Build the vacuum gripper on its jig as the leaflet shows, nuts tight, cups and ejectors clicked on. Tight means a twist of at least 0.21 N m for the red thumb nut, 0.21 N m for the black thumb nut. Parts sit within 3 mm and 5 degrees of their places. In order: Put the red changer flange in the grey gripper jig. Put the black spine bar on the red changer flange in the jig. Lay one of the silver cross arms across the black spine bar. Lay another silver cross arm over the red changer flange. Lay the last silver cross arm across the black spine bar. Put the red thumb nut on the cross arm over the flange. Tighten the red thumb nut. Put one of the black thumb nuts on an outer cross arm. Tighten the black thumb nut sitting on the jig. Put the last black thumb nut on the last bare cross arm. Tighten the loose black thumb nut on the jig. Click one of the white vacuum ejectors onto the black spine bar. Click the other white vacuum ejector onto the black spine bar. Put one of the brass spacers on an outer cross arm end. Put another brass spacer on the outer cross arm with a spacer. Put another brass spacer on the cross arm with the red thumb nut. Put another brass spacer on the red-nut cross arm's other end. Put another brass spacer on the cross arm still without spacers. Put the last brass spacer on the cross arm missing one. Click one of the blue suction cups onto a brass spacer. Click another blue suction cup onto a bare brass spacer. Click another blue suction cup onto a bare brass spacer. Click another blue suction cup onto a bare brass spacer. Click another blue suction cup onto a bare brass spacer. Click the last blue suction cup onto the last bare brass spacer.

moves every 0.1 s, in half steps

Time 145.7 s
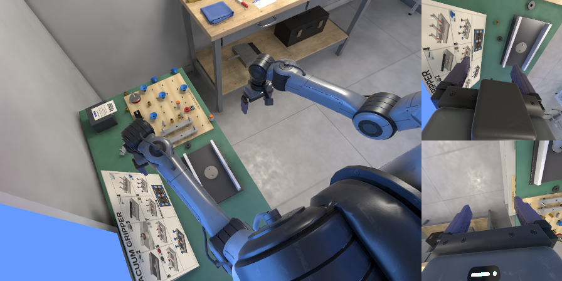C564 R533705389500600500411500454094e599635329 L444690321500600500588500547094e505644255

hold
B500499501
B500497505
B500494509
B500491514
B500488519
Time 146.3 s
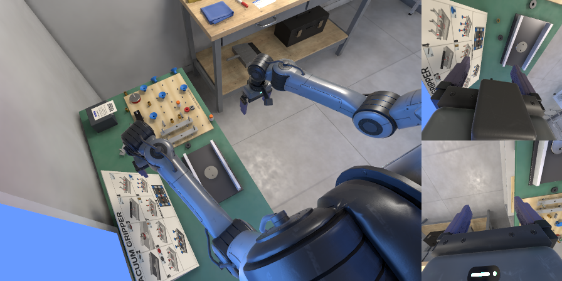C564 R532705389500600500412500452094e599635331 L444690319500600500587500549094e507644254

B500486523
B500483527
B500480532
B500477536
B500474540
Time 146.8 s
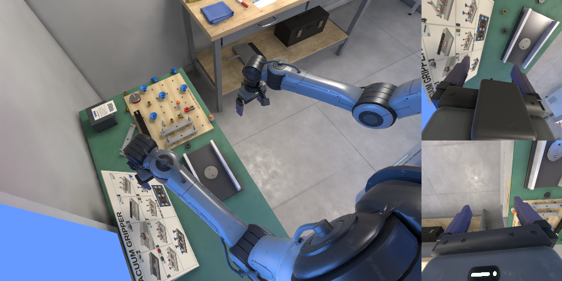C564 R527705388500600500417500444094e600635338 L447690310500600500582500557094e517644251

B501471544
B501469548
B501467552
B501465556
B501463559
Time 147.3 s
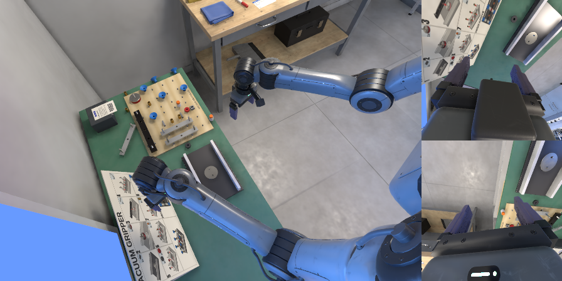C564 R519705385500600500431500428094e600635351 L456690292500600500568500573094e535644250

B501461562
B501458565
B502457568
B502455571
B502453574
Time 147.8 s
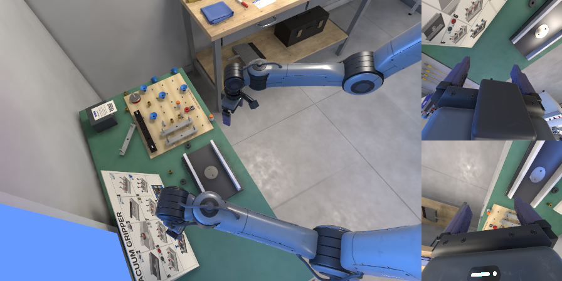C564 R509705379500600500451500413094e597635366 L472690274500600500548500588094e560644252

B502452576
B503451578
B503450579
B503448581
B503447582
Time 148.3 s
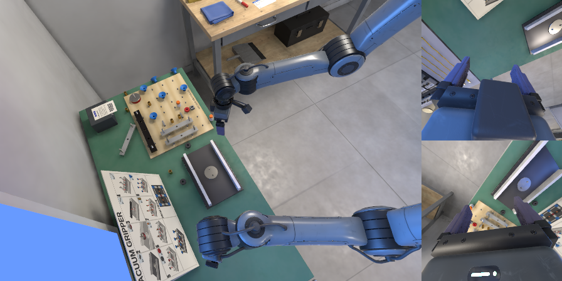C564 R500705370500600500480500402094e587635383 L496690258500600500519500598094e586644264

B503447584
B503447584
B503447585
B503446585
B503446586
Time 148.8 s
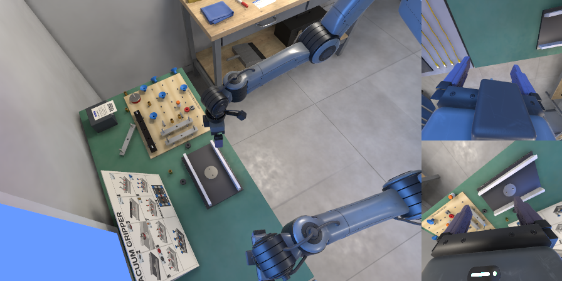C564 R494705357500600500512500401094e572635398 L526690250500600500487500599094e609644284

B503446586
B503446585
B502446584
B502447583
B503448582
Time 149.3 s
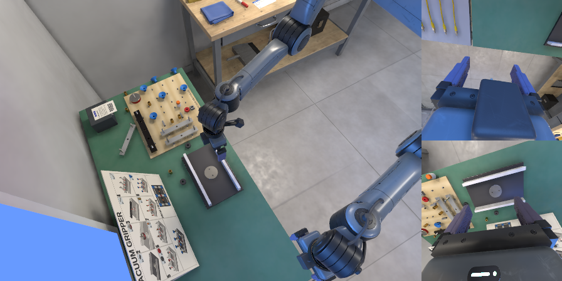C564 R493705343500600501544500410094e553635407 L558690252500600500455499590094e625644311

B503449581
B503450579
B502451577
B502452576
B502454573
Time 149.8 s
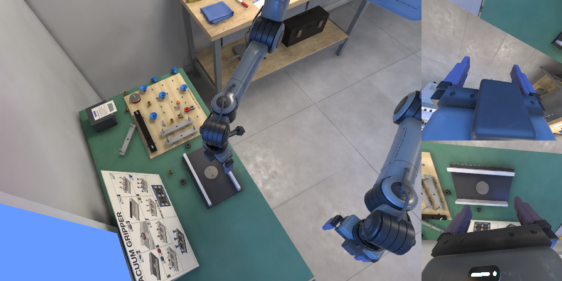C564 R495705329500600501569500427094e534635409 L585690262500600500431500572094e631644339

B502455571
B502457568
B502459565
B501461561
B501463558
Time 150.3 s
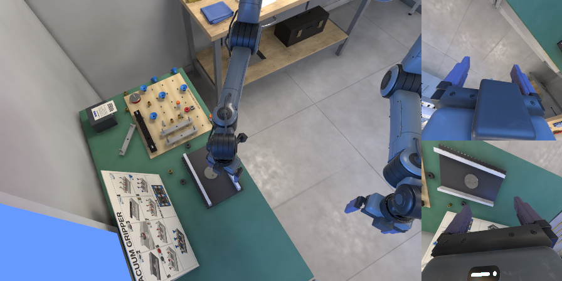C564 R500705319500600500585500447094e518635406 L604690277500600500414500552094e630644363

B501465555
B501467552
B501470548
B500472543
B500475539
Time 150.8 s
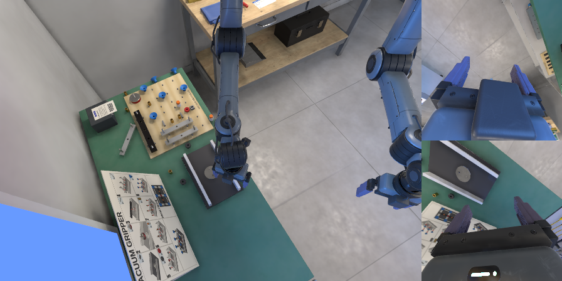C564 R506705313500600500593500464094e506635401 L616690291500600500406500534094e624644381

B500478536
B500480532
B500483527
B500486522
B500489517
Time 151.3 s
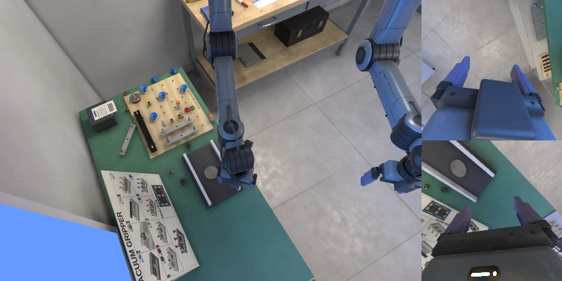C564 R510705310500600500597500475094e500635397 L621690301500600500403500524094e620644391

B500491513
B500494509
hold
hold
hold
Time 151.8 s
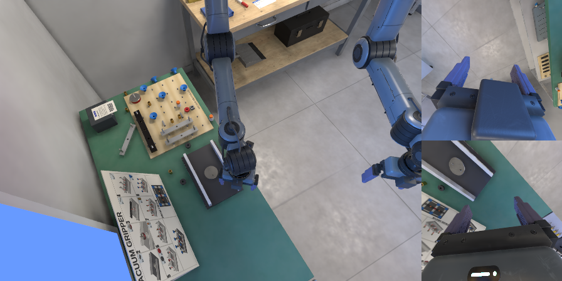C564 R511705309500600500598500478094e498635396 L623690303500600500402500521094e618644393

hold
hold
R499498499
R497496494499498501500
R494490486493494505500
R492484479489490506500
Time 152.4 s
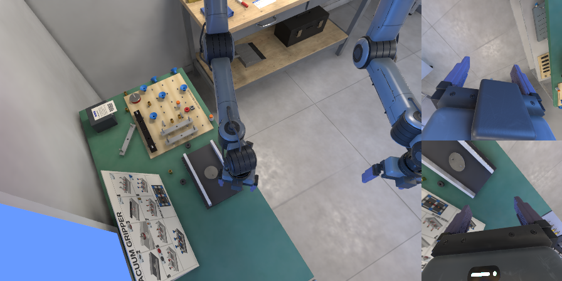C564 R510704307498600498598501480094e498635396 L623690303500600500402500521094e618644393

R490478472488486508500
R489470465485482511500
R488464459482480513500
R491460456479476514500
R494456456478470515500
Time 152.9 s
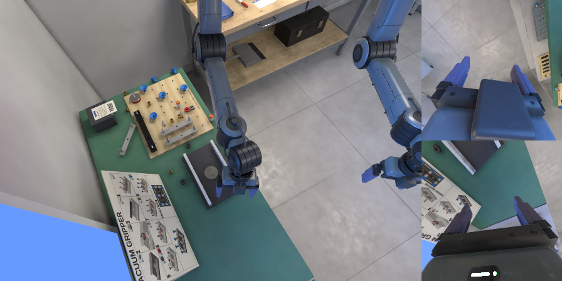C564 R507695296489597479599512500094e491634395 L623690303500600500402500521094e618644393

R497452456477466519500
R501454460477462519500
R504454466478456521500e443484491
R505458474478452524500e433480490
R498462482478450526500e428476493
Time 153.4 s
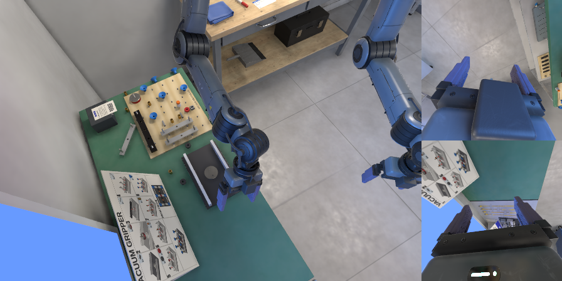C564 R507682287483586453587536534094e477630392 L622690303500600500402500521094e618644393

R488472492483446528500e422470496
R475482501487446532500e416462496
R456494509491448533500e412456501
R440502518497450533500e410450507
R423510530503452532500e410444512
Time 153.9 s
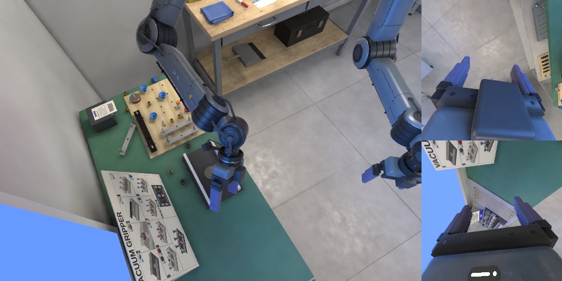C564 R496679289486577438546561565094e454619392 L623690303500600500402500521094e618644393

R408514541507456531500e410438518
R398520555513458531500e413432526
R387524570517462529500e417428535
R379528587522466526500e421426542
R373528603526468522500e426424551
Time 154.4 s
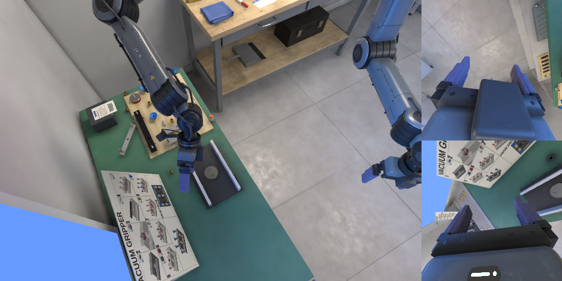C564 R466686309486582445502556583094e430600400 L623690303500600500402500521094e618644393

R372524619529472519500e433424561
R374520631532478516500e442426566
R378512641532482513500e449426573
R383500645532488510500e457428580
R389488645530492506500e468436585
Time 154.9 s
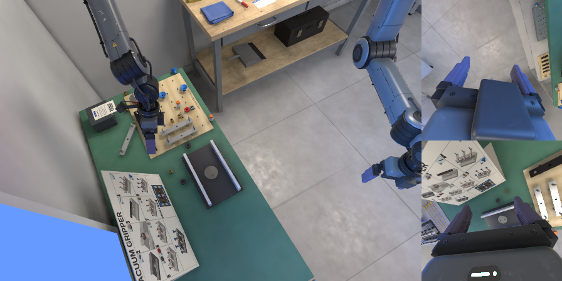C564 R432688347484593468480529594094e415580420 L622690303500600500402500521094e618644393

R401478637526496505500e477444590
R414470632523500505500e484444588
R427464623521504503500
R440460613517506502500
R455462608516506501500
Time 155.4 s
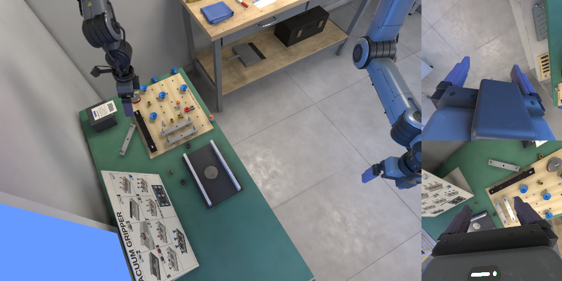C564 R412679382481597487482510598094e411566446 L622690303500600500402500521094e618644393

R469468602513506498500e512480584 Le501500501
R484474591511506497500e519492583
R498480585510506495500e520498578
R509484579508504491500e526502573
R516490572507504490500e527506565
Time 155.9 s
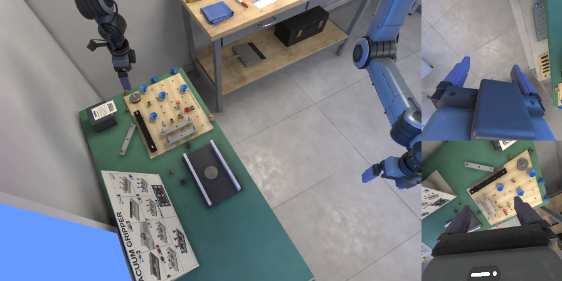C564 R410673406486599496486502599094e417564468 L623690303500600500402500521094e618644393

R522494561505504491500e526510557
R528496553504504490500e528514553
R527498544504504490500e526518548
R528500537502504491500e524516541
R530502530502502491500e520514532
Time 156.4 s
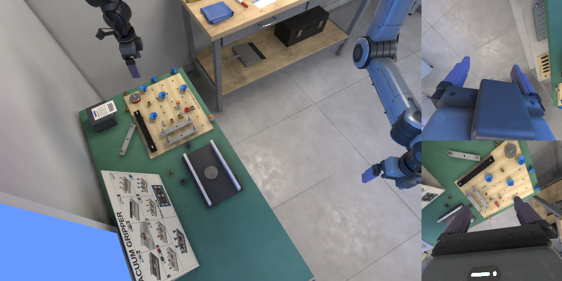C564 R418672419495600500490500600094e424568483 L623690303500600500402500521094e618644393

R526502524501500493500e519514526
R520502516500500494500e515510519
R516502512500502494500e512510514
R513500509e510510512
R507500504500500497500
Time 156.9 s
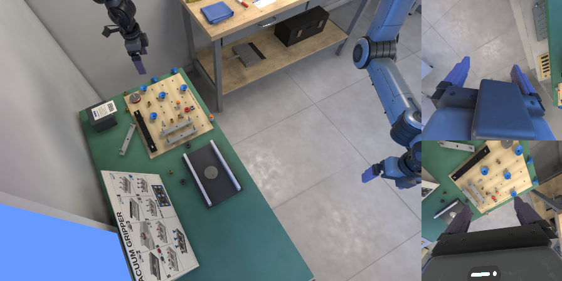C564 R423672423499600500491500600094e429571488 L623690303500600500402500521094e618644393

hold
hold
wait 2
R500504500 L500504500
R500512500e500512500 L500512500e500512500
R500524500e501526501 L500524500e500526500
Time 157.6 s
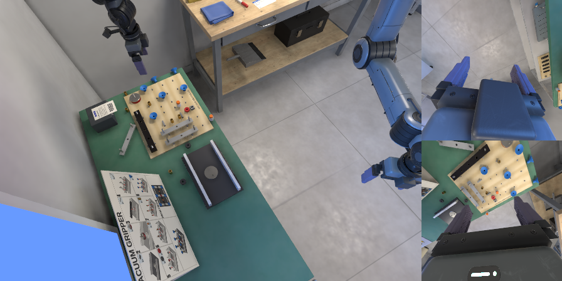C564 R423674423500600500491500600094e428572488 L623692303500600500402500521094e618645393

R500534500e501536501 L500536500e500538500
R500544500e499540499 L500544500e499542501
R500552500e497542497 L500552500e499542501
R500550500e497542497 L500550500e499540501
R500540500e500540500 L500540500e500540500
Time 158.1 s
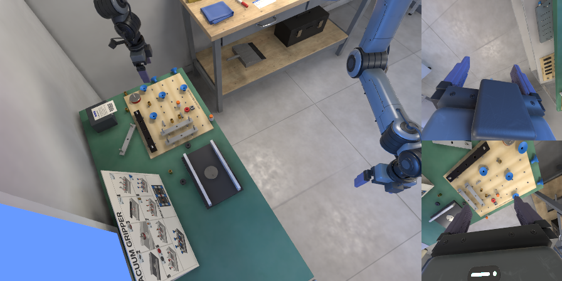C564 R423686423500600500490500600094e428583487 L623704303500600500402500521094e618656393

R500540500e500540500 L500540500e500540500
R500540500e500540500 L500540500e500540500
R500540500e500540500 L500540500e500540500
R500536500e501540501 L500536500e500540500
R500538500e501540501 L500538500e500540500
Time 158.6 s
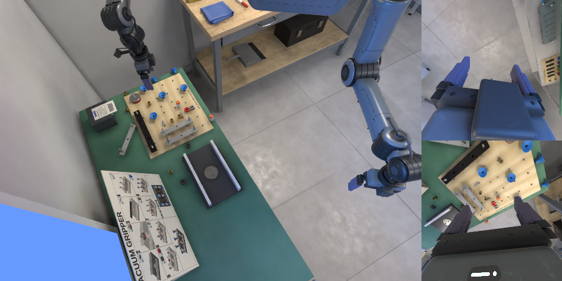C564 R423697423500600500491500600094e428594487 L622715303500600500402500521094e618667393

R500540500e500540500 L500540500e500540500
R500540500e500540500 L500540500e500540500
R500538500e500540500 L500538500e500540500
R500540500e500540500 L500540500e500540500
R500540500e500540500 L500540500e500540500
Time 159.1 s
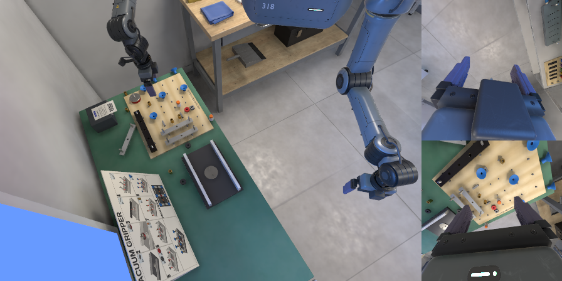C564 R423708423500600500491500600094e428605487 L622726303500600500402500521094e618678393

R499538501e500540500 L500538500e500540500
R500538500e501540501 L500538500e500540500
R500536500e501540501 L500534500e501540499
R500526500e503536506 L500526500e501538499
R500514500e502522504 L500514500e501522499
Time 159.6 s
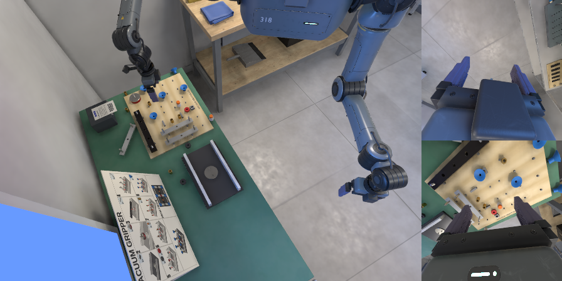C564 R423718423500600500491500600094e429616488 L622736303500600500402500521094e618689393

R500504500
hold
L500502500
hold
hold
R485508508500500500480
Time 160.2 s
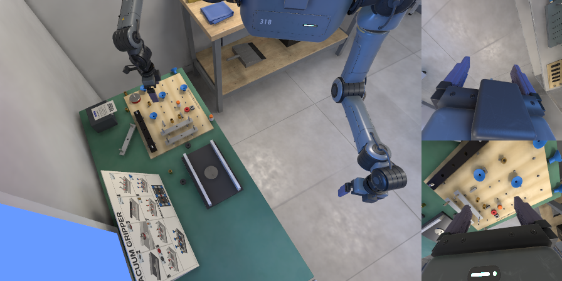C564 R423718423500600500491500600094e429616488 L623736303500600500402500521094e618689393

R465516517
R443526529
R425534540e504504504
R416538545e503508503
R414540546e497508494
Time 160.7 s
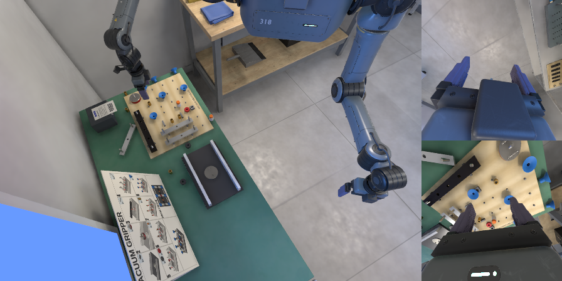C564 R406726431501600500491500600074e429617489 L622736303500600500402500521094e618689393

R411540546e489506485
R413542548e485504478
R420548543e479508467
R429550536e476512459
R457536520e485512472
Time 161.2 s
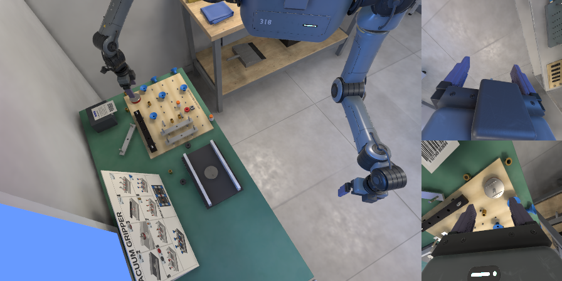C564 R384739444501600500490500600074e424619481 L622736303500600500402500521094e618689393

R485522508e494508486
R489512506502502504500e485482478
R487510505e465446446
R501516499499498499500e463452436
R511514497e482480464
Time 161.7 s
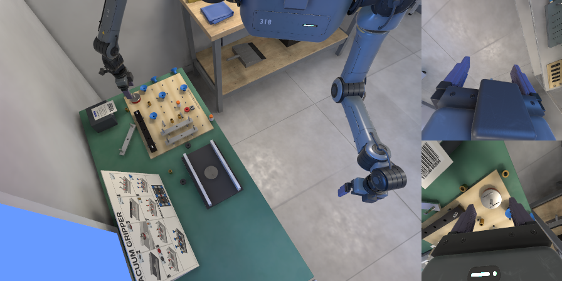C564 R380743445499600500490500600074e418613470 L622736303500600500402500521094e618689393

R508506500
hold
hold
hold
hold
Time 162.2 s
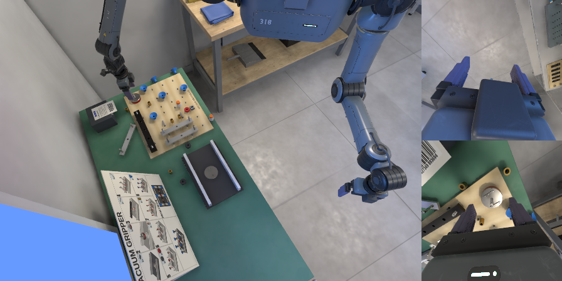C564 R381744445500600499490501600074e417612469 L623736303500600500402500521094e618689393

hold
R499512499e489496474
R499526499e482496448
R499534499e479502437
R499536501e483510436
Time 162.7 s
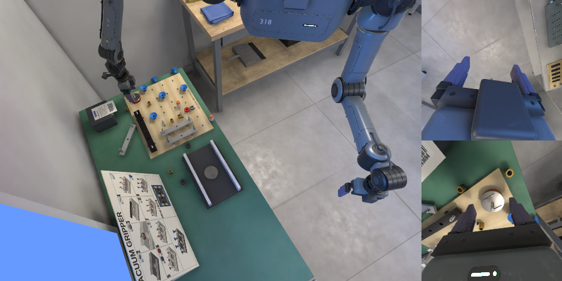C564 R381750444500600499490501600074e414612459 L622736303500600500402500521094e618689393

R501538501e489520441
R501536499e492524449
R501530501e496522466
R501518501e499516483
R501508501
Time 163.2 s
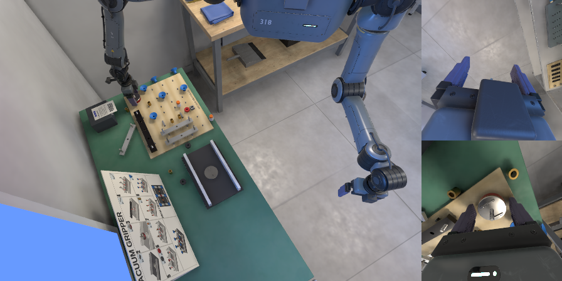C564 R382757445500600499490501600074e412617448 L623736304500600500402500521094e618690393

hold
hold
R500500500501500499460
R500500500501500499460
R499500499500500500460
hold
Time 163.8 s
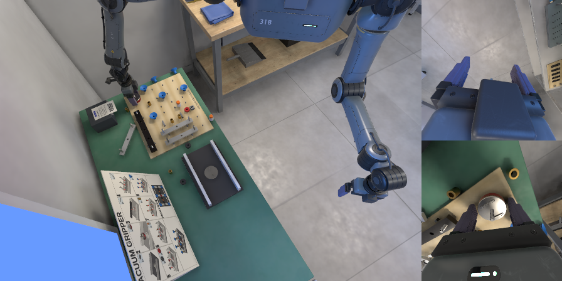C564 R382757445500600500490500600069e412618447 L623736303500600500402500521094e618690393

R500500500500500500460
R500500500500500500490
R500500500500500500490
R500500500500500500490
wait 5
R500486500
R500472500
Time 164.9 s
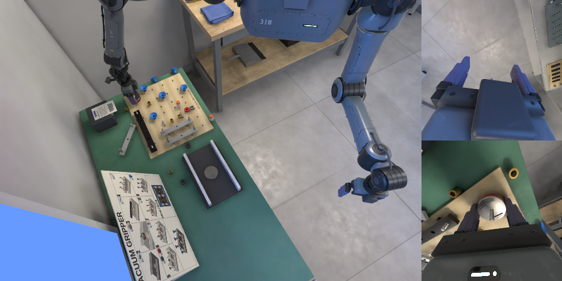C564 R382756444500600500490500600057e412617449 L623736303500600500402500521094e618690393

R500456500
R500444500e508460553 Le499500501
R500450500
R499460501
R497480497
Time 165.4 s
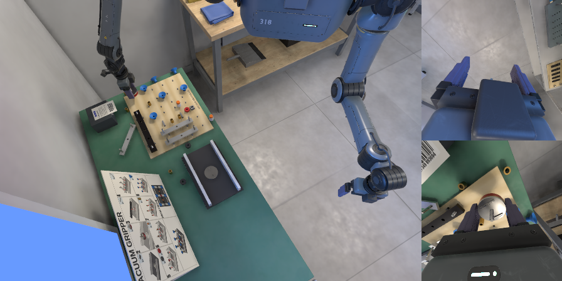C564 R382744445500600500490500600057e414608460 L622736303500600500402500521094e618690393

hold
hold
hold
R501480499
R508464491
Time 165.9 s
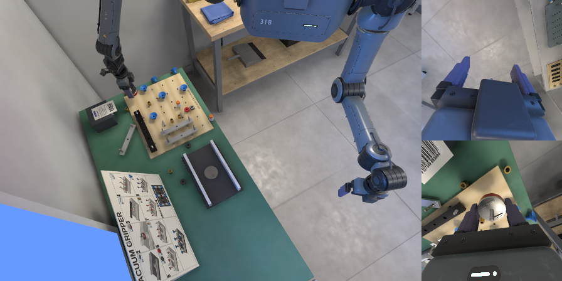C564 R382743444500600500490500600057e414607462 L623736303500600500402500521094e618690393

R530468468
R554484444
R568494429
R571498426
R572500425
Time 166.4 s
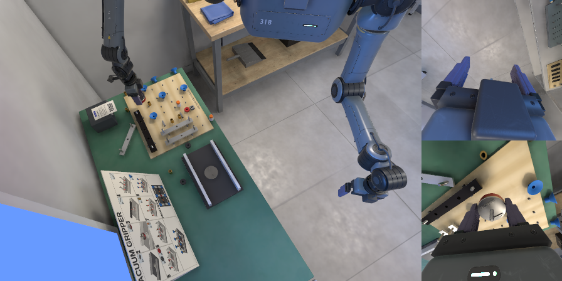C564 R398738428500600500490500600057e415604463 L623736303500600500402500521094e618690393

R572502422
R573502423
R573502423
R572500425
R573500423
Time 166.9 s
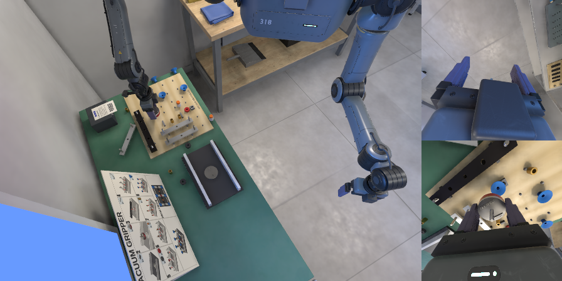C564 R418739406500600500490500600057e412610454 L623736303500600500402500521094e618690393

R575500425
R575500425
R572500425
R571498426e502528421
R571498426e507528419
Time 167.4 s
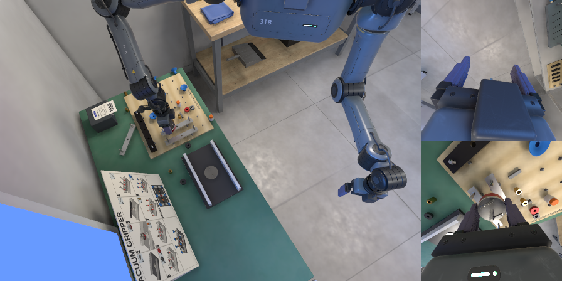C564 R436739388500600500490500600057e411618436 L623736304500600500402500521094e618690393

R570498423e511530420
R572502428e516528414
R570500423
R570500423
R570500423
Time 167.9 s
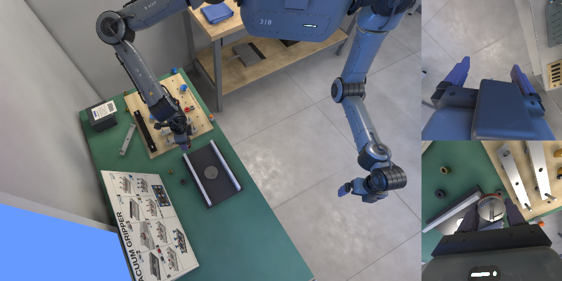C564 R456739367500600500490500600057e417627412 L623736303500600500402500521094e618690393

R573500423
R572500425
R573500426
R572502428
R565514432
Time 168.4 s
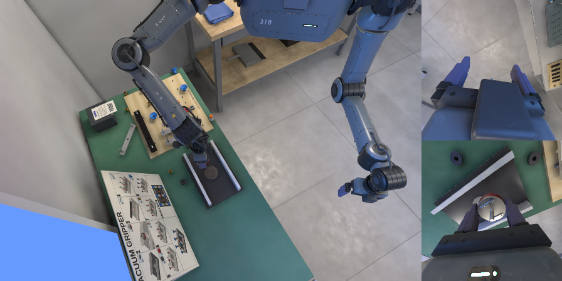C564 R477740344500600500490500600057e430634390 L623736303500600500402500521094e618690393

R554526441e558520440
R535534465
R514532485
R500520500
hold
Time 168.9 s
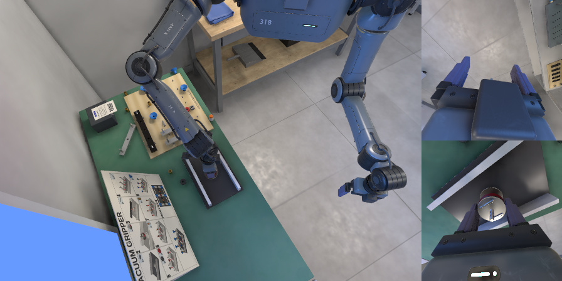C564 R484747337500600500490500600057e440639381 L623736304500600500402500521094e618690393

hold
R500500500
hold
hold
hold
R500504500
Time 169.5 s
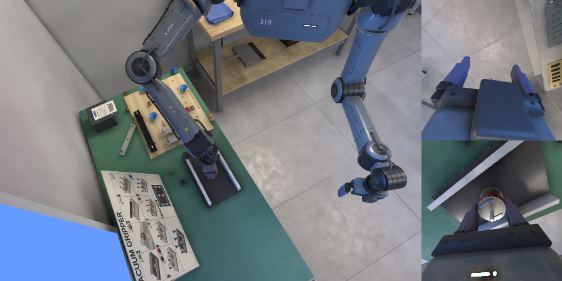C564 R484748337500600500490500600057e440639381 L623736303500600500402500521094e618690393

R500512500
R499518501
R499518501
R501516501
R501512499
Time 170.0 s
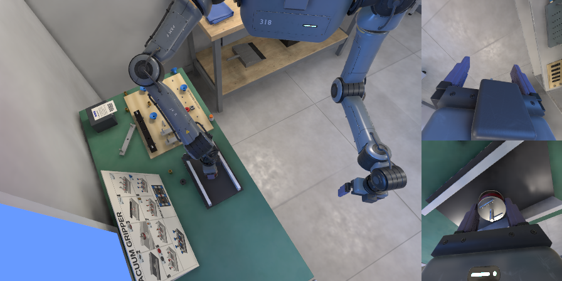C564 R484752338500600500490500600057e441641381 L623736303500600500402500521094e618690393

R501510499
R500506500
R499504501
R499502501
R500502500
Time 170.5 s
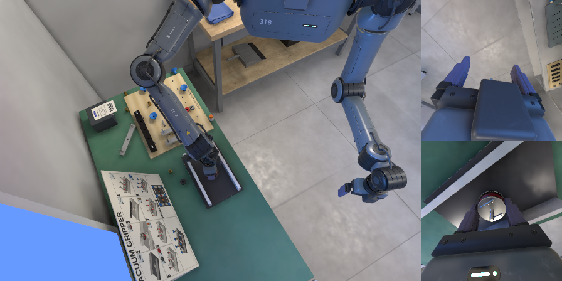C564 R484754338500600500490500600057e442642381 L623736303500600500402500521094e618690393

hold
R500502500
R501502501
hold
R501500501
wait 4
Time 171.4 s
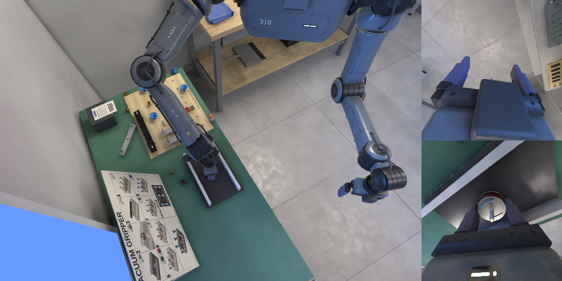C564 R484754338500600500490500600057e442642381 L622736303500600500402500521094e618690393

hold
R501502501500504500500
R501504501500506500500
R501506501
R501508501500502500514
R501508501500502500511
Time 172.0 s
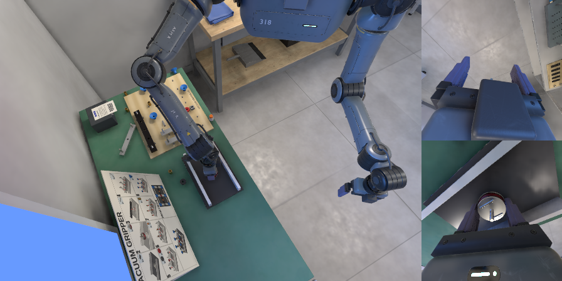C564 R484755338500600500493500600057e443643381 L622736303500600500402500521094e618690393

hold
hold
hold
hold
hold
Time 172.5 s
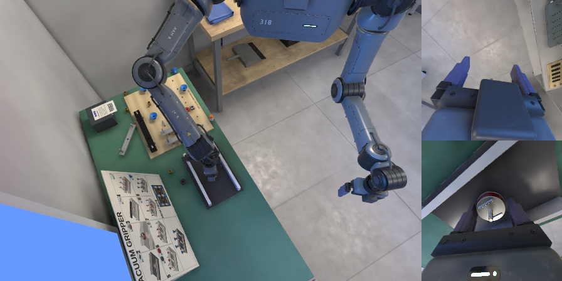C564 R484756338500600500493500600068e443643381 L623736303500600500402500521094e618690393

hold
hold
R500480500
R496460502500502500500
R475446512500510500500
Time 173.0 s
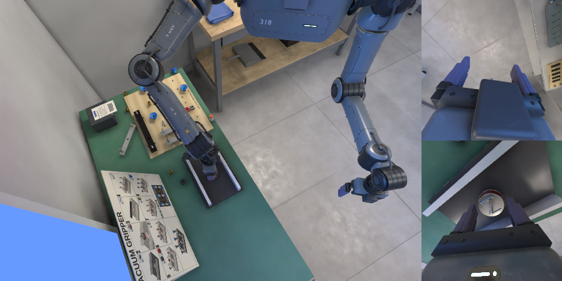C564 R483750338500600499495501600068e441641382 L623736303500600500402500521094e618690393

R452444532500518500478
R430460547500526500500e439466555
R417480554501534499500
R415490560501536499500
R413492562500536500500
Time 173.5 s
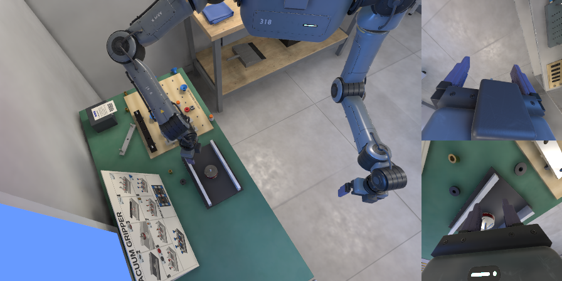C564 R465742351500600500520500598046e425633398 L622736303500600500402500521094e618689393

R412492560501536501500
R412494557500536500500
R412494557500534500500
R412494560500534500500
R413492559500536500500
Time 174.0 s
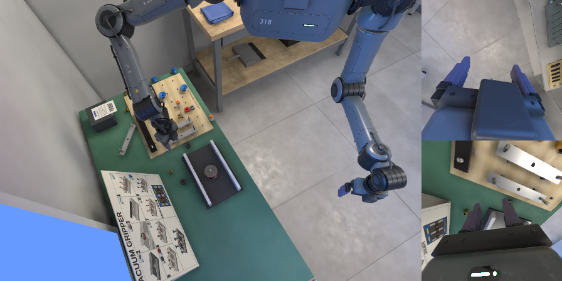C564 R441740367500600500552500586046e415627420 L622736303500600500402500521094e618689393

R412492557500536500500
R410492559500534500500
R410492559500534500500
R410494559500536500500
R413496556500536500500
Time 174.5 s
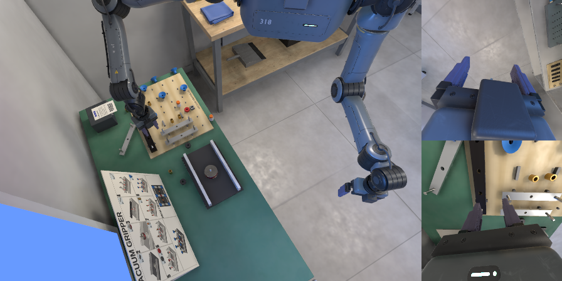C564 R414738385500600500580500560046e411619438 L622736303500600500402500521094e618689393

R422512553500532500500
R434530545500526500500
R460540529500516500500
R485536511
R499522501
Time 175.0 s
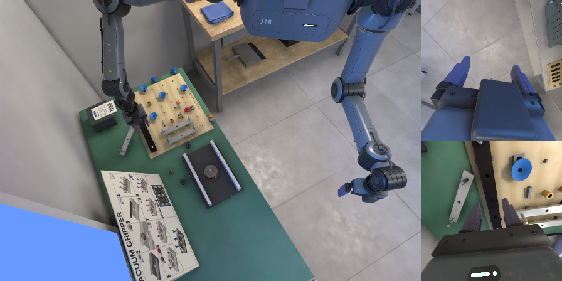C564 R402746393500600500589500547046e412619441 L623736303500600500402500521094e618689393

hold
hold
hold
hold
R500512500500502500500
R500524500e501510482
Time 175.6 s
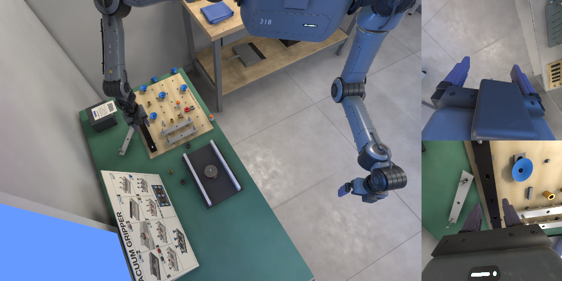C564 R402746393500600500589500547046e412620440 L623736303500600500402500521094e618689393

R500532500
R499532499
R500526503
R500518500
hold
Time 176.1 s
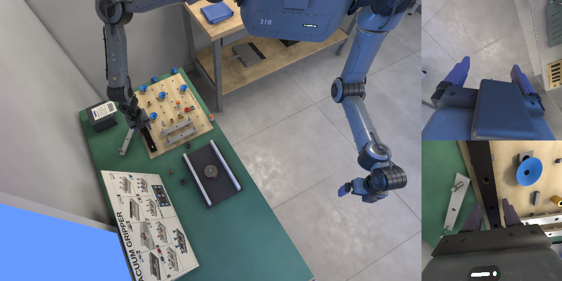C564 R402754394500600500589500546046e412624435 L623736303500600500402500521094e618690393

hold
R500500500
R500500500500500500460
R500500500500500500460
R500500500500500500460
hold
R500500500500500500460
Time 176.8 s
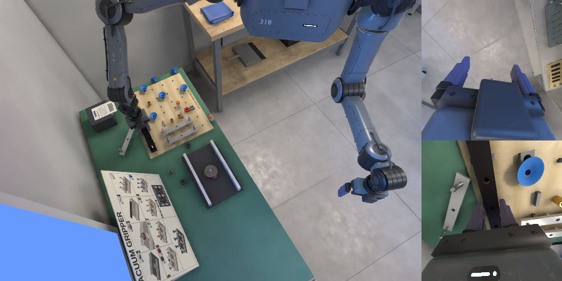C564 R402755394500600500589500546035e412624435 L623736303500600500402500521094e618690393

R500500500500500500470
hold
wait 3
R500482500
R499464499
R497458497
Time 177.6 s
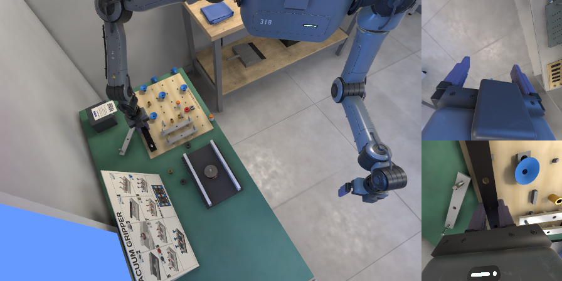C564 R402752394500600500589500546030e412622437 L623736303500600500402500521094e618690393

R499462499
R500476500
hold
hold
R501482499
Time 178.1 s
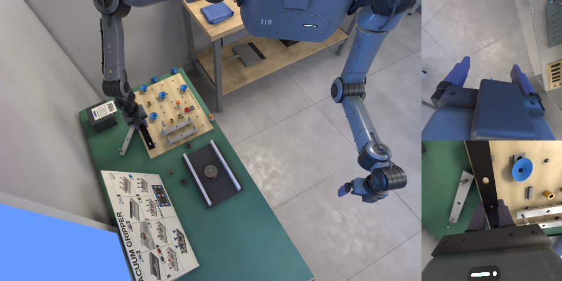C564 R402746393500600500589500546030e412619440 L623736303500600500402500521094e618690393

R510466495
R533466476
R561476458
R577486446
R583492443
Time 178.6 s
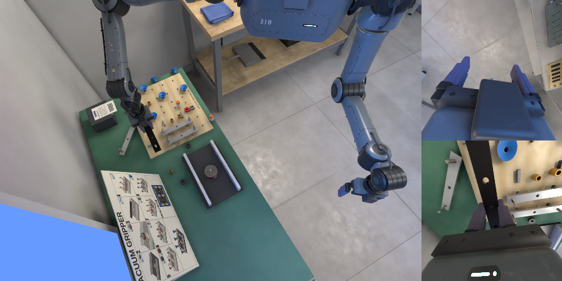C564 R411739387500600500589500546030e411618439 L623736303500600500402500521094e618690393

R584494441
R585496443e506520446
R584494444e509518440
R584492444
R584494444
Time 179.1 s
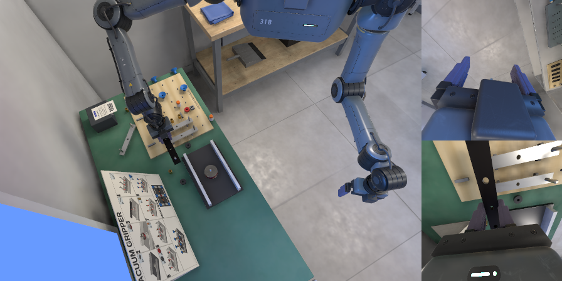C564 R437738370500600500589500546030e413624424 L623736303500600500402500521094e618689393

R584494444
R584492444
R583494446
R581494444
R583492443e541518423
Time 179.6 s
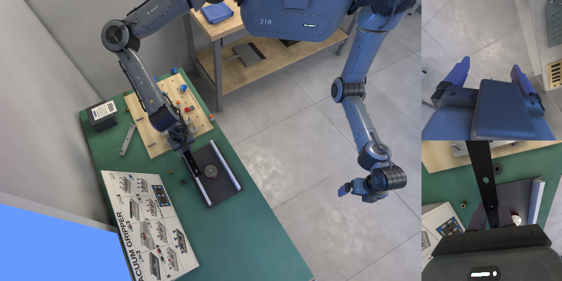C564 R460737354500600500589500546030e421632405 L623736304500600500402500521094e618689393

R585492443e545514422
R584494444
R579498450
R567504453
R544516470
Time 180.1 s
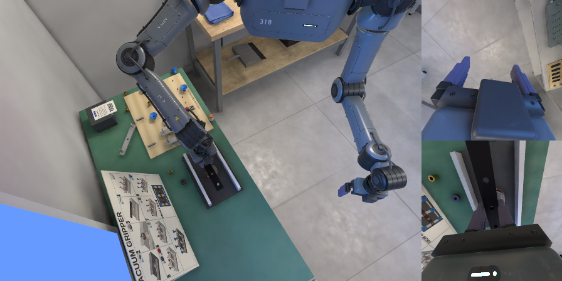C564 R482736340500600500589500546030e434637386 L623736303500600500402500521094e618690393

R519524488
R504518498
hold
hold
hold
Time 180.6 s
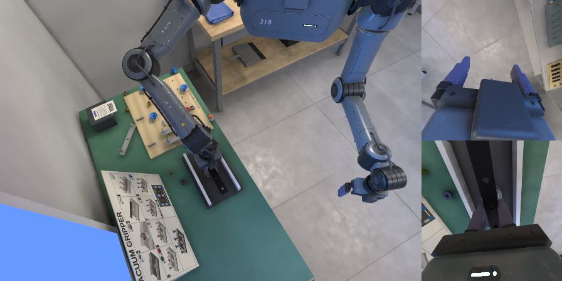C564 R484740338500600500589500546030e437639384 L623736303500600500402500521094e618690393

hold
R500504500
R499510499
R500512500
R500510500
R500508497
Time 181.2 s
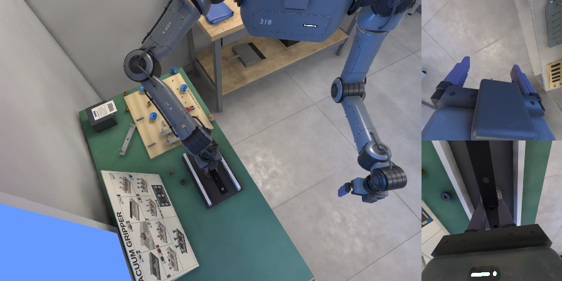C564 R484742338500600500589500546030e438640384 L623736303500600500402500521094e618690393

R500506497
R500502500
R500502503
R499500501
R497500500
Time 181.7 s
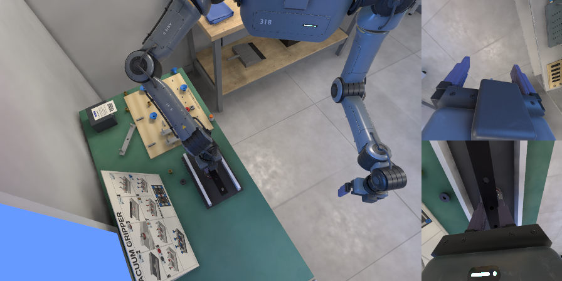C564 R484744338500600500589500546030e438641384 L622736303500600500402500521094e618690393

R499500499
R501502499
R501502499
R500502500
hold
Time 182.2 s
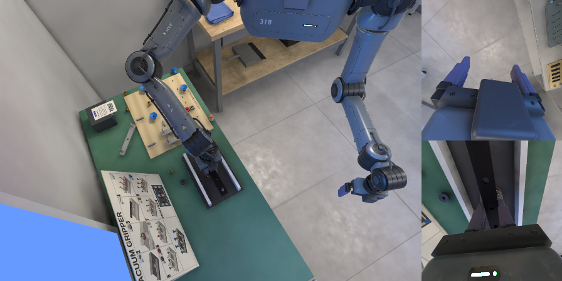C564 R484745338500600500589500546030e439641384 L623736303500600500402500521094e618690393

hold
hold
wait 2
R500508500
R499518499
R500520500
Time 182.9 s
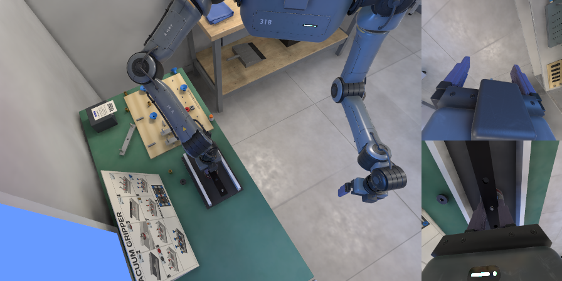C564 R484748338500600500589500546030e439642384 L623736303500600500402500521094e618690393

R500518500
R500512500
R500504500
R500502500
hold
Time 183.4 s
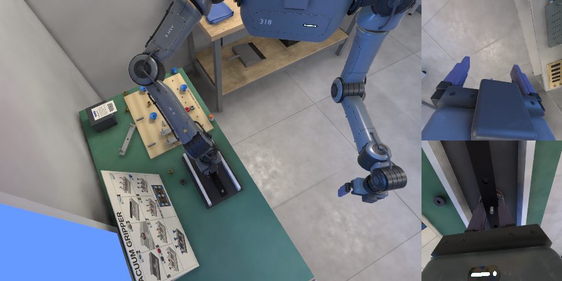C564 R484750338500600500589500546030e440644384 L623736303500600500402500521094e618690393

R500502500
R499502499
hold
R500502500500502500514
R500502500500502500511
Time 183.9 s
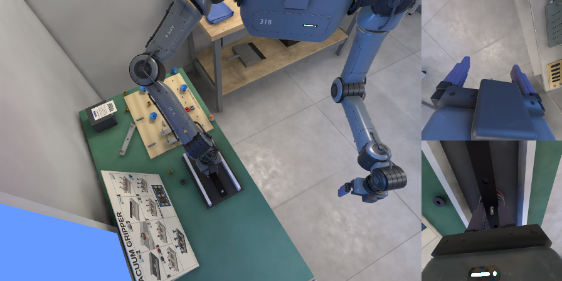C564 R484751338500600500589500545030e441644384 L622736303500600500402500521094e618689393

hold
hold
hold
hold
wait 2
R500480500500498500500e494484495
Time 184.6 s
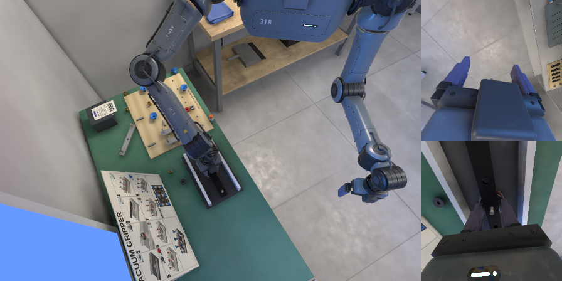C564 R484751338500600500589500545041e441645384 L623736303500600500402500521094e618690393

R497462503500496500500
R488458513500486500500
R480464528500474500500
R473476535501466501500
R472488537501464501500
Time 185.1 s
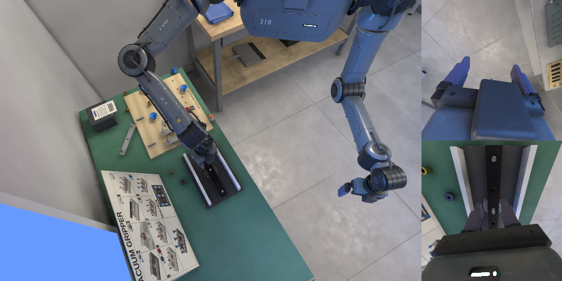C564 R479741344499600500578500563041e434638388 L622736303500600500402500521094e618690393

R472494537500464500500
R470494538500462500500
R470494538500462500500
R472494537500464500500
R470496538500464500500
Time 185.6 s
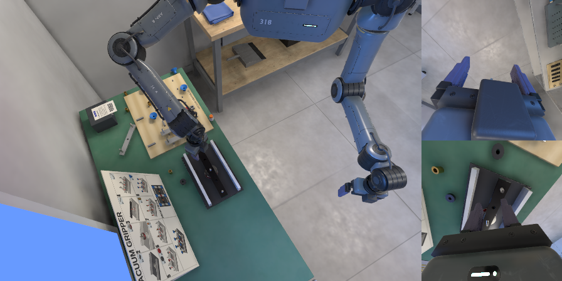C564 R471740354499600500550501586041e426633396 L623736303500600500402500521094e618690393

R470496538500462500500
R470494538500462500500
R470494538500464500500e479478532
R470496538500464500500
R470494535500464500500
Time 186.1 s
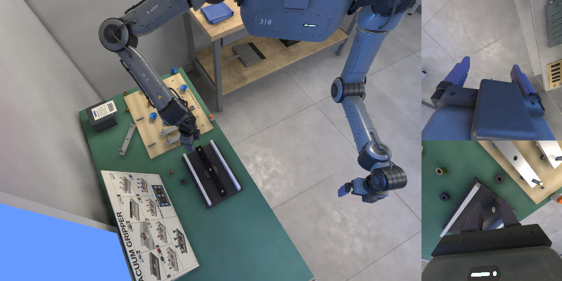C564 R463738365500600499517501599041e419628406 L623736303500600500402500521094e618689393

R470494538501464499500
R470494538500462500500
R470494538500462500500
R470494538500464500500
R473496538500464500500
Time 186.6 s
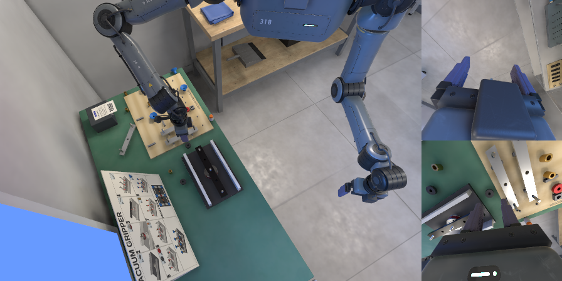C564 R455737375500600499481501598041e415624418 L623736303500600500402500521094e618689393

R472496537500462500500
R472500537500462500500
R472508537500466500500
R481524526500478500500
R492534512500490500500
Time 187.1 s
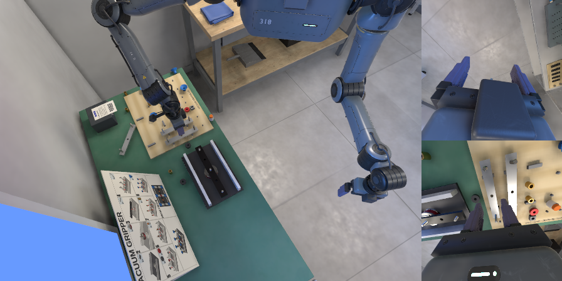C564 R449740384500600500455500589041e412621428 L622736304500600500402500521094e618689393

R499524501
hold
hold
hold
hold
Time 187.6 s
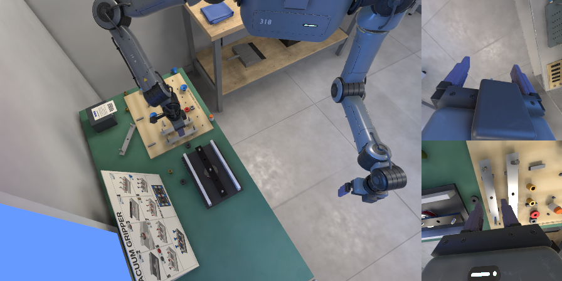C564 R449742384500600499454500589041e413622427 L623736303500600500402500521094e618689393

R499516499
R499534499
R501544499e509518473
R501546499
R499538499
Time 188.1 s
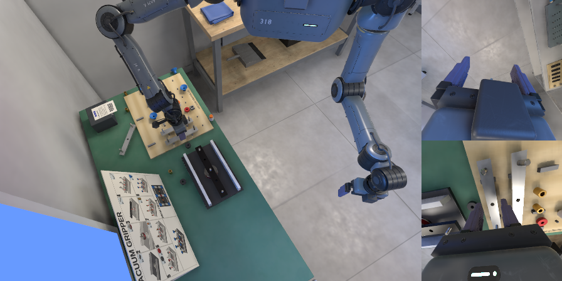C564 R448751383500600499454501589041e414626422 L623736303500600500402500521094e618689393

R500528503
R500514503
R500504500
hold
R500500500500500500460
R500500500
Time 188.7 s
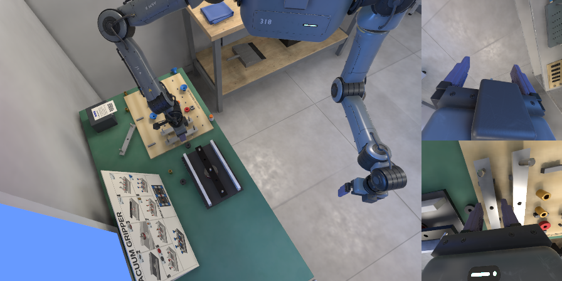C564 R448755384500600500454500589041e415628421 L622736303500600500402500521094e618689393

hold
hold
hold
hold
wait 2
R500488500
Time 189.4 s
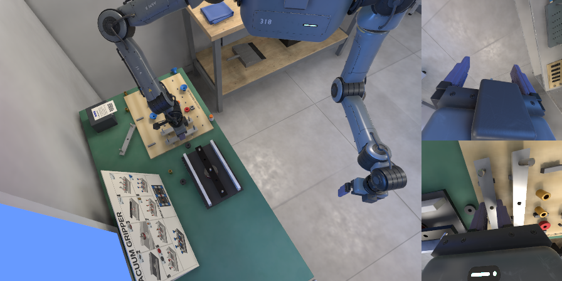C564 R448755384500600500454500589024e415628421 L622736303500600500402500521094e618689393

R500472500
R499456499
R500448500
R500454500
R500470500
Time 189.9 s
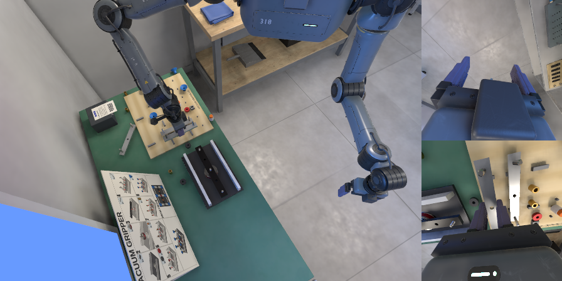C564 R448744384500600499454501589024e413623426 L622736303500600500402500521094e618689393

R500486500
R500494500
hold
hold
R509500484
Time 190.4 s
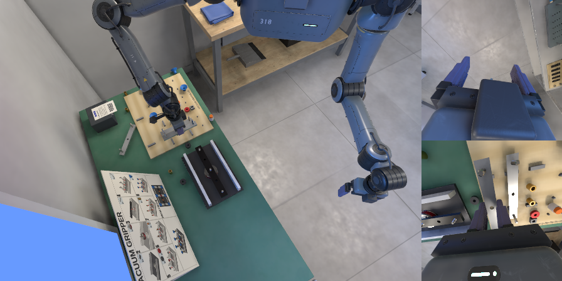C564 R448742384500600500454500589024e413622426 L623736303500600500402500521094e618689393

R521498465
R537494442
R549492426e522514420
R557490417
R560490414
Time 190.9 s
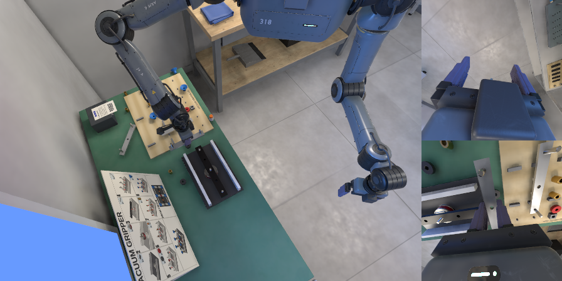C564 R457741370500600500454500589024e417626409 L623736304500600500402500521094e618689393

R559492415
R560490414
R560490414
R560492414
R560492414
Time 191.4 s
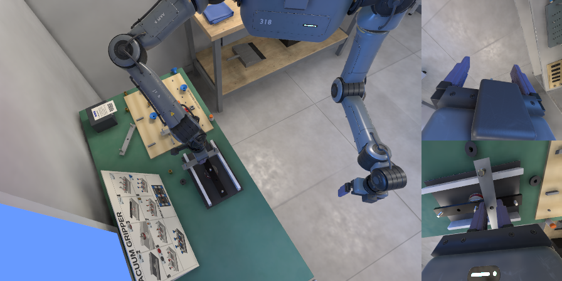C564 R475738344500600500454500589024e431630387 L623736303500600500402500521094e618689393

R559492413
R559490413e572502430
R560490414e577500435
R557494417e578502442
R549502426e577506451
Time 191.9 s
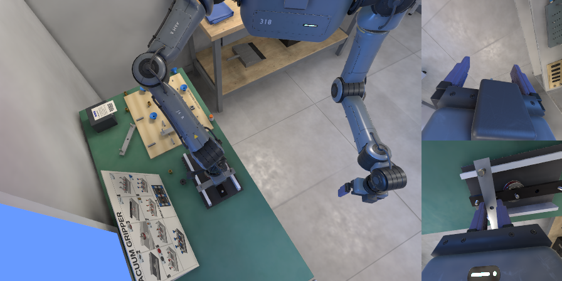C564 R492736320500600500454500589024e451632369 L623736303500600500402500521094e618689393

R531516452e558510469
R515526478
R504522496
hold
hold
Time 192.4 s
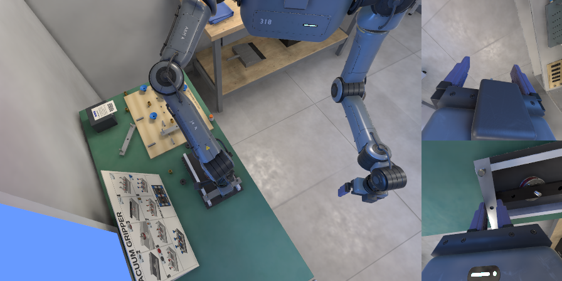C564 R496741313500600500454500589024e460634365 L623736304500600500402500521094e618689393

R499498499
hold
hold
R499504499
R499512499
R500514500
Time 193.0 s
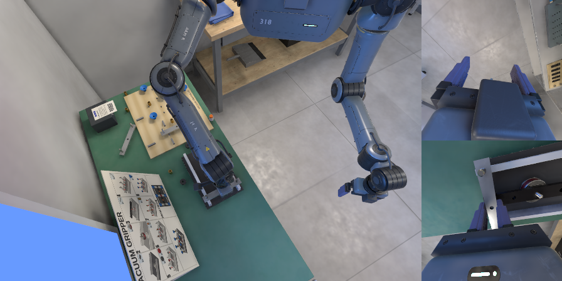C564 R496742313500600500454500589024e461635365 L622736303500600500402500521094e618689393

R503512500
R501510499
R500508500
R499504501
R499504501
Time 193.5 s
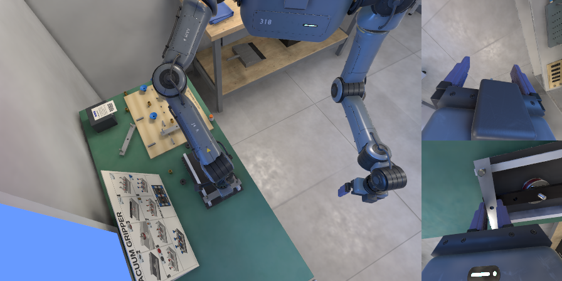C564 R496744313500600500454500589024e462636365 L623736303500600500402500521094e618689393

R499504499
R500502497
R501500499
R501502501
hold
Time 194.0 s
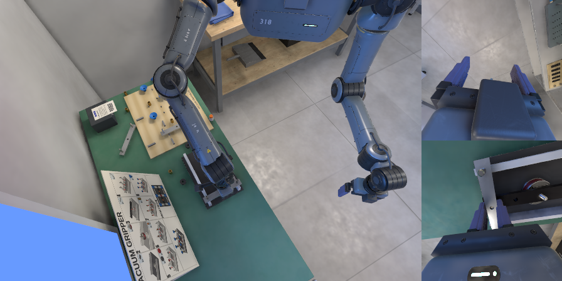C564 R496745313500600500454500589024e462637365 L623736303500600500402500521094e618689393

R500502500
hold
R499500499
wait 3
R500502500
R503506500
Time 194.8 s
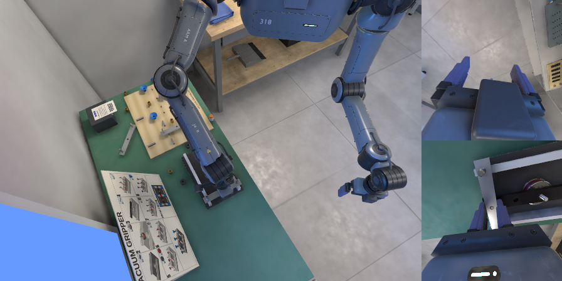C564 R496746313500600500454500589024e463637365 L623736303500600500402500521094e618689393

R503508500
R501506501
R500504500
R500504500
R500504500
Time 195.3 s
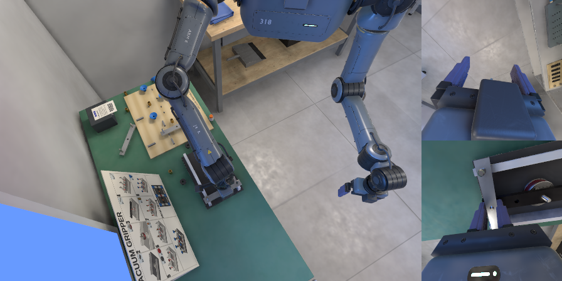C564 R496748313500600500454500589024e463638365 L622736303500600500402500521094e618689393

R499504499
R499504499
R500504500500502500514
R500504500500502500511
R501504501500500500500
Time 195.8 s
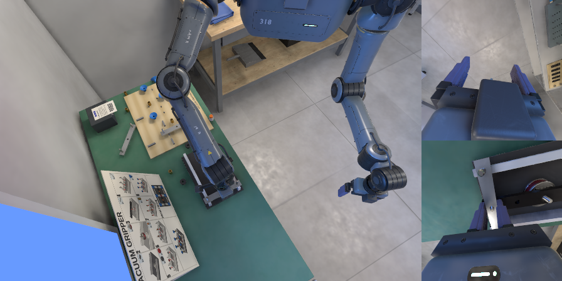C564 R496748312500600500455500589024e464639365 L622736303500600500402500521094e618689393

hold
hold
hold
hold
hold
R499480501
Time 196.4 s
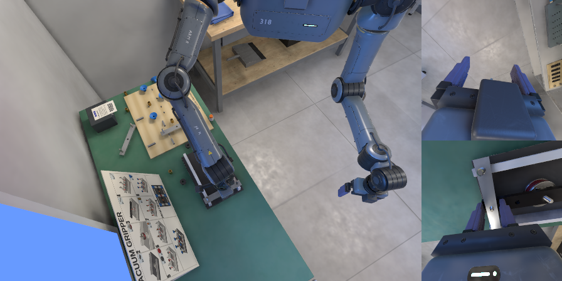C564 R497749313500600500455500589035e464639365 L622736303500600500402500521094e618689393

R495462506500500500503
R478458526
R464462554
R451476577
R444490584
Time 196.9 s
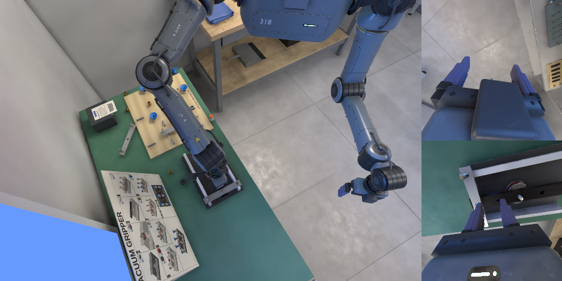C564 R489739323500600499455500589038e448633372 L622736303500600500402500521094e618689393

R444496587
R446496586e430484561
R444498587e435484565
R443496586e438484571
R443496589e441482576
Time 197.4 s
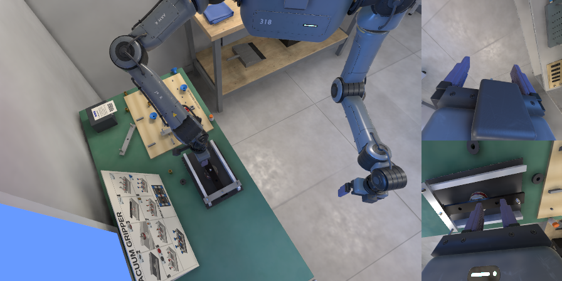C564 R474738348500600500455500589038e428630390 L623736303500600500402500521094e618689393

R444494587
R443496586
R443496586
R443496586
R443496586
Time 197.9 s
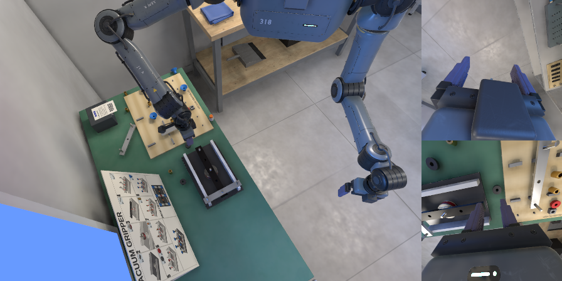C564 R460737369500600500454500589038e416624414 L622736303500600500402500521094e618689393

R443496586
R443498586
R445506580
R452514570
R471524544
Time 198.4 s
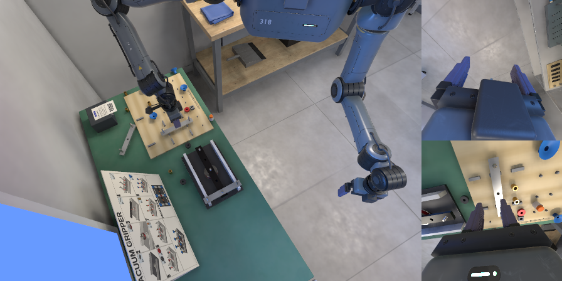C564 R443738394500600500455500589038e411617438 L622736304500600500402500521094e618689393

R488530519
R497520503
R500506500
R500500500
hold
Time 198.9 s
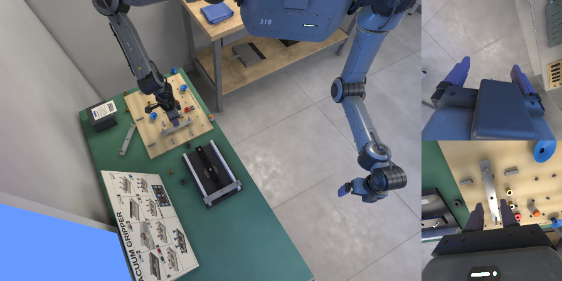C564 R442742396500600500454500589038e411618439 L622736303500600500402500521094e618689393

hold
R500518500
R500534500
R500544500
R500546500e504520469
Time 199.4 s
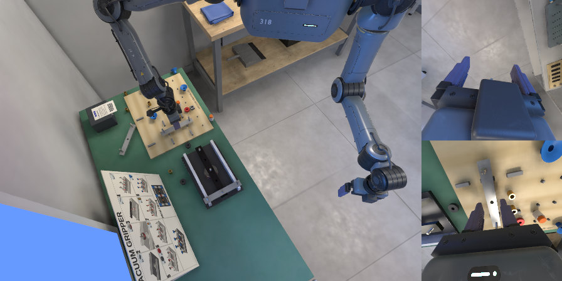C564 R442749396500600500455500589038e412621435 L623736303500600500402500521094e618689393

R501538501
R500526500
R499514501
hold
hold
R500500500500500500462
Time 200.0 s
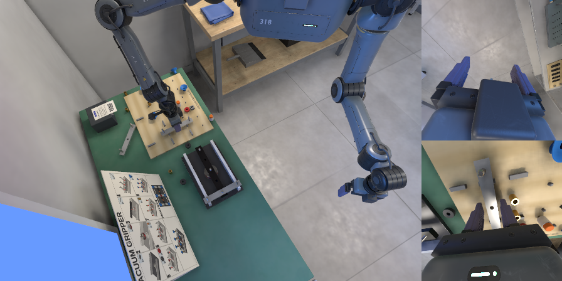C564 R442754396500600500454500589038e413624431 L623736303500600500402500521094e618689393

hold
hold
hold
hold
hold
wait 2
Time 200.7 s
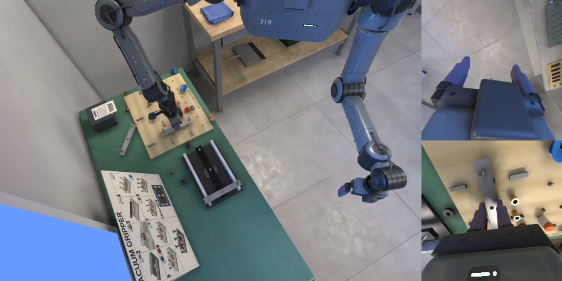C564 R442754396500600500454500589024e413624431 L622736303500600500402500521094e618689393

R500488500
R500472500
R500456500
R501448499
R500456500
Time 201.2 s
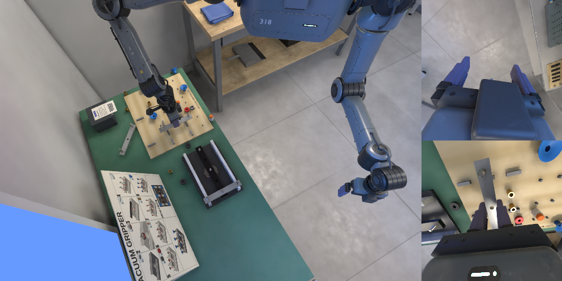C564 R442745396500600500455500589024e412620436 L622736303500600500402500521094e618689393

R500470500
R500484500
hold
hold
R511498485
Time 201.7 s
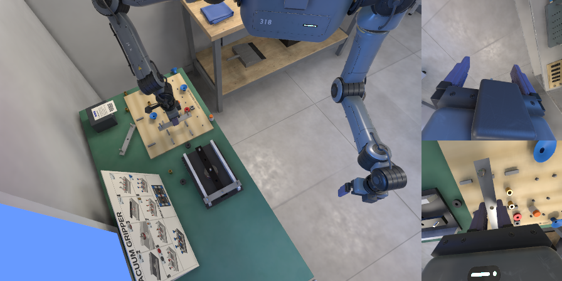C564 R442742396500600500454500589024e411618438 L623736303500600500402500521094e618689393

R524494468
R539492443
R551492427
R559492418e516522409
R560490417
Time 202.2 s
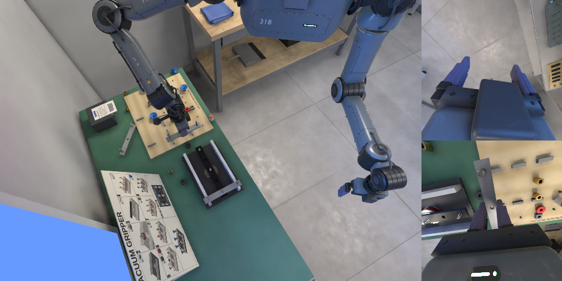C564 R455740378500600500454500589024e413623422 L623736303500600500402500521094e618689393

R559490415
R560490417
R562490415
R562490415
R562488415
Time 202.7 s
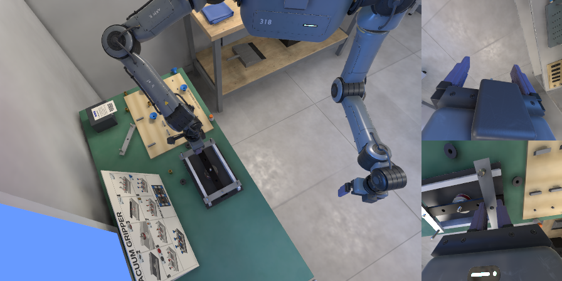C564 R470737357500600500454500589024e423628398 L623736303500600500402500521094e618689393

R560490417e553506419
R559494421
R551500430
R533514455
R515526481
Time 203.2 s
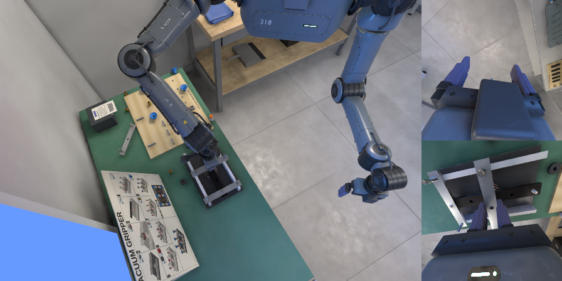C564 R484738338500600500454500589024e437631380 L623736303500600500402500521094e618690393

R503520497
hold
R499500499
hold
hold
hold
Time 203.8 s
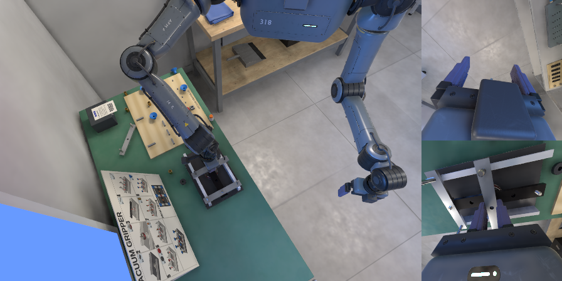C564 R484740337500600500454500589024e438633380 L623736303500600500402500521094e618690393

R500504500
R499510499
R499514499
R500512500
R500508500
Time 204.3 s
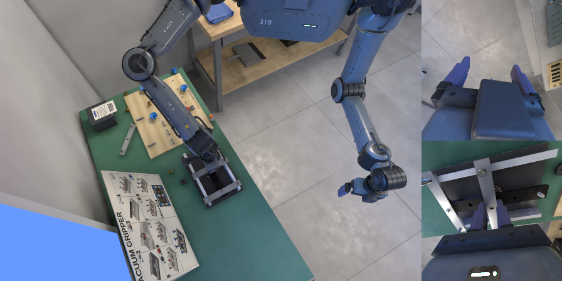C564 R484743337500600500454500589024e439634380 L623736303500600500402500521094e618690393

R499506499
R497504500
R497502500
R499502499
R501504499
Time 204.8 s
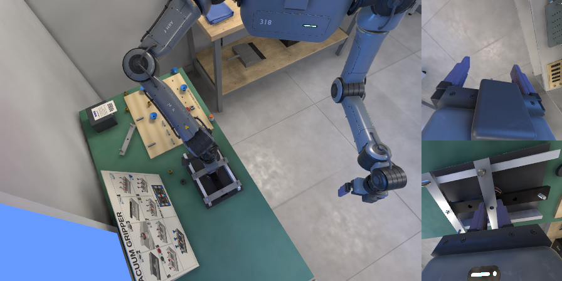C564 R484744337500600500454500589024e439635380 L623736304500600500402500521094e618690393

hold
R501502501
hold
R500502500
hold
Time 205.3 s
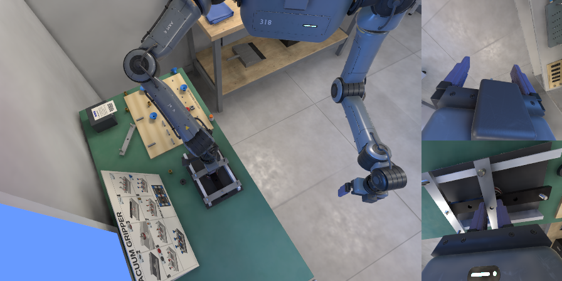C564 R484745337500600500454500589024e440635380 L623736303500600500402500521094e618690393

hold
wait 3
R500504500
R500508500
R500508500
hold
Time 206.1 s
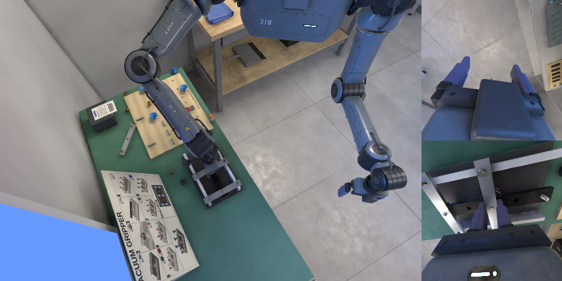C564 R484747337500600500454500589024e440636380 L623736303500600500402500521094e618690393

R501504499
R501504499
R500504500
R499504499
R499504499
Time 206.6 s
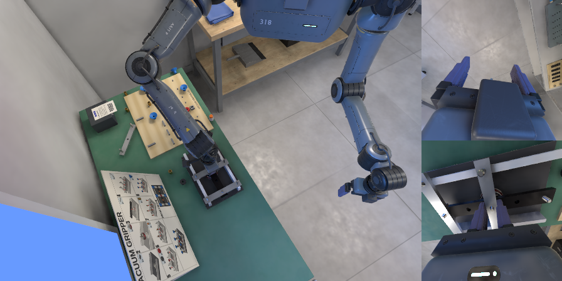C564 R484748337500600500454500589024e440637379 L623736303500600500402500521094e618690393

R500504500500500500515
R500502500500500500511
R500502500
hold
hold
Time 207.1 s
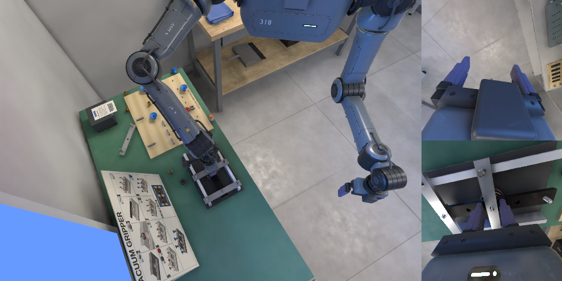C564 R484748337500600500454500589035e441637379 L623736303500600500402500521094e618690393

hold
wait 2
R499480501
R492462503500498500503
R467458513500492500500
R439466528500484500500e451460536
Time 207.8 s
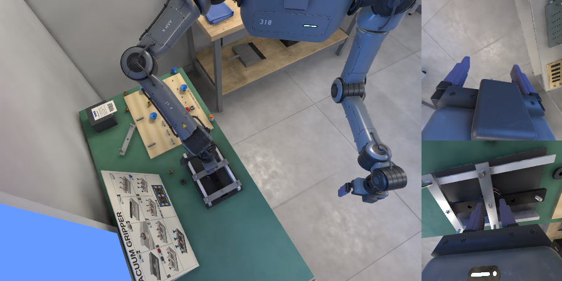C564 R481742338500600500452500588035e436633382 L623736303500600500402500521094e618690393

R415480539500480500500
R405494541500478500500
R404500542500476500500
R404500542500476500500
R404500542500478500500
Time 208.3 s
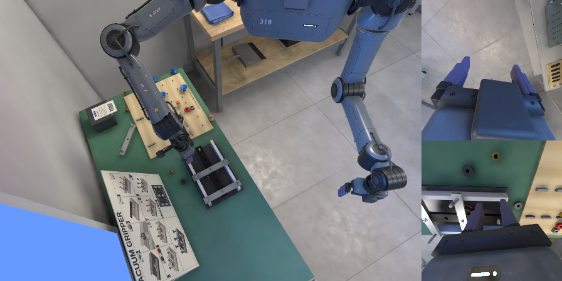C564 R456739349500600500434500576038e422625398 L623736303500600500402500521094e618689393

R403502544500478500500
R403502544500476500500
R404500542500476500500e477478552
R404500542500478500500
R404498542500478500500
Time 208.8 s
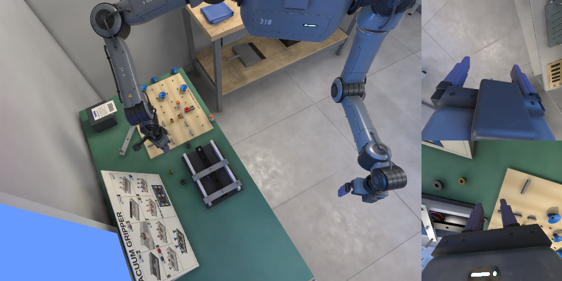C564 R429740361500600500420501559038e415620414 L623736303500600500402500521094e618689393

R406498544500476500500
R404498542500476500500
R404500542500476500500
R408500541500478500500
R407500542500478503500
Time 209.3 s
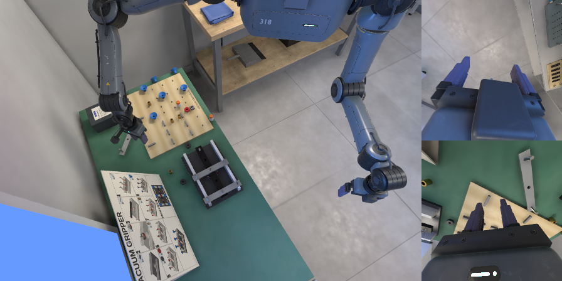C564 R403739373501600500408501540038e412617425 L622736303500600500402500521094e618689393

R407500542500476503500
R412508539500478500500
R422518534500482500500
R450526522500488500500
R479530508500494500500
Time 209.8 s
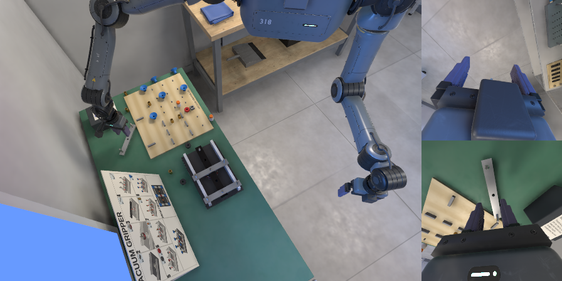C564 R382742383500600500403500524038e412620426 L622736303500600500402500521094e618689393

R494520500
hold
R500500500
hold
hold
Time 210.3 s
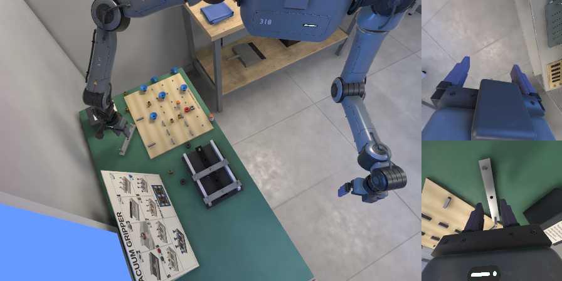C564 R381745383500600500402500522038e413621424 L623736303500600500402500521094e618689393

hold
hold
R499516499
R499534499
R500546500
R501546501
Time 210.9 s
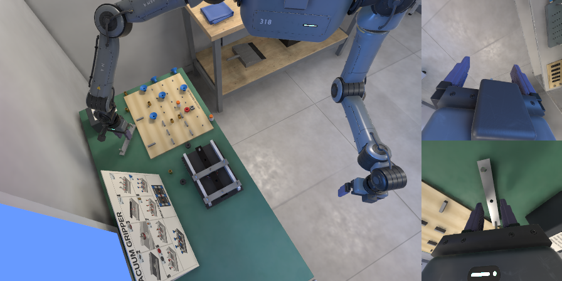C564 R381752383501600500402501522038e414626420 L623736303500600500402500521094e618689393

R501538501
R500526500
R499514499
R500504500
hold
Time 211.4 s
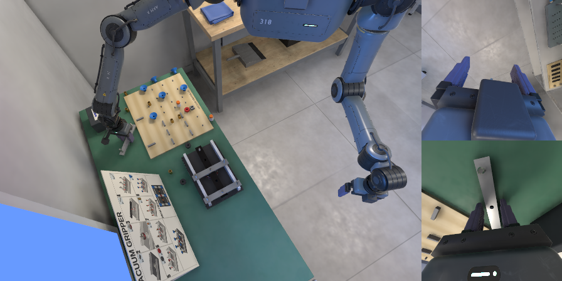C564 R381758383501600500402501522038e416631417 L623736303500600500402500521094e618689393

R499498501499502501462
R499500499
R500500500500500500500
R501500499
hold
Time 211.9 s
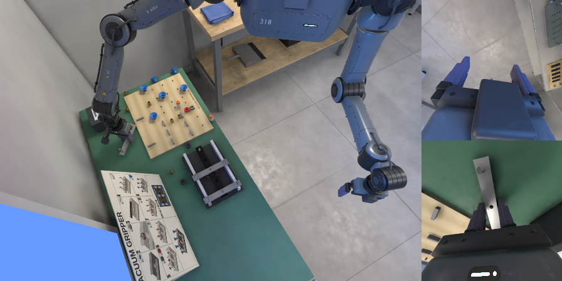C564 R381758383500600500403500523024e416630418 L623736303500600500402500521094e618689393

hold
hold
hold
R500488500
R500472500
R499456499
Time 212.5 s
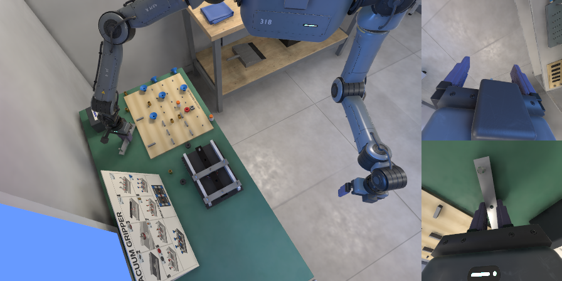C564 R381755383500600500403500523024e415628419 L623736303500600500402500521094e618689393

R499448501
R500456500
R500470500
R501484499
hold
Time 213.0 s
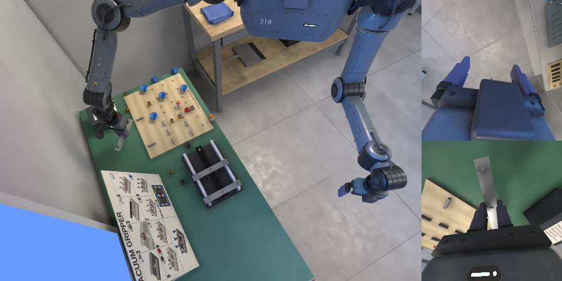C564 R381745383500600500403500523024e413621425 L623736303500600500402500521094e618689393

hold
hold
R515498495500504500500
R536496490500510500500
R562492483500518500500
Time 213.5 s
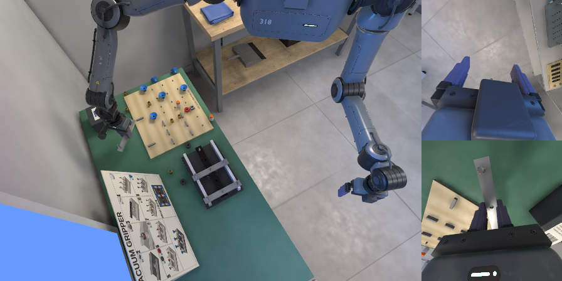C564 R386745381500600500404500528024e413621426 L623736303500600500402500521094e618689393

R581490480500522500500
R593490479500524500500
R598490479500526500500
R600490480499528501500e500496494
R598488479500528500500
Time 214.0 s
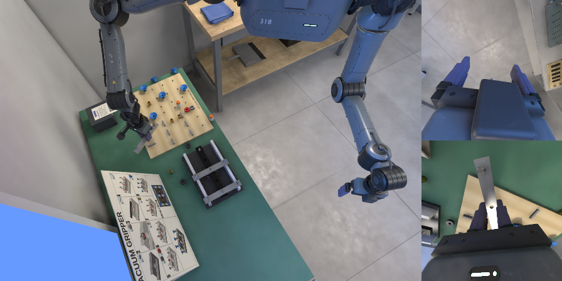C564 R413742376499600499414499551024e412619428 L623736303500600500402500521094e618689393

R600488477499528499500
R598488479500526500500
R600488480500526500500
R598488476500528500500
R598490476500528500500e512514451
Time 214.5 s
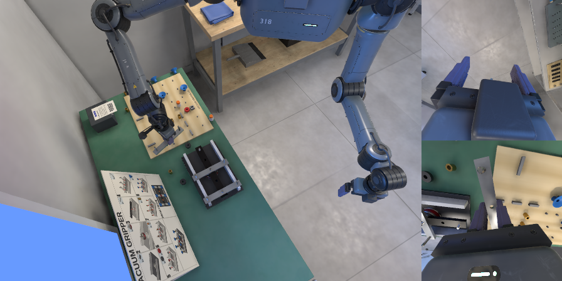C564 R440739369498600499430499572024e413621421 L623736303500600500402500521094e618689393

R598492476500526500500e515514446
R598490476499526501500e517514443
R598488476497526500500
R592494476500526500500
R581502480500524500500
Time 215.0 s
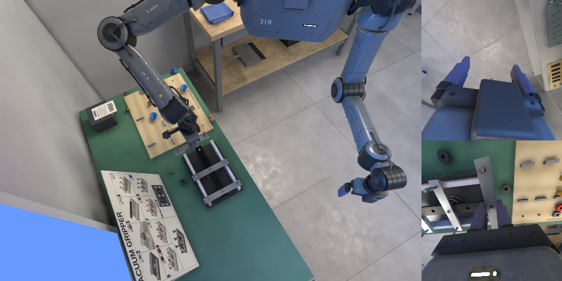C564 R464737364497600499448500585024e419626405 L623736304500600500402500521094e618690393

R555514485500516500500
R524524495
R506518500500502500500
hold
hold
hold
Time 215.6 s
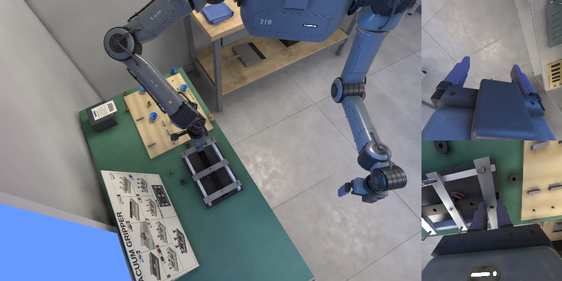C564 R471740361497600498454500589024e423631399 L623736303500600500402500521094e618690393

hold
R501504501
R501508501
R501512501
R500512500
R501508499
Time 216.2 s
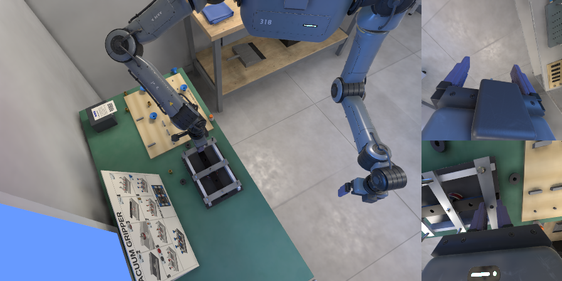C564 R472742362497600499454500589024e424632399 L623736303500600500402500521094e618690393

R501506499
R500504500
R499502501
R499502499
R500502497500502500500
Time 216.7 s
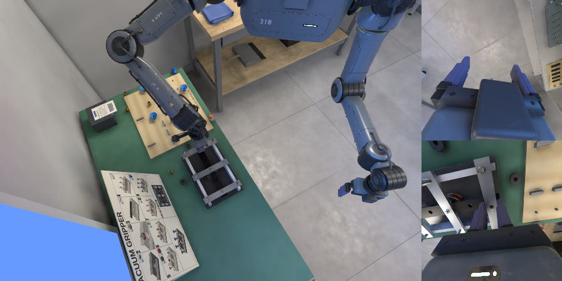C564 R472744362497600499454500589024e424633399 L623736303500600500402500521094e618690393

R501502499
R501502501
R501502501
R500502500
hold
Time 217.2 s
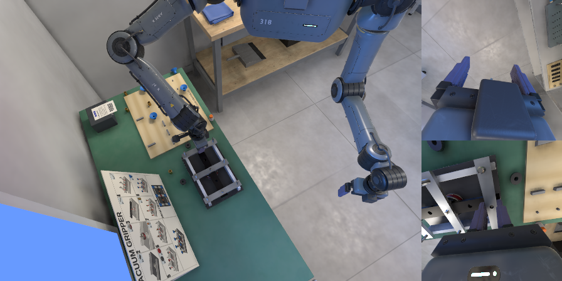C564 R472745362497600499455500589024e425633399 L623736303500600500402500521094e618690393

hold
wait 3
R499504499
R497508500
R500508500
R500504500
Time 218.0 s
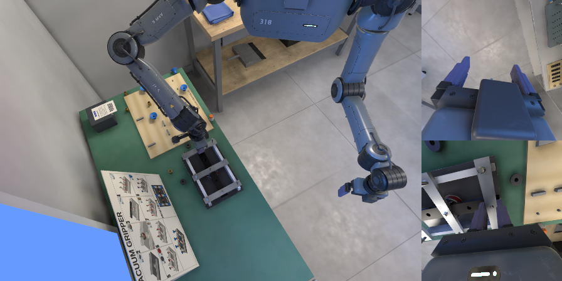C564 R472746362497600499455500589024e425634398 L623736303500600500402500521094e618690393

R500502500
R500504500
R500504500
R499504499
R499504499
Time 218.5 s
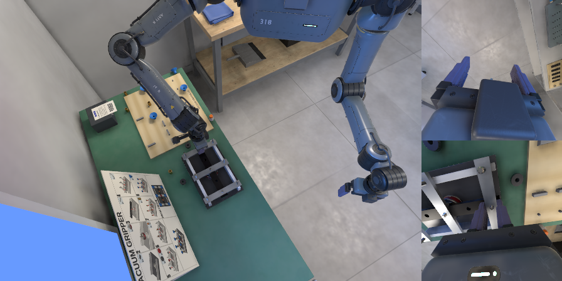C564 R471747362497600499455500589024e425635398 L623736303500600500402500521094e618690393

R500506500500500500514
R500504500500500500511
hold
hold
hold
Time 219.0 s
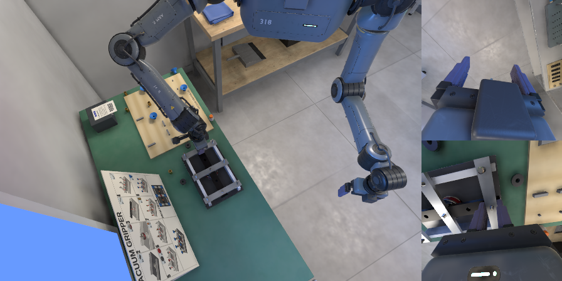C564 R471748362497600499455500589025e425635398 L622736303500600500402500521094e618690393

R501500501
hold
hold
hold
R500482500
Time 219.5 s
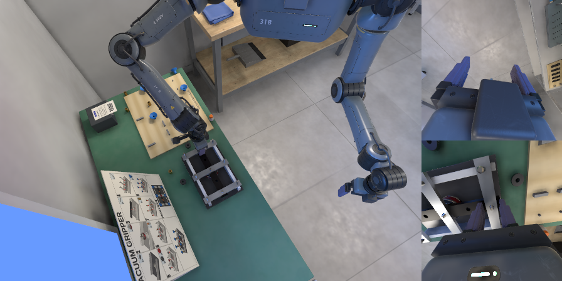C564 R472748362497600499455500589035e425635398 L623736303500600500402500521094e618690393

R497466506500500500507
R490462532500502500500e476472526
R483468563500506500500e467474551
R475484586501506499500e465478568
R471500596501508499500
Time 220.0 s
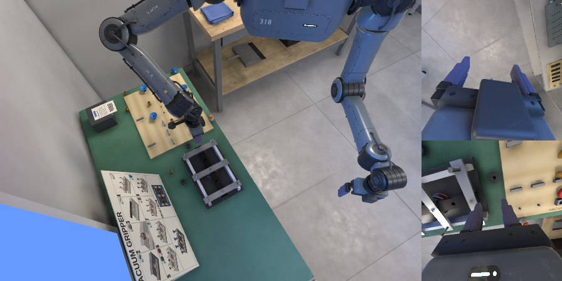C564 R467740377498600499459500591042e419629409 L622736303500600500402500521094e618689393

R471506596501508499500
R470508595500508497500
R469508596500508497500
R469506596500508500500
R469506596500508500500
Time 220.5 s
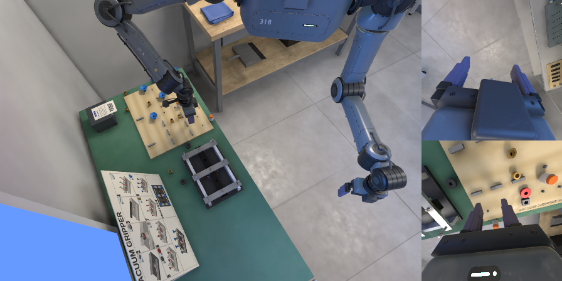C564 R460742401499600499465500594042e412623433 L622736304500600500402500521094e618689393

R470508597501508499500
R471514590501506499500
R476522576500506497500
R485530549
R492530520500502500500
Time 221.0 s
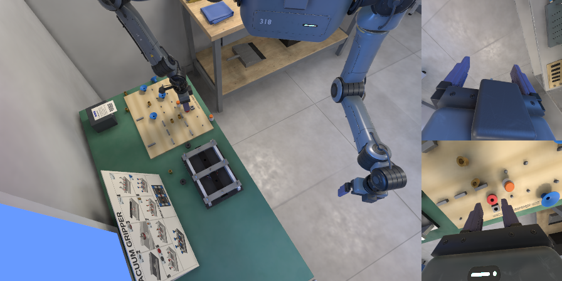C564 R453748423500600500471500596042e412617448 L622736304500600500402500521094e618689393

R500520503
hold
hold
hold
hold
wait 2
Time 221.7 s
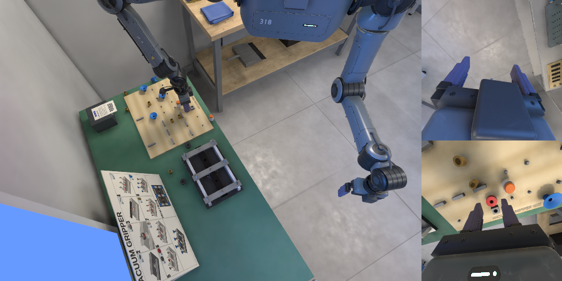C564 R453749423500600500471500596042e412619446 L623736303500600500402500521094e618689393

R500510500
R500522500
R500528500
R499528499
R499522499
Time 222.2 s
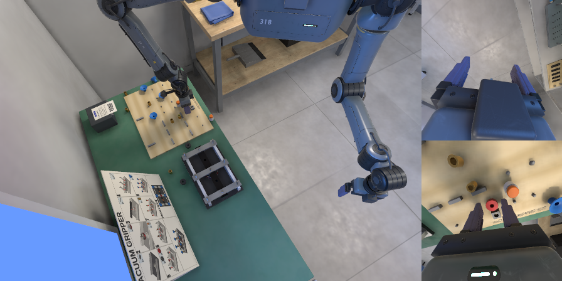C564 R453755423500600500471500596042e412623443 L623736303500600500402500521094e618689393

R500514500
hold
R499502501
R499500501500500500460
R500500500500500500460
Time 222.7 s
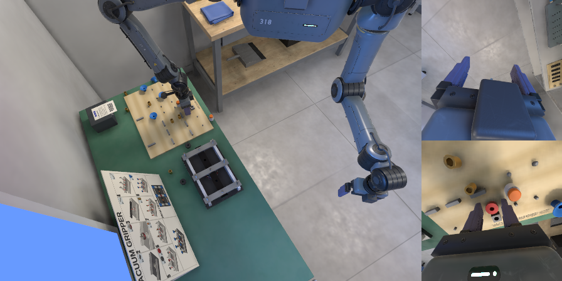C564 R453757423500600500471500596042e413624442 L623736303500600500402500521094e618689393

R500500500500500500460
hold
R500500500500500500462
hold
hold
hold
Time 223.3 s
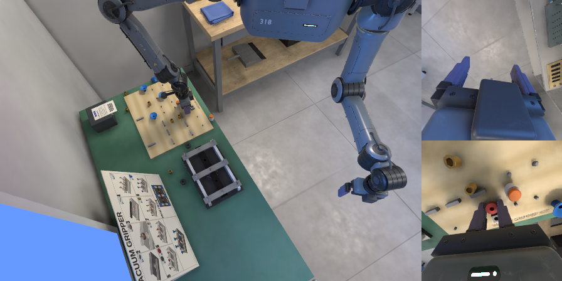C564 R453757423500600500471500596026e413624442 L623736303500600500402500521094e618689393

R500486500
R500470500
R499464499
R499468499
R501482499
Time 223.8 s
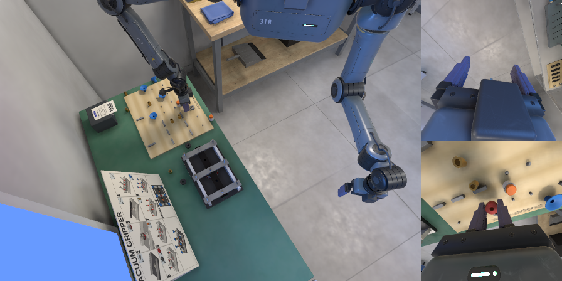C564 R453750422500600500471500596026e412619446 L622736303500600500402500521094e618689393

hold
hold
R500500500
R500500497500498500500
R506496481500492500500
R515494463500484500500
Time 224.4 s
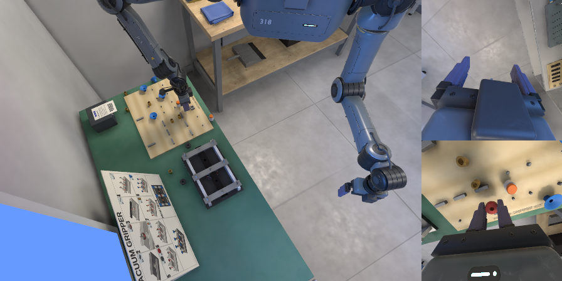C564 R453749421500600500469500595026e412619446 L622736304500600500402500521094e618689393

R523490437500476500500
R526488418500468500500
R530486411500464500500e505524426
R533484411500464500500e509522419
R533484411500464500500
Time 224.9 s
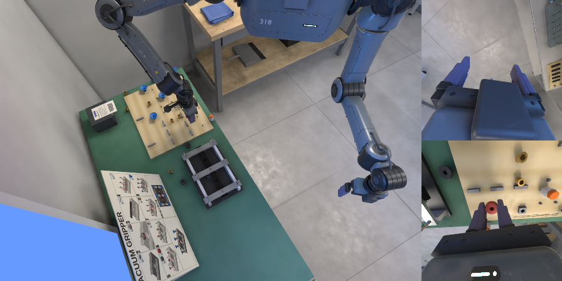C564 R461746399500600499442501581026e413625430 L623736303500600500402500521094e618689393

R535484412501462501500
R534484409501462501500
R533484408500464500500
R533484411500464500500
R532484412500464500500
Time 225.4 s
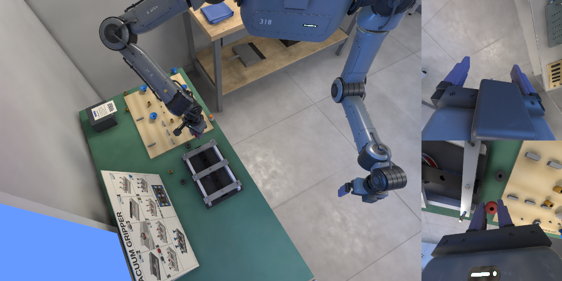C564 R470741375500600500417500556026e419630408 L622736303500600500402500521094e618689393

R533484411500464500500
R533484411500464500500e536494425
R533484411499464501500
R532486412499462501500
R533488414500464500500
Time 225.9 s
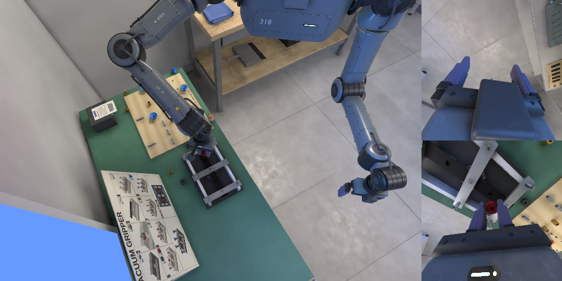C564 R479737350500600500403500524026e430629388 L623736303500600500402500521094e618689393

R530492417499466499500
R520510443500478500500
R509526473500490500500
R503522494
R500508500
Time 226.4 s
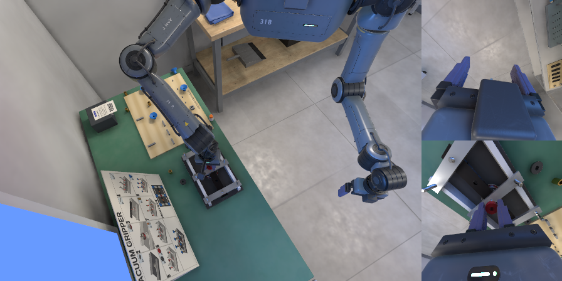C564 R484740337500600500400500506026e438631379 L623736304500600500402500521094e618689393

hold
hold
R500500500500498500500
hold
R500500500500500500500
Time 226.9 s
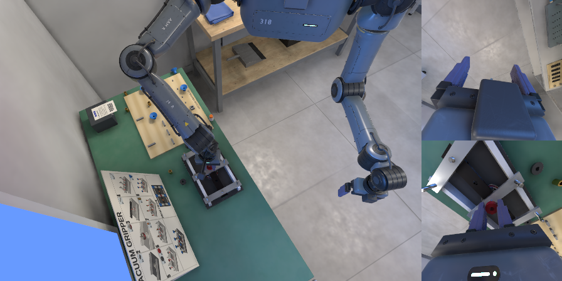C564 R484740337500600500400500505026e438631379 L623736303500600500402500521094e618689393

hold
hold
R500504500
R500510500
R500514500
R500512500
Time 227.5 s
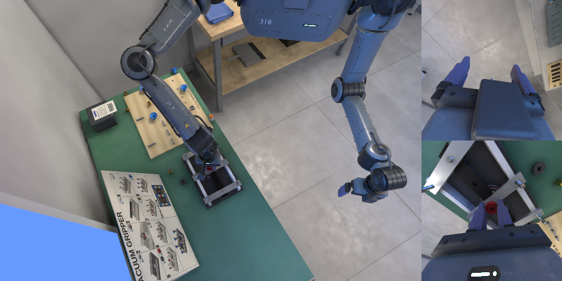C564 R484742337500600500400500506026e439632379 L623736303500600500402500521094e618689393

R500510500
R500508500
hold
R499502499
R501502499
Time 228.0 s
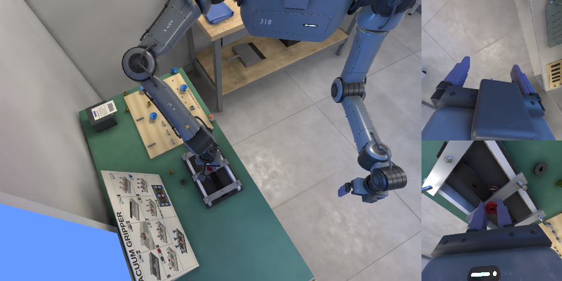C564 R484744337500600500400500505025e439633379 L623736303500600500402500521094e618689393

R503504500
R501504501
R499502501
R499502501
hold
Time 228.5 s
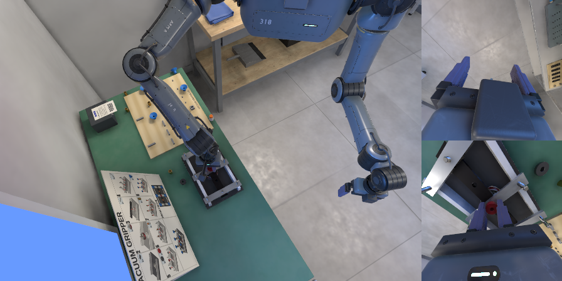C564 R484744337500600500400500505025e440633379 L623736303500600500402500521094e618689393

hold
hold
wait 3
R499500499500544500500
R499500499500590500500e498514509
R499500499500606500500
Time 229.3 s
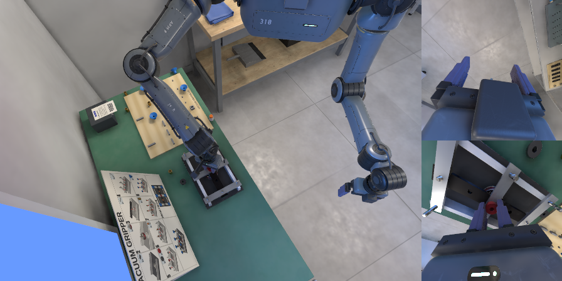C564 R484744337500600500407500538025e439635380 L623736304500600500402500521094e618689393

R499500499500604500500
R500500500500604500500
R500500500500606500500
R500500500500606500500
R500500500500606500500
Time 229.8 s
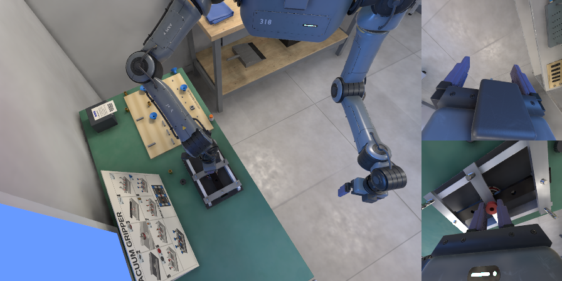C564 R484744338499600500493500600025e439642384 L623736304500600500402500521094e618689393

R500500500500606500500e499518513
R500500500500604500500
R500500500500604500500
R501500499500604500500
R501500499500606500500
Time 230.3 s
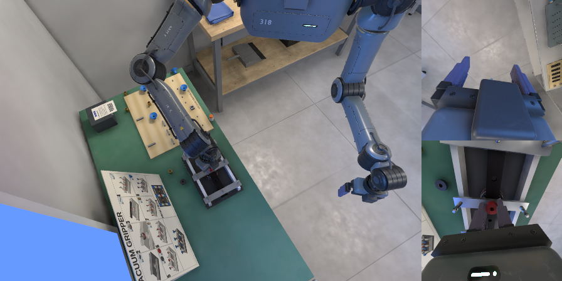C564 R484745338500600500580500560025e439648388 L623736304500600500402500521094e618690393

R501500499500606500500e503516511
R501500499500606500500
R501500499499604501500
R501500499499604501500
R501500499500598500515
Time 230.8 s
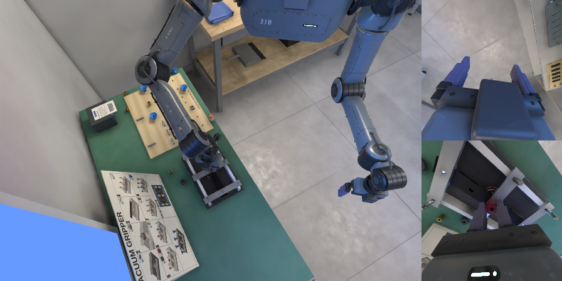C564 R485745338500600501594500465025e441653392 L623736304500600500402500521094e618690393

R501500499500560500509
R501500499499522501500
hold
hold
R500500500500498500500
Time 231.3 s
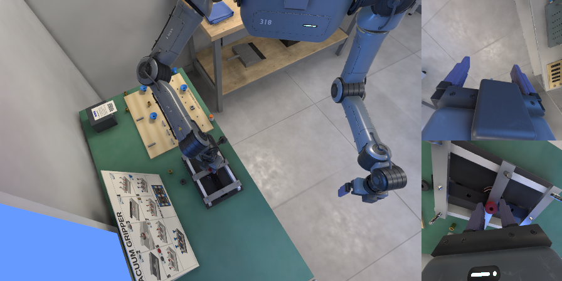C564 R485745338499600500586501449034e442655392 L623736303500600500402500521094e618690393

R499500501500492500500
R499500501500456500500e495486493
R500500500500418500500
R499500499500400500500
R497500500500398500500
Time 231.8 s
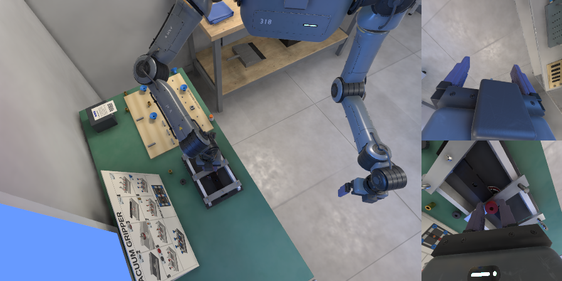C564 R485745338499600500600501508034e440652391 L623736303500600500402500521094e618689393

R499500501500398500500
R500500500500396500500
R500500497500396500500e495476482
R499500499501398501500
R499500499501398501500
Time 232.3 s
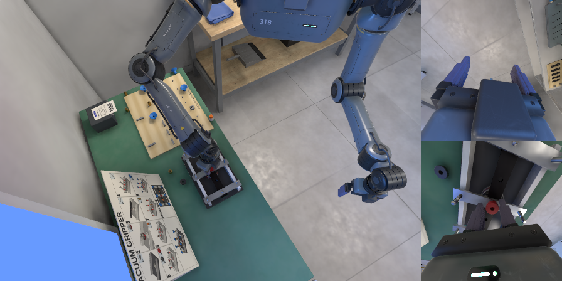C564 R484745338499600500548501588034e439646387 L622736303500600500402500521094e618690393

R500500500500398500500
R500500500500398500500
R500500500500398500500e499472483
R500500497500398500500
R500498497500398500500
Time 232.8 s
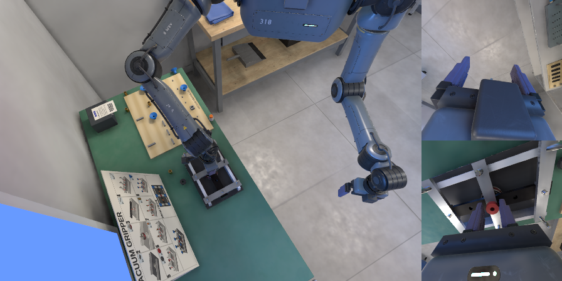C564 R484745337500600499454500589034e439640383 L623736303500600500402500521094e618689393

R501500501500398500500
R501500501500398500500
R500500500500396500500
R501498499500396500500
R500500500500398500500
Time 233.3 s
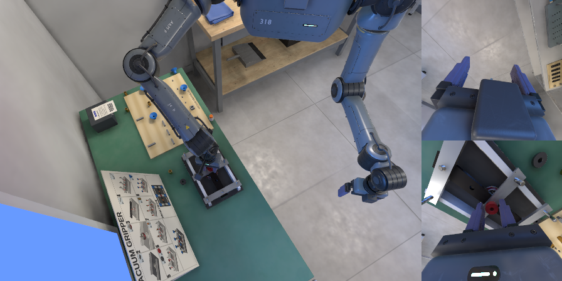C564 R484745337500600499401500511034e440634379 L622736303500600500402500521094e618689393

R500500500500398500500e508472480
R500500500500398500500
R501498499500398500500
R501500501500398500500
R500500500500398500500
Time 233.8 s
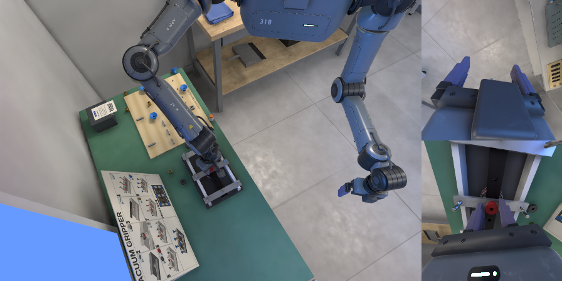C564 R485745337500600500436500424034e442627374 L622736303500600500402500521094e618689393

R499500501501398501500e509484487
R500500500500398500500
R500500500500398500500e500498500
R500498500500404500500
R500500503500440500500
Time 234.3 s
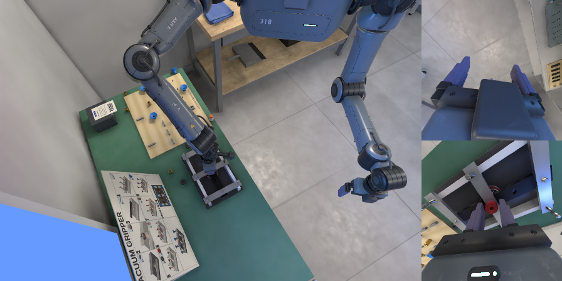C564 R485745337500600500521500402034e443624372 L623736303500600500402500521094e618689393

hold
hold
R500500500500500500466
hold
hold
hold
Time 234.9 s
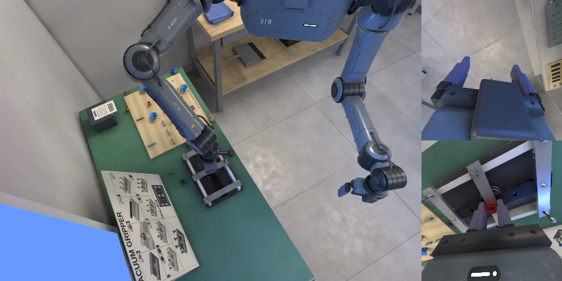C564 R485745337500600500525500403026e443624372 L622736303500600500402500521094e618689393

hold
hold
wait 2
R500500500500544500500
R500500500500588500500
R499500499500602500500
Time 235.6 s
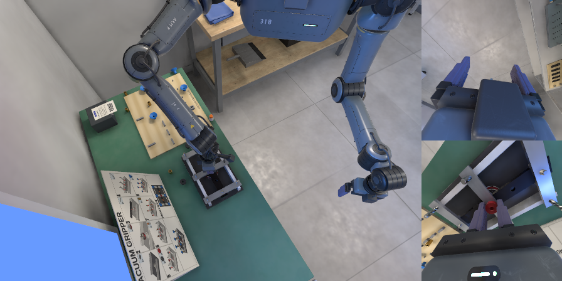C564 R485745337500600500492500400025e442626374 L623736303500600500402500521094e618689393

R499500499501602499500
R500500500500602500500
R500500500500602500500
R500500500500602500500
R500500500500604500500
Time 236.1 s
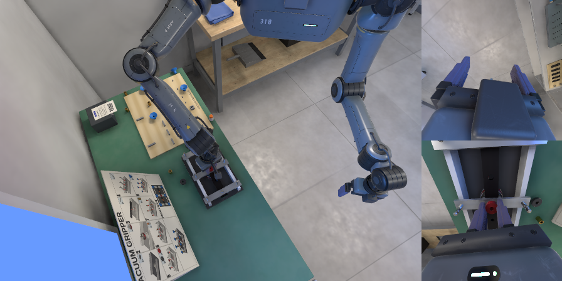C564 R484745337500600500413500450025e440634379 L623736303500600500402500521094e618689393

R500500500500604500500
R500500500500602500500
R500500500500602500500
R500500500500602500500
R500500500500602500500e498516511
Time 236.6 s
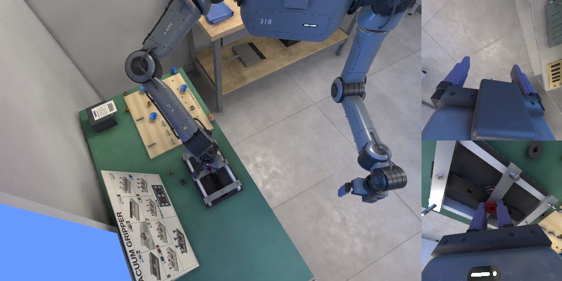C564 R484745337500600500407500536025e439641383 L623736303500600500402500521094e618689393

R500500500500602500500
R501500499500602500500
R501500499500604500500
R501500499500602500500
R501500499500602500500
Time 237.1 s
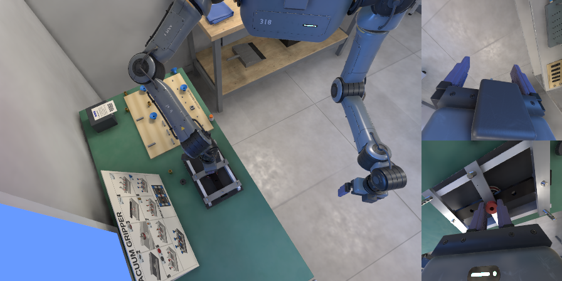C564 R484745337500600500488500599025e439646387 L622736304500600500402500521094e618690393

R501500499499604501500
R501500499500604500500
R501500499500602500500e503514508
R501500499500602500500
R501500499500602500500
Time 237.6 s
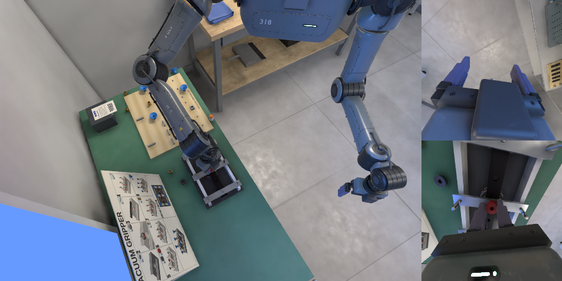C564 R484745338500600500576500565025e440651390 L622736304500600500402500521094e618690393

R501500499500602500500
R501500499500602500500e503508506
R501500499499602501500e500500500
R500500497500604500500
R500500497500596500514
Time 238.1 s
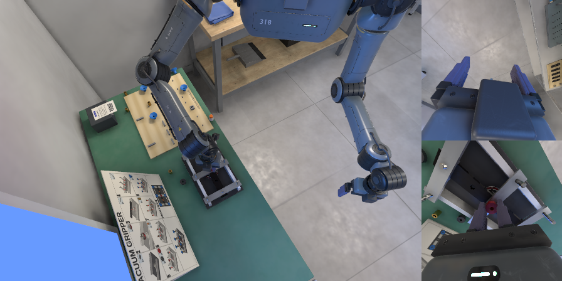C564 R485745338500600501599500483025e441654392 L622736304500600500402500521094e618690393

R500500497499558501509
R500500497499520501500
R500500500500504500500
hold
hold
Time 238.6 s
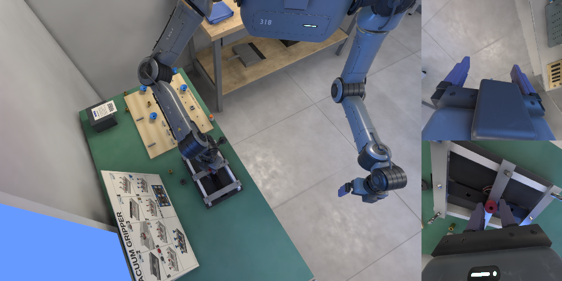C564 R485745337500600500586500449034e442656393 L623736303500600500402500521094e618690393

R500502500500492500500
R500502500500456500500
R500500500500418500500
R500498500500400500500e491476486
R500500500500396500500
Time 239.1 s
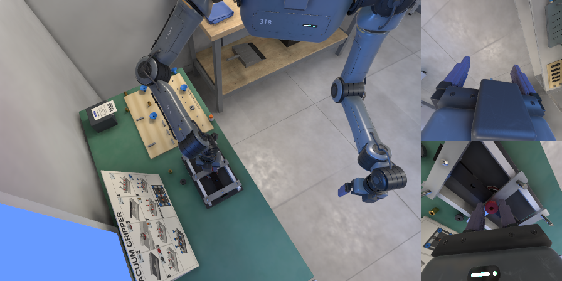C564 R485745338500600500600500499034e441653391 L623736303500600500402500521094e618690393

R500500500500398500500
R500500500500398500500
R500500500500398500500
R499500499500398500500
R500500500500396500500e495476485
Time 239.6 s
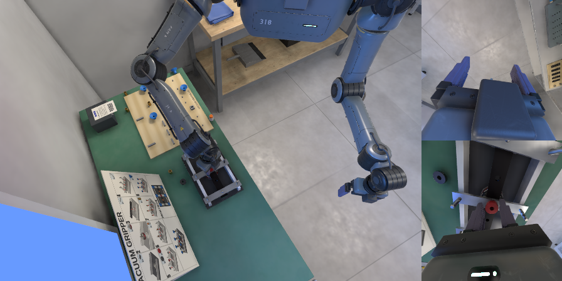C564 R484745338500600500557500582034e440648388 L623736303500600500402500521094e618690393

R500498500500398500500
R500498500500398500500
R500500500500398500500
R500500500500396500500
R500500500500398500500
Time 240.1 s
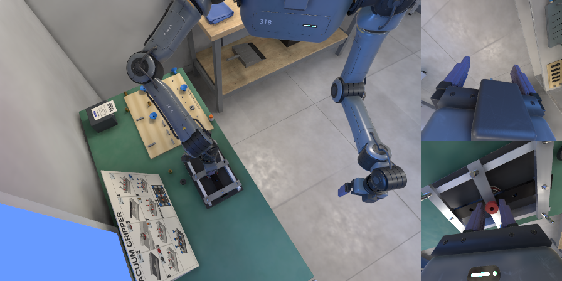C564 R484745337500600500463500593034e439642384 L623736303500600500402500521094e618690393

R500500500500398500500e502474483
R500500500500398500500
R500498500500398500500
R501500501500398500500
R500500500500396500500
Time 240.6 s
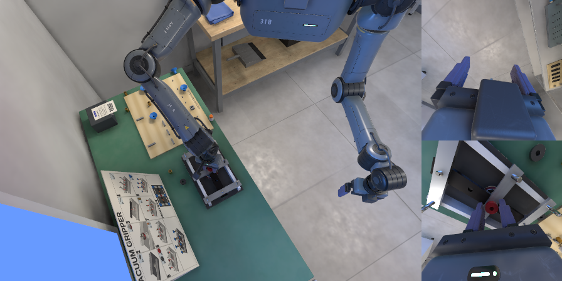C564 R484745337500600500402500521034e439636380 L623736303500600500402500521094e618689393

R500500500500396500500
R500500500500398500500e506472481
R500500500500398500500
R500498500500398500500
R500500500500398500500
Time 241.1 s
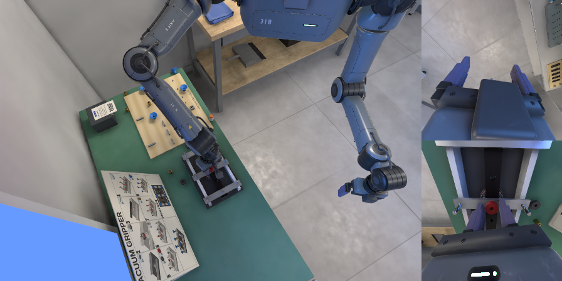C564 R485745337500600500429500430034e441629376 L623736303500600500402500521094e618689393

R500500500500398500500
R500500500500398500500
R500500500500398500500e505488491
R500500500500404500500
R500500500500440500500
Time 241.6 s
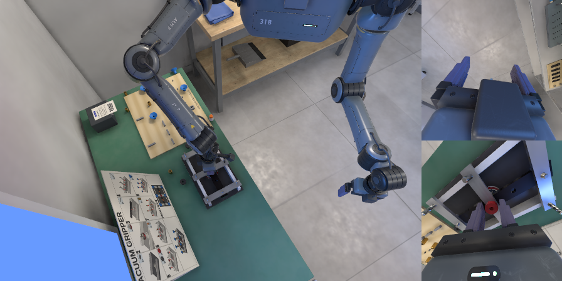C564 R485745337500600500516500401034e443624372 L622736304500600500402500521094e618690393

hold
hold
R500500500500500500466
hold
hold
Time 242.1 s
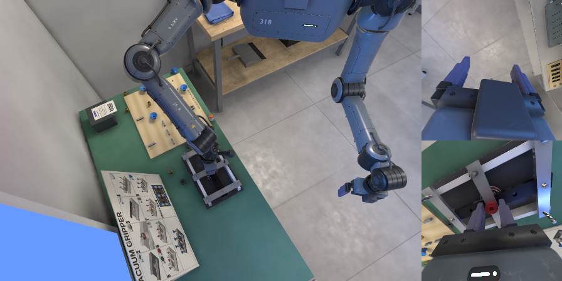C564 R485745337500600500525500403026e444624372 L623736303500600500402500521094e618689393

hold
hold
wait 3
R500500500500544500500
R500500500500588500500
R500500500500602500500
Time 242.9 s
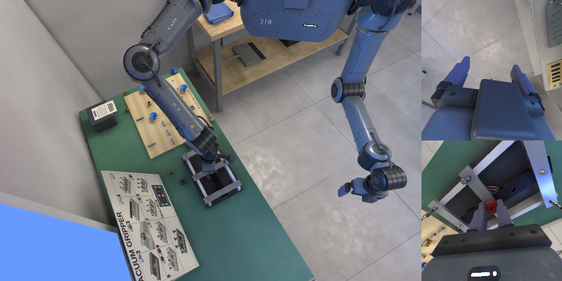C564 R485745337500600500493500400025e442626373 L623736303500600500402500521094e618689393

R500500500500602500500
R500500500500604500500
R500500500500602500500
R500500500500602500500
R500500500500602500500
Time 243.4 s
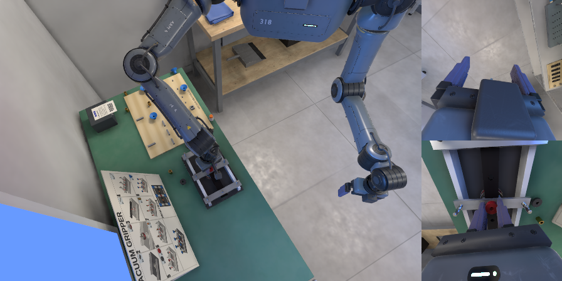C564 R484745337500600500413500451025e440634378 L623736303500600500402500521094e618689393

R500500500500602500500
R500500500499604499500e495518514
R500500500499604499500
R500500500500602500500
R500500500500602500500
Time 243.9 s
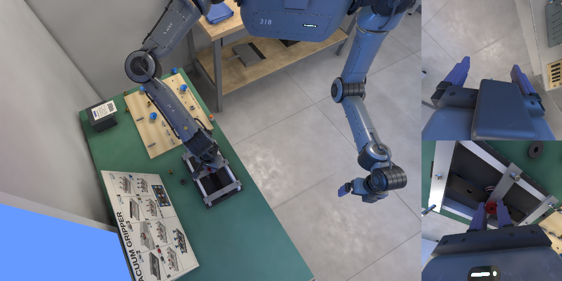C564 R484745337500600500407500536025e439640382 L623736303500600500402500521094e618689393

R500500500500602500500
R500500500500602500500
R500500500500602500500
R500500500500602500500e500516511
R500500500500604500500
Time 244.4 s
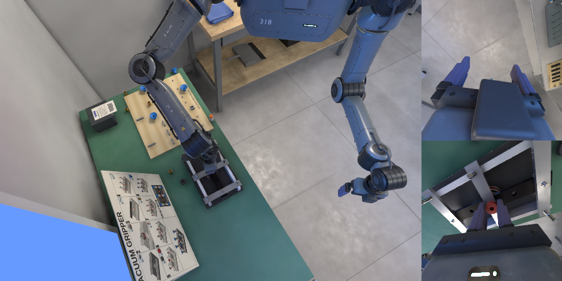C564 R484745337500600500487500599025e439646386 L623736303500600500402500521094e618690393

R500500500500604500500
R500500500500602500500
R500500500500602500500
R500500500500602500500
R500500500500602500500
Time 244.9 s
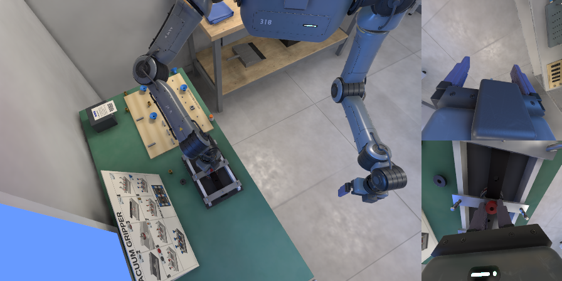C564 R484745338500600500575500566025e440651390 L623736303500600500402500521094e618690393

R500500500500604500500e505514510
R500500500500604500500
R500500500500602500500e501504501
R500500500499602501500
R500500500500596500514e504508504
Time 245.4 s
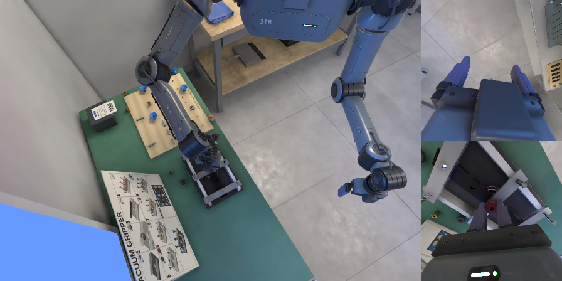C564 R485745338500600500599500483025e441655392 L623736303500600500402500521094e618690393

R499500499500560500509
hold
hold
hold
R500500500
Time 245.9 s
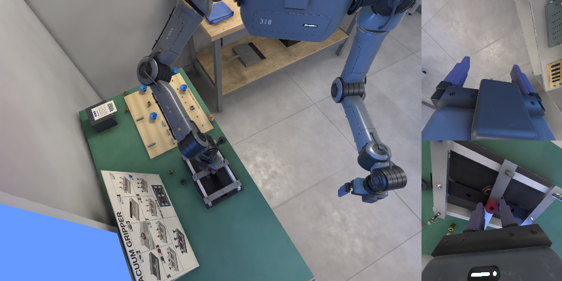C564 R484745337500600500586500449034e442655393 L622736303500600500402500521094e618689393

R501500501500494500500
R500500500500458500500
R500498500500418500500
R500498500500400500500
R500500500500396500500
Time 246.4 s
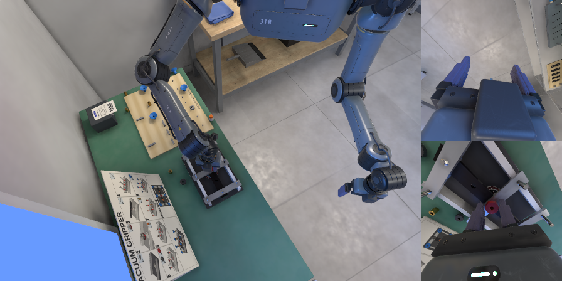C564 R484745338500600500600500499034e441653391 L622736303500600500402500521094e618689393

R501500499500398500500
R500500500500398500500e495478485
R501500501500398500500
R500500500500398500500
R500500500500396500500
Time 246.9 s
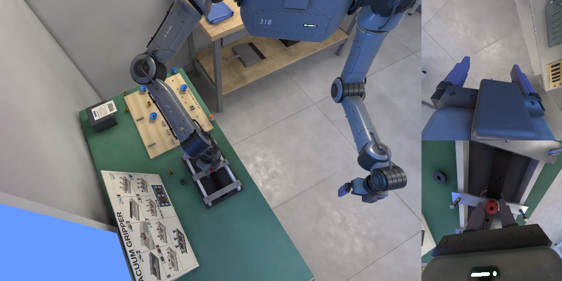C564 R484745338500600500557500582034e440647388 L622736303500600500402500521094e618689393

R500500500500396500500
R500498500500398500500e496474483
R499500499500398500500
R499500499500398500500
R501500501500398500500
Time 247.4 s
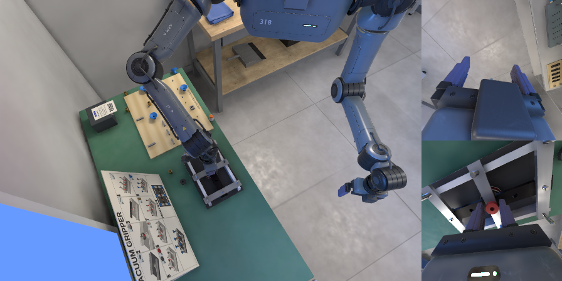C564 R484745337500600500463500593034e439641384 L622736303500600500402500521094e618690393

R501500501500398500500
R500500500500398500500
R500500500500396500500e502474483
R500500500500396500500
R499498499500398500500
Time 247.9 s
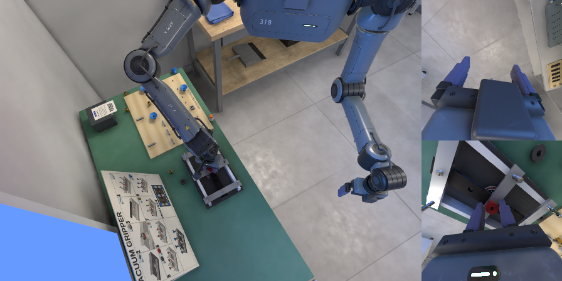C564 R484745337500600500402500520034e440635379 L623736303500600500402500521094e618690393

R500500500500398500500
R500500500500398500500
R501500501500398500500e508472483
R500498500500398500500
R499500499500398500500
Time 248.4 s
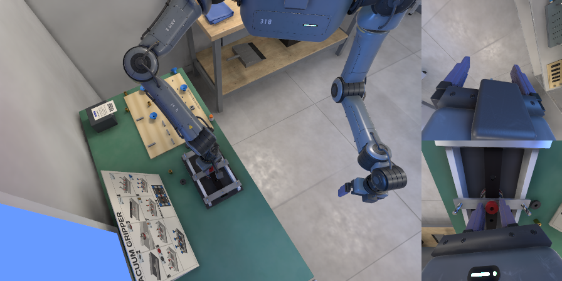C564 R485745337500600500428500430034e442628375 L623736303500600500402500521094e618689393

R500500500500398500500
R500500500501396499500e507486490
R500500500500396500500
R500500500500404500500
R500500500500442500500
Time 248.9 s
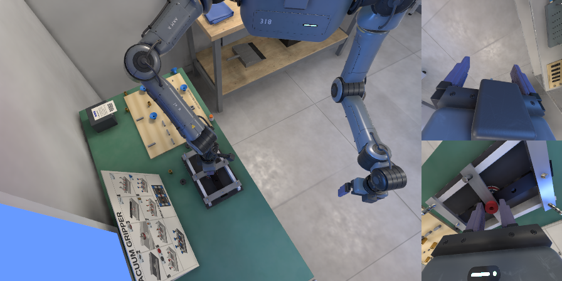C564 R485745337500600500517500401034e444623371 L622736303500600500402500521094e618689393

R500500500500482500500
hold
R500500500500500500466
hold
R500500500
hold
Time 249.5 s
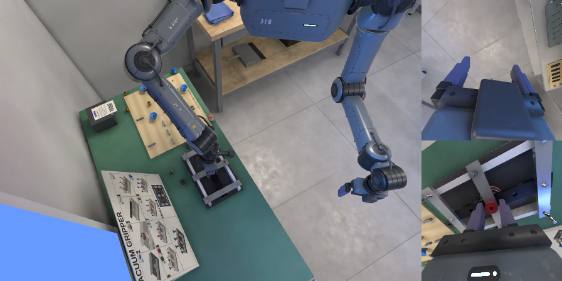C564 R485745337500600500525500403028e444623371 L623736303500600500402500521094e618689393

hold
hold
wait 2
R500500500500544500500
R500500500500588500500
R500500500500602500500
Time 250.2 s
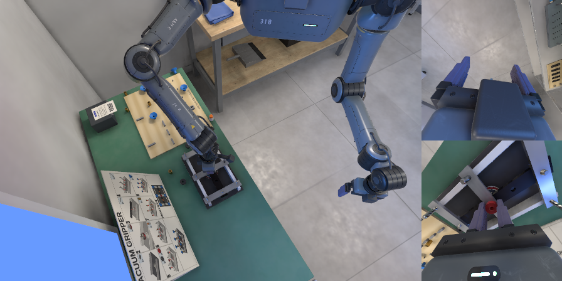C564 R485745337500600500492500400025e443625373 L623736303500600500402500521094e618689393

R500500500500602500500
R500500500500602500500
R500500500500602500500
R500500500500602500500
R500500500500602500500
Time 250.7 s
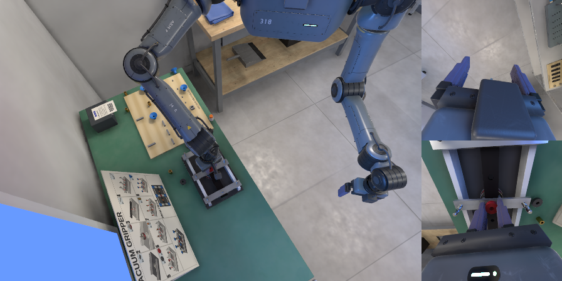C564 R484745337500600500413500451025e440633378 L623736303500600500402500521094e618689393

R500500500500602500500
R500500500500602500500
R501500499500604500500
R501500499500604500500e498518511
R501500499500602500500
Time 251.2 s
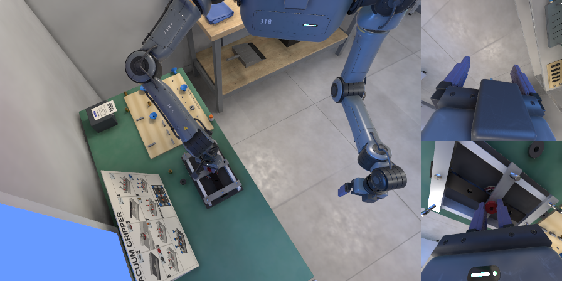C564 R484745337500600500411500545025e439639382 L622736304500600500402500521094e618689393

R500500500500602500500
R500500500500602500500
R500500500500602500500
R500500500500602500500
R500500500500604500500
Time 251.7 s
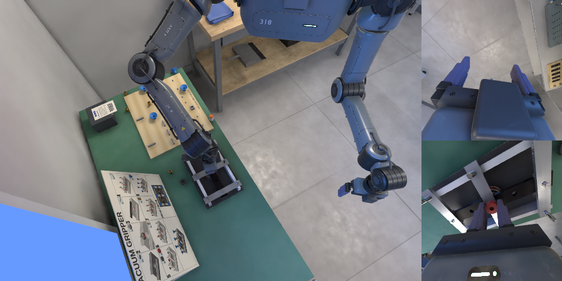C564 R484745337500600500487500599025e439646386 L623736303500600500402500521094e618690393

R500500500500604500500e502514510
R500500500500602500500
R500500500500602500500
R500500500500602500500
R500500500500602500500
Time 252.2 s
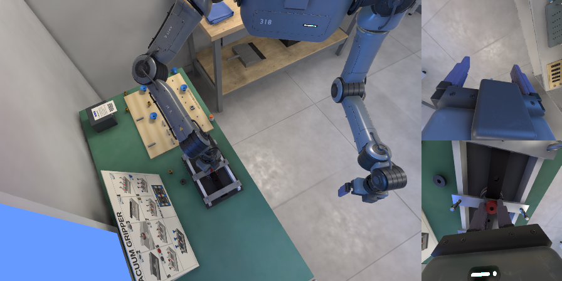C564 R484745338500600500576500565025e440651390 L623736303500600500402500521094e618689393

R500500500500604500500
R500500500500602500500
R500500500500602500500e506510505
R500500500500602500500e500498497
R500500500500596500515
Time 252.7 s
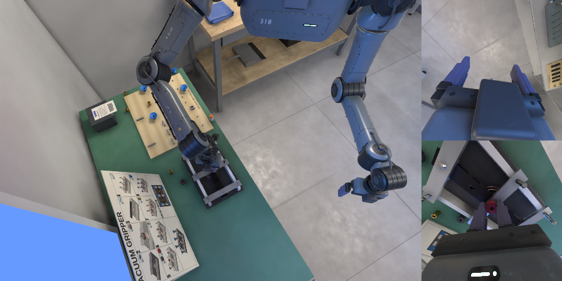C564 R485745338500600500596500474025e441654392 L623736303500600500402500521094e618689393

R500500500500560500509
R500500500500520500500
hold
R500500500500492500500
R500500500500456500500
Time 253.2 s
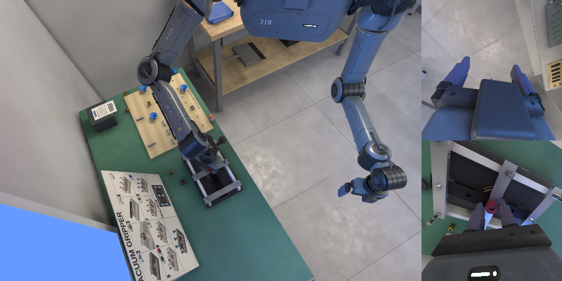C564 R485746338500600500587500451034e442655393 L623736303500600500402500521094e618690393

R500498500500418500500
R500498500500400500500
R500500500500398500500e494476483
R500500500500398500500
R499500499500398500500
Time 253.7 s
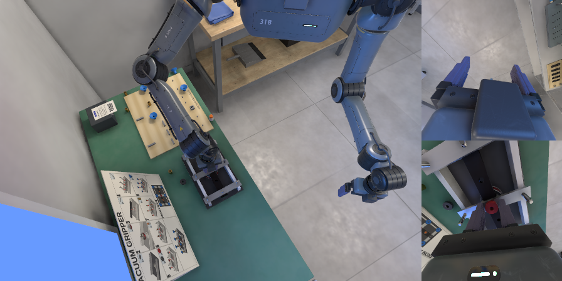C564 R484745338500600500596500528034e440650390 L623736303500600500402500521094e618690393

R499500499500398500500
R500500500500398500500
R500500500500398500500
R500500500500396500500e499476483
R500500500500396500500
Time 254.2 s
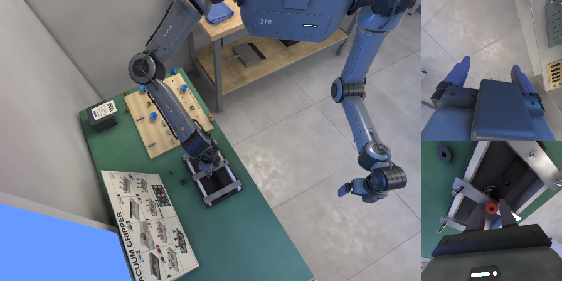C564 R484746337500600500521500598034e439645386 L623736303500600500402500521094e618689393

R500500500500398500500
R500500500500398500500
R500500500500396500500
R501500499500398500500e501472482
R501498501500398500500
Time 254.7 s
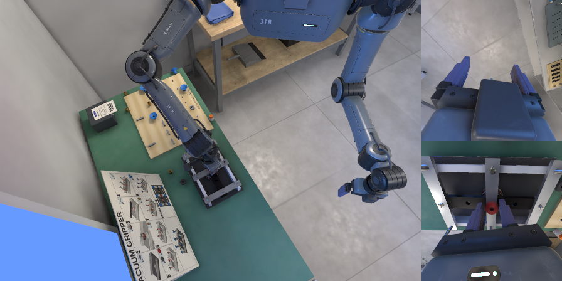C564 R484746337500600500430500572034e440639382 L622736303500600500402500521094e618689393

R500498500500398500500
R500500500500398500500
R500500500500398500500
R500500500500398500500
R500500500500398500500
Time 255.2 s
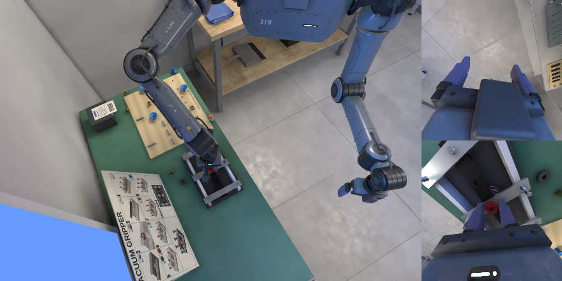C564 R484745337500600500402500482034e441633377 L623736303500600500402500521094e618690393

R500500500500398500500e509472481
R500500500500398500500
R500498500501398499500
R500500500500396500500
R500500500500398500500e504488493
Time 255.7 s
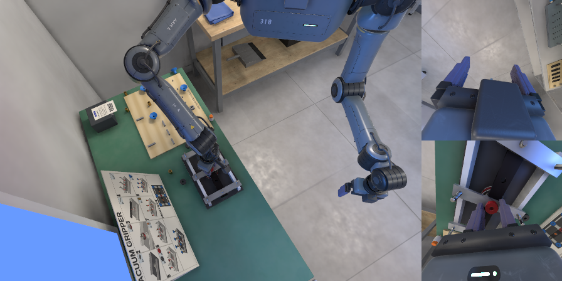C564 R485745337500600500461500408034e443625373 L623736303500600500402500521094e618689393

R500500500500398500500e501500499
R499500501500404500500e501500499
R500500500500440500500
hold
R500500500
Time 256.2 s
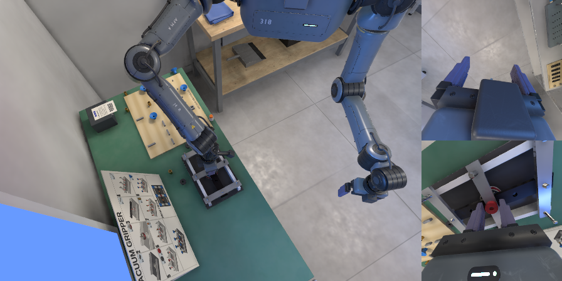C564 R485745337500600500525500403034e444625372 L623736303500600500402500521094e618689393

R500500500500500500466
hold
R500500500
hold
hold
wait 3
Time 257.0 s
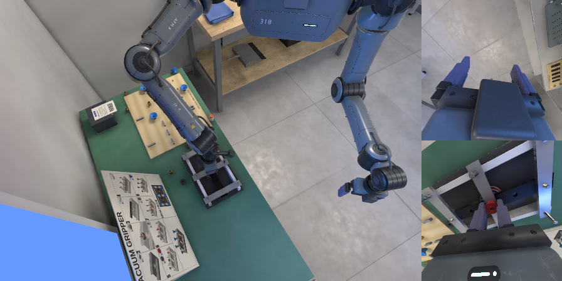C564 R485745337500600500525500403025e443625372 L623736303500600500402500521094e618689393

R500500500500546500500
R500500500500590500500
R500500500500604500500
R500500500500606500500
R500500500500606500500
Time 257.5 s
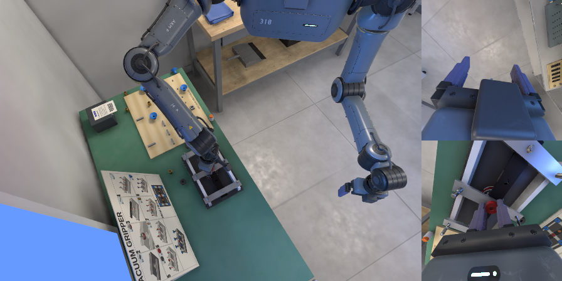C564 R485746337500600500453500412025e441631376 L623736303500600500402500521094e618689393

R500500500499606499500
R500500500499606499500
R500500500500606500500
R500500500500606500500
R500500500500606500500e498518511
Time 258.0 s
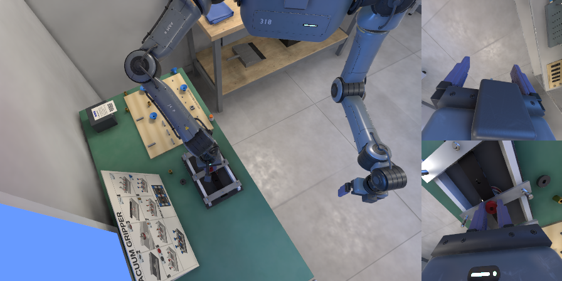C564 R484746337500600500401500483025e439638381 L623736303500600500402500521094e618689393

R500500500500604500500
R500500500500604500500
R500500500500606500500
R500500500500606500500
R500500500500606500500
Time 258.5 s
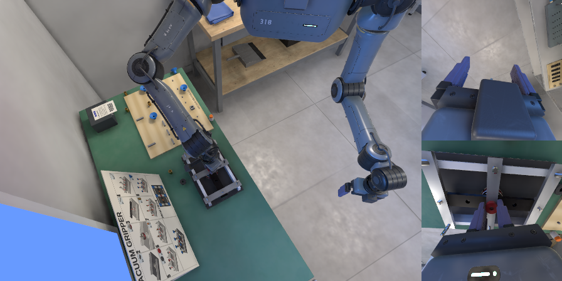C564 R484746337500600500441500581025e439644385 L623736303500600500402500521094e618690393

R500500500500606500500
R500500500500606500500
R500500500500606500500e503516511
R500500500500606500500
R500500500500606500500
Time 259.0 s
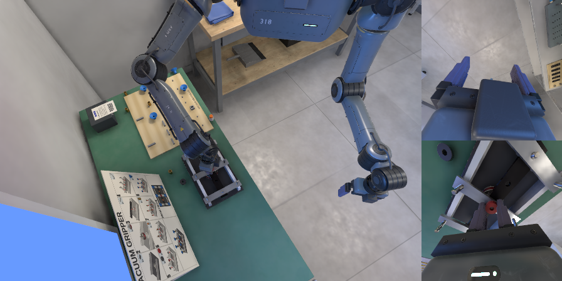C564 R484746338500600500537500593025e440649389 L623736303500600500402500521094e618689393

R500500500500606500500
R501500499500606500500
R501500499500606500500
R501500499500602500500
R501500499500588500500e500502500
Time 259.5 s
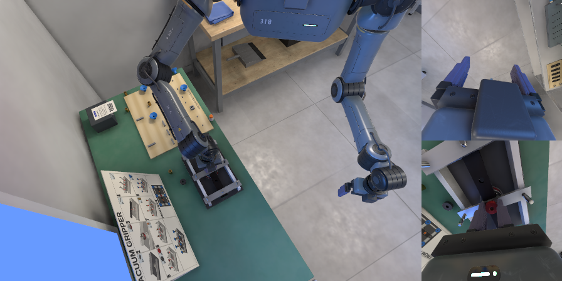C564 R484746338500600500596500528025e442655393 L622736304500600500402500521094e618689393

R501500499500574500500e495492493
R501500499500568500500
R500500497500566500500
R500500497500566500500
R500500497500562500500
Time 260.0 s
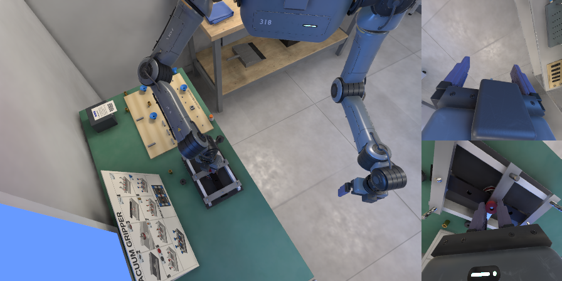C564 R485746338500600500589500455025e442656393 L623736304500600500402500521094e618690393

R501500499500540500500
hold
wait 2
R500500500500500500514
R500500500500500500511
hold
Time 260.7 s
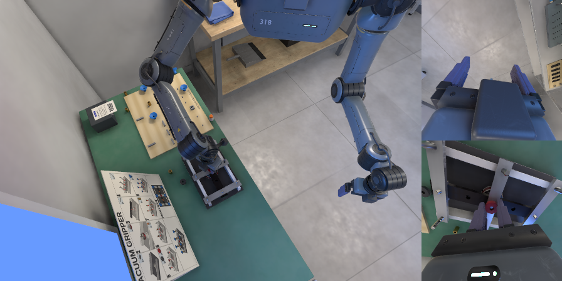C564 R485746337500600501581501441026e443657394 L623736303500600500402500521094e618690393

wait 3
R500500500
hold
hold
R500484500
R496466499500498500505e483474492
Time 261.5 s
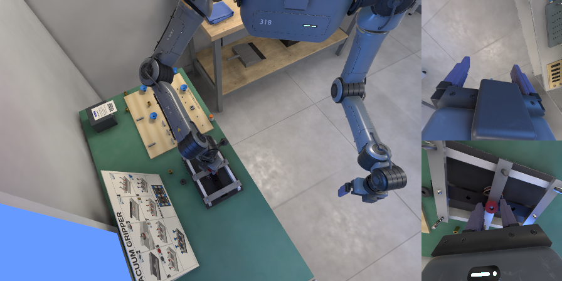C564 R485745337500600501580501441037e443657394 L623736303500600500402500521094e618690393

R474452493500496500500e468450487
R450448487500492500500e461438489
R428456478500488500500e460430490
R417470472500486500500e466438493
R411486470500486500500e476460500
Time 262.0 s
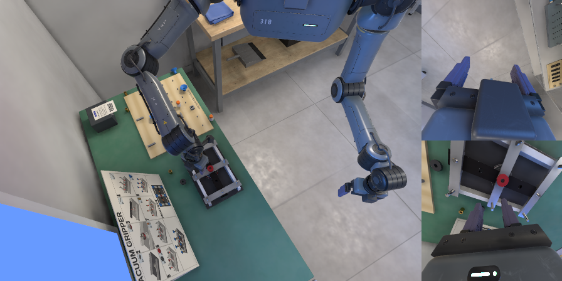C564 R470733333500600500585500448042e433641391 L622736303500600500402500521094e618689393

R414502472500488500500
R431530477500490500500
R450554484500492500500
R474566493
R491564498499498501500
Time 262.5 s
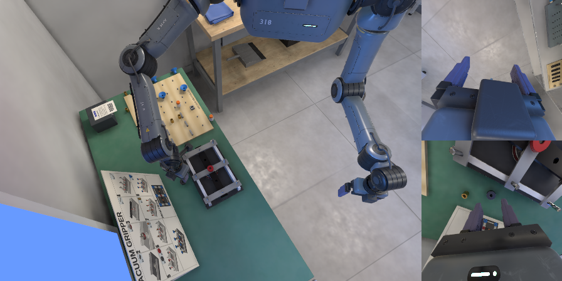C564 R453742327500600501589500455042e434642390 L622736303500600500402500521094e618690393

R499552499
R500536500
R500518500500500500500
hold
R500500500
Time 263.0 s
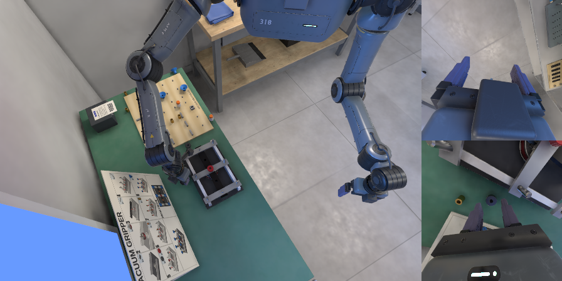C564 R453751327500600500590500456042e437646389 L623736303500600500402500521094e618690393

hold
hold
hold
R500510500
R499520501
R500528503
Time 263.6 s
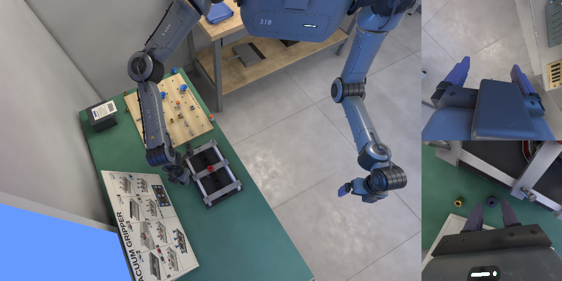C564 R453754328500600500590500456042e438647389 L623736303500600500402500521094e618690393

R501528501
R501522499
R501514499
R500508500
hold
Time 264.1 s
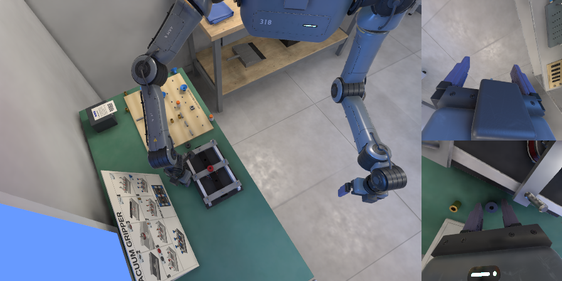C564 R453758328500600500590500456042e440649388 L623736303500600500402500521094e618690393

hold
R499498499500500500460
R499500499500500500460
R500500500500500500460
hold
R500500500
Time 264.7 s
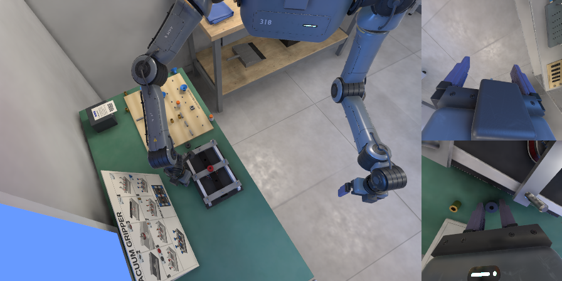C564 R453758328500600500590500456028e440649388 L623736303500600500402500521094e618690393

R500500500500500500472
hold
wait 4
R499484499
R499470499
R499464499
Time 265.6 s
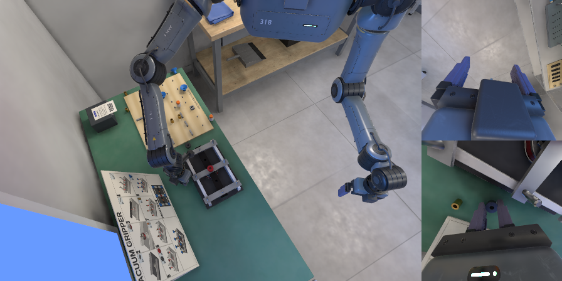C564 R453755327500600500590500456027e439648389 L623736303500600500402500521094e618690393

R500470500
R500482500
R500494500
hold
hold
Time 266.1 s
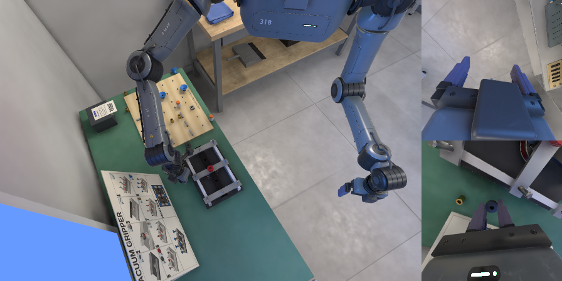C564 R453751328500600500590500456027e437646390 L623736303500600500402500521094e618690393

R500482500
R501462499
R510442495500496500500
R525432493500490500500
R553444484500482500500
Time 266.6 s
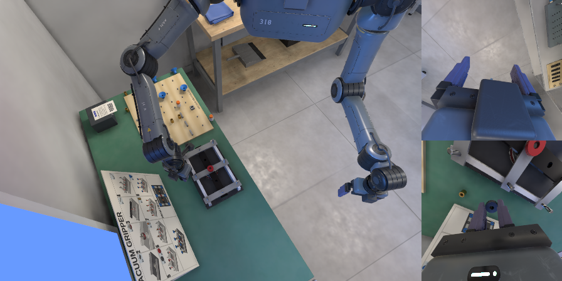C564 R457737326500600499592500461027e434642390 L622736304500600500402500521094e618690393

R578464474503474500500
R594484469503468500500
R595492468500468500500e550500448
R592496471500468500500e553498451
R594498469500468500500e557492449
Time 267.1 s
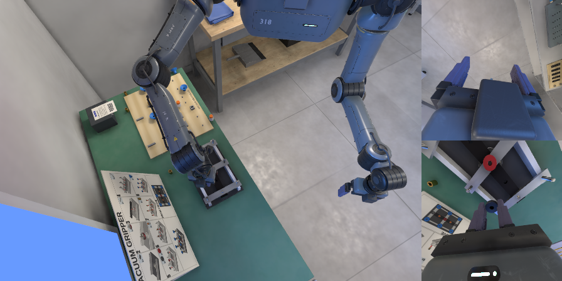C564 R482734318500600501599500489027e445641378 L622736303500600500402500521094e618689393

R592504471500470500500e560488449
R581510474500474500500e561496458
R550520484500482500500e544504476
R522526493
R504518498499498499500
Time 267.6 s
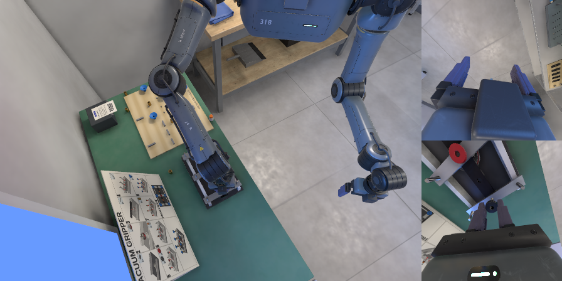C564 R497738313499600501600501506027e459641368 L623736303500600500402500521094e618690393

hold
R500500500
hold
hold
hold
R500506500
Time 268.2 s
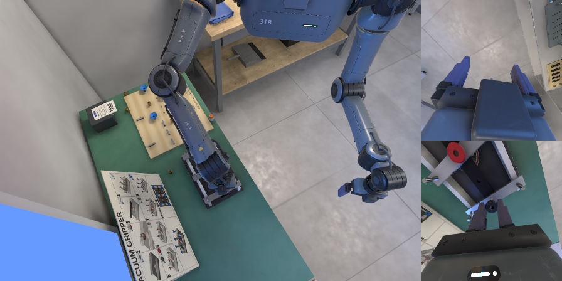C564 R497739313500600500600500506027e459641369 L622736303500600500402500521094e618690393

R501512499
R503514500
R500512500
R499510499
R500508500
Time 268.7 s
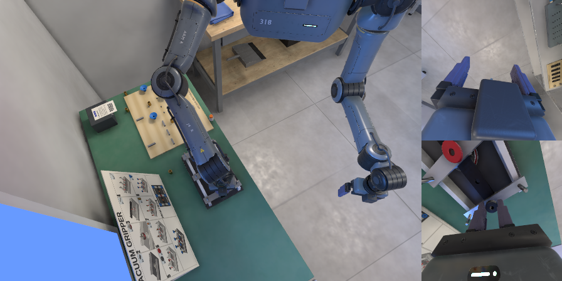C564 R497742313500600500600500506027e460643369 L622736303500600500402500521094e618690393

hold
R500502500
R499502501
R499502501
R499502499
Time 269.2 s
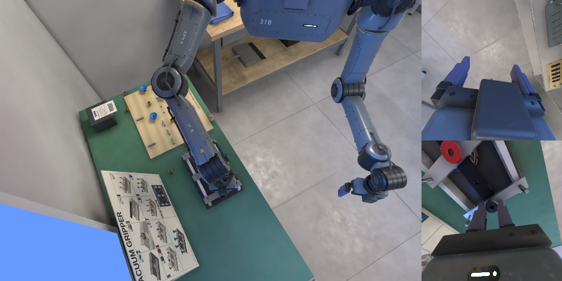C564 R497743313500600500600500506027e460643369 L623736303500600500402500521094e618690393

R500504497
hold
R501502501
hold
hold
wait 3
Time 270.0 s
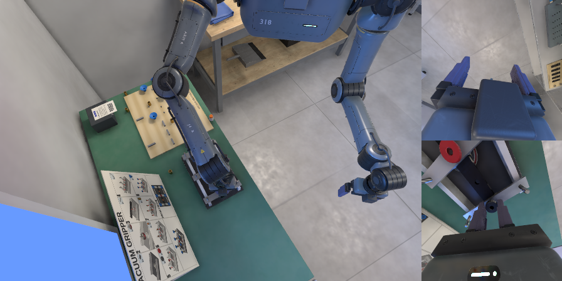C564 R497743313500600500600500506027e461644369 L622736303500600500402500521094e618690393

R501500501500544500500
R501500501500590500500
R501500501500606500500
R501502501500600500515e506518508
R501502501501562499507
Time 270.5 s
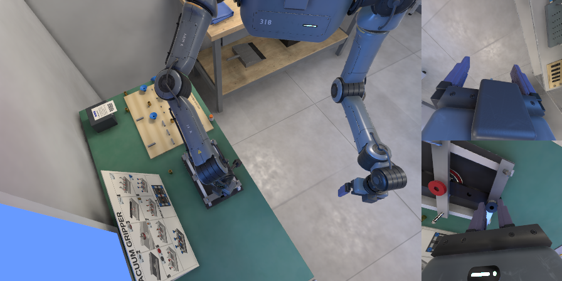C564 R497743313499600500579500439027e461648371 L622736303500600500402500521094e618689393

hold
R501502501500502500500
hold
R500500500500500500500
R499498499
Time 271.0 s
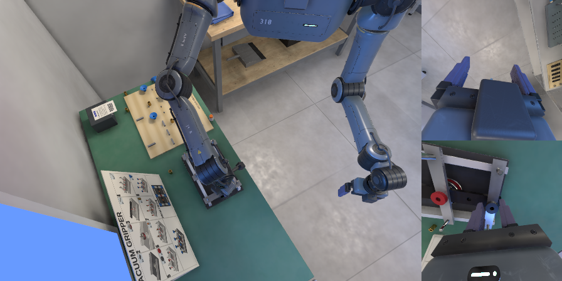C564 R497744313500600500573500432034e462649371 L623736303500600500402500521094e618689393

hold
R500500500500492500500
R500500500500456500500
R501500499500418500500
R501500499500402500500
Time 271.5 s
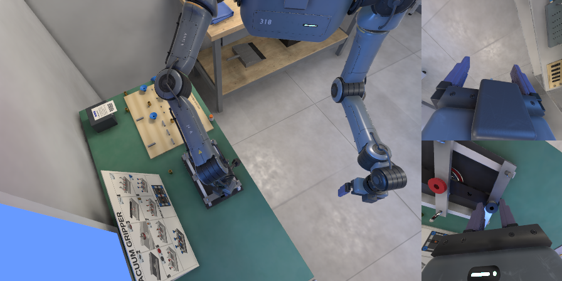C564 R497744313500600500591500459034e462647370 L623736303500600500402500521094e618689393

R500500500500398500500
R499500499500398500500e497472486
R497500500500398500500
R500500500500398500500
R501500501500398500500
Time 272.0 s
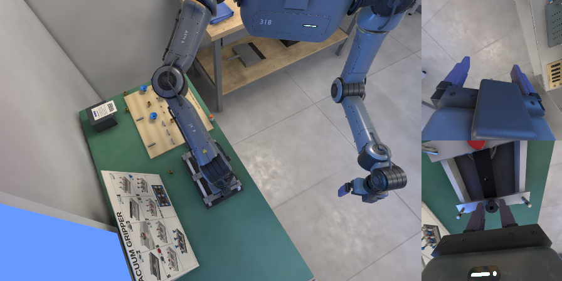C564 R497744313500600500590500544034e461641367 L622736303500600500402500521094e618690393

R500500500500398500500
R500500500500398500500e506470484
R500500500500396500500
R500500500500398500500
R500502500500398500500
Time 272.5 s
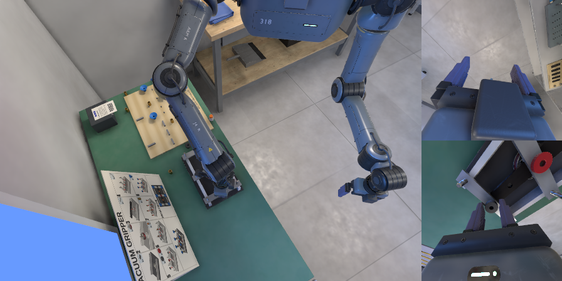C564 R497744313500600500503500600034e462633363 L623736303500600500402500521094e618689393

R500500500500398500500
R500500500500398500500
R500500500500398500500e515468484
R500500500500398500500
R499500499500398500500e510480493
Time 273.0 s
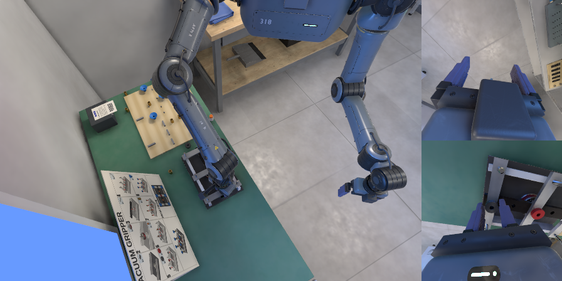C564 R497744313500600500419500558034e466626359 L623736303500600500402500521094e618689393

R500500500500398500500e503496497
R500500500500398500500e499502501
R500500500500396500500e500500500
R500502500500398500500e501500499
R503502500500398500500e500502500
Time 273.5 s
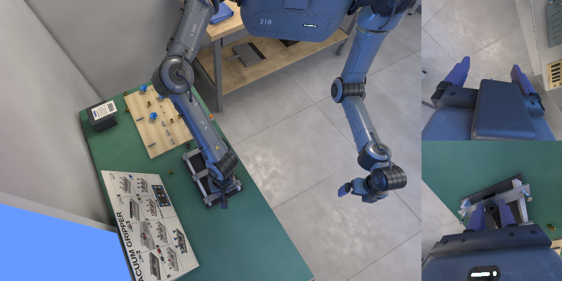C564 R497744312500600500406500465034e466625359 L622736303500600500402500521094e618690393

R500500500500396500500e500498500
R500500500500396500500e499500501
R500500500500398500500e500500500
R499502501500398500500e500498500
R500500500500404500500e500500500
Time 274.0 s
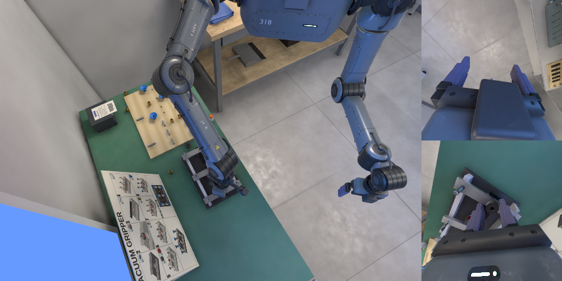C564 R497745313500600500477500403034e466625359 L623736303500600500402500521094e618689393

R499500499500442500500
R499500499500480500500
hold
R500500500500500500466
hold
R500500500
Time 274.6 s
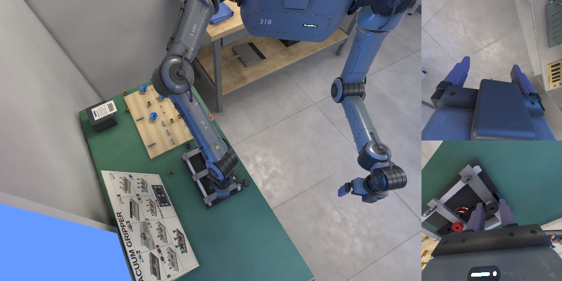C564 R497745313500600500504500400034e466625359 L623736303500600500402500521094e618689393

hold
hold
hold
hold
hold
R501500501500544500500
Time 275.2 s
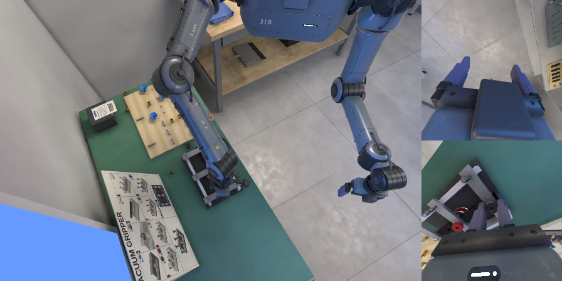C564 R497745313500600500499500400027e467625359 L622736303500600500402500521094e618689393

R501500501500588500500
R501500501501602499500
R501500501501602499500
R501500501500602500500
R501500501500602500500
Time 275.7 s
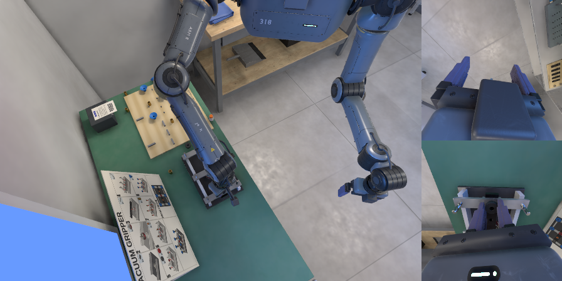C564 R497745312500600500423500436027e463632362 L622736303500600500402500521094e618689393

R500500500500602500500
R500500500500602500500
R500500500499602499500
R500500500500602500500
R500500500500604500500
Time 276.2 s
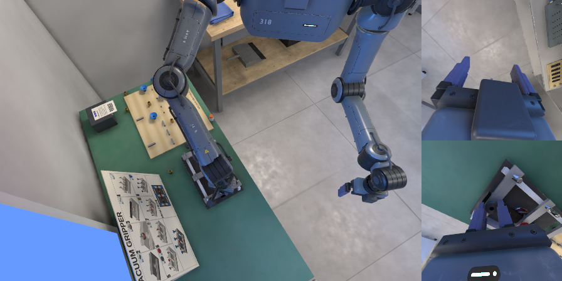C564 R497745312500600500407500538027e462640366 L623736303500600500402500521094e618689393

R500500500500604500500
R500500500500602500500
R500500500500602500500
R500500500500602500500
R500500500500602500500
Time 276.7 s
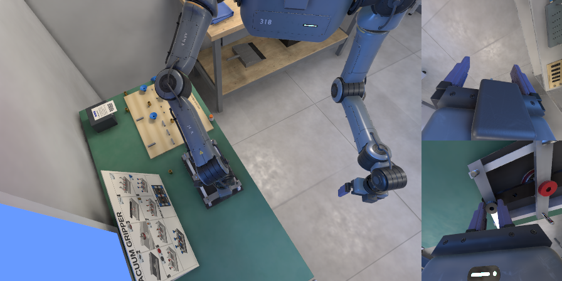C564 R497745313500600500480500598027e462647370 L623736303500600500402500521094e618689393

R500500500500602500500
R500500500500602500500
R501500501500602500500
R501500501500602500500
R501500501500602500500
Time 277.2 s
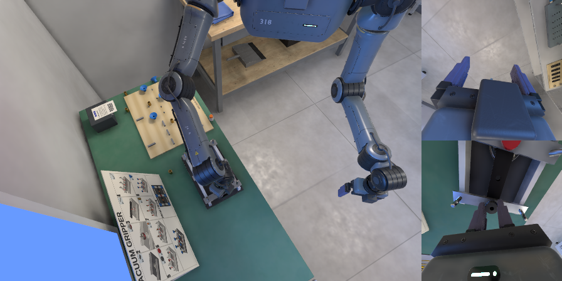C564 R497745313499600500570500571027e463653373 L622736303500600500402500521094e618689393

R500500500500602500500
R500500500500602500500
R501500501500604500500
R501500501500604500500e505514510
R501500501500602500500
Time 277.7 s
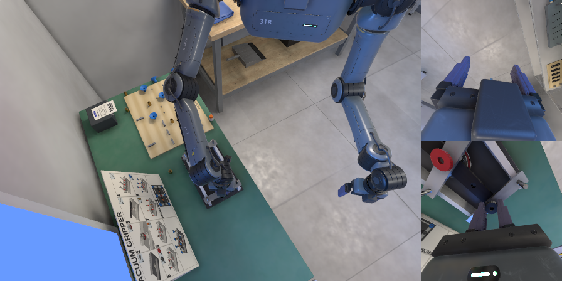C564 R497745313500600500598500481027e465658376 L622736303500600500402500521094e618689393

R500500500500602500500
R500500500500596500515
R500500500500558500507
R500500500500520500500
hold
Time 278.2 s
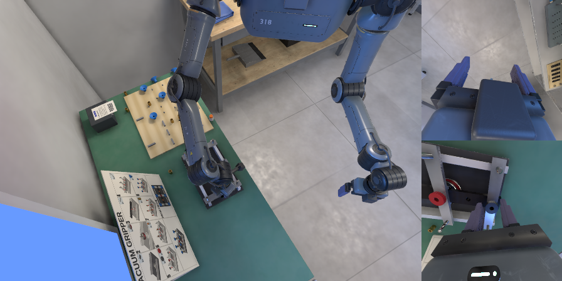C564 R497745313500600500573500431042e467661378 L623736303500600500402500521094e618690393

R500500500500492500500
R500500500500454500500
R500500500500416500500
R500500500500400500500
R500500500500398500500
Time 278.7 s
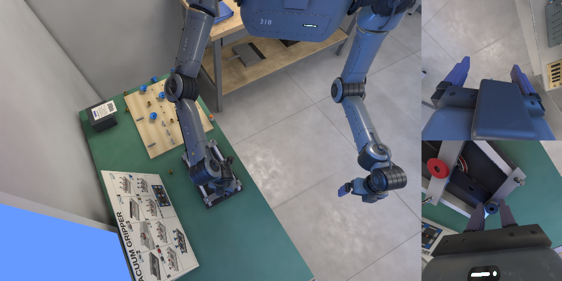C564 R497745313499600500598501478034e466659377 L623736303500600500402500521094e618690393

R500498500500398500500
R500500500500398500500
R500500500500398500500
R500500500500398500500
R500500500500398500500
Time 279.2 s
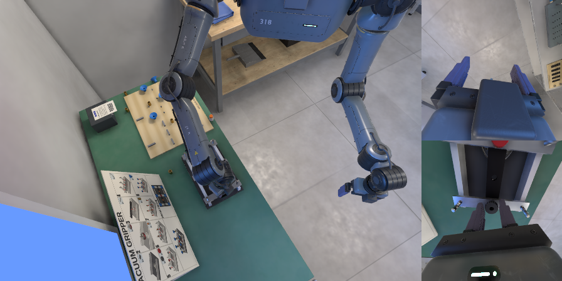C564 R497745313499600500566501575034e463654374 L623736303500600500402500521094e618690393

R500500500500398500500e492474485
R500498500500398500500
R500498500500398500500
R500500500500398500500
R500500500501398501500
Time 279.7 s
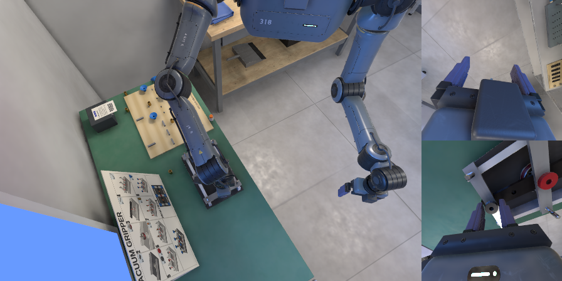C564 R497745313500600499484501599034e462647370 L623736303500600500402500521094e618689393

R500500500500398500500
R501500499500396500500
R499500501500396500500
R501498499500398500500
R500500500500398500500
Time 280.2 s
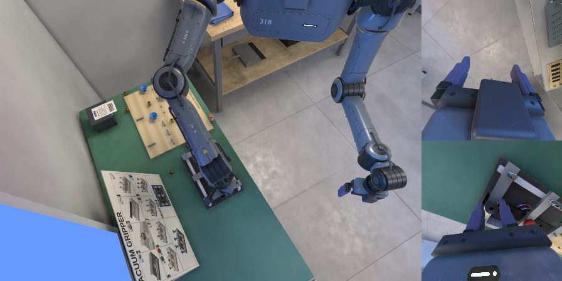C564 R497745312500600500405500532034e462641367 L622736303500600500402500521094e618689393

R500500500500398500500
R500500500500398500500
R500500500500398500500
R500500500500398500500e506468484
R500500500500398500500
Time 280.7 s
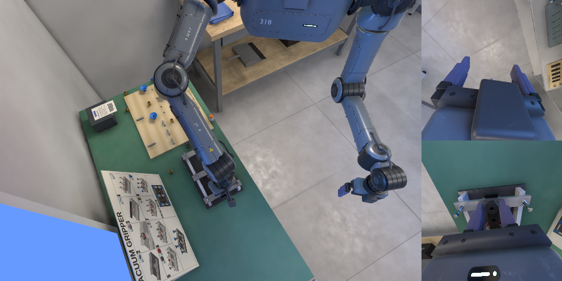C564 R497745313500600500415500447034e463634363 L623736303500600500402500521094e618690393

R500498500500398500500
R500498500500398500500
R499500499500398500500
R500500500500404500500
R500500500500442500500
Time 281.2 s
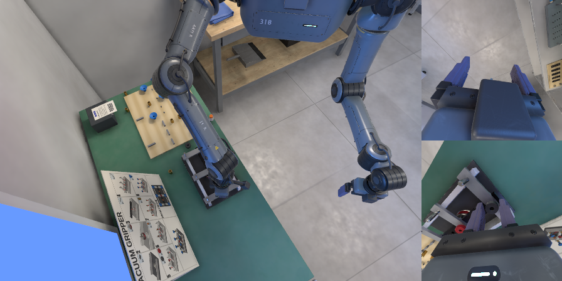C564 R497745313500600500500500400034e466627360 L623736303500600500402500521094e618690393

R500500500500480500500
hold
R500500500500500500466
hold
hold
hold
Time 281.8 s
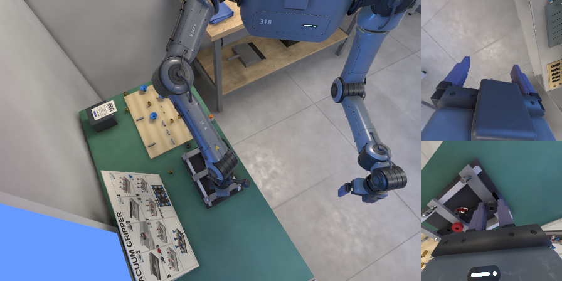C564 R497745313500600500504500400027e466626359 L623736303500600500402500521094e618690393

hold
hold
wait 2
R500500500500544500500
R501500501500588500500
R501500501500602500500
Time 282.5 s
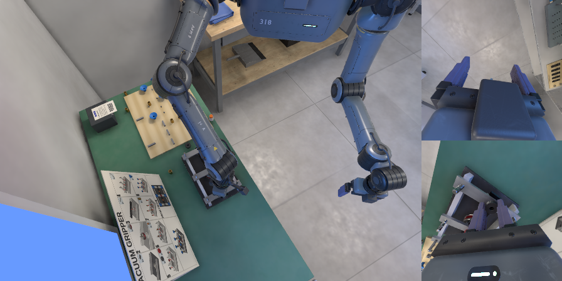C564 R497745312500600500472500404027e465629361 L622736303500600500402500521094e618690393

R500500500501602499500
R500500500500602500500
R500500500500602500500
R500500500500604500500
R500500500500604500500
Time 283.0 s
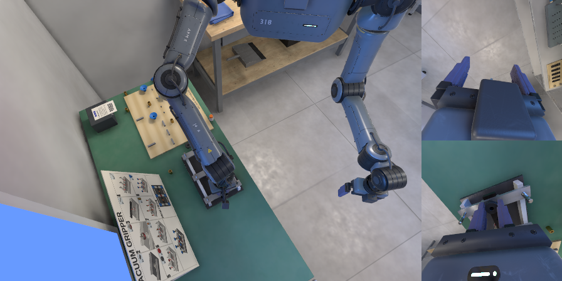C564 R497745312500600500402500480027e463636364 L623736303500600500402500521094e618690393

R500500500500602500500
R500500500500602500500
R500500500500602500500
R500500500500602500500
R500500500500602500500
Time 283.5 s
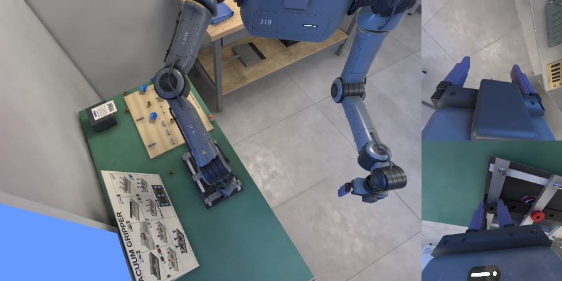C564 R497745313500600500422500563027e462643368 L623736303500600500402500521094e618690393

R500500500500602500500
R500500500500602500500
R500500500500602500500
R500500500500602500500e503516508
R500500500500604500500
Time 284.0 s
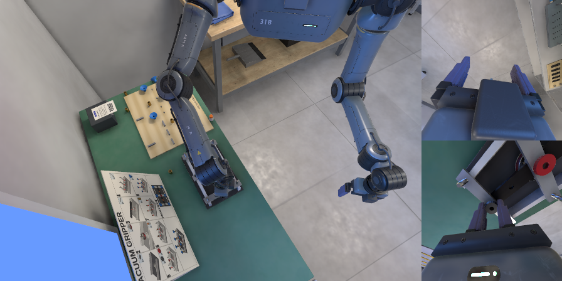C564 R497745313500600500509500600027e462649371 L623736303500600500402500521094e618690393

R500500500500604500500
R500500500500602500500
R500500500500602500500
R500500500500602500500
R500500500500602500500
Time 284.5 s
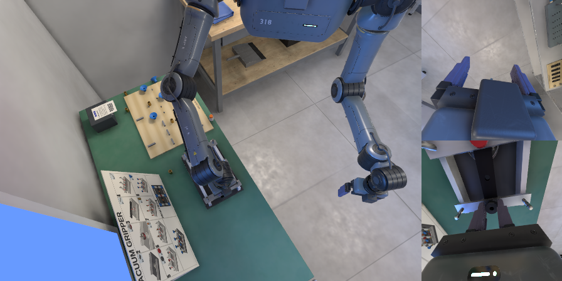C564 R497745313500600500592500539027e464655375 L623736303500600500402500521094e618690393

R500500500500602500500
R500500500500604500500
R500500500500604500500
R500500500500602500500
R500500500500594500514e507512507
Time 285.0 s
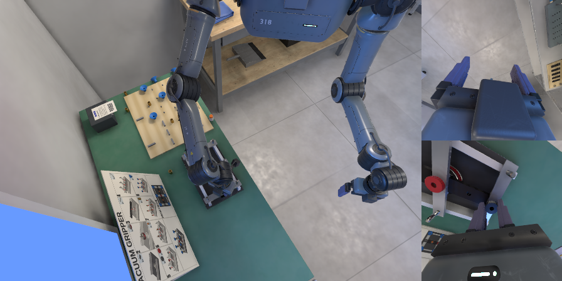C564 R497745313500600500588500453027e467661378 L623736303500600500402500521094e618690393

R500500500500558500507
R501500501500520500500
hold
R500500500500500500500
hold
R500500500500492500500
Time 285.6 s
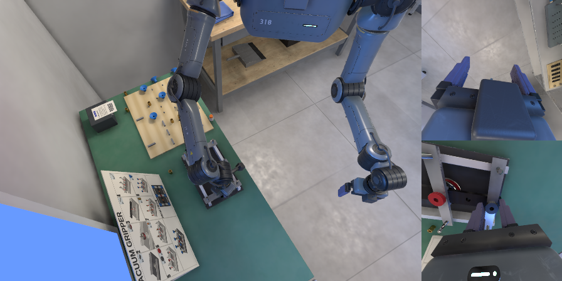C564 R497745313500600500573500432034e467661378 L623736303500600500402500521094e618690393

R500500500500456500500
R500500500500418500500
R499498499500400500500
R500500500500398500500
R500500500500398500500
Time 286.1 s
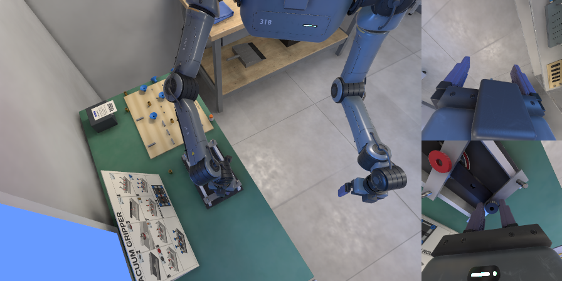C564 R497745313500600500600500497034e465658376 L622736303500600500402500521094e618690393

R500500500500398500500
R500498500500398500500
R500500500500398500500
R500500500500398500500
R500500500500398500500
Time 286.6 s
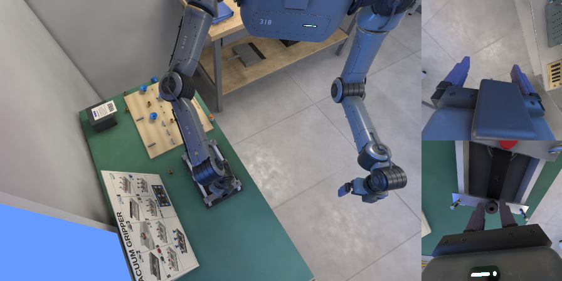C564 R497745313500600499558501581034e463653373 L623736303500600500402500521094e618690393

R500500500500398500500
R500500500500398500500e496472483
R500500500500398500500
R501498499500398500500
R500500500500398500500
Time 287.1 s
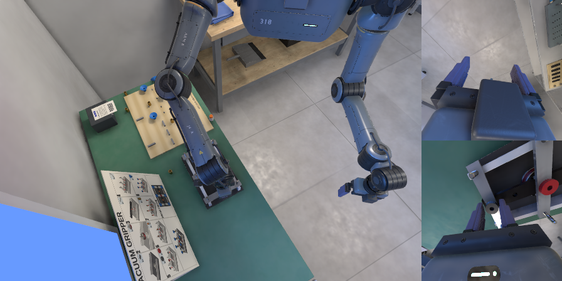C564 R497745313500600500465500594034e462646370 L623736303500600500402500521094e618689393

R500500500500396500500
R500500500500396500500
R500498500500398500500
R500500500500398500500
R500500500500398500500
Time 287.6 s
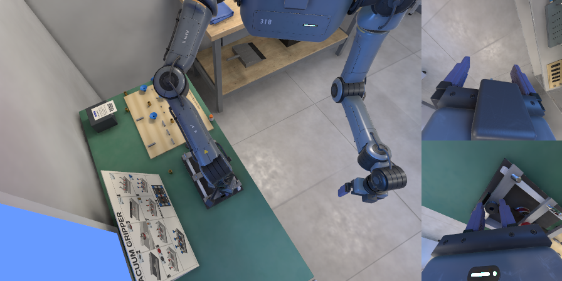C564 R497745312500600500403500522034e462640366 L622736303500600500402500521094e618689393

R500500500500398500500
R500500500500398500500
R500500500500398500500
R500498500500404500500
R500498500500442500500
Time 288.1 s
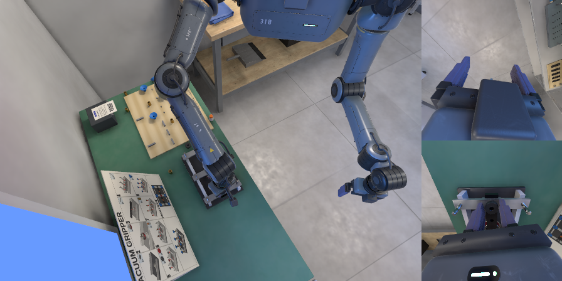C564 R497745312500600500420500439034e463633363 L623736303500600500402500521094e618689393

R500500500500480500500
hold
R500500500500502500466
hold
R500500500500500500500
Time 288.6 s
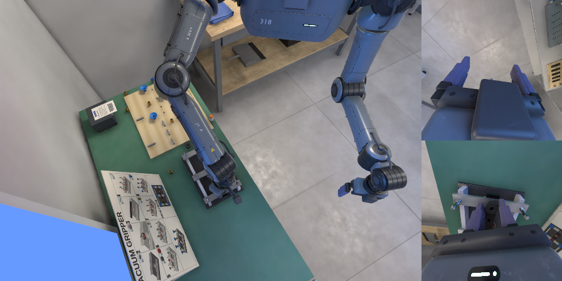C564 R497745312500600500432500427029e464633363 L623736303500600500402500521094e618689393

hold
hold
hold
R500500500500544500500
R500500500500588500500
R500500500500602500500
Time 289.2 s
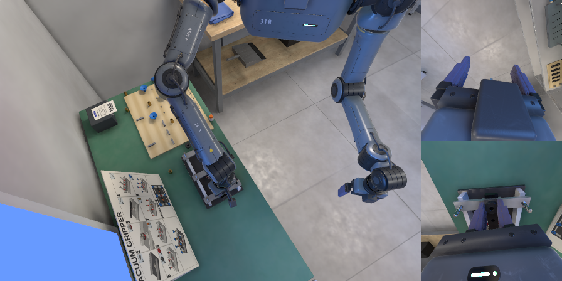C564 R497745312500600500412500453027e463635364 L623736303500600500402500521094e618689393

R500500500500602500500
R500500500500602500500
R500500500500602500500
R500500500500602500500e496518510
R500500500500602500500
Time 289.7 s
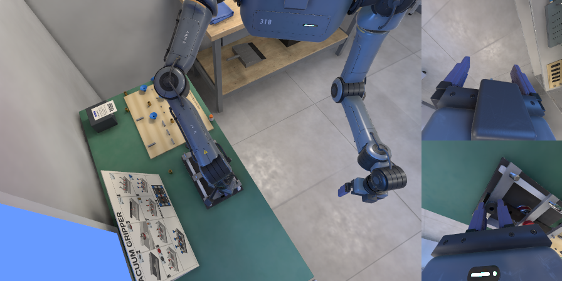C564 R497745312500600500411500546027e462642367 L623736303500600500402500521094e618690393

R500500500500602500500
R500500500500604500500
R500500500500604500500
R500500500500602500500
R500500500500602500500
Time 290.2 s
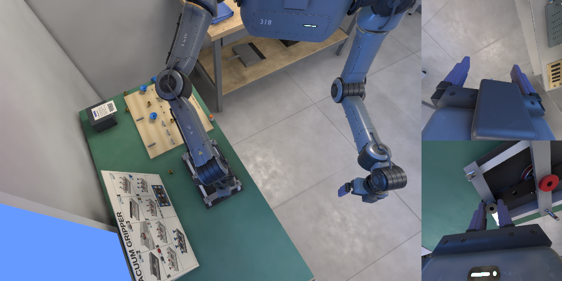C564 R497745313500600500490500599027e462648371 L623736303500600500402500521094e618690393

R500500500500602500500
R500500500500602500500
R500500500500602500500
R500500500500602500500
R500500500500602500500
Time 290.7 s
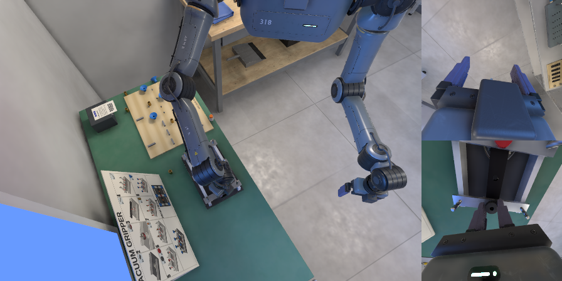C564 R497745313500600500577500564027e464654374 L623736303500600500402500521094e618690393

R500500500500602500500
R500500500500602500500
R500500500500604500500
R500500500500602500500e507514510
R500500500500602500500
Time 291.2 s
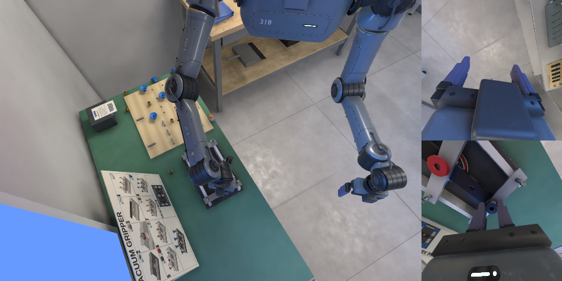C564 R497745313500600500598500481027e466659377 L623736303500600500402500521094e618690393

R500500500500596500515
R500500500500560500507
R500500500500520500500
hold
hold
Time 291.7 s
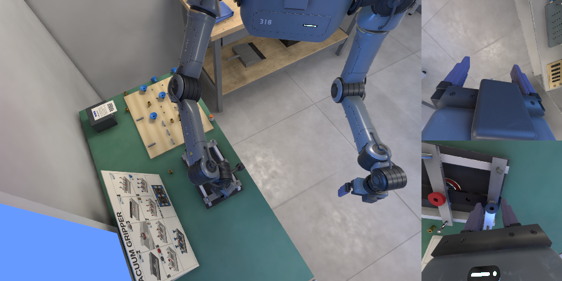C564 R497745313500600501573501432037e468662378 L622736303500600500402500521094e618690393

hold
R500500500500492500500
R500500500500456500500
R500500500500418500500
R500500500500402500500
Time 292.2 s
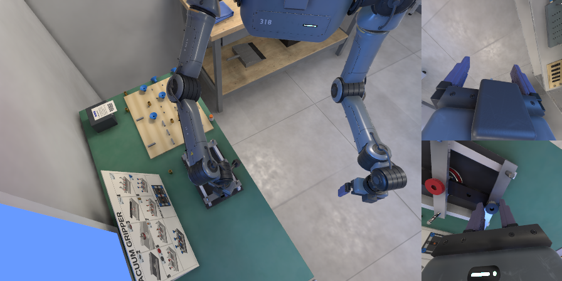C564 R497745313500600501587501450034e467660377 L623736303500600500402500521094e618690393

R500500500500398500500
R499500499500398500500
R499498499500398500500
R500498500500398500500
R501500501500396500500e491476486
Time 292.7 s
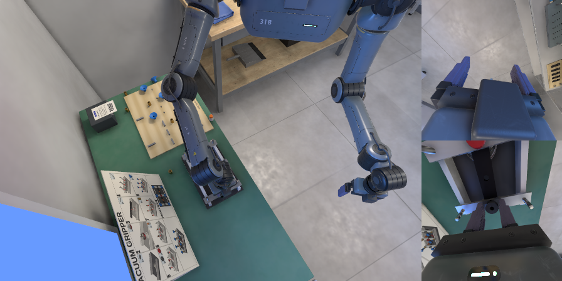C564 R497745313499600500590501544034e464655375 L622736303500600500402500521094e618690393

R500500500500396500500
R499500499500398500500
R500500500500398500500
R500500500500398500500
R500500500500398500500
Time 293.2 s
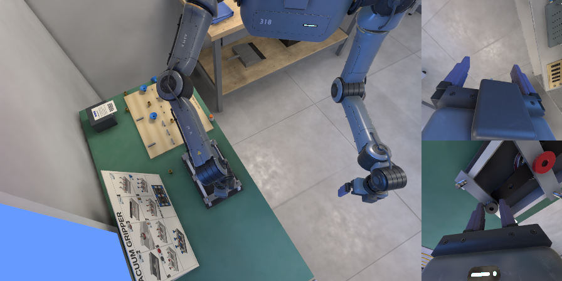C564 R497745313500600499503501600034e462649371 L623736303500600500402500521094e618689393

R500500500500398500500
R500500500500398500500
R500500500500398500500
R501498499500398500500
R503498500500396500500
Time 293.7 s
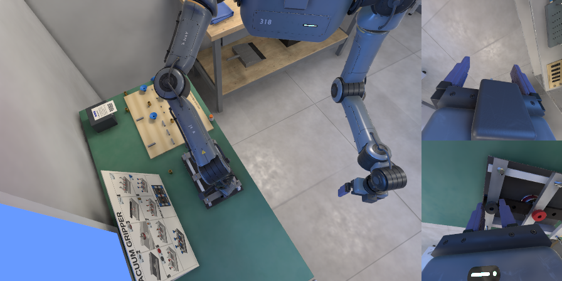C564 R497745312500600499419500558034e462643368 L622736303500600500402500521094e618689393

R501500501500398500500e502470483
R499500501500398500500
R499498499500398500500
R499500499500398500500
R500500500500398500500
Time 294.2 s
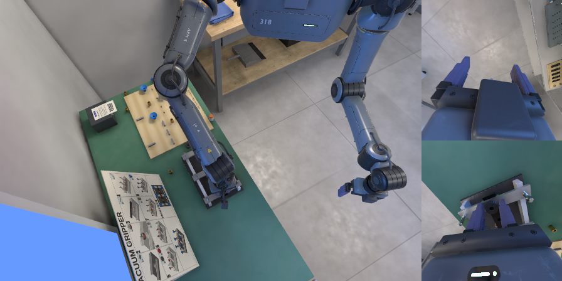C564 R497745312500600500406500465034e463636364 L623736303500600500402500521094e618689393

R501500501500404500500
R500500500500440500500
R499500499
R500500500500498500500
R500500500500500500466
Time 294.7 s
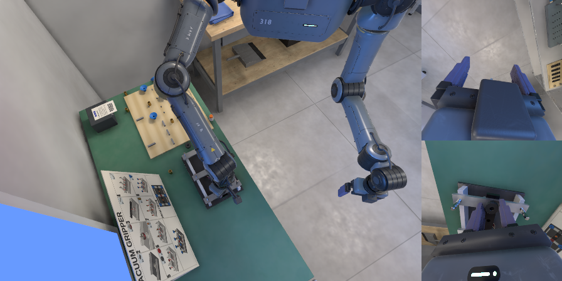C564 R497745312500600500432500427034e464632362 L622736303500600500402500521094e618689393

hold
hold
hold
hold
hold
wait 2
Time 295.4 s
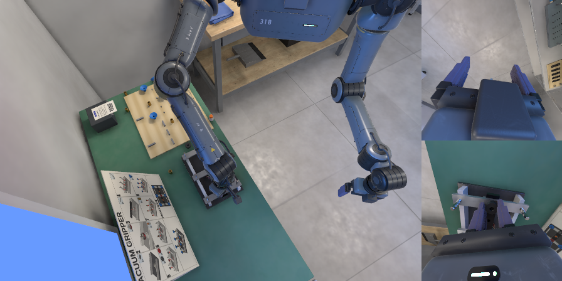C564 R497745312500600500432500427027e464632362 L623736303500600500402500521094e618689393

R500500500500544500500
R500500500500588500500
R500500500500602500500
R500500500500602500500
R500500500500602500500
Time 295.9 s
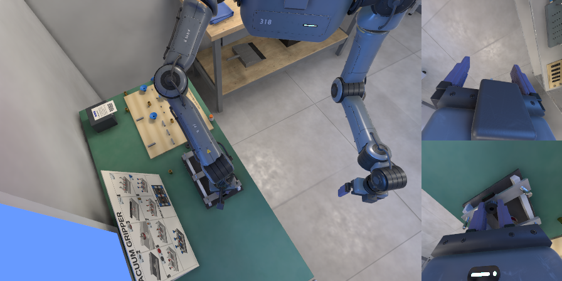C564 R497745312500600500400500500027e463638365 L623736303500600500402500521094e618689393

R500500500500602500500
R501500501500602500500
R501500501500602500500
R501500501500602500500
R501500501499604499500
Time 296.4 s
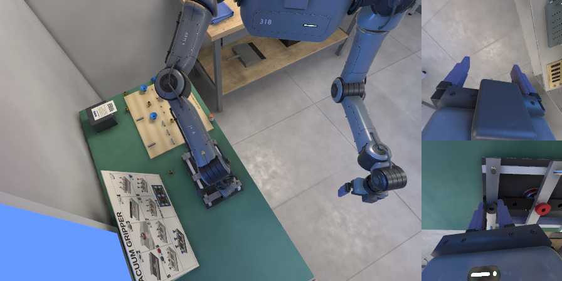C564 R496745313500600500444500583027e462645369 L623736303500600500402500521094e618689393

R501500501499602499500
R501500501500602500500
R501500501500602500500
R501500501500602500500
R500500500500602500500e503514508
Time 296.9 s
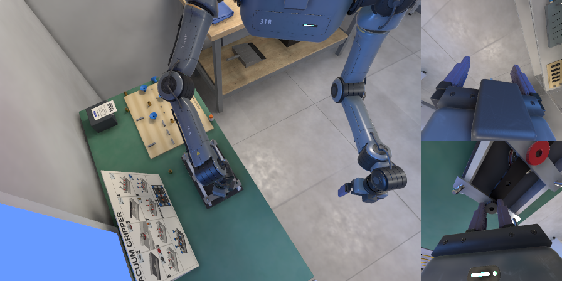C564 R497745313499600500538500593027e463651372 L622736303500600500402500521094e618689393

R500500500499602499500
R500500500499602499500
R500500500500604500500
R500500500500604500500
R500500500500602500500
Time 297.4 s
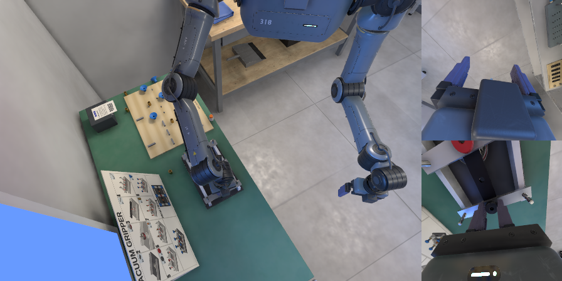C564 R497745313499600500598501520027e465656375 L623736303500600500402500521094e618690393

R500500500500602500500
R500500500500602500500
R500500500499602499500
R500500500499596499515
R500500500500560500507
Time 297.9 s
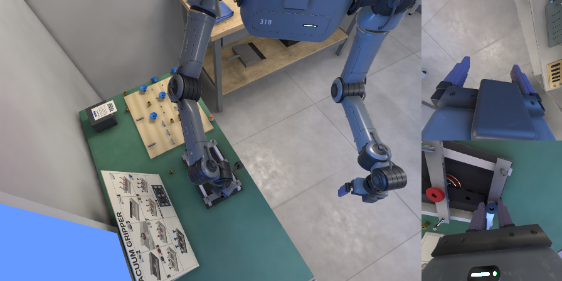C564 R497746313500600500575500434027e468662379 L623736303500600500402500521094e618690393

hold
hold
R500500500500492500500
R500500500500456500500
R500500500500418500500
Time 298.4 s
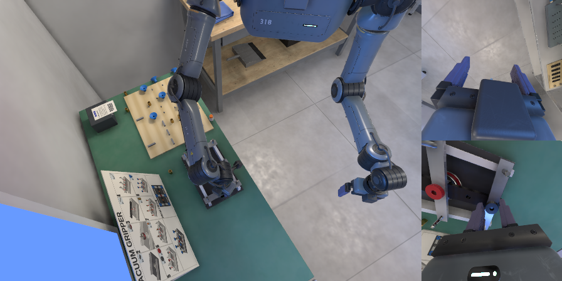C564 R497746313499600500582501443034e468661378 L623736303500600500402500521094e618690393

R500500500500400500500e485476486
R501500499500398500500
R499498499501398499500
R500500500501398499500
R500500500500398500500
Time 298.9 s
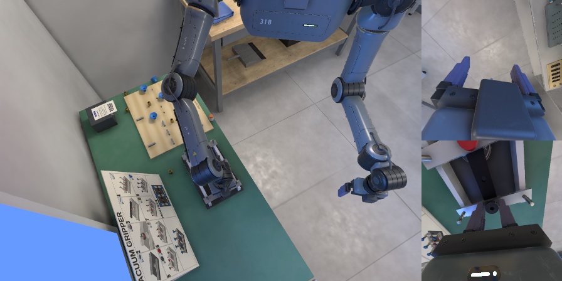C564 R497746313500600500590500544034e465656375 L622736303500600500402500521094e618689393

R501500501500398500500
R500498500500398500500
R499498499500396500500
R500500500500398500500
R500500500500398500500
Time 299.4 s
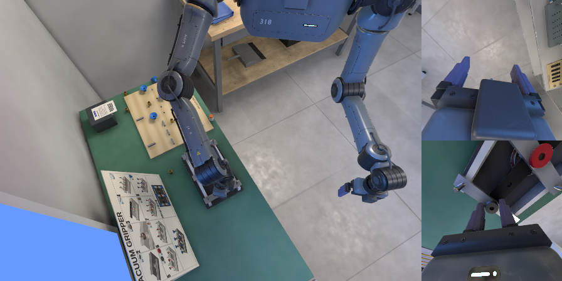C564 R497746313500600500513500599034e463650372 L622736303500600500402500521094e618689393

R500500500500398500500
R501500499500398500500
R500500500500398500500
R501500501500396500500
R500498500500398500500e498470485
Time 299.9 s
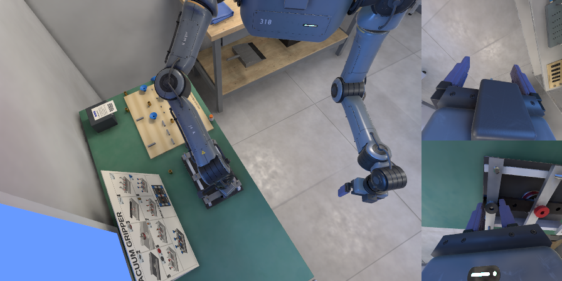C564 R497746313500600500425500566034e462645369 L622736303500600500402500521094e618689393

R500498500500398500500
R500500500500398500500
R499502501500398500500
R500500500500398500500
R500498500500398500500
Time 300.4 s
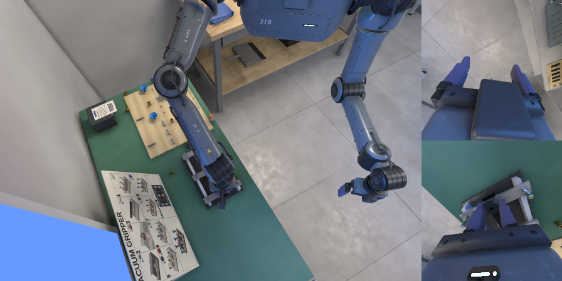C564 R497746313500600500401500484034e462637365 L622736303500600500402500521094e618689393

R500500500500398500500
R500500500500404500500
R501500499500440500500
hold
hold
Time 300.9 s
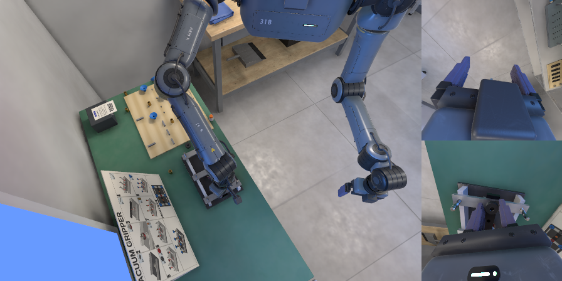C564 R497746312500600500432500427034e464633362 L623736303500600500402500521094e618689393

R499500501500500500466
hold
hold
hold
hold
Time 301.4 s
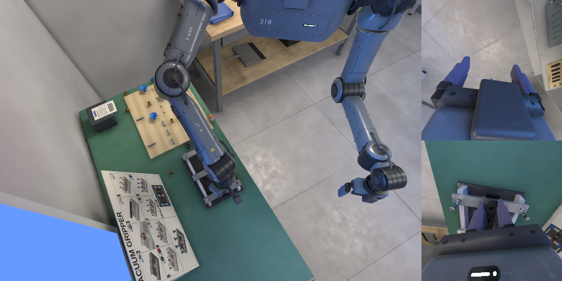C564 R497746313500600500432500426027e464633363 L623736303500600500402500521094e618689393

hold
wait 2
R500500500500546500500
R501500499500594500500
R501500499500608500500
R501500499499608499500
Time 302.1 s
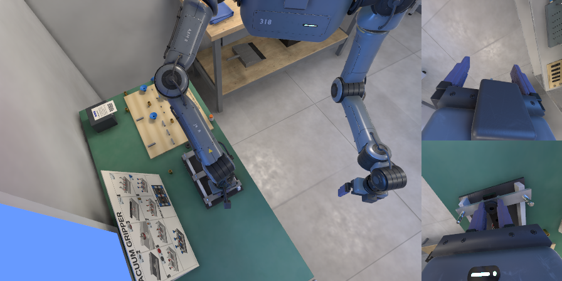C564 R497746313500600500404500473027e463637365 L622736304500600500402500521094e618689393

R500500500499608499500
R500500500500608500500
R500500500500608500500
R500500500500608500500
R500500500500608500500
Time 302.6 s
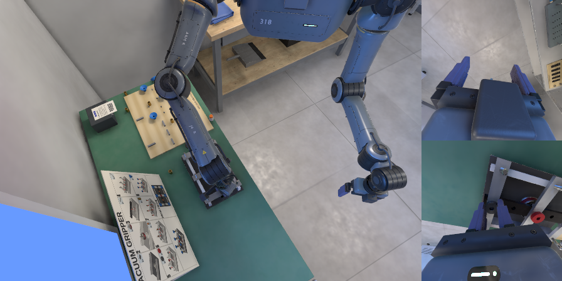C564 R497746313500600500428500569027e462645369 L623736303500600500402500521094e618689393

R500500500499608499500e499518510
R500500500499608499500
R500500500500608500500
R500500500500608500500
R500500500500608500500
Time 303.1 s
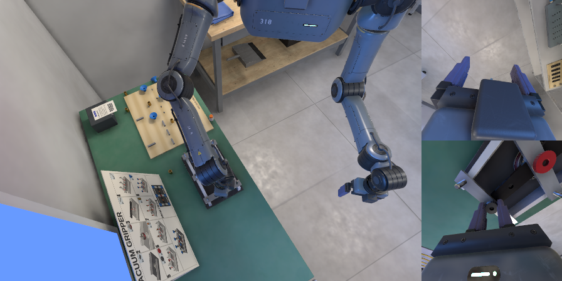C564 R497746313499600500523500597027e463650372 L623736303500600500402500521094e618689393

R500500500500608500500
R500500500500608500500
R500500500500610500500
R500500500499606499500
R500500500499590499500
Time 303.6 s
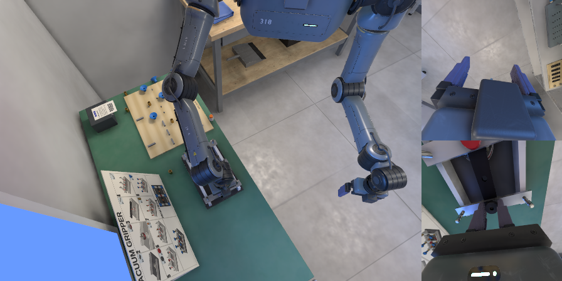C564 R497746313500600500595500530027e465657375 L623736303500600500402500521094e618689393

R500500500500574500500
R500500500500566500500
R500500500500566500500
R500500500500566500500
R500500500500562500500
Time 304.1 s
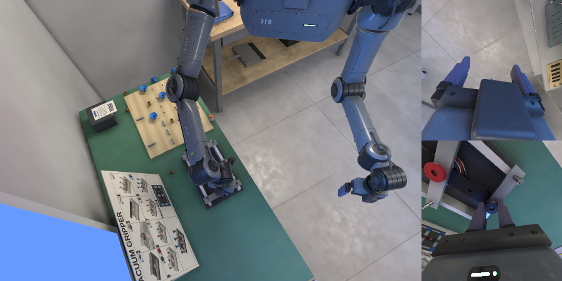C564 R497746313499600500594501466028e467660378 L623736303500600500402500521094e618689393

R500500500500538500500
hold
hold
R500500500500544500500e501504501
R500500500500582500500
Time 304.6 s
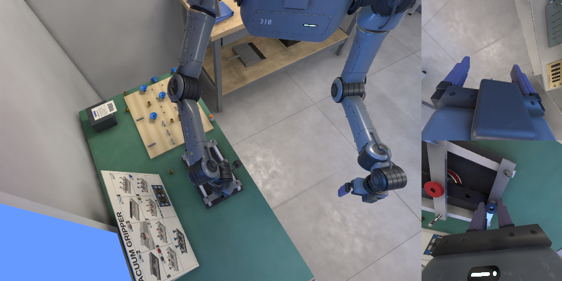C564 R497746313499600500579501439026e468661378 L623736303500600500402500521094e618689393

R501500501500558500500
R501500501500522500500
hold
R500500500
R500500500500502500515
R500500500500500500511
hold
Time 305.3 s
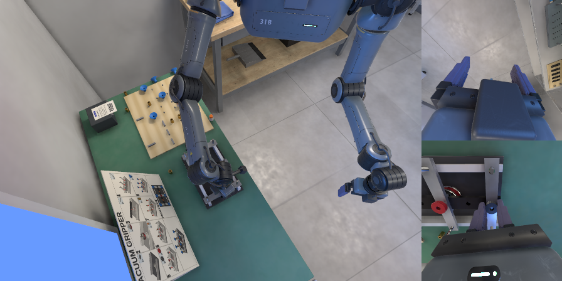C564 R497746313499600500561501421026e469663379 L622736303500600500402500521094e618690393

hold
hold
hold
hold
R500480500
R497462503499496499505e484488496
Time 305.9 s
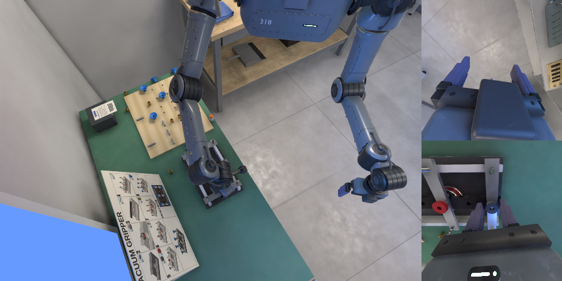C564 R497744313500600500561501421037e468663379 L623736304500600500402500521094e618690393

R486458515499486499500e452468496
R473464535500476500500e426454500
R464478551503470500500e426466516
R463490555503466500500e435476527
R466496555500464500500e436474528
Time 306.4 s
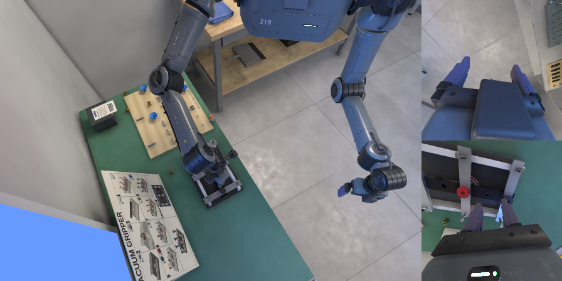C564 R491736321500600500575500434042e451654382 L622736303500600500402500521094e618689393

R465496552500464500500e437466527
R464498554503464500500e442462525
R464496551501464499500e444458525
R463496553501464499500e449460529
R463496553500464500500e455472537
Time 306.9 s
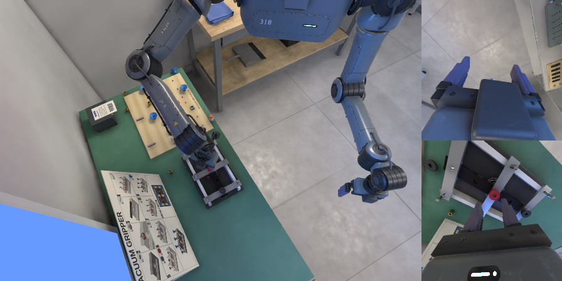C564 R482735336500600500593500464042e435644390 L623736303500600500402500521094e618689393

R465498552500464500500e459482541
R466498555501466499500
R464496554501466499500
R464496551500464500500
R464498551500464500500
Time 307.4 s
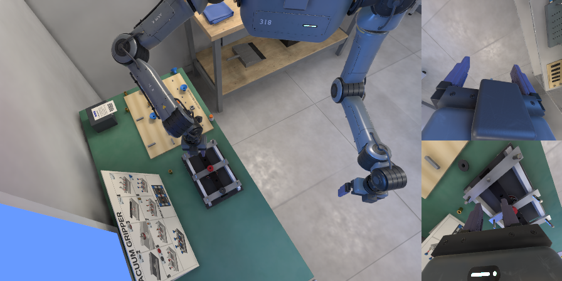C564 R470734352500600500600500501042e425639403 L622736303500600500402500521094e618690393

R464498551500464500500
R464498551501464501500
R465500552500466500500
R465518552500466500500
R465538550500468500500
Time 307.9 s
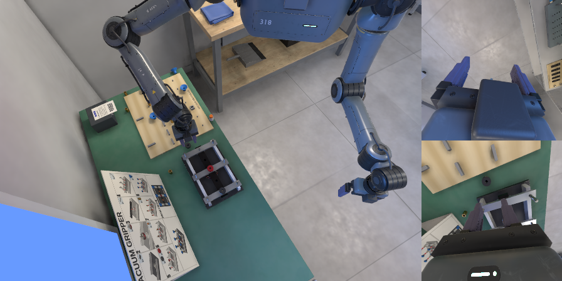C564 R462734365500600500595500531042e418634417 L623736303500600500402500521094e618690393

R476558538500476500500
R485570525500484500500
R495562512
R496544504500498500500
R497522500
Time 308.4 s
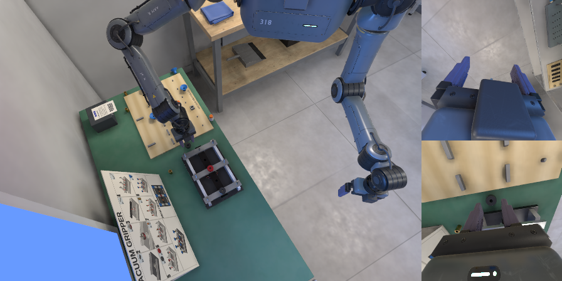C564 R457751373500600500589500546042e419638420 L623736303500600500402500521094e618690393

hold
hold
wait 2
R500510500
R500522500
R500528500
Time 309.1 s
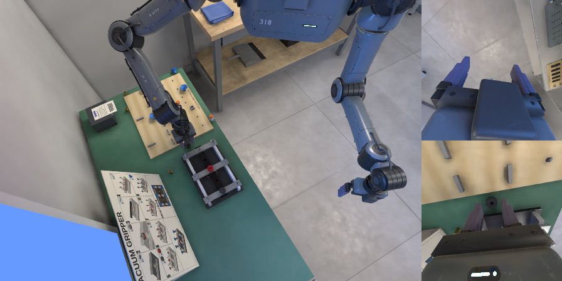C564 R456754373500600500589500546042e419640419 L622736303500600500402500521094e618690393

R500528500
R500522500
R500514500
hold
R500502500
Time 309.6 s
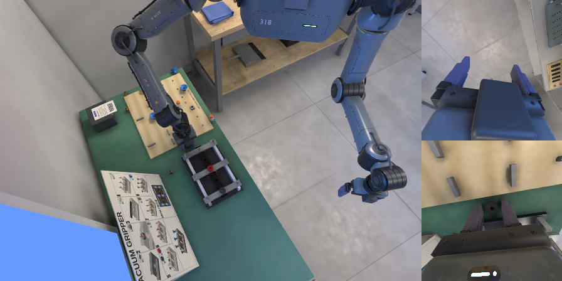C564 R456759373500600500589500546042e421642418 L623736303500600500402500521094e618690393

R500500500500500500460
R500500500500500500460
R500500500500500500460
hold
R500500500500500500466
hold
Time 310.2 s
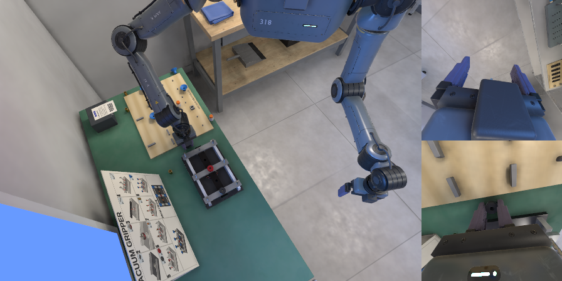C564 R456759373500600500589500546027e421642418 L623736303500600500402500521094e618690393

hold
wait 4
R500484500
R500470500
R499466499
R499470499
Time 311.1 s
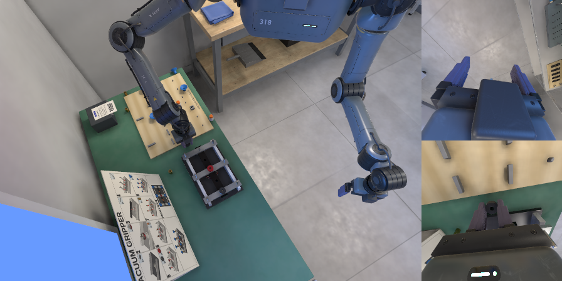C564 R456753373500600500589500546027e419640420 L622736303500600500402500521094e618690393

R500480497
hold
hold
hold
R510490495500496500500
R521476486500492500500
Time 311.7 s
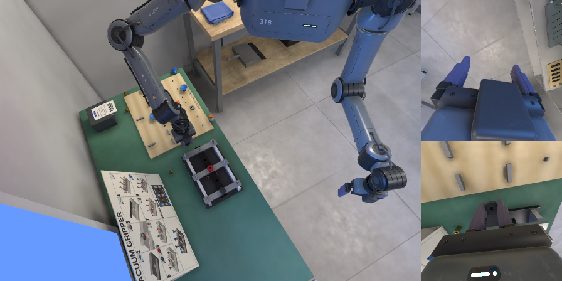C564 R457751372500600500588500547027e419639420 L622736304500600500402500521094e618690393

R537460474500488500500
R548448465500486500500
R552444464500484500500
R548452465500484500500
R536484476501488501500
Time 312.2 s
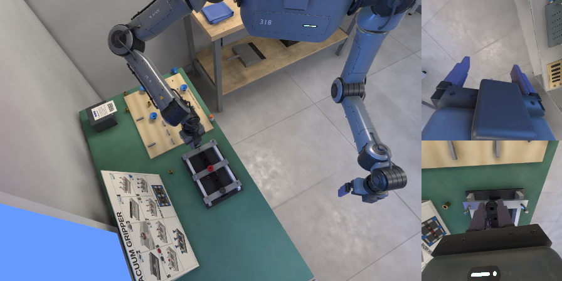C564 R469738364500600500581500559027e421639411 L623736303500600500402500521094e618690393

R519512488501494501500
R507514495500498500500
R500506500
hold
R500500500
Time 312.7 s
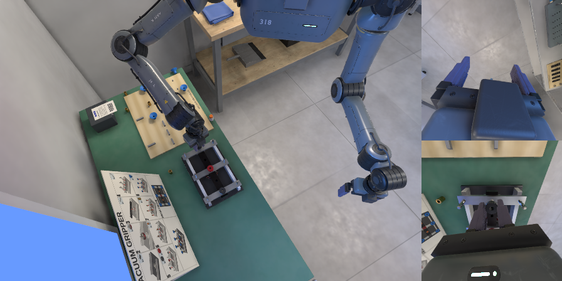C564 R472740362499600500579501561027e423641408 L622736303500600500402500521094e618690393

hold
hold
R500504500
R500510500e500498497
R499514501
R500512500
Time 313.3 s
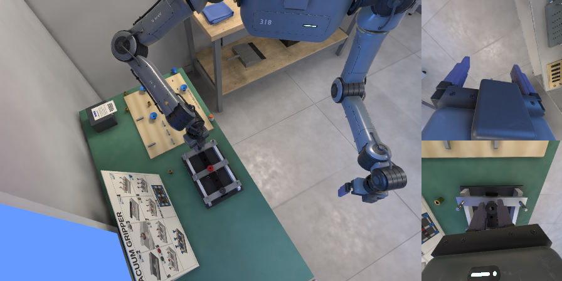C564 R472741362499600500579500561027e423641407 L623736303500600500402500521094e618690393

R500510500
R500506500
R501504501
R501504501
R500504500
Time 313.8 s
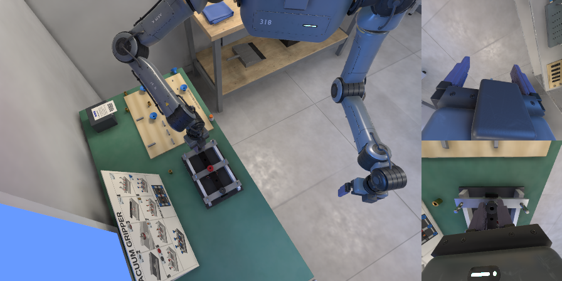C564 R472744362499600500579501561027e424642407 L623736303500600500402500521094e618690393

R499502499
R499502499
R501502499
R501502499
R500502500
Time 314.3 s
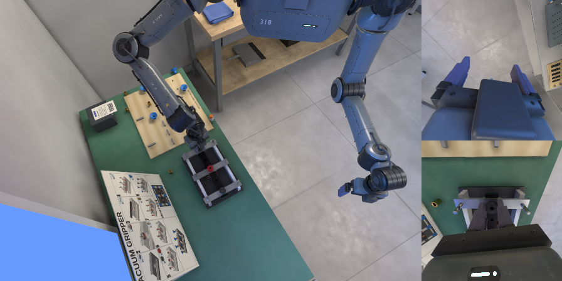C564 R472744362499600500579500561027e424642407 L622736304500600500402500521094e618690393

hold
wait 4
R500500500500536500500
R500502500500574500500
R500502500500586500500
R500502500500588500500
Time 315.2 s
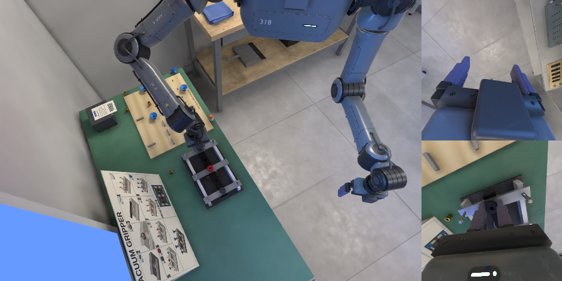C564 R472744362500600500598500521025e425644409 L622736303500600500402500521094e618690393

R500502500500588500500e502506507
R500502500500588500500
R500502500500588500500
R500502500500582500514
R500502500500550500509
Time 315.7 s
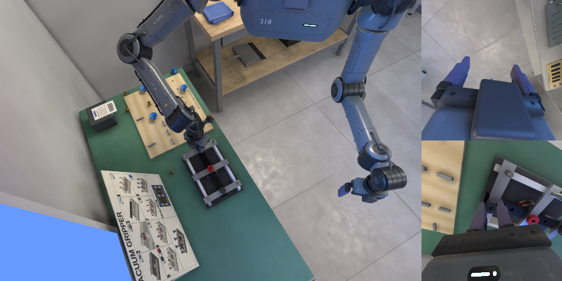C564 R472744362500600501582500443025e425646411 L622736303500600500402500521094e618689393

hold
hold
R500498500500500500500
hold
R499500499500492500500
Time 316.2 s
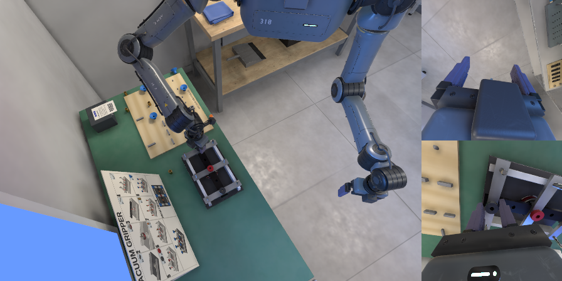C564 R472745362500600501577500437034e425647411 L622736303500600500402500521094e618689393

R500500500500456500500
R500500500500418500500e495486490
R500500500500400500500
R500500500500398500500
R501500501500398500500
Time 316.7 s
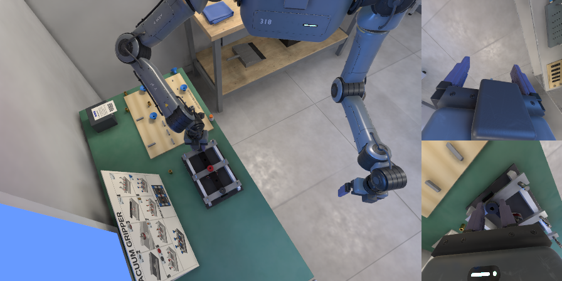C564 R472745362500600500600500503034e425644409 L622736303500600500402500521094e618689393

R500500500500398500500
R500500500500398500500e495484487
R500500500500398500500
R500498500500396500500
R500500500500398500500
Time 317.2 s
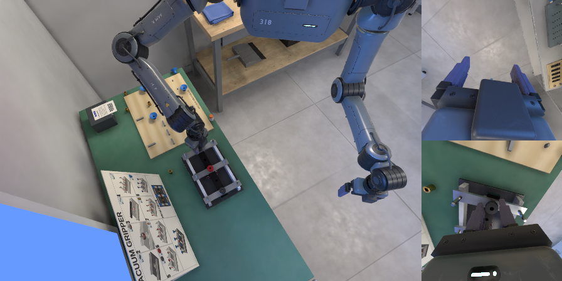C564 R472744362500600500553500585034e424641406 L622736303500600500402500521094e618690393

R500500500500398500500
R500500500500398500500e498484487
R500500500500396500500
R500500500500396500500
R500500500500398500500
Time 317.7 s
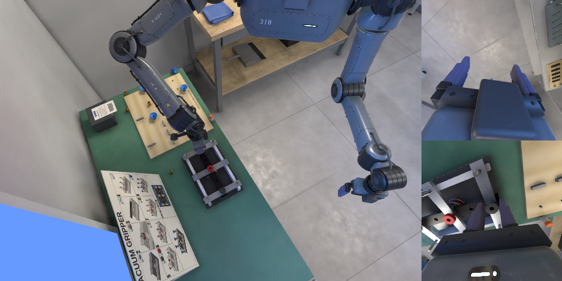C564 R471745362500600500458500591034e424637404 L623736303500600500402500521094e618690393

R500500500500398500500
R500500500500398500500e499482486
R500500500500398500500
R500498500500398500500
R500500500500398500500
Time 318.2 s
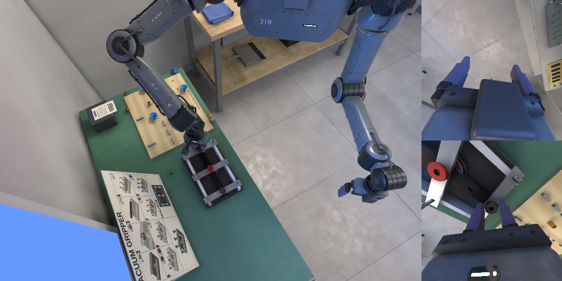C564 R472744361500600500401500517034e424634400 L623736303500600500402500521094e618690393

R500500500500396500500
R500500500500396500500e502480483
R500500500500398500500
R500500500500398500500
R500500500500398500500
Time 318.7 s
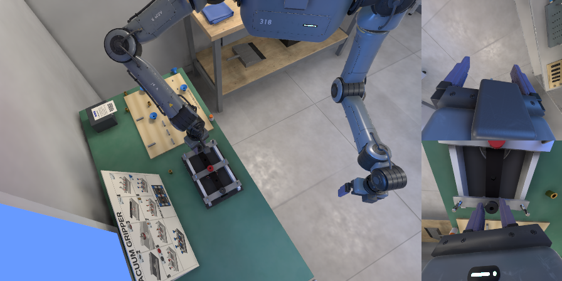C564 R472745361500600500432500427034e424629396 L623736303500600500402500521094e618689393

R500500500500398500500
R500500500500398500500
R500500500500404500500
R500500500500440500500
hold
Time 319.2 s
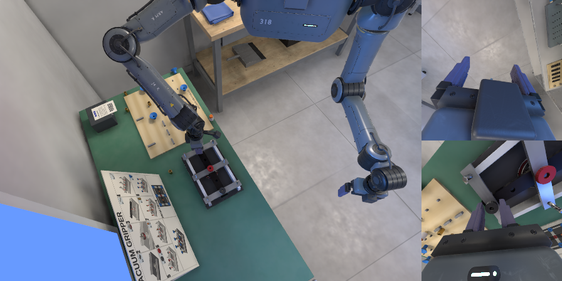C564 R472745362500600500507500400034e425626394 L623736303500600500402500521094e618689393

hold
R500498500500500500466
hold
hold
hold
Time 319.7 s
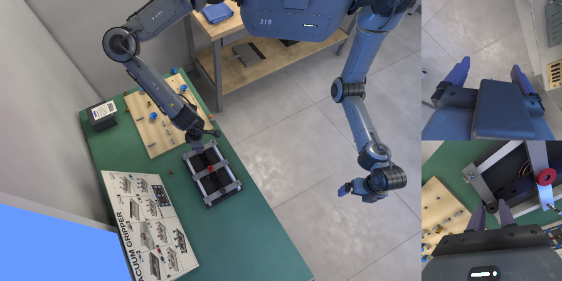C564 R472744362500600500510500401026e425626394 L623736303500600500402500521094e618689393

hold
hold
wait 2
R500500500500544500500e501506501
R500502500500588500500
R500502500500602500500
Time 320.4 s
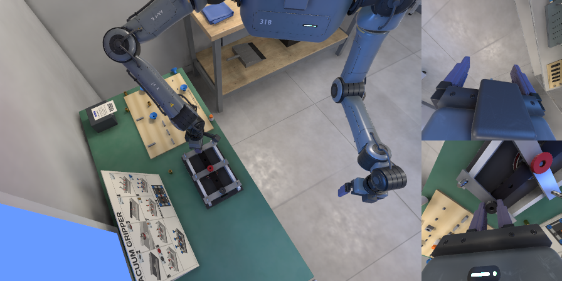C564 R472744362500600500478500403025e425627395 L622736303500600500402500521094e618690393

R500500500501602499500
R500502500501602499500
R500502500500604500500e499512510
R500502500500604500500
R500502500500602500500
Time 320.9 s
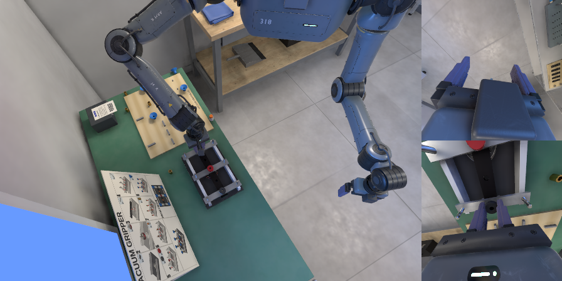C564 R472744361500600500406500465025e424631398 L623736303500600500402500521094e618689393

R500500500500602500500
R500500500500602500500
R500502500500604500500e499512510
R500502500500604500500
R500502500500602500500
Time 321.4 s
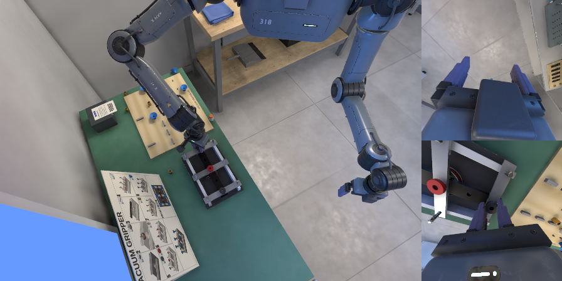C564 R471745361500600500413500550025e424635402 L622736303500600500402500521094e618689393

R500502500500602500500
R500502500500602500500
R500502500500604500500e500510508
R500502500500604500500
R500500500500602500500
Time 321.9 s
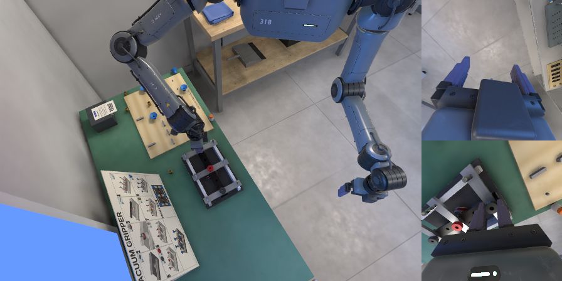C564 R471745362500600500493500600025e424639405 L623736303500600500402500521094e618689393

R500502500500602500500
R500502500500602500500
R500502500500602500500e500508508
R500502500500604500500
R500502500500604500500
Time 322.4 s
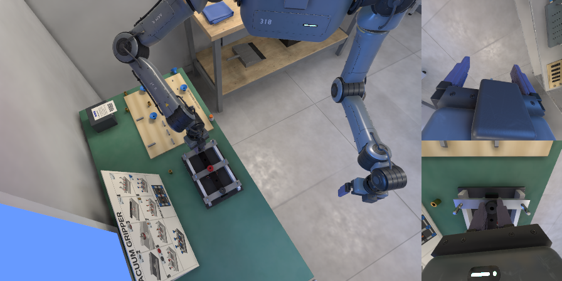C564 R472745362500600500585500553025e424642408 L623736303500600500402500521094e618689393

R500500500500602500500
R500500500500602500500
R500502500500602500500e502510507
R500502500500604500500
R500500500500596500514
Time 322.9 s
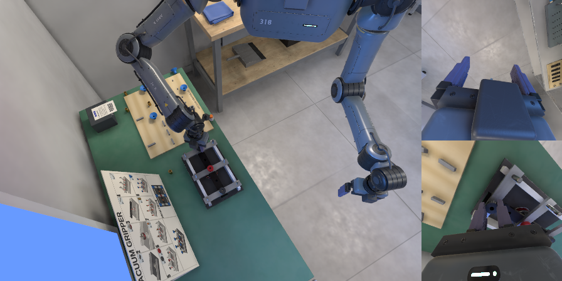C564 R472745362500600500591500459025e425646411 L622736303500600500402500521094e618690393

R500500500500560500509
hold
hold
R500500500500492500500
R500500500500456500500
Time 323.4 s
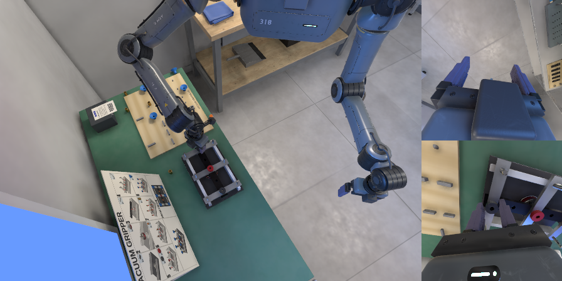C564 R472745362500600500579500438034e425647412 L623736303500600500402500521094e618690393

R500500500500418500500
R500500500500400500500e495484487
R500500500500398500500
R500500500500398500500
R500500500500398500500
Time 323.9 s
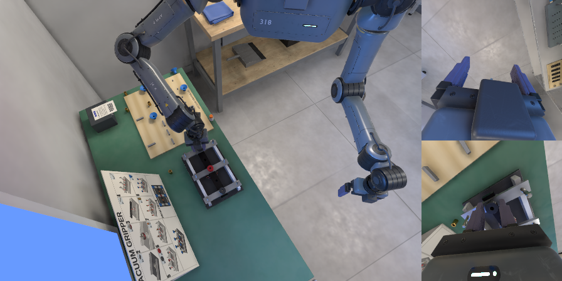C564 R472745362500600500599500513034e424644409 L622736303500600500402500521094e618690393

R500500500500398500500
R500500500500396500500e498484487
R500500500500396500500
R501500499500398500500
R500500500500398500500
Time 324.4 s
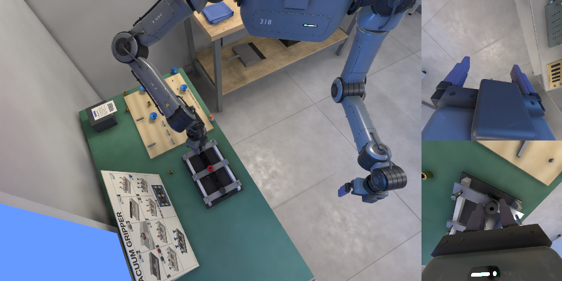C564 R472745362500600500535500594034e424640406 L622736303500600500402500521094e618689393

R500500500500398500500
R500500500500398500500e499482483
R500500500500396500500
R499498499500396500500
R499500501500398500500
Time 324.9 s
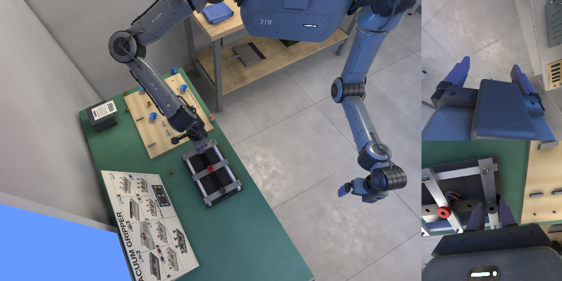C564 R471745362500600500450500587034e424637403 L622736303500600500402500521094e618690393

R500500500500398500500
R501500501500398500500
R501500499500398500500e501486487
R500500500500398500500
R500500500500396500500
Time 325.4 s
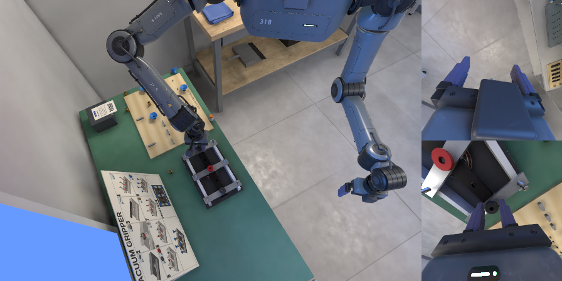C564 R472745361500600500400500497034e424633400 L623736303500600500402500521094e618689393

R500500500500396500500e501480484
R500500500500398500500
R499500499500406500500
R500500500501440499500
hold
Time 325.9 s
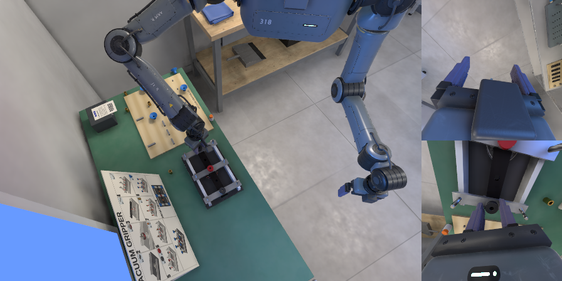C564 R472745361500600500436500423034e424629396 L623736303500600500402500521094e618689393

R500500500500498500500
R500500503500500500466
hold
R500500500
hold
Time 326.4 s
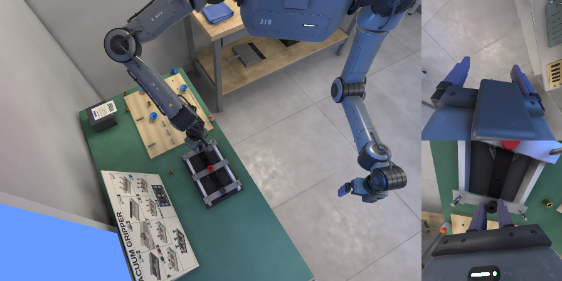C564 R472745362500600500437500422026e424629396 L623736303500600500402500521094e618689393

hold
hold
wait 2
R500500500500544500500
R501500499500588500500
R501500499500602500500
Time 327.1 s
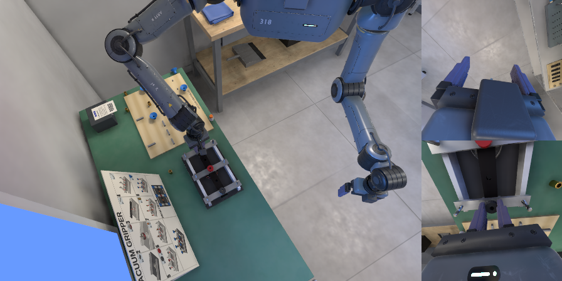C564 R472745362500600500410500456025e424631398 L622736304500600500402500521094e618689393

R501500499500602500500
R500500500500602500500e499510510
R500500500500602500500
R499500499500604500500
R499500499500604500500
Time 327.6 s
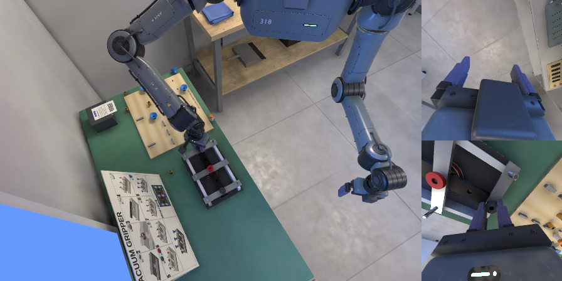C564 R472745362500600500409500541025e424635402 L623736303500600500402500521094e618689393

R499500499500602500500
R499500499500602500500e500510508
R499500499500604500500
R499500499500604500500
R499500499500602500500
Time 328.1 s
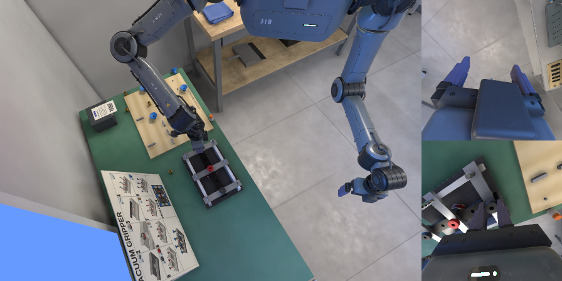C564 R472745362500600500493500600025e424639405 L623736303500600500402500521094e618689393

R499500499500602500500
R497500500500602500500e502510507
R497500500500602500500
R497500500500604500500
R499500501500604500500
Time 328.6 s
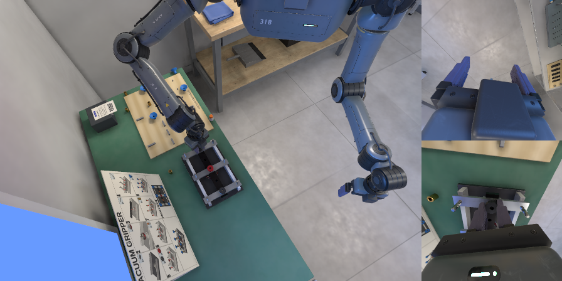C564 R472745362500600500573500569025e424642408 L623736303500600500402500521094e618689393

R499500501500602500500
R499500501500602500500e502508507
R499500501500602500500
R499500501500602500500
R499500501500602500500
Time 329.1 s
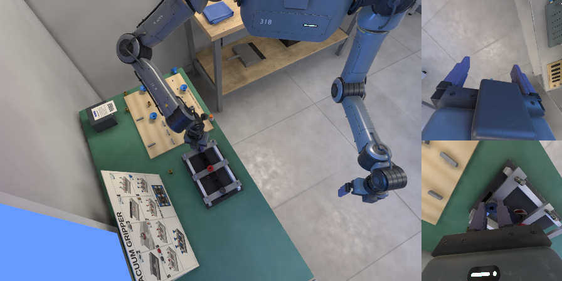C564 R472745362500600500595500469025e425646410 L623736303500600500402500521094e618689393

R500500503500596500515
R501500501500560500509
R501500501500520500500
hold
hold
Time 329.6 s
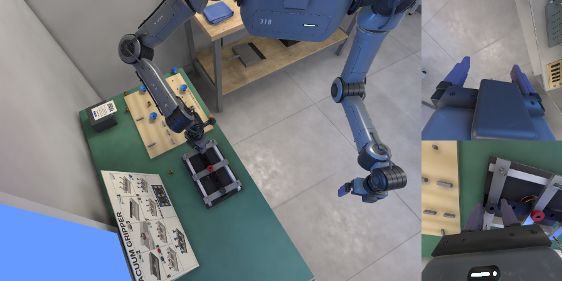C564 R472745362500600500577500437039e426648412 L622736303500600500402500521094e618689393

R500500500
hold
hold
R500500500500492500500
R500500500500456500500e497490492
R500500500500418500500
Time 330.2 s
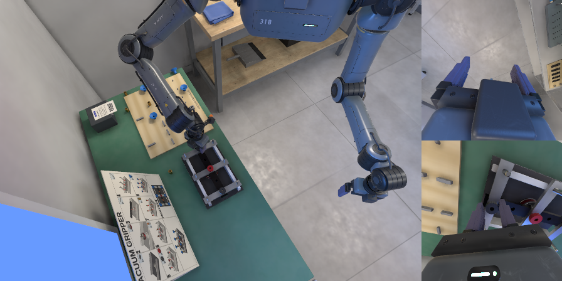C564 R472745362500600500582500442034e425647411 L623736303500600500402500521094e618689393

R499498499500402500500
R500500500500398500500
R500500500500398500500
R500500500500398500500e497484486
R500500500500396500500
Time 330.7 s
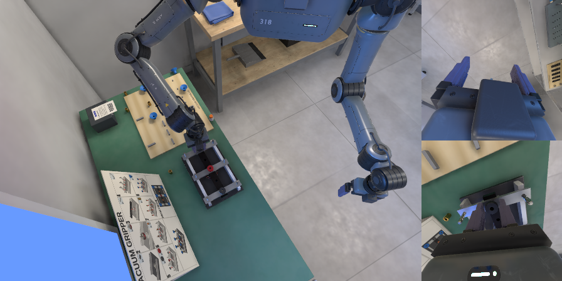C564 R472745362500600500595500532034e424643408 L623736303500600500402500521094e618690393

R501500499500398500500
R500500500500398500500
R500500500500396500500
R500500500500398500500e499484486
R500500500500398500500
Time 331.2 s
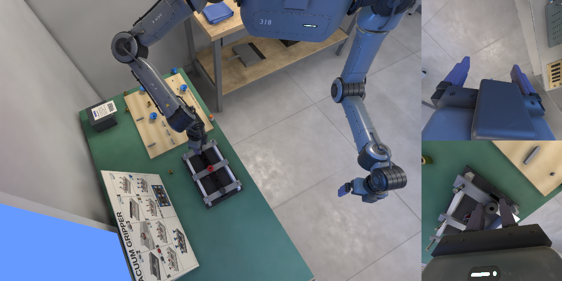C564 R472745362500600500517500599034e424640406 L622736303500600500402500521094e618690393

R499500499500396500500
R500500500500398500500
R500500500500398500500
R500500500500398500500e499484486
R500500500500398500500
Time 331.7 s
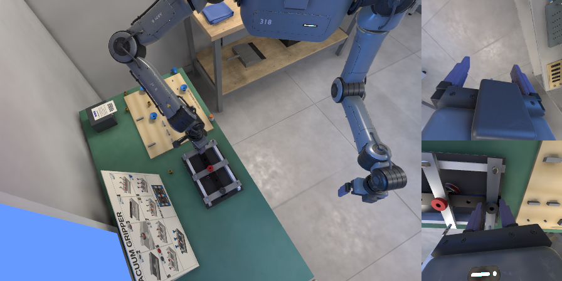C564 R471745362500600500427500569034e424636402 L623736303500600500402500521094e618689393

R500498500500396500500
R500500500500396500500
R500500500500398500500e501484487
R500500500500398500500
R500500500500398500500
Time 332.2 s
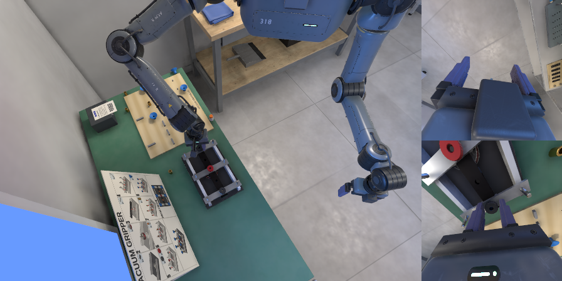C564 R472745361500600500403500477034e424632399 L623736303500600500402500521094e618689393

R501500501500398500500
R500500500500404500500e499480486
R500500500500440500500
hold
hold
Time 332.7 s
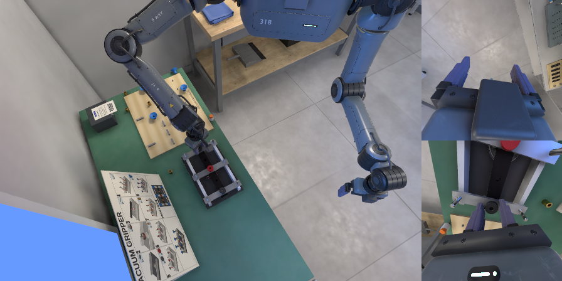C564 R472745361500600500437500422034e425629396 L622736303500600500402500521094e618689393

R500500500501500499466
hold
hold
hold
hold
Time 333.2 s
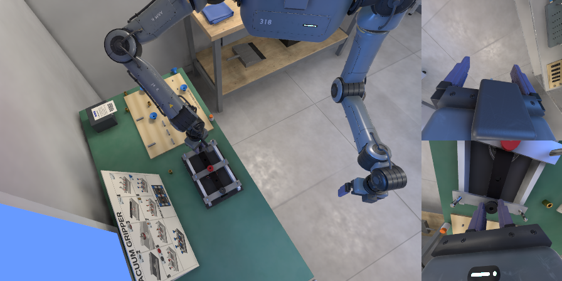C564 R472745361500600501437501422026e425629396 L623736303500600500402500521094e618689393

hold
hold
hold
R500500500499544501500
R500500500499588501500
R500500500500602500500
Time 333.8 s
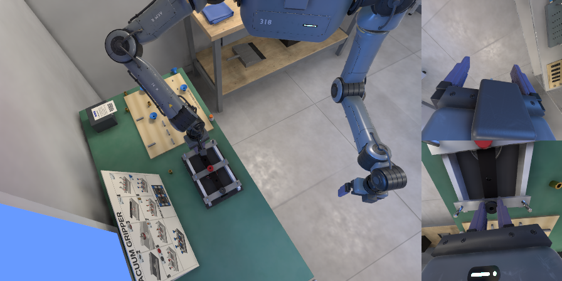C564 R472745361500600500410500455025e424631398 L622736303500600500402500521094e618689393

R500500500500602500500
R500500500500602500500
R500500500500602500500e499510510
R500500500500602500500
R500500500500604500500
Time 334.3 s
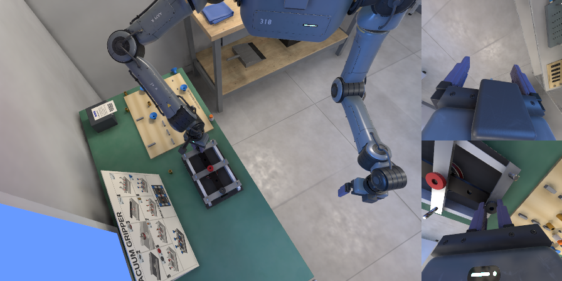C564 R471745361500600500413500550025e424635401 L623736303500600500402500521094e618689393

R500500500500604500500
R500500500500602500500
R500500500500602500500e502510507
R500500500500604500500
R500500500500602500500
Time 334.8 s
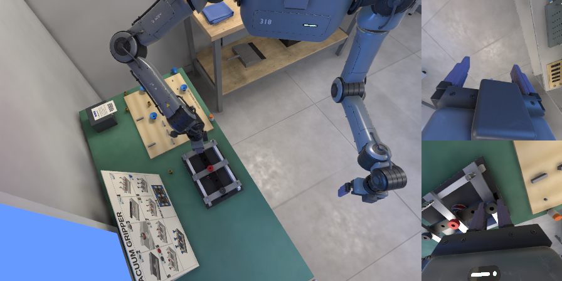C564 R471745362500600500493500600025e424639405 L622736303500600500402500521094e618689393

R500500500500602500500
R500500500500602500500
R500500500500604500500e502510507
R500500500500604500500
R500500500500602500500
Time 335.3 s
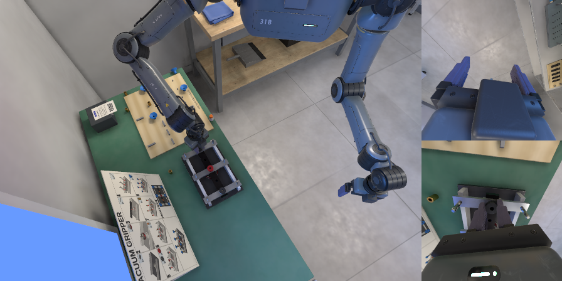C564 R472745362500600500573500569025e424642408 L623736303500600500402500521094e618689393

R500500500500602500500
R500500500500604500500
R500500500500604500500e503508506
R500500500500602500500
R500500500500602500500
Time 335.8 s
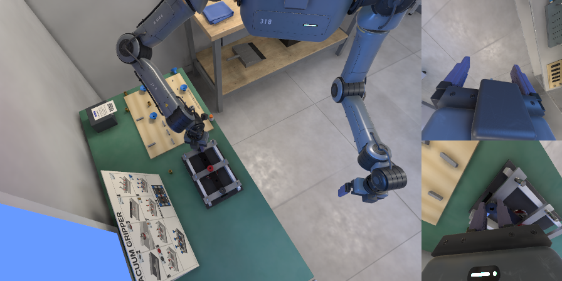C564 R472745362500600500595500468025e425645410 L623736303500600500402500521094e618689393

R500500500500596500514
R500500500500560500509
hold
hold
hold
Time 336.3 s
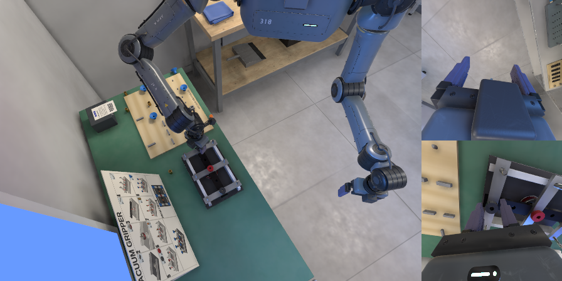C564 R472745362500600500577500437037e426647412 L623736303500600500402500521094e618689393

hold
R500500500500492500500
R500500500500456500500
R500500500500418500500e495486490
R500500500500402500500
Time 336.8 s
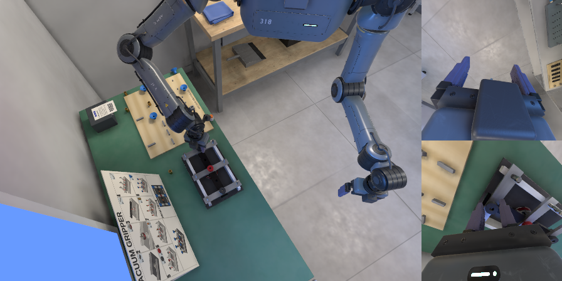C564 R472745362499600500597501474034e425646411 L623736303500600500402500521094e618689393

R499500499500398500500
R500500500500396500500
R500500500500398500500
R500500500500398500500e497484486
R500500500500398500500
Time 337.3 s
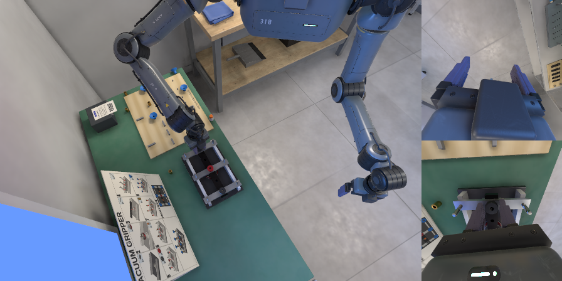C564 R472745362500600500575500566034e424643408 L623736303500600500402500521094e618689393

R500498500500398500500
R500500500500398500500
R500500500500398500500
R500500500500396500500e499486486
R500500500500396500500
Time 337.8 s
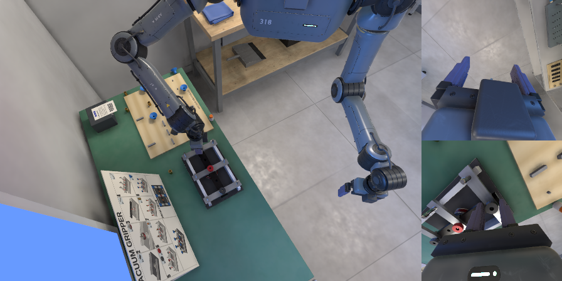C564 R471745362500600500487500599034e424639405 L623736303500600500402500521094e618689393

R500500500500398500500
R500500500500398500500
R500500500500398500500e499484486
R500500500500398500500
R500500500500398500500
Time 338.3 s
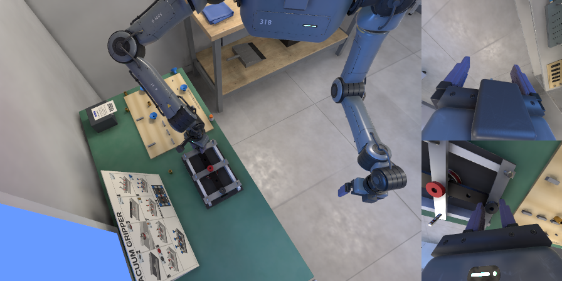C564 R471745361500600500410500544034e424636402 L622736303500600500402500521094e618690393

R500500500500398500500
R500500500500398500500
R500498500500396500500e501480484
R501500501500396500500
R501500499500398500500
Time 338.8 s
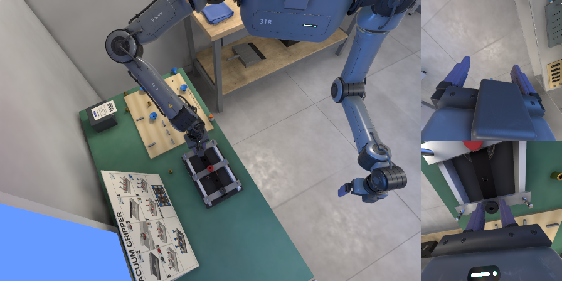C564 R472745361500600500413500450034e424632398 L623736303500600500402500521094e618689393

R500500500500406500500
R500498500499442499500
R500500500500480500500
R500500500
R500500500500500500466
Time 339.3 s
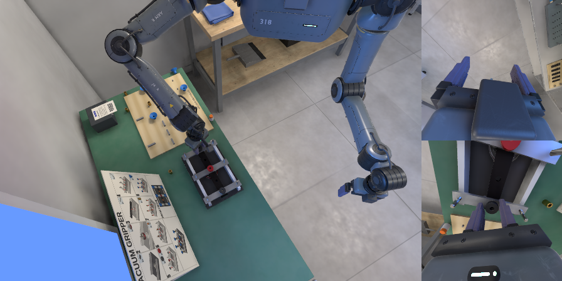C564 R472745361500600500437500423034e425630396 L623736303500600500402500521094e618690393

hold
hold
hold
hold
hold
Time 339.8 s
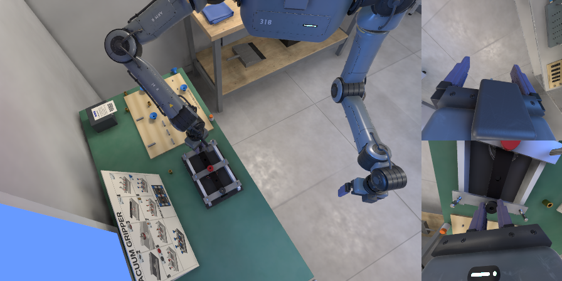C564 R472745361500600500437500423025e424630397 L623736303500600500402500521094e618690393

hold
hold
R500500500500544500500
R500500500500588500500
R500500500500602500500e499512510
R500500500500602500500
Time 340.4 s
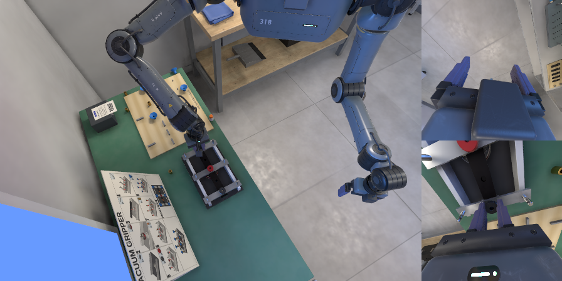C564 R472745361500600500403500474025e424632398 L623736303500600500402500521094e618690393

R500500500500602500500
R500500500500602500500
R500500500500602500500
R500500500500602500500e499510510
R500500500500602500500
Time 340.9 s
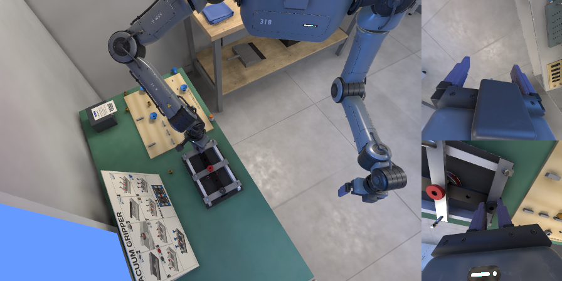C564 R472745362500600500418500558025e424636402 L623736303500600500402500521094e618689393

R500500500500604500500
R500500500500604500500
R500500500500602500500
R500500500500602500500e500508508
R500500500500602500500
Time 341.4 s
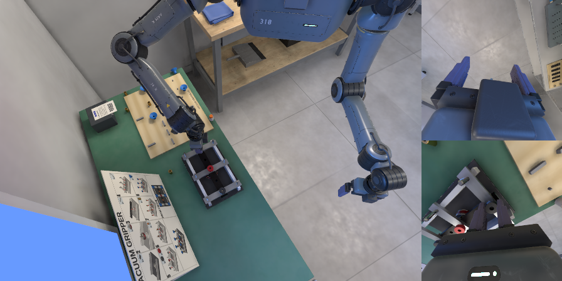C564 R472745362500600500512500599025e424640405 L623736303500600500402500521094e618689393

R500500500500602500500
R500500500500604500500
R500502500500604500500
R500502500500602500500e502510507
R500500500500602500500
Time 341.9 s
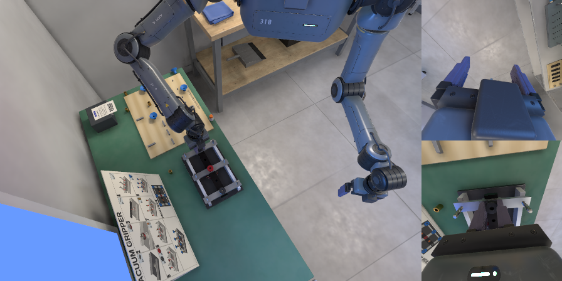C564 R472745362500600500585500553025e425643408 L623736304500600500402500521094e618689393

R500500500500602500500
R500500500500602500500
R500500500500604500500
R500500500500602500500e503510506
R500500500500596500514
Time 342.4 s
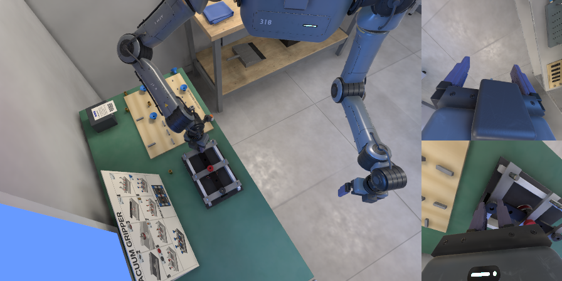C564 R472745362500600500587500451025e425646411 L623736303500600500402500521094e618690393

R500500500500560500509
hold
hold
hold
hold
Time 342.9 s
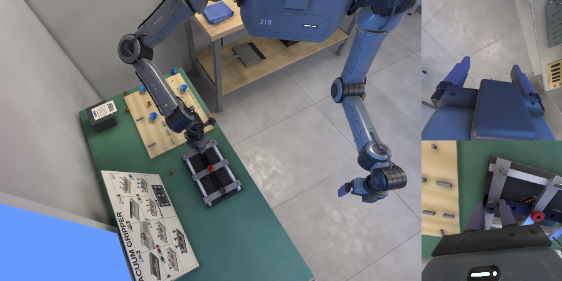C564 R472745362500600500578500437034e425647412 L623736303500600500402500521094e618690393

R500500500500494500500
R500500500500458500500
R500500500500418500500
R500500500500400500500
R500500500500396500500e497484486
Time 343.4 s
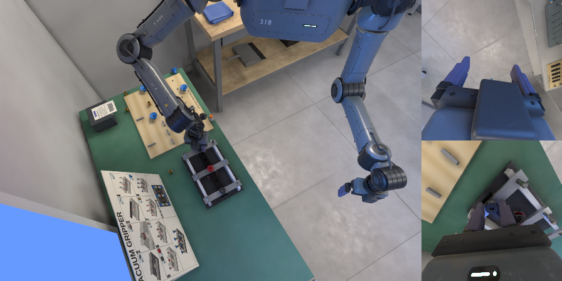C564 R472746362500600500600500493034e425646411 L623736303500600500402500521094e618690393

R500500500500398500500
R499500499500398500500
R500500500500396500500
R500500500500398500500
R501500501500398500500e498484487
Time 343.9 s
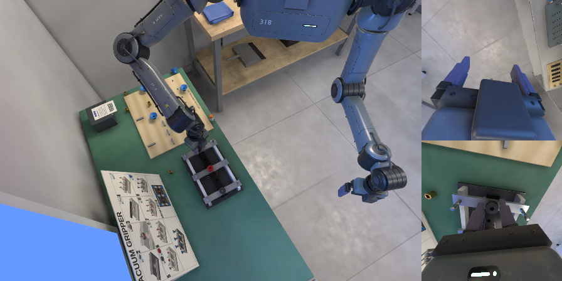C564 R472746362500600500561500579034e424643408 L623736303500600500402500521094e618690393

R500500500500396500500
R499500499499398501500
R499500501500398500500
R500498500500398500500
R500500500500398500500e499484486
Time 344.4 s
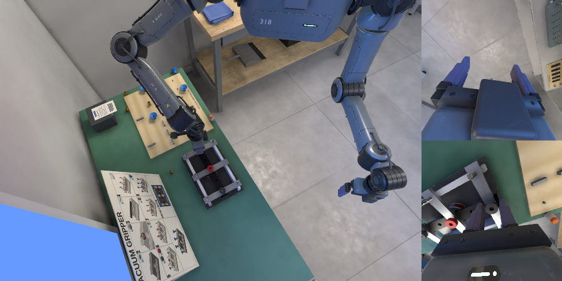C564 R471745362500600500468500595034e424639405 L622736303500600500402500521094e618689393

R501500499500398500500
R500500500500398500500
R500500500500396500500
R500500500500396500500e499484486
R500500500500398500500
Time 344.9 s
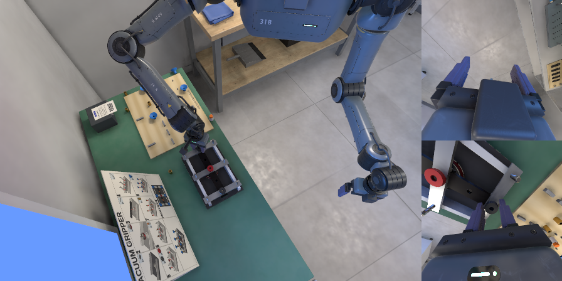C564 R471746361500600500403500526034e424635401 L622736303500600500402500521094e618690393

R500500500500398500500
R500500500500398500500
R501500499500398500500e501480484
R500500500500398500500
R500498500500404500500
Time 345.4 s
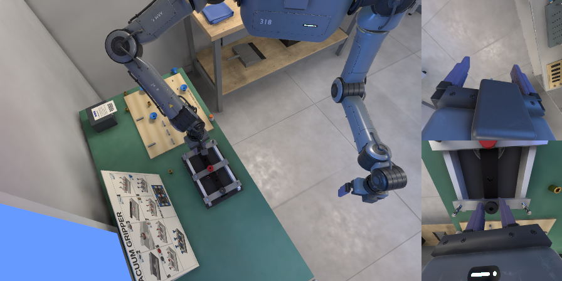C564 R472745361500600500424500435034e425631397 L623736303500600500402500521094e618689393

R501500501500440500500
R500500500
R500500500500498500500
R500500500500500500466
R500500500
hold
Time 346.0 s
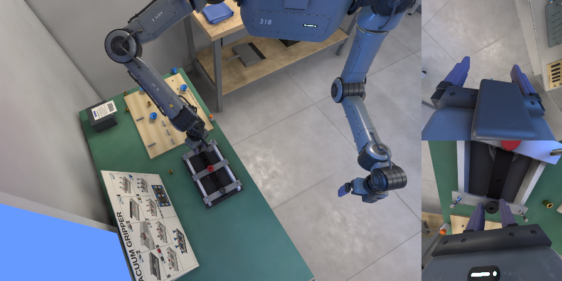C564 R472745361500600500437500422034e425630396 L623736303500600500402500521094e618689393

hold
hold
hold
hold
hold
R500500500500544500500
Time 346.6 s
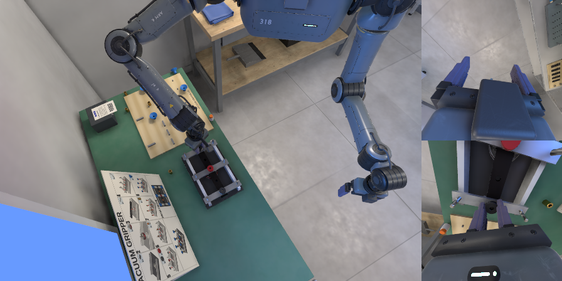C564 R472745361500600500437500423025e425630396 L623736303500600500402500521094e618689393

R500500500500588500500
R500500500500604500500
R500500500500604500500e498512511
R500500500500604500500
R500500500500604500500
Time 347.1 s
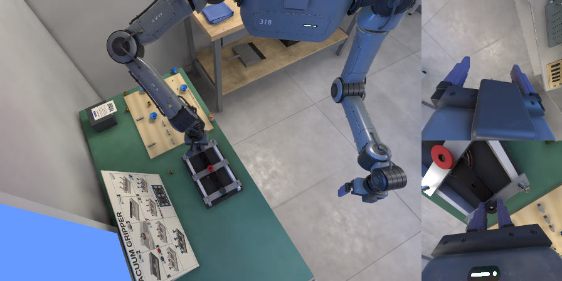C564 R472746361500600500401500514025e424634400 L623736303500600500402500521094e618690393

R500500500500606500500
R500500500500606500500
R500500500500604500500e499510510
R500500500500604500500
R500500500500604500500
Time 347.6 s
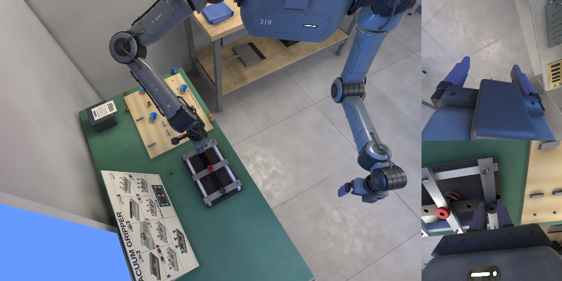C564 R471746362500600500458500591025e424638403 L622736303500600500402500521094e618690393

R500500500500604500500
R500500500500604500500
R500500500500604500500e500508508
R500500500500604500500
R500500500499604501500
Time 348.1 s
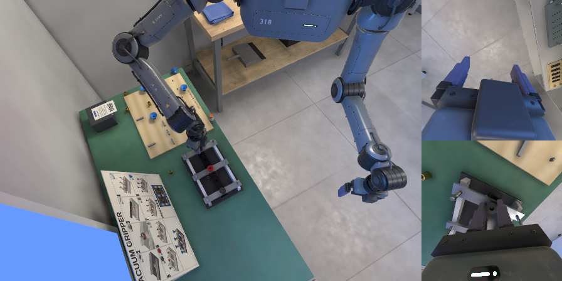C564 R472746362500600500554500584025e424641406 L623736303500600500402500521094e618689393

R500500500499606501500
R500500500500606500500
R500500500500604500500e500508508
R500500500500600500500
R500500500500588500500
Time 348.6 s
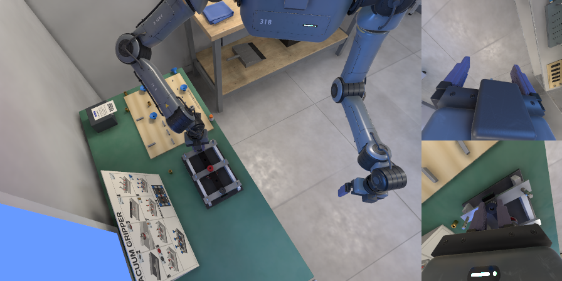C564 R472746362500600500600500503025e425645409 L623736303500600500402500521094e618689393

R500500500500574500500
R500500500500566500500
R500500500500564500500
R500500500500566500500
R500500500500562500500
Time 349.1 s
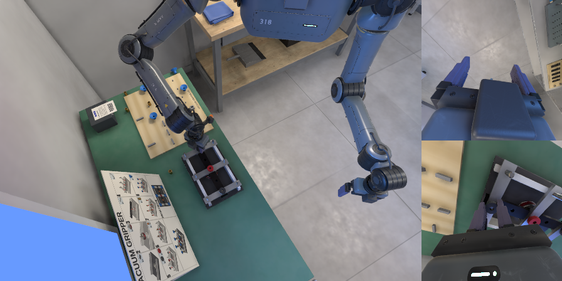C564 R472746362500600500585500448025e426648411 L623736303500600500402500521094e618689393

R500500500500538500500e500500500
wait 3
R499500499500502500515
R499500499500500500512
hold
hold
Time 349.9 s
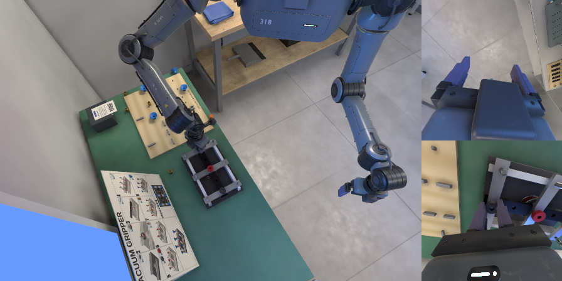C564 R472746362500600501576500435025e426647411 L623736304500600500402500521094e618689393

hold
hold
R500500503
hold
R500500500
hold
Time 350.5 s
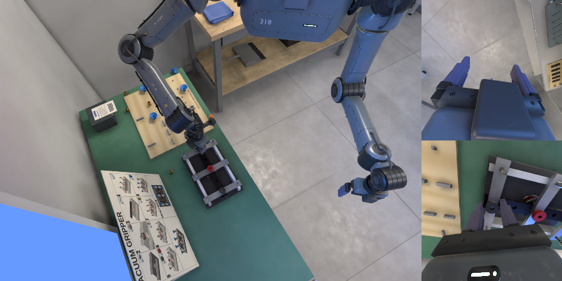C564 R472746362500600501576500435037e426647412 L623736303500600500402500521094e618689393

R500496500
R501480501
R503464508500496500500
R508462532500486500500
R518472560500474500500
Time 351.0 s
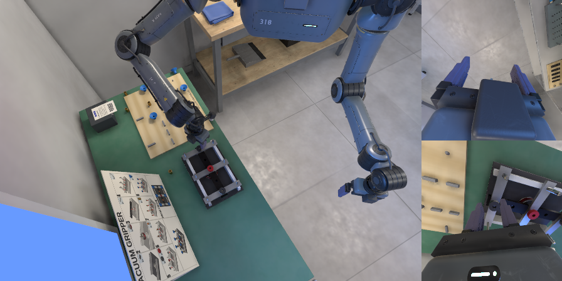C564 R473739367500600500581500441037e424645413 L622736303500600500402500521094e618689393

R522490580500466500500
R523504584500464500500
R523508587500464500500
R523508587500464500500
R523508587500464500500
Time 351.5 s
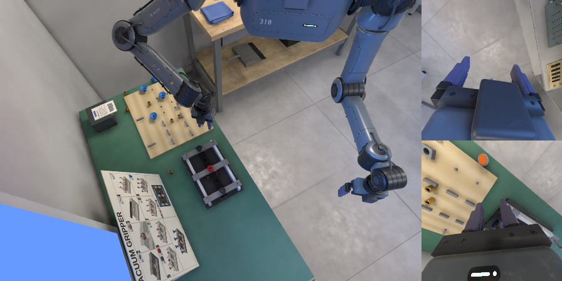C564 R479739388499600500595500469037e420643424 L623736303500600500402500521094e618689393

R525508585500464500500e493492531
R522514583501464499500
R517522573501468499500
R512530549500480500500
R508534521500490500500
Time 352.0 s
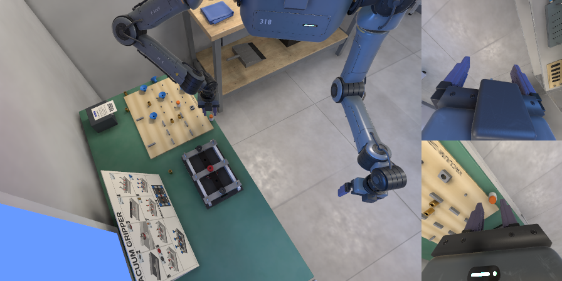C564 R484744408500600500600500498037e419642433 L622736304500600500402500521094e618689393

R504524504
R500508500
hold
hold
hold
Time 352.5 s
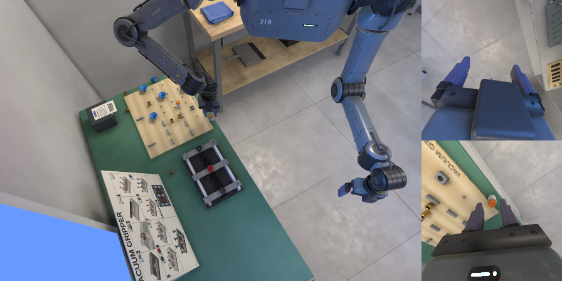C564 R485747409500600500600500499037e419643433 L623736303500600500402500521094e618689393

R500512500
R500524500
R500530500
R501532499
R500526500
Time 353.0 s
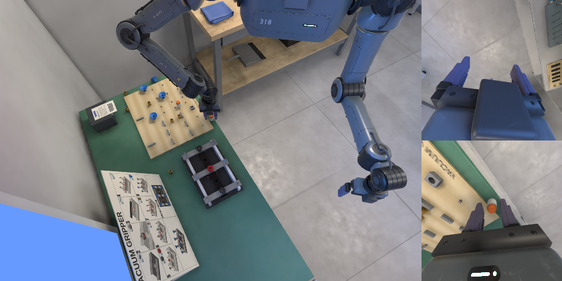C564 R485754409500600500600500499037e421646433 L623736303500600500402500521094e618689393

R501516501
R501508501
hold
hold
R500500500500500500463
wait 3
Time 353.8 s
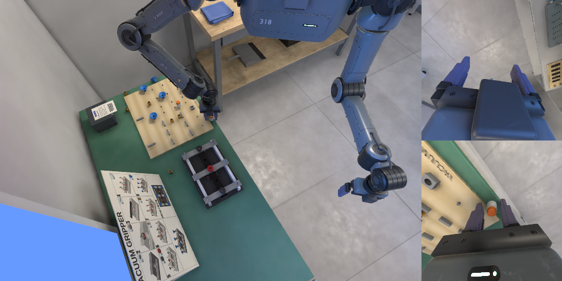C564 R485756409500600500600500499037e421647433 L623736303500600500402500521094e618689393

hold
hold
hold
hold
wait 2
R500482500
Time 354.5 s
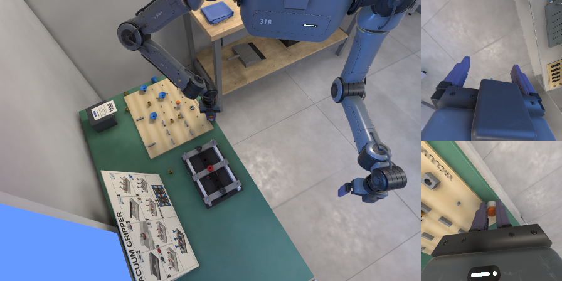C564 R485756409500600500600500499020e421647433 L623736303500600500402500521094e618689393

R500466500
R497460500
R499464499
R500480500
R500494500
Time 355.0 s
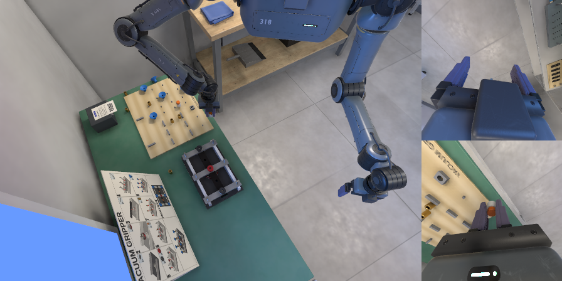C564 R485747409500600500600500499020e419644434 L622736303500600500402500521094e618689393

hold
hold
R500482500
R501458499
R501432487500498500500e491478481
R502420472500494500500
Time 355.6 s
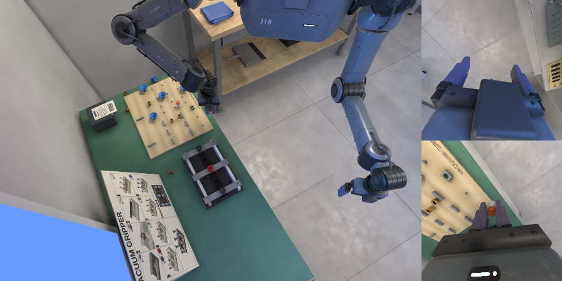C564 R485741409500600500600500500020e418641432 L623736304500600500402500521094e618689393

R502434442501486501500
R506460413501478501500e515508419
R508484396501476501500e520500402
R507500392501474501500e523488399
R507508392500474500500e524482408
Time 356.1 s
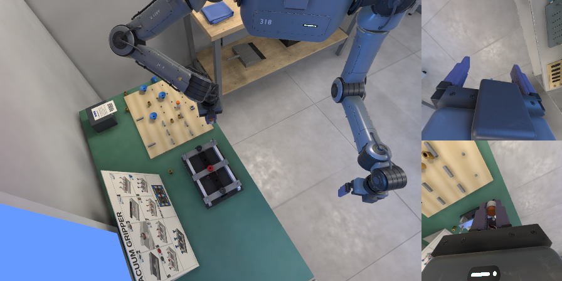C564 R486729388500600501599500517020e422639411 L623736303500600500402500521094e618689393

R510508392499474499500e528484420
R510508392500474500500e532486424
R510508392499474501500e535490429
R508506393499474501500
R507506395500476500500
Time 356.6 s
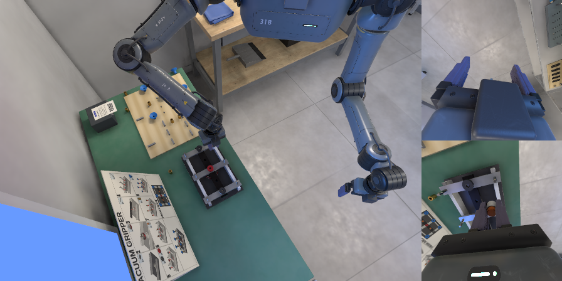C564 R488731358499600500591501541020e431636390 L623736303500600500402500521094e618690393

R508506393499476499500
R507508395499474499500
R506518405500476500500
R505530418499480501500
R505538450499488501500e539508473
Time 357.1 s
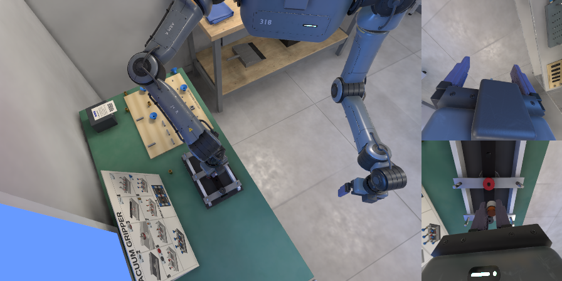C564 R490735330500600501579500561020e445637376 L622736303500600500402500521094e618690393

R501538482e521508489
R497524497
hold
hold
hold
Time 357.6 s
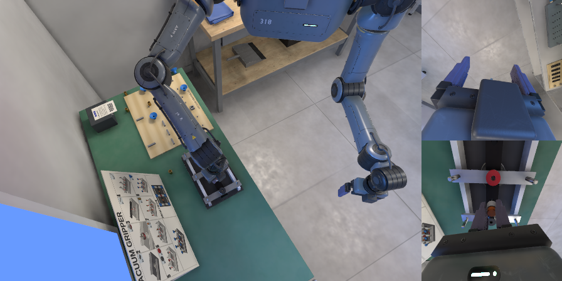C564 R490741326499600500577500564020e448639374 L623736303500600500402500521094e618689393

hold
R500506500
R500512500
R501514501
R503512500
R501510499
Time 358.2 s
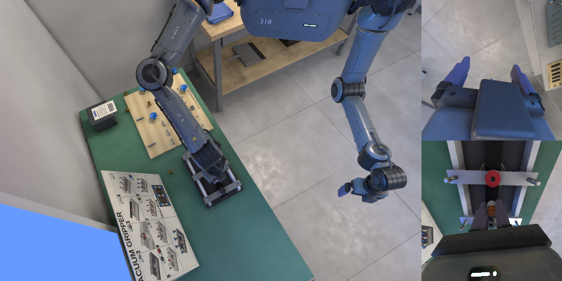C564 R490743326499600500577500564020e449640374 L623736303500600500402500521094e618689393

R500508500
hold
R501502501
R500502500
R499502499
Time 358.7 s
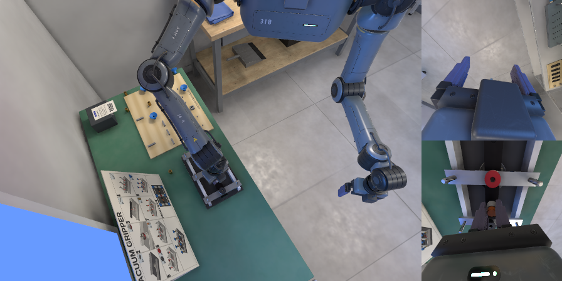C564 R490745326499600500577501563020e449641374 L623736303500600500402500521094e618689393

hold
R501502499
hold
R501502501
R500502500499500499500
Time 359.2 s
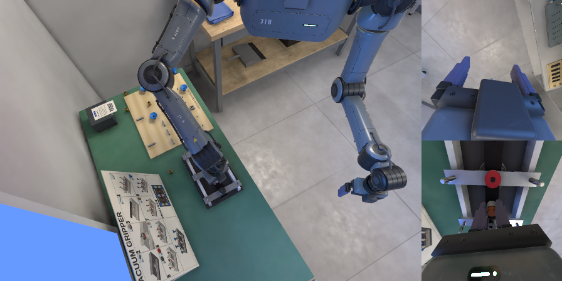C564 R490745325499600500577501564020e450641374 L622736303500600500402500521094e618689393

hold
hold
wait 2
R501504501
R501510501
R501512501
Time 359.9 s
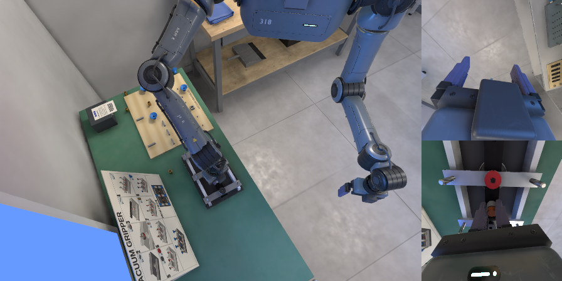C564 R490747326500600500577501563020e450642375 L622736303500600500402500521094e618689393

R501508501
R501508501
R501508501
R501510501
hold
hold
R501506501
R501502501
R501500501
hold
R503498500
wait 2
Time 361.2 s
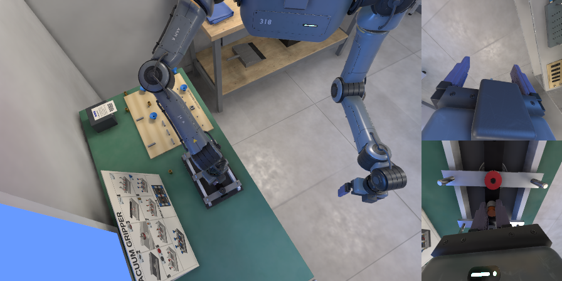C564 R490747326500600500577501564020e450642375 L622736303500600500402500521094e618689393

hold
hold
R501498501500500500515
R501498501500500500511
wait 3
R500500500
R499490499
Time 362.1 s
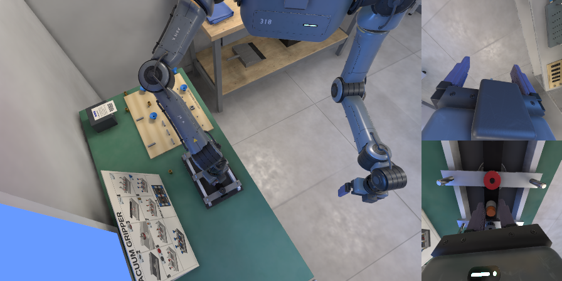C564 R491747326500600500577500564031e450642375 L623736303500600500402500521094e618689393

R500470500
R492454514500500500505
R479446543
R468458571
R460482588e433482558
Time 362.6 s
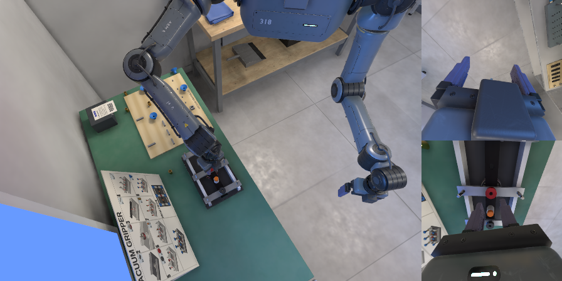C564 R486735337499600499577501564036e439637381 L622736303500600500402500521094e618689393

R456498598e436486566
R456502601e438488573
R453502601
R452502600
R452500600
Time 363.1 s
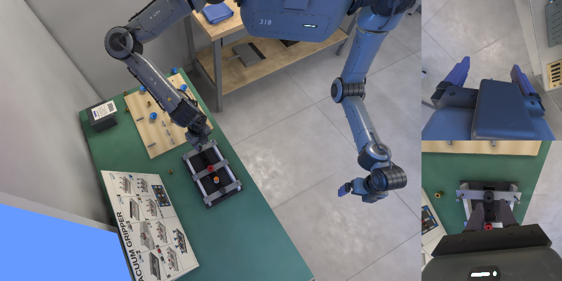C564 R473736364499600499577501564036e423633402 L622736303500600500402500521094e618690393

R453502601
R455502600
R457500599
R456500598
R453500598
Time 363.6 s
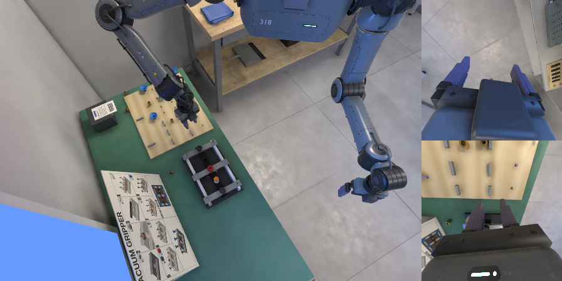C564 R462736389499600500577501564036e413625428 L623736303500600500402500521094e618690393

R453500598
R453500601
R452502600
R453502598
R456512592
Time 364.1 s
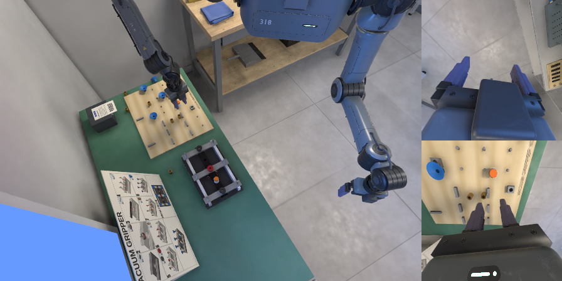C564 R448736420500600500577500564036e412611454 L622736303500600500402500521094e618690393

R461528584
R470538559
R484542529
R495532509
R501514501
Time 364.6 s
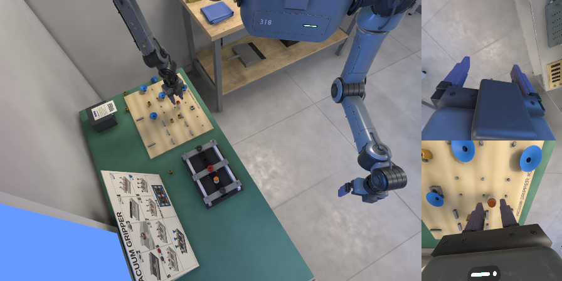C564 R442745430500600500577500564036e413610456 L623736303500600500402500521094e618690393

hold
hold
hold
hold
R500512500
R500524500
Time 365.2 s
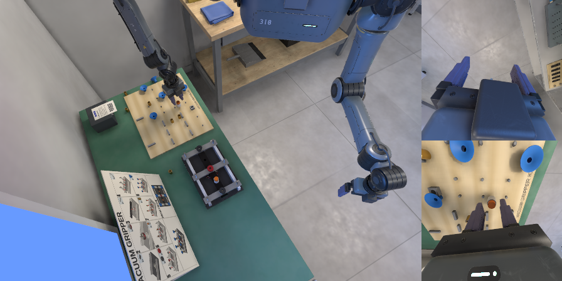C564 R443747430500600500577500564036e413611455 L622736303500600500402500521094e618690393

R500532500
R500534500
R499526499
R500516497
R500508500
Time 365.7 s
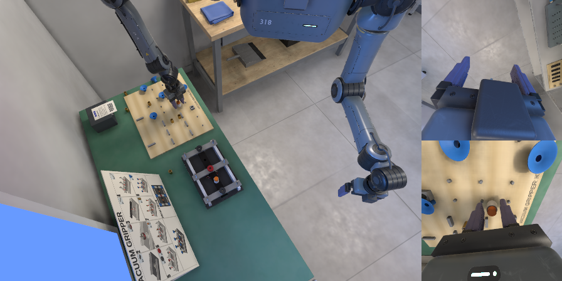C564 R443754430500600500577500564036e412617451 L623736303500600500402500521094e618690393

hold
hold
R500500500500500500464
hold
hold
hold
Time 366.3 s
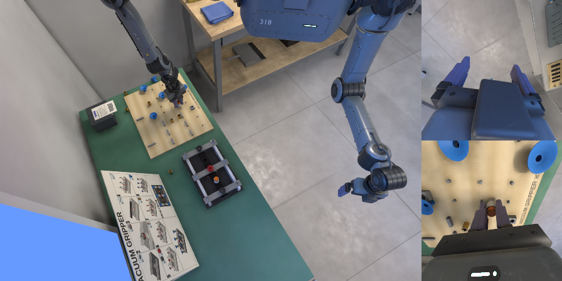C564 R443754430500600500577500564021e412617451 L623736303500600500402500521094e618690393

hold
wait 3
R499482499
R499464499
R500460500
R501464501
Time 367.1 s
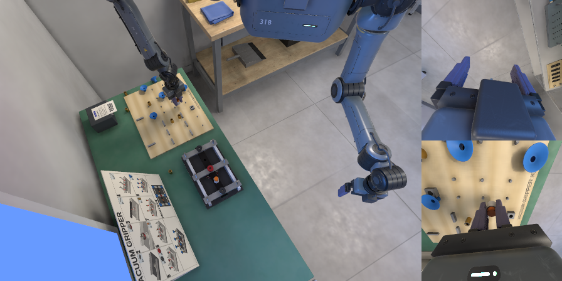C564 R442748430500600500577500564021e413612454 L622736303500600500402500521094e618690393

R500478500
hold
hold
hold
R504488493
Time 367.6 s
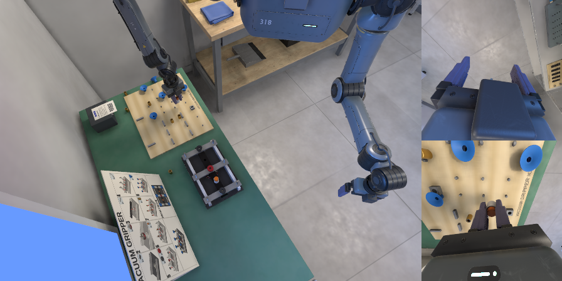C564 R443745430500600500577500564021e413610456 L623736303500600500402500521094e618690393

R509476481500498500500
R519478455500496500500
R531488428500496500500
R537490412500496500500
R540490409500494500500
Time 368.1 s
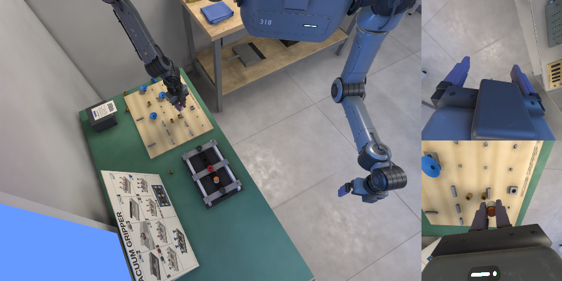C564 R450740413500600499575501566021e412614451 L623736303500600500402500521094e618690393

R540490409501494501500e496542428
R541490408501494501500e501542416
R541488405500494500500e506536413
R543490409500494500500
R540490409500494500500
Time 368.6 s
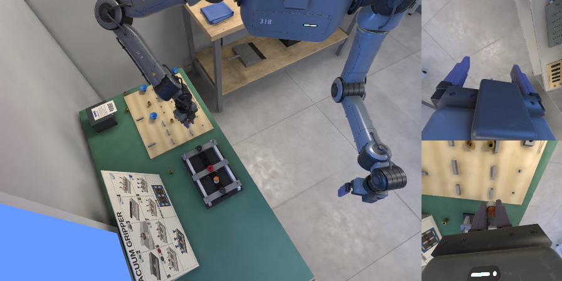C564 R461737388499600500571501571021e413625429 L622736303500600500402500521094e618689393

R540492409500494500500
R541490408500494500500
R541490408500494500500
R542490411500496500500e533510414
R542492413500496500500e539510416
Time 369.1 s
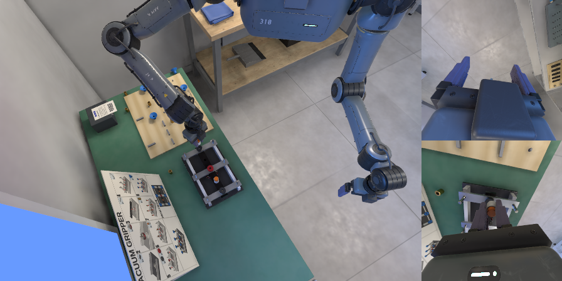C564 R472735362500600500567500574021e421631405 L623736303500600500402500521094e618689393

R538506418500494500500e542516427
R533522432
R521532459500498500500
R508532486
R501520499
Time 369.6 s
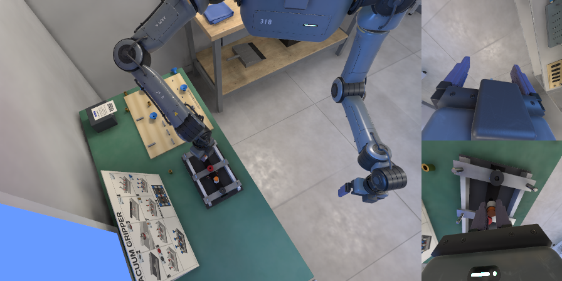C564 R478741350500600500565500576021e430636392 L623736303500600500402500521094e618689393

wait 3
R500500500
hold
hold
R500506500
R499512499
R499514499
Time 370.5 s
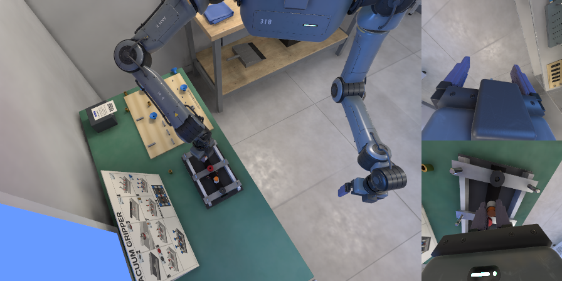C564 R478743350500600500565500576021e430637392 L622736303500600500402500521094e618689393

R500512500
R500508500
R499506499
R499504499
R499504501
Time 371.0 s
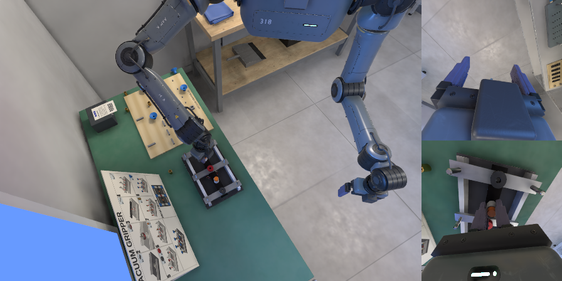C564 R478745350500600500565500576021e431638392 L623736303500600500402500521094e618689393

hold
R499502499
R500502497
R503502500
R501502501
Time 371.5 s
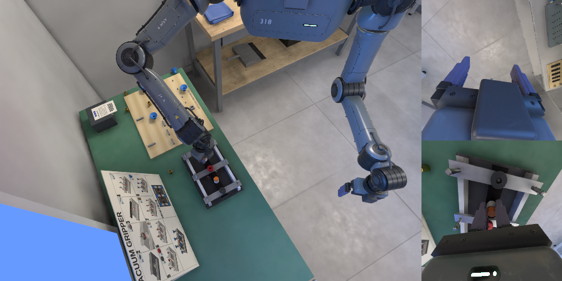C564 R478746350500600500565500576021e431638392 L622736303500600500402500521094e618689393

hold
hold
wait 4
R500506500
R499510501
R500510500
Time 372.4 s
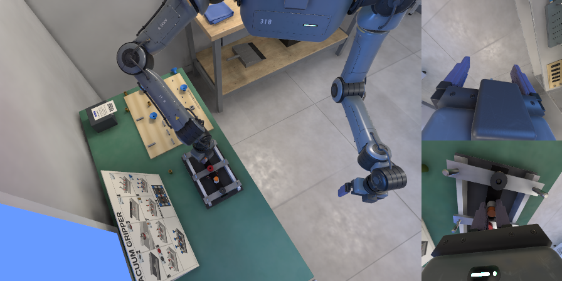C564 R478747350500600500565500576021e431639392 L623736303500600500402500521094e618689393

R500508500
R500508500
R500508500
hold
hold
hold
R500506500
R500502500
R500500500
R500498500
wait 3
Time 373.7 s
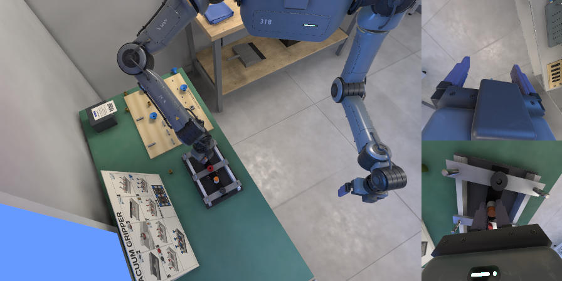C564 R478747350500600500565500576021e431639392 L623736303500600500402500521094e618689393

hold
hold
R500498500500500500515
R500498500500500500511
hold
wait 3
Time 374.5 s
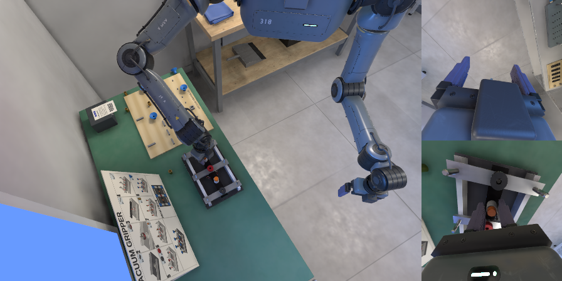C564 R478747350500600500565500576032e431639392 L623736303500600500402500521094e618689393

R500492500
R500474500
R493450496
R479432494
R454438488500500500503e472458515
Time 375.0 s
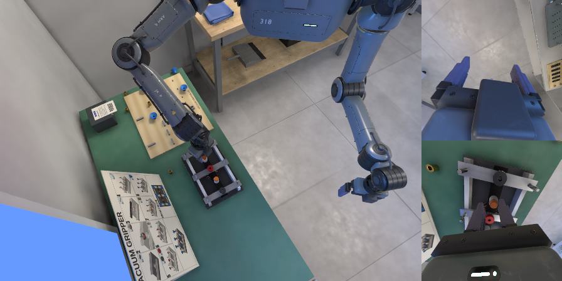C564 R476737349500600500565500576032e428634394 L623736303500600500402500521094e618689393

R428468480e474464519
R410494477
R404512477
R403522476500500500503
R404528474500500500495
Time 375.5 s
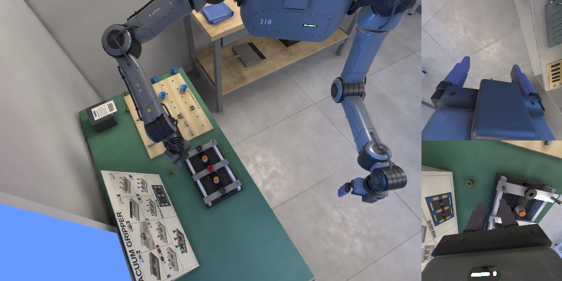C564 R455735344500600500565500576035e423629399 L622736303500600500402500521094e618689393

R417540478
R438558484
R463562490499500501505
R484550494
R496530499
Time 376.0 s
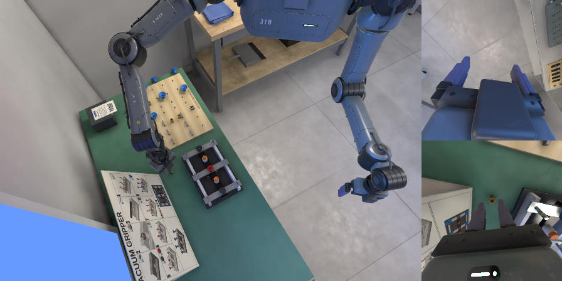C564 R437749339500600500565500576030e426635396 L623736303500600500402500521094e618689393

R499512501
hold
R501500499
hold
hold
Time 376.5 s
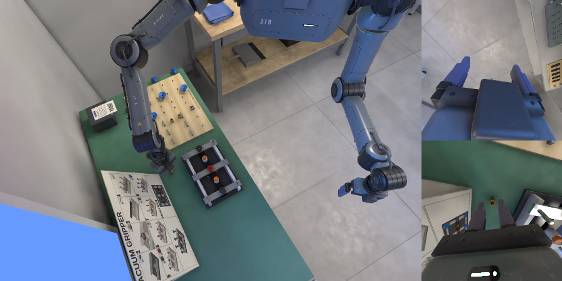C564 R437751339500600500565500576030e427636396 L623736303500600500402500521094e618689393

hold
R501510501
R501520501
R503526503e509508490
R501528501
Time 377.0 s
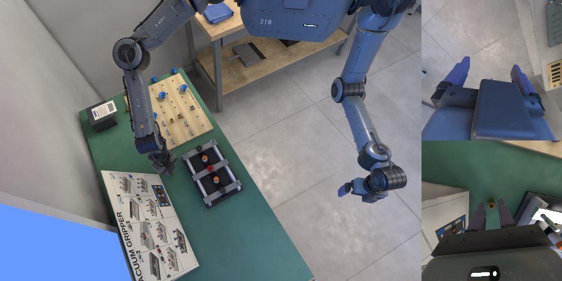C564 R438754340500600500565500576030e428637395 L623736303500600500402500521094e618689393

R500522500
R500514500
hold
hold
R500500500500500500470
R500502500
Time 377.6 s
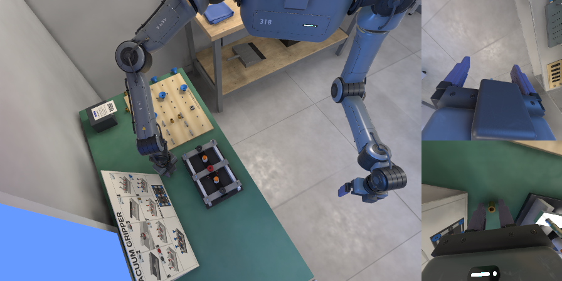C564 R438758340500600500565500576030e430639394 L623736303500600500402500521094e618689393

hold
hold
hold
hold
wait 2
R500484500
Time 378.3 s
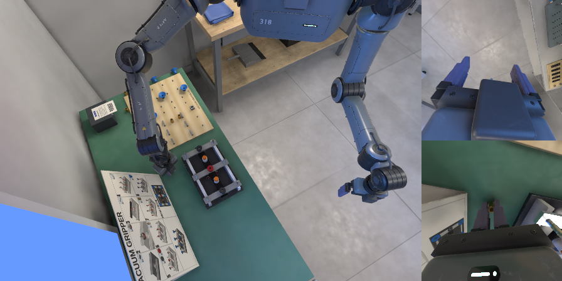C564 R438758340500600500565500576014e430639394 L623736303500600500402500521094e618689393

R500470500
R497464500
R500468500
R501482501
R501496501
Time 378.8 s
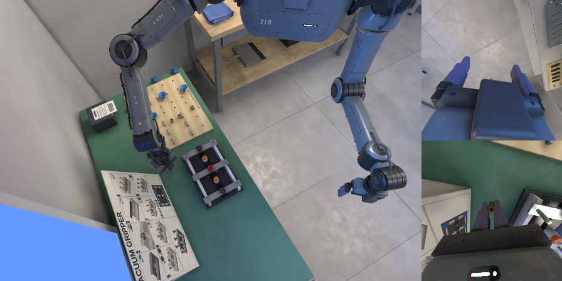C564 R438750340500600500565501576014e427635396 L622736303500600500402500521094e618689393

hold
hold
R500480500
R503456500
R515434495500498500500
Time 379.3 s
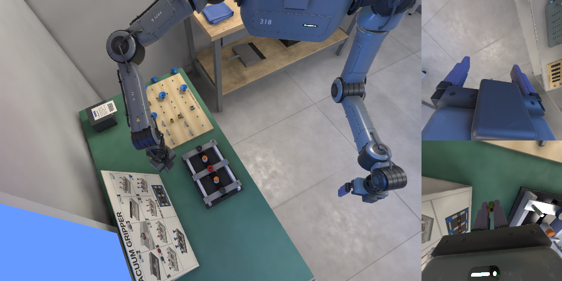C564 R438744340499600500565501576014e425633398 L623736303500600500402500521094e618689393

R536424490
R566440485501496499500
R591464478501494499500e520492461
R605482474500492500500e532500448
R606488473500492500500
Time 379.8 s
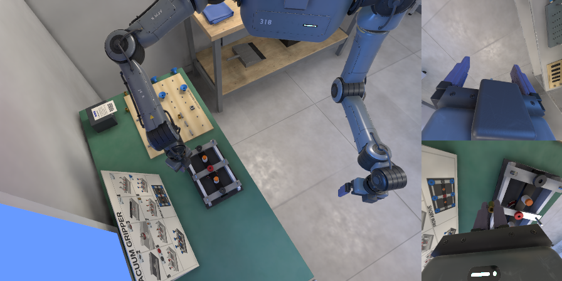C564 R460732334500600500561500580014e427628392 L623736303500600500402500521094e618689393

R607490476500492500500
R607492476500494500500
R605492474500494500500
R605490472500492500500
R605490472500492500500e567504442
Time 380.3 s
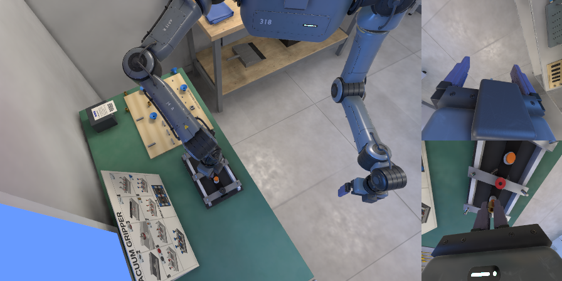C564 R489729327500600500555500584014e441632377 L623736303500600500402500521094e618689393

R604490473500494500500e574504443
R602492474500494500500e574504452
R592498476500494500500e575498454
R560512485500496500500e554492468
R528524493e530500485
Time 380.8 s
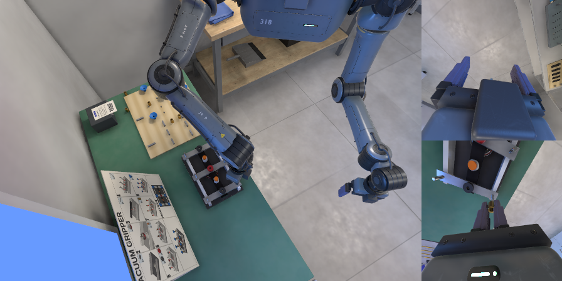C564 R512730321499600500551500586014e460632364 L623736303500600500402500521094e618689393

R507520498
hold
hold
hold
R500500500500498500500
hold
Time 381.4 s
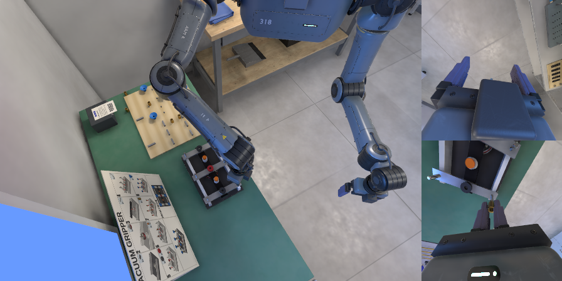C564 R512732321500600500551500586014e462633363 L623736303500600500402500521094e618689393

hold
R500506500
R499512501
R500514503501500501500
R500512500
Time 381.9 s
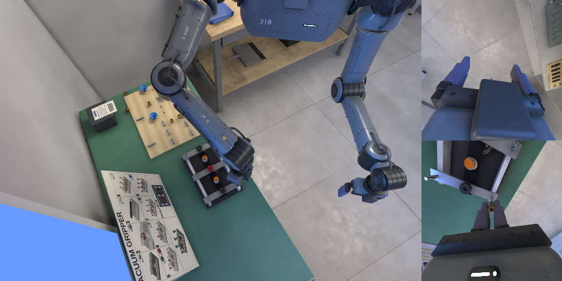C564 R512734321499600500550500586014e463634363 L622736303500600500402500521094e618689393

R501510499
R500506500
R499504501
R499504501
R500504500
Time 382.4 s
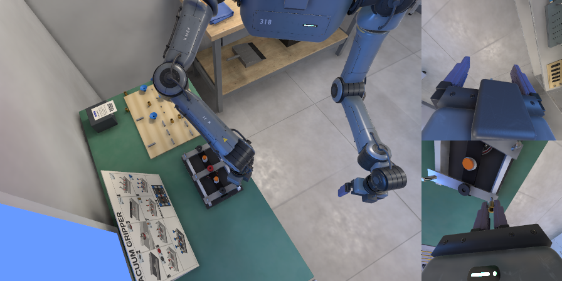C564 R512736321499600500550500586014e463635363 L623736303500600500402500521094e618689393

R500504497
hold
R501502499
R501502501
R500502500
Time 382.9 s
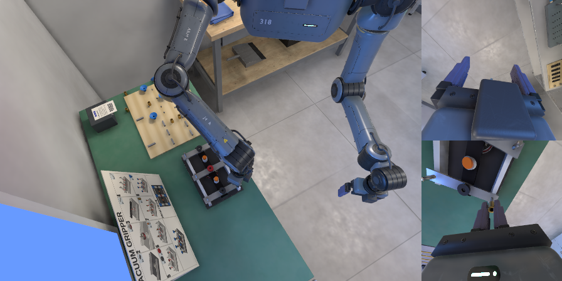C564 R512737321499600500550500586014e464635363 L623736303500600500402500521094e618689393

hold
hold
hold
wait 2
R499512501
R500526503
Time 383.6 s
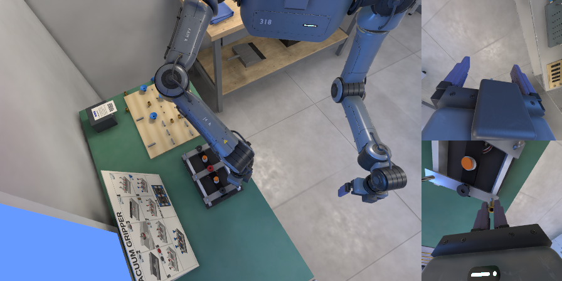C564 R512739321499600501550500586014e464636364 L622736303500600500402500521094e618689393

R501532501
R500530500
R500520500
R500512500499500501514
R500504500500500500511
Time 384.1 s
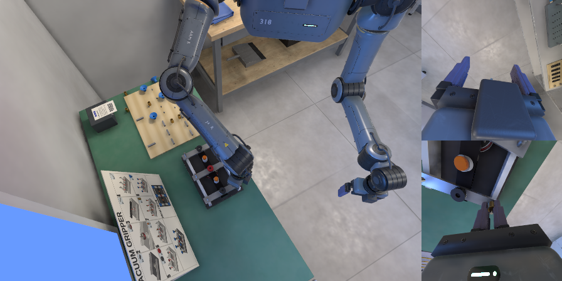C564 R512745321499600500550501586014e466639364 L622736303500600500402500521094e618689393

hold
R500500500
hold
hold
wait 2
R500480500
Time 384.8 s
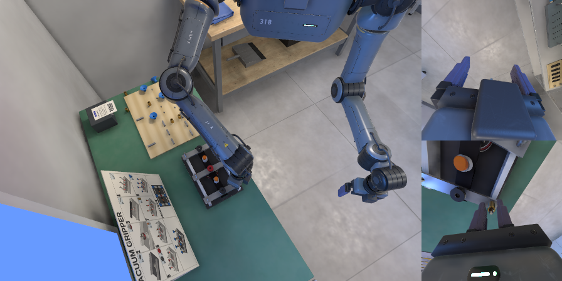C564 R512744321499600501550500586025e466639364 L623736303500600500402500521094e618689393

R496460504500500500505
R478448524500502500500
R457452547500504500500e430470523
R438472565500504500500
R428496575500504500500
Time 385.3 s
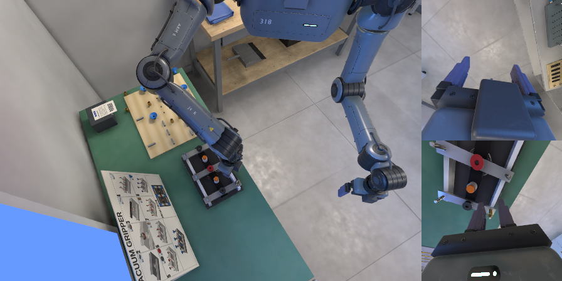C564 R502733332499600500553501585030e452633369 L622736303500600500402500521094e618689393

R427508582500504500500
R427508582500504500500
R427506582503506500500
R426506581503506500500e431484572
R426506581500504500500
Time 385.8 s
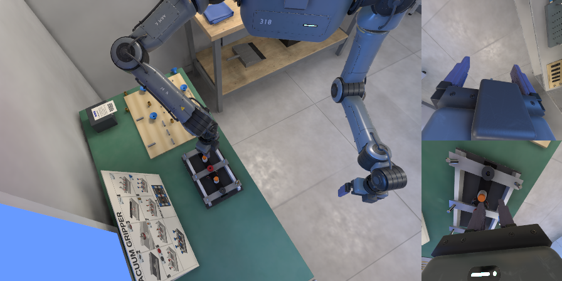C564 R482735355499600500557500582030e430631388 L623736303500600500402500521094e618689393

R426506581500504500500
R427506582500504500500
R427506582500504500500
R426506581500506500500
R427506579501506499500
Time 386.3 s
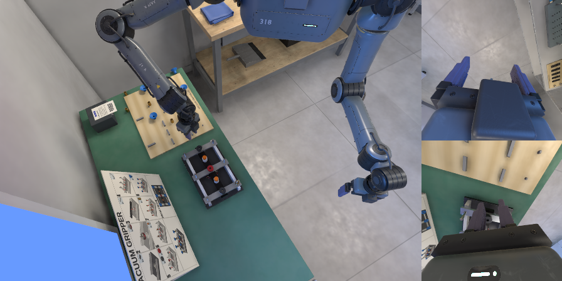C564 R463737376499600500560501580030e416626415 L623736303500600500402500521094e618689393

R425506578500504500500
R425508578500504500500
R426506581499504499500
R426508581499504499500
R432522574500504500500
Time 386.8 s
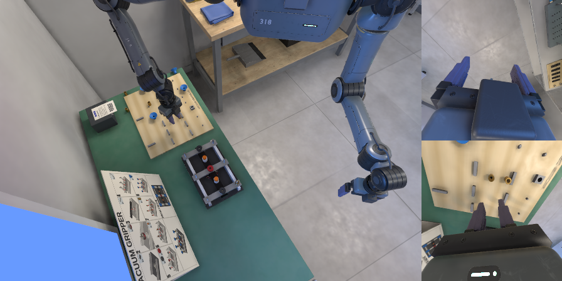C564 R441739400500600500563501577030e411617442 L622736304500600500402500521094e618689393

R444538560500504500500
R468544535
R486540515500502500500
R497524503
hold
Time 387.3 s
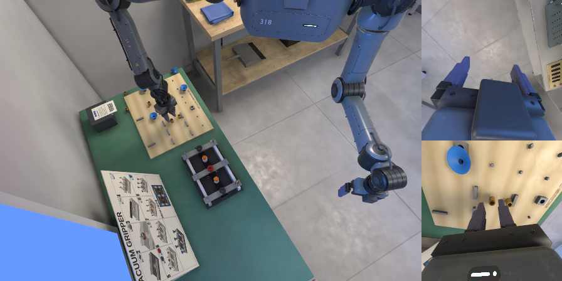C564 R435748407500600500565500576030e412617444 L623736303500600500402500521094e618689393

hold
hold
hold
R501510499
R501522499
R501528499
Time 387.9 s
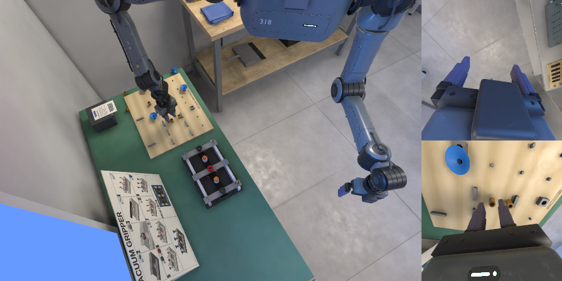C564 R435751407500600500565500576030e412619443 L622736303500600500402500521094e618689393

R500528500e502516477
R500524500e501510479
R500514497
R500506500
hold
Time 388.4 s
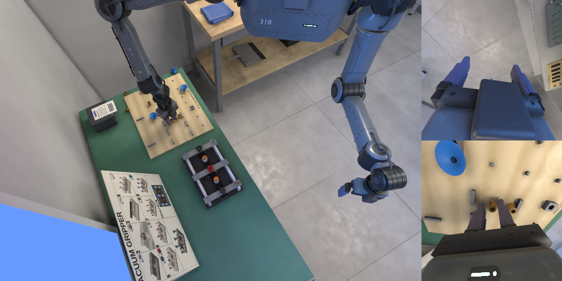C564 R435756406500600500565500576030e412622439 L623736303500600500402500521094e618689393

hold
R500500500500500500470
hold
hold
hold
hold
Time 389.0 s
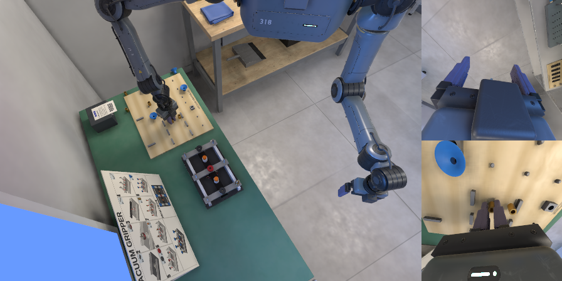C564 R435756407500600500565500576015e412622439 L623736303500600500402500521094e618689393

hold
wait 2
R500486500
R500470500
R500466500
R500470500
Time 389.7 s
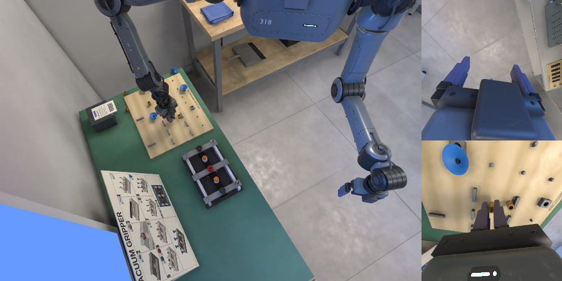C564 R435751407500600500565500576014e412619442 L622736303500600500402500521094e618689393

R500482500
R500494500
hold
hold
R500482500
R503462494
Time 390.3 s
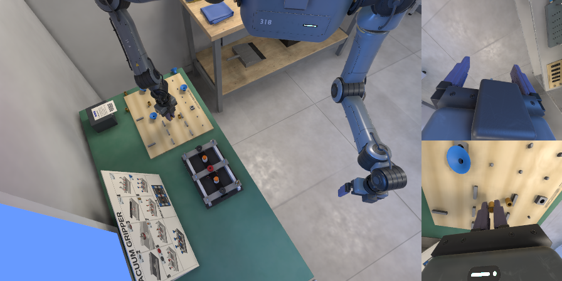C564 R435748407500600500565500576014e412617445 L623736303500600500402500521094e618690393

R513452468
R527454441
R538466418
R543478406
R545486403
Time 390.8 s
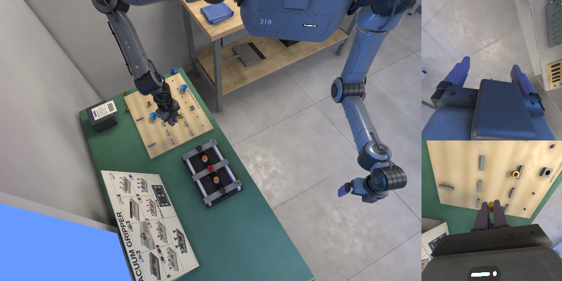C564 R442736390500600500565500576014e411618437 L623736303500600500402500521094e618690393

R545488403e510522406
R545488403
R545486403
R546486406
R544484405
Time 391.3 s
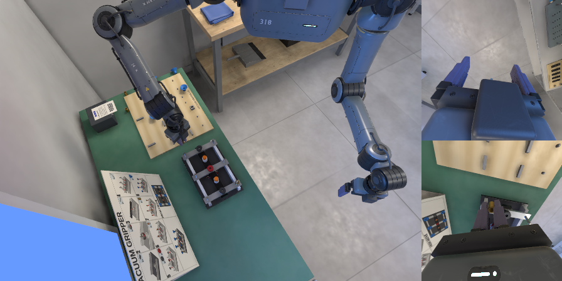C564 R454733366500600500565500576014e416624411 L622736303500600500402500521094e618690393

R543484403
R544484405e540506418
R544484405e546500417
R541484405e551502421
R543486406e555502426
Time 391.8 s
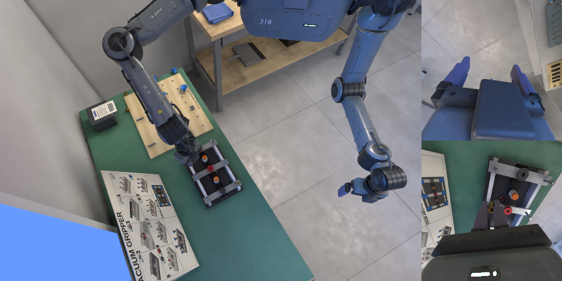C564 R467729337500600500565500576014e428626389 L623736303500600500402500521094e618689393

R544488408e561500428
R544488408
R543488406
R539502413
R534516425
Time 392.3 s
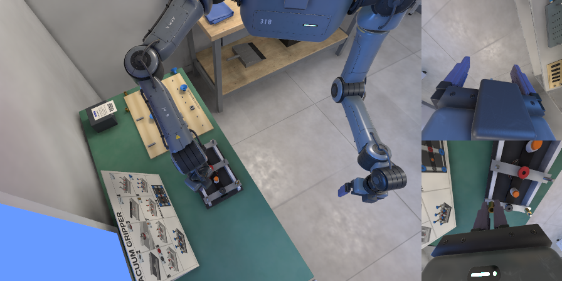C564 R478726311500600500565500576014e448626369 L622736303500600500402500521094e618689393

R522530455
R509534481
R500522497
hold
hold
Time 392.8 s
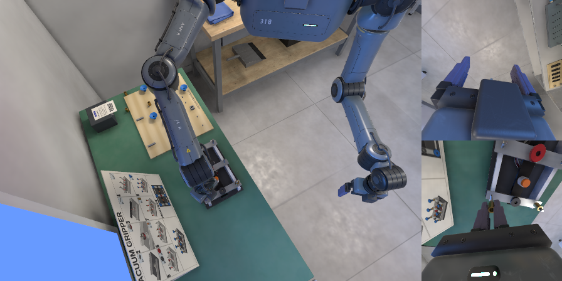C564 R481732305500600500565500576014e456630365 L623736304500600500402500521094e618689393

R500500500
hold
hold
R500506500
R500512500
R499514501501500501500
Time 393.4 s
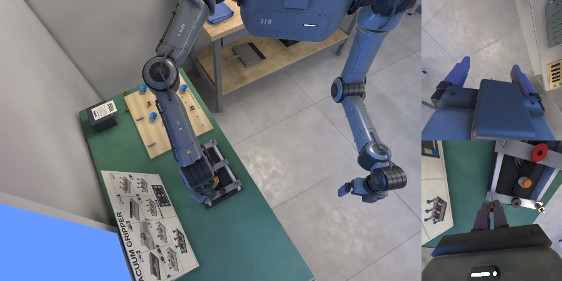C564 R481734305499600500565500576014e457631365 L623736303500600500402500521094e618689393

R500514500
R501510499
R500506500
R499504501
R499504501
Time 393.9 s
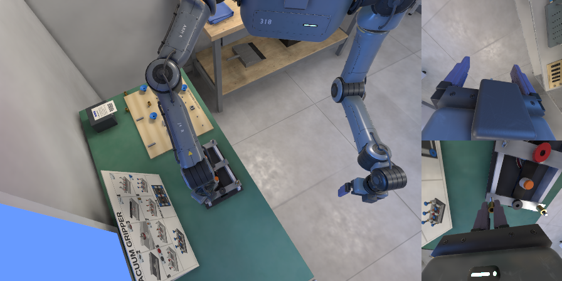C564 R481736305499600501565500576014e459632365 L622736303500600500402500521094e618689393

hold
R499502499
R500502497
R501504499
hold
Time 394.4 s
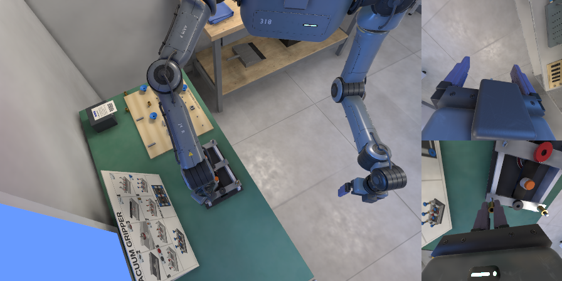C564 R481737305499600501565500576014e459633364 L622736303500600500402500521094e618689393

R500502500
hold
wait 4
R500512500
R500526500
R501532501
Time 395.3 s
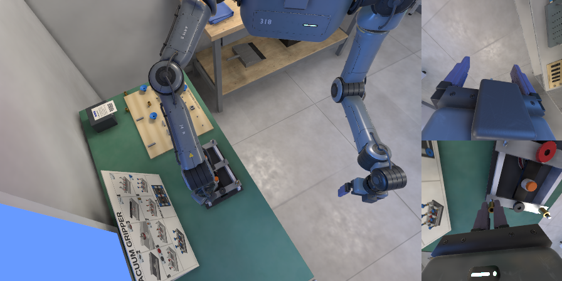C564 R481740305499600501565500576014e461634364 L622736303500600500402500521094e618689393

R501528499
R501520499
R501512499500500500515
R501504499500500500511
hold
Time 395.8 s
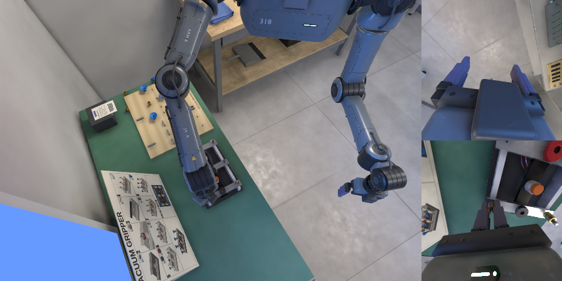C564 R481745305499600501565500576014e464637364 L622736303500600500402500521094e618689393

hold
hold
hold
hold
hold
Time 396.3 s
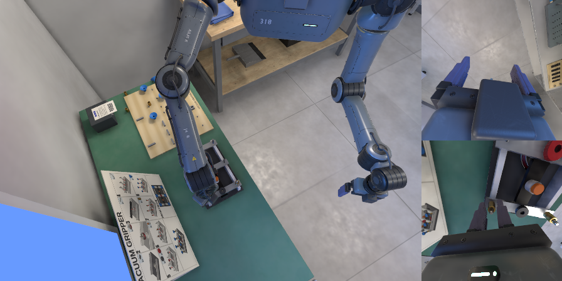C564 R481745305499600501565500576025e464637364 L623736303500600500402500521094e618689393

R500480500
R497458503500498500500
R487440518500490500500e442456512
R475436542500482500505
R460458567500474500500
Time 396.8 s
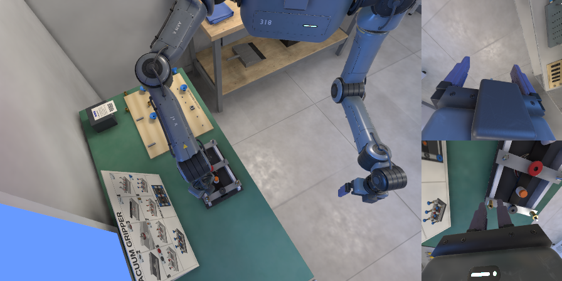C564 R479733309499600500559501581025e452629367 L623736303500600500402500521094e618690393

R450488581501466499500
R447506587501464499500
R447510587500464500500
R450510587501464499500
R447508590503462500500
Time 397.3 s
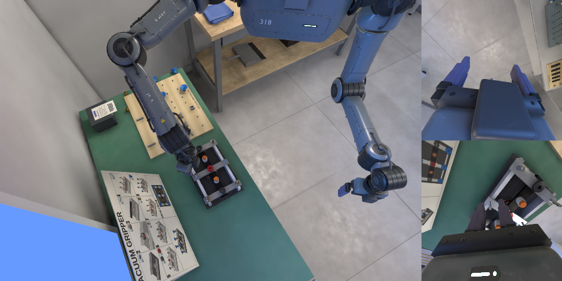C564 R465733333499600500529500596030e431625385 L623736303500600500402500521094e618690393

R447506587500462500500e448478566
R447508584500464500500e452480570
R447508584501464499500e456486574
R447508587501464499500e459486580
R448506583500464500500e465486579
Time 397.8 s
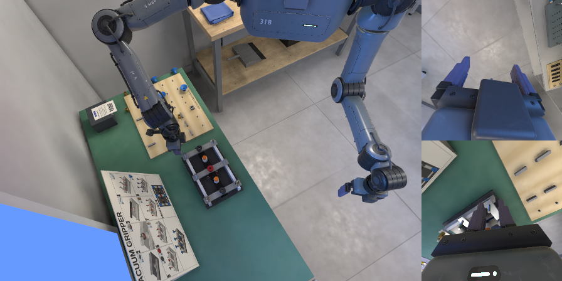C564 R450735356500600500494500600030e418620405 L623736303500600500402500521094e618690393

R447508584500464500500e471484579
R447508587500464500500
R447508587500462500500
R446508586500462500500
R446508586500464500500
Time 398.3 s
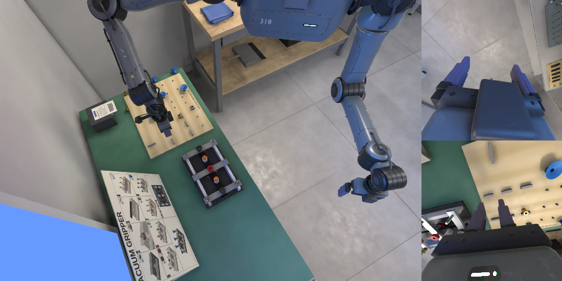C564 R435737380499600500460500592030e412616428 L623736303500600500402500521094e618689393

R446506586500464500500
R446508589501462499500
R447508587501462499500
R447508587500464500500
R447508587500464500500
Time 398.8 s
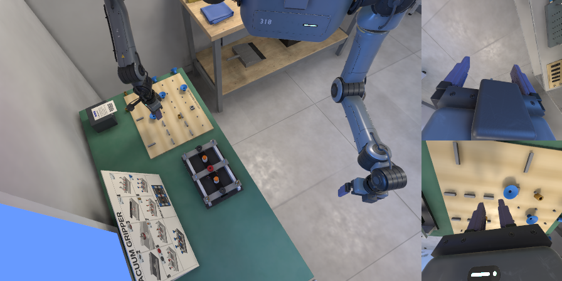C564 R419739407500600500428500570030e412612451 L623736303500600500402500521094e618689393

R447506587500462500500
R447506584500462500500
R447508584500464500500
R450514581500466500500
R456522574500468500500
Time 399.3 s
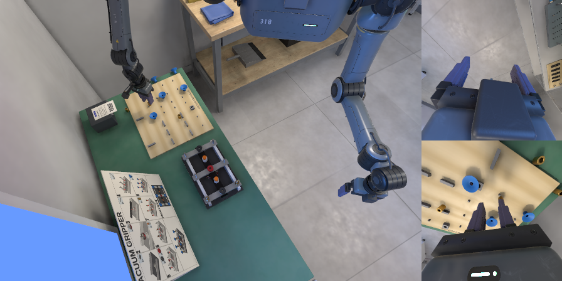C564 R405742430500600500409500541030e415607464 L622736304500600500402500521094e618689393

R471530547499480501500
R487534520499490501500
R497522503
R500508500500500500500
hold
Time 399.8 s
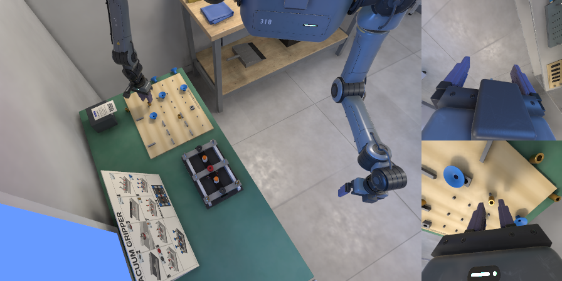C564 R402748434500600500406500535030e414608461 L623736303500600500402500521094e618689393

hold
hold
R501510499
R500520500
R500528500
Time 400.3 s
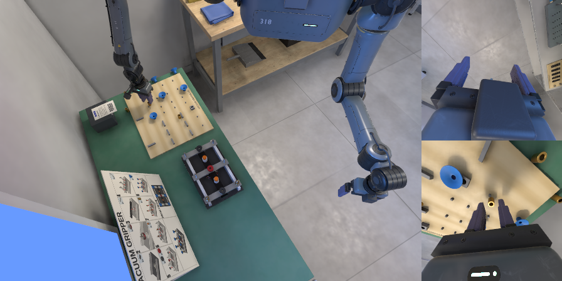C564 R402751434500600500406500535030e414610459 L623736303500600500402500521094e618689393

R500530500
R500522500
R501514501
hold
R500502500
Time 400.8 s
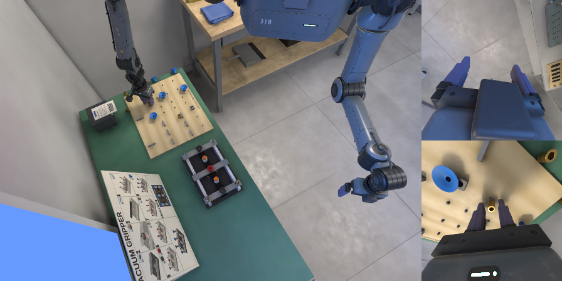C564 R402755434500600500406500535030e413613453 L623736303500600500402500521094e618689393

R500500500500500500470
R500500500
hold
hold
hold
hold
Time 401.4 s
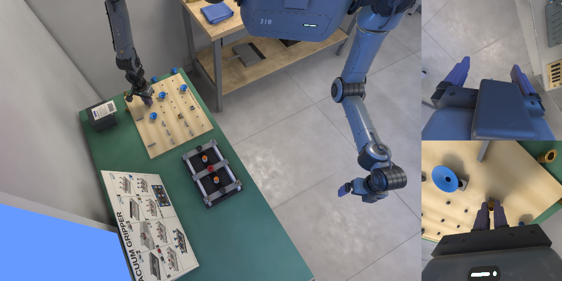C564 R402755434500600500406500535014e413613453 L623736303500600500402500521094e618689393

hold
hold
R500486500
R500470500
R500464500
R500468500e502478521
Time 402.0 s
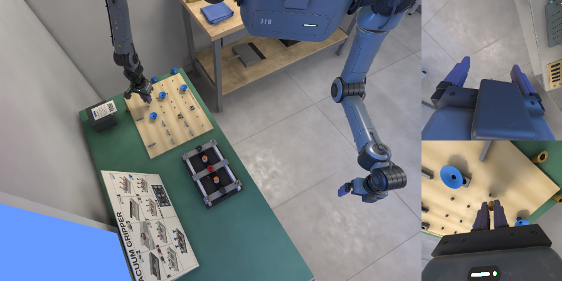C564 R402750434500600500406500535014e414610459 L622736304500600500402500521094e618689393

R500482500
hold
hold
hold
R512496487
R529492472
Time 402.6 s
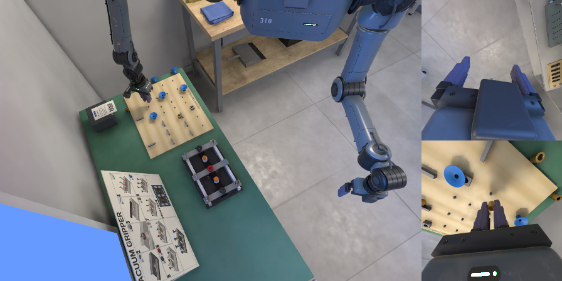C564 R403747433500600500406500535014e414608459 L622736304500600500402500521094e618689393

R550488454
R567486439
R575484433
R578484430
R576484429
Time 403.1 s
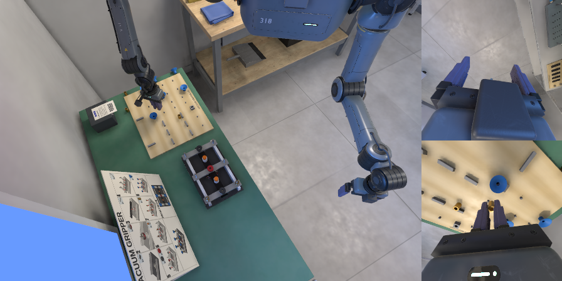C564 R421743417500600500406500535014e413609455 L623736303500600500402500521094e618689393

R578484427
R579484429
R578484430
R576486429
R576486429
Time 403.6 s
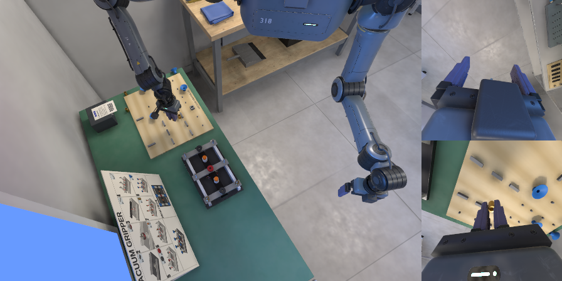C564 R440739399500600500406500535014e411616440 L623736303500600500402500521094e618689393

R576484429
R576484429
R578484430
R578482430
R576482429
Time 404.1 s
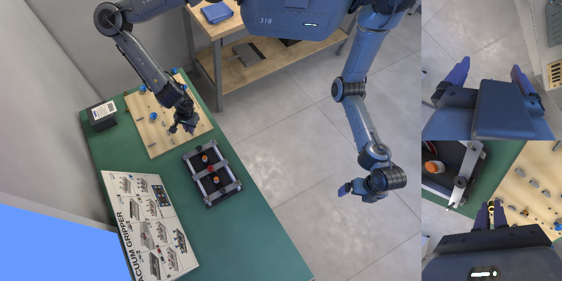C564 R464734378500600500406500535014e415625417 L623736303500600500402500521094e618689393

R575484430
R576484429
R578484427e547510405
R578484430
R576482432
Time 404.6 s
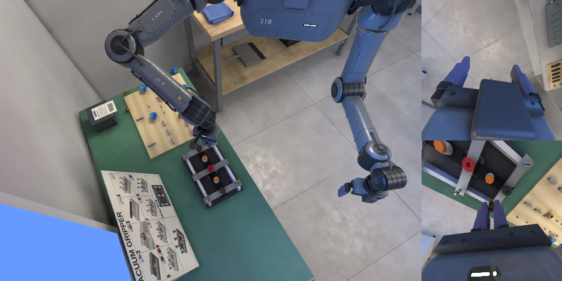C564 R485730358500600500406500535014e428630391 L623736303500600500402500521094e618689393

R575486433
R567494439
R545510460
R520522481
R504518496
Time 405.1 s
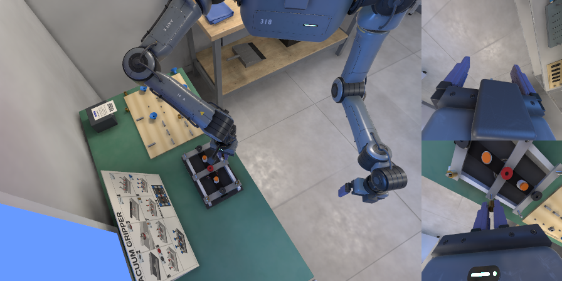C564 R499731345500600500406500535014e441633377 L623736303500600500402500521094e618689393

hold
R499500499
hold
hold
R500506500
R500512500
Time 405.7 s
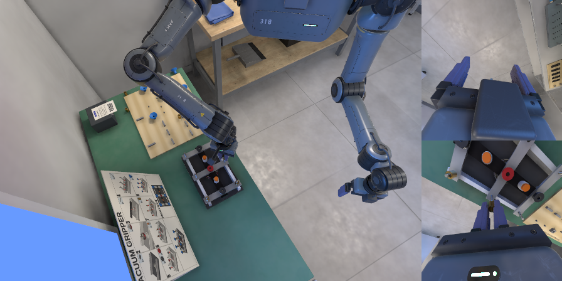C564 R499732345500600500406500535014e441634377 L622736303500600500402500521094e618689393

R501514501
R501512501
R501510501
R500508500
R500506500
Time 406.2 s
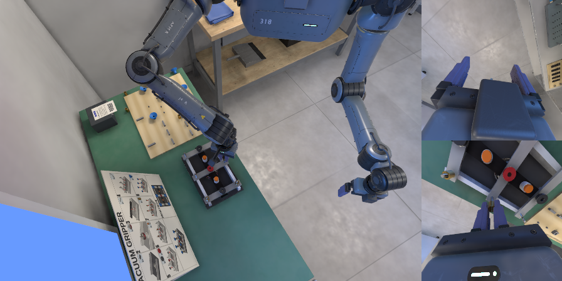C564 R500735345500600500406500535014e442635377 L623736303500600500402500521094e618689393

R499504501
R500502500
R501502499
R503502500
R501502501
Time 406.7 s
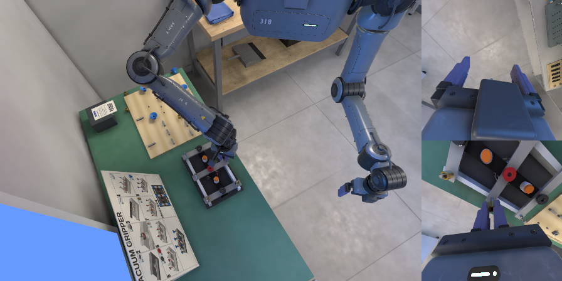C564 R500736345500600500406500535014e442636377 L622736303500600500402500521094e618689393

R500504500
hold
hold
hold
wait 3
R500512500
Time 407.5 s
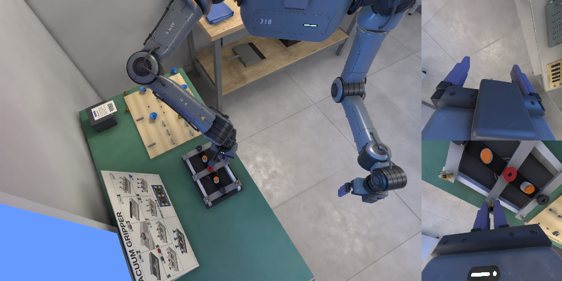C564 R500737345500600500406500535014e442636378 L622736303500600500402500521094e618689393

R500524500
R501530501
R501528501
R500520500
R500512500499500499514
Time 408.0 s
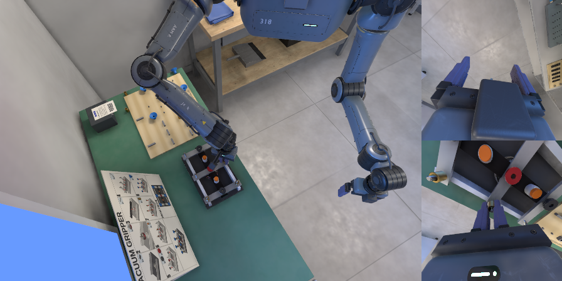C564 R500743345500600500406500535014e444639378 L623736303500600500402500521094e618689393

R500506500499500499511
hold
hold
hold
hold
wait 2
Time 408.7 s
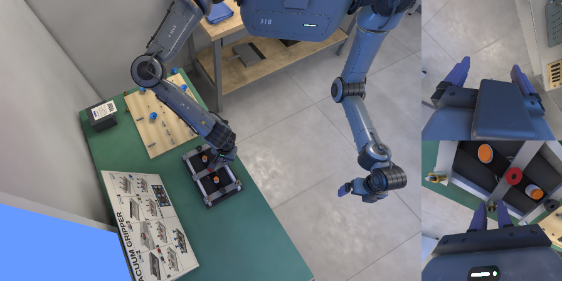C564 R500744345500600499406501535025e444640378 L623736303500600500402500521094e618689393

R499480501
R496458504
R478438512500504500500e471462508
R457434526501508501505
R432460544501510501500
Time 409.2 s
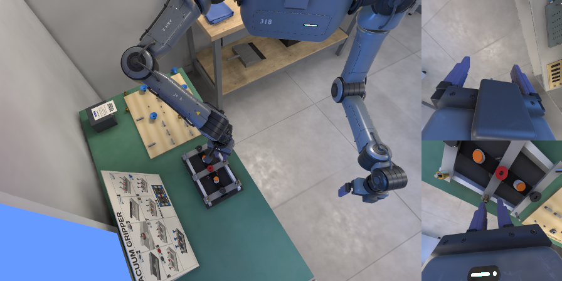C564 R495732348500600499407500538025e437632381 L623736303500600500402500521094e618689393

R417492554501512499500
R409508560501514499500
R408510559500514500500
R409510558500514500500
R408510559500516500500
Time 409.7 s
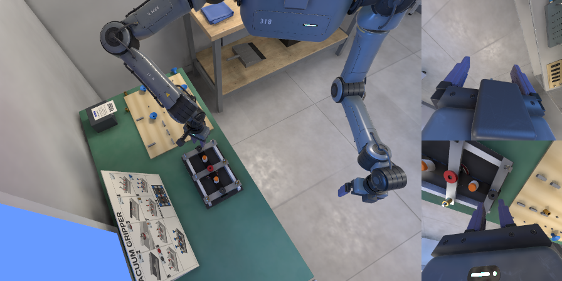C564 R473732362500600500412500548030e420628405 L622736303500600500402500521094e618689393

R408512559500516500500
R408512559500514500500
R408510556500514500500
R406510558500514500500
R408510559500514500500
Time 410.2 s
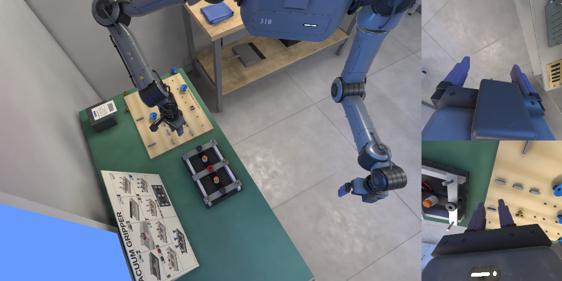C564 R445735380500600500421501561030e412621430 L623736303500600500402500521094e618689393

R409512558500514500500
R408512556500514500500
R409510558500514500500
R409508558500516500500
R408510559500516500500
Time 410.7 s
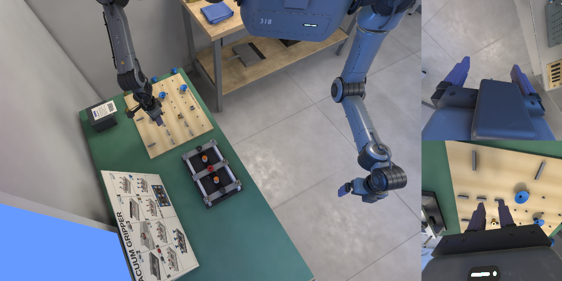C564 R420738396500600500430500571030e411614446 L623736303500600500402500521094e618689393

R408510559500514500500
R408510559499514501500
R408510559499514501500
R408510559500514500500
R408510559500514500500
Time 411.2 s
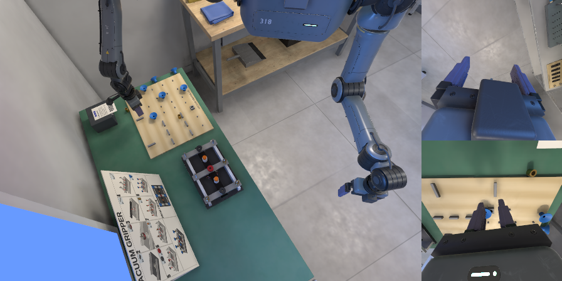C564 R394741413500600499441501580030e412610453 L623736304500600500402500521094e618689393

R409512558501514501500
R412516555501514501500
R423522549500512500500
R452530532500508500500
R479534514
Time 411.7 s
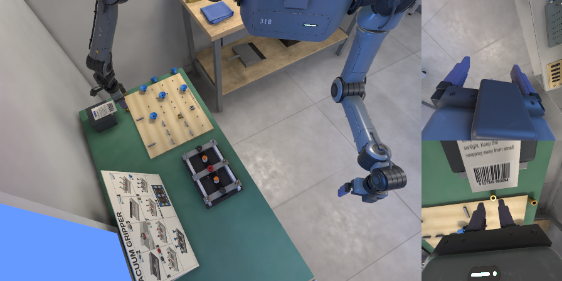C564 R373745426501600500450500586030e412615449 L622736303500600500402500521094e618689393

R496524502
hold
R499500501
hold
hold
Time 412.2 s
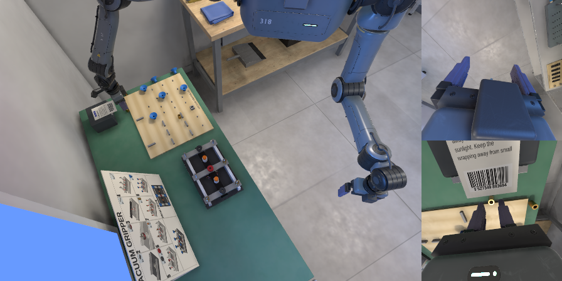C564 R372749427500600500450500587030e412618447 L623736303500600500402500521094e618689393

hold
hold
R500510500
R500522500
R501530499
R501532499
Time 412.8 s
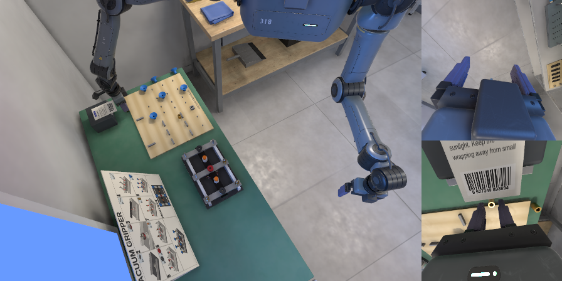C564 R372754427500600500450500587030e412621444 L623736303500600500402500521094e618689393

R501524501
R500514500
R500506500
R500502500
hold
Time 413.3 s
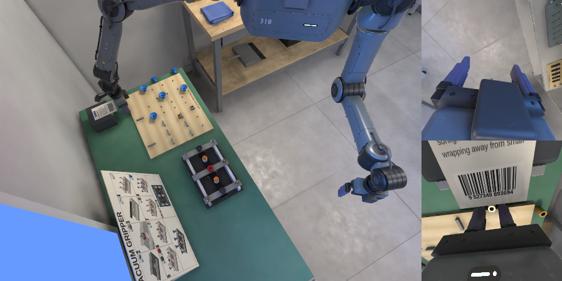C564 R372757427500600500450500587030e413624442 L623736303500600500402500521094e618689393

R500500500499502501470
hold
R500500500500500500500
hold
hold
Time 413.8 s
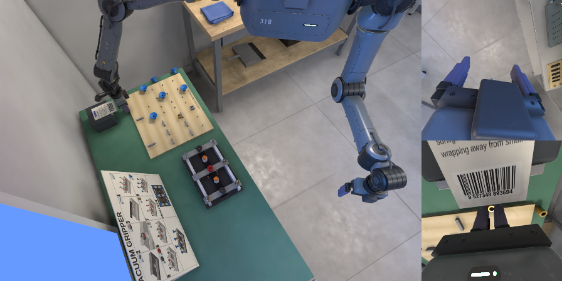C564 R372757427500600500451500587015e413624443 L623736303500600500402500521094e618689393

hold
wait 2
R500484500
R500470500
R497466500
R499470501
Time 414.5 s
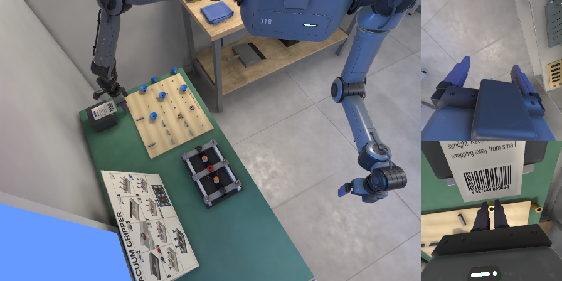C564 R372752427500600500451500587015e412620446 L622736303500600500402500521094e618689393

R500482500
R501494499
hold
hold
R512496487
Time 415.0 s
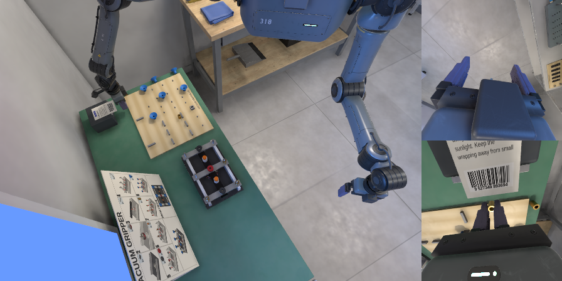C564 R372750427500600500451500587015e412618447 L623736303500600500402500521094e618689393

R530492470
R550488448
R565484432
R572484425
R573482423
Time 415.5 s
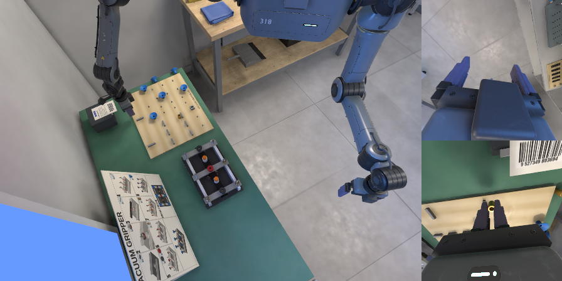C564 R384747414500600499451500587015e412615447 L623736303500600500402500521094e618689393

R576482423
R576482423
R577482422
R577482422
R576482423
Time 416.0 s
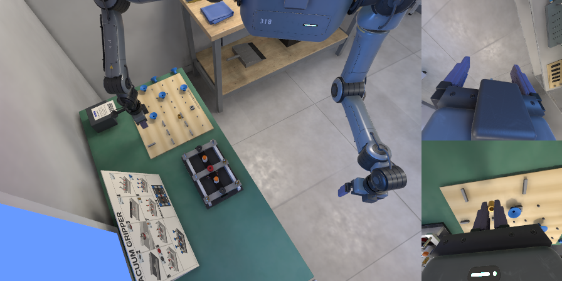C564 R408741391500600499451500587015e411617442 L623736303500600500402500521094e618689393

R576482426e501514452
R576482426
R576482423
R578484425
R578482425
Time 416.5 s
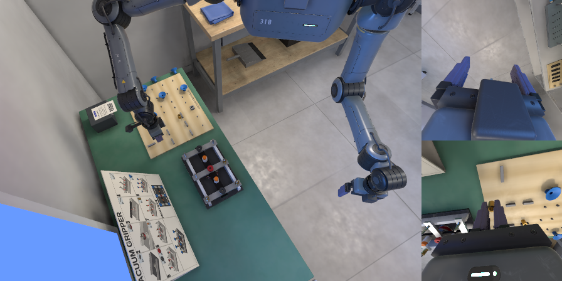C564 R429736370500600500451500587015e413622427 L623736303500600500402500521094e618689393

R576480423
R575480422
R576480420
R577480422
R576482423
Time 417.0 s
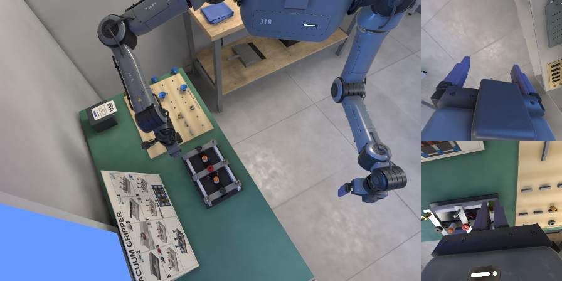C564 R450731348500600500451500587015e419628406 L623736303500600500402500521094e618689393

R576482423
R573486426e549508420
R568492432e549506429
R546510456e539510452
R523524478
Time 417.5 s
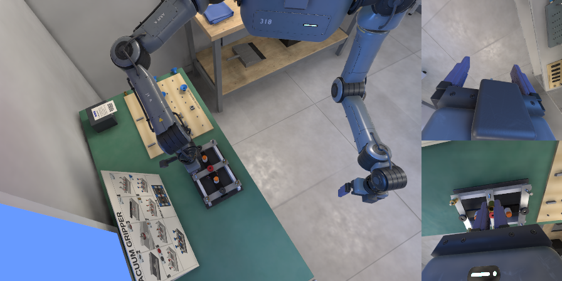C564 R468729330500600500451500587015e432631386 L623736303500600500402500521094e618689393

R505520494
hold
R500500500
hold
hold
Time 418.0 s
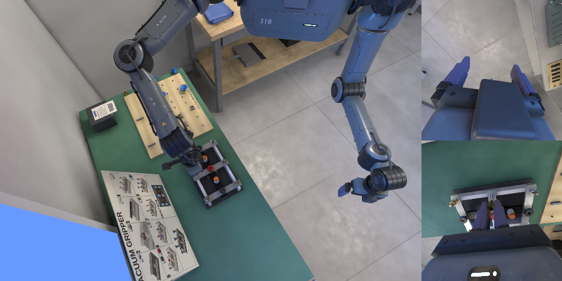C564 R469731329500600500451500587015e433633385 L623736303500600500402500521094e618689393

hold
R500506500
R499512499499500501500
R500514500
R499512501
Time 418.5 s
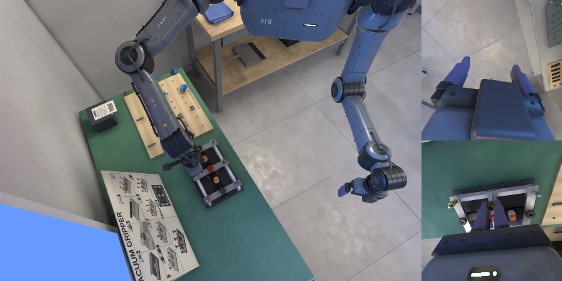C564 R469734329499600499451501587015e434634385 L623736303500600500402500521094e618689393

R499510501
R500508500
R500506500
hold
R499502499
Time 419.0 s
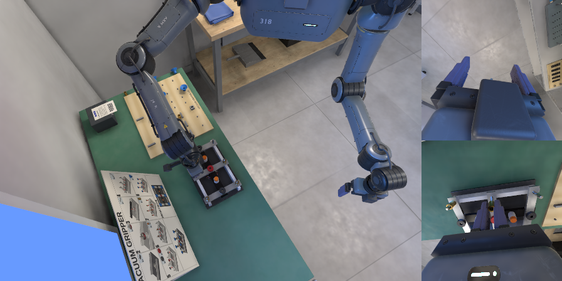C564 R468735329499600499451500587015e434634385 L623736303500600500402500521094e618689393

hold
R503502500
R501502501
R500504500
hold
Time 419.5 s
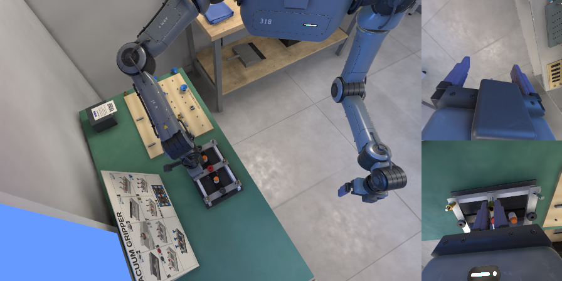C564 R469736329499600499451501587015e434635385 L623736303500600500402500521094e618689393

R500502500
hold
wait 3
R500512500
R500524500
R501530501
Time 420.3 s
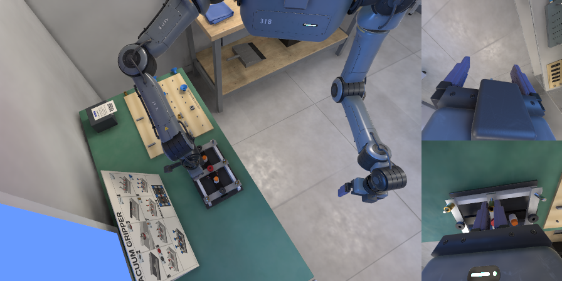C564 R468739329499600499451500587015e435636385 L622736303500600500402500521094e618689393

R501530501
R500520500
R500510500500500500514
R500504500500500500510
hold
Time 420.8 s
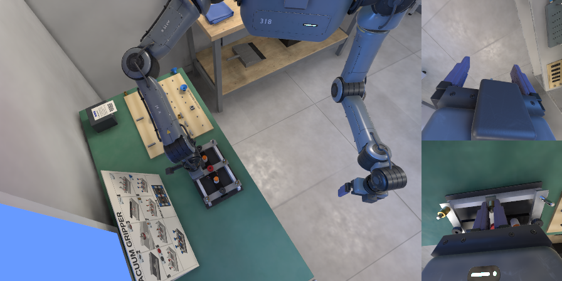C564 R469744329499600499451500587015e437639385 L623736303500600500402500521094e618689393

hold
hold
hold
hold
hold
R500480500
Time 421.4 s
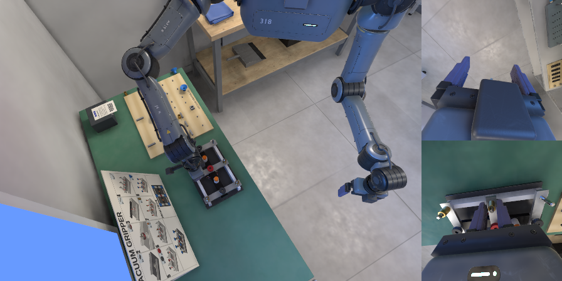C564 R469743329499600499451500587025e437639385 L623736303500600500402500521094e618689393

R497460503
R484440518
R469436537500500500505
R449460562
R437490578
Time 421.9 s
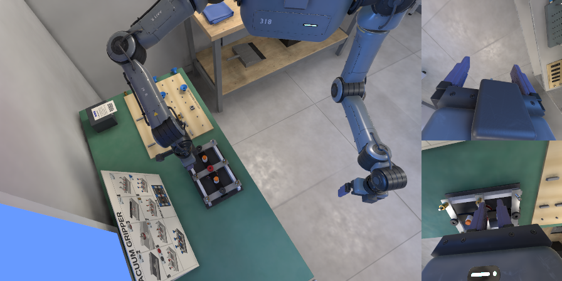C564 R460730339499600499451501587025e427631394 L622736303500600500402500521094e618689393

R431506586
R430510585
R431512584e461474584
R431512584e468472579
R430510582
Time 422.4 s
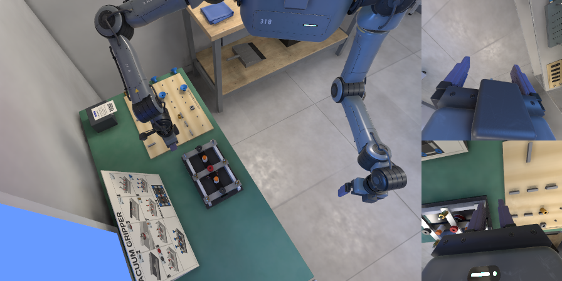C564 R441733363499600499451501587030e415625417 L623736303500600500402500521094e618689393

R430508582
R431508584
R433508585
R433508585
R430510585
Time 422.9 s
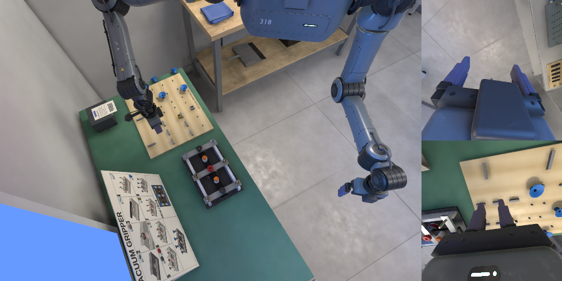C564 R422735386499600499451501587030e411617439 L623736303500600500402500521094e618689393

R428512584
R430510582
R431510584
R431510584501500499500
R431510584
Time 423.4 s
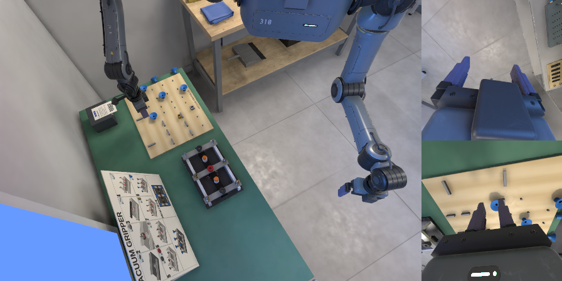C564 R405738407500600499451500587030e412610453 L623736304500600500402500521094e618689393

R430508582
R430510585
R431510584
R434510583
R433508582
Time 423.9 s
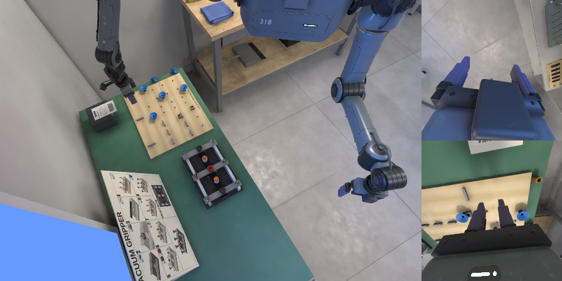C564 R384741433500600500451500587030e413606458 L623736303500600500402500521094e618689393

R431508584
R433510582
R437516578
R443524567
R464532543
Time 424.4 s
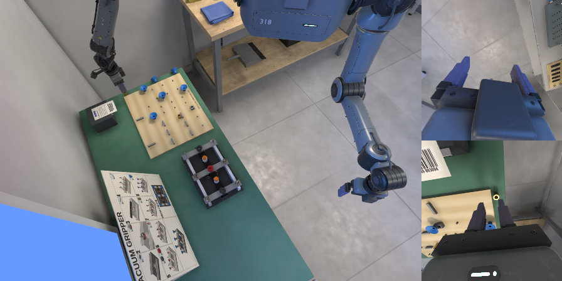C564 R367746453500600500451500587030e413612455 L622736304500600500402500521094e618689393

R485534519
R497522503
R500508500
hold
hold
hold
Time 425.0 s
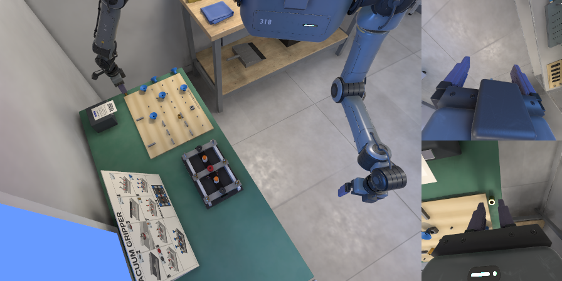C564 R366750454500600500451500587030e413617452 L622736303500600500402500521094e618689393

R499510499
R497520500
R501528501
R501530501
R500524500
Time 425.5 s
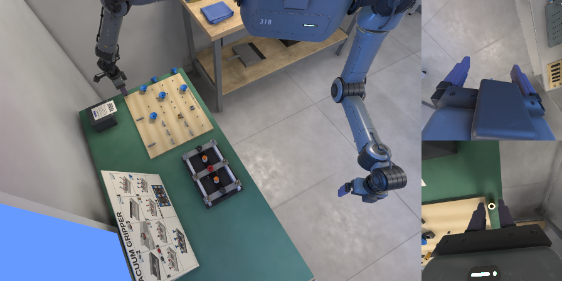C564 R366754454500600500451501587030e413623449 L623736303500600500402500521094e618689393

R499514501
R499506501
hold
hold
R501500499500500500470
R500500500
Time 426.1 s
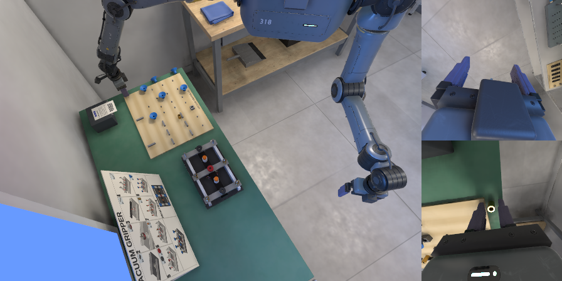C564 R366757454500600500451500587030e414625448 L623736303500600500402500521094e618689393

hold
R499502499
hold
hold
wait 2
R500486500
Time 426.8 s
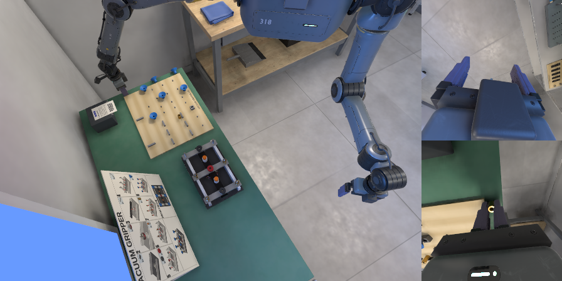C564 R366757455500600500451500587014e414626448 L622736303500600500402500521094e618689393

R500470500
R499464501
R500468500
R501482501
hold
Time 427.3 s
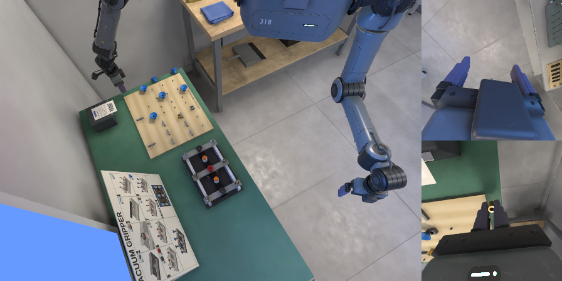C564 R366750454500600499451500587014e413617452 L622736303500600500402500521094e618689393

hold
R500500500
R501498499
R516496488
R533494476
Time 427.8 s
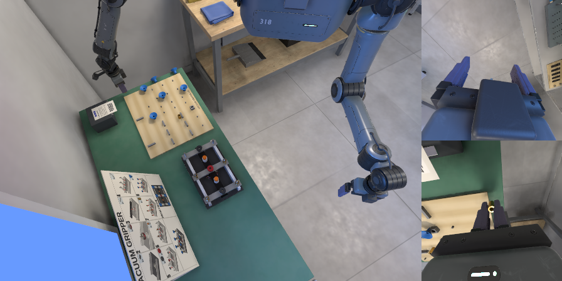C564 R368749453500600500451500587014e413616452 L622736303500600500402500521094e618689393

R556490459
R576486447
R585484440
R588484440
R588482440
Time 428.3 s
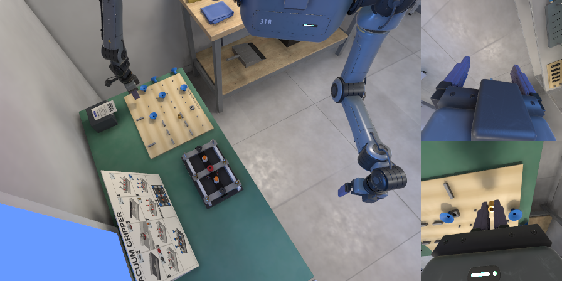C564 R390745438499600500451500587014e413607457 L623736303500600500402500521094e618689393

R587482441
R588482440
R588484437e499502504
R588484437
R588484440
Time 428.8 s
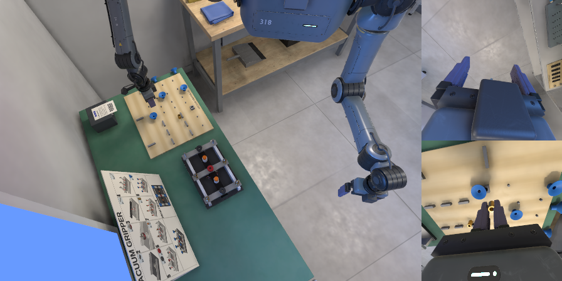C564 R414740421500600500451500587014e413605459 L623736303500600500402500521094e618690393

R588484440
R588484437
R588484437
R589484438
R588484440
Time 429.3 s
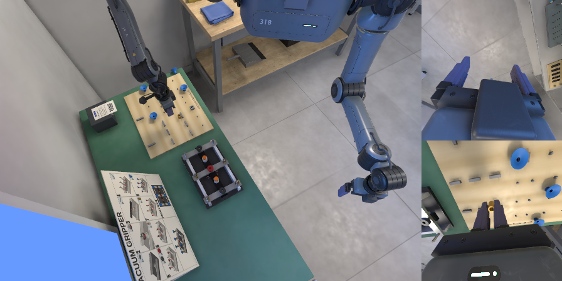C564 R439736404500600499451500587014e412612451 L623736303500600500402500521094e618690393

R589484438
R589484438e498540428
R589482438
R587482438
R588484440
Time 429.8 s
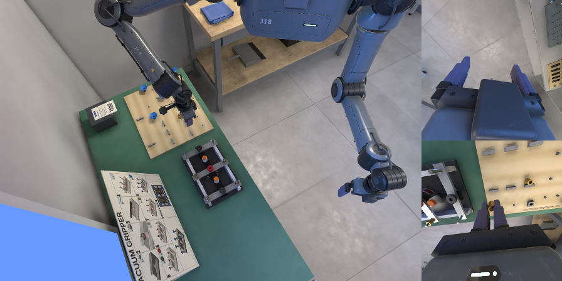C564 R463731387500600499451500587014e413624430 L622736303500600500402500521094e618689393

R588484440
R588484437e537538392
R585486440
R577490446
R554510465
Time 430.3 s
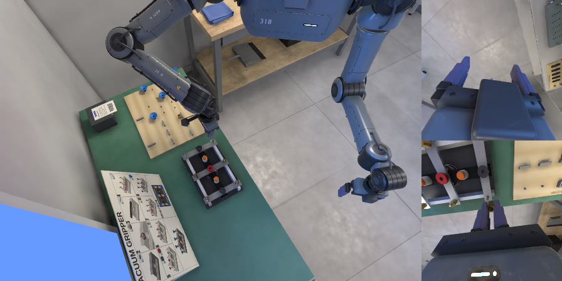C564 R486728371500600500451500587014e423634403 L623736303500600500402500521094e618689393

R526526483
R507520495
R500506500
hold
hold
hold
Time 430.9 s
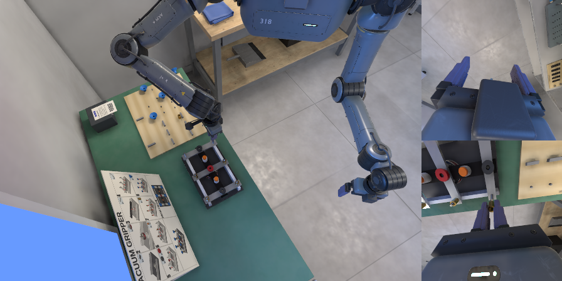C564 R487731369500600500451500587014e426637400 L623736303500600500402500521094e618689393

R500506500
R500512500
R500514500
R499514499
R499512499
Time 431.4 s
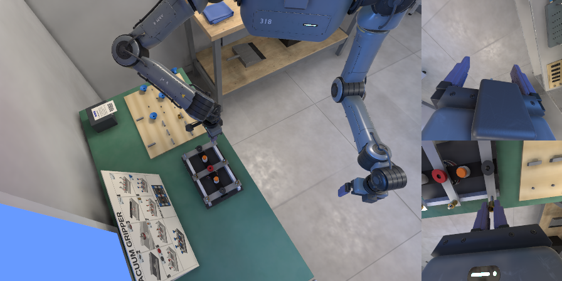C564 R487734369500600500451500587014e426639400 L622736303500600500402500521094e618689393

R500508500
R499504501
R497504500
R499504499
R501502499
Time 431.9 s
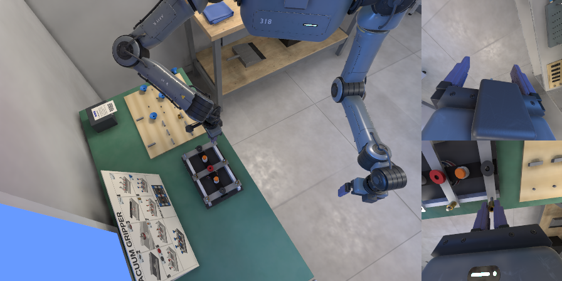C564 R487736369500600500451500587014e426639400 L623736303500600500402500521094e618689393

R503502500
R501502501
R500502500
R500502500
hold
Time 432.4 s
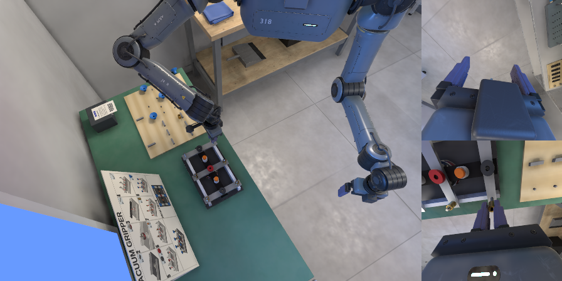C564 R487736369500600500451500587014e427640400 L623736303500600500402500521094e618689393

hold
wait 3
R500512500
R499526501
R499532501
R499530501
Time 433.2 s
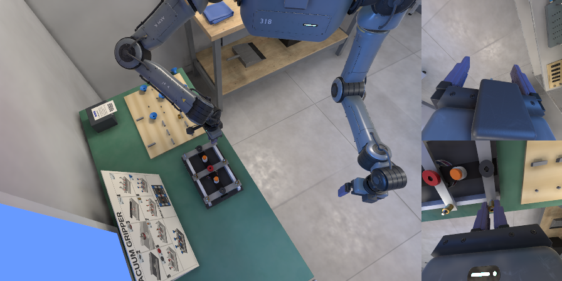C564 R487741370500600500451500587014e427642401 L623736303500600500402500521094e618689393

R500520500
R500510500500500500514
R500504500500500500511
hold
hold
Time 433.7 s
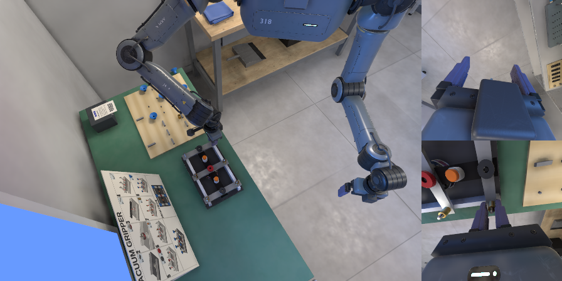C564 R487744370500600500451500587026e428643401 L622736303500600500402500521094e618689393

hold
hold
hold
hold
R500482500
R497460503
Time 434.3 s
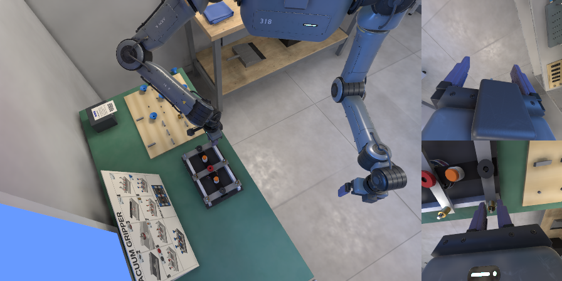C564 R487744370500600500451500587025e428642401 L623736303500600500402500521094e618689393

R482444513500498500500
R466440531500496500505e464454530
R447464552500494500500
R433496564500492500500
R428516572503492500500
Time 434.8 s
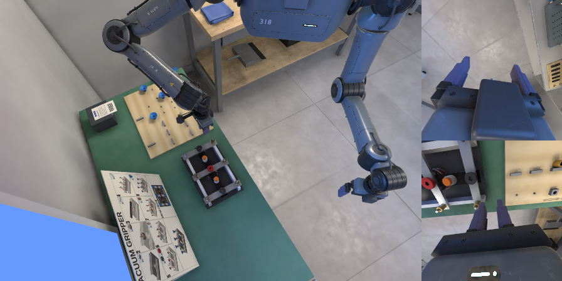C564 R476732380500600499447501585026e418632414 L622736303500600500402500521094e618689393

R428520575501492499500
R428522572500492500500
R425522572500492500500
R427522571500492500500
R428520570499492501500
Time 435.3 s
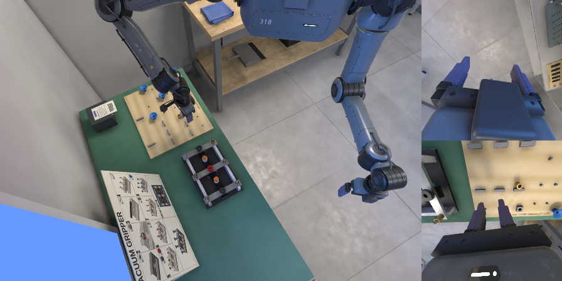C564 R456738400500600500440500580030e412621439 L623736303500600500402500521094e618689393

R433526564500492500500
R443534556499492499500
R465536535
R486534515500498500500
R499520501
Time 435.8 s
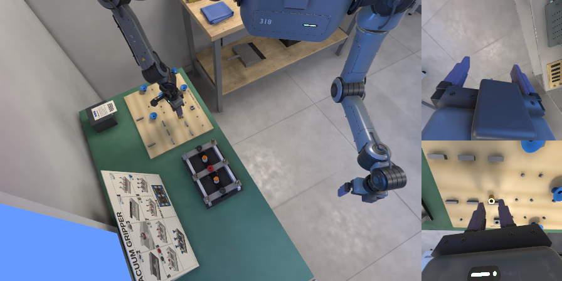C564 R444746412500600500436501577030e412617447 L622736304500600500402500521094e618689393

hold
R499500501
hold
hold
hold
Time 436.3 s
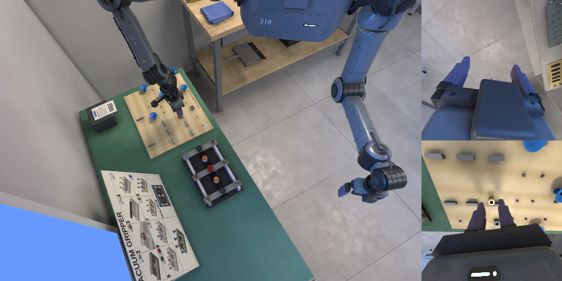C564 R444748412500600500436500577030e412618447 L623736303500600500402500521094e618689393

R500510500
R500522500
R500528500
R501528499
R500522500
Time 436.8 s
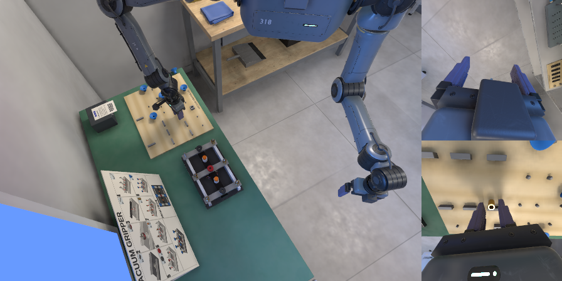C564 R444753412500600500436500577030e412622444 L623736303500600500402500521094e618689393

R500514500
hold
R500502500
R501502499500500500470
hold
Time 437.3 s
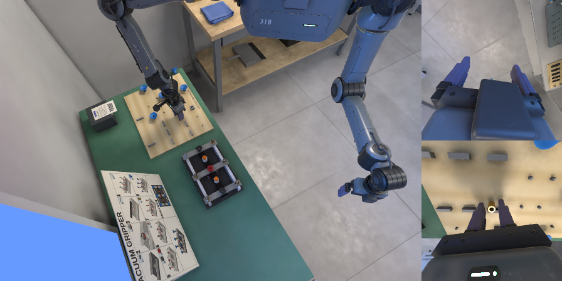C564 R444755412500600500436500577030e413623443 L623736303500600500402500521094e618689393

R500500500
hold
hold
hold
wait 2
R500484500
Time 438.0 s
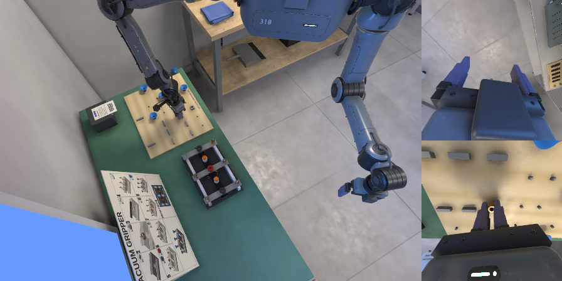C564 R444755412500600500436500577014e413623443 L623736303500600500402500521094e618689393

R500470500
R497466500
R499470499
R500482500
hold
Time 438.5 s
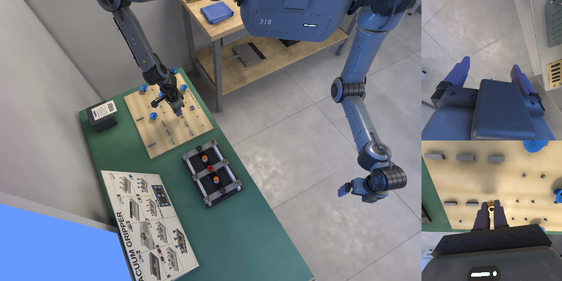C564 R444748412500600500436500577014e412618447 L622736303500600500402500521094e618689393

hold
R504494484
R508486461
R513478436
R519472417
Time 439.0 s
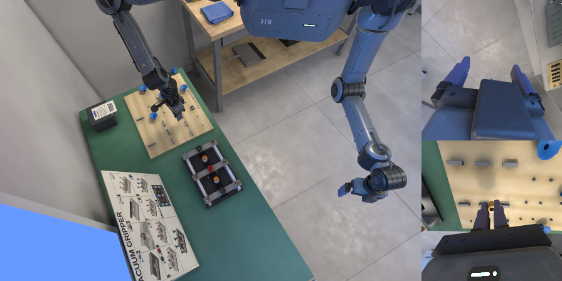C564 R446744402500600500436500577014e412620443 L623736303500600500402500521094e618689393

R520466407e502518445
R520466402e503516435
R520466402
R520466404
R520466404
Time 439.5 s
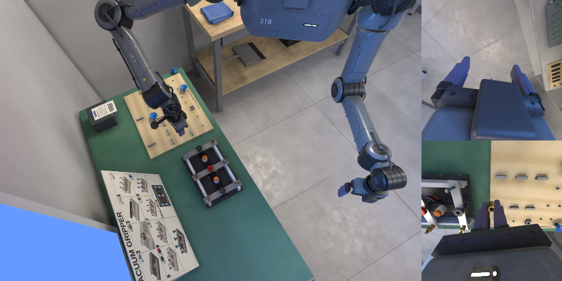C564 R451735378500600500436500577014e413625427 L623736303500600500402500521094e618689393

R519466403
R519468406
R519476414
R513500441
R506520470
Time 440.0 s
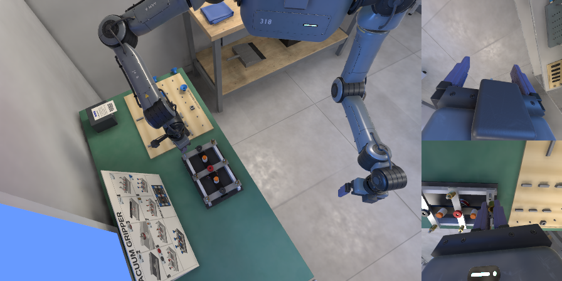C564 R456730354500600500436500577014e418628409 L623736303500600500402500521094e618689393

R502520491
hold
hold
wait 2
R500506500499500501500
R500510500e501498496
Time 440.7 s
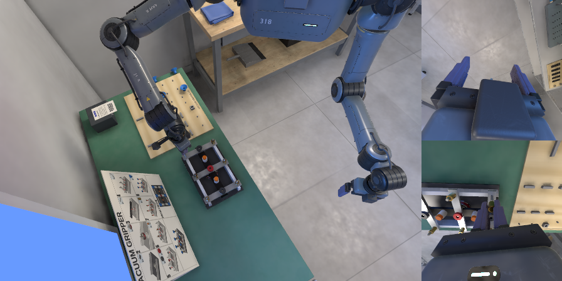C564 R456732353500600500436500577014e419630408 L623736303500600500402500521094e618689393

R501512501499500501500
R500510500
R499510501
R500508500
hold
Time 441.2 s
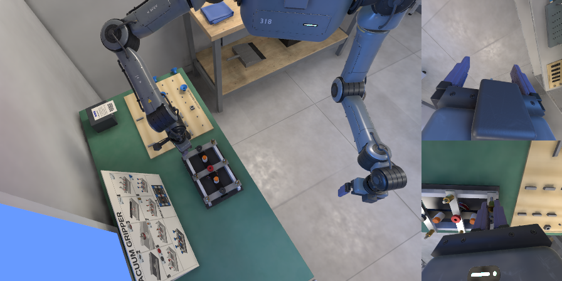C564 R456735354499600499436500577014e420630407 L622736303500600500402500521094e618689393

R500502500
R500502500
R501502499
R501502499
R501502501
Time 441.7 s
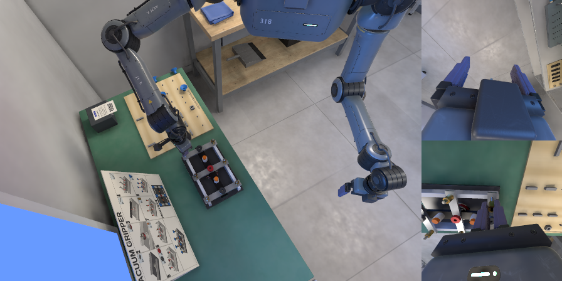C564 R456736353499600499436500577014e420631407 L623736303500600500402500521094e618689393

R500504500
hold
R500502500
hold
hold
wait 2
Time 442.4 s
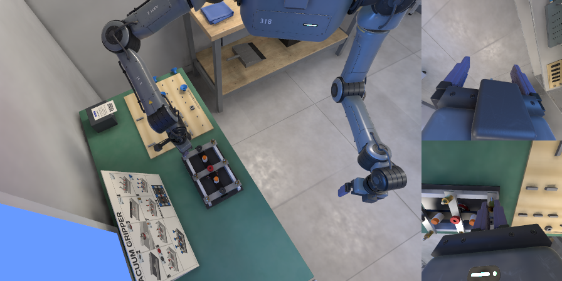C564 R456736354499600499436500577014e420631407 L623736303500600500402500521094e618689393

R500512500
R500524500
R500530500
R499528499
R499520499
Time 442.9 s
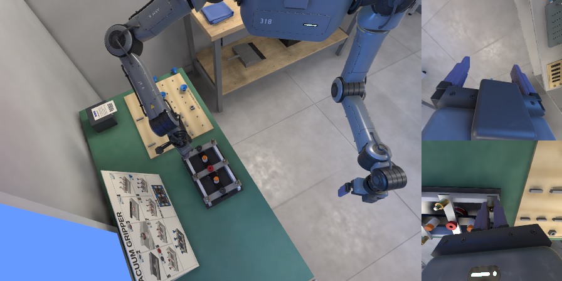C564 R456743353499600499436500577014e422634406 L623736303500600500402500521094e618689393

R500512500500500500514
R500504500500500500511
hold
hold
hold
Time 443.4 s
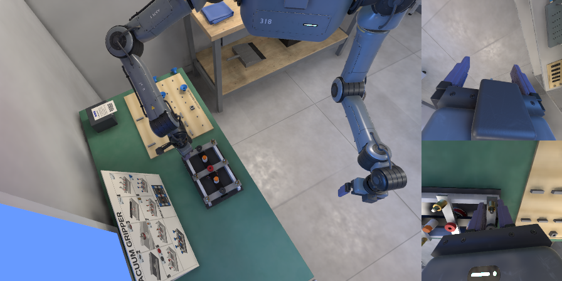C564 R456744353499600499436500577028e422635406 L623736303500600500402500521094e618689393

hold
hold
hold
R500482500
R497460503
R487440518500492500500
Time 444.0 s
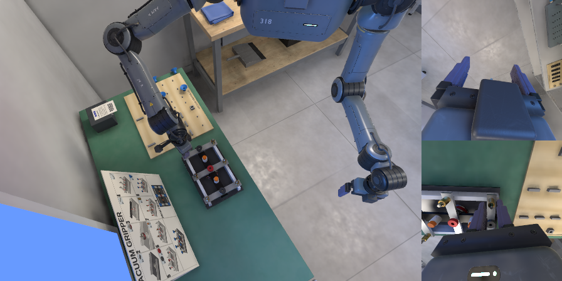C564 R456740354499600499436500577025e421633407 L623736303500600500402500521094e618689393

R475434534500482500529
R461460551500474500500
R452494564501468501500
R446512573503464500500
R446514573501464499500
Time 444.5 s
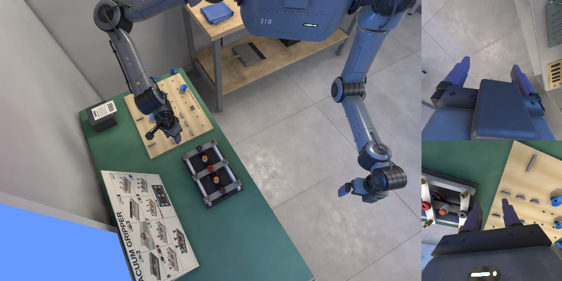C564 R445732368499600499419500558045e414624423 L623736303500600500402500521094e618689393

R446512573500464500500
R445512574500464500500
R444514573500464500500
R445514572500464500500
R445514572501464499500
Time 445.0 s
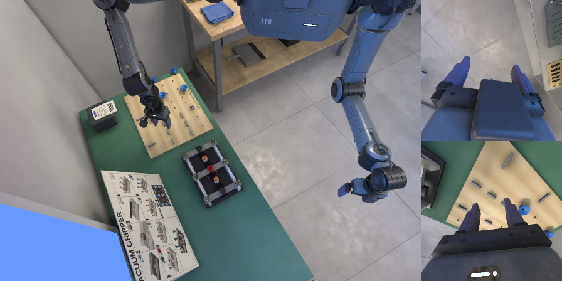C564 R428736390500600499403500524054e411616441 L622736303500600500402500521094e618689393

R446514570501464499500
R446514570500464500500
R445514572500464500500
R446520567500466500500
R454526559500468500500
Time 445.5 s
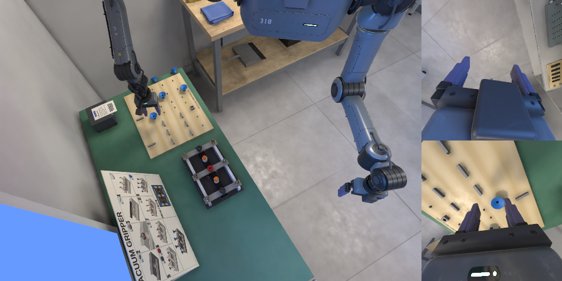C564 R414741409500600500400500490054e412610452 L622736304500600500402500521094e618689393

R472534537500480500500
R488534516500492500500
R497522503
hold
hold
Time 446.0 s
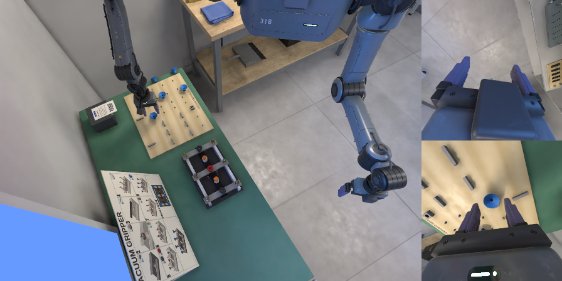C564 R411746413500600500401500483054e412612451 L623736303500600500402500521094e618689393

hold
hold
R500510500
R500522500
R503528500
R501528501
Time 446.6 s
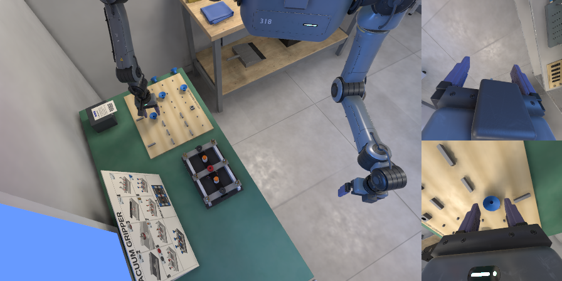C564 R411750413500600500401500483054e412615449 L622736303500600500402500521094e618689393

R500522500
R500514500
R500508500
hold
hold
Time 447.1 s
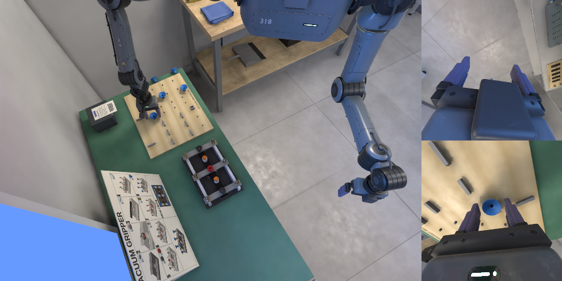C564 R411754413500600500401500484054e412617447 L623736303500600500402500521094e618689393

R500498500500500500460
R500500500500500500460
R500500500500500500460
hold
R500500500500500500460
R500500500500500500490
R500500500500500500490
R500500500500500500490
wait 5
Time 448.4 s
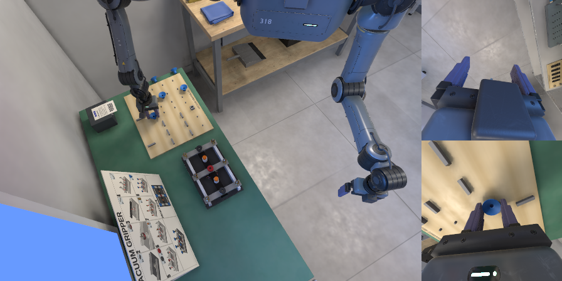C564 R411754413500600500401500484039e412617447 L623736303500600500402500521094e618689393

R500484500
R500470500
R499466499
R500470500
R500482500
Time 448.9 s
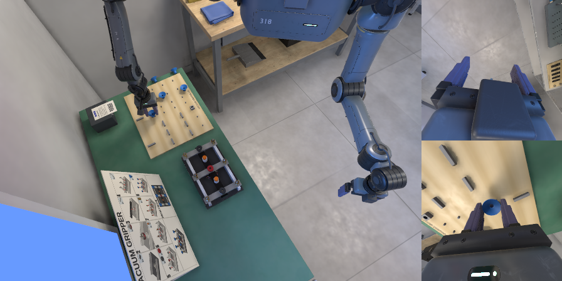C564 R411747413500600500401500484039e412613451 L622736303500600500402500521094e618689393

hold
hold
R515496487
R533492470
R553490451
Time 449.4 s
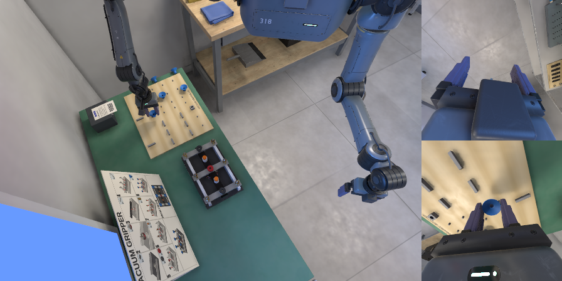C564 R415746410500600500401500484039e412613450 L622736304500600500402500521094e618689393

R568488438
R576484429
R579484429e498524452
R580484427e500526441
R579484426e503528435
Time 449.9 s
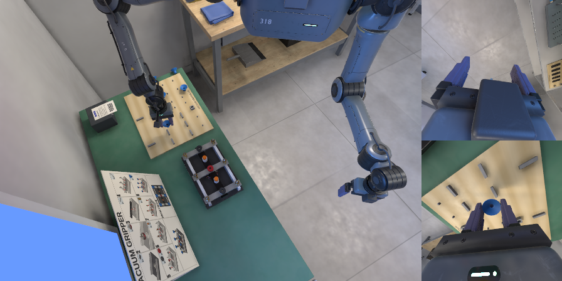C564 R435741391500600500401500484039e412619439 L623736304500600500402500521094e618689393

R580484427
R580482427
R580482427
R580482427
R580484427
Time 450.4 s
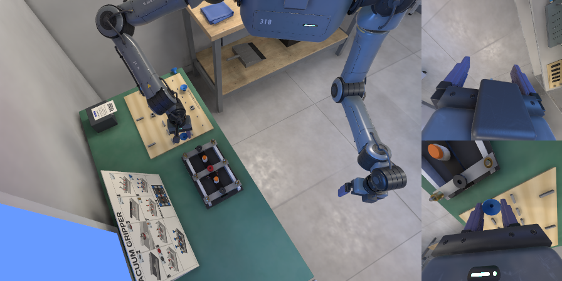C564 R457737371500600500401500484039e416628418 L622736303500600500402500521094e618689393

R580484427
R580484427e542520411
R580484427e547514410
R580484427e553512413
R582482429
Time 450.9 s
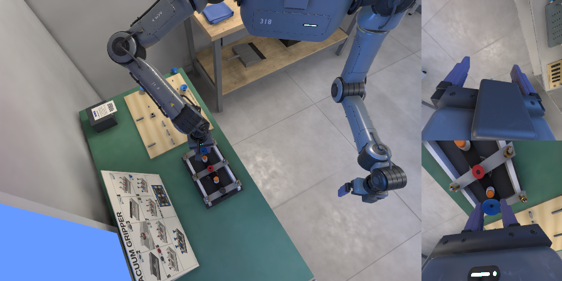C564 R479732351500600500401500484039e428633393 L622736303500600500402500521094e618689393

R580482427
R580482424e569494419
R580484427e574482419
R579484429e578482427
R576486432e582478434
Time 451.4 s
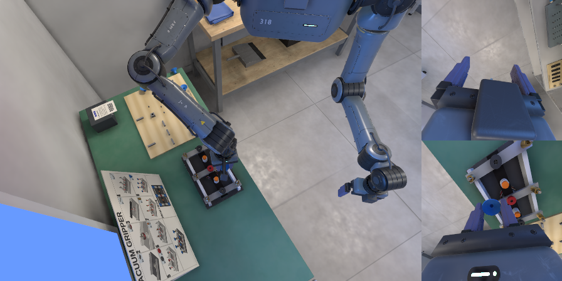C564 R502728330500600500401500484039e448631371 L623736303500600500402500521094e618689393

R571492438e577478446
R546508456
R520524481
R504520496
hold
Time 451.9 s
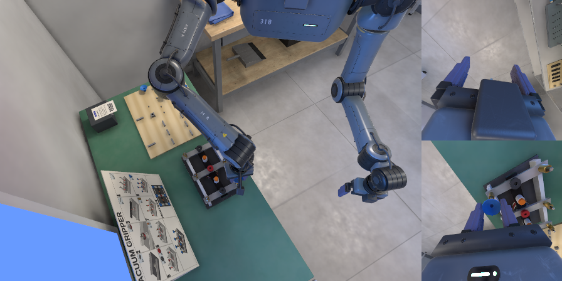C564 R512730321500600500401500484039e461631363 L623736304500600500402500521094e618689393

hold
R500500500
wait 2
R500506500
R500514500
R500516500
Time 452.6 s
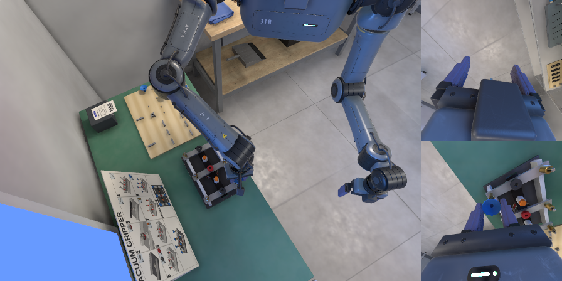C564 R512731320500600500401500483039e462631363 L622736303500600500402500521094e618689393

R500514500
R500510500
R500508500
hold
R499502499
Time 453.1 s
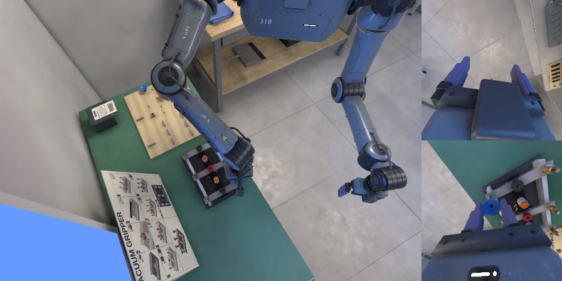C564 R512734321500600500401500484039e462633363 L623736303500600500402500521094e618689393

R501502499
hold
R501502501
R500504503
hold
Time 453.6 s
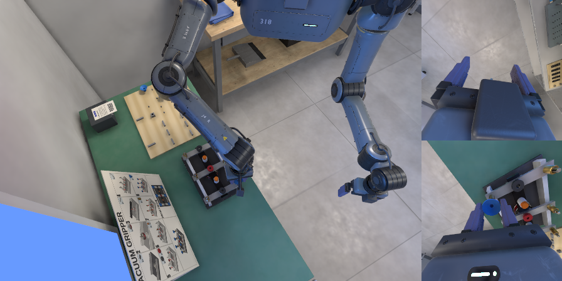C564 R512735321500600500401500484039e462633363 L623736303500600500402500521094e618689393

R500502500
hold
hold
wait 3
R500508500
R500514500
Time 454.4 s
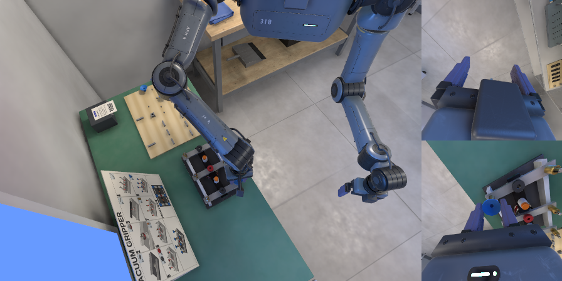C564 R512736321500600500401500484039e463634363 L622736303500600500402500521094e618689393

R501512501
R500506500
R500508500
R500510500
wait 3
R500506500
R501504499
R501502499
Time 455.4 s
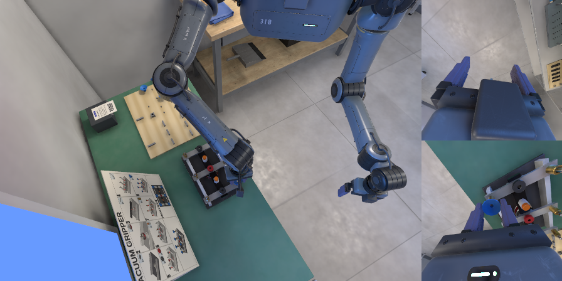C564 R512737321500600500401500483039e463634363 L622736303500600500402500521094e618689393

R501500499
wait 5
R501500499500500500514
R503500500500500500511
hold
hold
hold
R500500500
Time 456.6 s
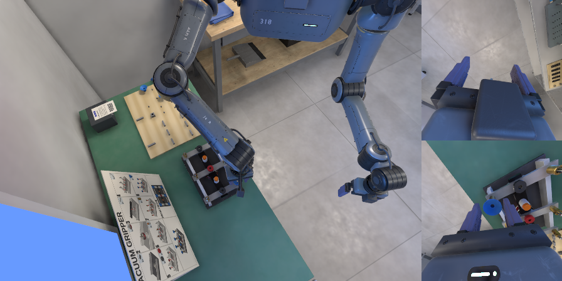C564 R513737321500600500401500483050e463634363 L623736303500600500402500521094e618689393

R496490502
R496470502
R485462519500500500504
R465468547500502500500
R445482572
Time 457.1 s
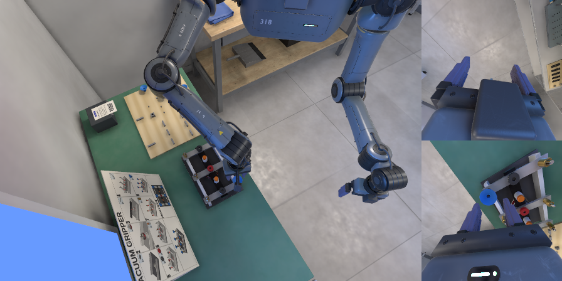C564 R510731324500600500401500484050e456631366 L623736303500600500402500521094e618689393

R435496582500504500500
R433508588
R434512589500504500500
R434510589
R436508588501504499500
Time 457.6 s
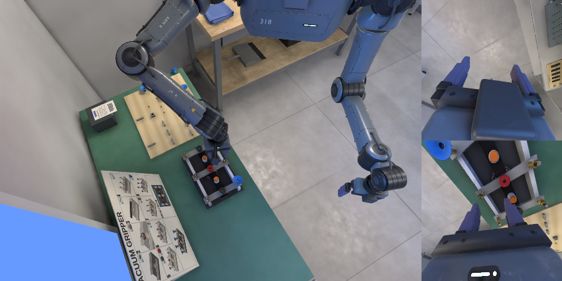C564 R491731349500600499401500487054e434630383 L623736303500600500402500521094e618689393

R434508586
R436510588500504500500
R436510588e448480586
R434512586500504500500e453476590
R433510585e460478596
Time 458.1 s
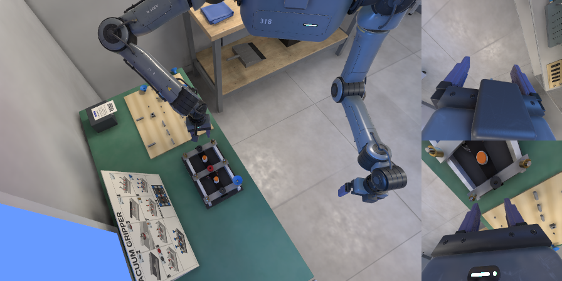C564 R473733373500600499400500491054e418626407 L623736303500600500402500521094e618689393

R434510589503504500500e463478605
R436510588
R436510588500504500500
R436508588
R433508588500504500500
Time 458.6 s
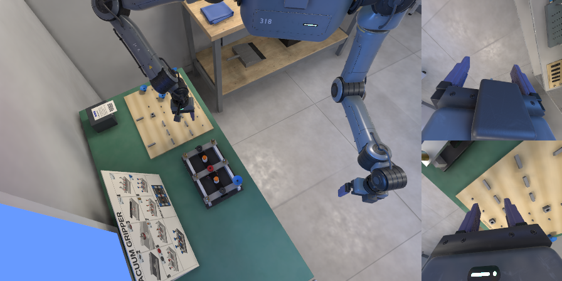C564 R455736398500600500400500494054e412618437 L623736303500600500402500521094e618689393

R433508588500504500500
R433508588
R433508585500504500500
R434508586
R434508586499504499500e517462564
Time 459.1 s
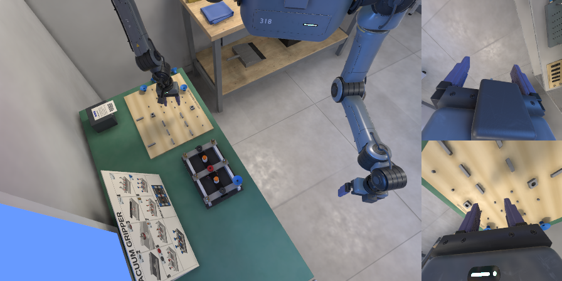C564 R437738422500600500400500497054e414607460 L622736303500600500402500521094e618689393

R433508588e518468554
R436512585499504501500e516478542
R440520580e508486518
R453528560500502500500e497498492
R476534532e489514471
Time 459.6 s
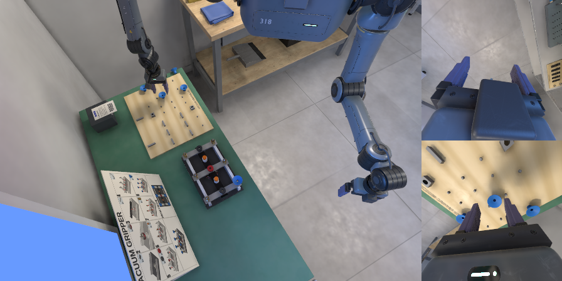C564 R420743444500600500400500500054e416601467 L622736304500600500402500521094e618689393

R493530510e489518471
R500516503
hold
hold
hold
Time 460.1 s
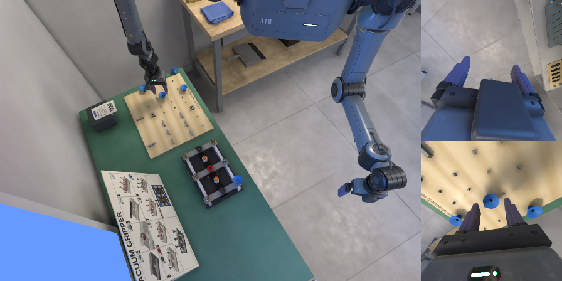C564 R419747446500600500400500500054e415604463 L622736303500600500402500521094e618689393

hold
R501510499
R500520500
R500528500
R501530501
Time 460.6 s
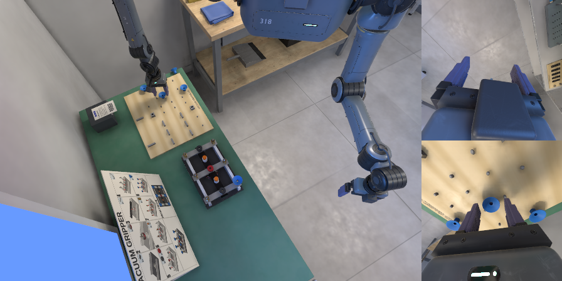C564 R419751445500600500400500500054e414607460 L622736303500600500402500521094e618689393

R501524501
R503514500
R500506500
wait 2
R500500500500500500460
R500500500500500500460
R500500500500500500460
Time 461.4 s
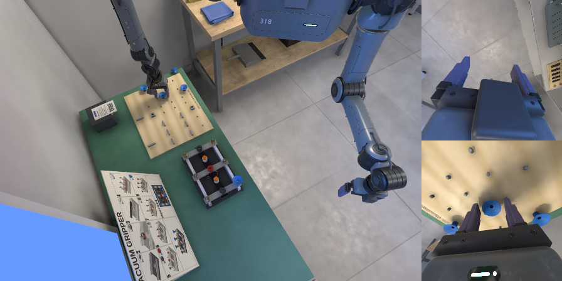C564 R419754445500600500400500500054e413610457 L623736303500600500402500521094e618689393

hold
hold
R501500501500500500460
R500500500500500500490
R500500500500500500490
R500500500500500500490
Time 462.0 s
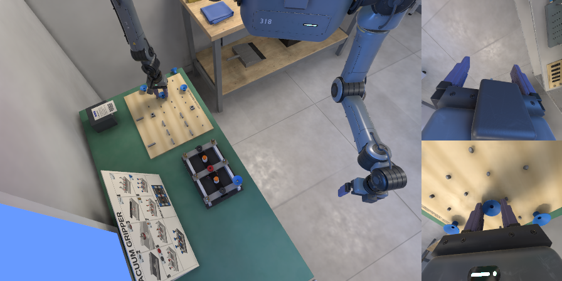C564 R420754446500600500400500500039e413610457 L622736303500600500402500521094e618689393

hold
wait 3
R500484500
R500470500
R497466500
R499470499
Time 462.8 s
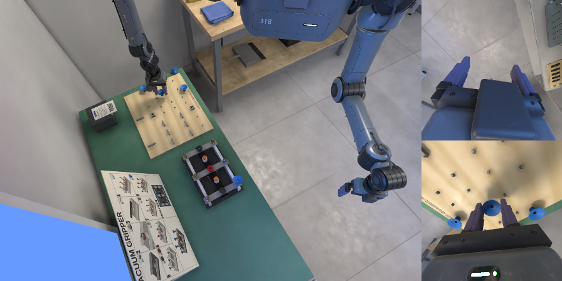C564 R419748446500600500400500500039e414606461 L622736303500600500402500521094e618689393

R501482499
R500494500
hold
hold
R504488490
R510476477
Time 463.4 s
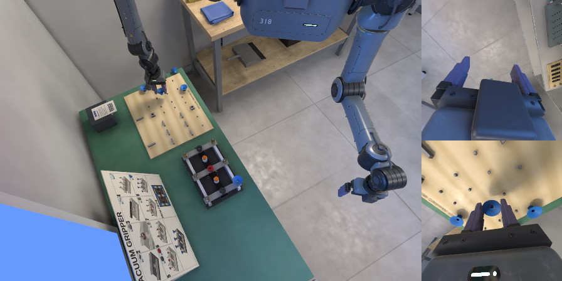C564 R420746445500600500400500500039e415603464 L623736303500600500402500521094e618689393

R523476448
R536484422
R544486405
R544484402
R543484403
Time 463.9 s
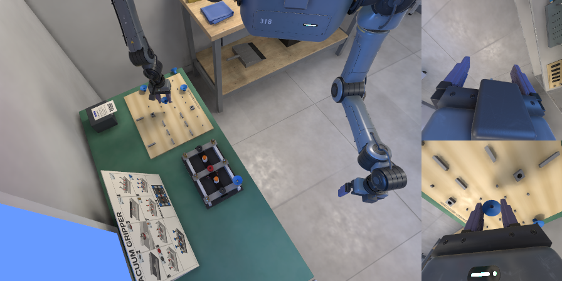C564 R429740424500600500400500500039e414606460 L623736303500600500402500521094e618689393

R541486402
R541486402
R543486403
R543486403
R543486403
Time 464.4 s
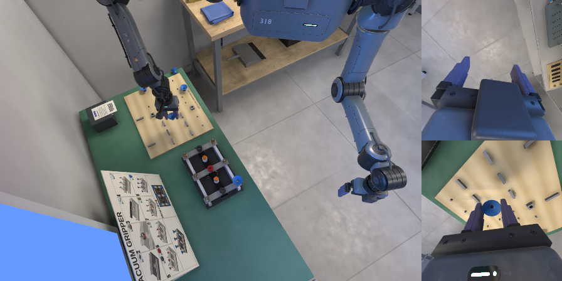C564 R441736397500600500400500500039e411616444 L623736303500600500402500521094e618689393

R541486402
R543486401
R543486401
R544486402
R545486403
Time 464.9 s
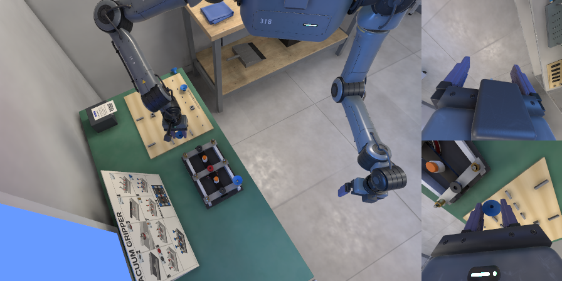C564 R452732370500600500400500500039e414625421 L623736303500600500402500521094e618689393

R544486405e529516410
R544486405e534510409
R543484403
R543484401
R543486401
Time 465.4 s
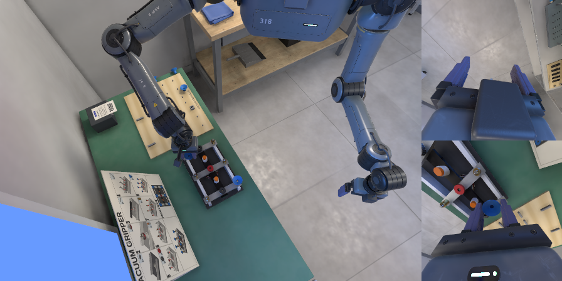C564 R463729345500600500400500500039e425629396 L623736303500600500402500521094e618689393

R544486402
R544486405
R544486405
R543486403
R540498409
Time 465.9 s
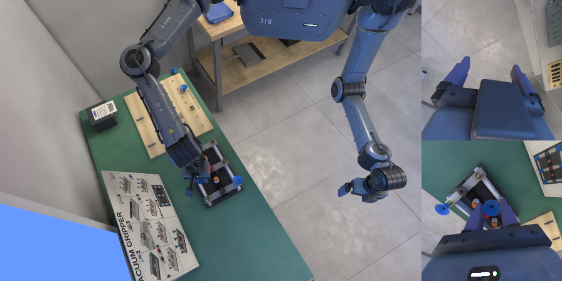C564 R475725318501600500400501500039e442630375 L622736303500600500402500521094e618689393

R535514421
R522530452
R509534481
R500524497
hold
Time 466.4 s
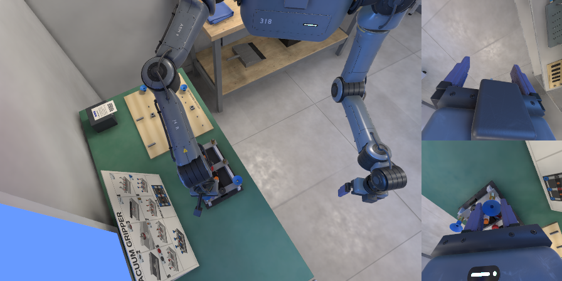C564 R482731304500600500400500500039e456632366 L623736304500600500402500521094e618689393

hold
hold
R500500500
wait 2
R500506500
R500512500
R499514501
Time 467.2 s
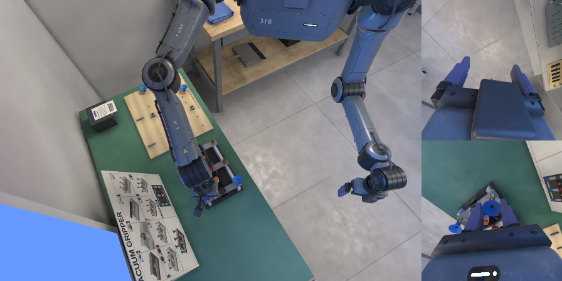C564 R481732304500600500400500500039e457633366 L622736303500600500402500521094e618689393

R499512501
R497510500
R500508500
R500506500
hold
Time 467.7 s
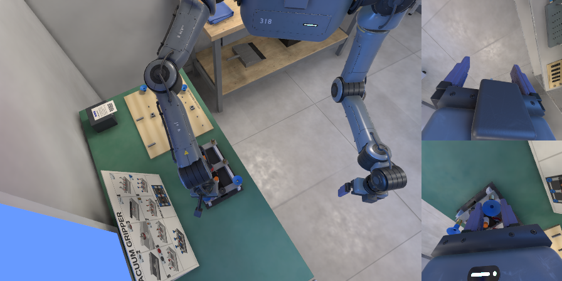C564 R481734304500600500400500500039e458634366 L623736303500600500402500521094e618689393

hold
R500502500
hold
R500504503
R499504501
R500504500
R500500497
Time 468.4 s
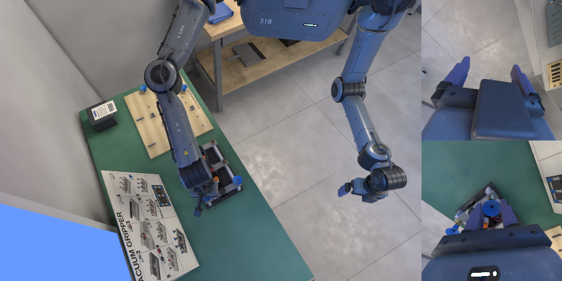C564 R481735304500600500400500500039e458635366 L623736304500600500402500521094e618689393

hold
hold
hold
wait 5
R501506499
R500512500
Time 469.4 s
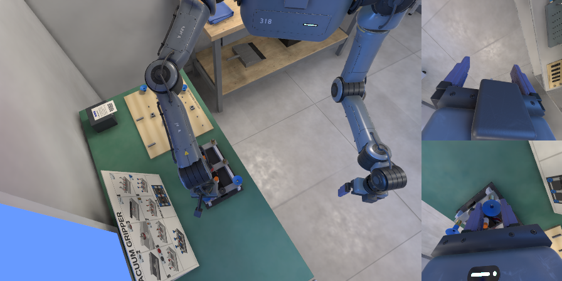C564 R481736304500600500400500500039e458635366 L622736303500600500402500521094e618689393

R501512501
R501508501
R500506500
R501508501
hold
hold
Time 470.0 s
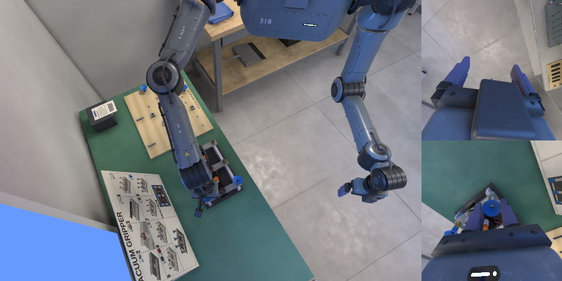C564 R481737304500600500400500500039e459636366 L622736303500600500402500521094e618689393

hold
R500504500
R500502500
R500500500
R500498500
hold
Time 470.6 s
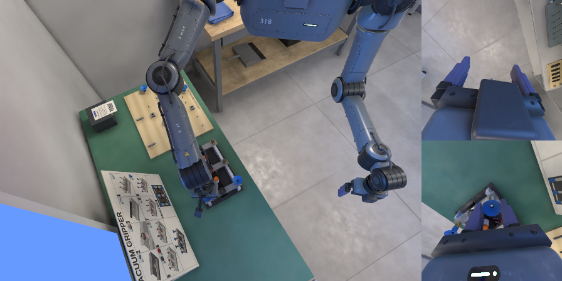C564 R481737304501600500400501500039e458636366 L623736304500600500402500521094e618689393

R501498499
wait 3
R501498499500500500515
R501498499500500500511
hold
hold
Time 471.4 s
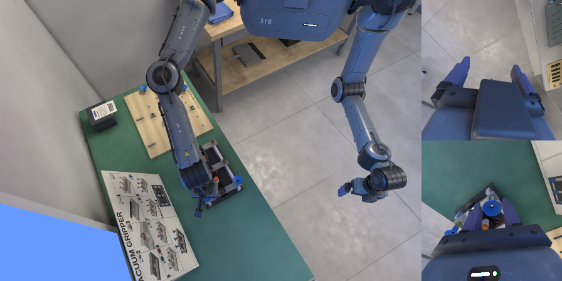C564 R481737304501600500400501500045e459635366 L622736304500600500402500521094e618689393

hold
hold
hold
hold
R499490501
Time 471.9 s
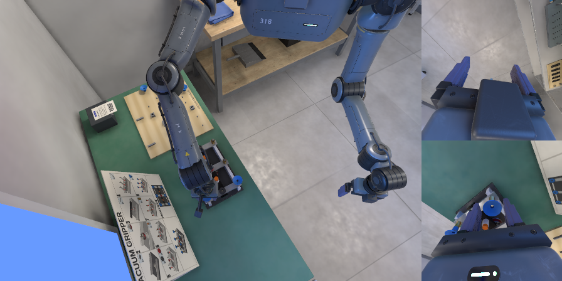C564 R481737304501600500400501500050e459635366 L623736303500600500402500521094e618689393

R499470504
R492460523500500500504
R480466557
R474482587
R470498603
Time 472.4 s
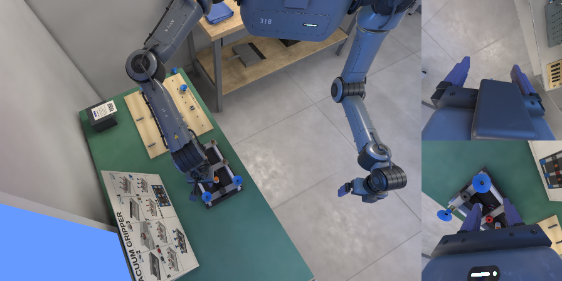C564 R477729319500600500400500500054e444632374 L622736303500600500402500521094e618689393

R470508606e424496571
R470510606
R469510605
R468510603
R466510605
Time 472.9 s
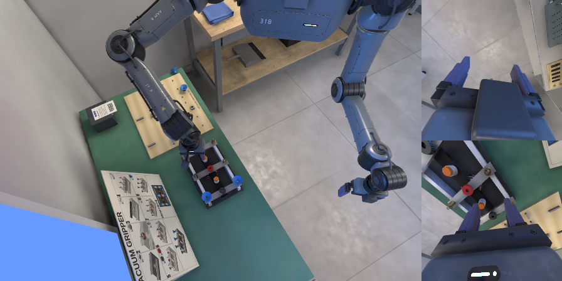C564 R469731348500600500400500500054e426631395 L623736303500600500402500521094e618689393

R469510607
R471510609
R470510606
R468510606
R468510606
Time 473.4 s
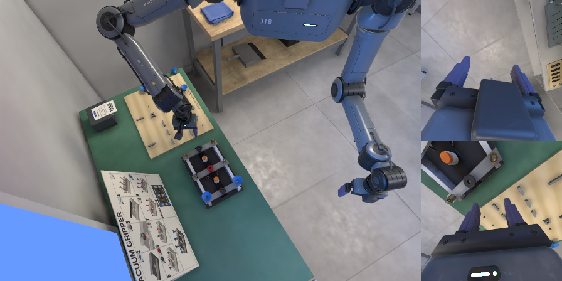C564 R460734377500600500400500500054e415627419 L623736303500600500402500521094e618689393

R470510606
R470508603
R469508605
R468510606
R469510607
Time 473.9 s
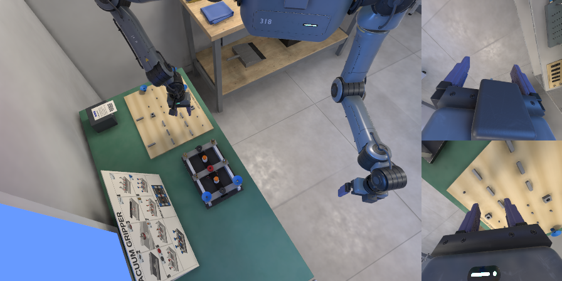C564 R452737407500600500400500500054e412617444 L622736303500600500402500521094e618689393

R470508606
R473508606
R480508607
R488508608e510462548
R495508609e510466539
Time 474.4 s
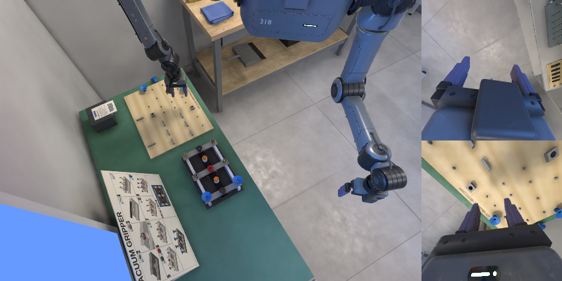C564 R446739434500600500400500500054e414605460 L622736303500600500402500521094e618689393

R504510605e506480520
R507518602
R506528576
R503534541
R502530513
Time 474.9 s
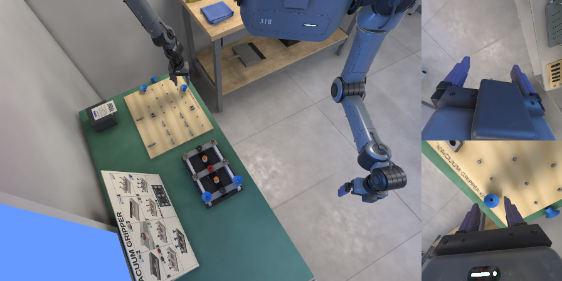C564 R448746456501600500400501500054e414606460 L623736304500600500402500521094e618689393

hold
hold
hold
hold
hold
R500512500
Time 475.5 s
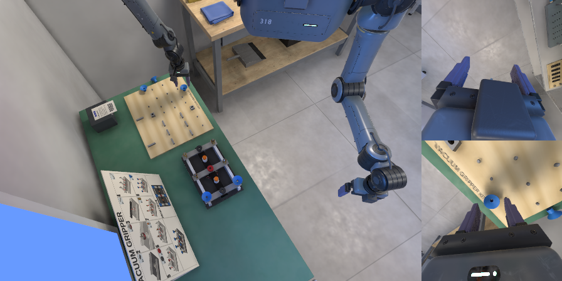C564 R448746456501600500400501500054e414608459 L623736303500600500402500521094e618689393

R500522500
R501528501
R500530503
R500524503
R501516501
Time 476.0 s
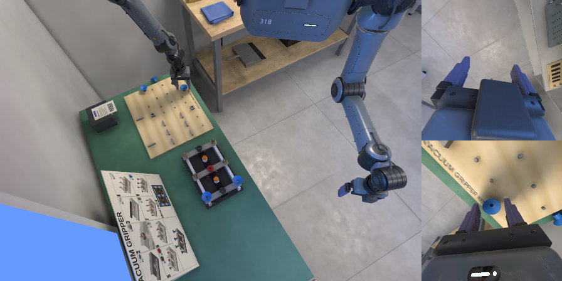C564 R448753457501600500400501500054e413615455 L623736303500600500402500521094e618689393

hold
hold
R499500499499500501460
R499500499500500500460
R500500500500500500460
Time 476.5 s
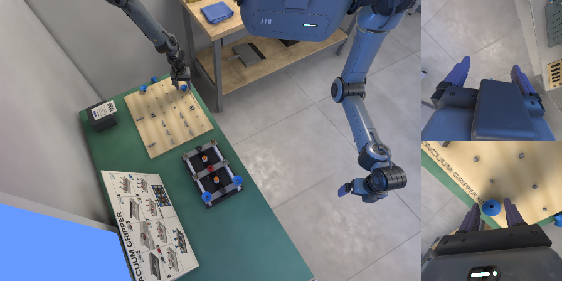C564 R448754457500600500400500500054e413616454 L623736303500600500402500521094e618689393

hold
hold
hold
hold
hold
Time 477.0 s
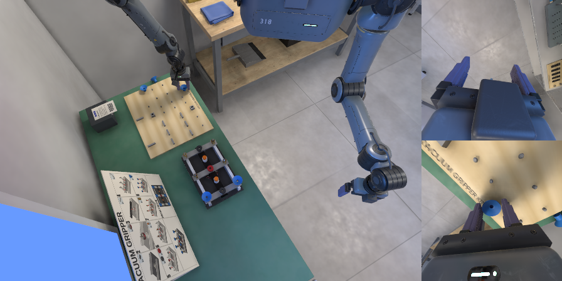C564 R448754457500600500400500500039e413616454 L623736303500600500402500521094e618689393

R500500500500500500460
R500500500500500500490
R500500500500500500490
R500500500500500500490
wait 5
R500484500
R500470500
R500466500
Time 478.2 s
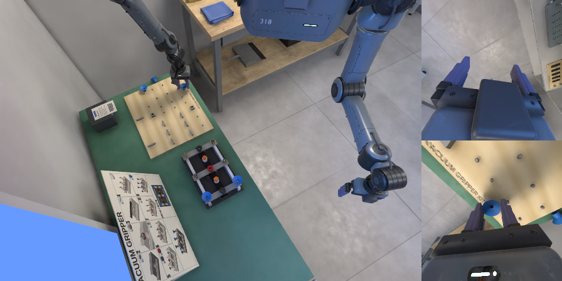C564 R448751457500600500400500500039e413613456 L623736303500600500402500521094e618689393

R500470500
R500482500
hold
hold
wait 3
R499500501
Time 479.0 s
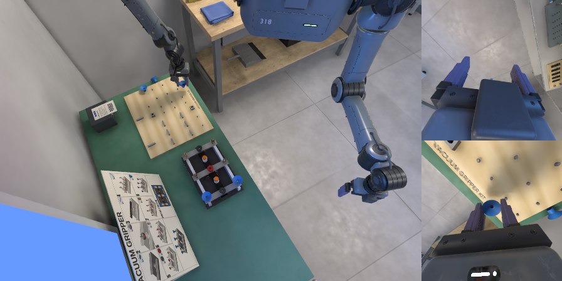C564 R448747457500600499400500500039e413609459 L623736303500600500402500521094e618689393

hold
hold
hold
R491498483
R479494464
R465490438
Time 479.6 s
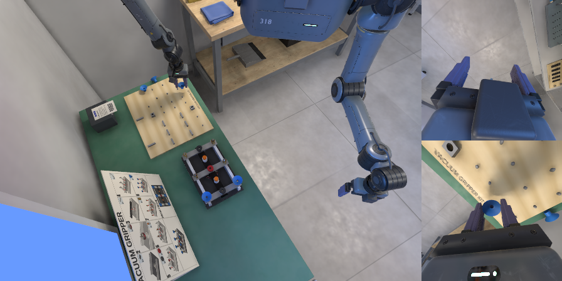C564 R446747454500600499400500500039e414607459 L623736304500600500402500521094e618689393

R458486418
R462484405
R470482399
R494480397
R520480399
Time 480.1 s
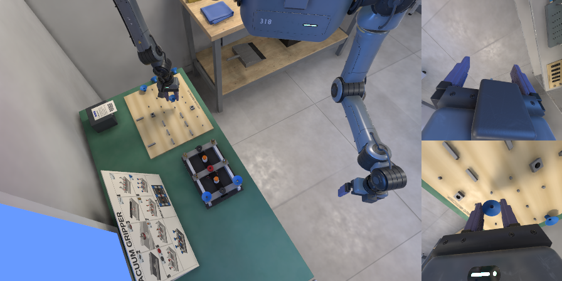C564 R438742427500600499400500500039e413606458 L622736303500600500402500521094e618689393

R544482405
R560482411
R564482415
R567484418
R569486416
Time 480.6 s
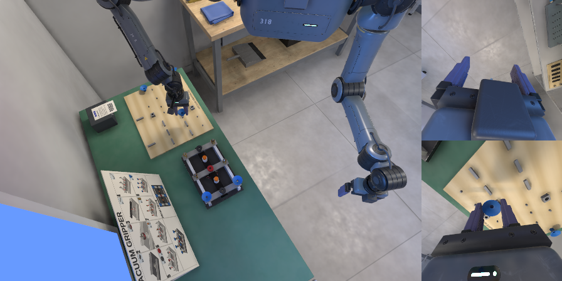C564 R453737403500600499400500500039e412618444 L622736303500600500402500521094e618689393

R569486416
R567484418
R567482418
R569484416
R569486416e537534395
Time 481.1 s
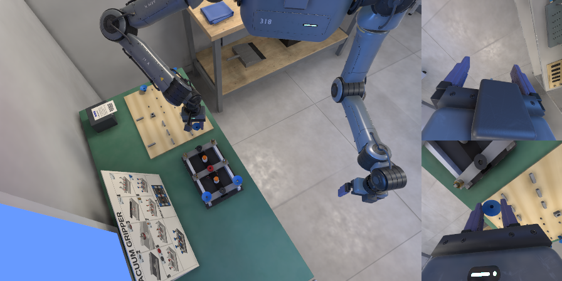C564 R472732380500600499400500500039e417632419 L622736303500600500402500521094e618689393

R570484418
R569484419
R569484419e555502396
R569484419e556472389
R565486418e561462396
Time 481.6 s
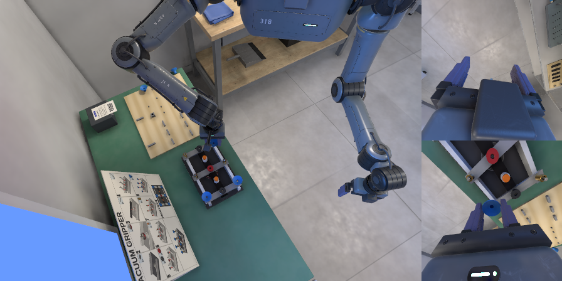C564 R489728359500600500400500500039e431634390 L623736304500600500402500521094e618689393

R558494425e560480420
R539512452e545502454
R520526478
R507520493
hold
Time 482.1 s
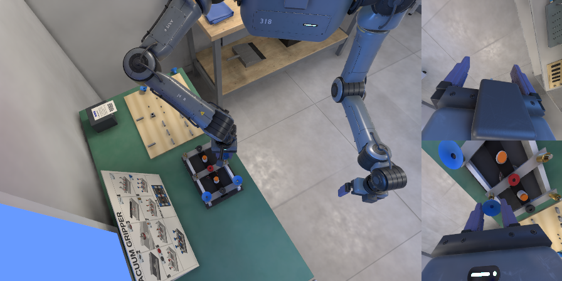C564 R500731345500600500400500500039e441633377 L623736304500600500402500521094e618689393

hold
hold
hold
R500506500
R499510499
R499512499
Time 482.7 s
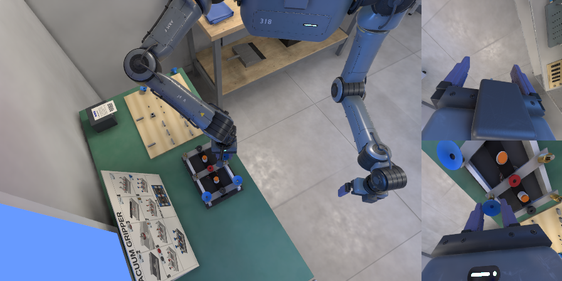C564 R500732345500600500400500500039e441634378 L623736303500600500402500521094e618689393

R499512499
R500510500
R500506500
R500504500
hold
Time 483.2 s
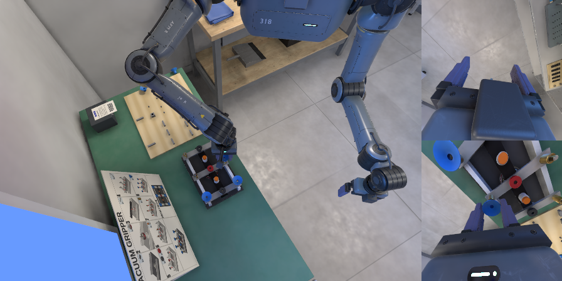C564 R500734345500600500400500500039e442635378 L622736303500600500402500521094e618689393

R500502500
R503502500
R501502501
R499502501
hold
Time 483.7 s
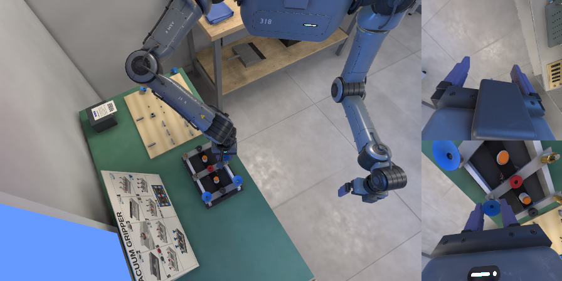C564 R500735345500600500400500500039e442635378 L623736303500600500402500521094e618689393

R499502499
hold
hold
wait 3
R500506500
R500512500
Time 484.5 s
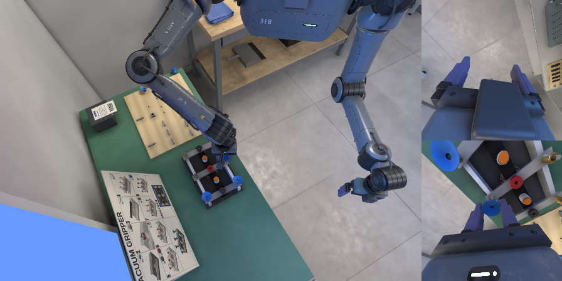C564 R500735345500600500400500500039e442635378 L623736303500600500402500521094e618689393

R500512500
R500508500
R500506500
R500506500
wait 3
R499504499
R499502499
R499500499
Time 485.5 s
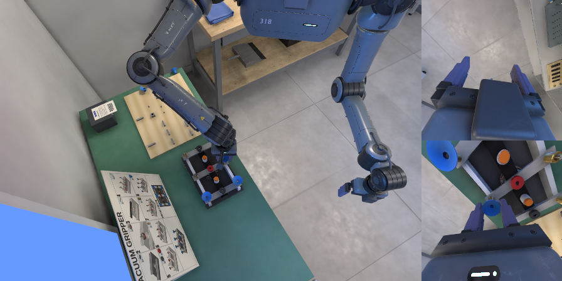C564 R500737345500600500400500500039e442636378 L623736304500600500402500521094e618689393

R501498499
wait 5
R500498497500500500514
R500498497500500500511
hold
hold
R500500500
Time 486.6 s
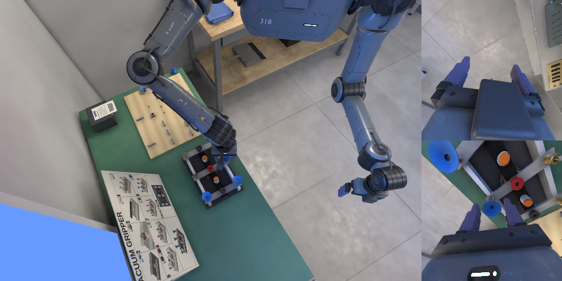C564 R500737344500600500400500500050e442636378 L623736303500600500402500521094e618689393

hold
R499490504
R497470503
R482462516500500500504
R459468544
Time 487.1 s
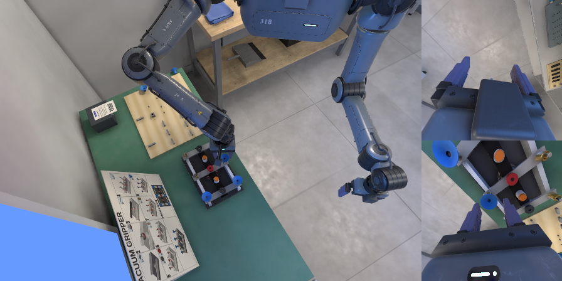C564 R497731348500600499400500500050e439633379 L623736303500600500402500521094e618689393

R439482566
R428498575
R427508579
R426510581
R424508580
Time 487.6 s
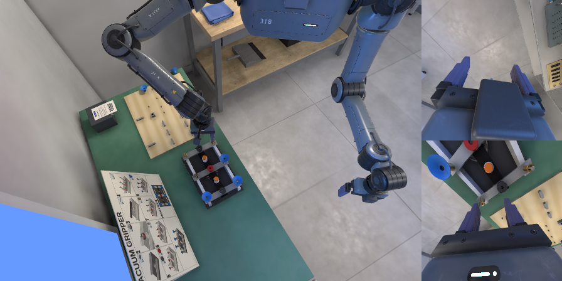C564 R477731369500600500400500500054e422629401 L623736303500600500402500521094e618689393

R423508578e453468595
R424508580e462466598
R425508578
R427510579
R425508578
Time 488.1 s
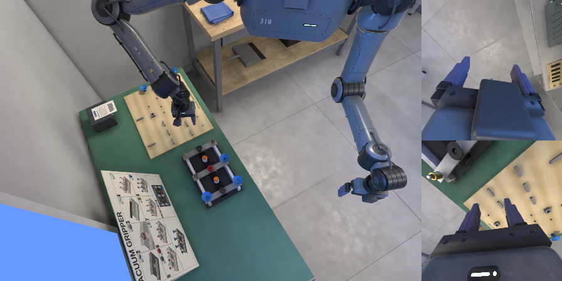C564 R457733391500600500400500500054e412621429 L623736303500600500402500521094e618689393

R424508580
R423508581
R426508581
R426510581
R426510581
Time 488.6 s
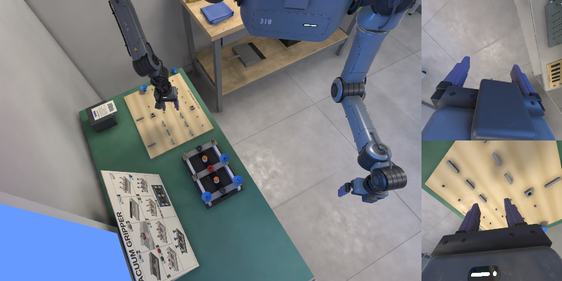C564 R436736413500600500400500500054e413609455 L623736303500600500402500521094e618689393

R424508580
R423508578
R424510580e515476543
R424510580e514480538
R424510577e511484526
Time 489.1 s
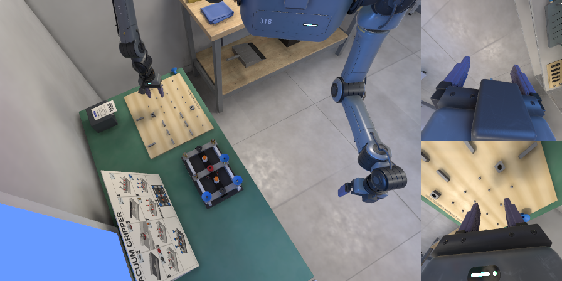C564 R415738435501600500400501500054e417601468 L623736303500600500402500521094e618689393

R424508580e509488519
R424508577
R427512577
R431518572
R447526555
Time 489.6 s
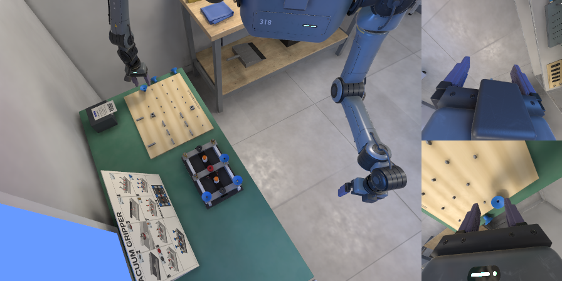C564 R396741454501600500400501500054e417600469 L622736304500600500402500521094e618690393

R470534530e484526461
R491530510e486522462
R499516501
hold
hold
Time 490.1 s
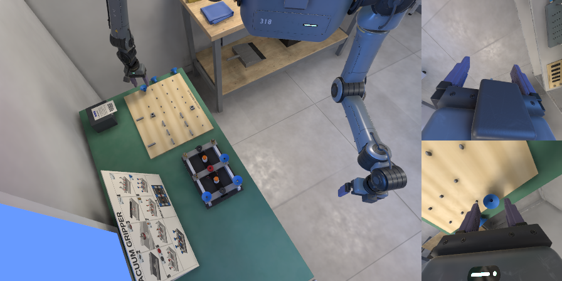C564 R392747459501600500400501500054e415605463 L622736303500600500402500521094e618689393

hold
hold
hold
R501510501
R501522501
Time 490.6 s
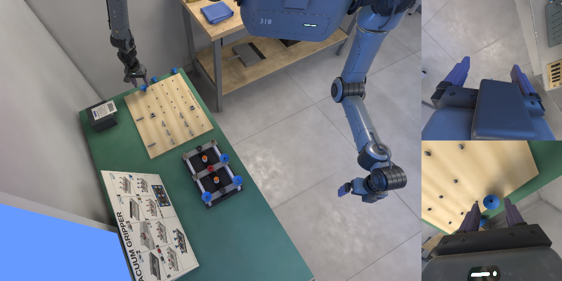C564 R393748459501600500400501500054e415605462 L622736304500600500402500521094e618689393

R501528501
R501528501
R501522501
R500514500
R500508500
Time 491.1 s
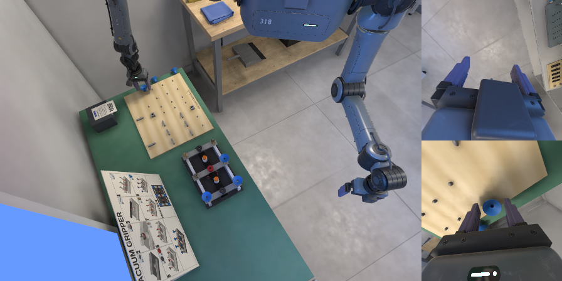C564 R393754459501600500400501500054e413611457 L623736303500600500402500521094e618689393

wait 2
R500500500500500500460
R500500500500500500460
R500500500500500500460
hold
R500500500500500500460
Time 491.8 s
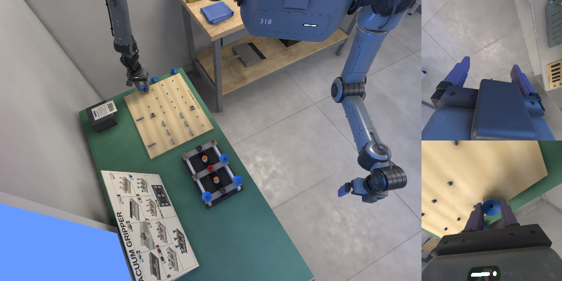C564 R393754459500600500400500500038e413612457 L623736303500600500402500521094e618689393

R500500500500500500462
hold
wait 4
R500486500
R500470500
R499464501
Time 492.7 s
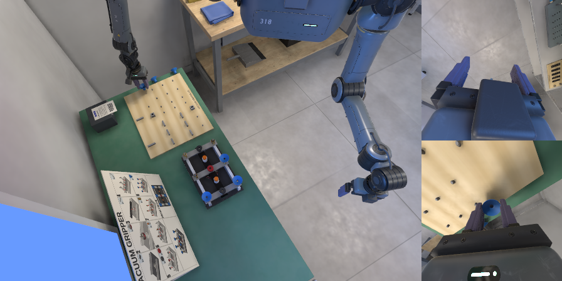C564 R393750459500600500400500500037e414608459 L623736303500600500402500521094e618689393

R500468500
R500482500
R500494500
hold
hold
R511498483
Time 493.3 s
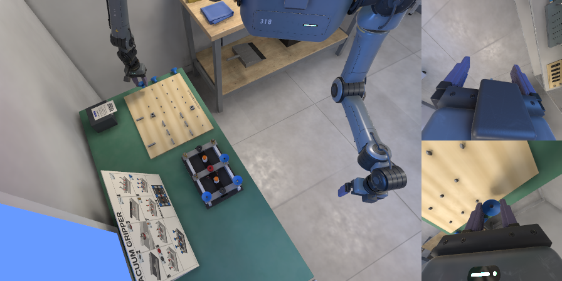C564 R393747459500600500400500500037e415604463 L623736303500600500402500521094e618689393

R521494462
R534490436
R546488417
R553486410
R556484407
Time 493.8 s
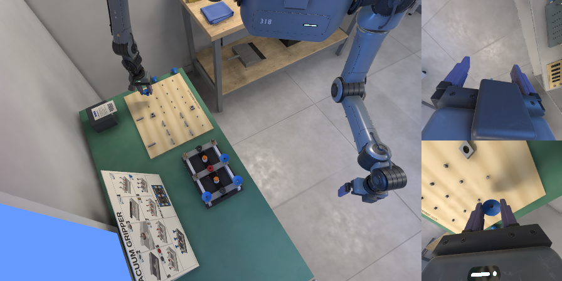C564 R403744441500600500400500500037e415603463 L623736303500600500402500521094e618689393

R556484407
R557486406
R557486406
R556486407
R554486406
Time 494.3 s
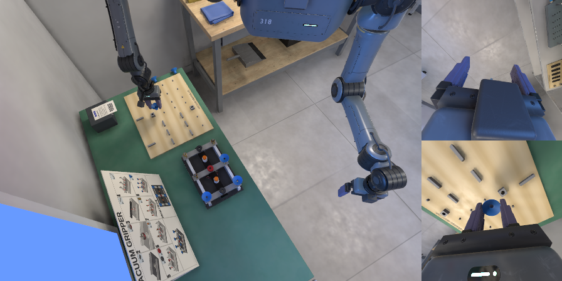C564 R419740415500600500400500500037e413608456 L623736303500600500402500521094e618689393

R555486404
R555486404
R553484404
R555484404
R556486407
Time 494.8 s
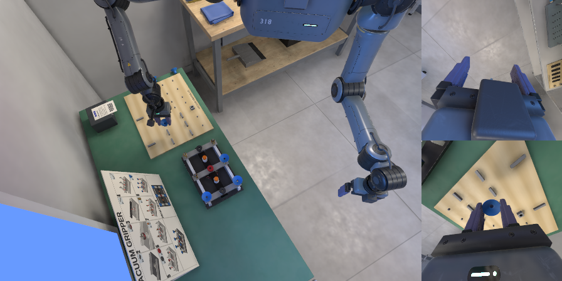C564 R432736391500600500400500500037e411617441 L623736303500600500402500521094e618689393

R556486407
R554484406
R555484404e516526412
R557486406e523524407
R557486408e529520407
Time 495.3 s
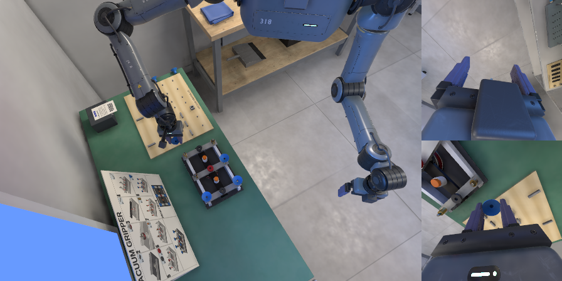C564 R449731362500600500400500501037e415625417 L622736303500600500402500521094e618689393

R557486408
R556484407
R556484407
R554488409
R549494417
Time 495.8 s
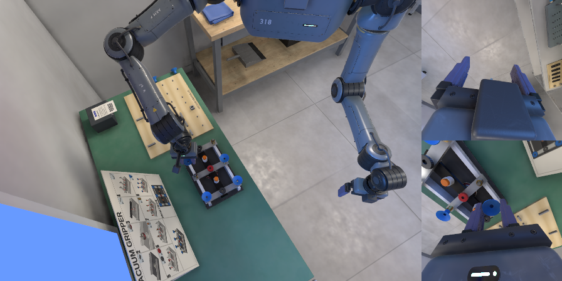C564 R463728339501600500400501500037e427630393 L622736303500600500402500521094e618689393

R533510443
R516526474
R505522494
R500508500
hold
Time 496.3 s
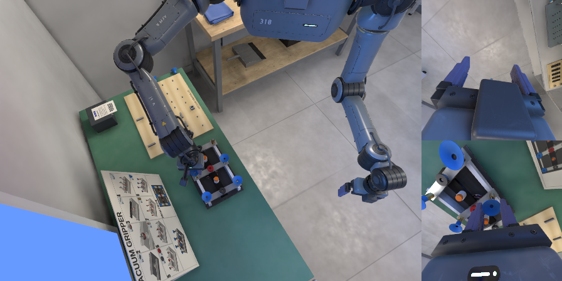C564 R469731329500600500400500501037e433632385 L623736304500600500402500521094e618689393

hold
hold
R500504500
R499510501
R499514501
R499512501
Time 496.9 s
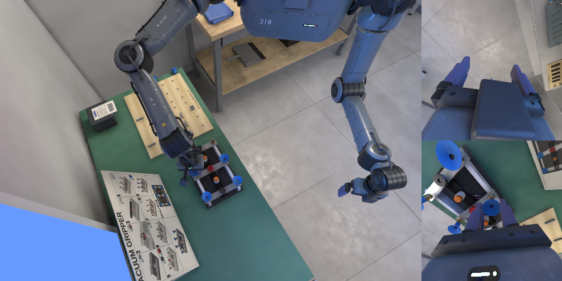C564 R469733329500600500400500501037e433633386 L622736303500600500402500521094e618689393

R499510501
R500508500
R500504500
R500502500
hold
R501502501
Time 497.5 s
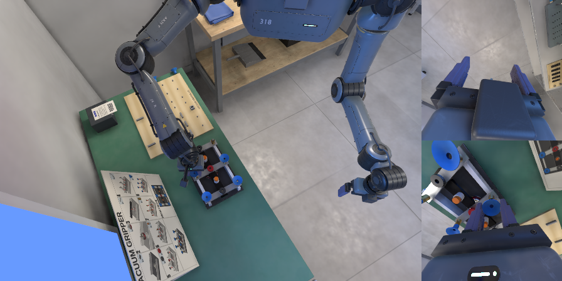C564 R469735329500600500400500500037e434634385 L623736303500600500402500521094e618689393

R501502501
R499502501
hold
R500502500
hold
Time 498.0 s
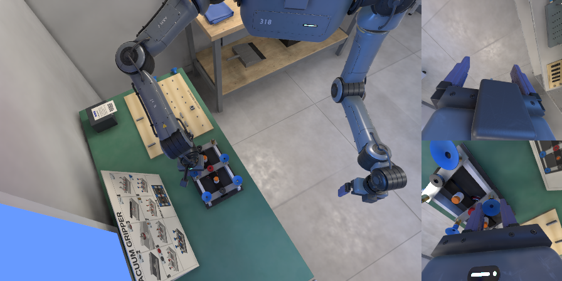C564 R469735329500600500400500500037e434634386 L623736303500600500402500521094e618689393

hold
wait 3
R500508500
R500514500
R501512501
R500508500
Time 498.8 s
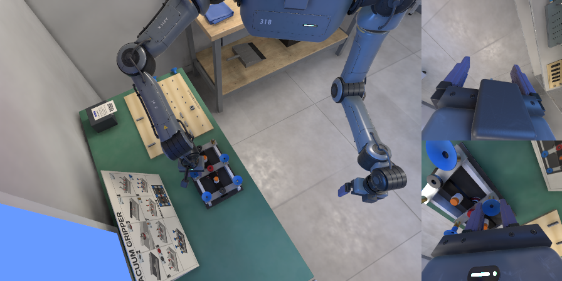C564 R469737329500600500400500501037e434635385 L622736303500600500402500521094e618689393

R500508500
R500508500
hold
hold
hold
R500506500
R500502500
R500500500
R500498500
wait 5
R500498500500500500515
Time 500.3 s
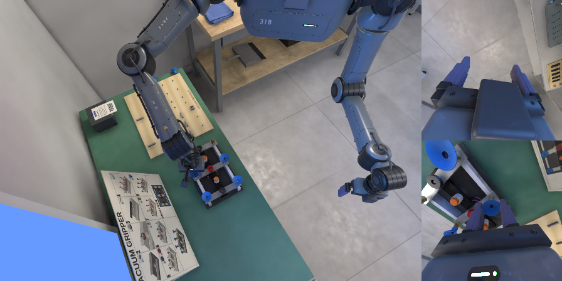C564 R469737329500600500400500501037e434635385 L623736303500600500402500521094e618689393

R500498500500500500511
hold
hold
hold
hold
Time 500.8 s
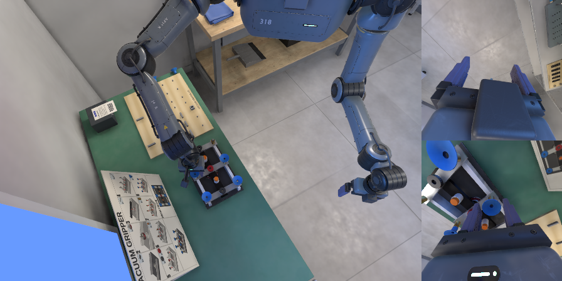C564 R469737329500600500400500501048e434635385 L623736303500600500402500521094e618689393

R499490501
R499470501
R494460521497498497504
R485470557493496496500
R478488589491494495500
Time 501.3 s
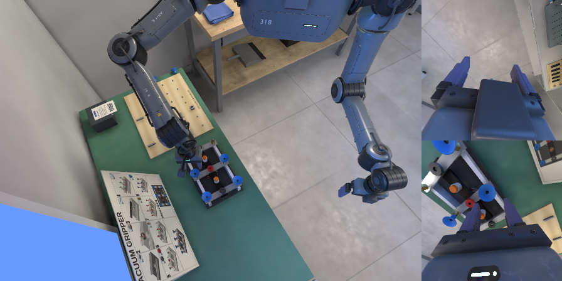C564 R467730335501600497400501499051e428632392 L623736303500600500402500521094e618689393

R476502600490492493500
R476510600487492493500e446478608
R476512603487492493500
R476512606487492493500
R476512606487492493500
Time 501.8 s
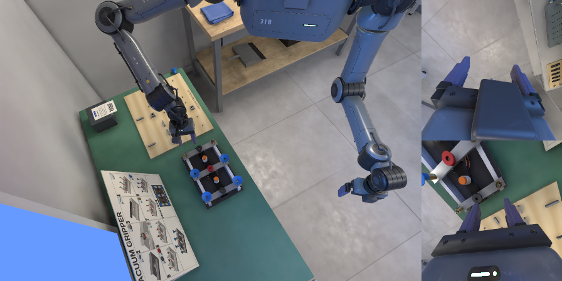C564 R460732366508598484401507490052e414626423 L622736303500600500402500521094e618689393

R475512604488492495500
R473512600487492496500
R473512600486492495500
R473512603486492495500
R475510602486492495500
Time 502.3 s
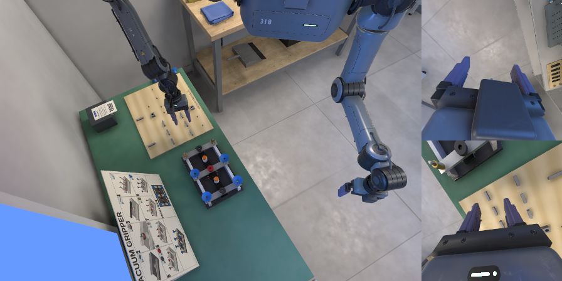C564 R453736395513595473402509482052e412613450 L622736304500600500402500521094e618689393

R473510600486492495500
R473510603486492495500
R472510605486492495500
R475512604484492496500
R475512604484494496500
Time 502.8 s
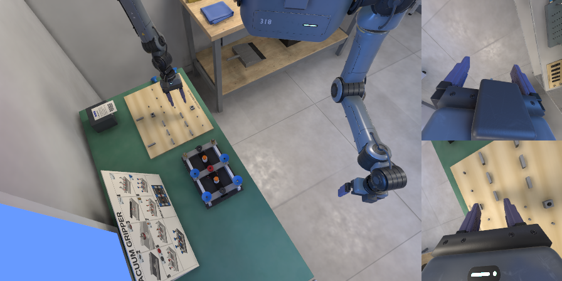C564 R446738424520590462404509473052e414603461 L622736303500600500402500521094e618689393

R473512603486494498500
R473512600486494498500
R475512602486494498500
R475512604486492498500
R475510604484492496500e505582491
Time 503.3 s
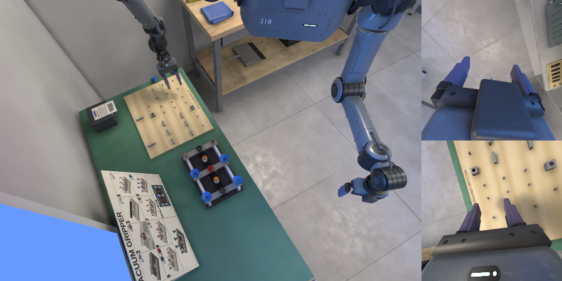C564 R438741452525584452407508465052e414612458 L623736303500600500402500521094e618689393

R475510602484494496500e516592509
R476510606484494499500
R480508601486494498500
R484506580486496498500
R487508559487498499500e551550569
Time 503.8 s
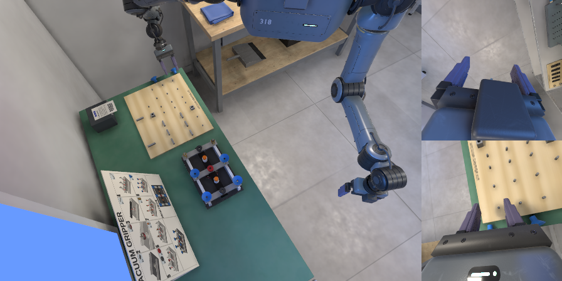C564 R433743475530577444409506459052e422636466 L623736304500600500402500521094e618689393

R491508549492498500500e546520577
R486506547494498500500e547510576
R485508543494498500500e558520575
R488506540494500500500e571526573
R491504533494500500500e572530564
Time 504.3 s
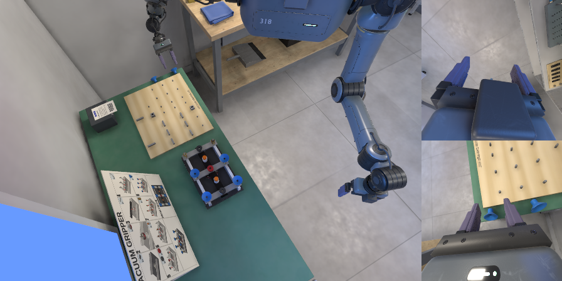C564 R430745488532573439410504457052e437642487 L622736303500600500402500521094e618689393

R490506526496498502500e568534547
R488506522
R490502529499500501500
R491502530496500502500
R491502527
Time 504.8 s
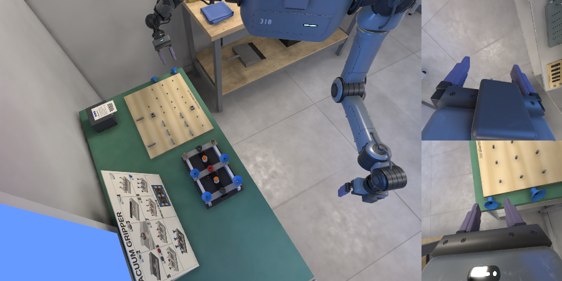C564 R428746497532571437410501456052e453649496 L623736304500600500402500521094e618689393

R492502523496498499500
R495510517496498499500
R499522510494498500500
R502518504
R501508499
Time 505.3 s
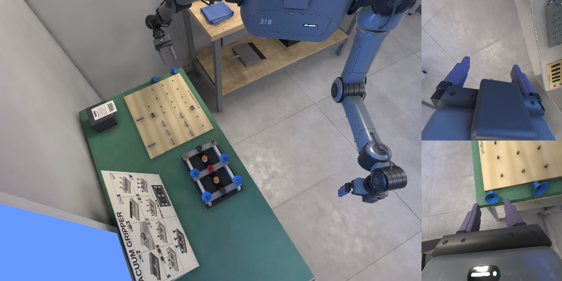C564 R428748500533568435411500455052e457655495 L623736303500600500402500521094e618689393

hold
hold
hold
R504510493500502500500
R508518486500504500500
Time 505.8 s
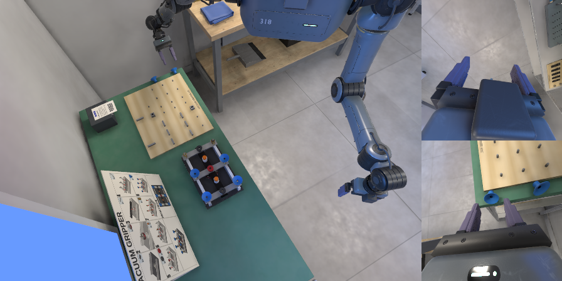C564 R428750499533568435411500455052e457655494 L622736304500600500402500521094e618689393

R512522481500504500500
R512522478
R510522480500502500500
R510522480
R509518484
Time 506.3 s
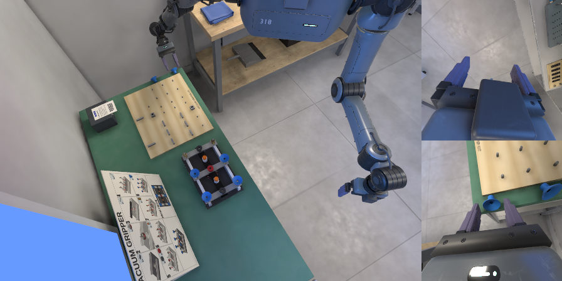C564 R431756494532568434410500457052e458658492 L623736303500600500402500521094e618689393

R505514488
hold
R501502499
R500500500500500500460
R500500500500500500460
R500500500500500500460
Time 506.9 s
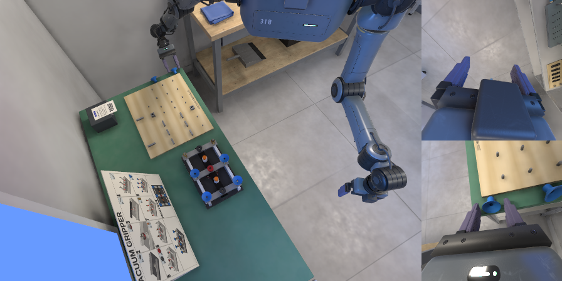C564 R431757493531568434410500457052e458659492 L623736303500600500402500521094e618689393

hold
R500500500500500500460
R500500500500500500464
hold
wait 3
R500486500
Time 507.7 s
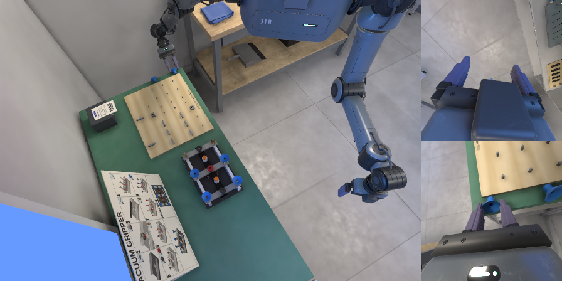C564 R431757493531568434410500457036e458659492 L623736303500600500402500521094e618689393

R500470500
R500464500
R499468499
R500480497
hold
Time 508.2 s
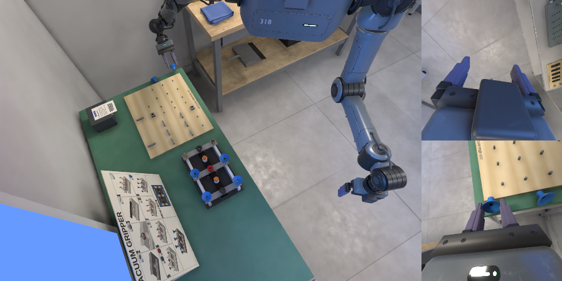C564 R431750493531569435410500457036e456653495 L622736303500600500402500521094e618689393

hold
hold
R501502496504500501500e501508493
R502500486506500503500e501516487
R501500463499498501500e477498484
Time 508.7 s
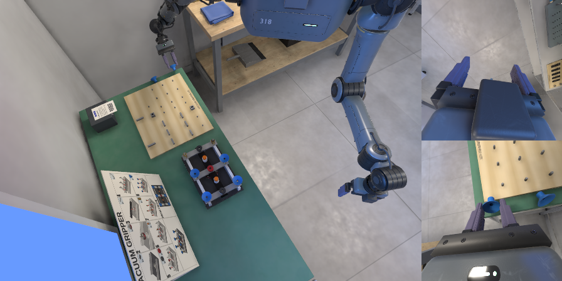C564 R432750491531571436410500457036e456655493 L623736303500600500402500521094e618689393

R504500463497498500500e441464481
R505494480504500501500e410440468
R505490483510502504500
R506490476512502505500
R506492467512500505500
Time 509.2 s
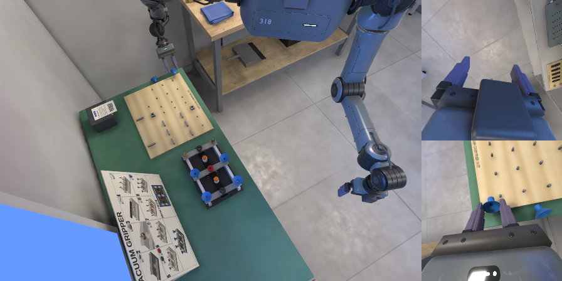C564 R433749483528574439409500458036e433641482 L622736303500600500402500521094e618689393

R508494464511500502500
R509492449513500504500
R511488426516498506500
R513484412519498509500
R517484404522500509500
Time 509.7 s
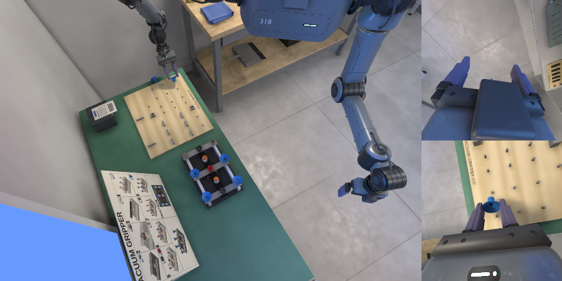C564 R435747468524582448410500457036e417623465 L623736303500600500402500521094e618689393

R521484400523500508500
R521482397522500509500
R518482397522500509500
R518484400523500508500
R518484400524500509500
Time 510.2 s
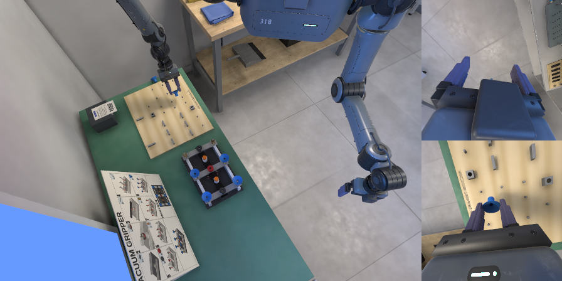C564 R440742441516593467409500458036e412604453 L622736303500600500402500521094e618689393

R520482399523500510500
R523482401523500510500
R530484405523500510500
R539482411523500510500
R546482420523500510500
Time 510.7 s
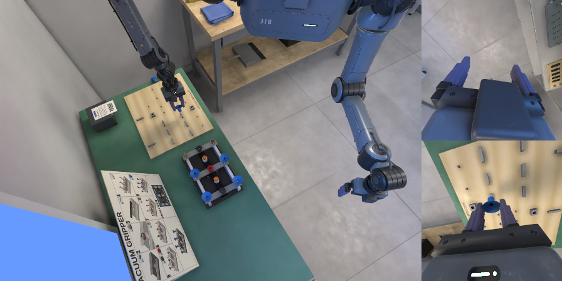C564 R446737413506599487409500458036e412606451 L622736303500600500402500521094e618689393

R549484429523500510500
R558484434522500509500e521640457
R564482436522500509500e532646426
R553486448517500508500e536616419
R538492467513500507500e527566427
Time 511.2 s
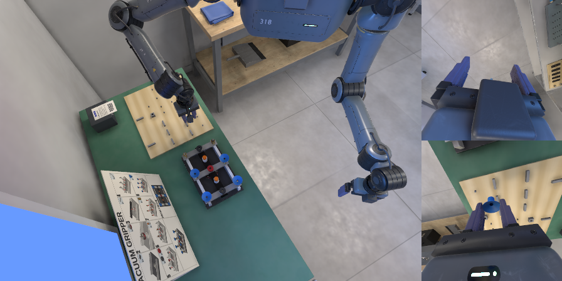C564 R461732394498600506409500458036e417639439 L623736303500600500402500521094e618689393

R529496480510500504500e512518424
R526498481509500502500e504492419
R523496478509500502500e504480416
R523494478509500502500e508478418
R530492473510500504500e517476404
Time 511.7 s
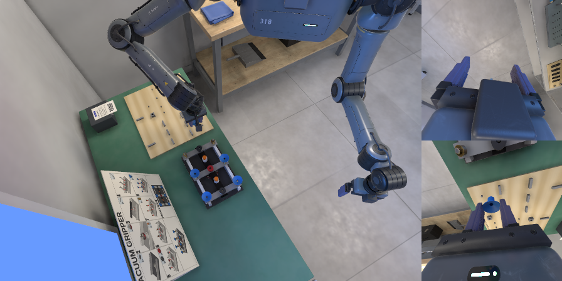C564 R469730387493599515409501457036e419638417 L623736303500600500402500521094e618689393

R541488464512500505500e533472381
R546486453514500508500e547470372
R552486447517500508500e564466369
R561484442519500509500e584464368
R555494450517500508500e581470395
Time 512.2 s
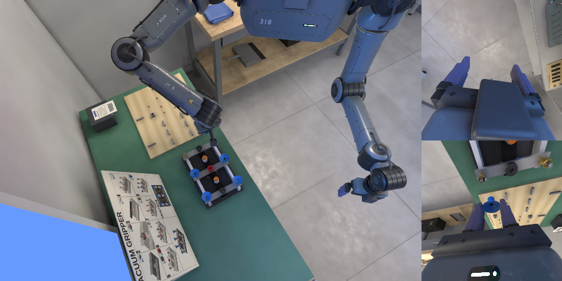C564 R482727374487595529409500458036e434629383 L622736303500600500402500521094e618689393

R533516470510500504500e560482435
R512524490504500501500e533496470
hold
hold
R500500500
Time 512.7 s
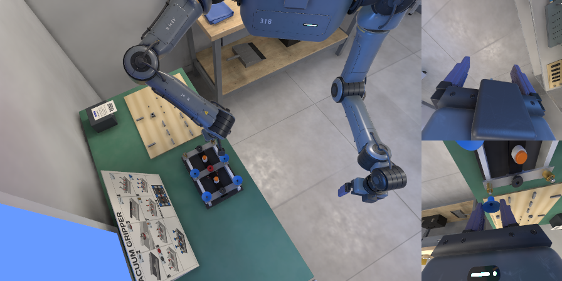C564 R487730370485593534409501458036e443627374 L622736303500600500402500521094e618689393

hold
hold
R501506499
R501512499e509494490
R501512499e512490487
R503510497e509492490
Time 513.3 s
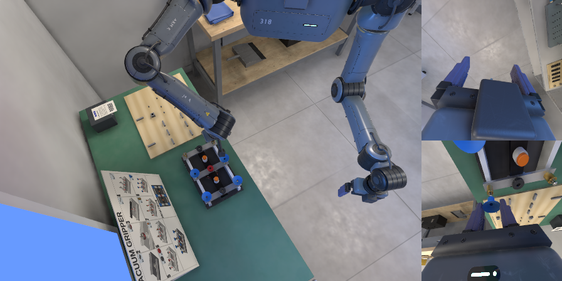C564 R487732370485593534409501458036e444626372 L623736303500600500402500521094e618689393

R501510499e508492491
R500508500e507494493
Re507492493
R500502500
hold
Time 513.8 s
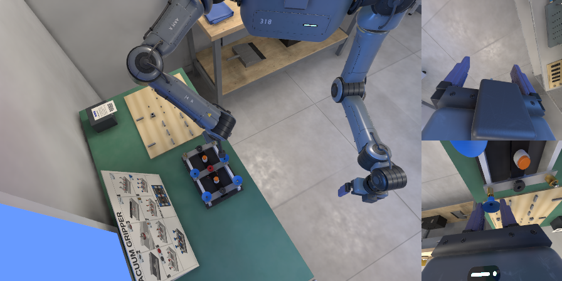C564 R487733369485593534409501458036e446625370 L623736303500600500402500521094e618689393

R501502501
R501502501
R501502501
R500502500
R500504500
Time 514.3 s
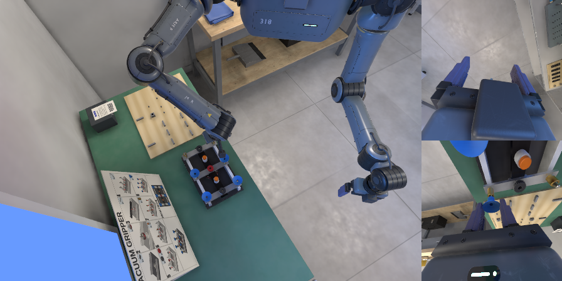C564 R487734370485593534409501458036e446625370 L622736303500600500402500521094e618689393

hold
hold
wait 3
R500506500
R500512500
R499512501
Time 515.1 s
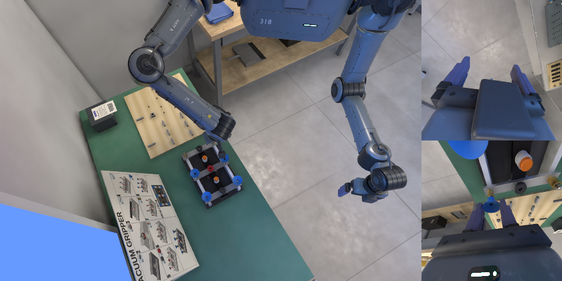C564 R487736370485593534409501458036e446626370 L622736303500600500402500521094e618689393

R499508501
R500508503
R500510503
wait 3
R500506503
R501504501
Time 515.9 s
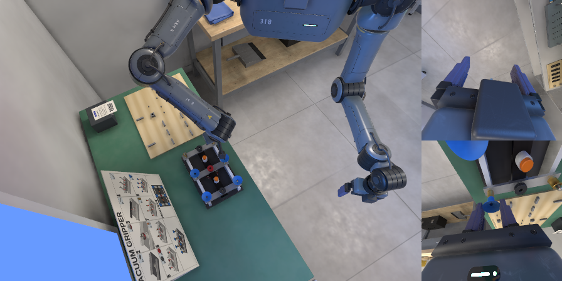C564 R487736370485593534409501458036e447626370 L622736303500600500402500521094e618689393

R501502501
R501500501
hold
hold
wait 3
R500500500500500500514
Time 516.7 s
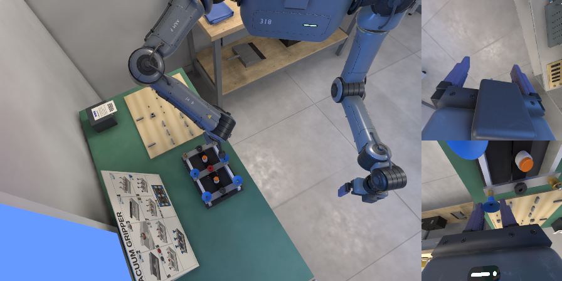C564 R487736370485593533409500458036e446626370 L622736303500600500402500521094e618689393

R500500500500500500511
hold
hold
hold
hold
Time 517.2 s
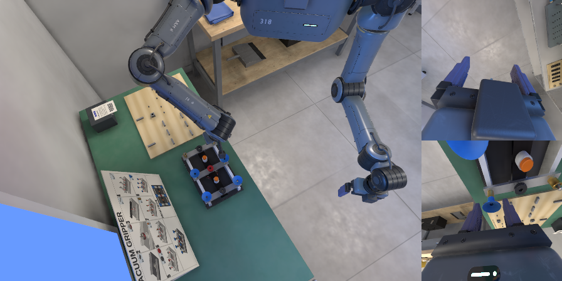C564 R487736370485593533409500458047e446626370 L623736303500600500402500521094e618689393

R503490497
R505472491e502476491
R496464499499500499505e487472502
R476470524494498495500e452474532
R456484554487498491500
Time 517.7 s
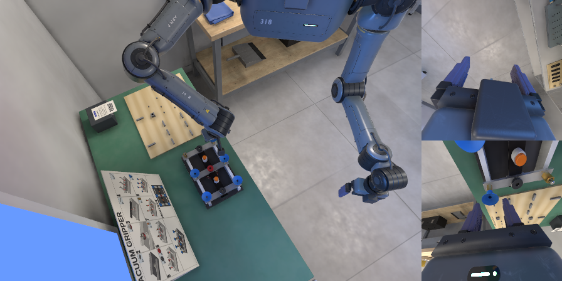C564 R486730371486594531410501457048e442621373 L623736303500600500402500521094e618689393

R442502575484498488500
R440514580484496488500
R441516582482496487500e411504638
R438516582482496487500e414510673
R434516583482496487500e434502690
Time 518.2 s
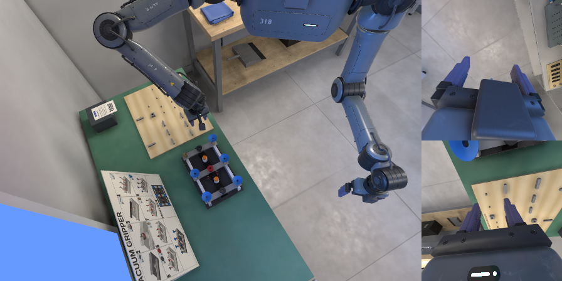C564 R470732392497599515412505454052e417621407 L623736303500600500402500521094e618689393

R434514583481498488500
R437512580481498488500
R437512583481496488500
R437514583481496488500
R435514582481496488500e520444617
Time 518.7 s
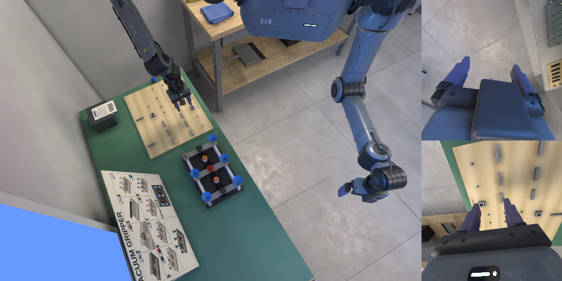C564 R454735413507600500413506451052e413611456 L622736303500600500402500521094e618689393

R434514581481496488500e525444582
R433512582481496488500e519446553
R435512582480496490500e512458528
R435512582480496490500e503472503
R435512582481496488500e494490480
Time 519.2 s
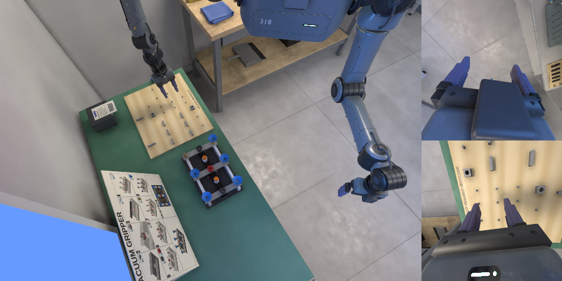C564 R436739436518597483416506446052e417598468 L622736304500600500402500521094e618689393

R435512582481498488500e487510467
R434512581480498490500e486532465
R437510578481496491500e489556465
R442510572483496492500
R449510564483498492500
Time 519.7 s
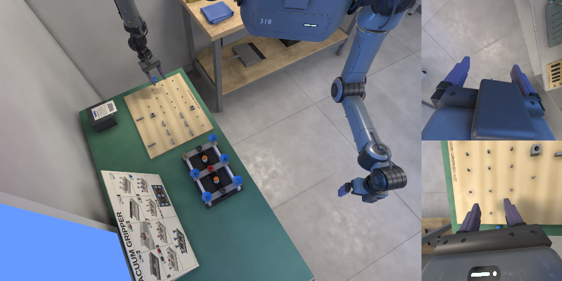C564 R418742459528590467418505443052e414609459 L622736303500600500402500521094e618689393

R464508548487498493500e508600488
R476506532490500496500
R476506529491502498500
R478506526491500498500
R480506525491498498500
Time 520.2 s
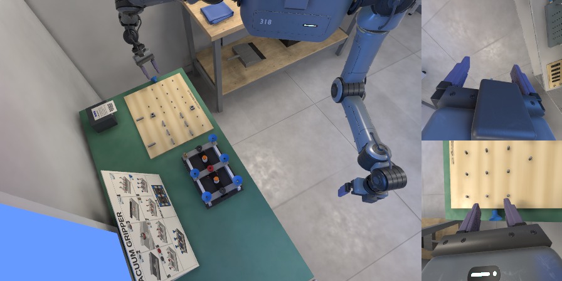C564 R408744472534584458420503441052e419633461 L623736303500600500402500521094e618689393

R489510515491498495500e554566566
R497512506493498493500e555550567
R489502515496500499500e551534563
R479496529500502506500e540520551
R479500529e525506534
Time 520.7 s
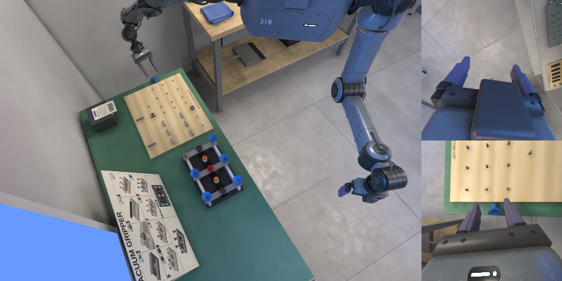C564 R405745477536582455420502440052e432645478 L623736303500600500402500521094e618689393

R486502515497500500500e514496523
R487500505494500497500e513502518
R485500505496500499500e518514513
R486500512496500499500e520522508
R488502513e517520505
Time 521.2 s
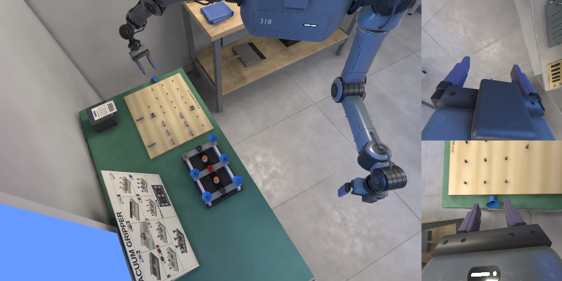C564 R402745480537580453420501440052e437648482 L622736303500600500402500521094e618689393

R489502515499500499500
R489502512497500497500
R492512509496500499500
R495524506496498499500
R497518503496498499500
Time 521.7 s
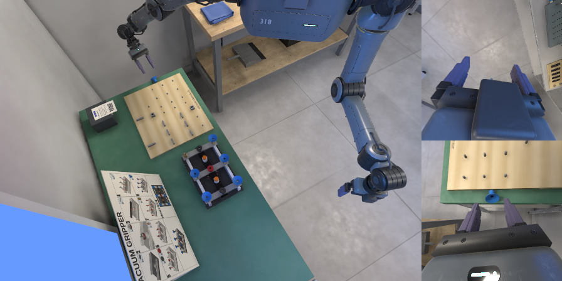C564 R399747484539577450421500439052e440653480 L623736304500600500402500521094e618689393

hold
hold
hold
hold
R504510493e494490503
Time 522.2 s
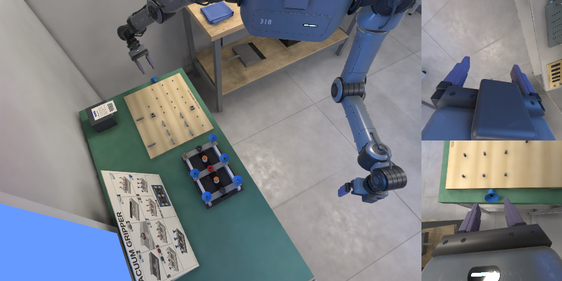C564 R399748484539577449421500439052e440654479 L623736303500600500402500521094e618689393

R509520487501502499500e490484505
R512524484
R514524485
R515524484
R512524484
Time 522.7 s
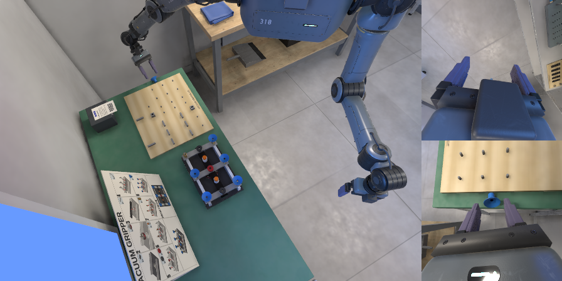C564 R402754480539577449420501440052e439653479 L623736303500600500402500521094e618689393

R509520487
R505514491
R503508494
hold
hold
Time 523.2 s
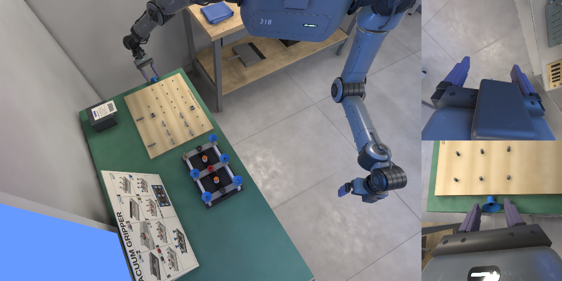C564 R404758478539577449420501440052e440655478 L623736303500600500402500521094e618689393

R501500501500500500460
R501500501500500500460
R500500500500500500460
hold
R500500500500500500460
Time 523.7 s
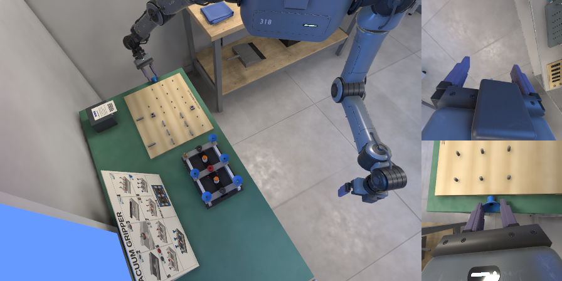C564 R404758478539577449420501440036e440655478 L623736303500600500402500521094e618689393

R500500500500500500490
R500500500500500500490
R500500500500500500490
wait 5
R500486500
R500470500
R499464501
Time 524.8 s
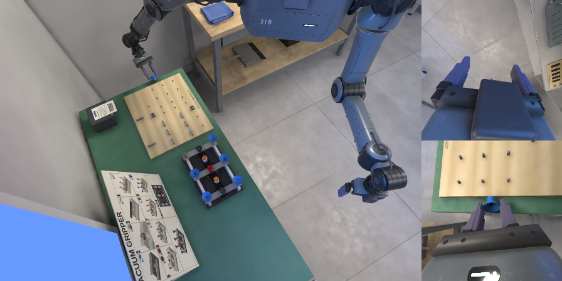C564 R404753478539577450420501440036e438651480 L623736303500600500402500521094e618689393

R500468500
R501480499
hold
hold
hold
R505500483503500503500
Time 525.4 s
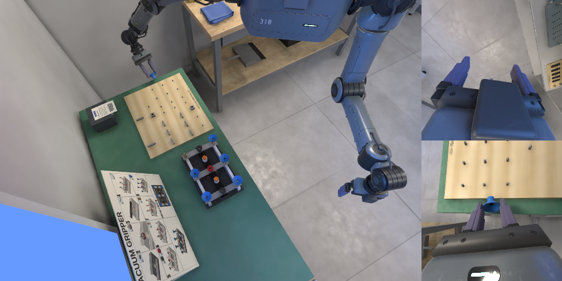C564 R404750478539577449420501440036e435645482 L623736303500600500402500521094e618689393

R514496464507500507500
R520490445510500509500
R524488438513500509500
R530486432516500512500
R536484422519500515500
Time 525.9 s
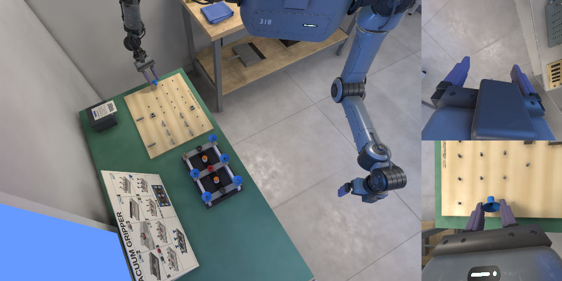C564 R410748463531585457420499440036e417623465 L622736303500600500402500521094e618689393

R540482415520500513500
R540484409520500513500
R540484409520500513500
R542482411520500513500e496440463
R540482409520500513500e499454475
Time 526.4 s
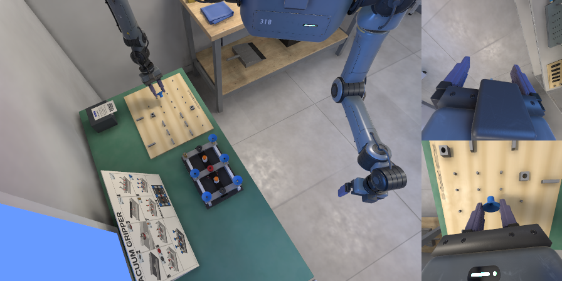C564 R420743438518595475420500440036e412602448 L623736303500600500402500521094e618689393

R540484409520500513500
R540482412522500515500
R539480411522500515500
R537482415520500513500
R535484418519500515500
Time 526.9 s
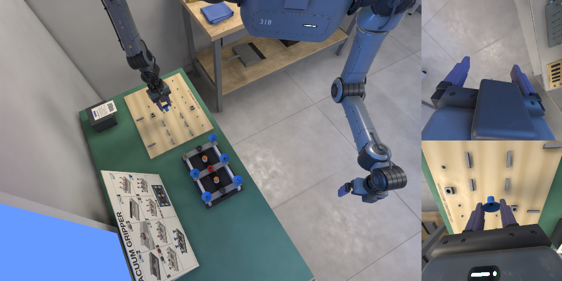C564 R431738413505600494420500440036e411601447 L622736303500600500402500521094e618690393

R535484421519500515500
R535484424519500515500
R531484428519500512500e532664494
R527488444514500508500
R518494460510500507500
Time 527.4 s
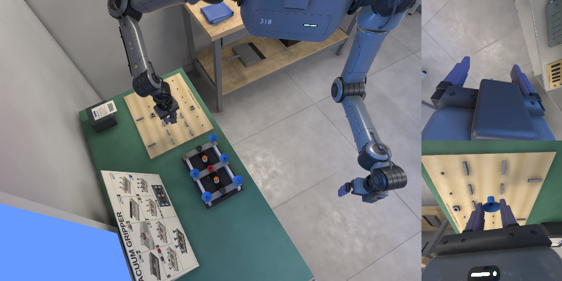C564 R439734393493599509420500440036e416634448 L623736303500600500402500521094e618689393

R513498474509500505500e517550458
R516496474507500504500e502514445
R516494471506500505500e494490432
R513494471506500505500e493480428
R513494471507500504500e494474424
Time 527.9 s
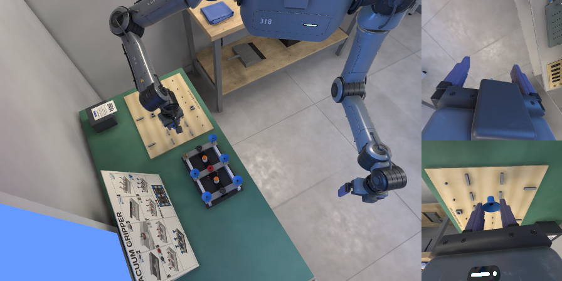C564 R443733386488598515420500440036e417638433 L623736303500600500402500521094e618689393

R511494470507500504500e498472422
R511492467507500507500e504472419
R513492468507500507500e508476423
R514492470507500504500e513476427
R514492467509500505500e518476424
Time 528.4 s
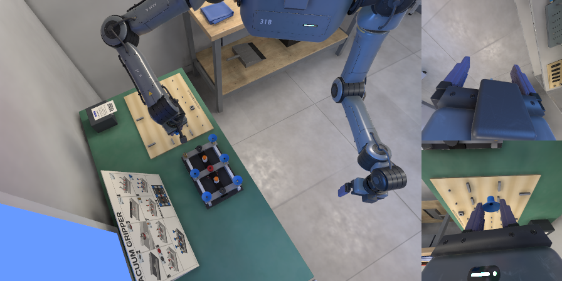C564 R447731377484596522420500440036e418631412 L623736303500600500402500521094e618689393

R522486447513500509500e536464389
R532482426516500512500e562456359
R535480415518500513500e585456355
R535486421519500515500e599468371
R525502444512500511500e584482409
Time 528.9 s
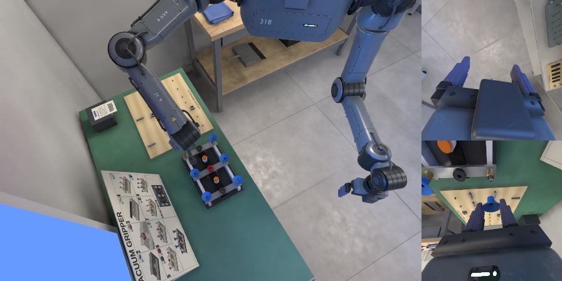C564 R454727358473589536420500440036e436621377 L622736303500600500402500521094e618689393

R513520471506500505500e555494450
R502520491e526502478
hold
hold
hold
hold
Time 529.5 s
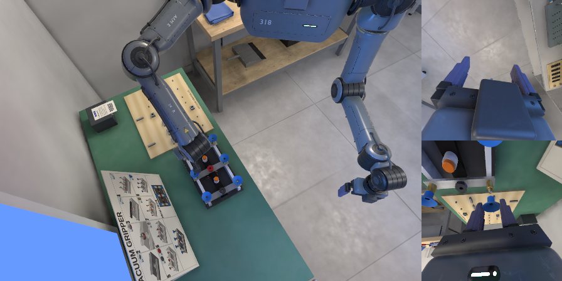C564 R456730354471588538420500440036e444620371 L622736303500600500402500521094e618690393

R500508500
R500512500e510500493
R500514500e514496488
R500512497e511498491
R500510500
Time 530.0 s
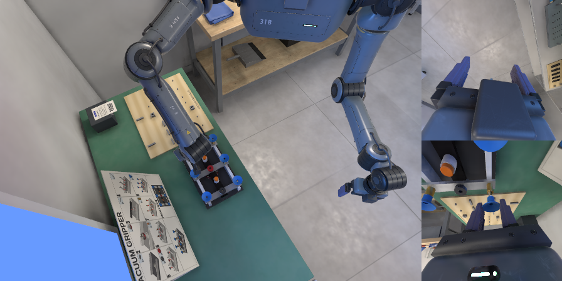C564 R456733354471588539420500440036e446620369 L623736303500600500402500521094e618689393

R500506500
R500504500
hold
R500502500
R501502501
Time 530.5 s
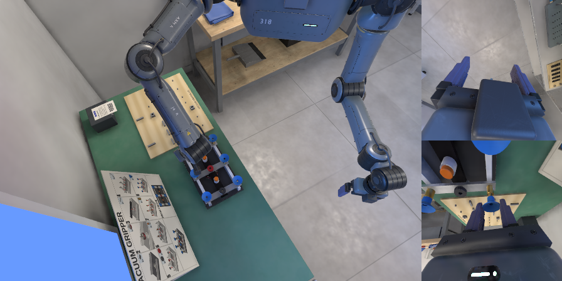C564 R456734354471588538420500440036e446621369 L622736303500600500402500521094e618689393

R500502503
R499502501
R499504501
R500504500
hold
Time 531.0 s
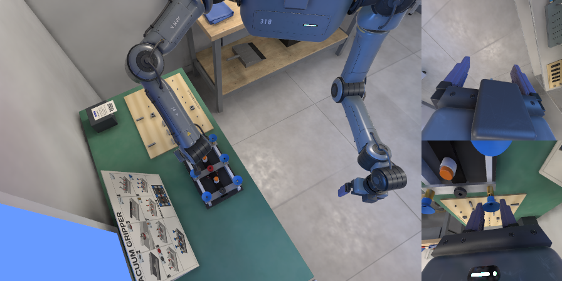C564 R456734354471588538420500440036e447621369 L623736303500600500402500521094e618689393

hold
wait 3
R500506500
R500512500
R500512500
R499508501
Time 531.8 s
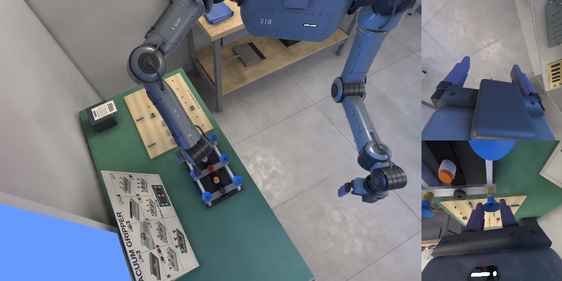C564 R456736354471588538420500440036e447623369 L623736303500600500402500521094e618689393

R499508501
R499510501
hold
R499512501
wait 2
R499508501
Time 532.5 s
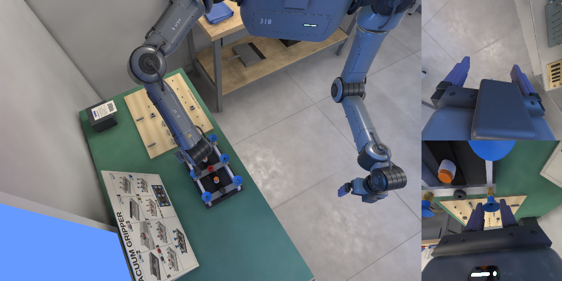C564 R456736354471587539420500440036e448623368 L622736303500600500402500521094e618689393

R500506500
R500504500
R500502500
hold
hold
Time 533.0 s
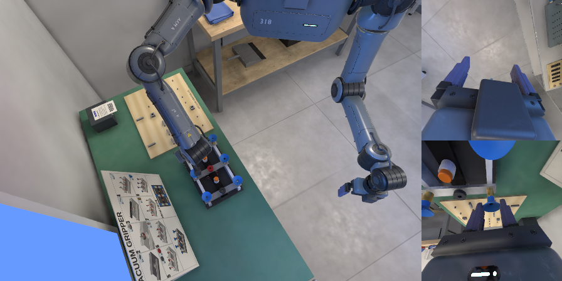C564 R456736354471588538420500440036e447623369 L622736303500600500402500521094e618689393

hold
hold
hold
R500502500500500500514
R500502500500500500511
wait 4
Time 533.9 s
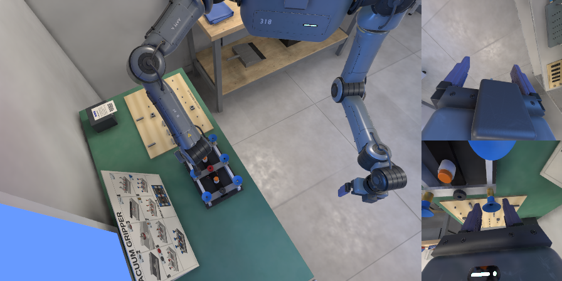C564 R456736354471588538420500440047e447623369 L623736303500600500402500521094e618689393

R503490494
R509474487
R514450488e502460489
R510422501e491428495
R508410521e482414502
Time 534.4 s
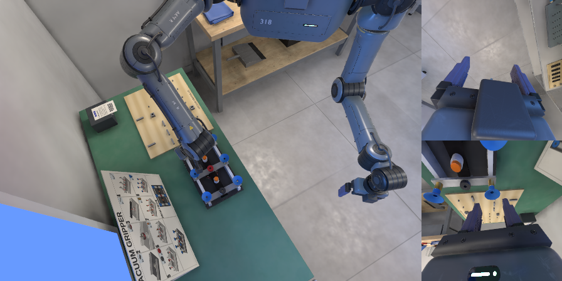C564 R458723353471588538420500440047e447614368 L623736303500600500402500521094e618689393

R509414544e474418517
R508432551e477430519
R506452541e486450515
R502472524
R502488510
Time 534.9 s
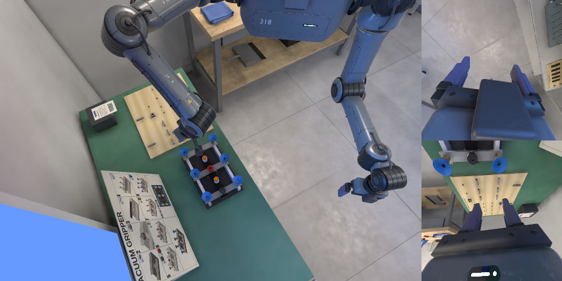C564 R460709362471588538420500440047e441597372 L622736303500600500402500521094e618689393

hold
hold
hold
hold
hold
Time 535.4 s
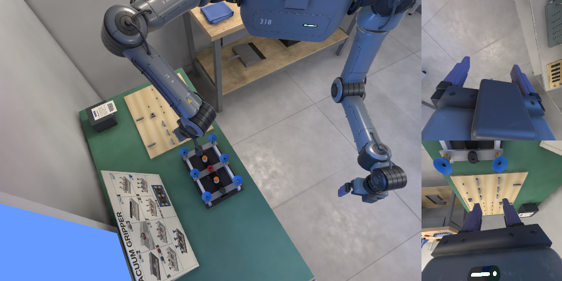C564 R460709363471588538420500440047e441597372 L623736303500600500402500521094e618689393

hold
hold
hold
hold
hold
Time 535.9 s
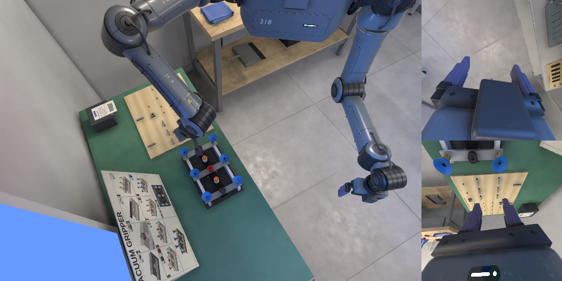C564 R460709363471588538420500440047e441597372 L623736303500600500402500521094e618689393

done
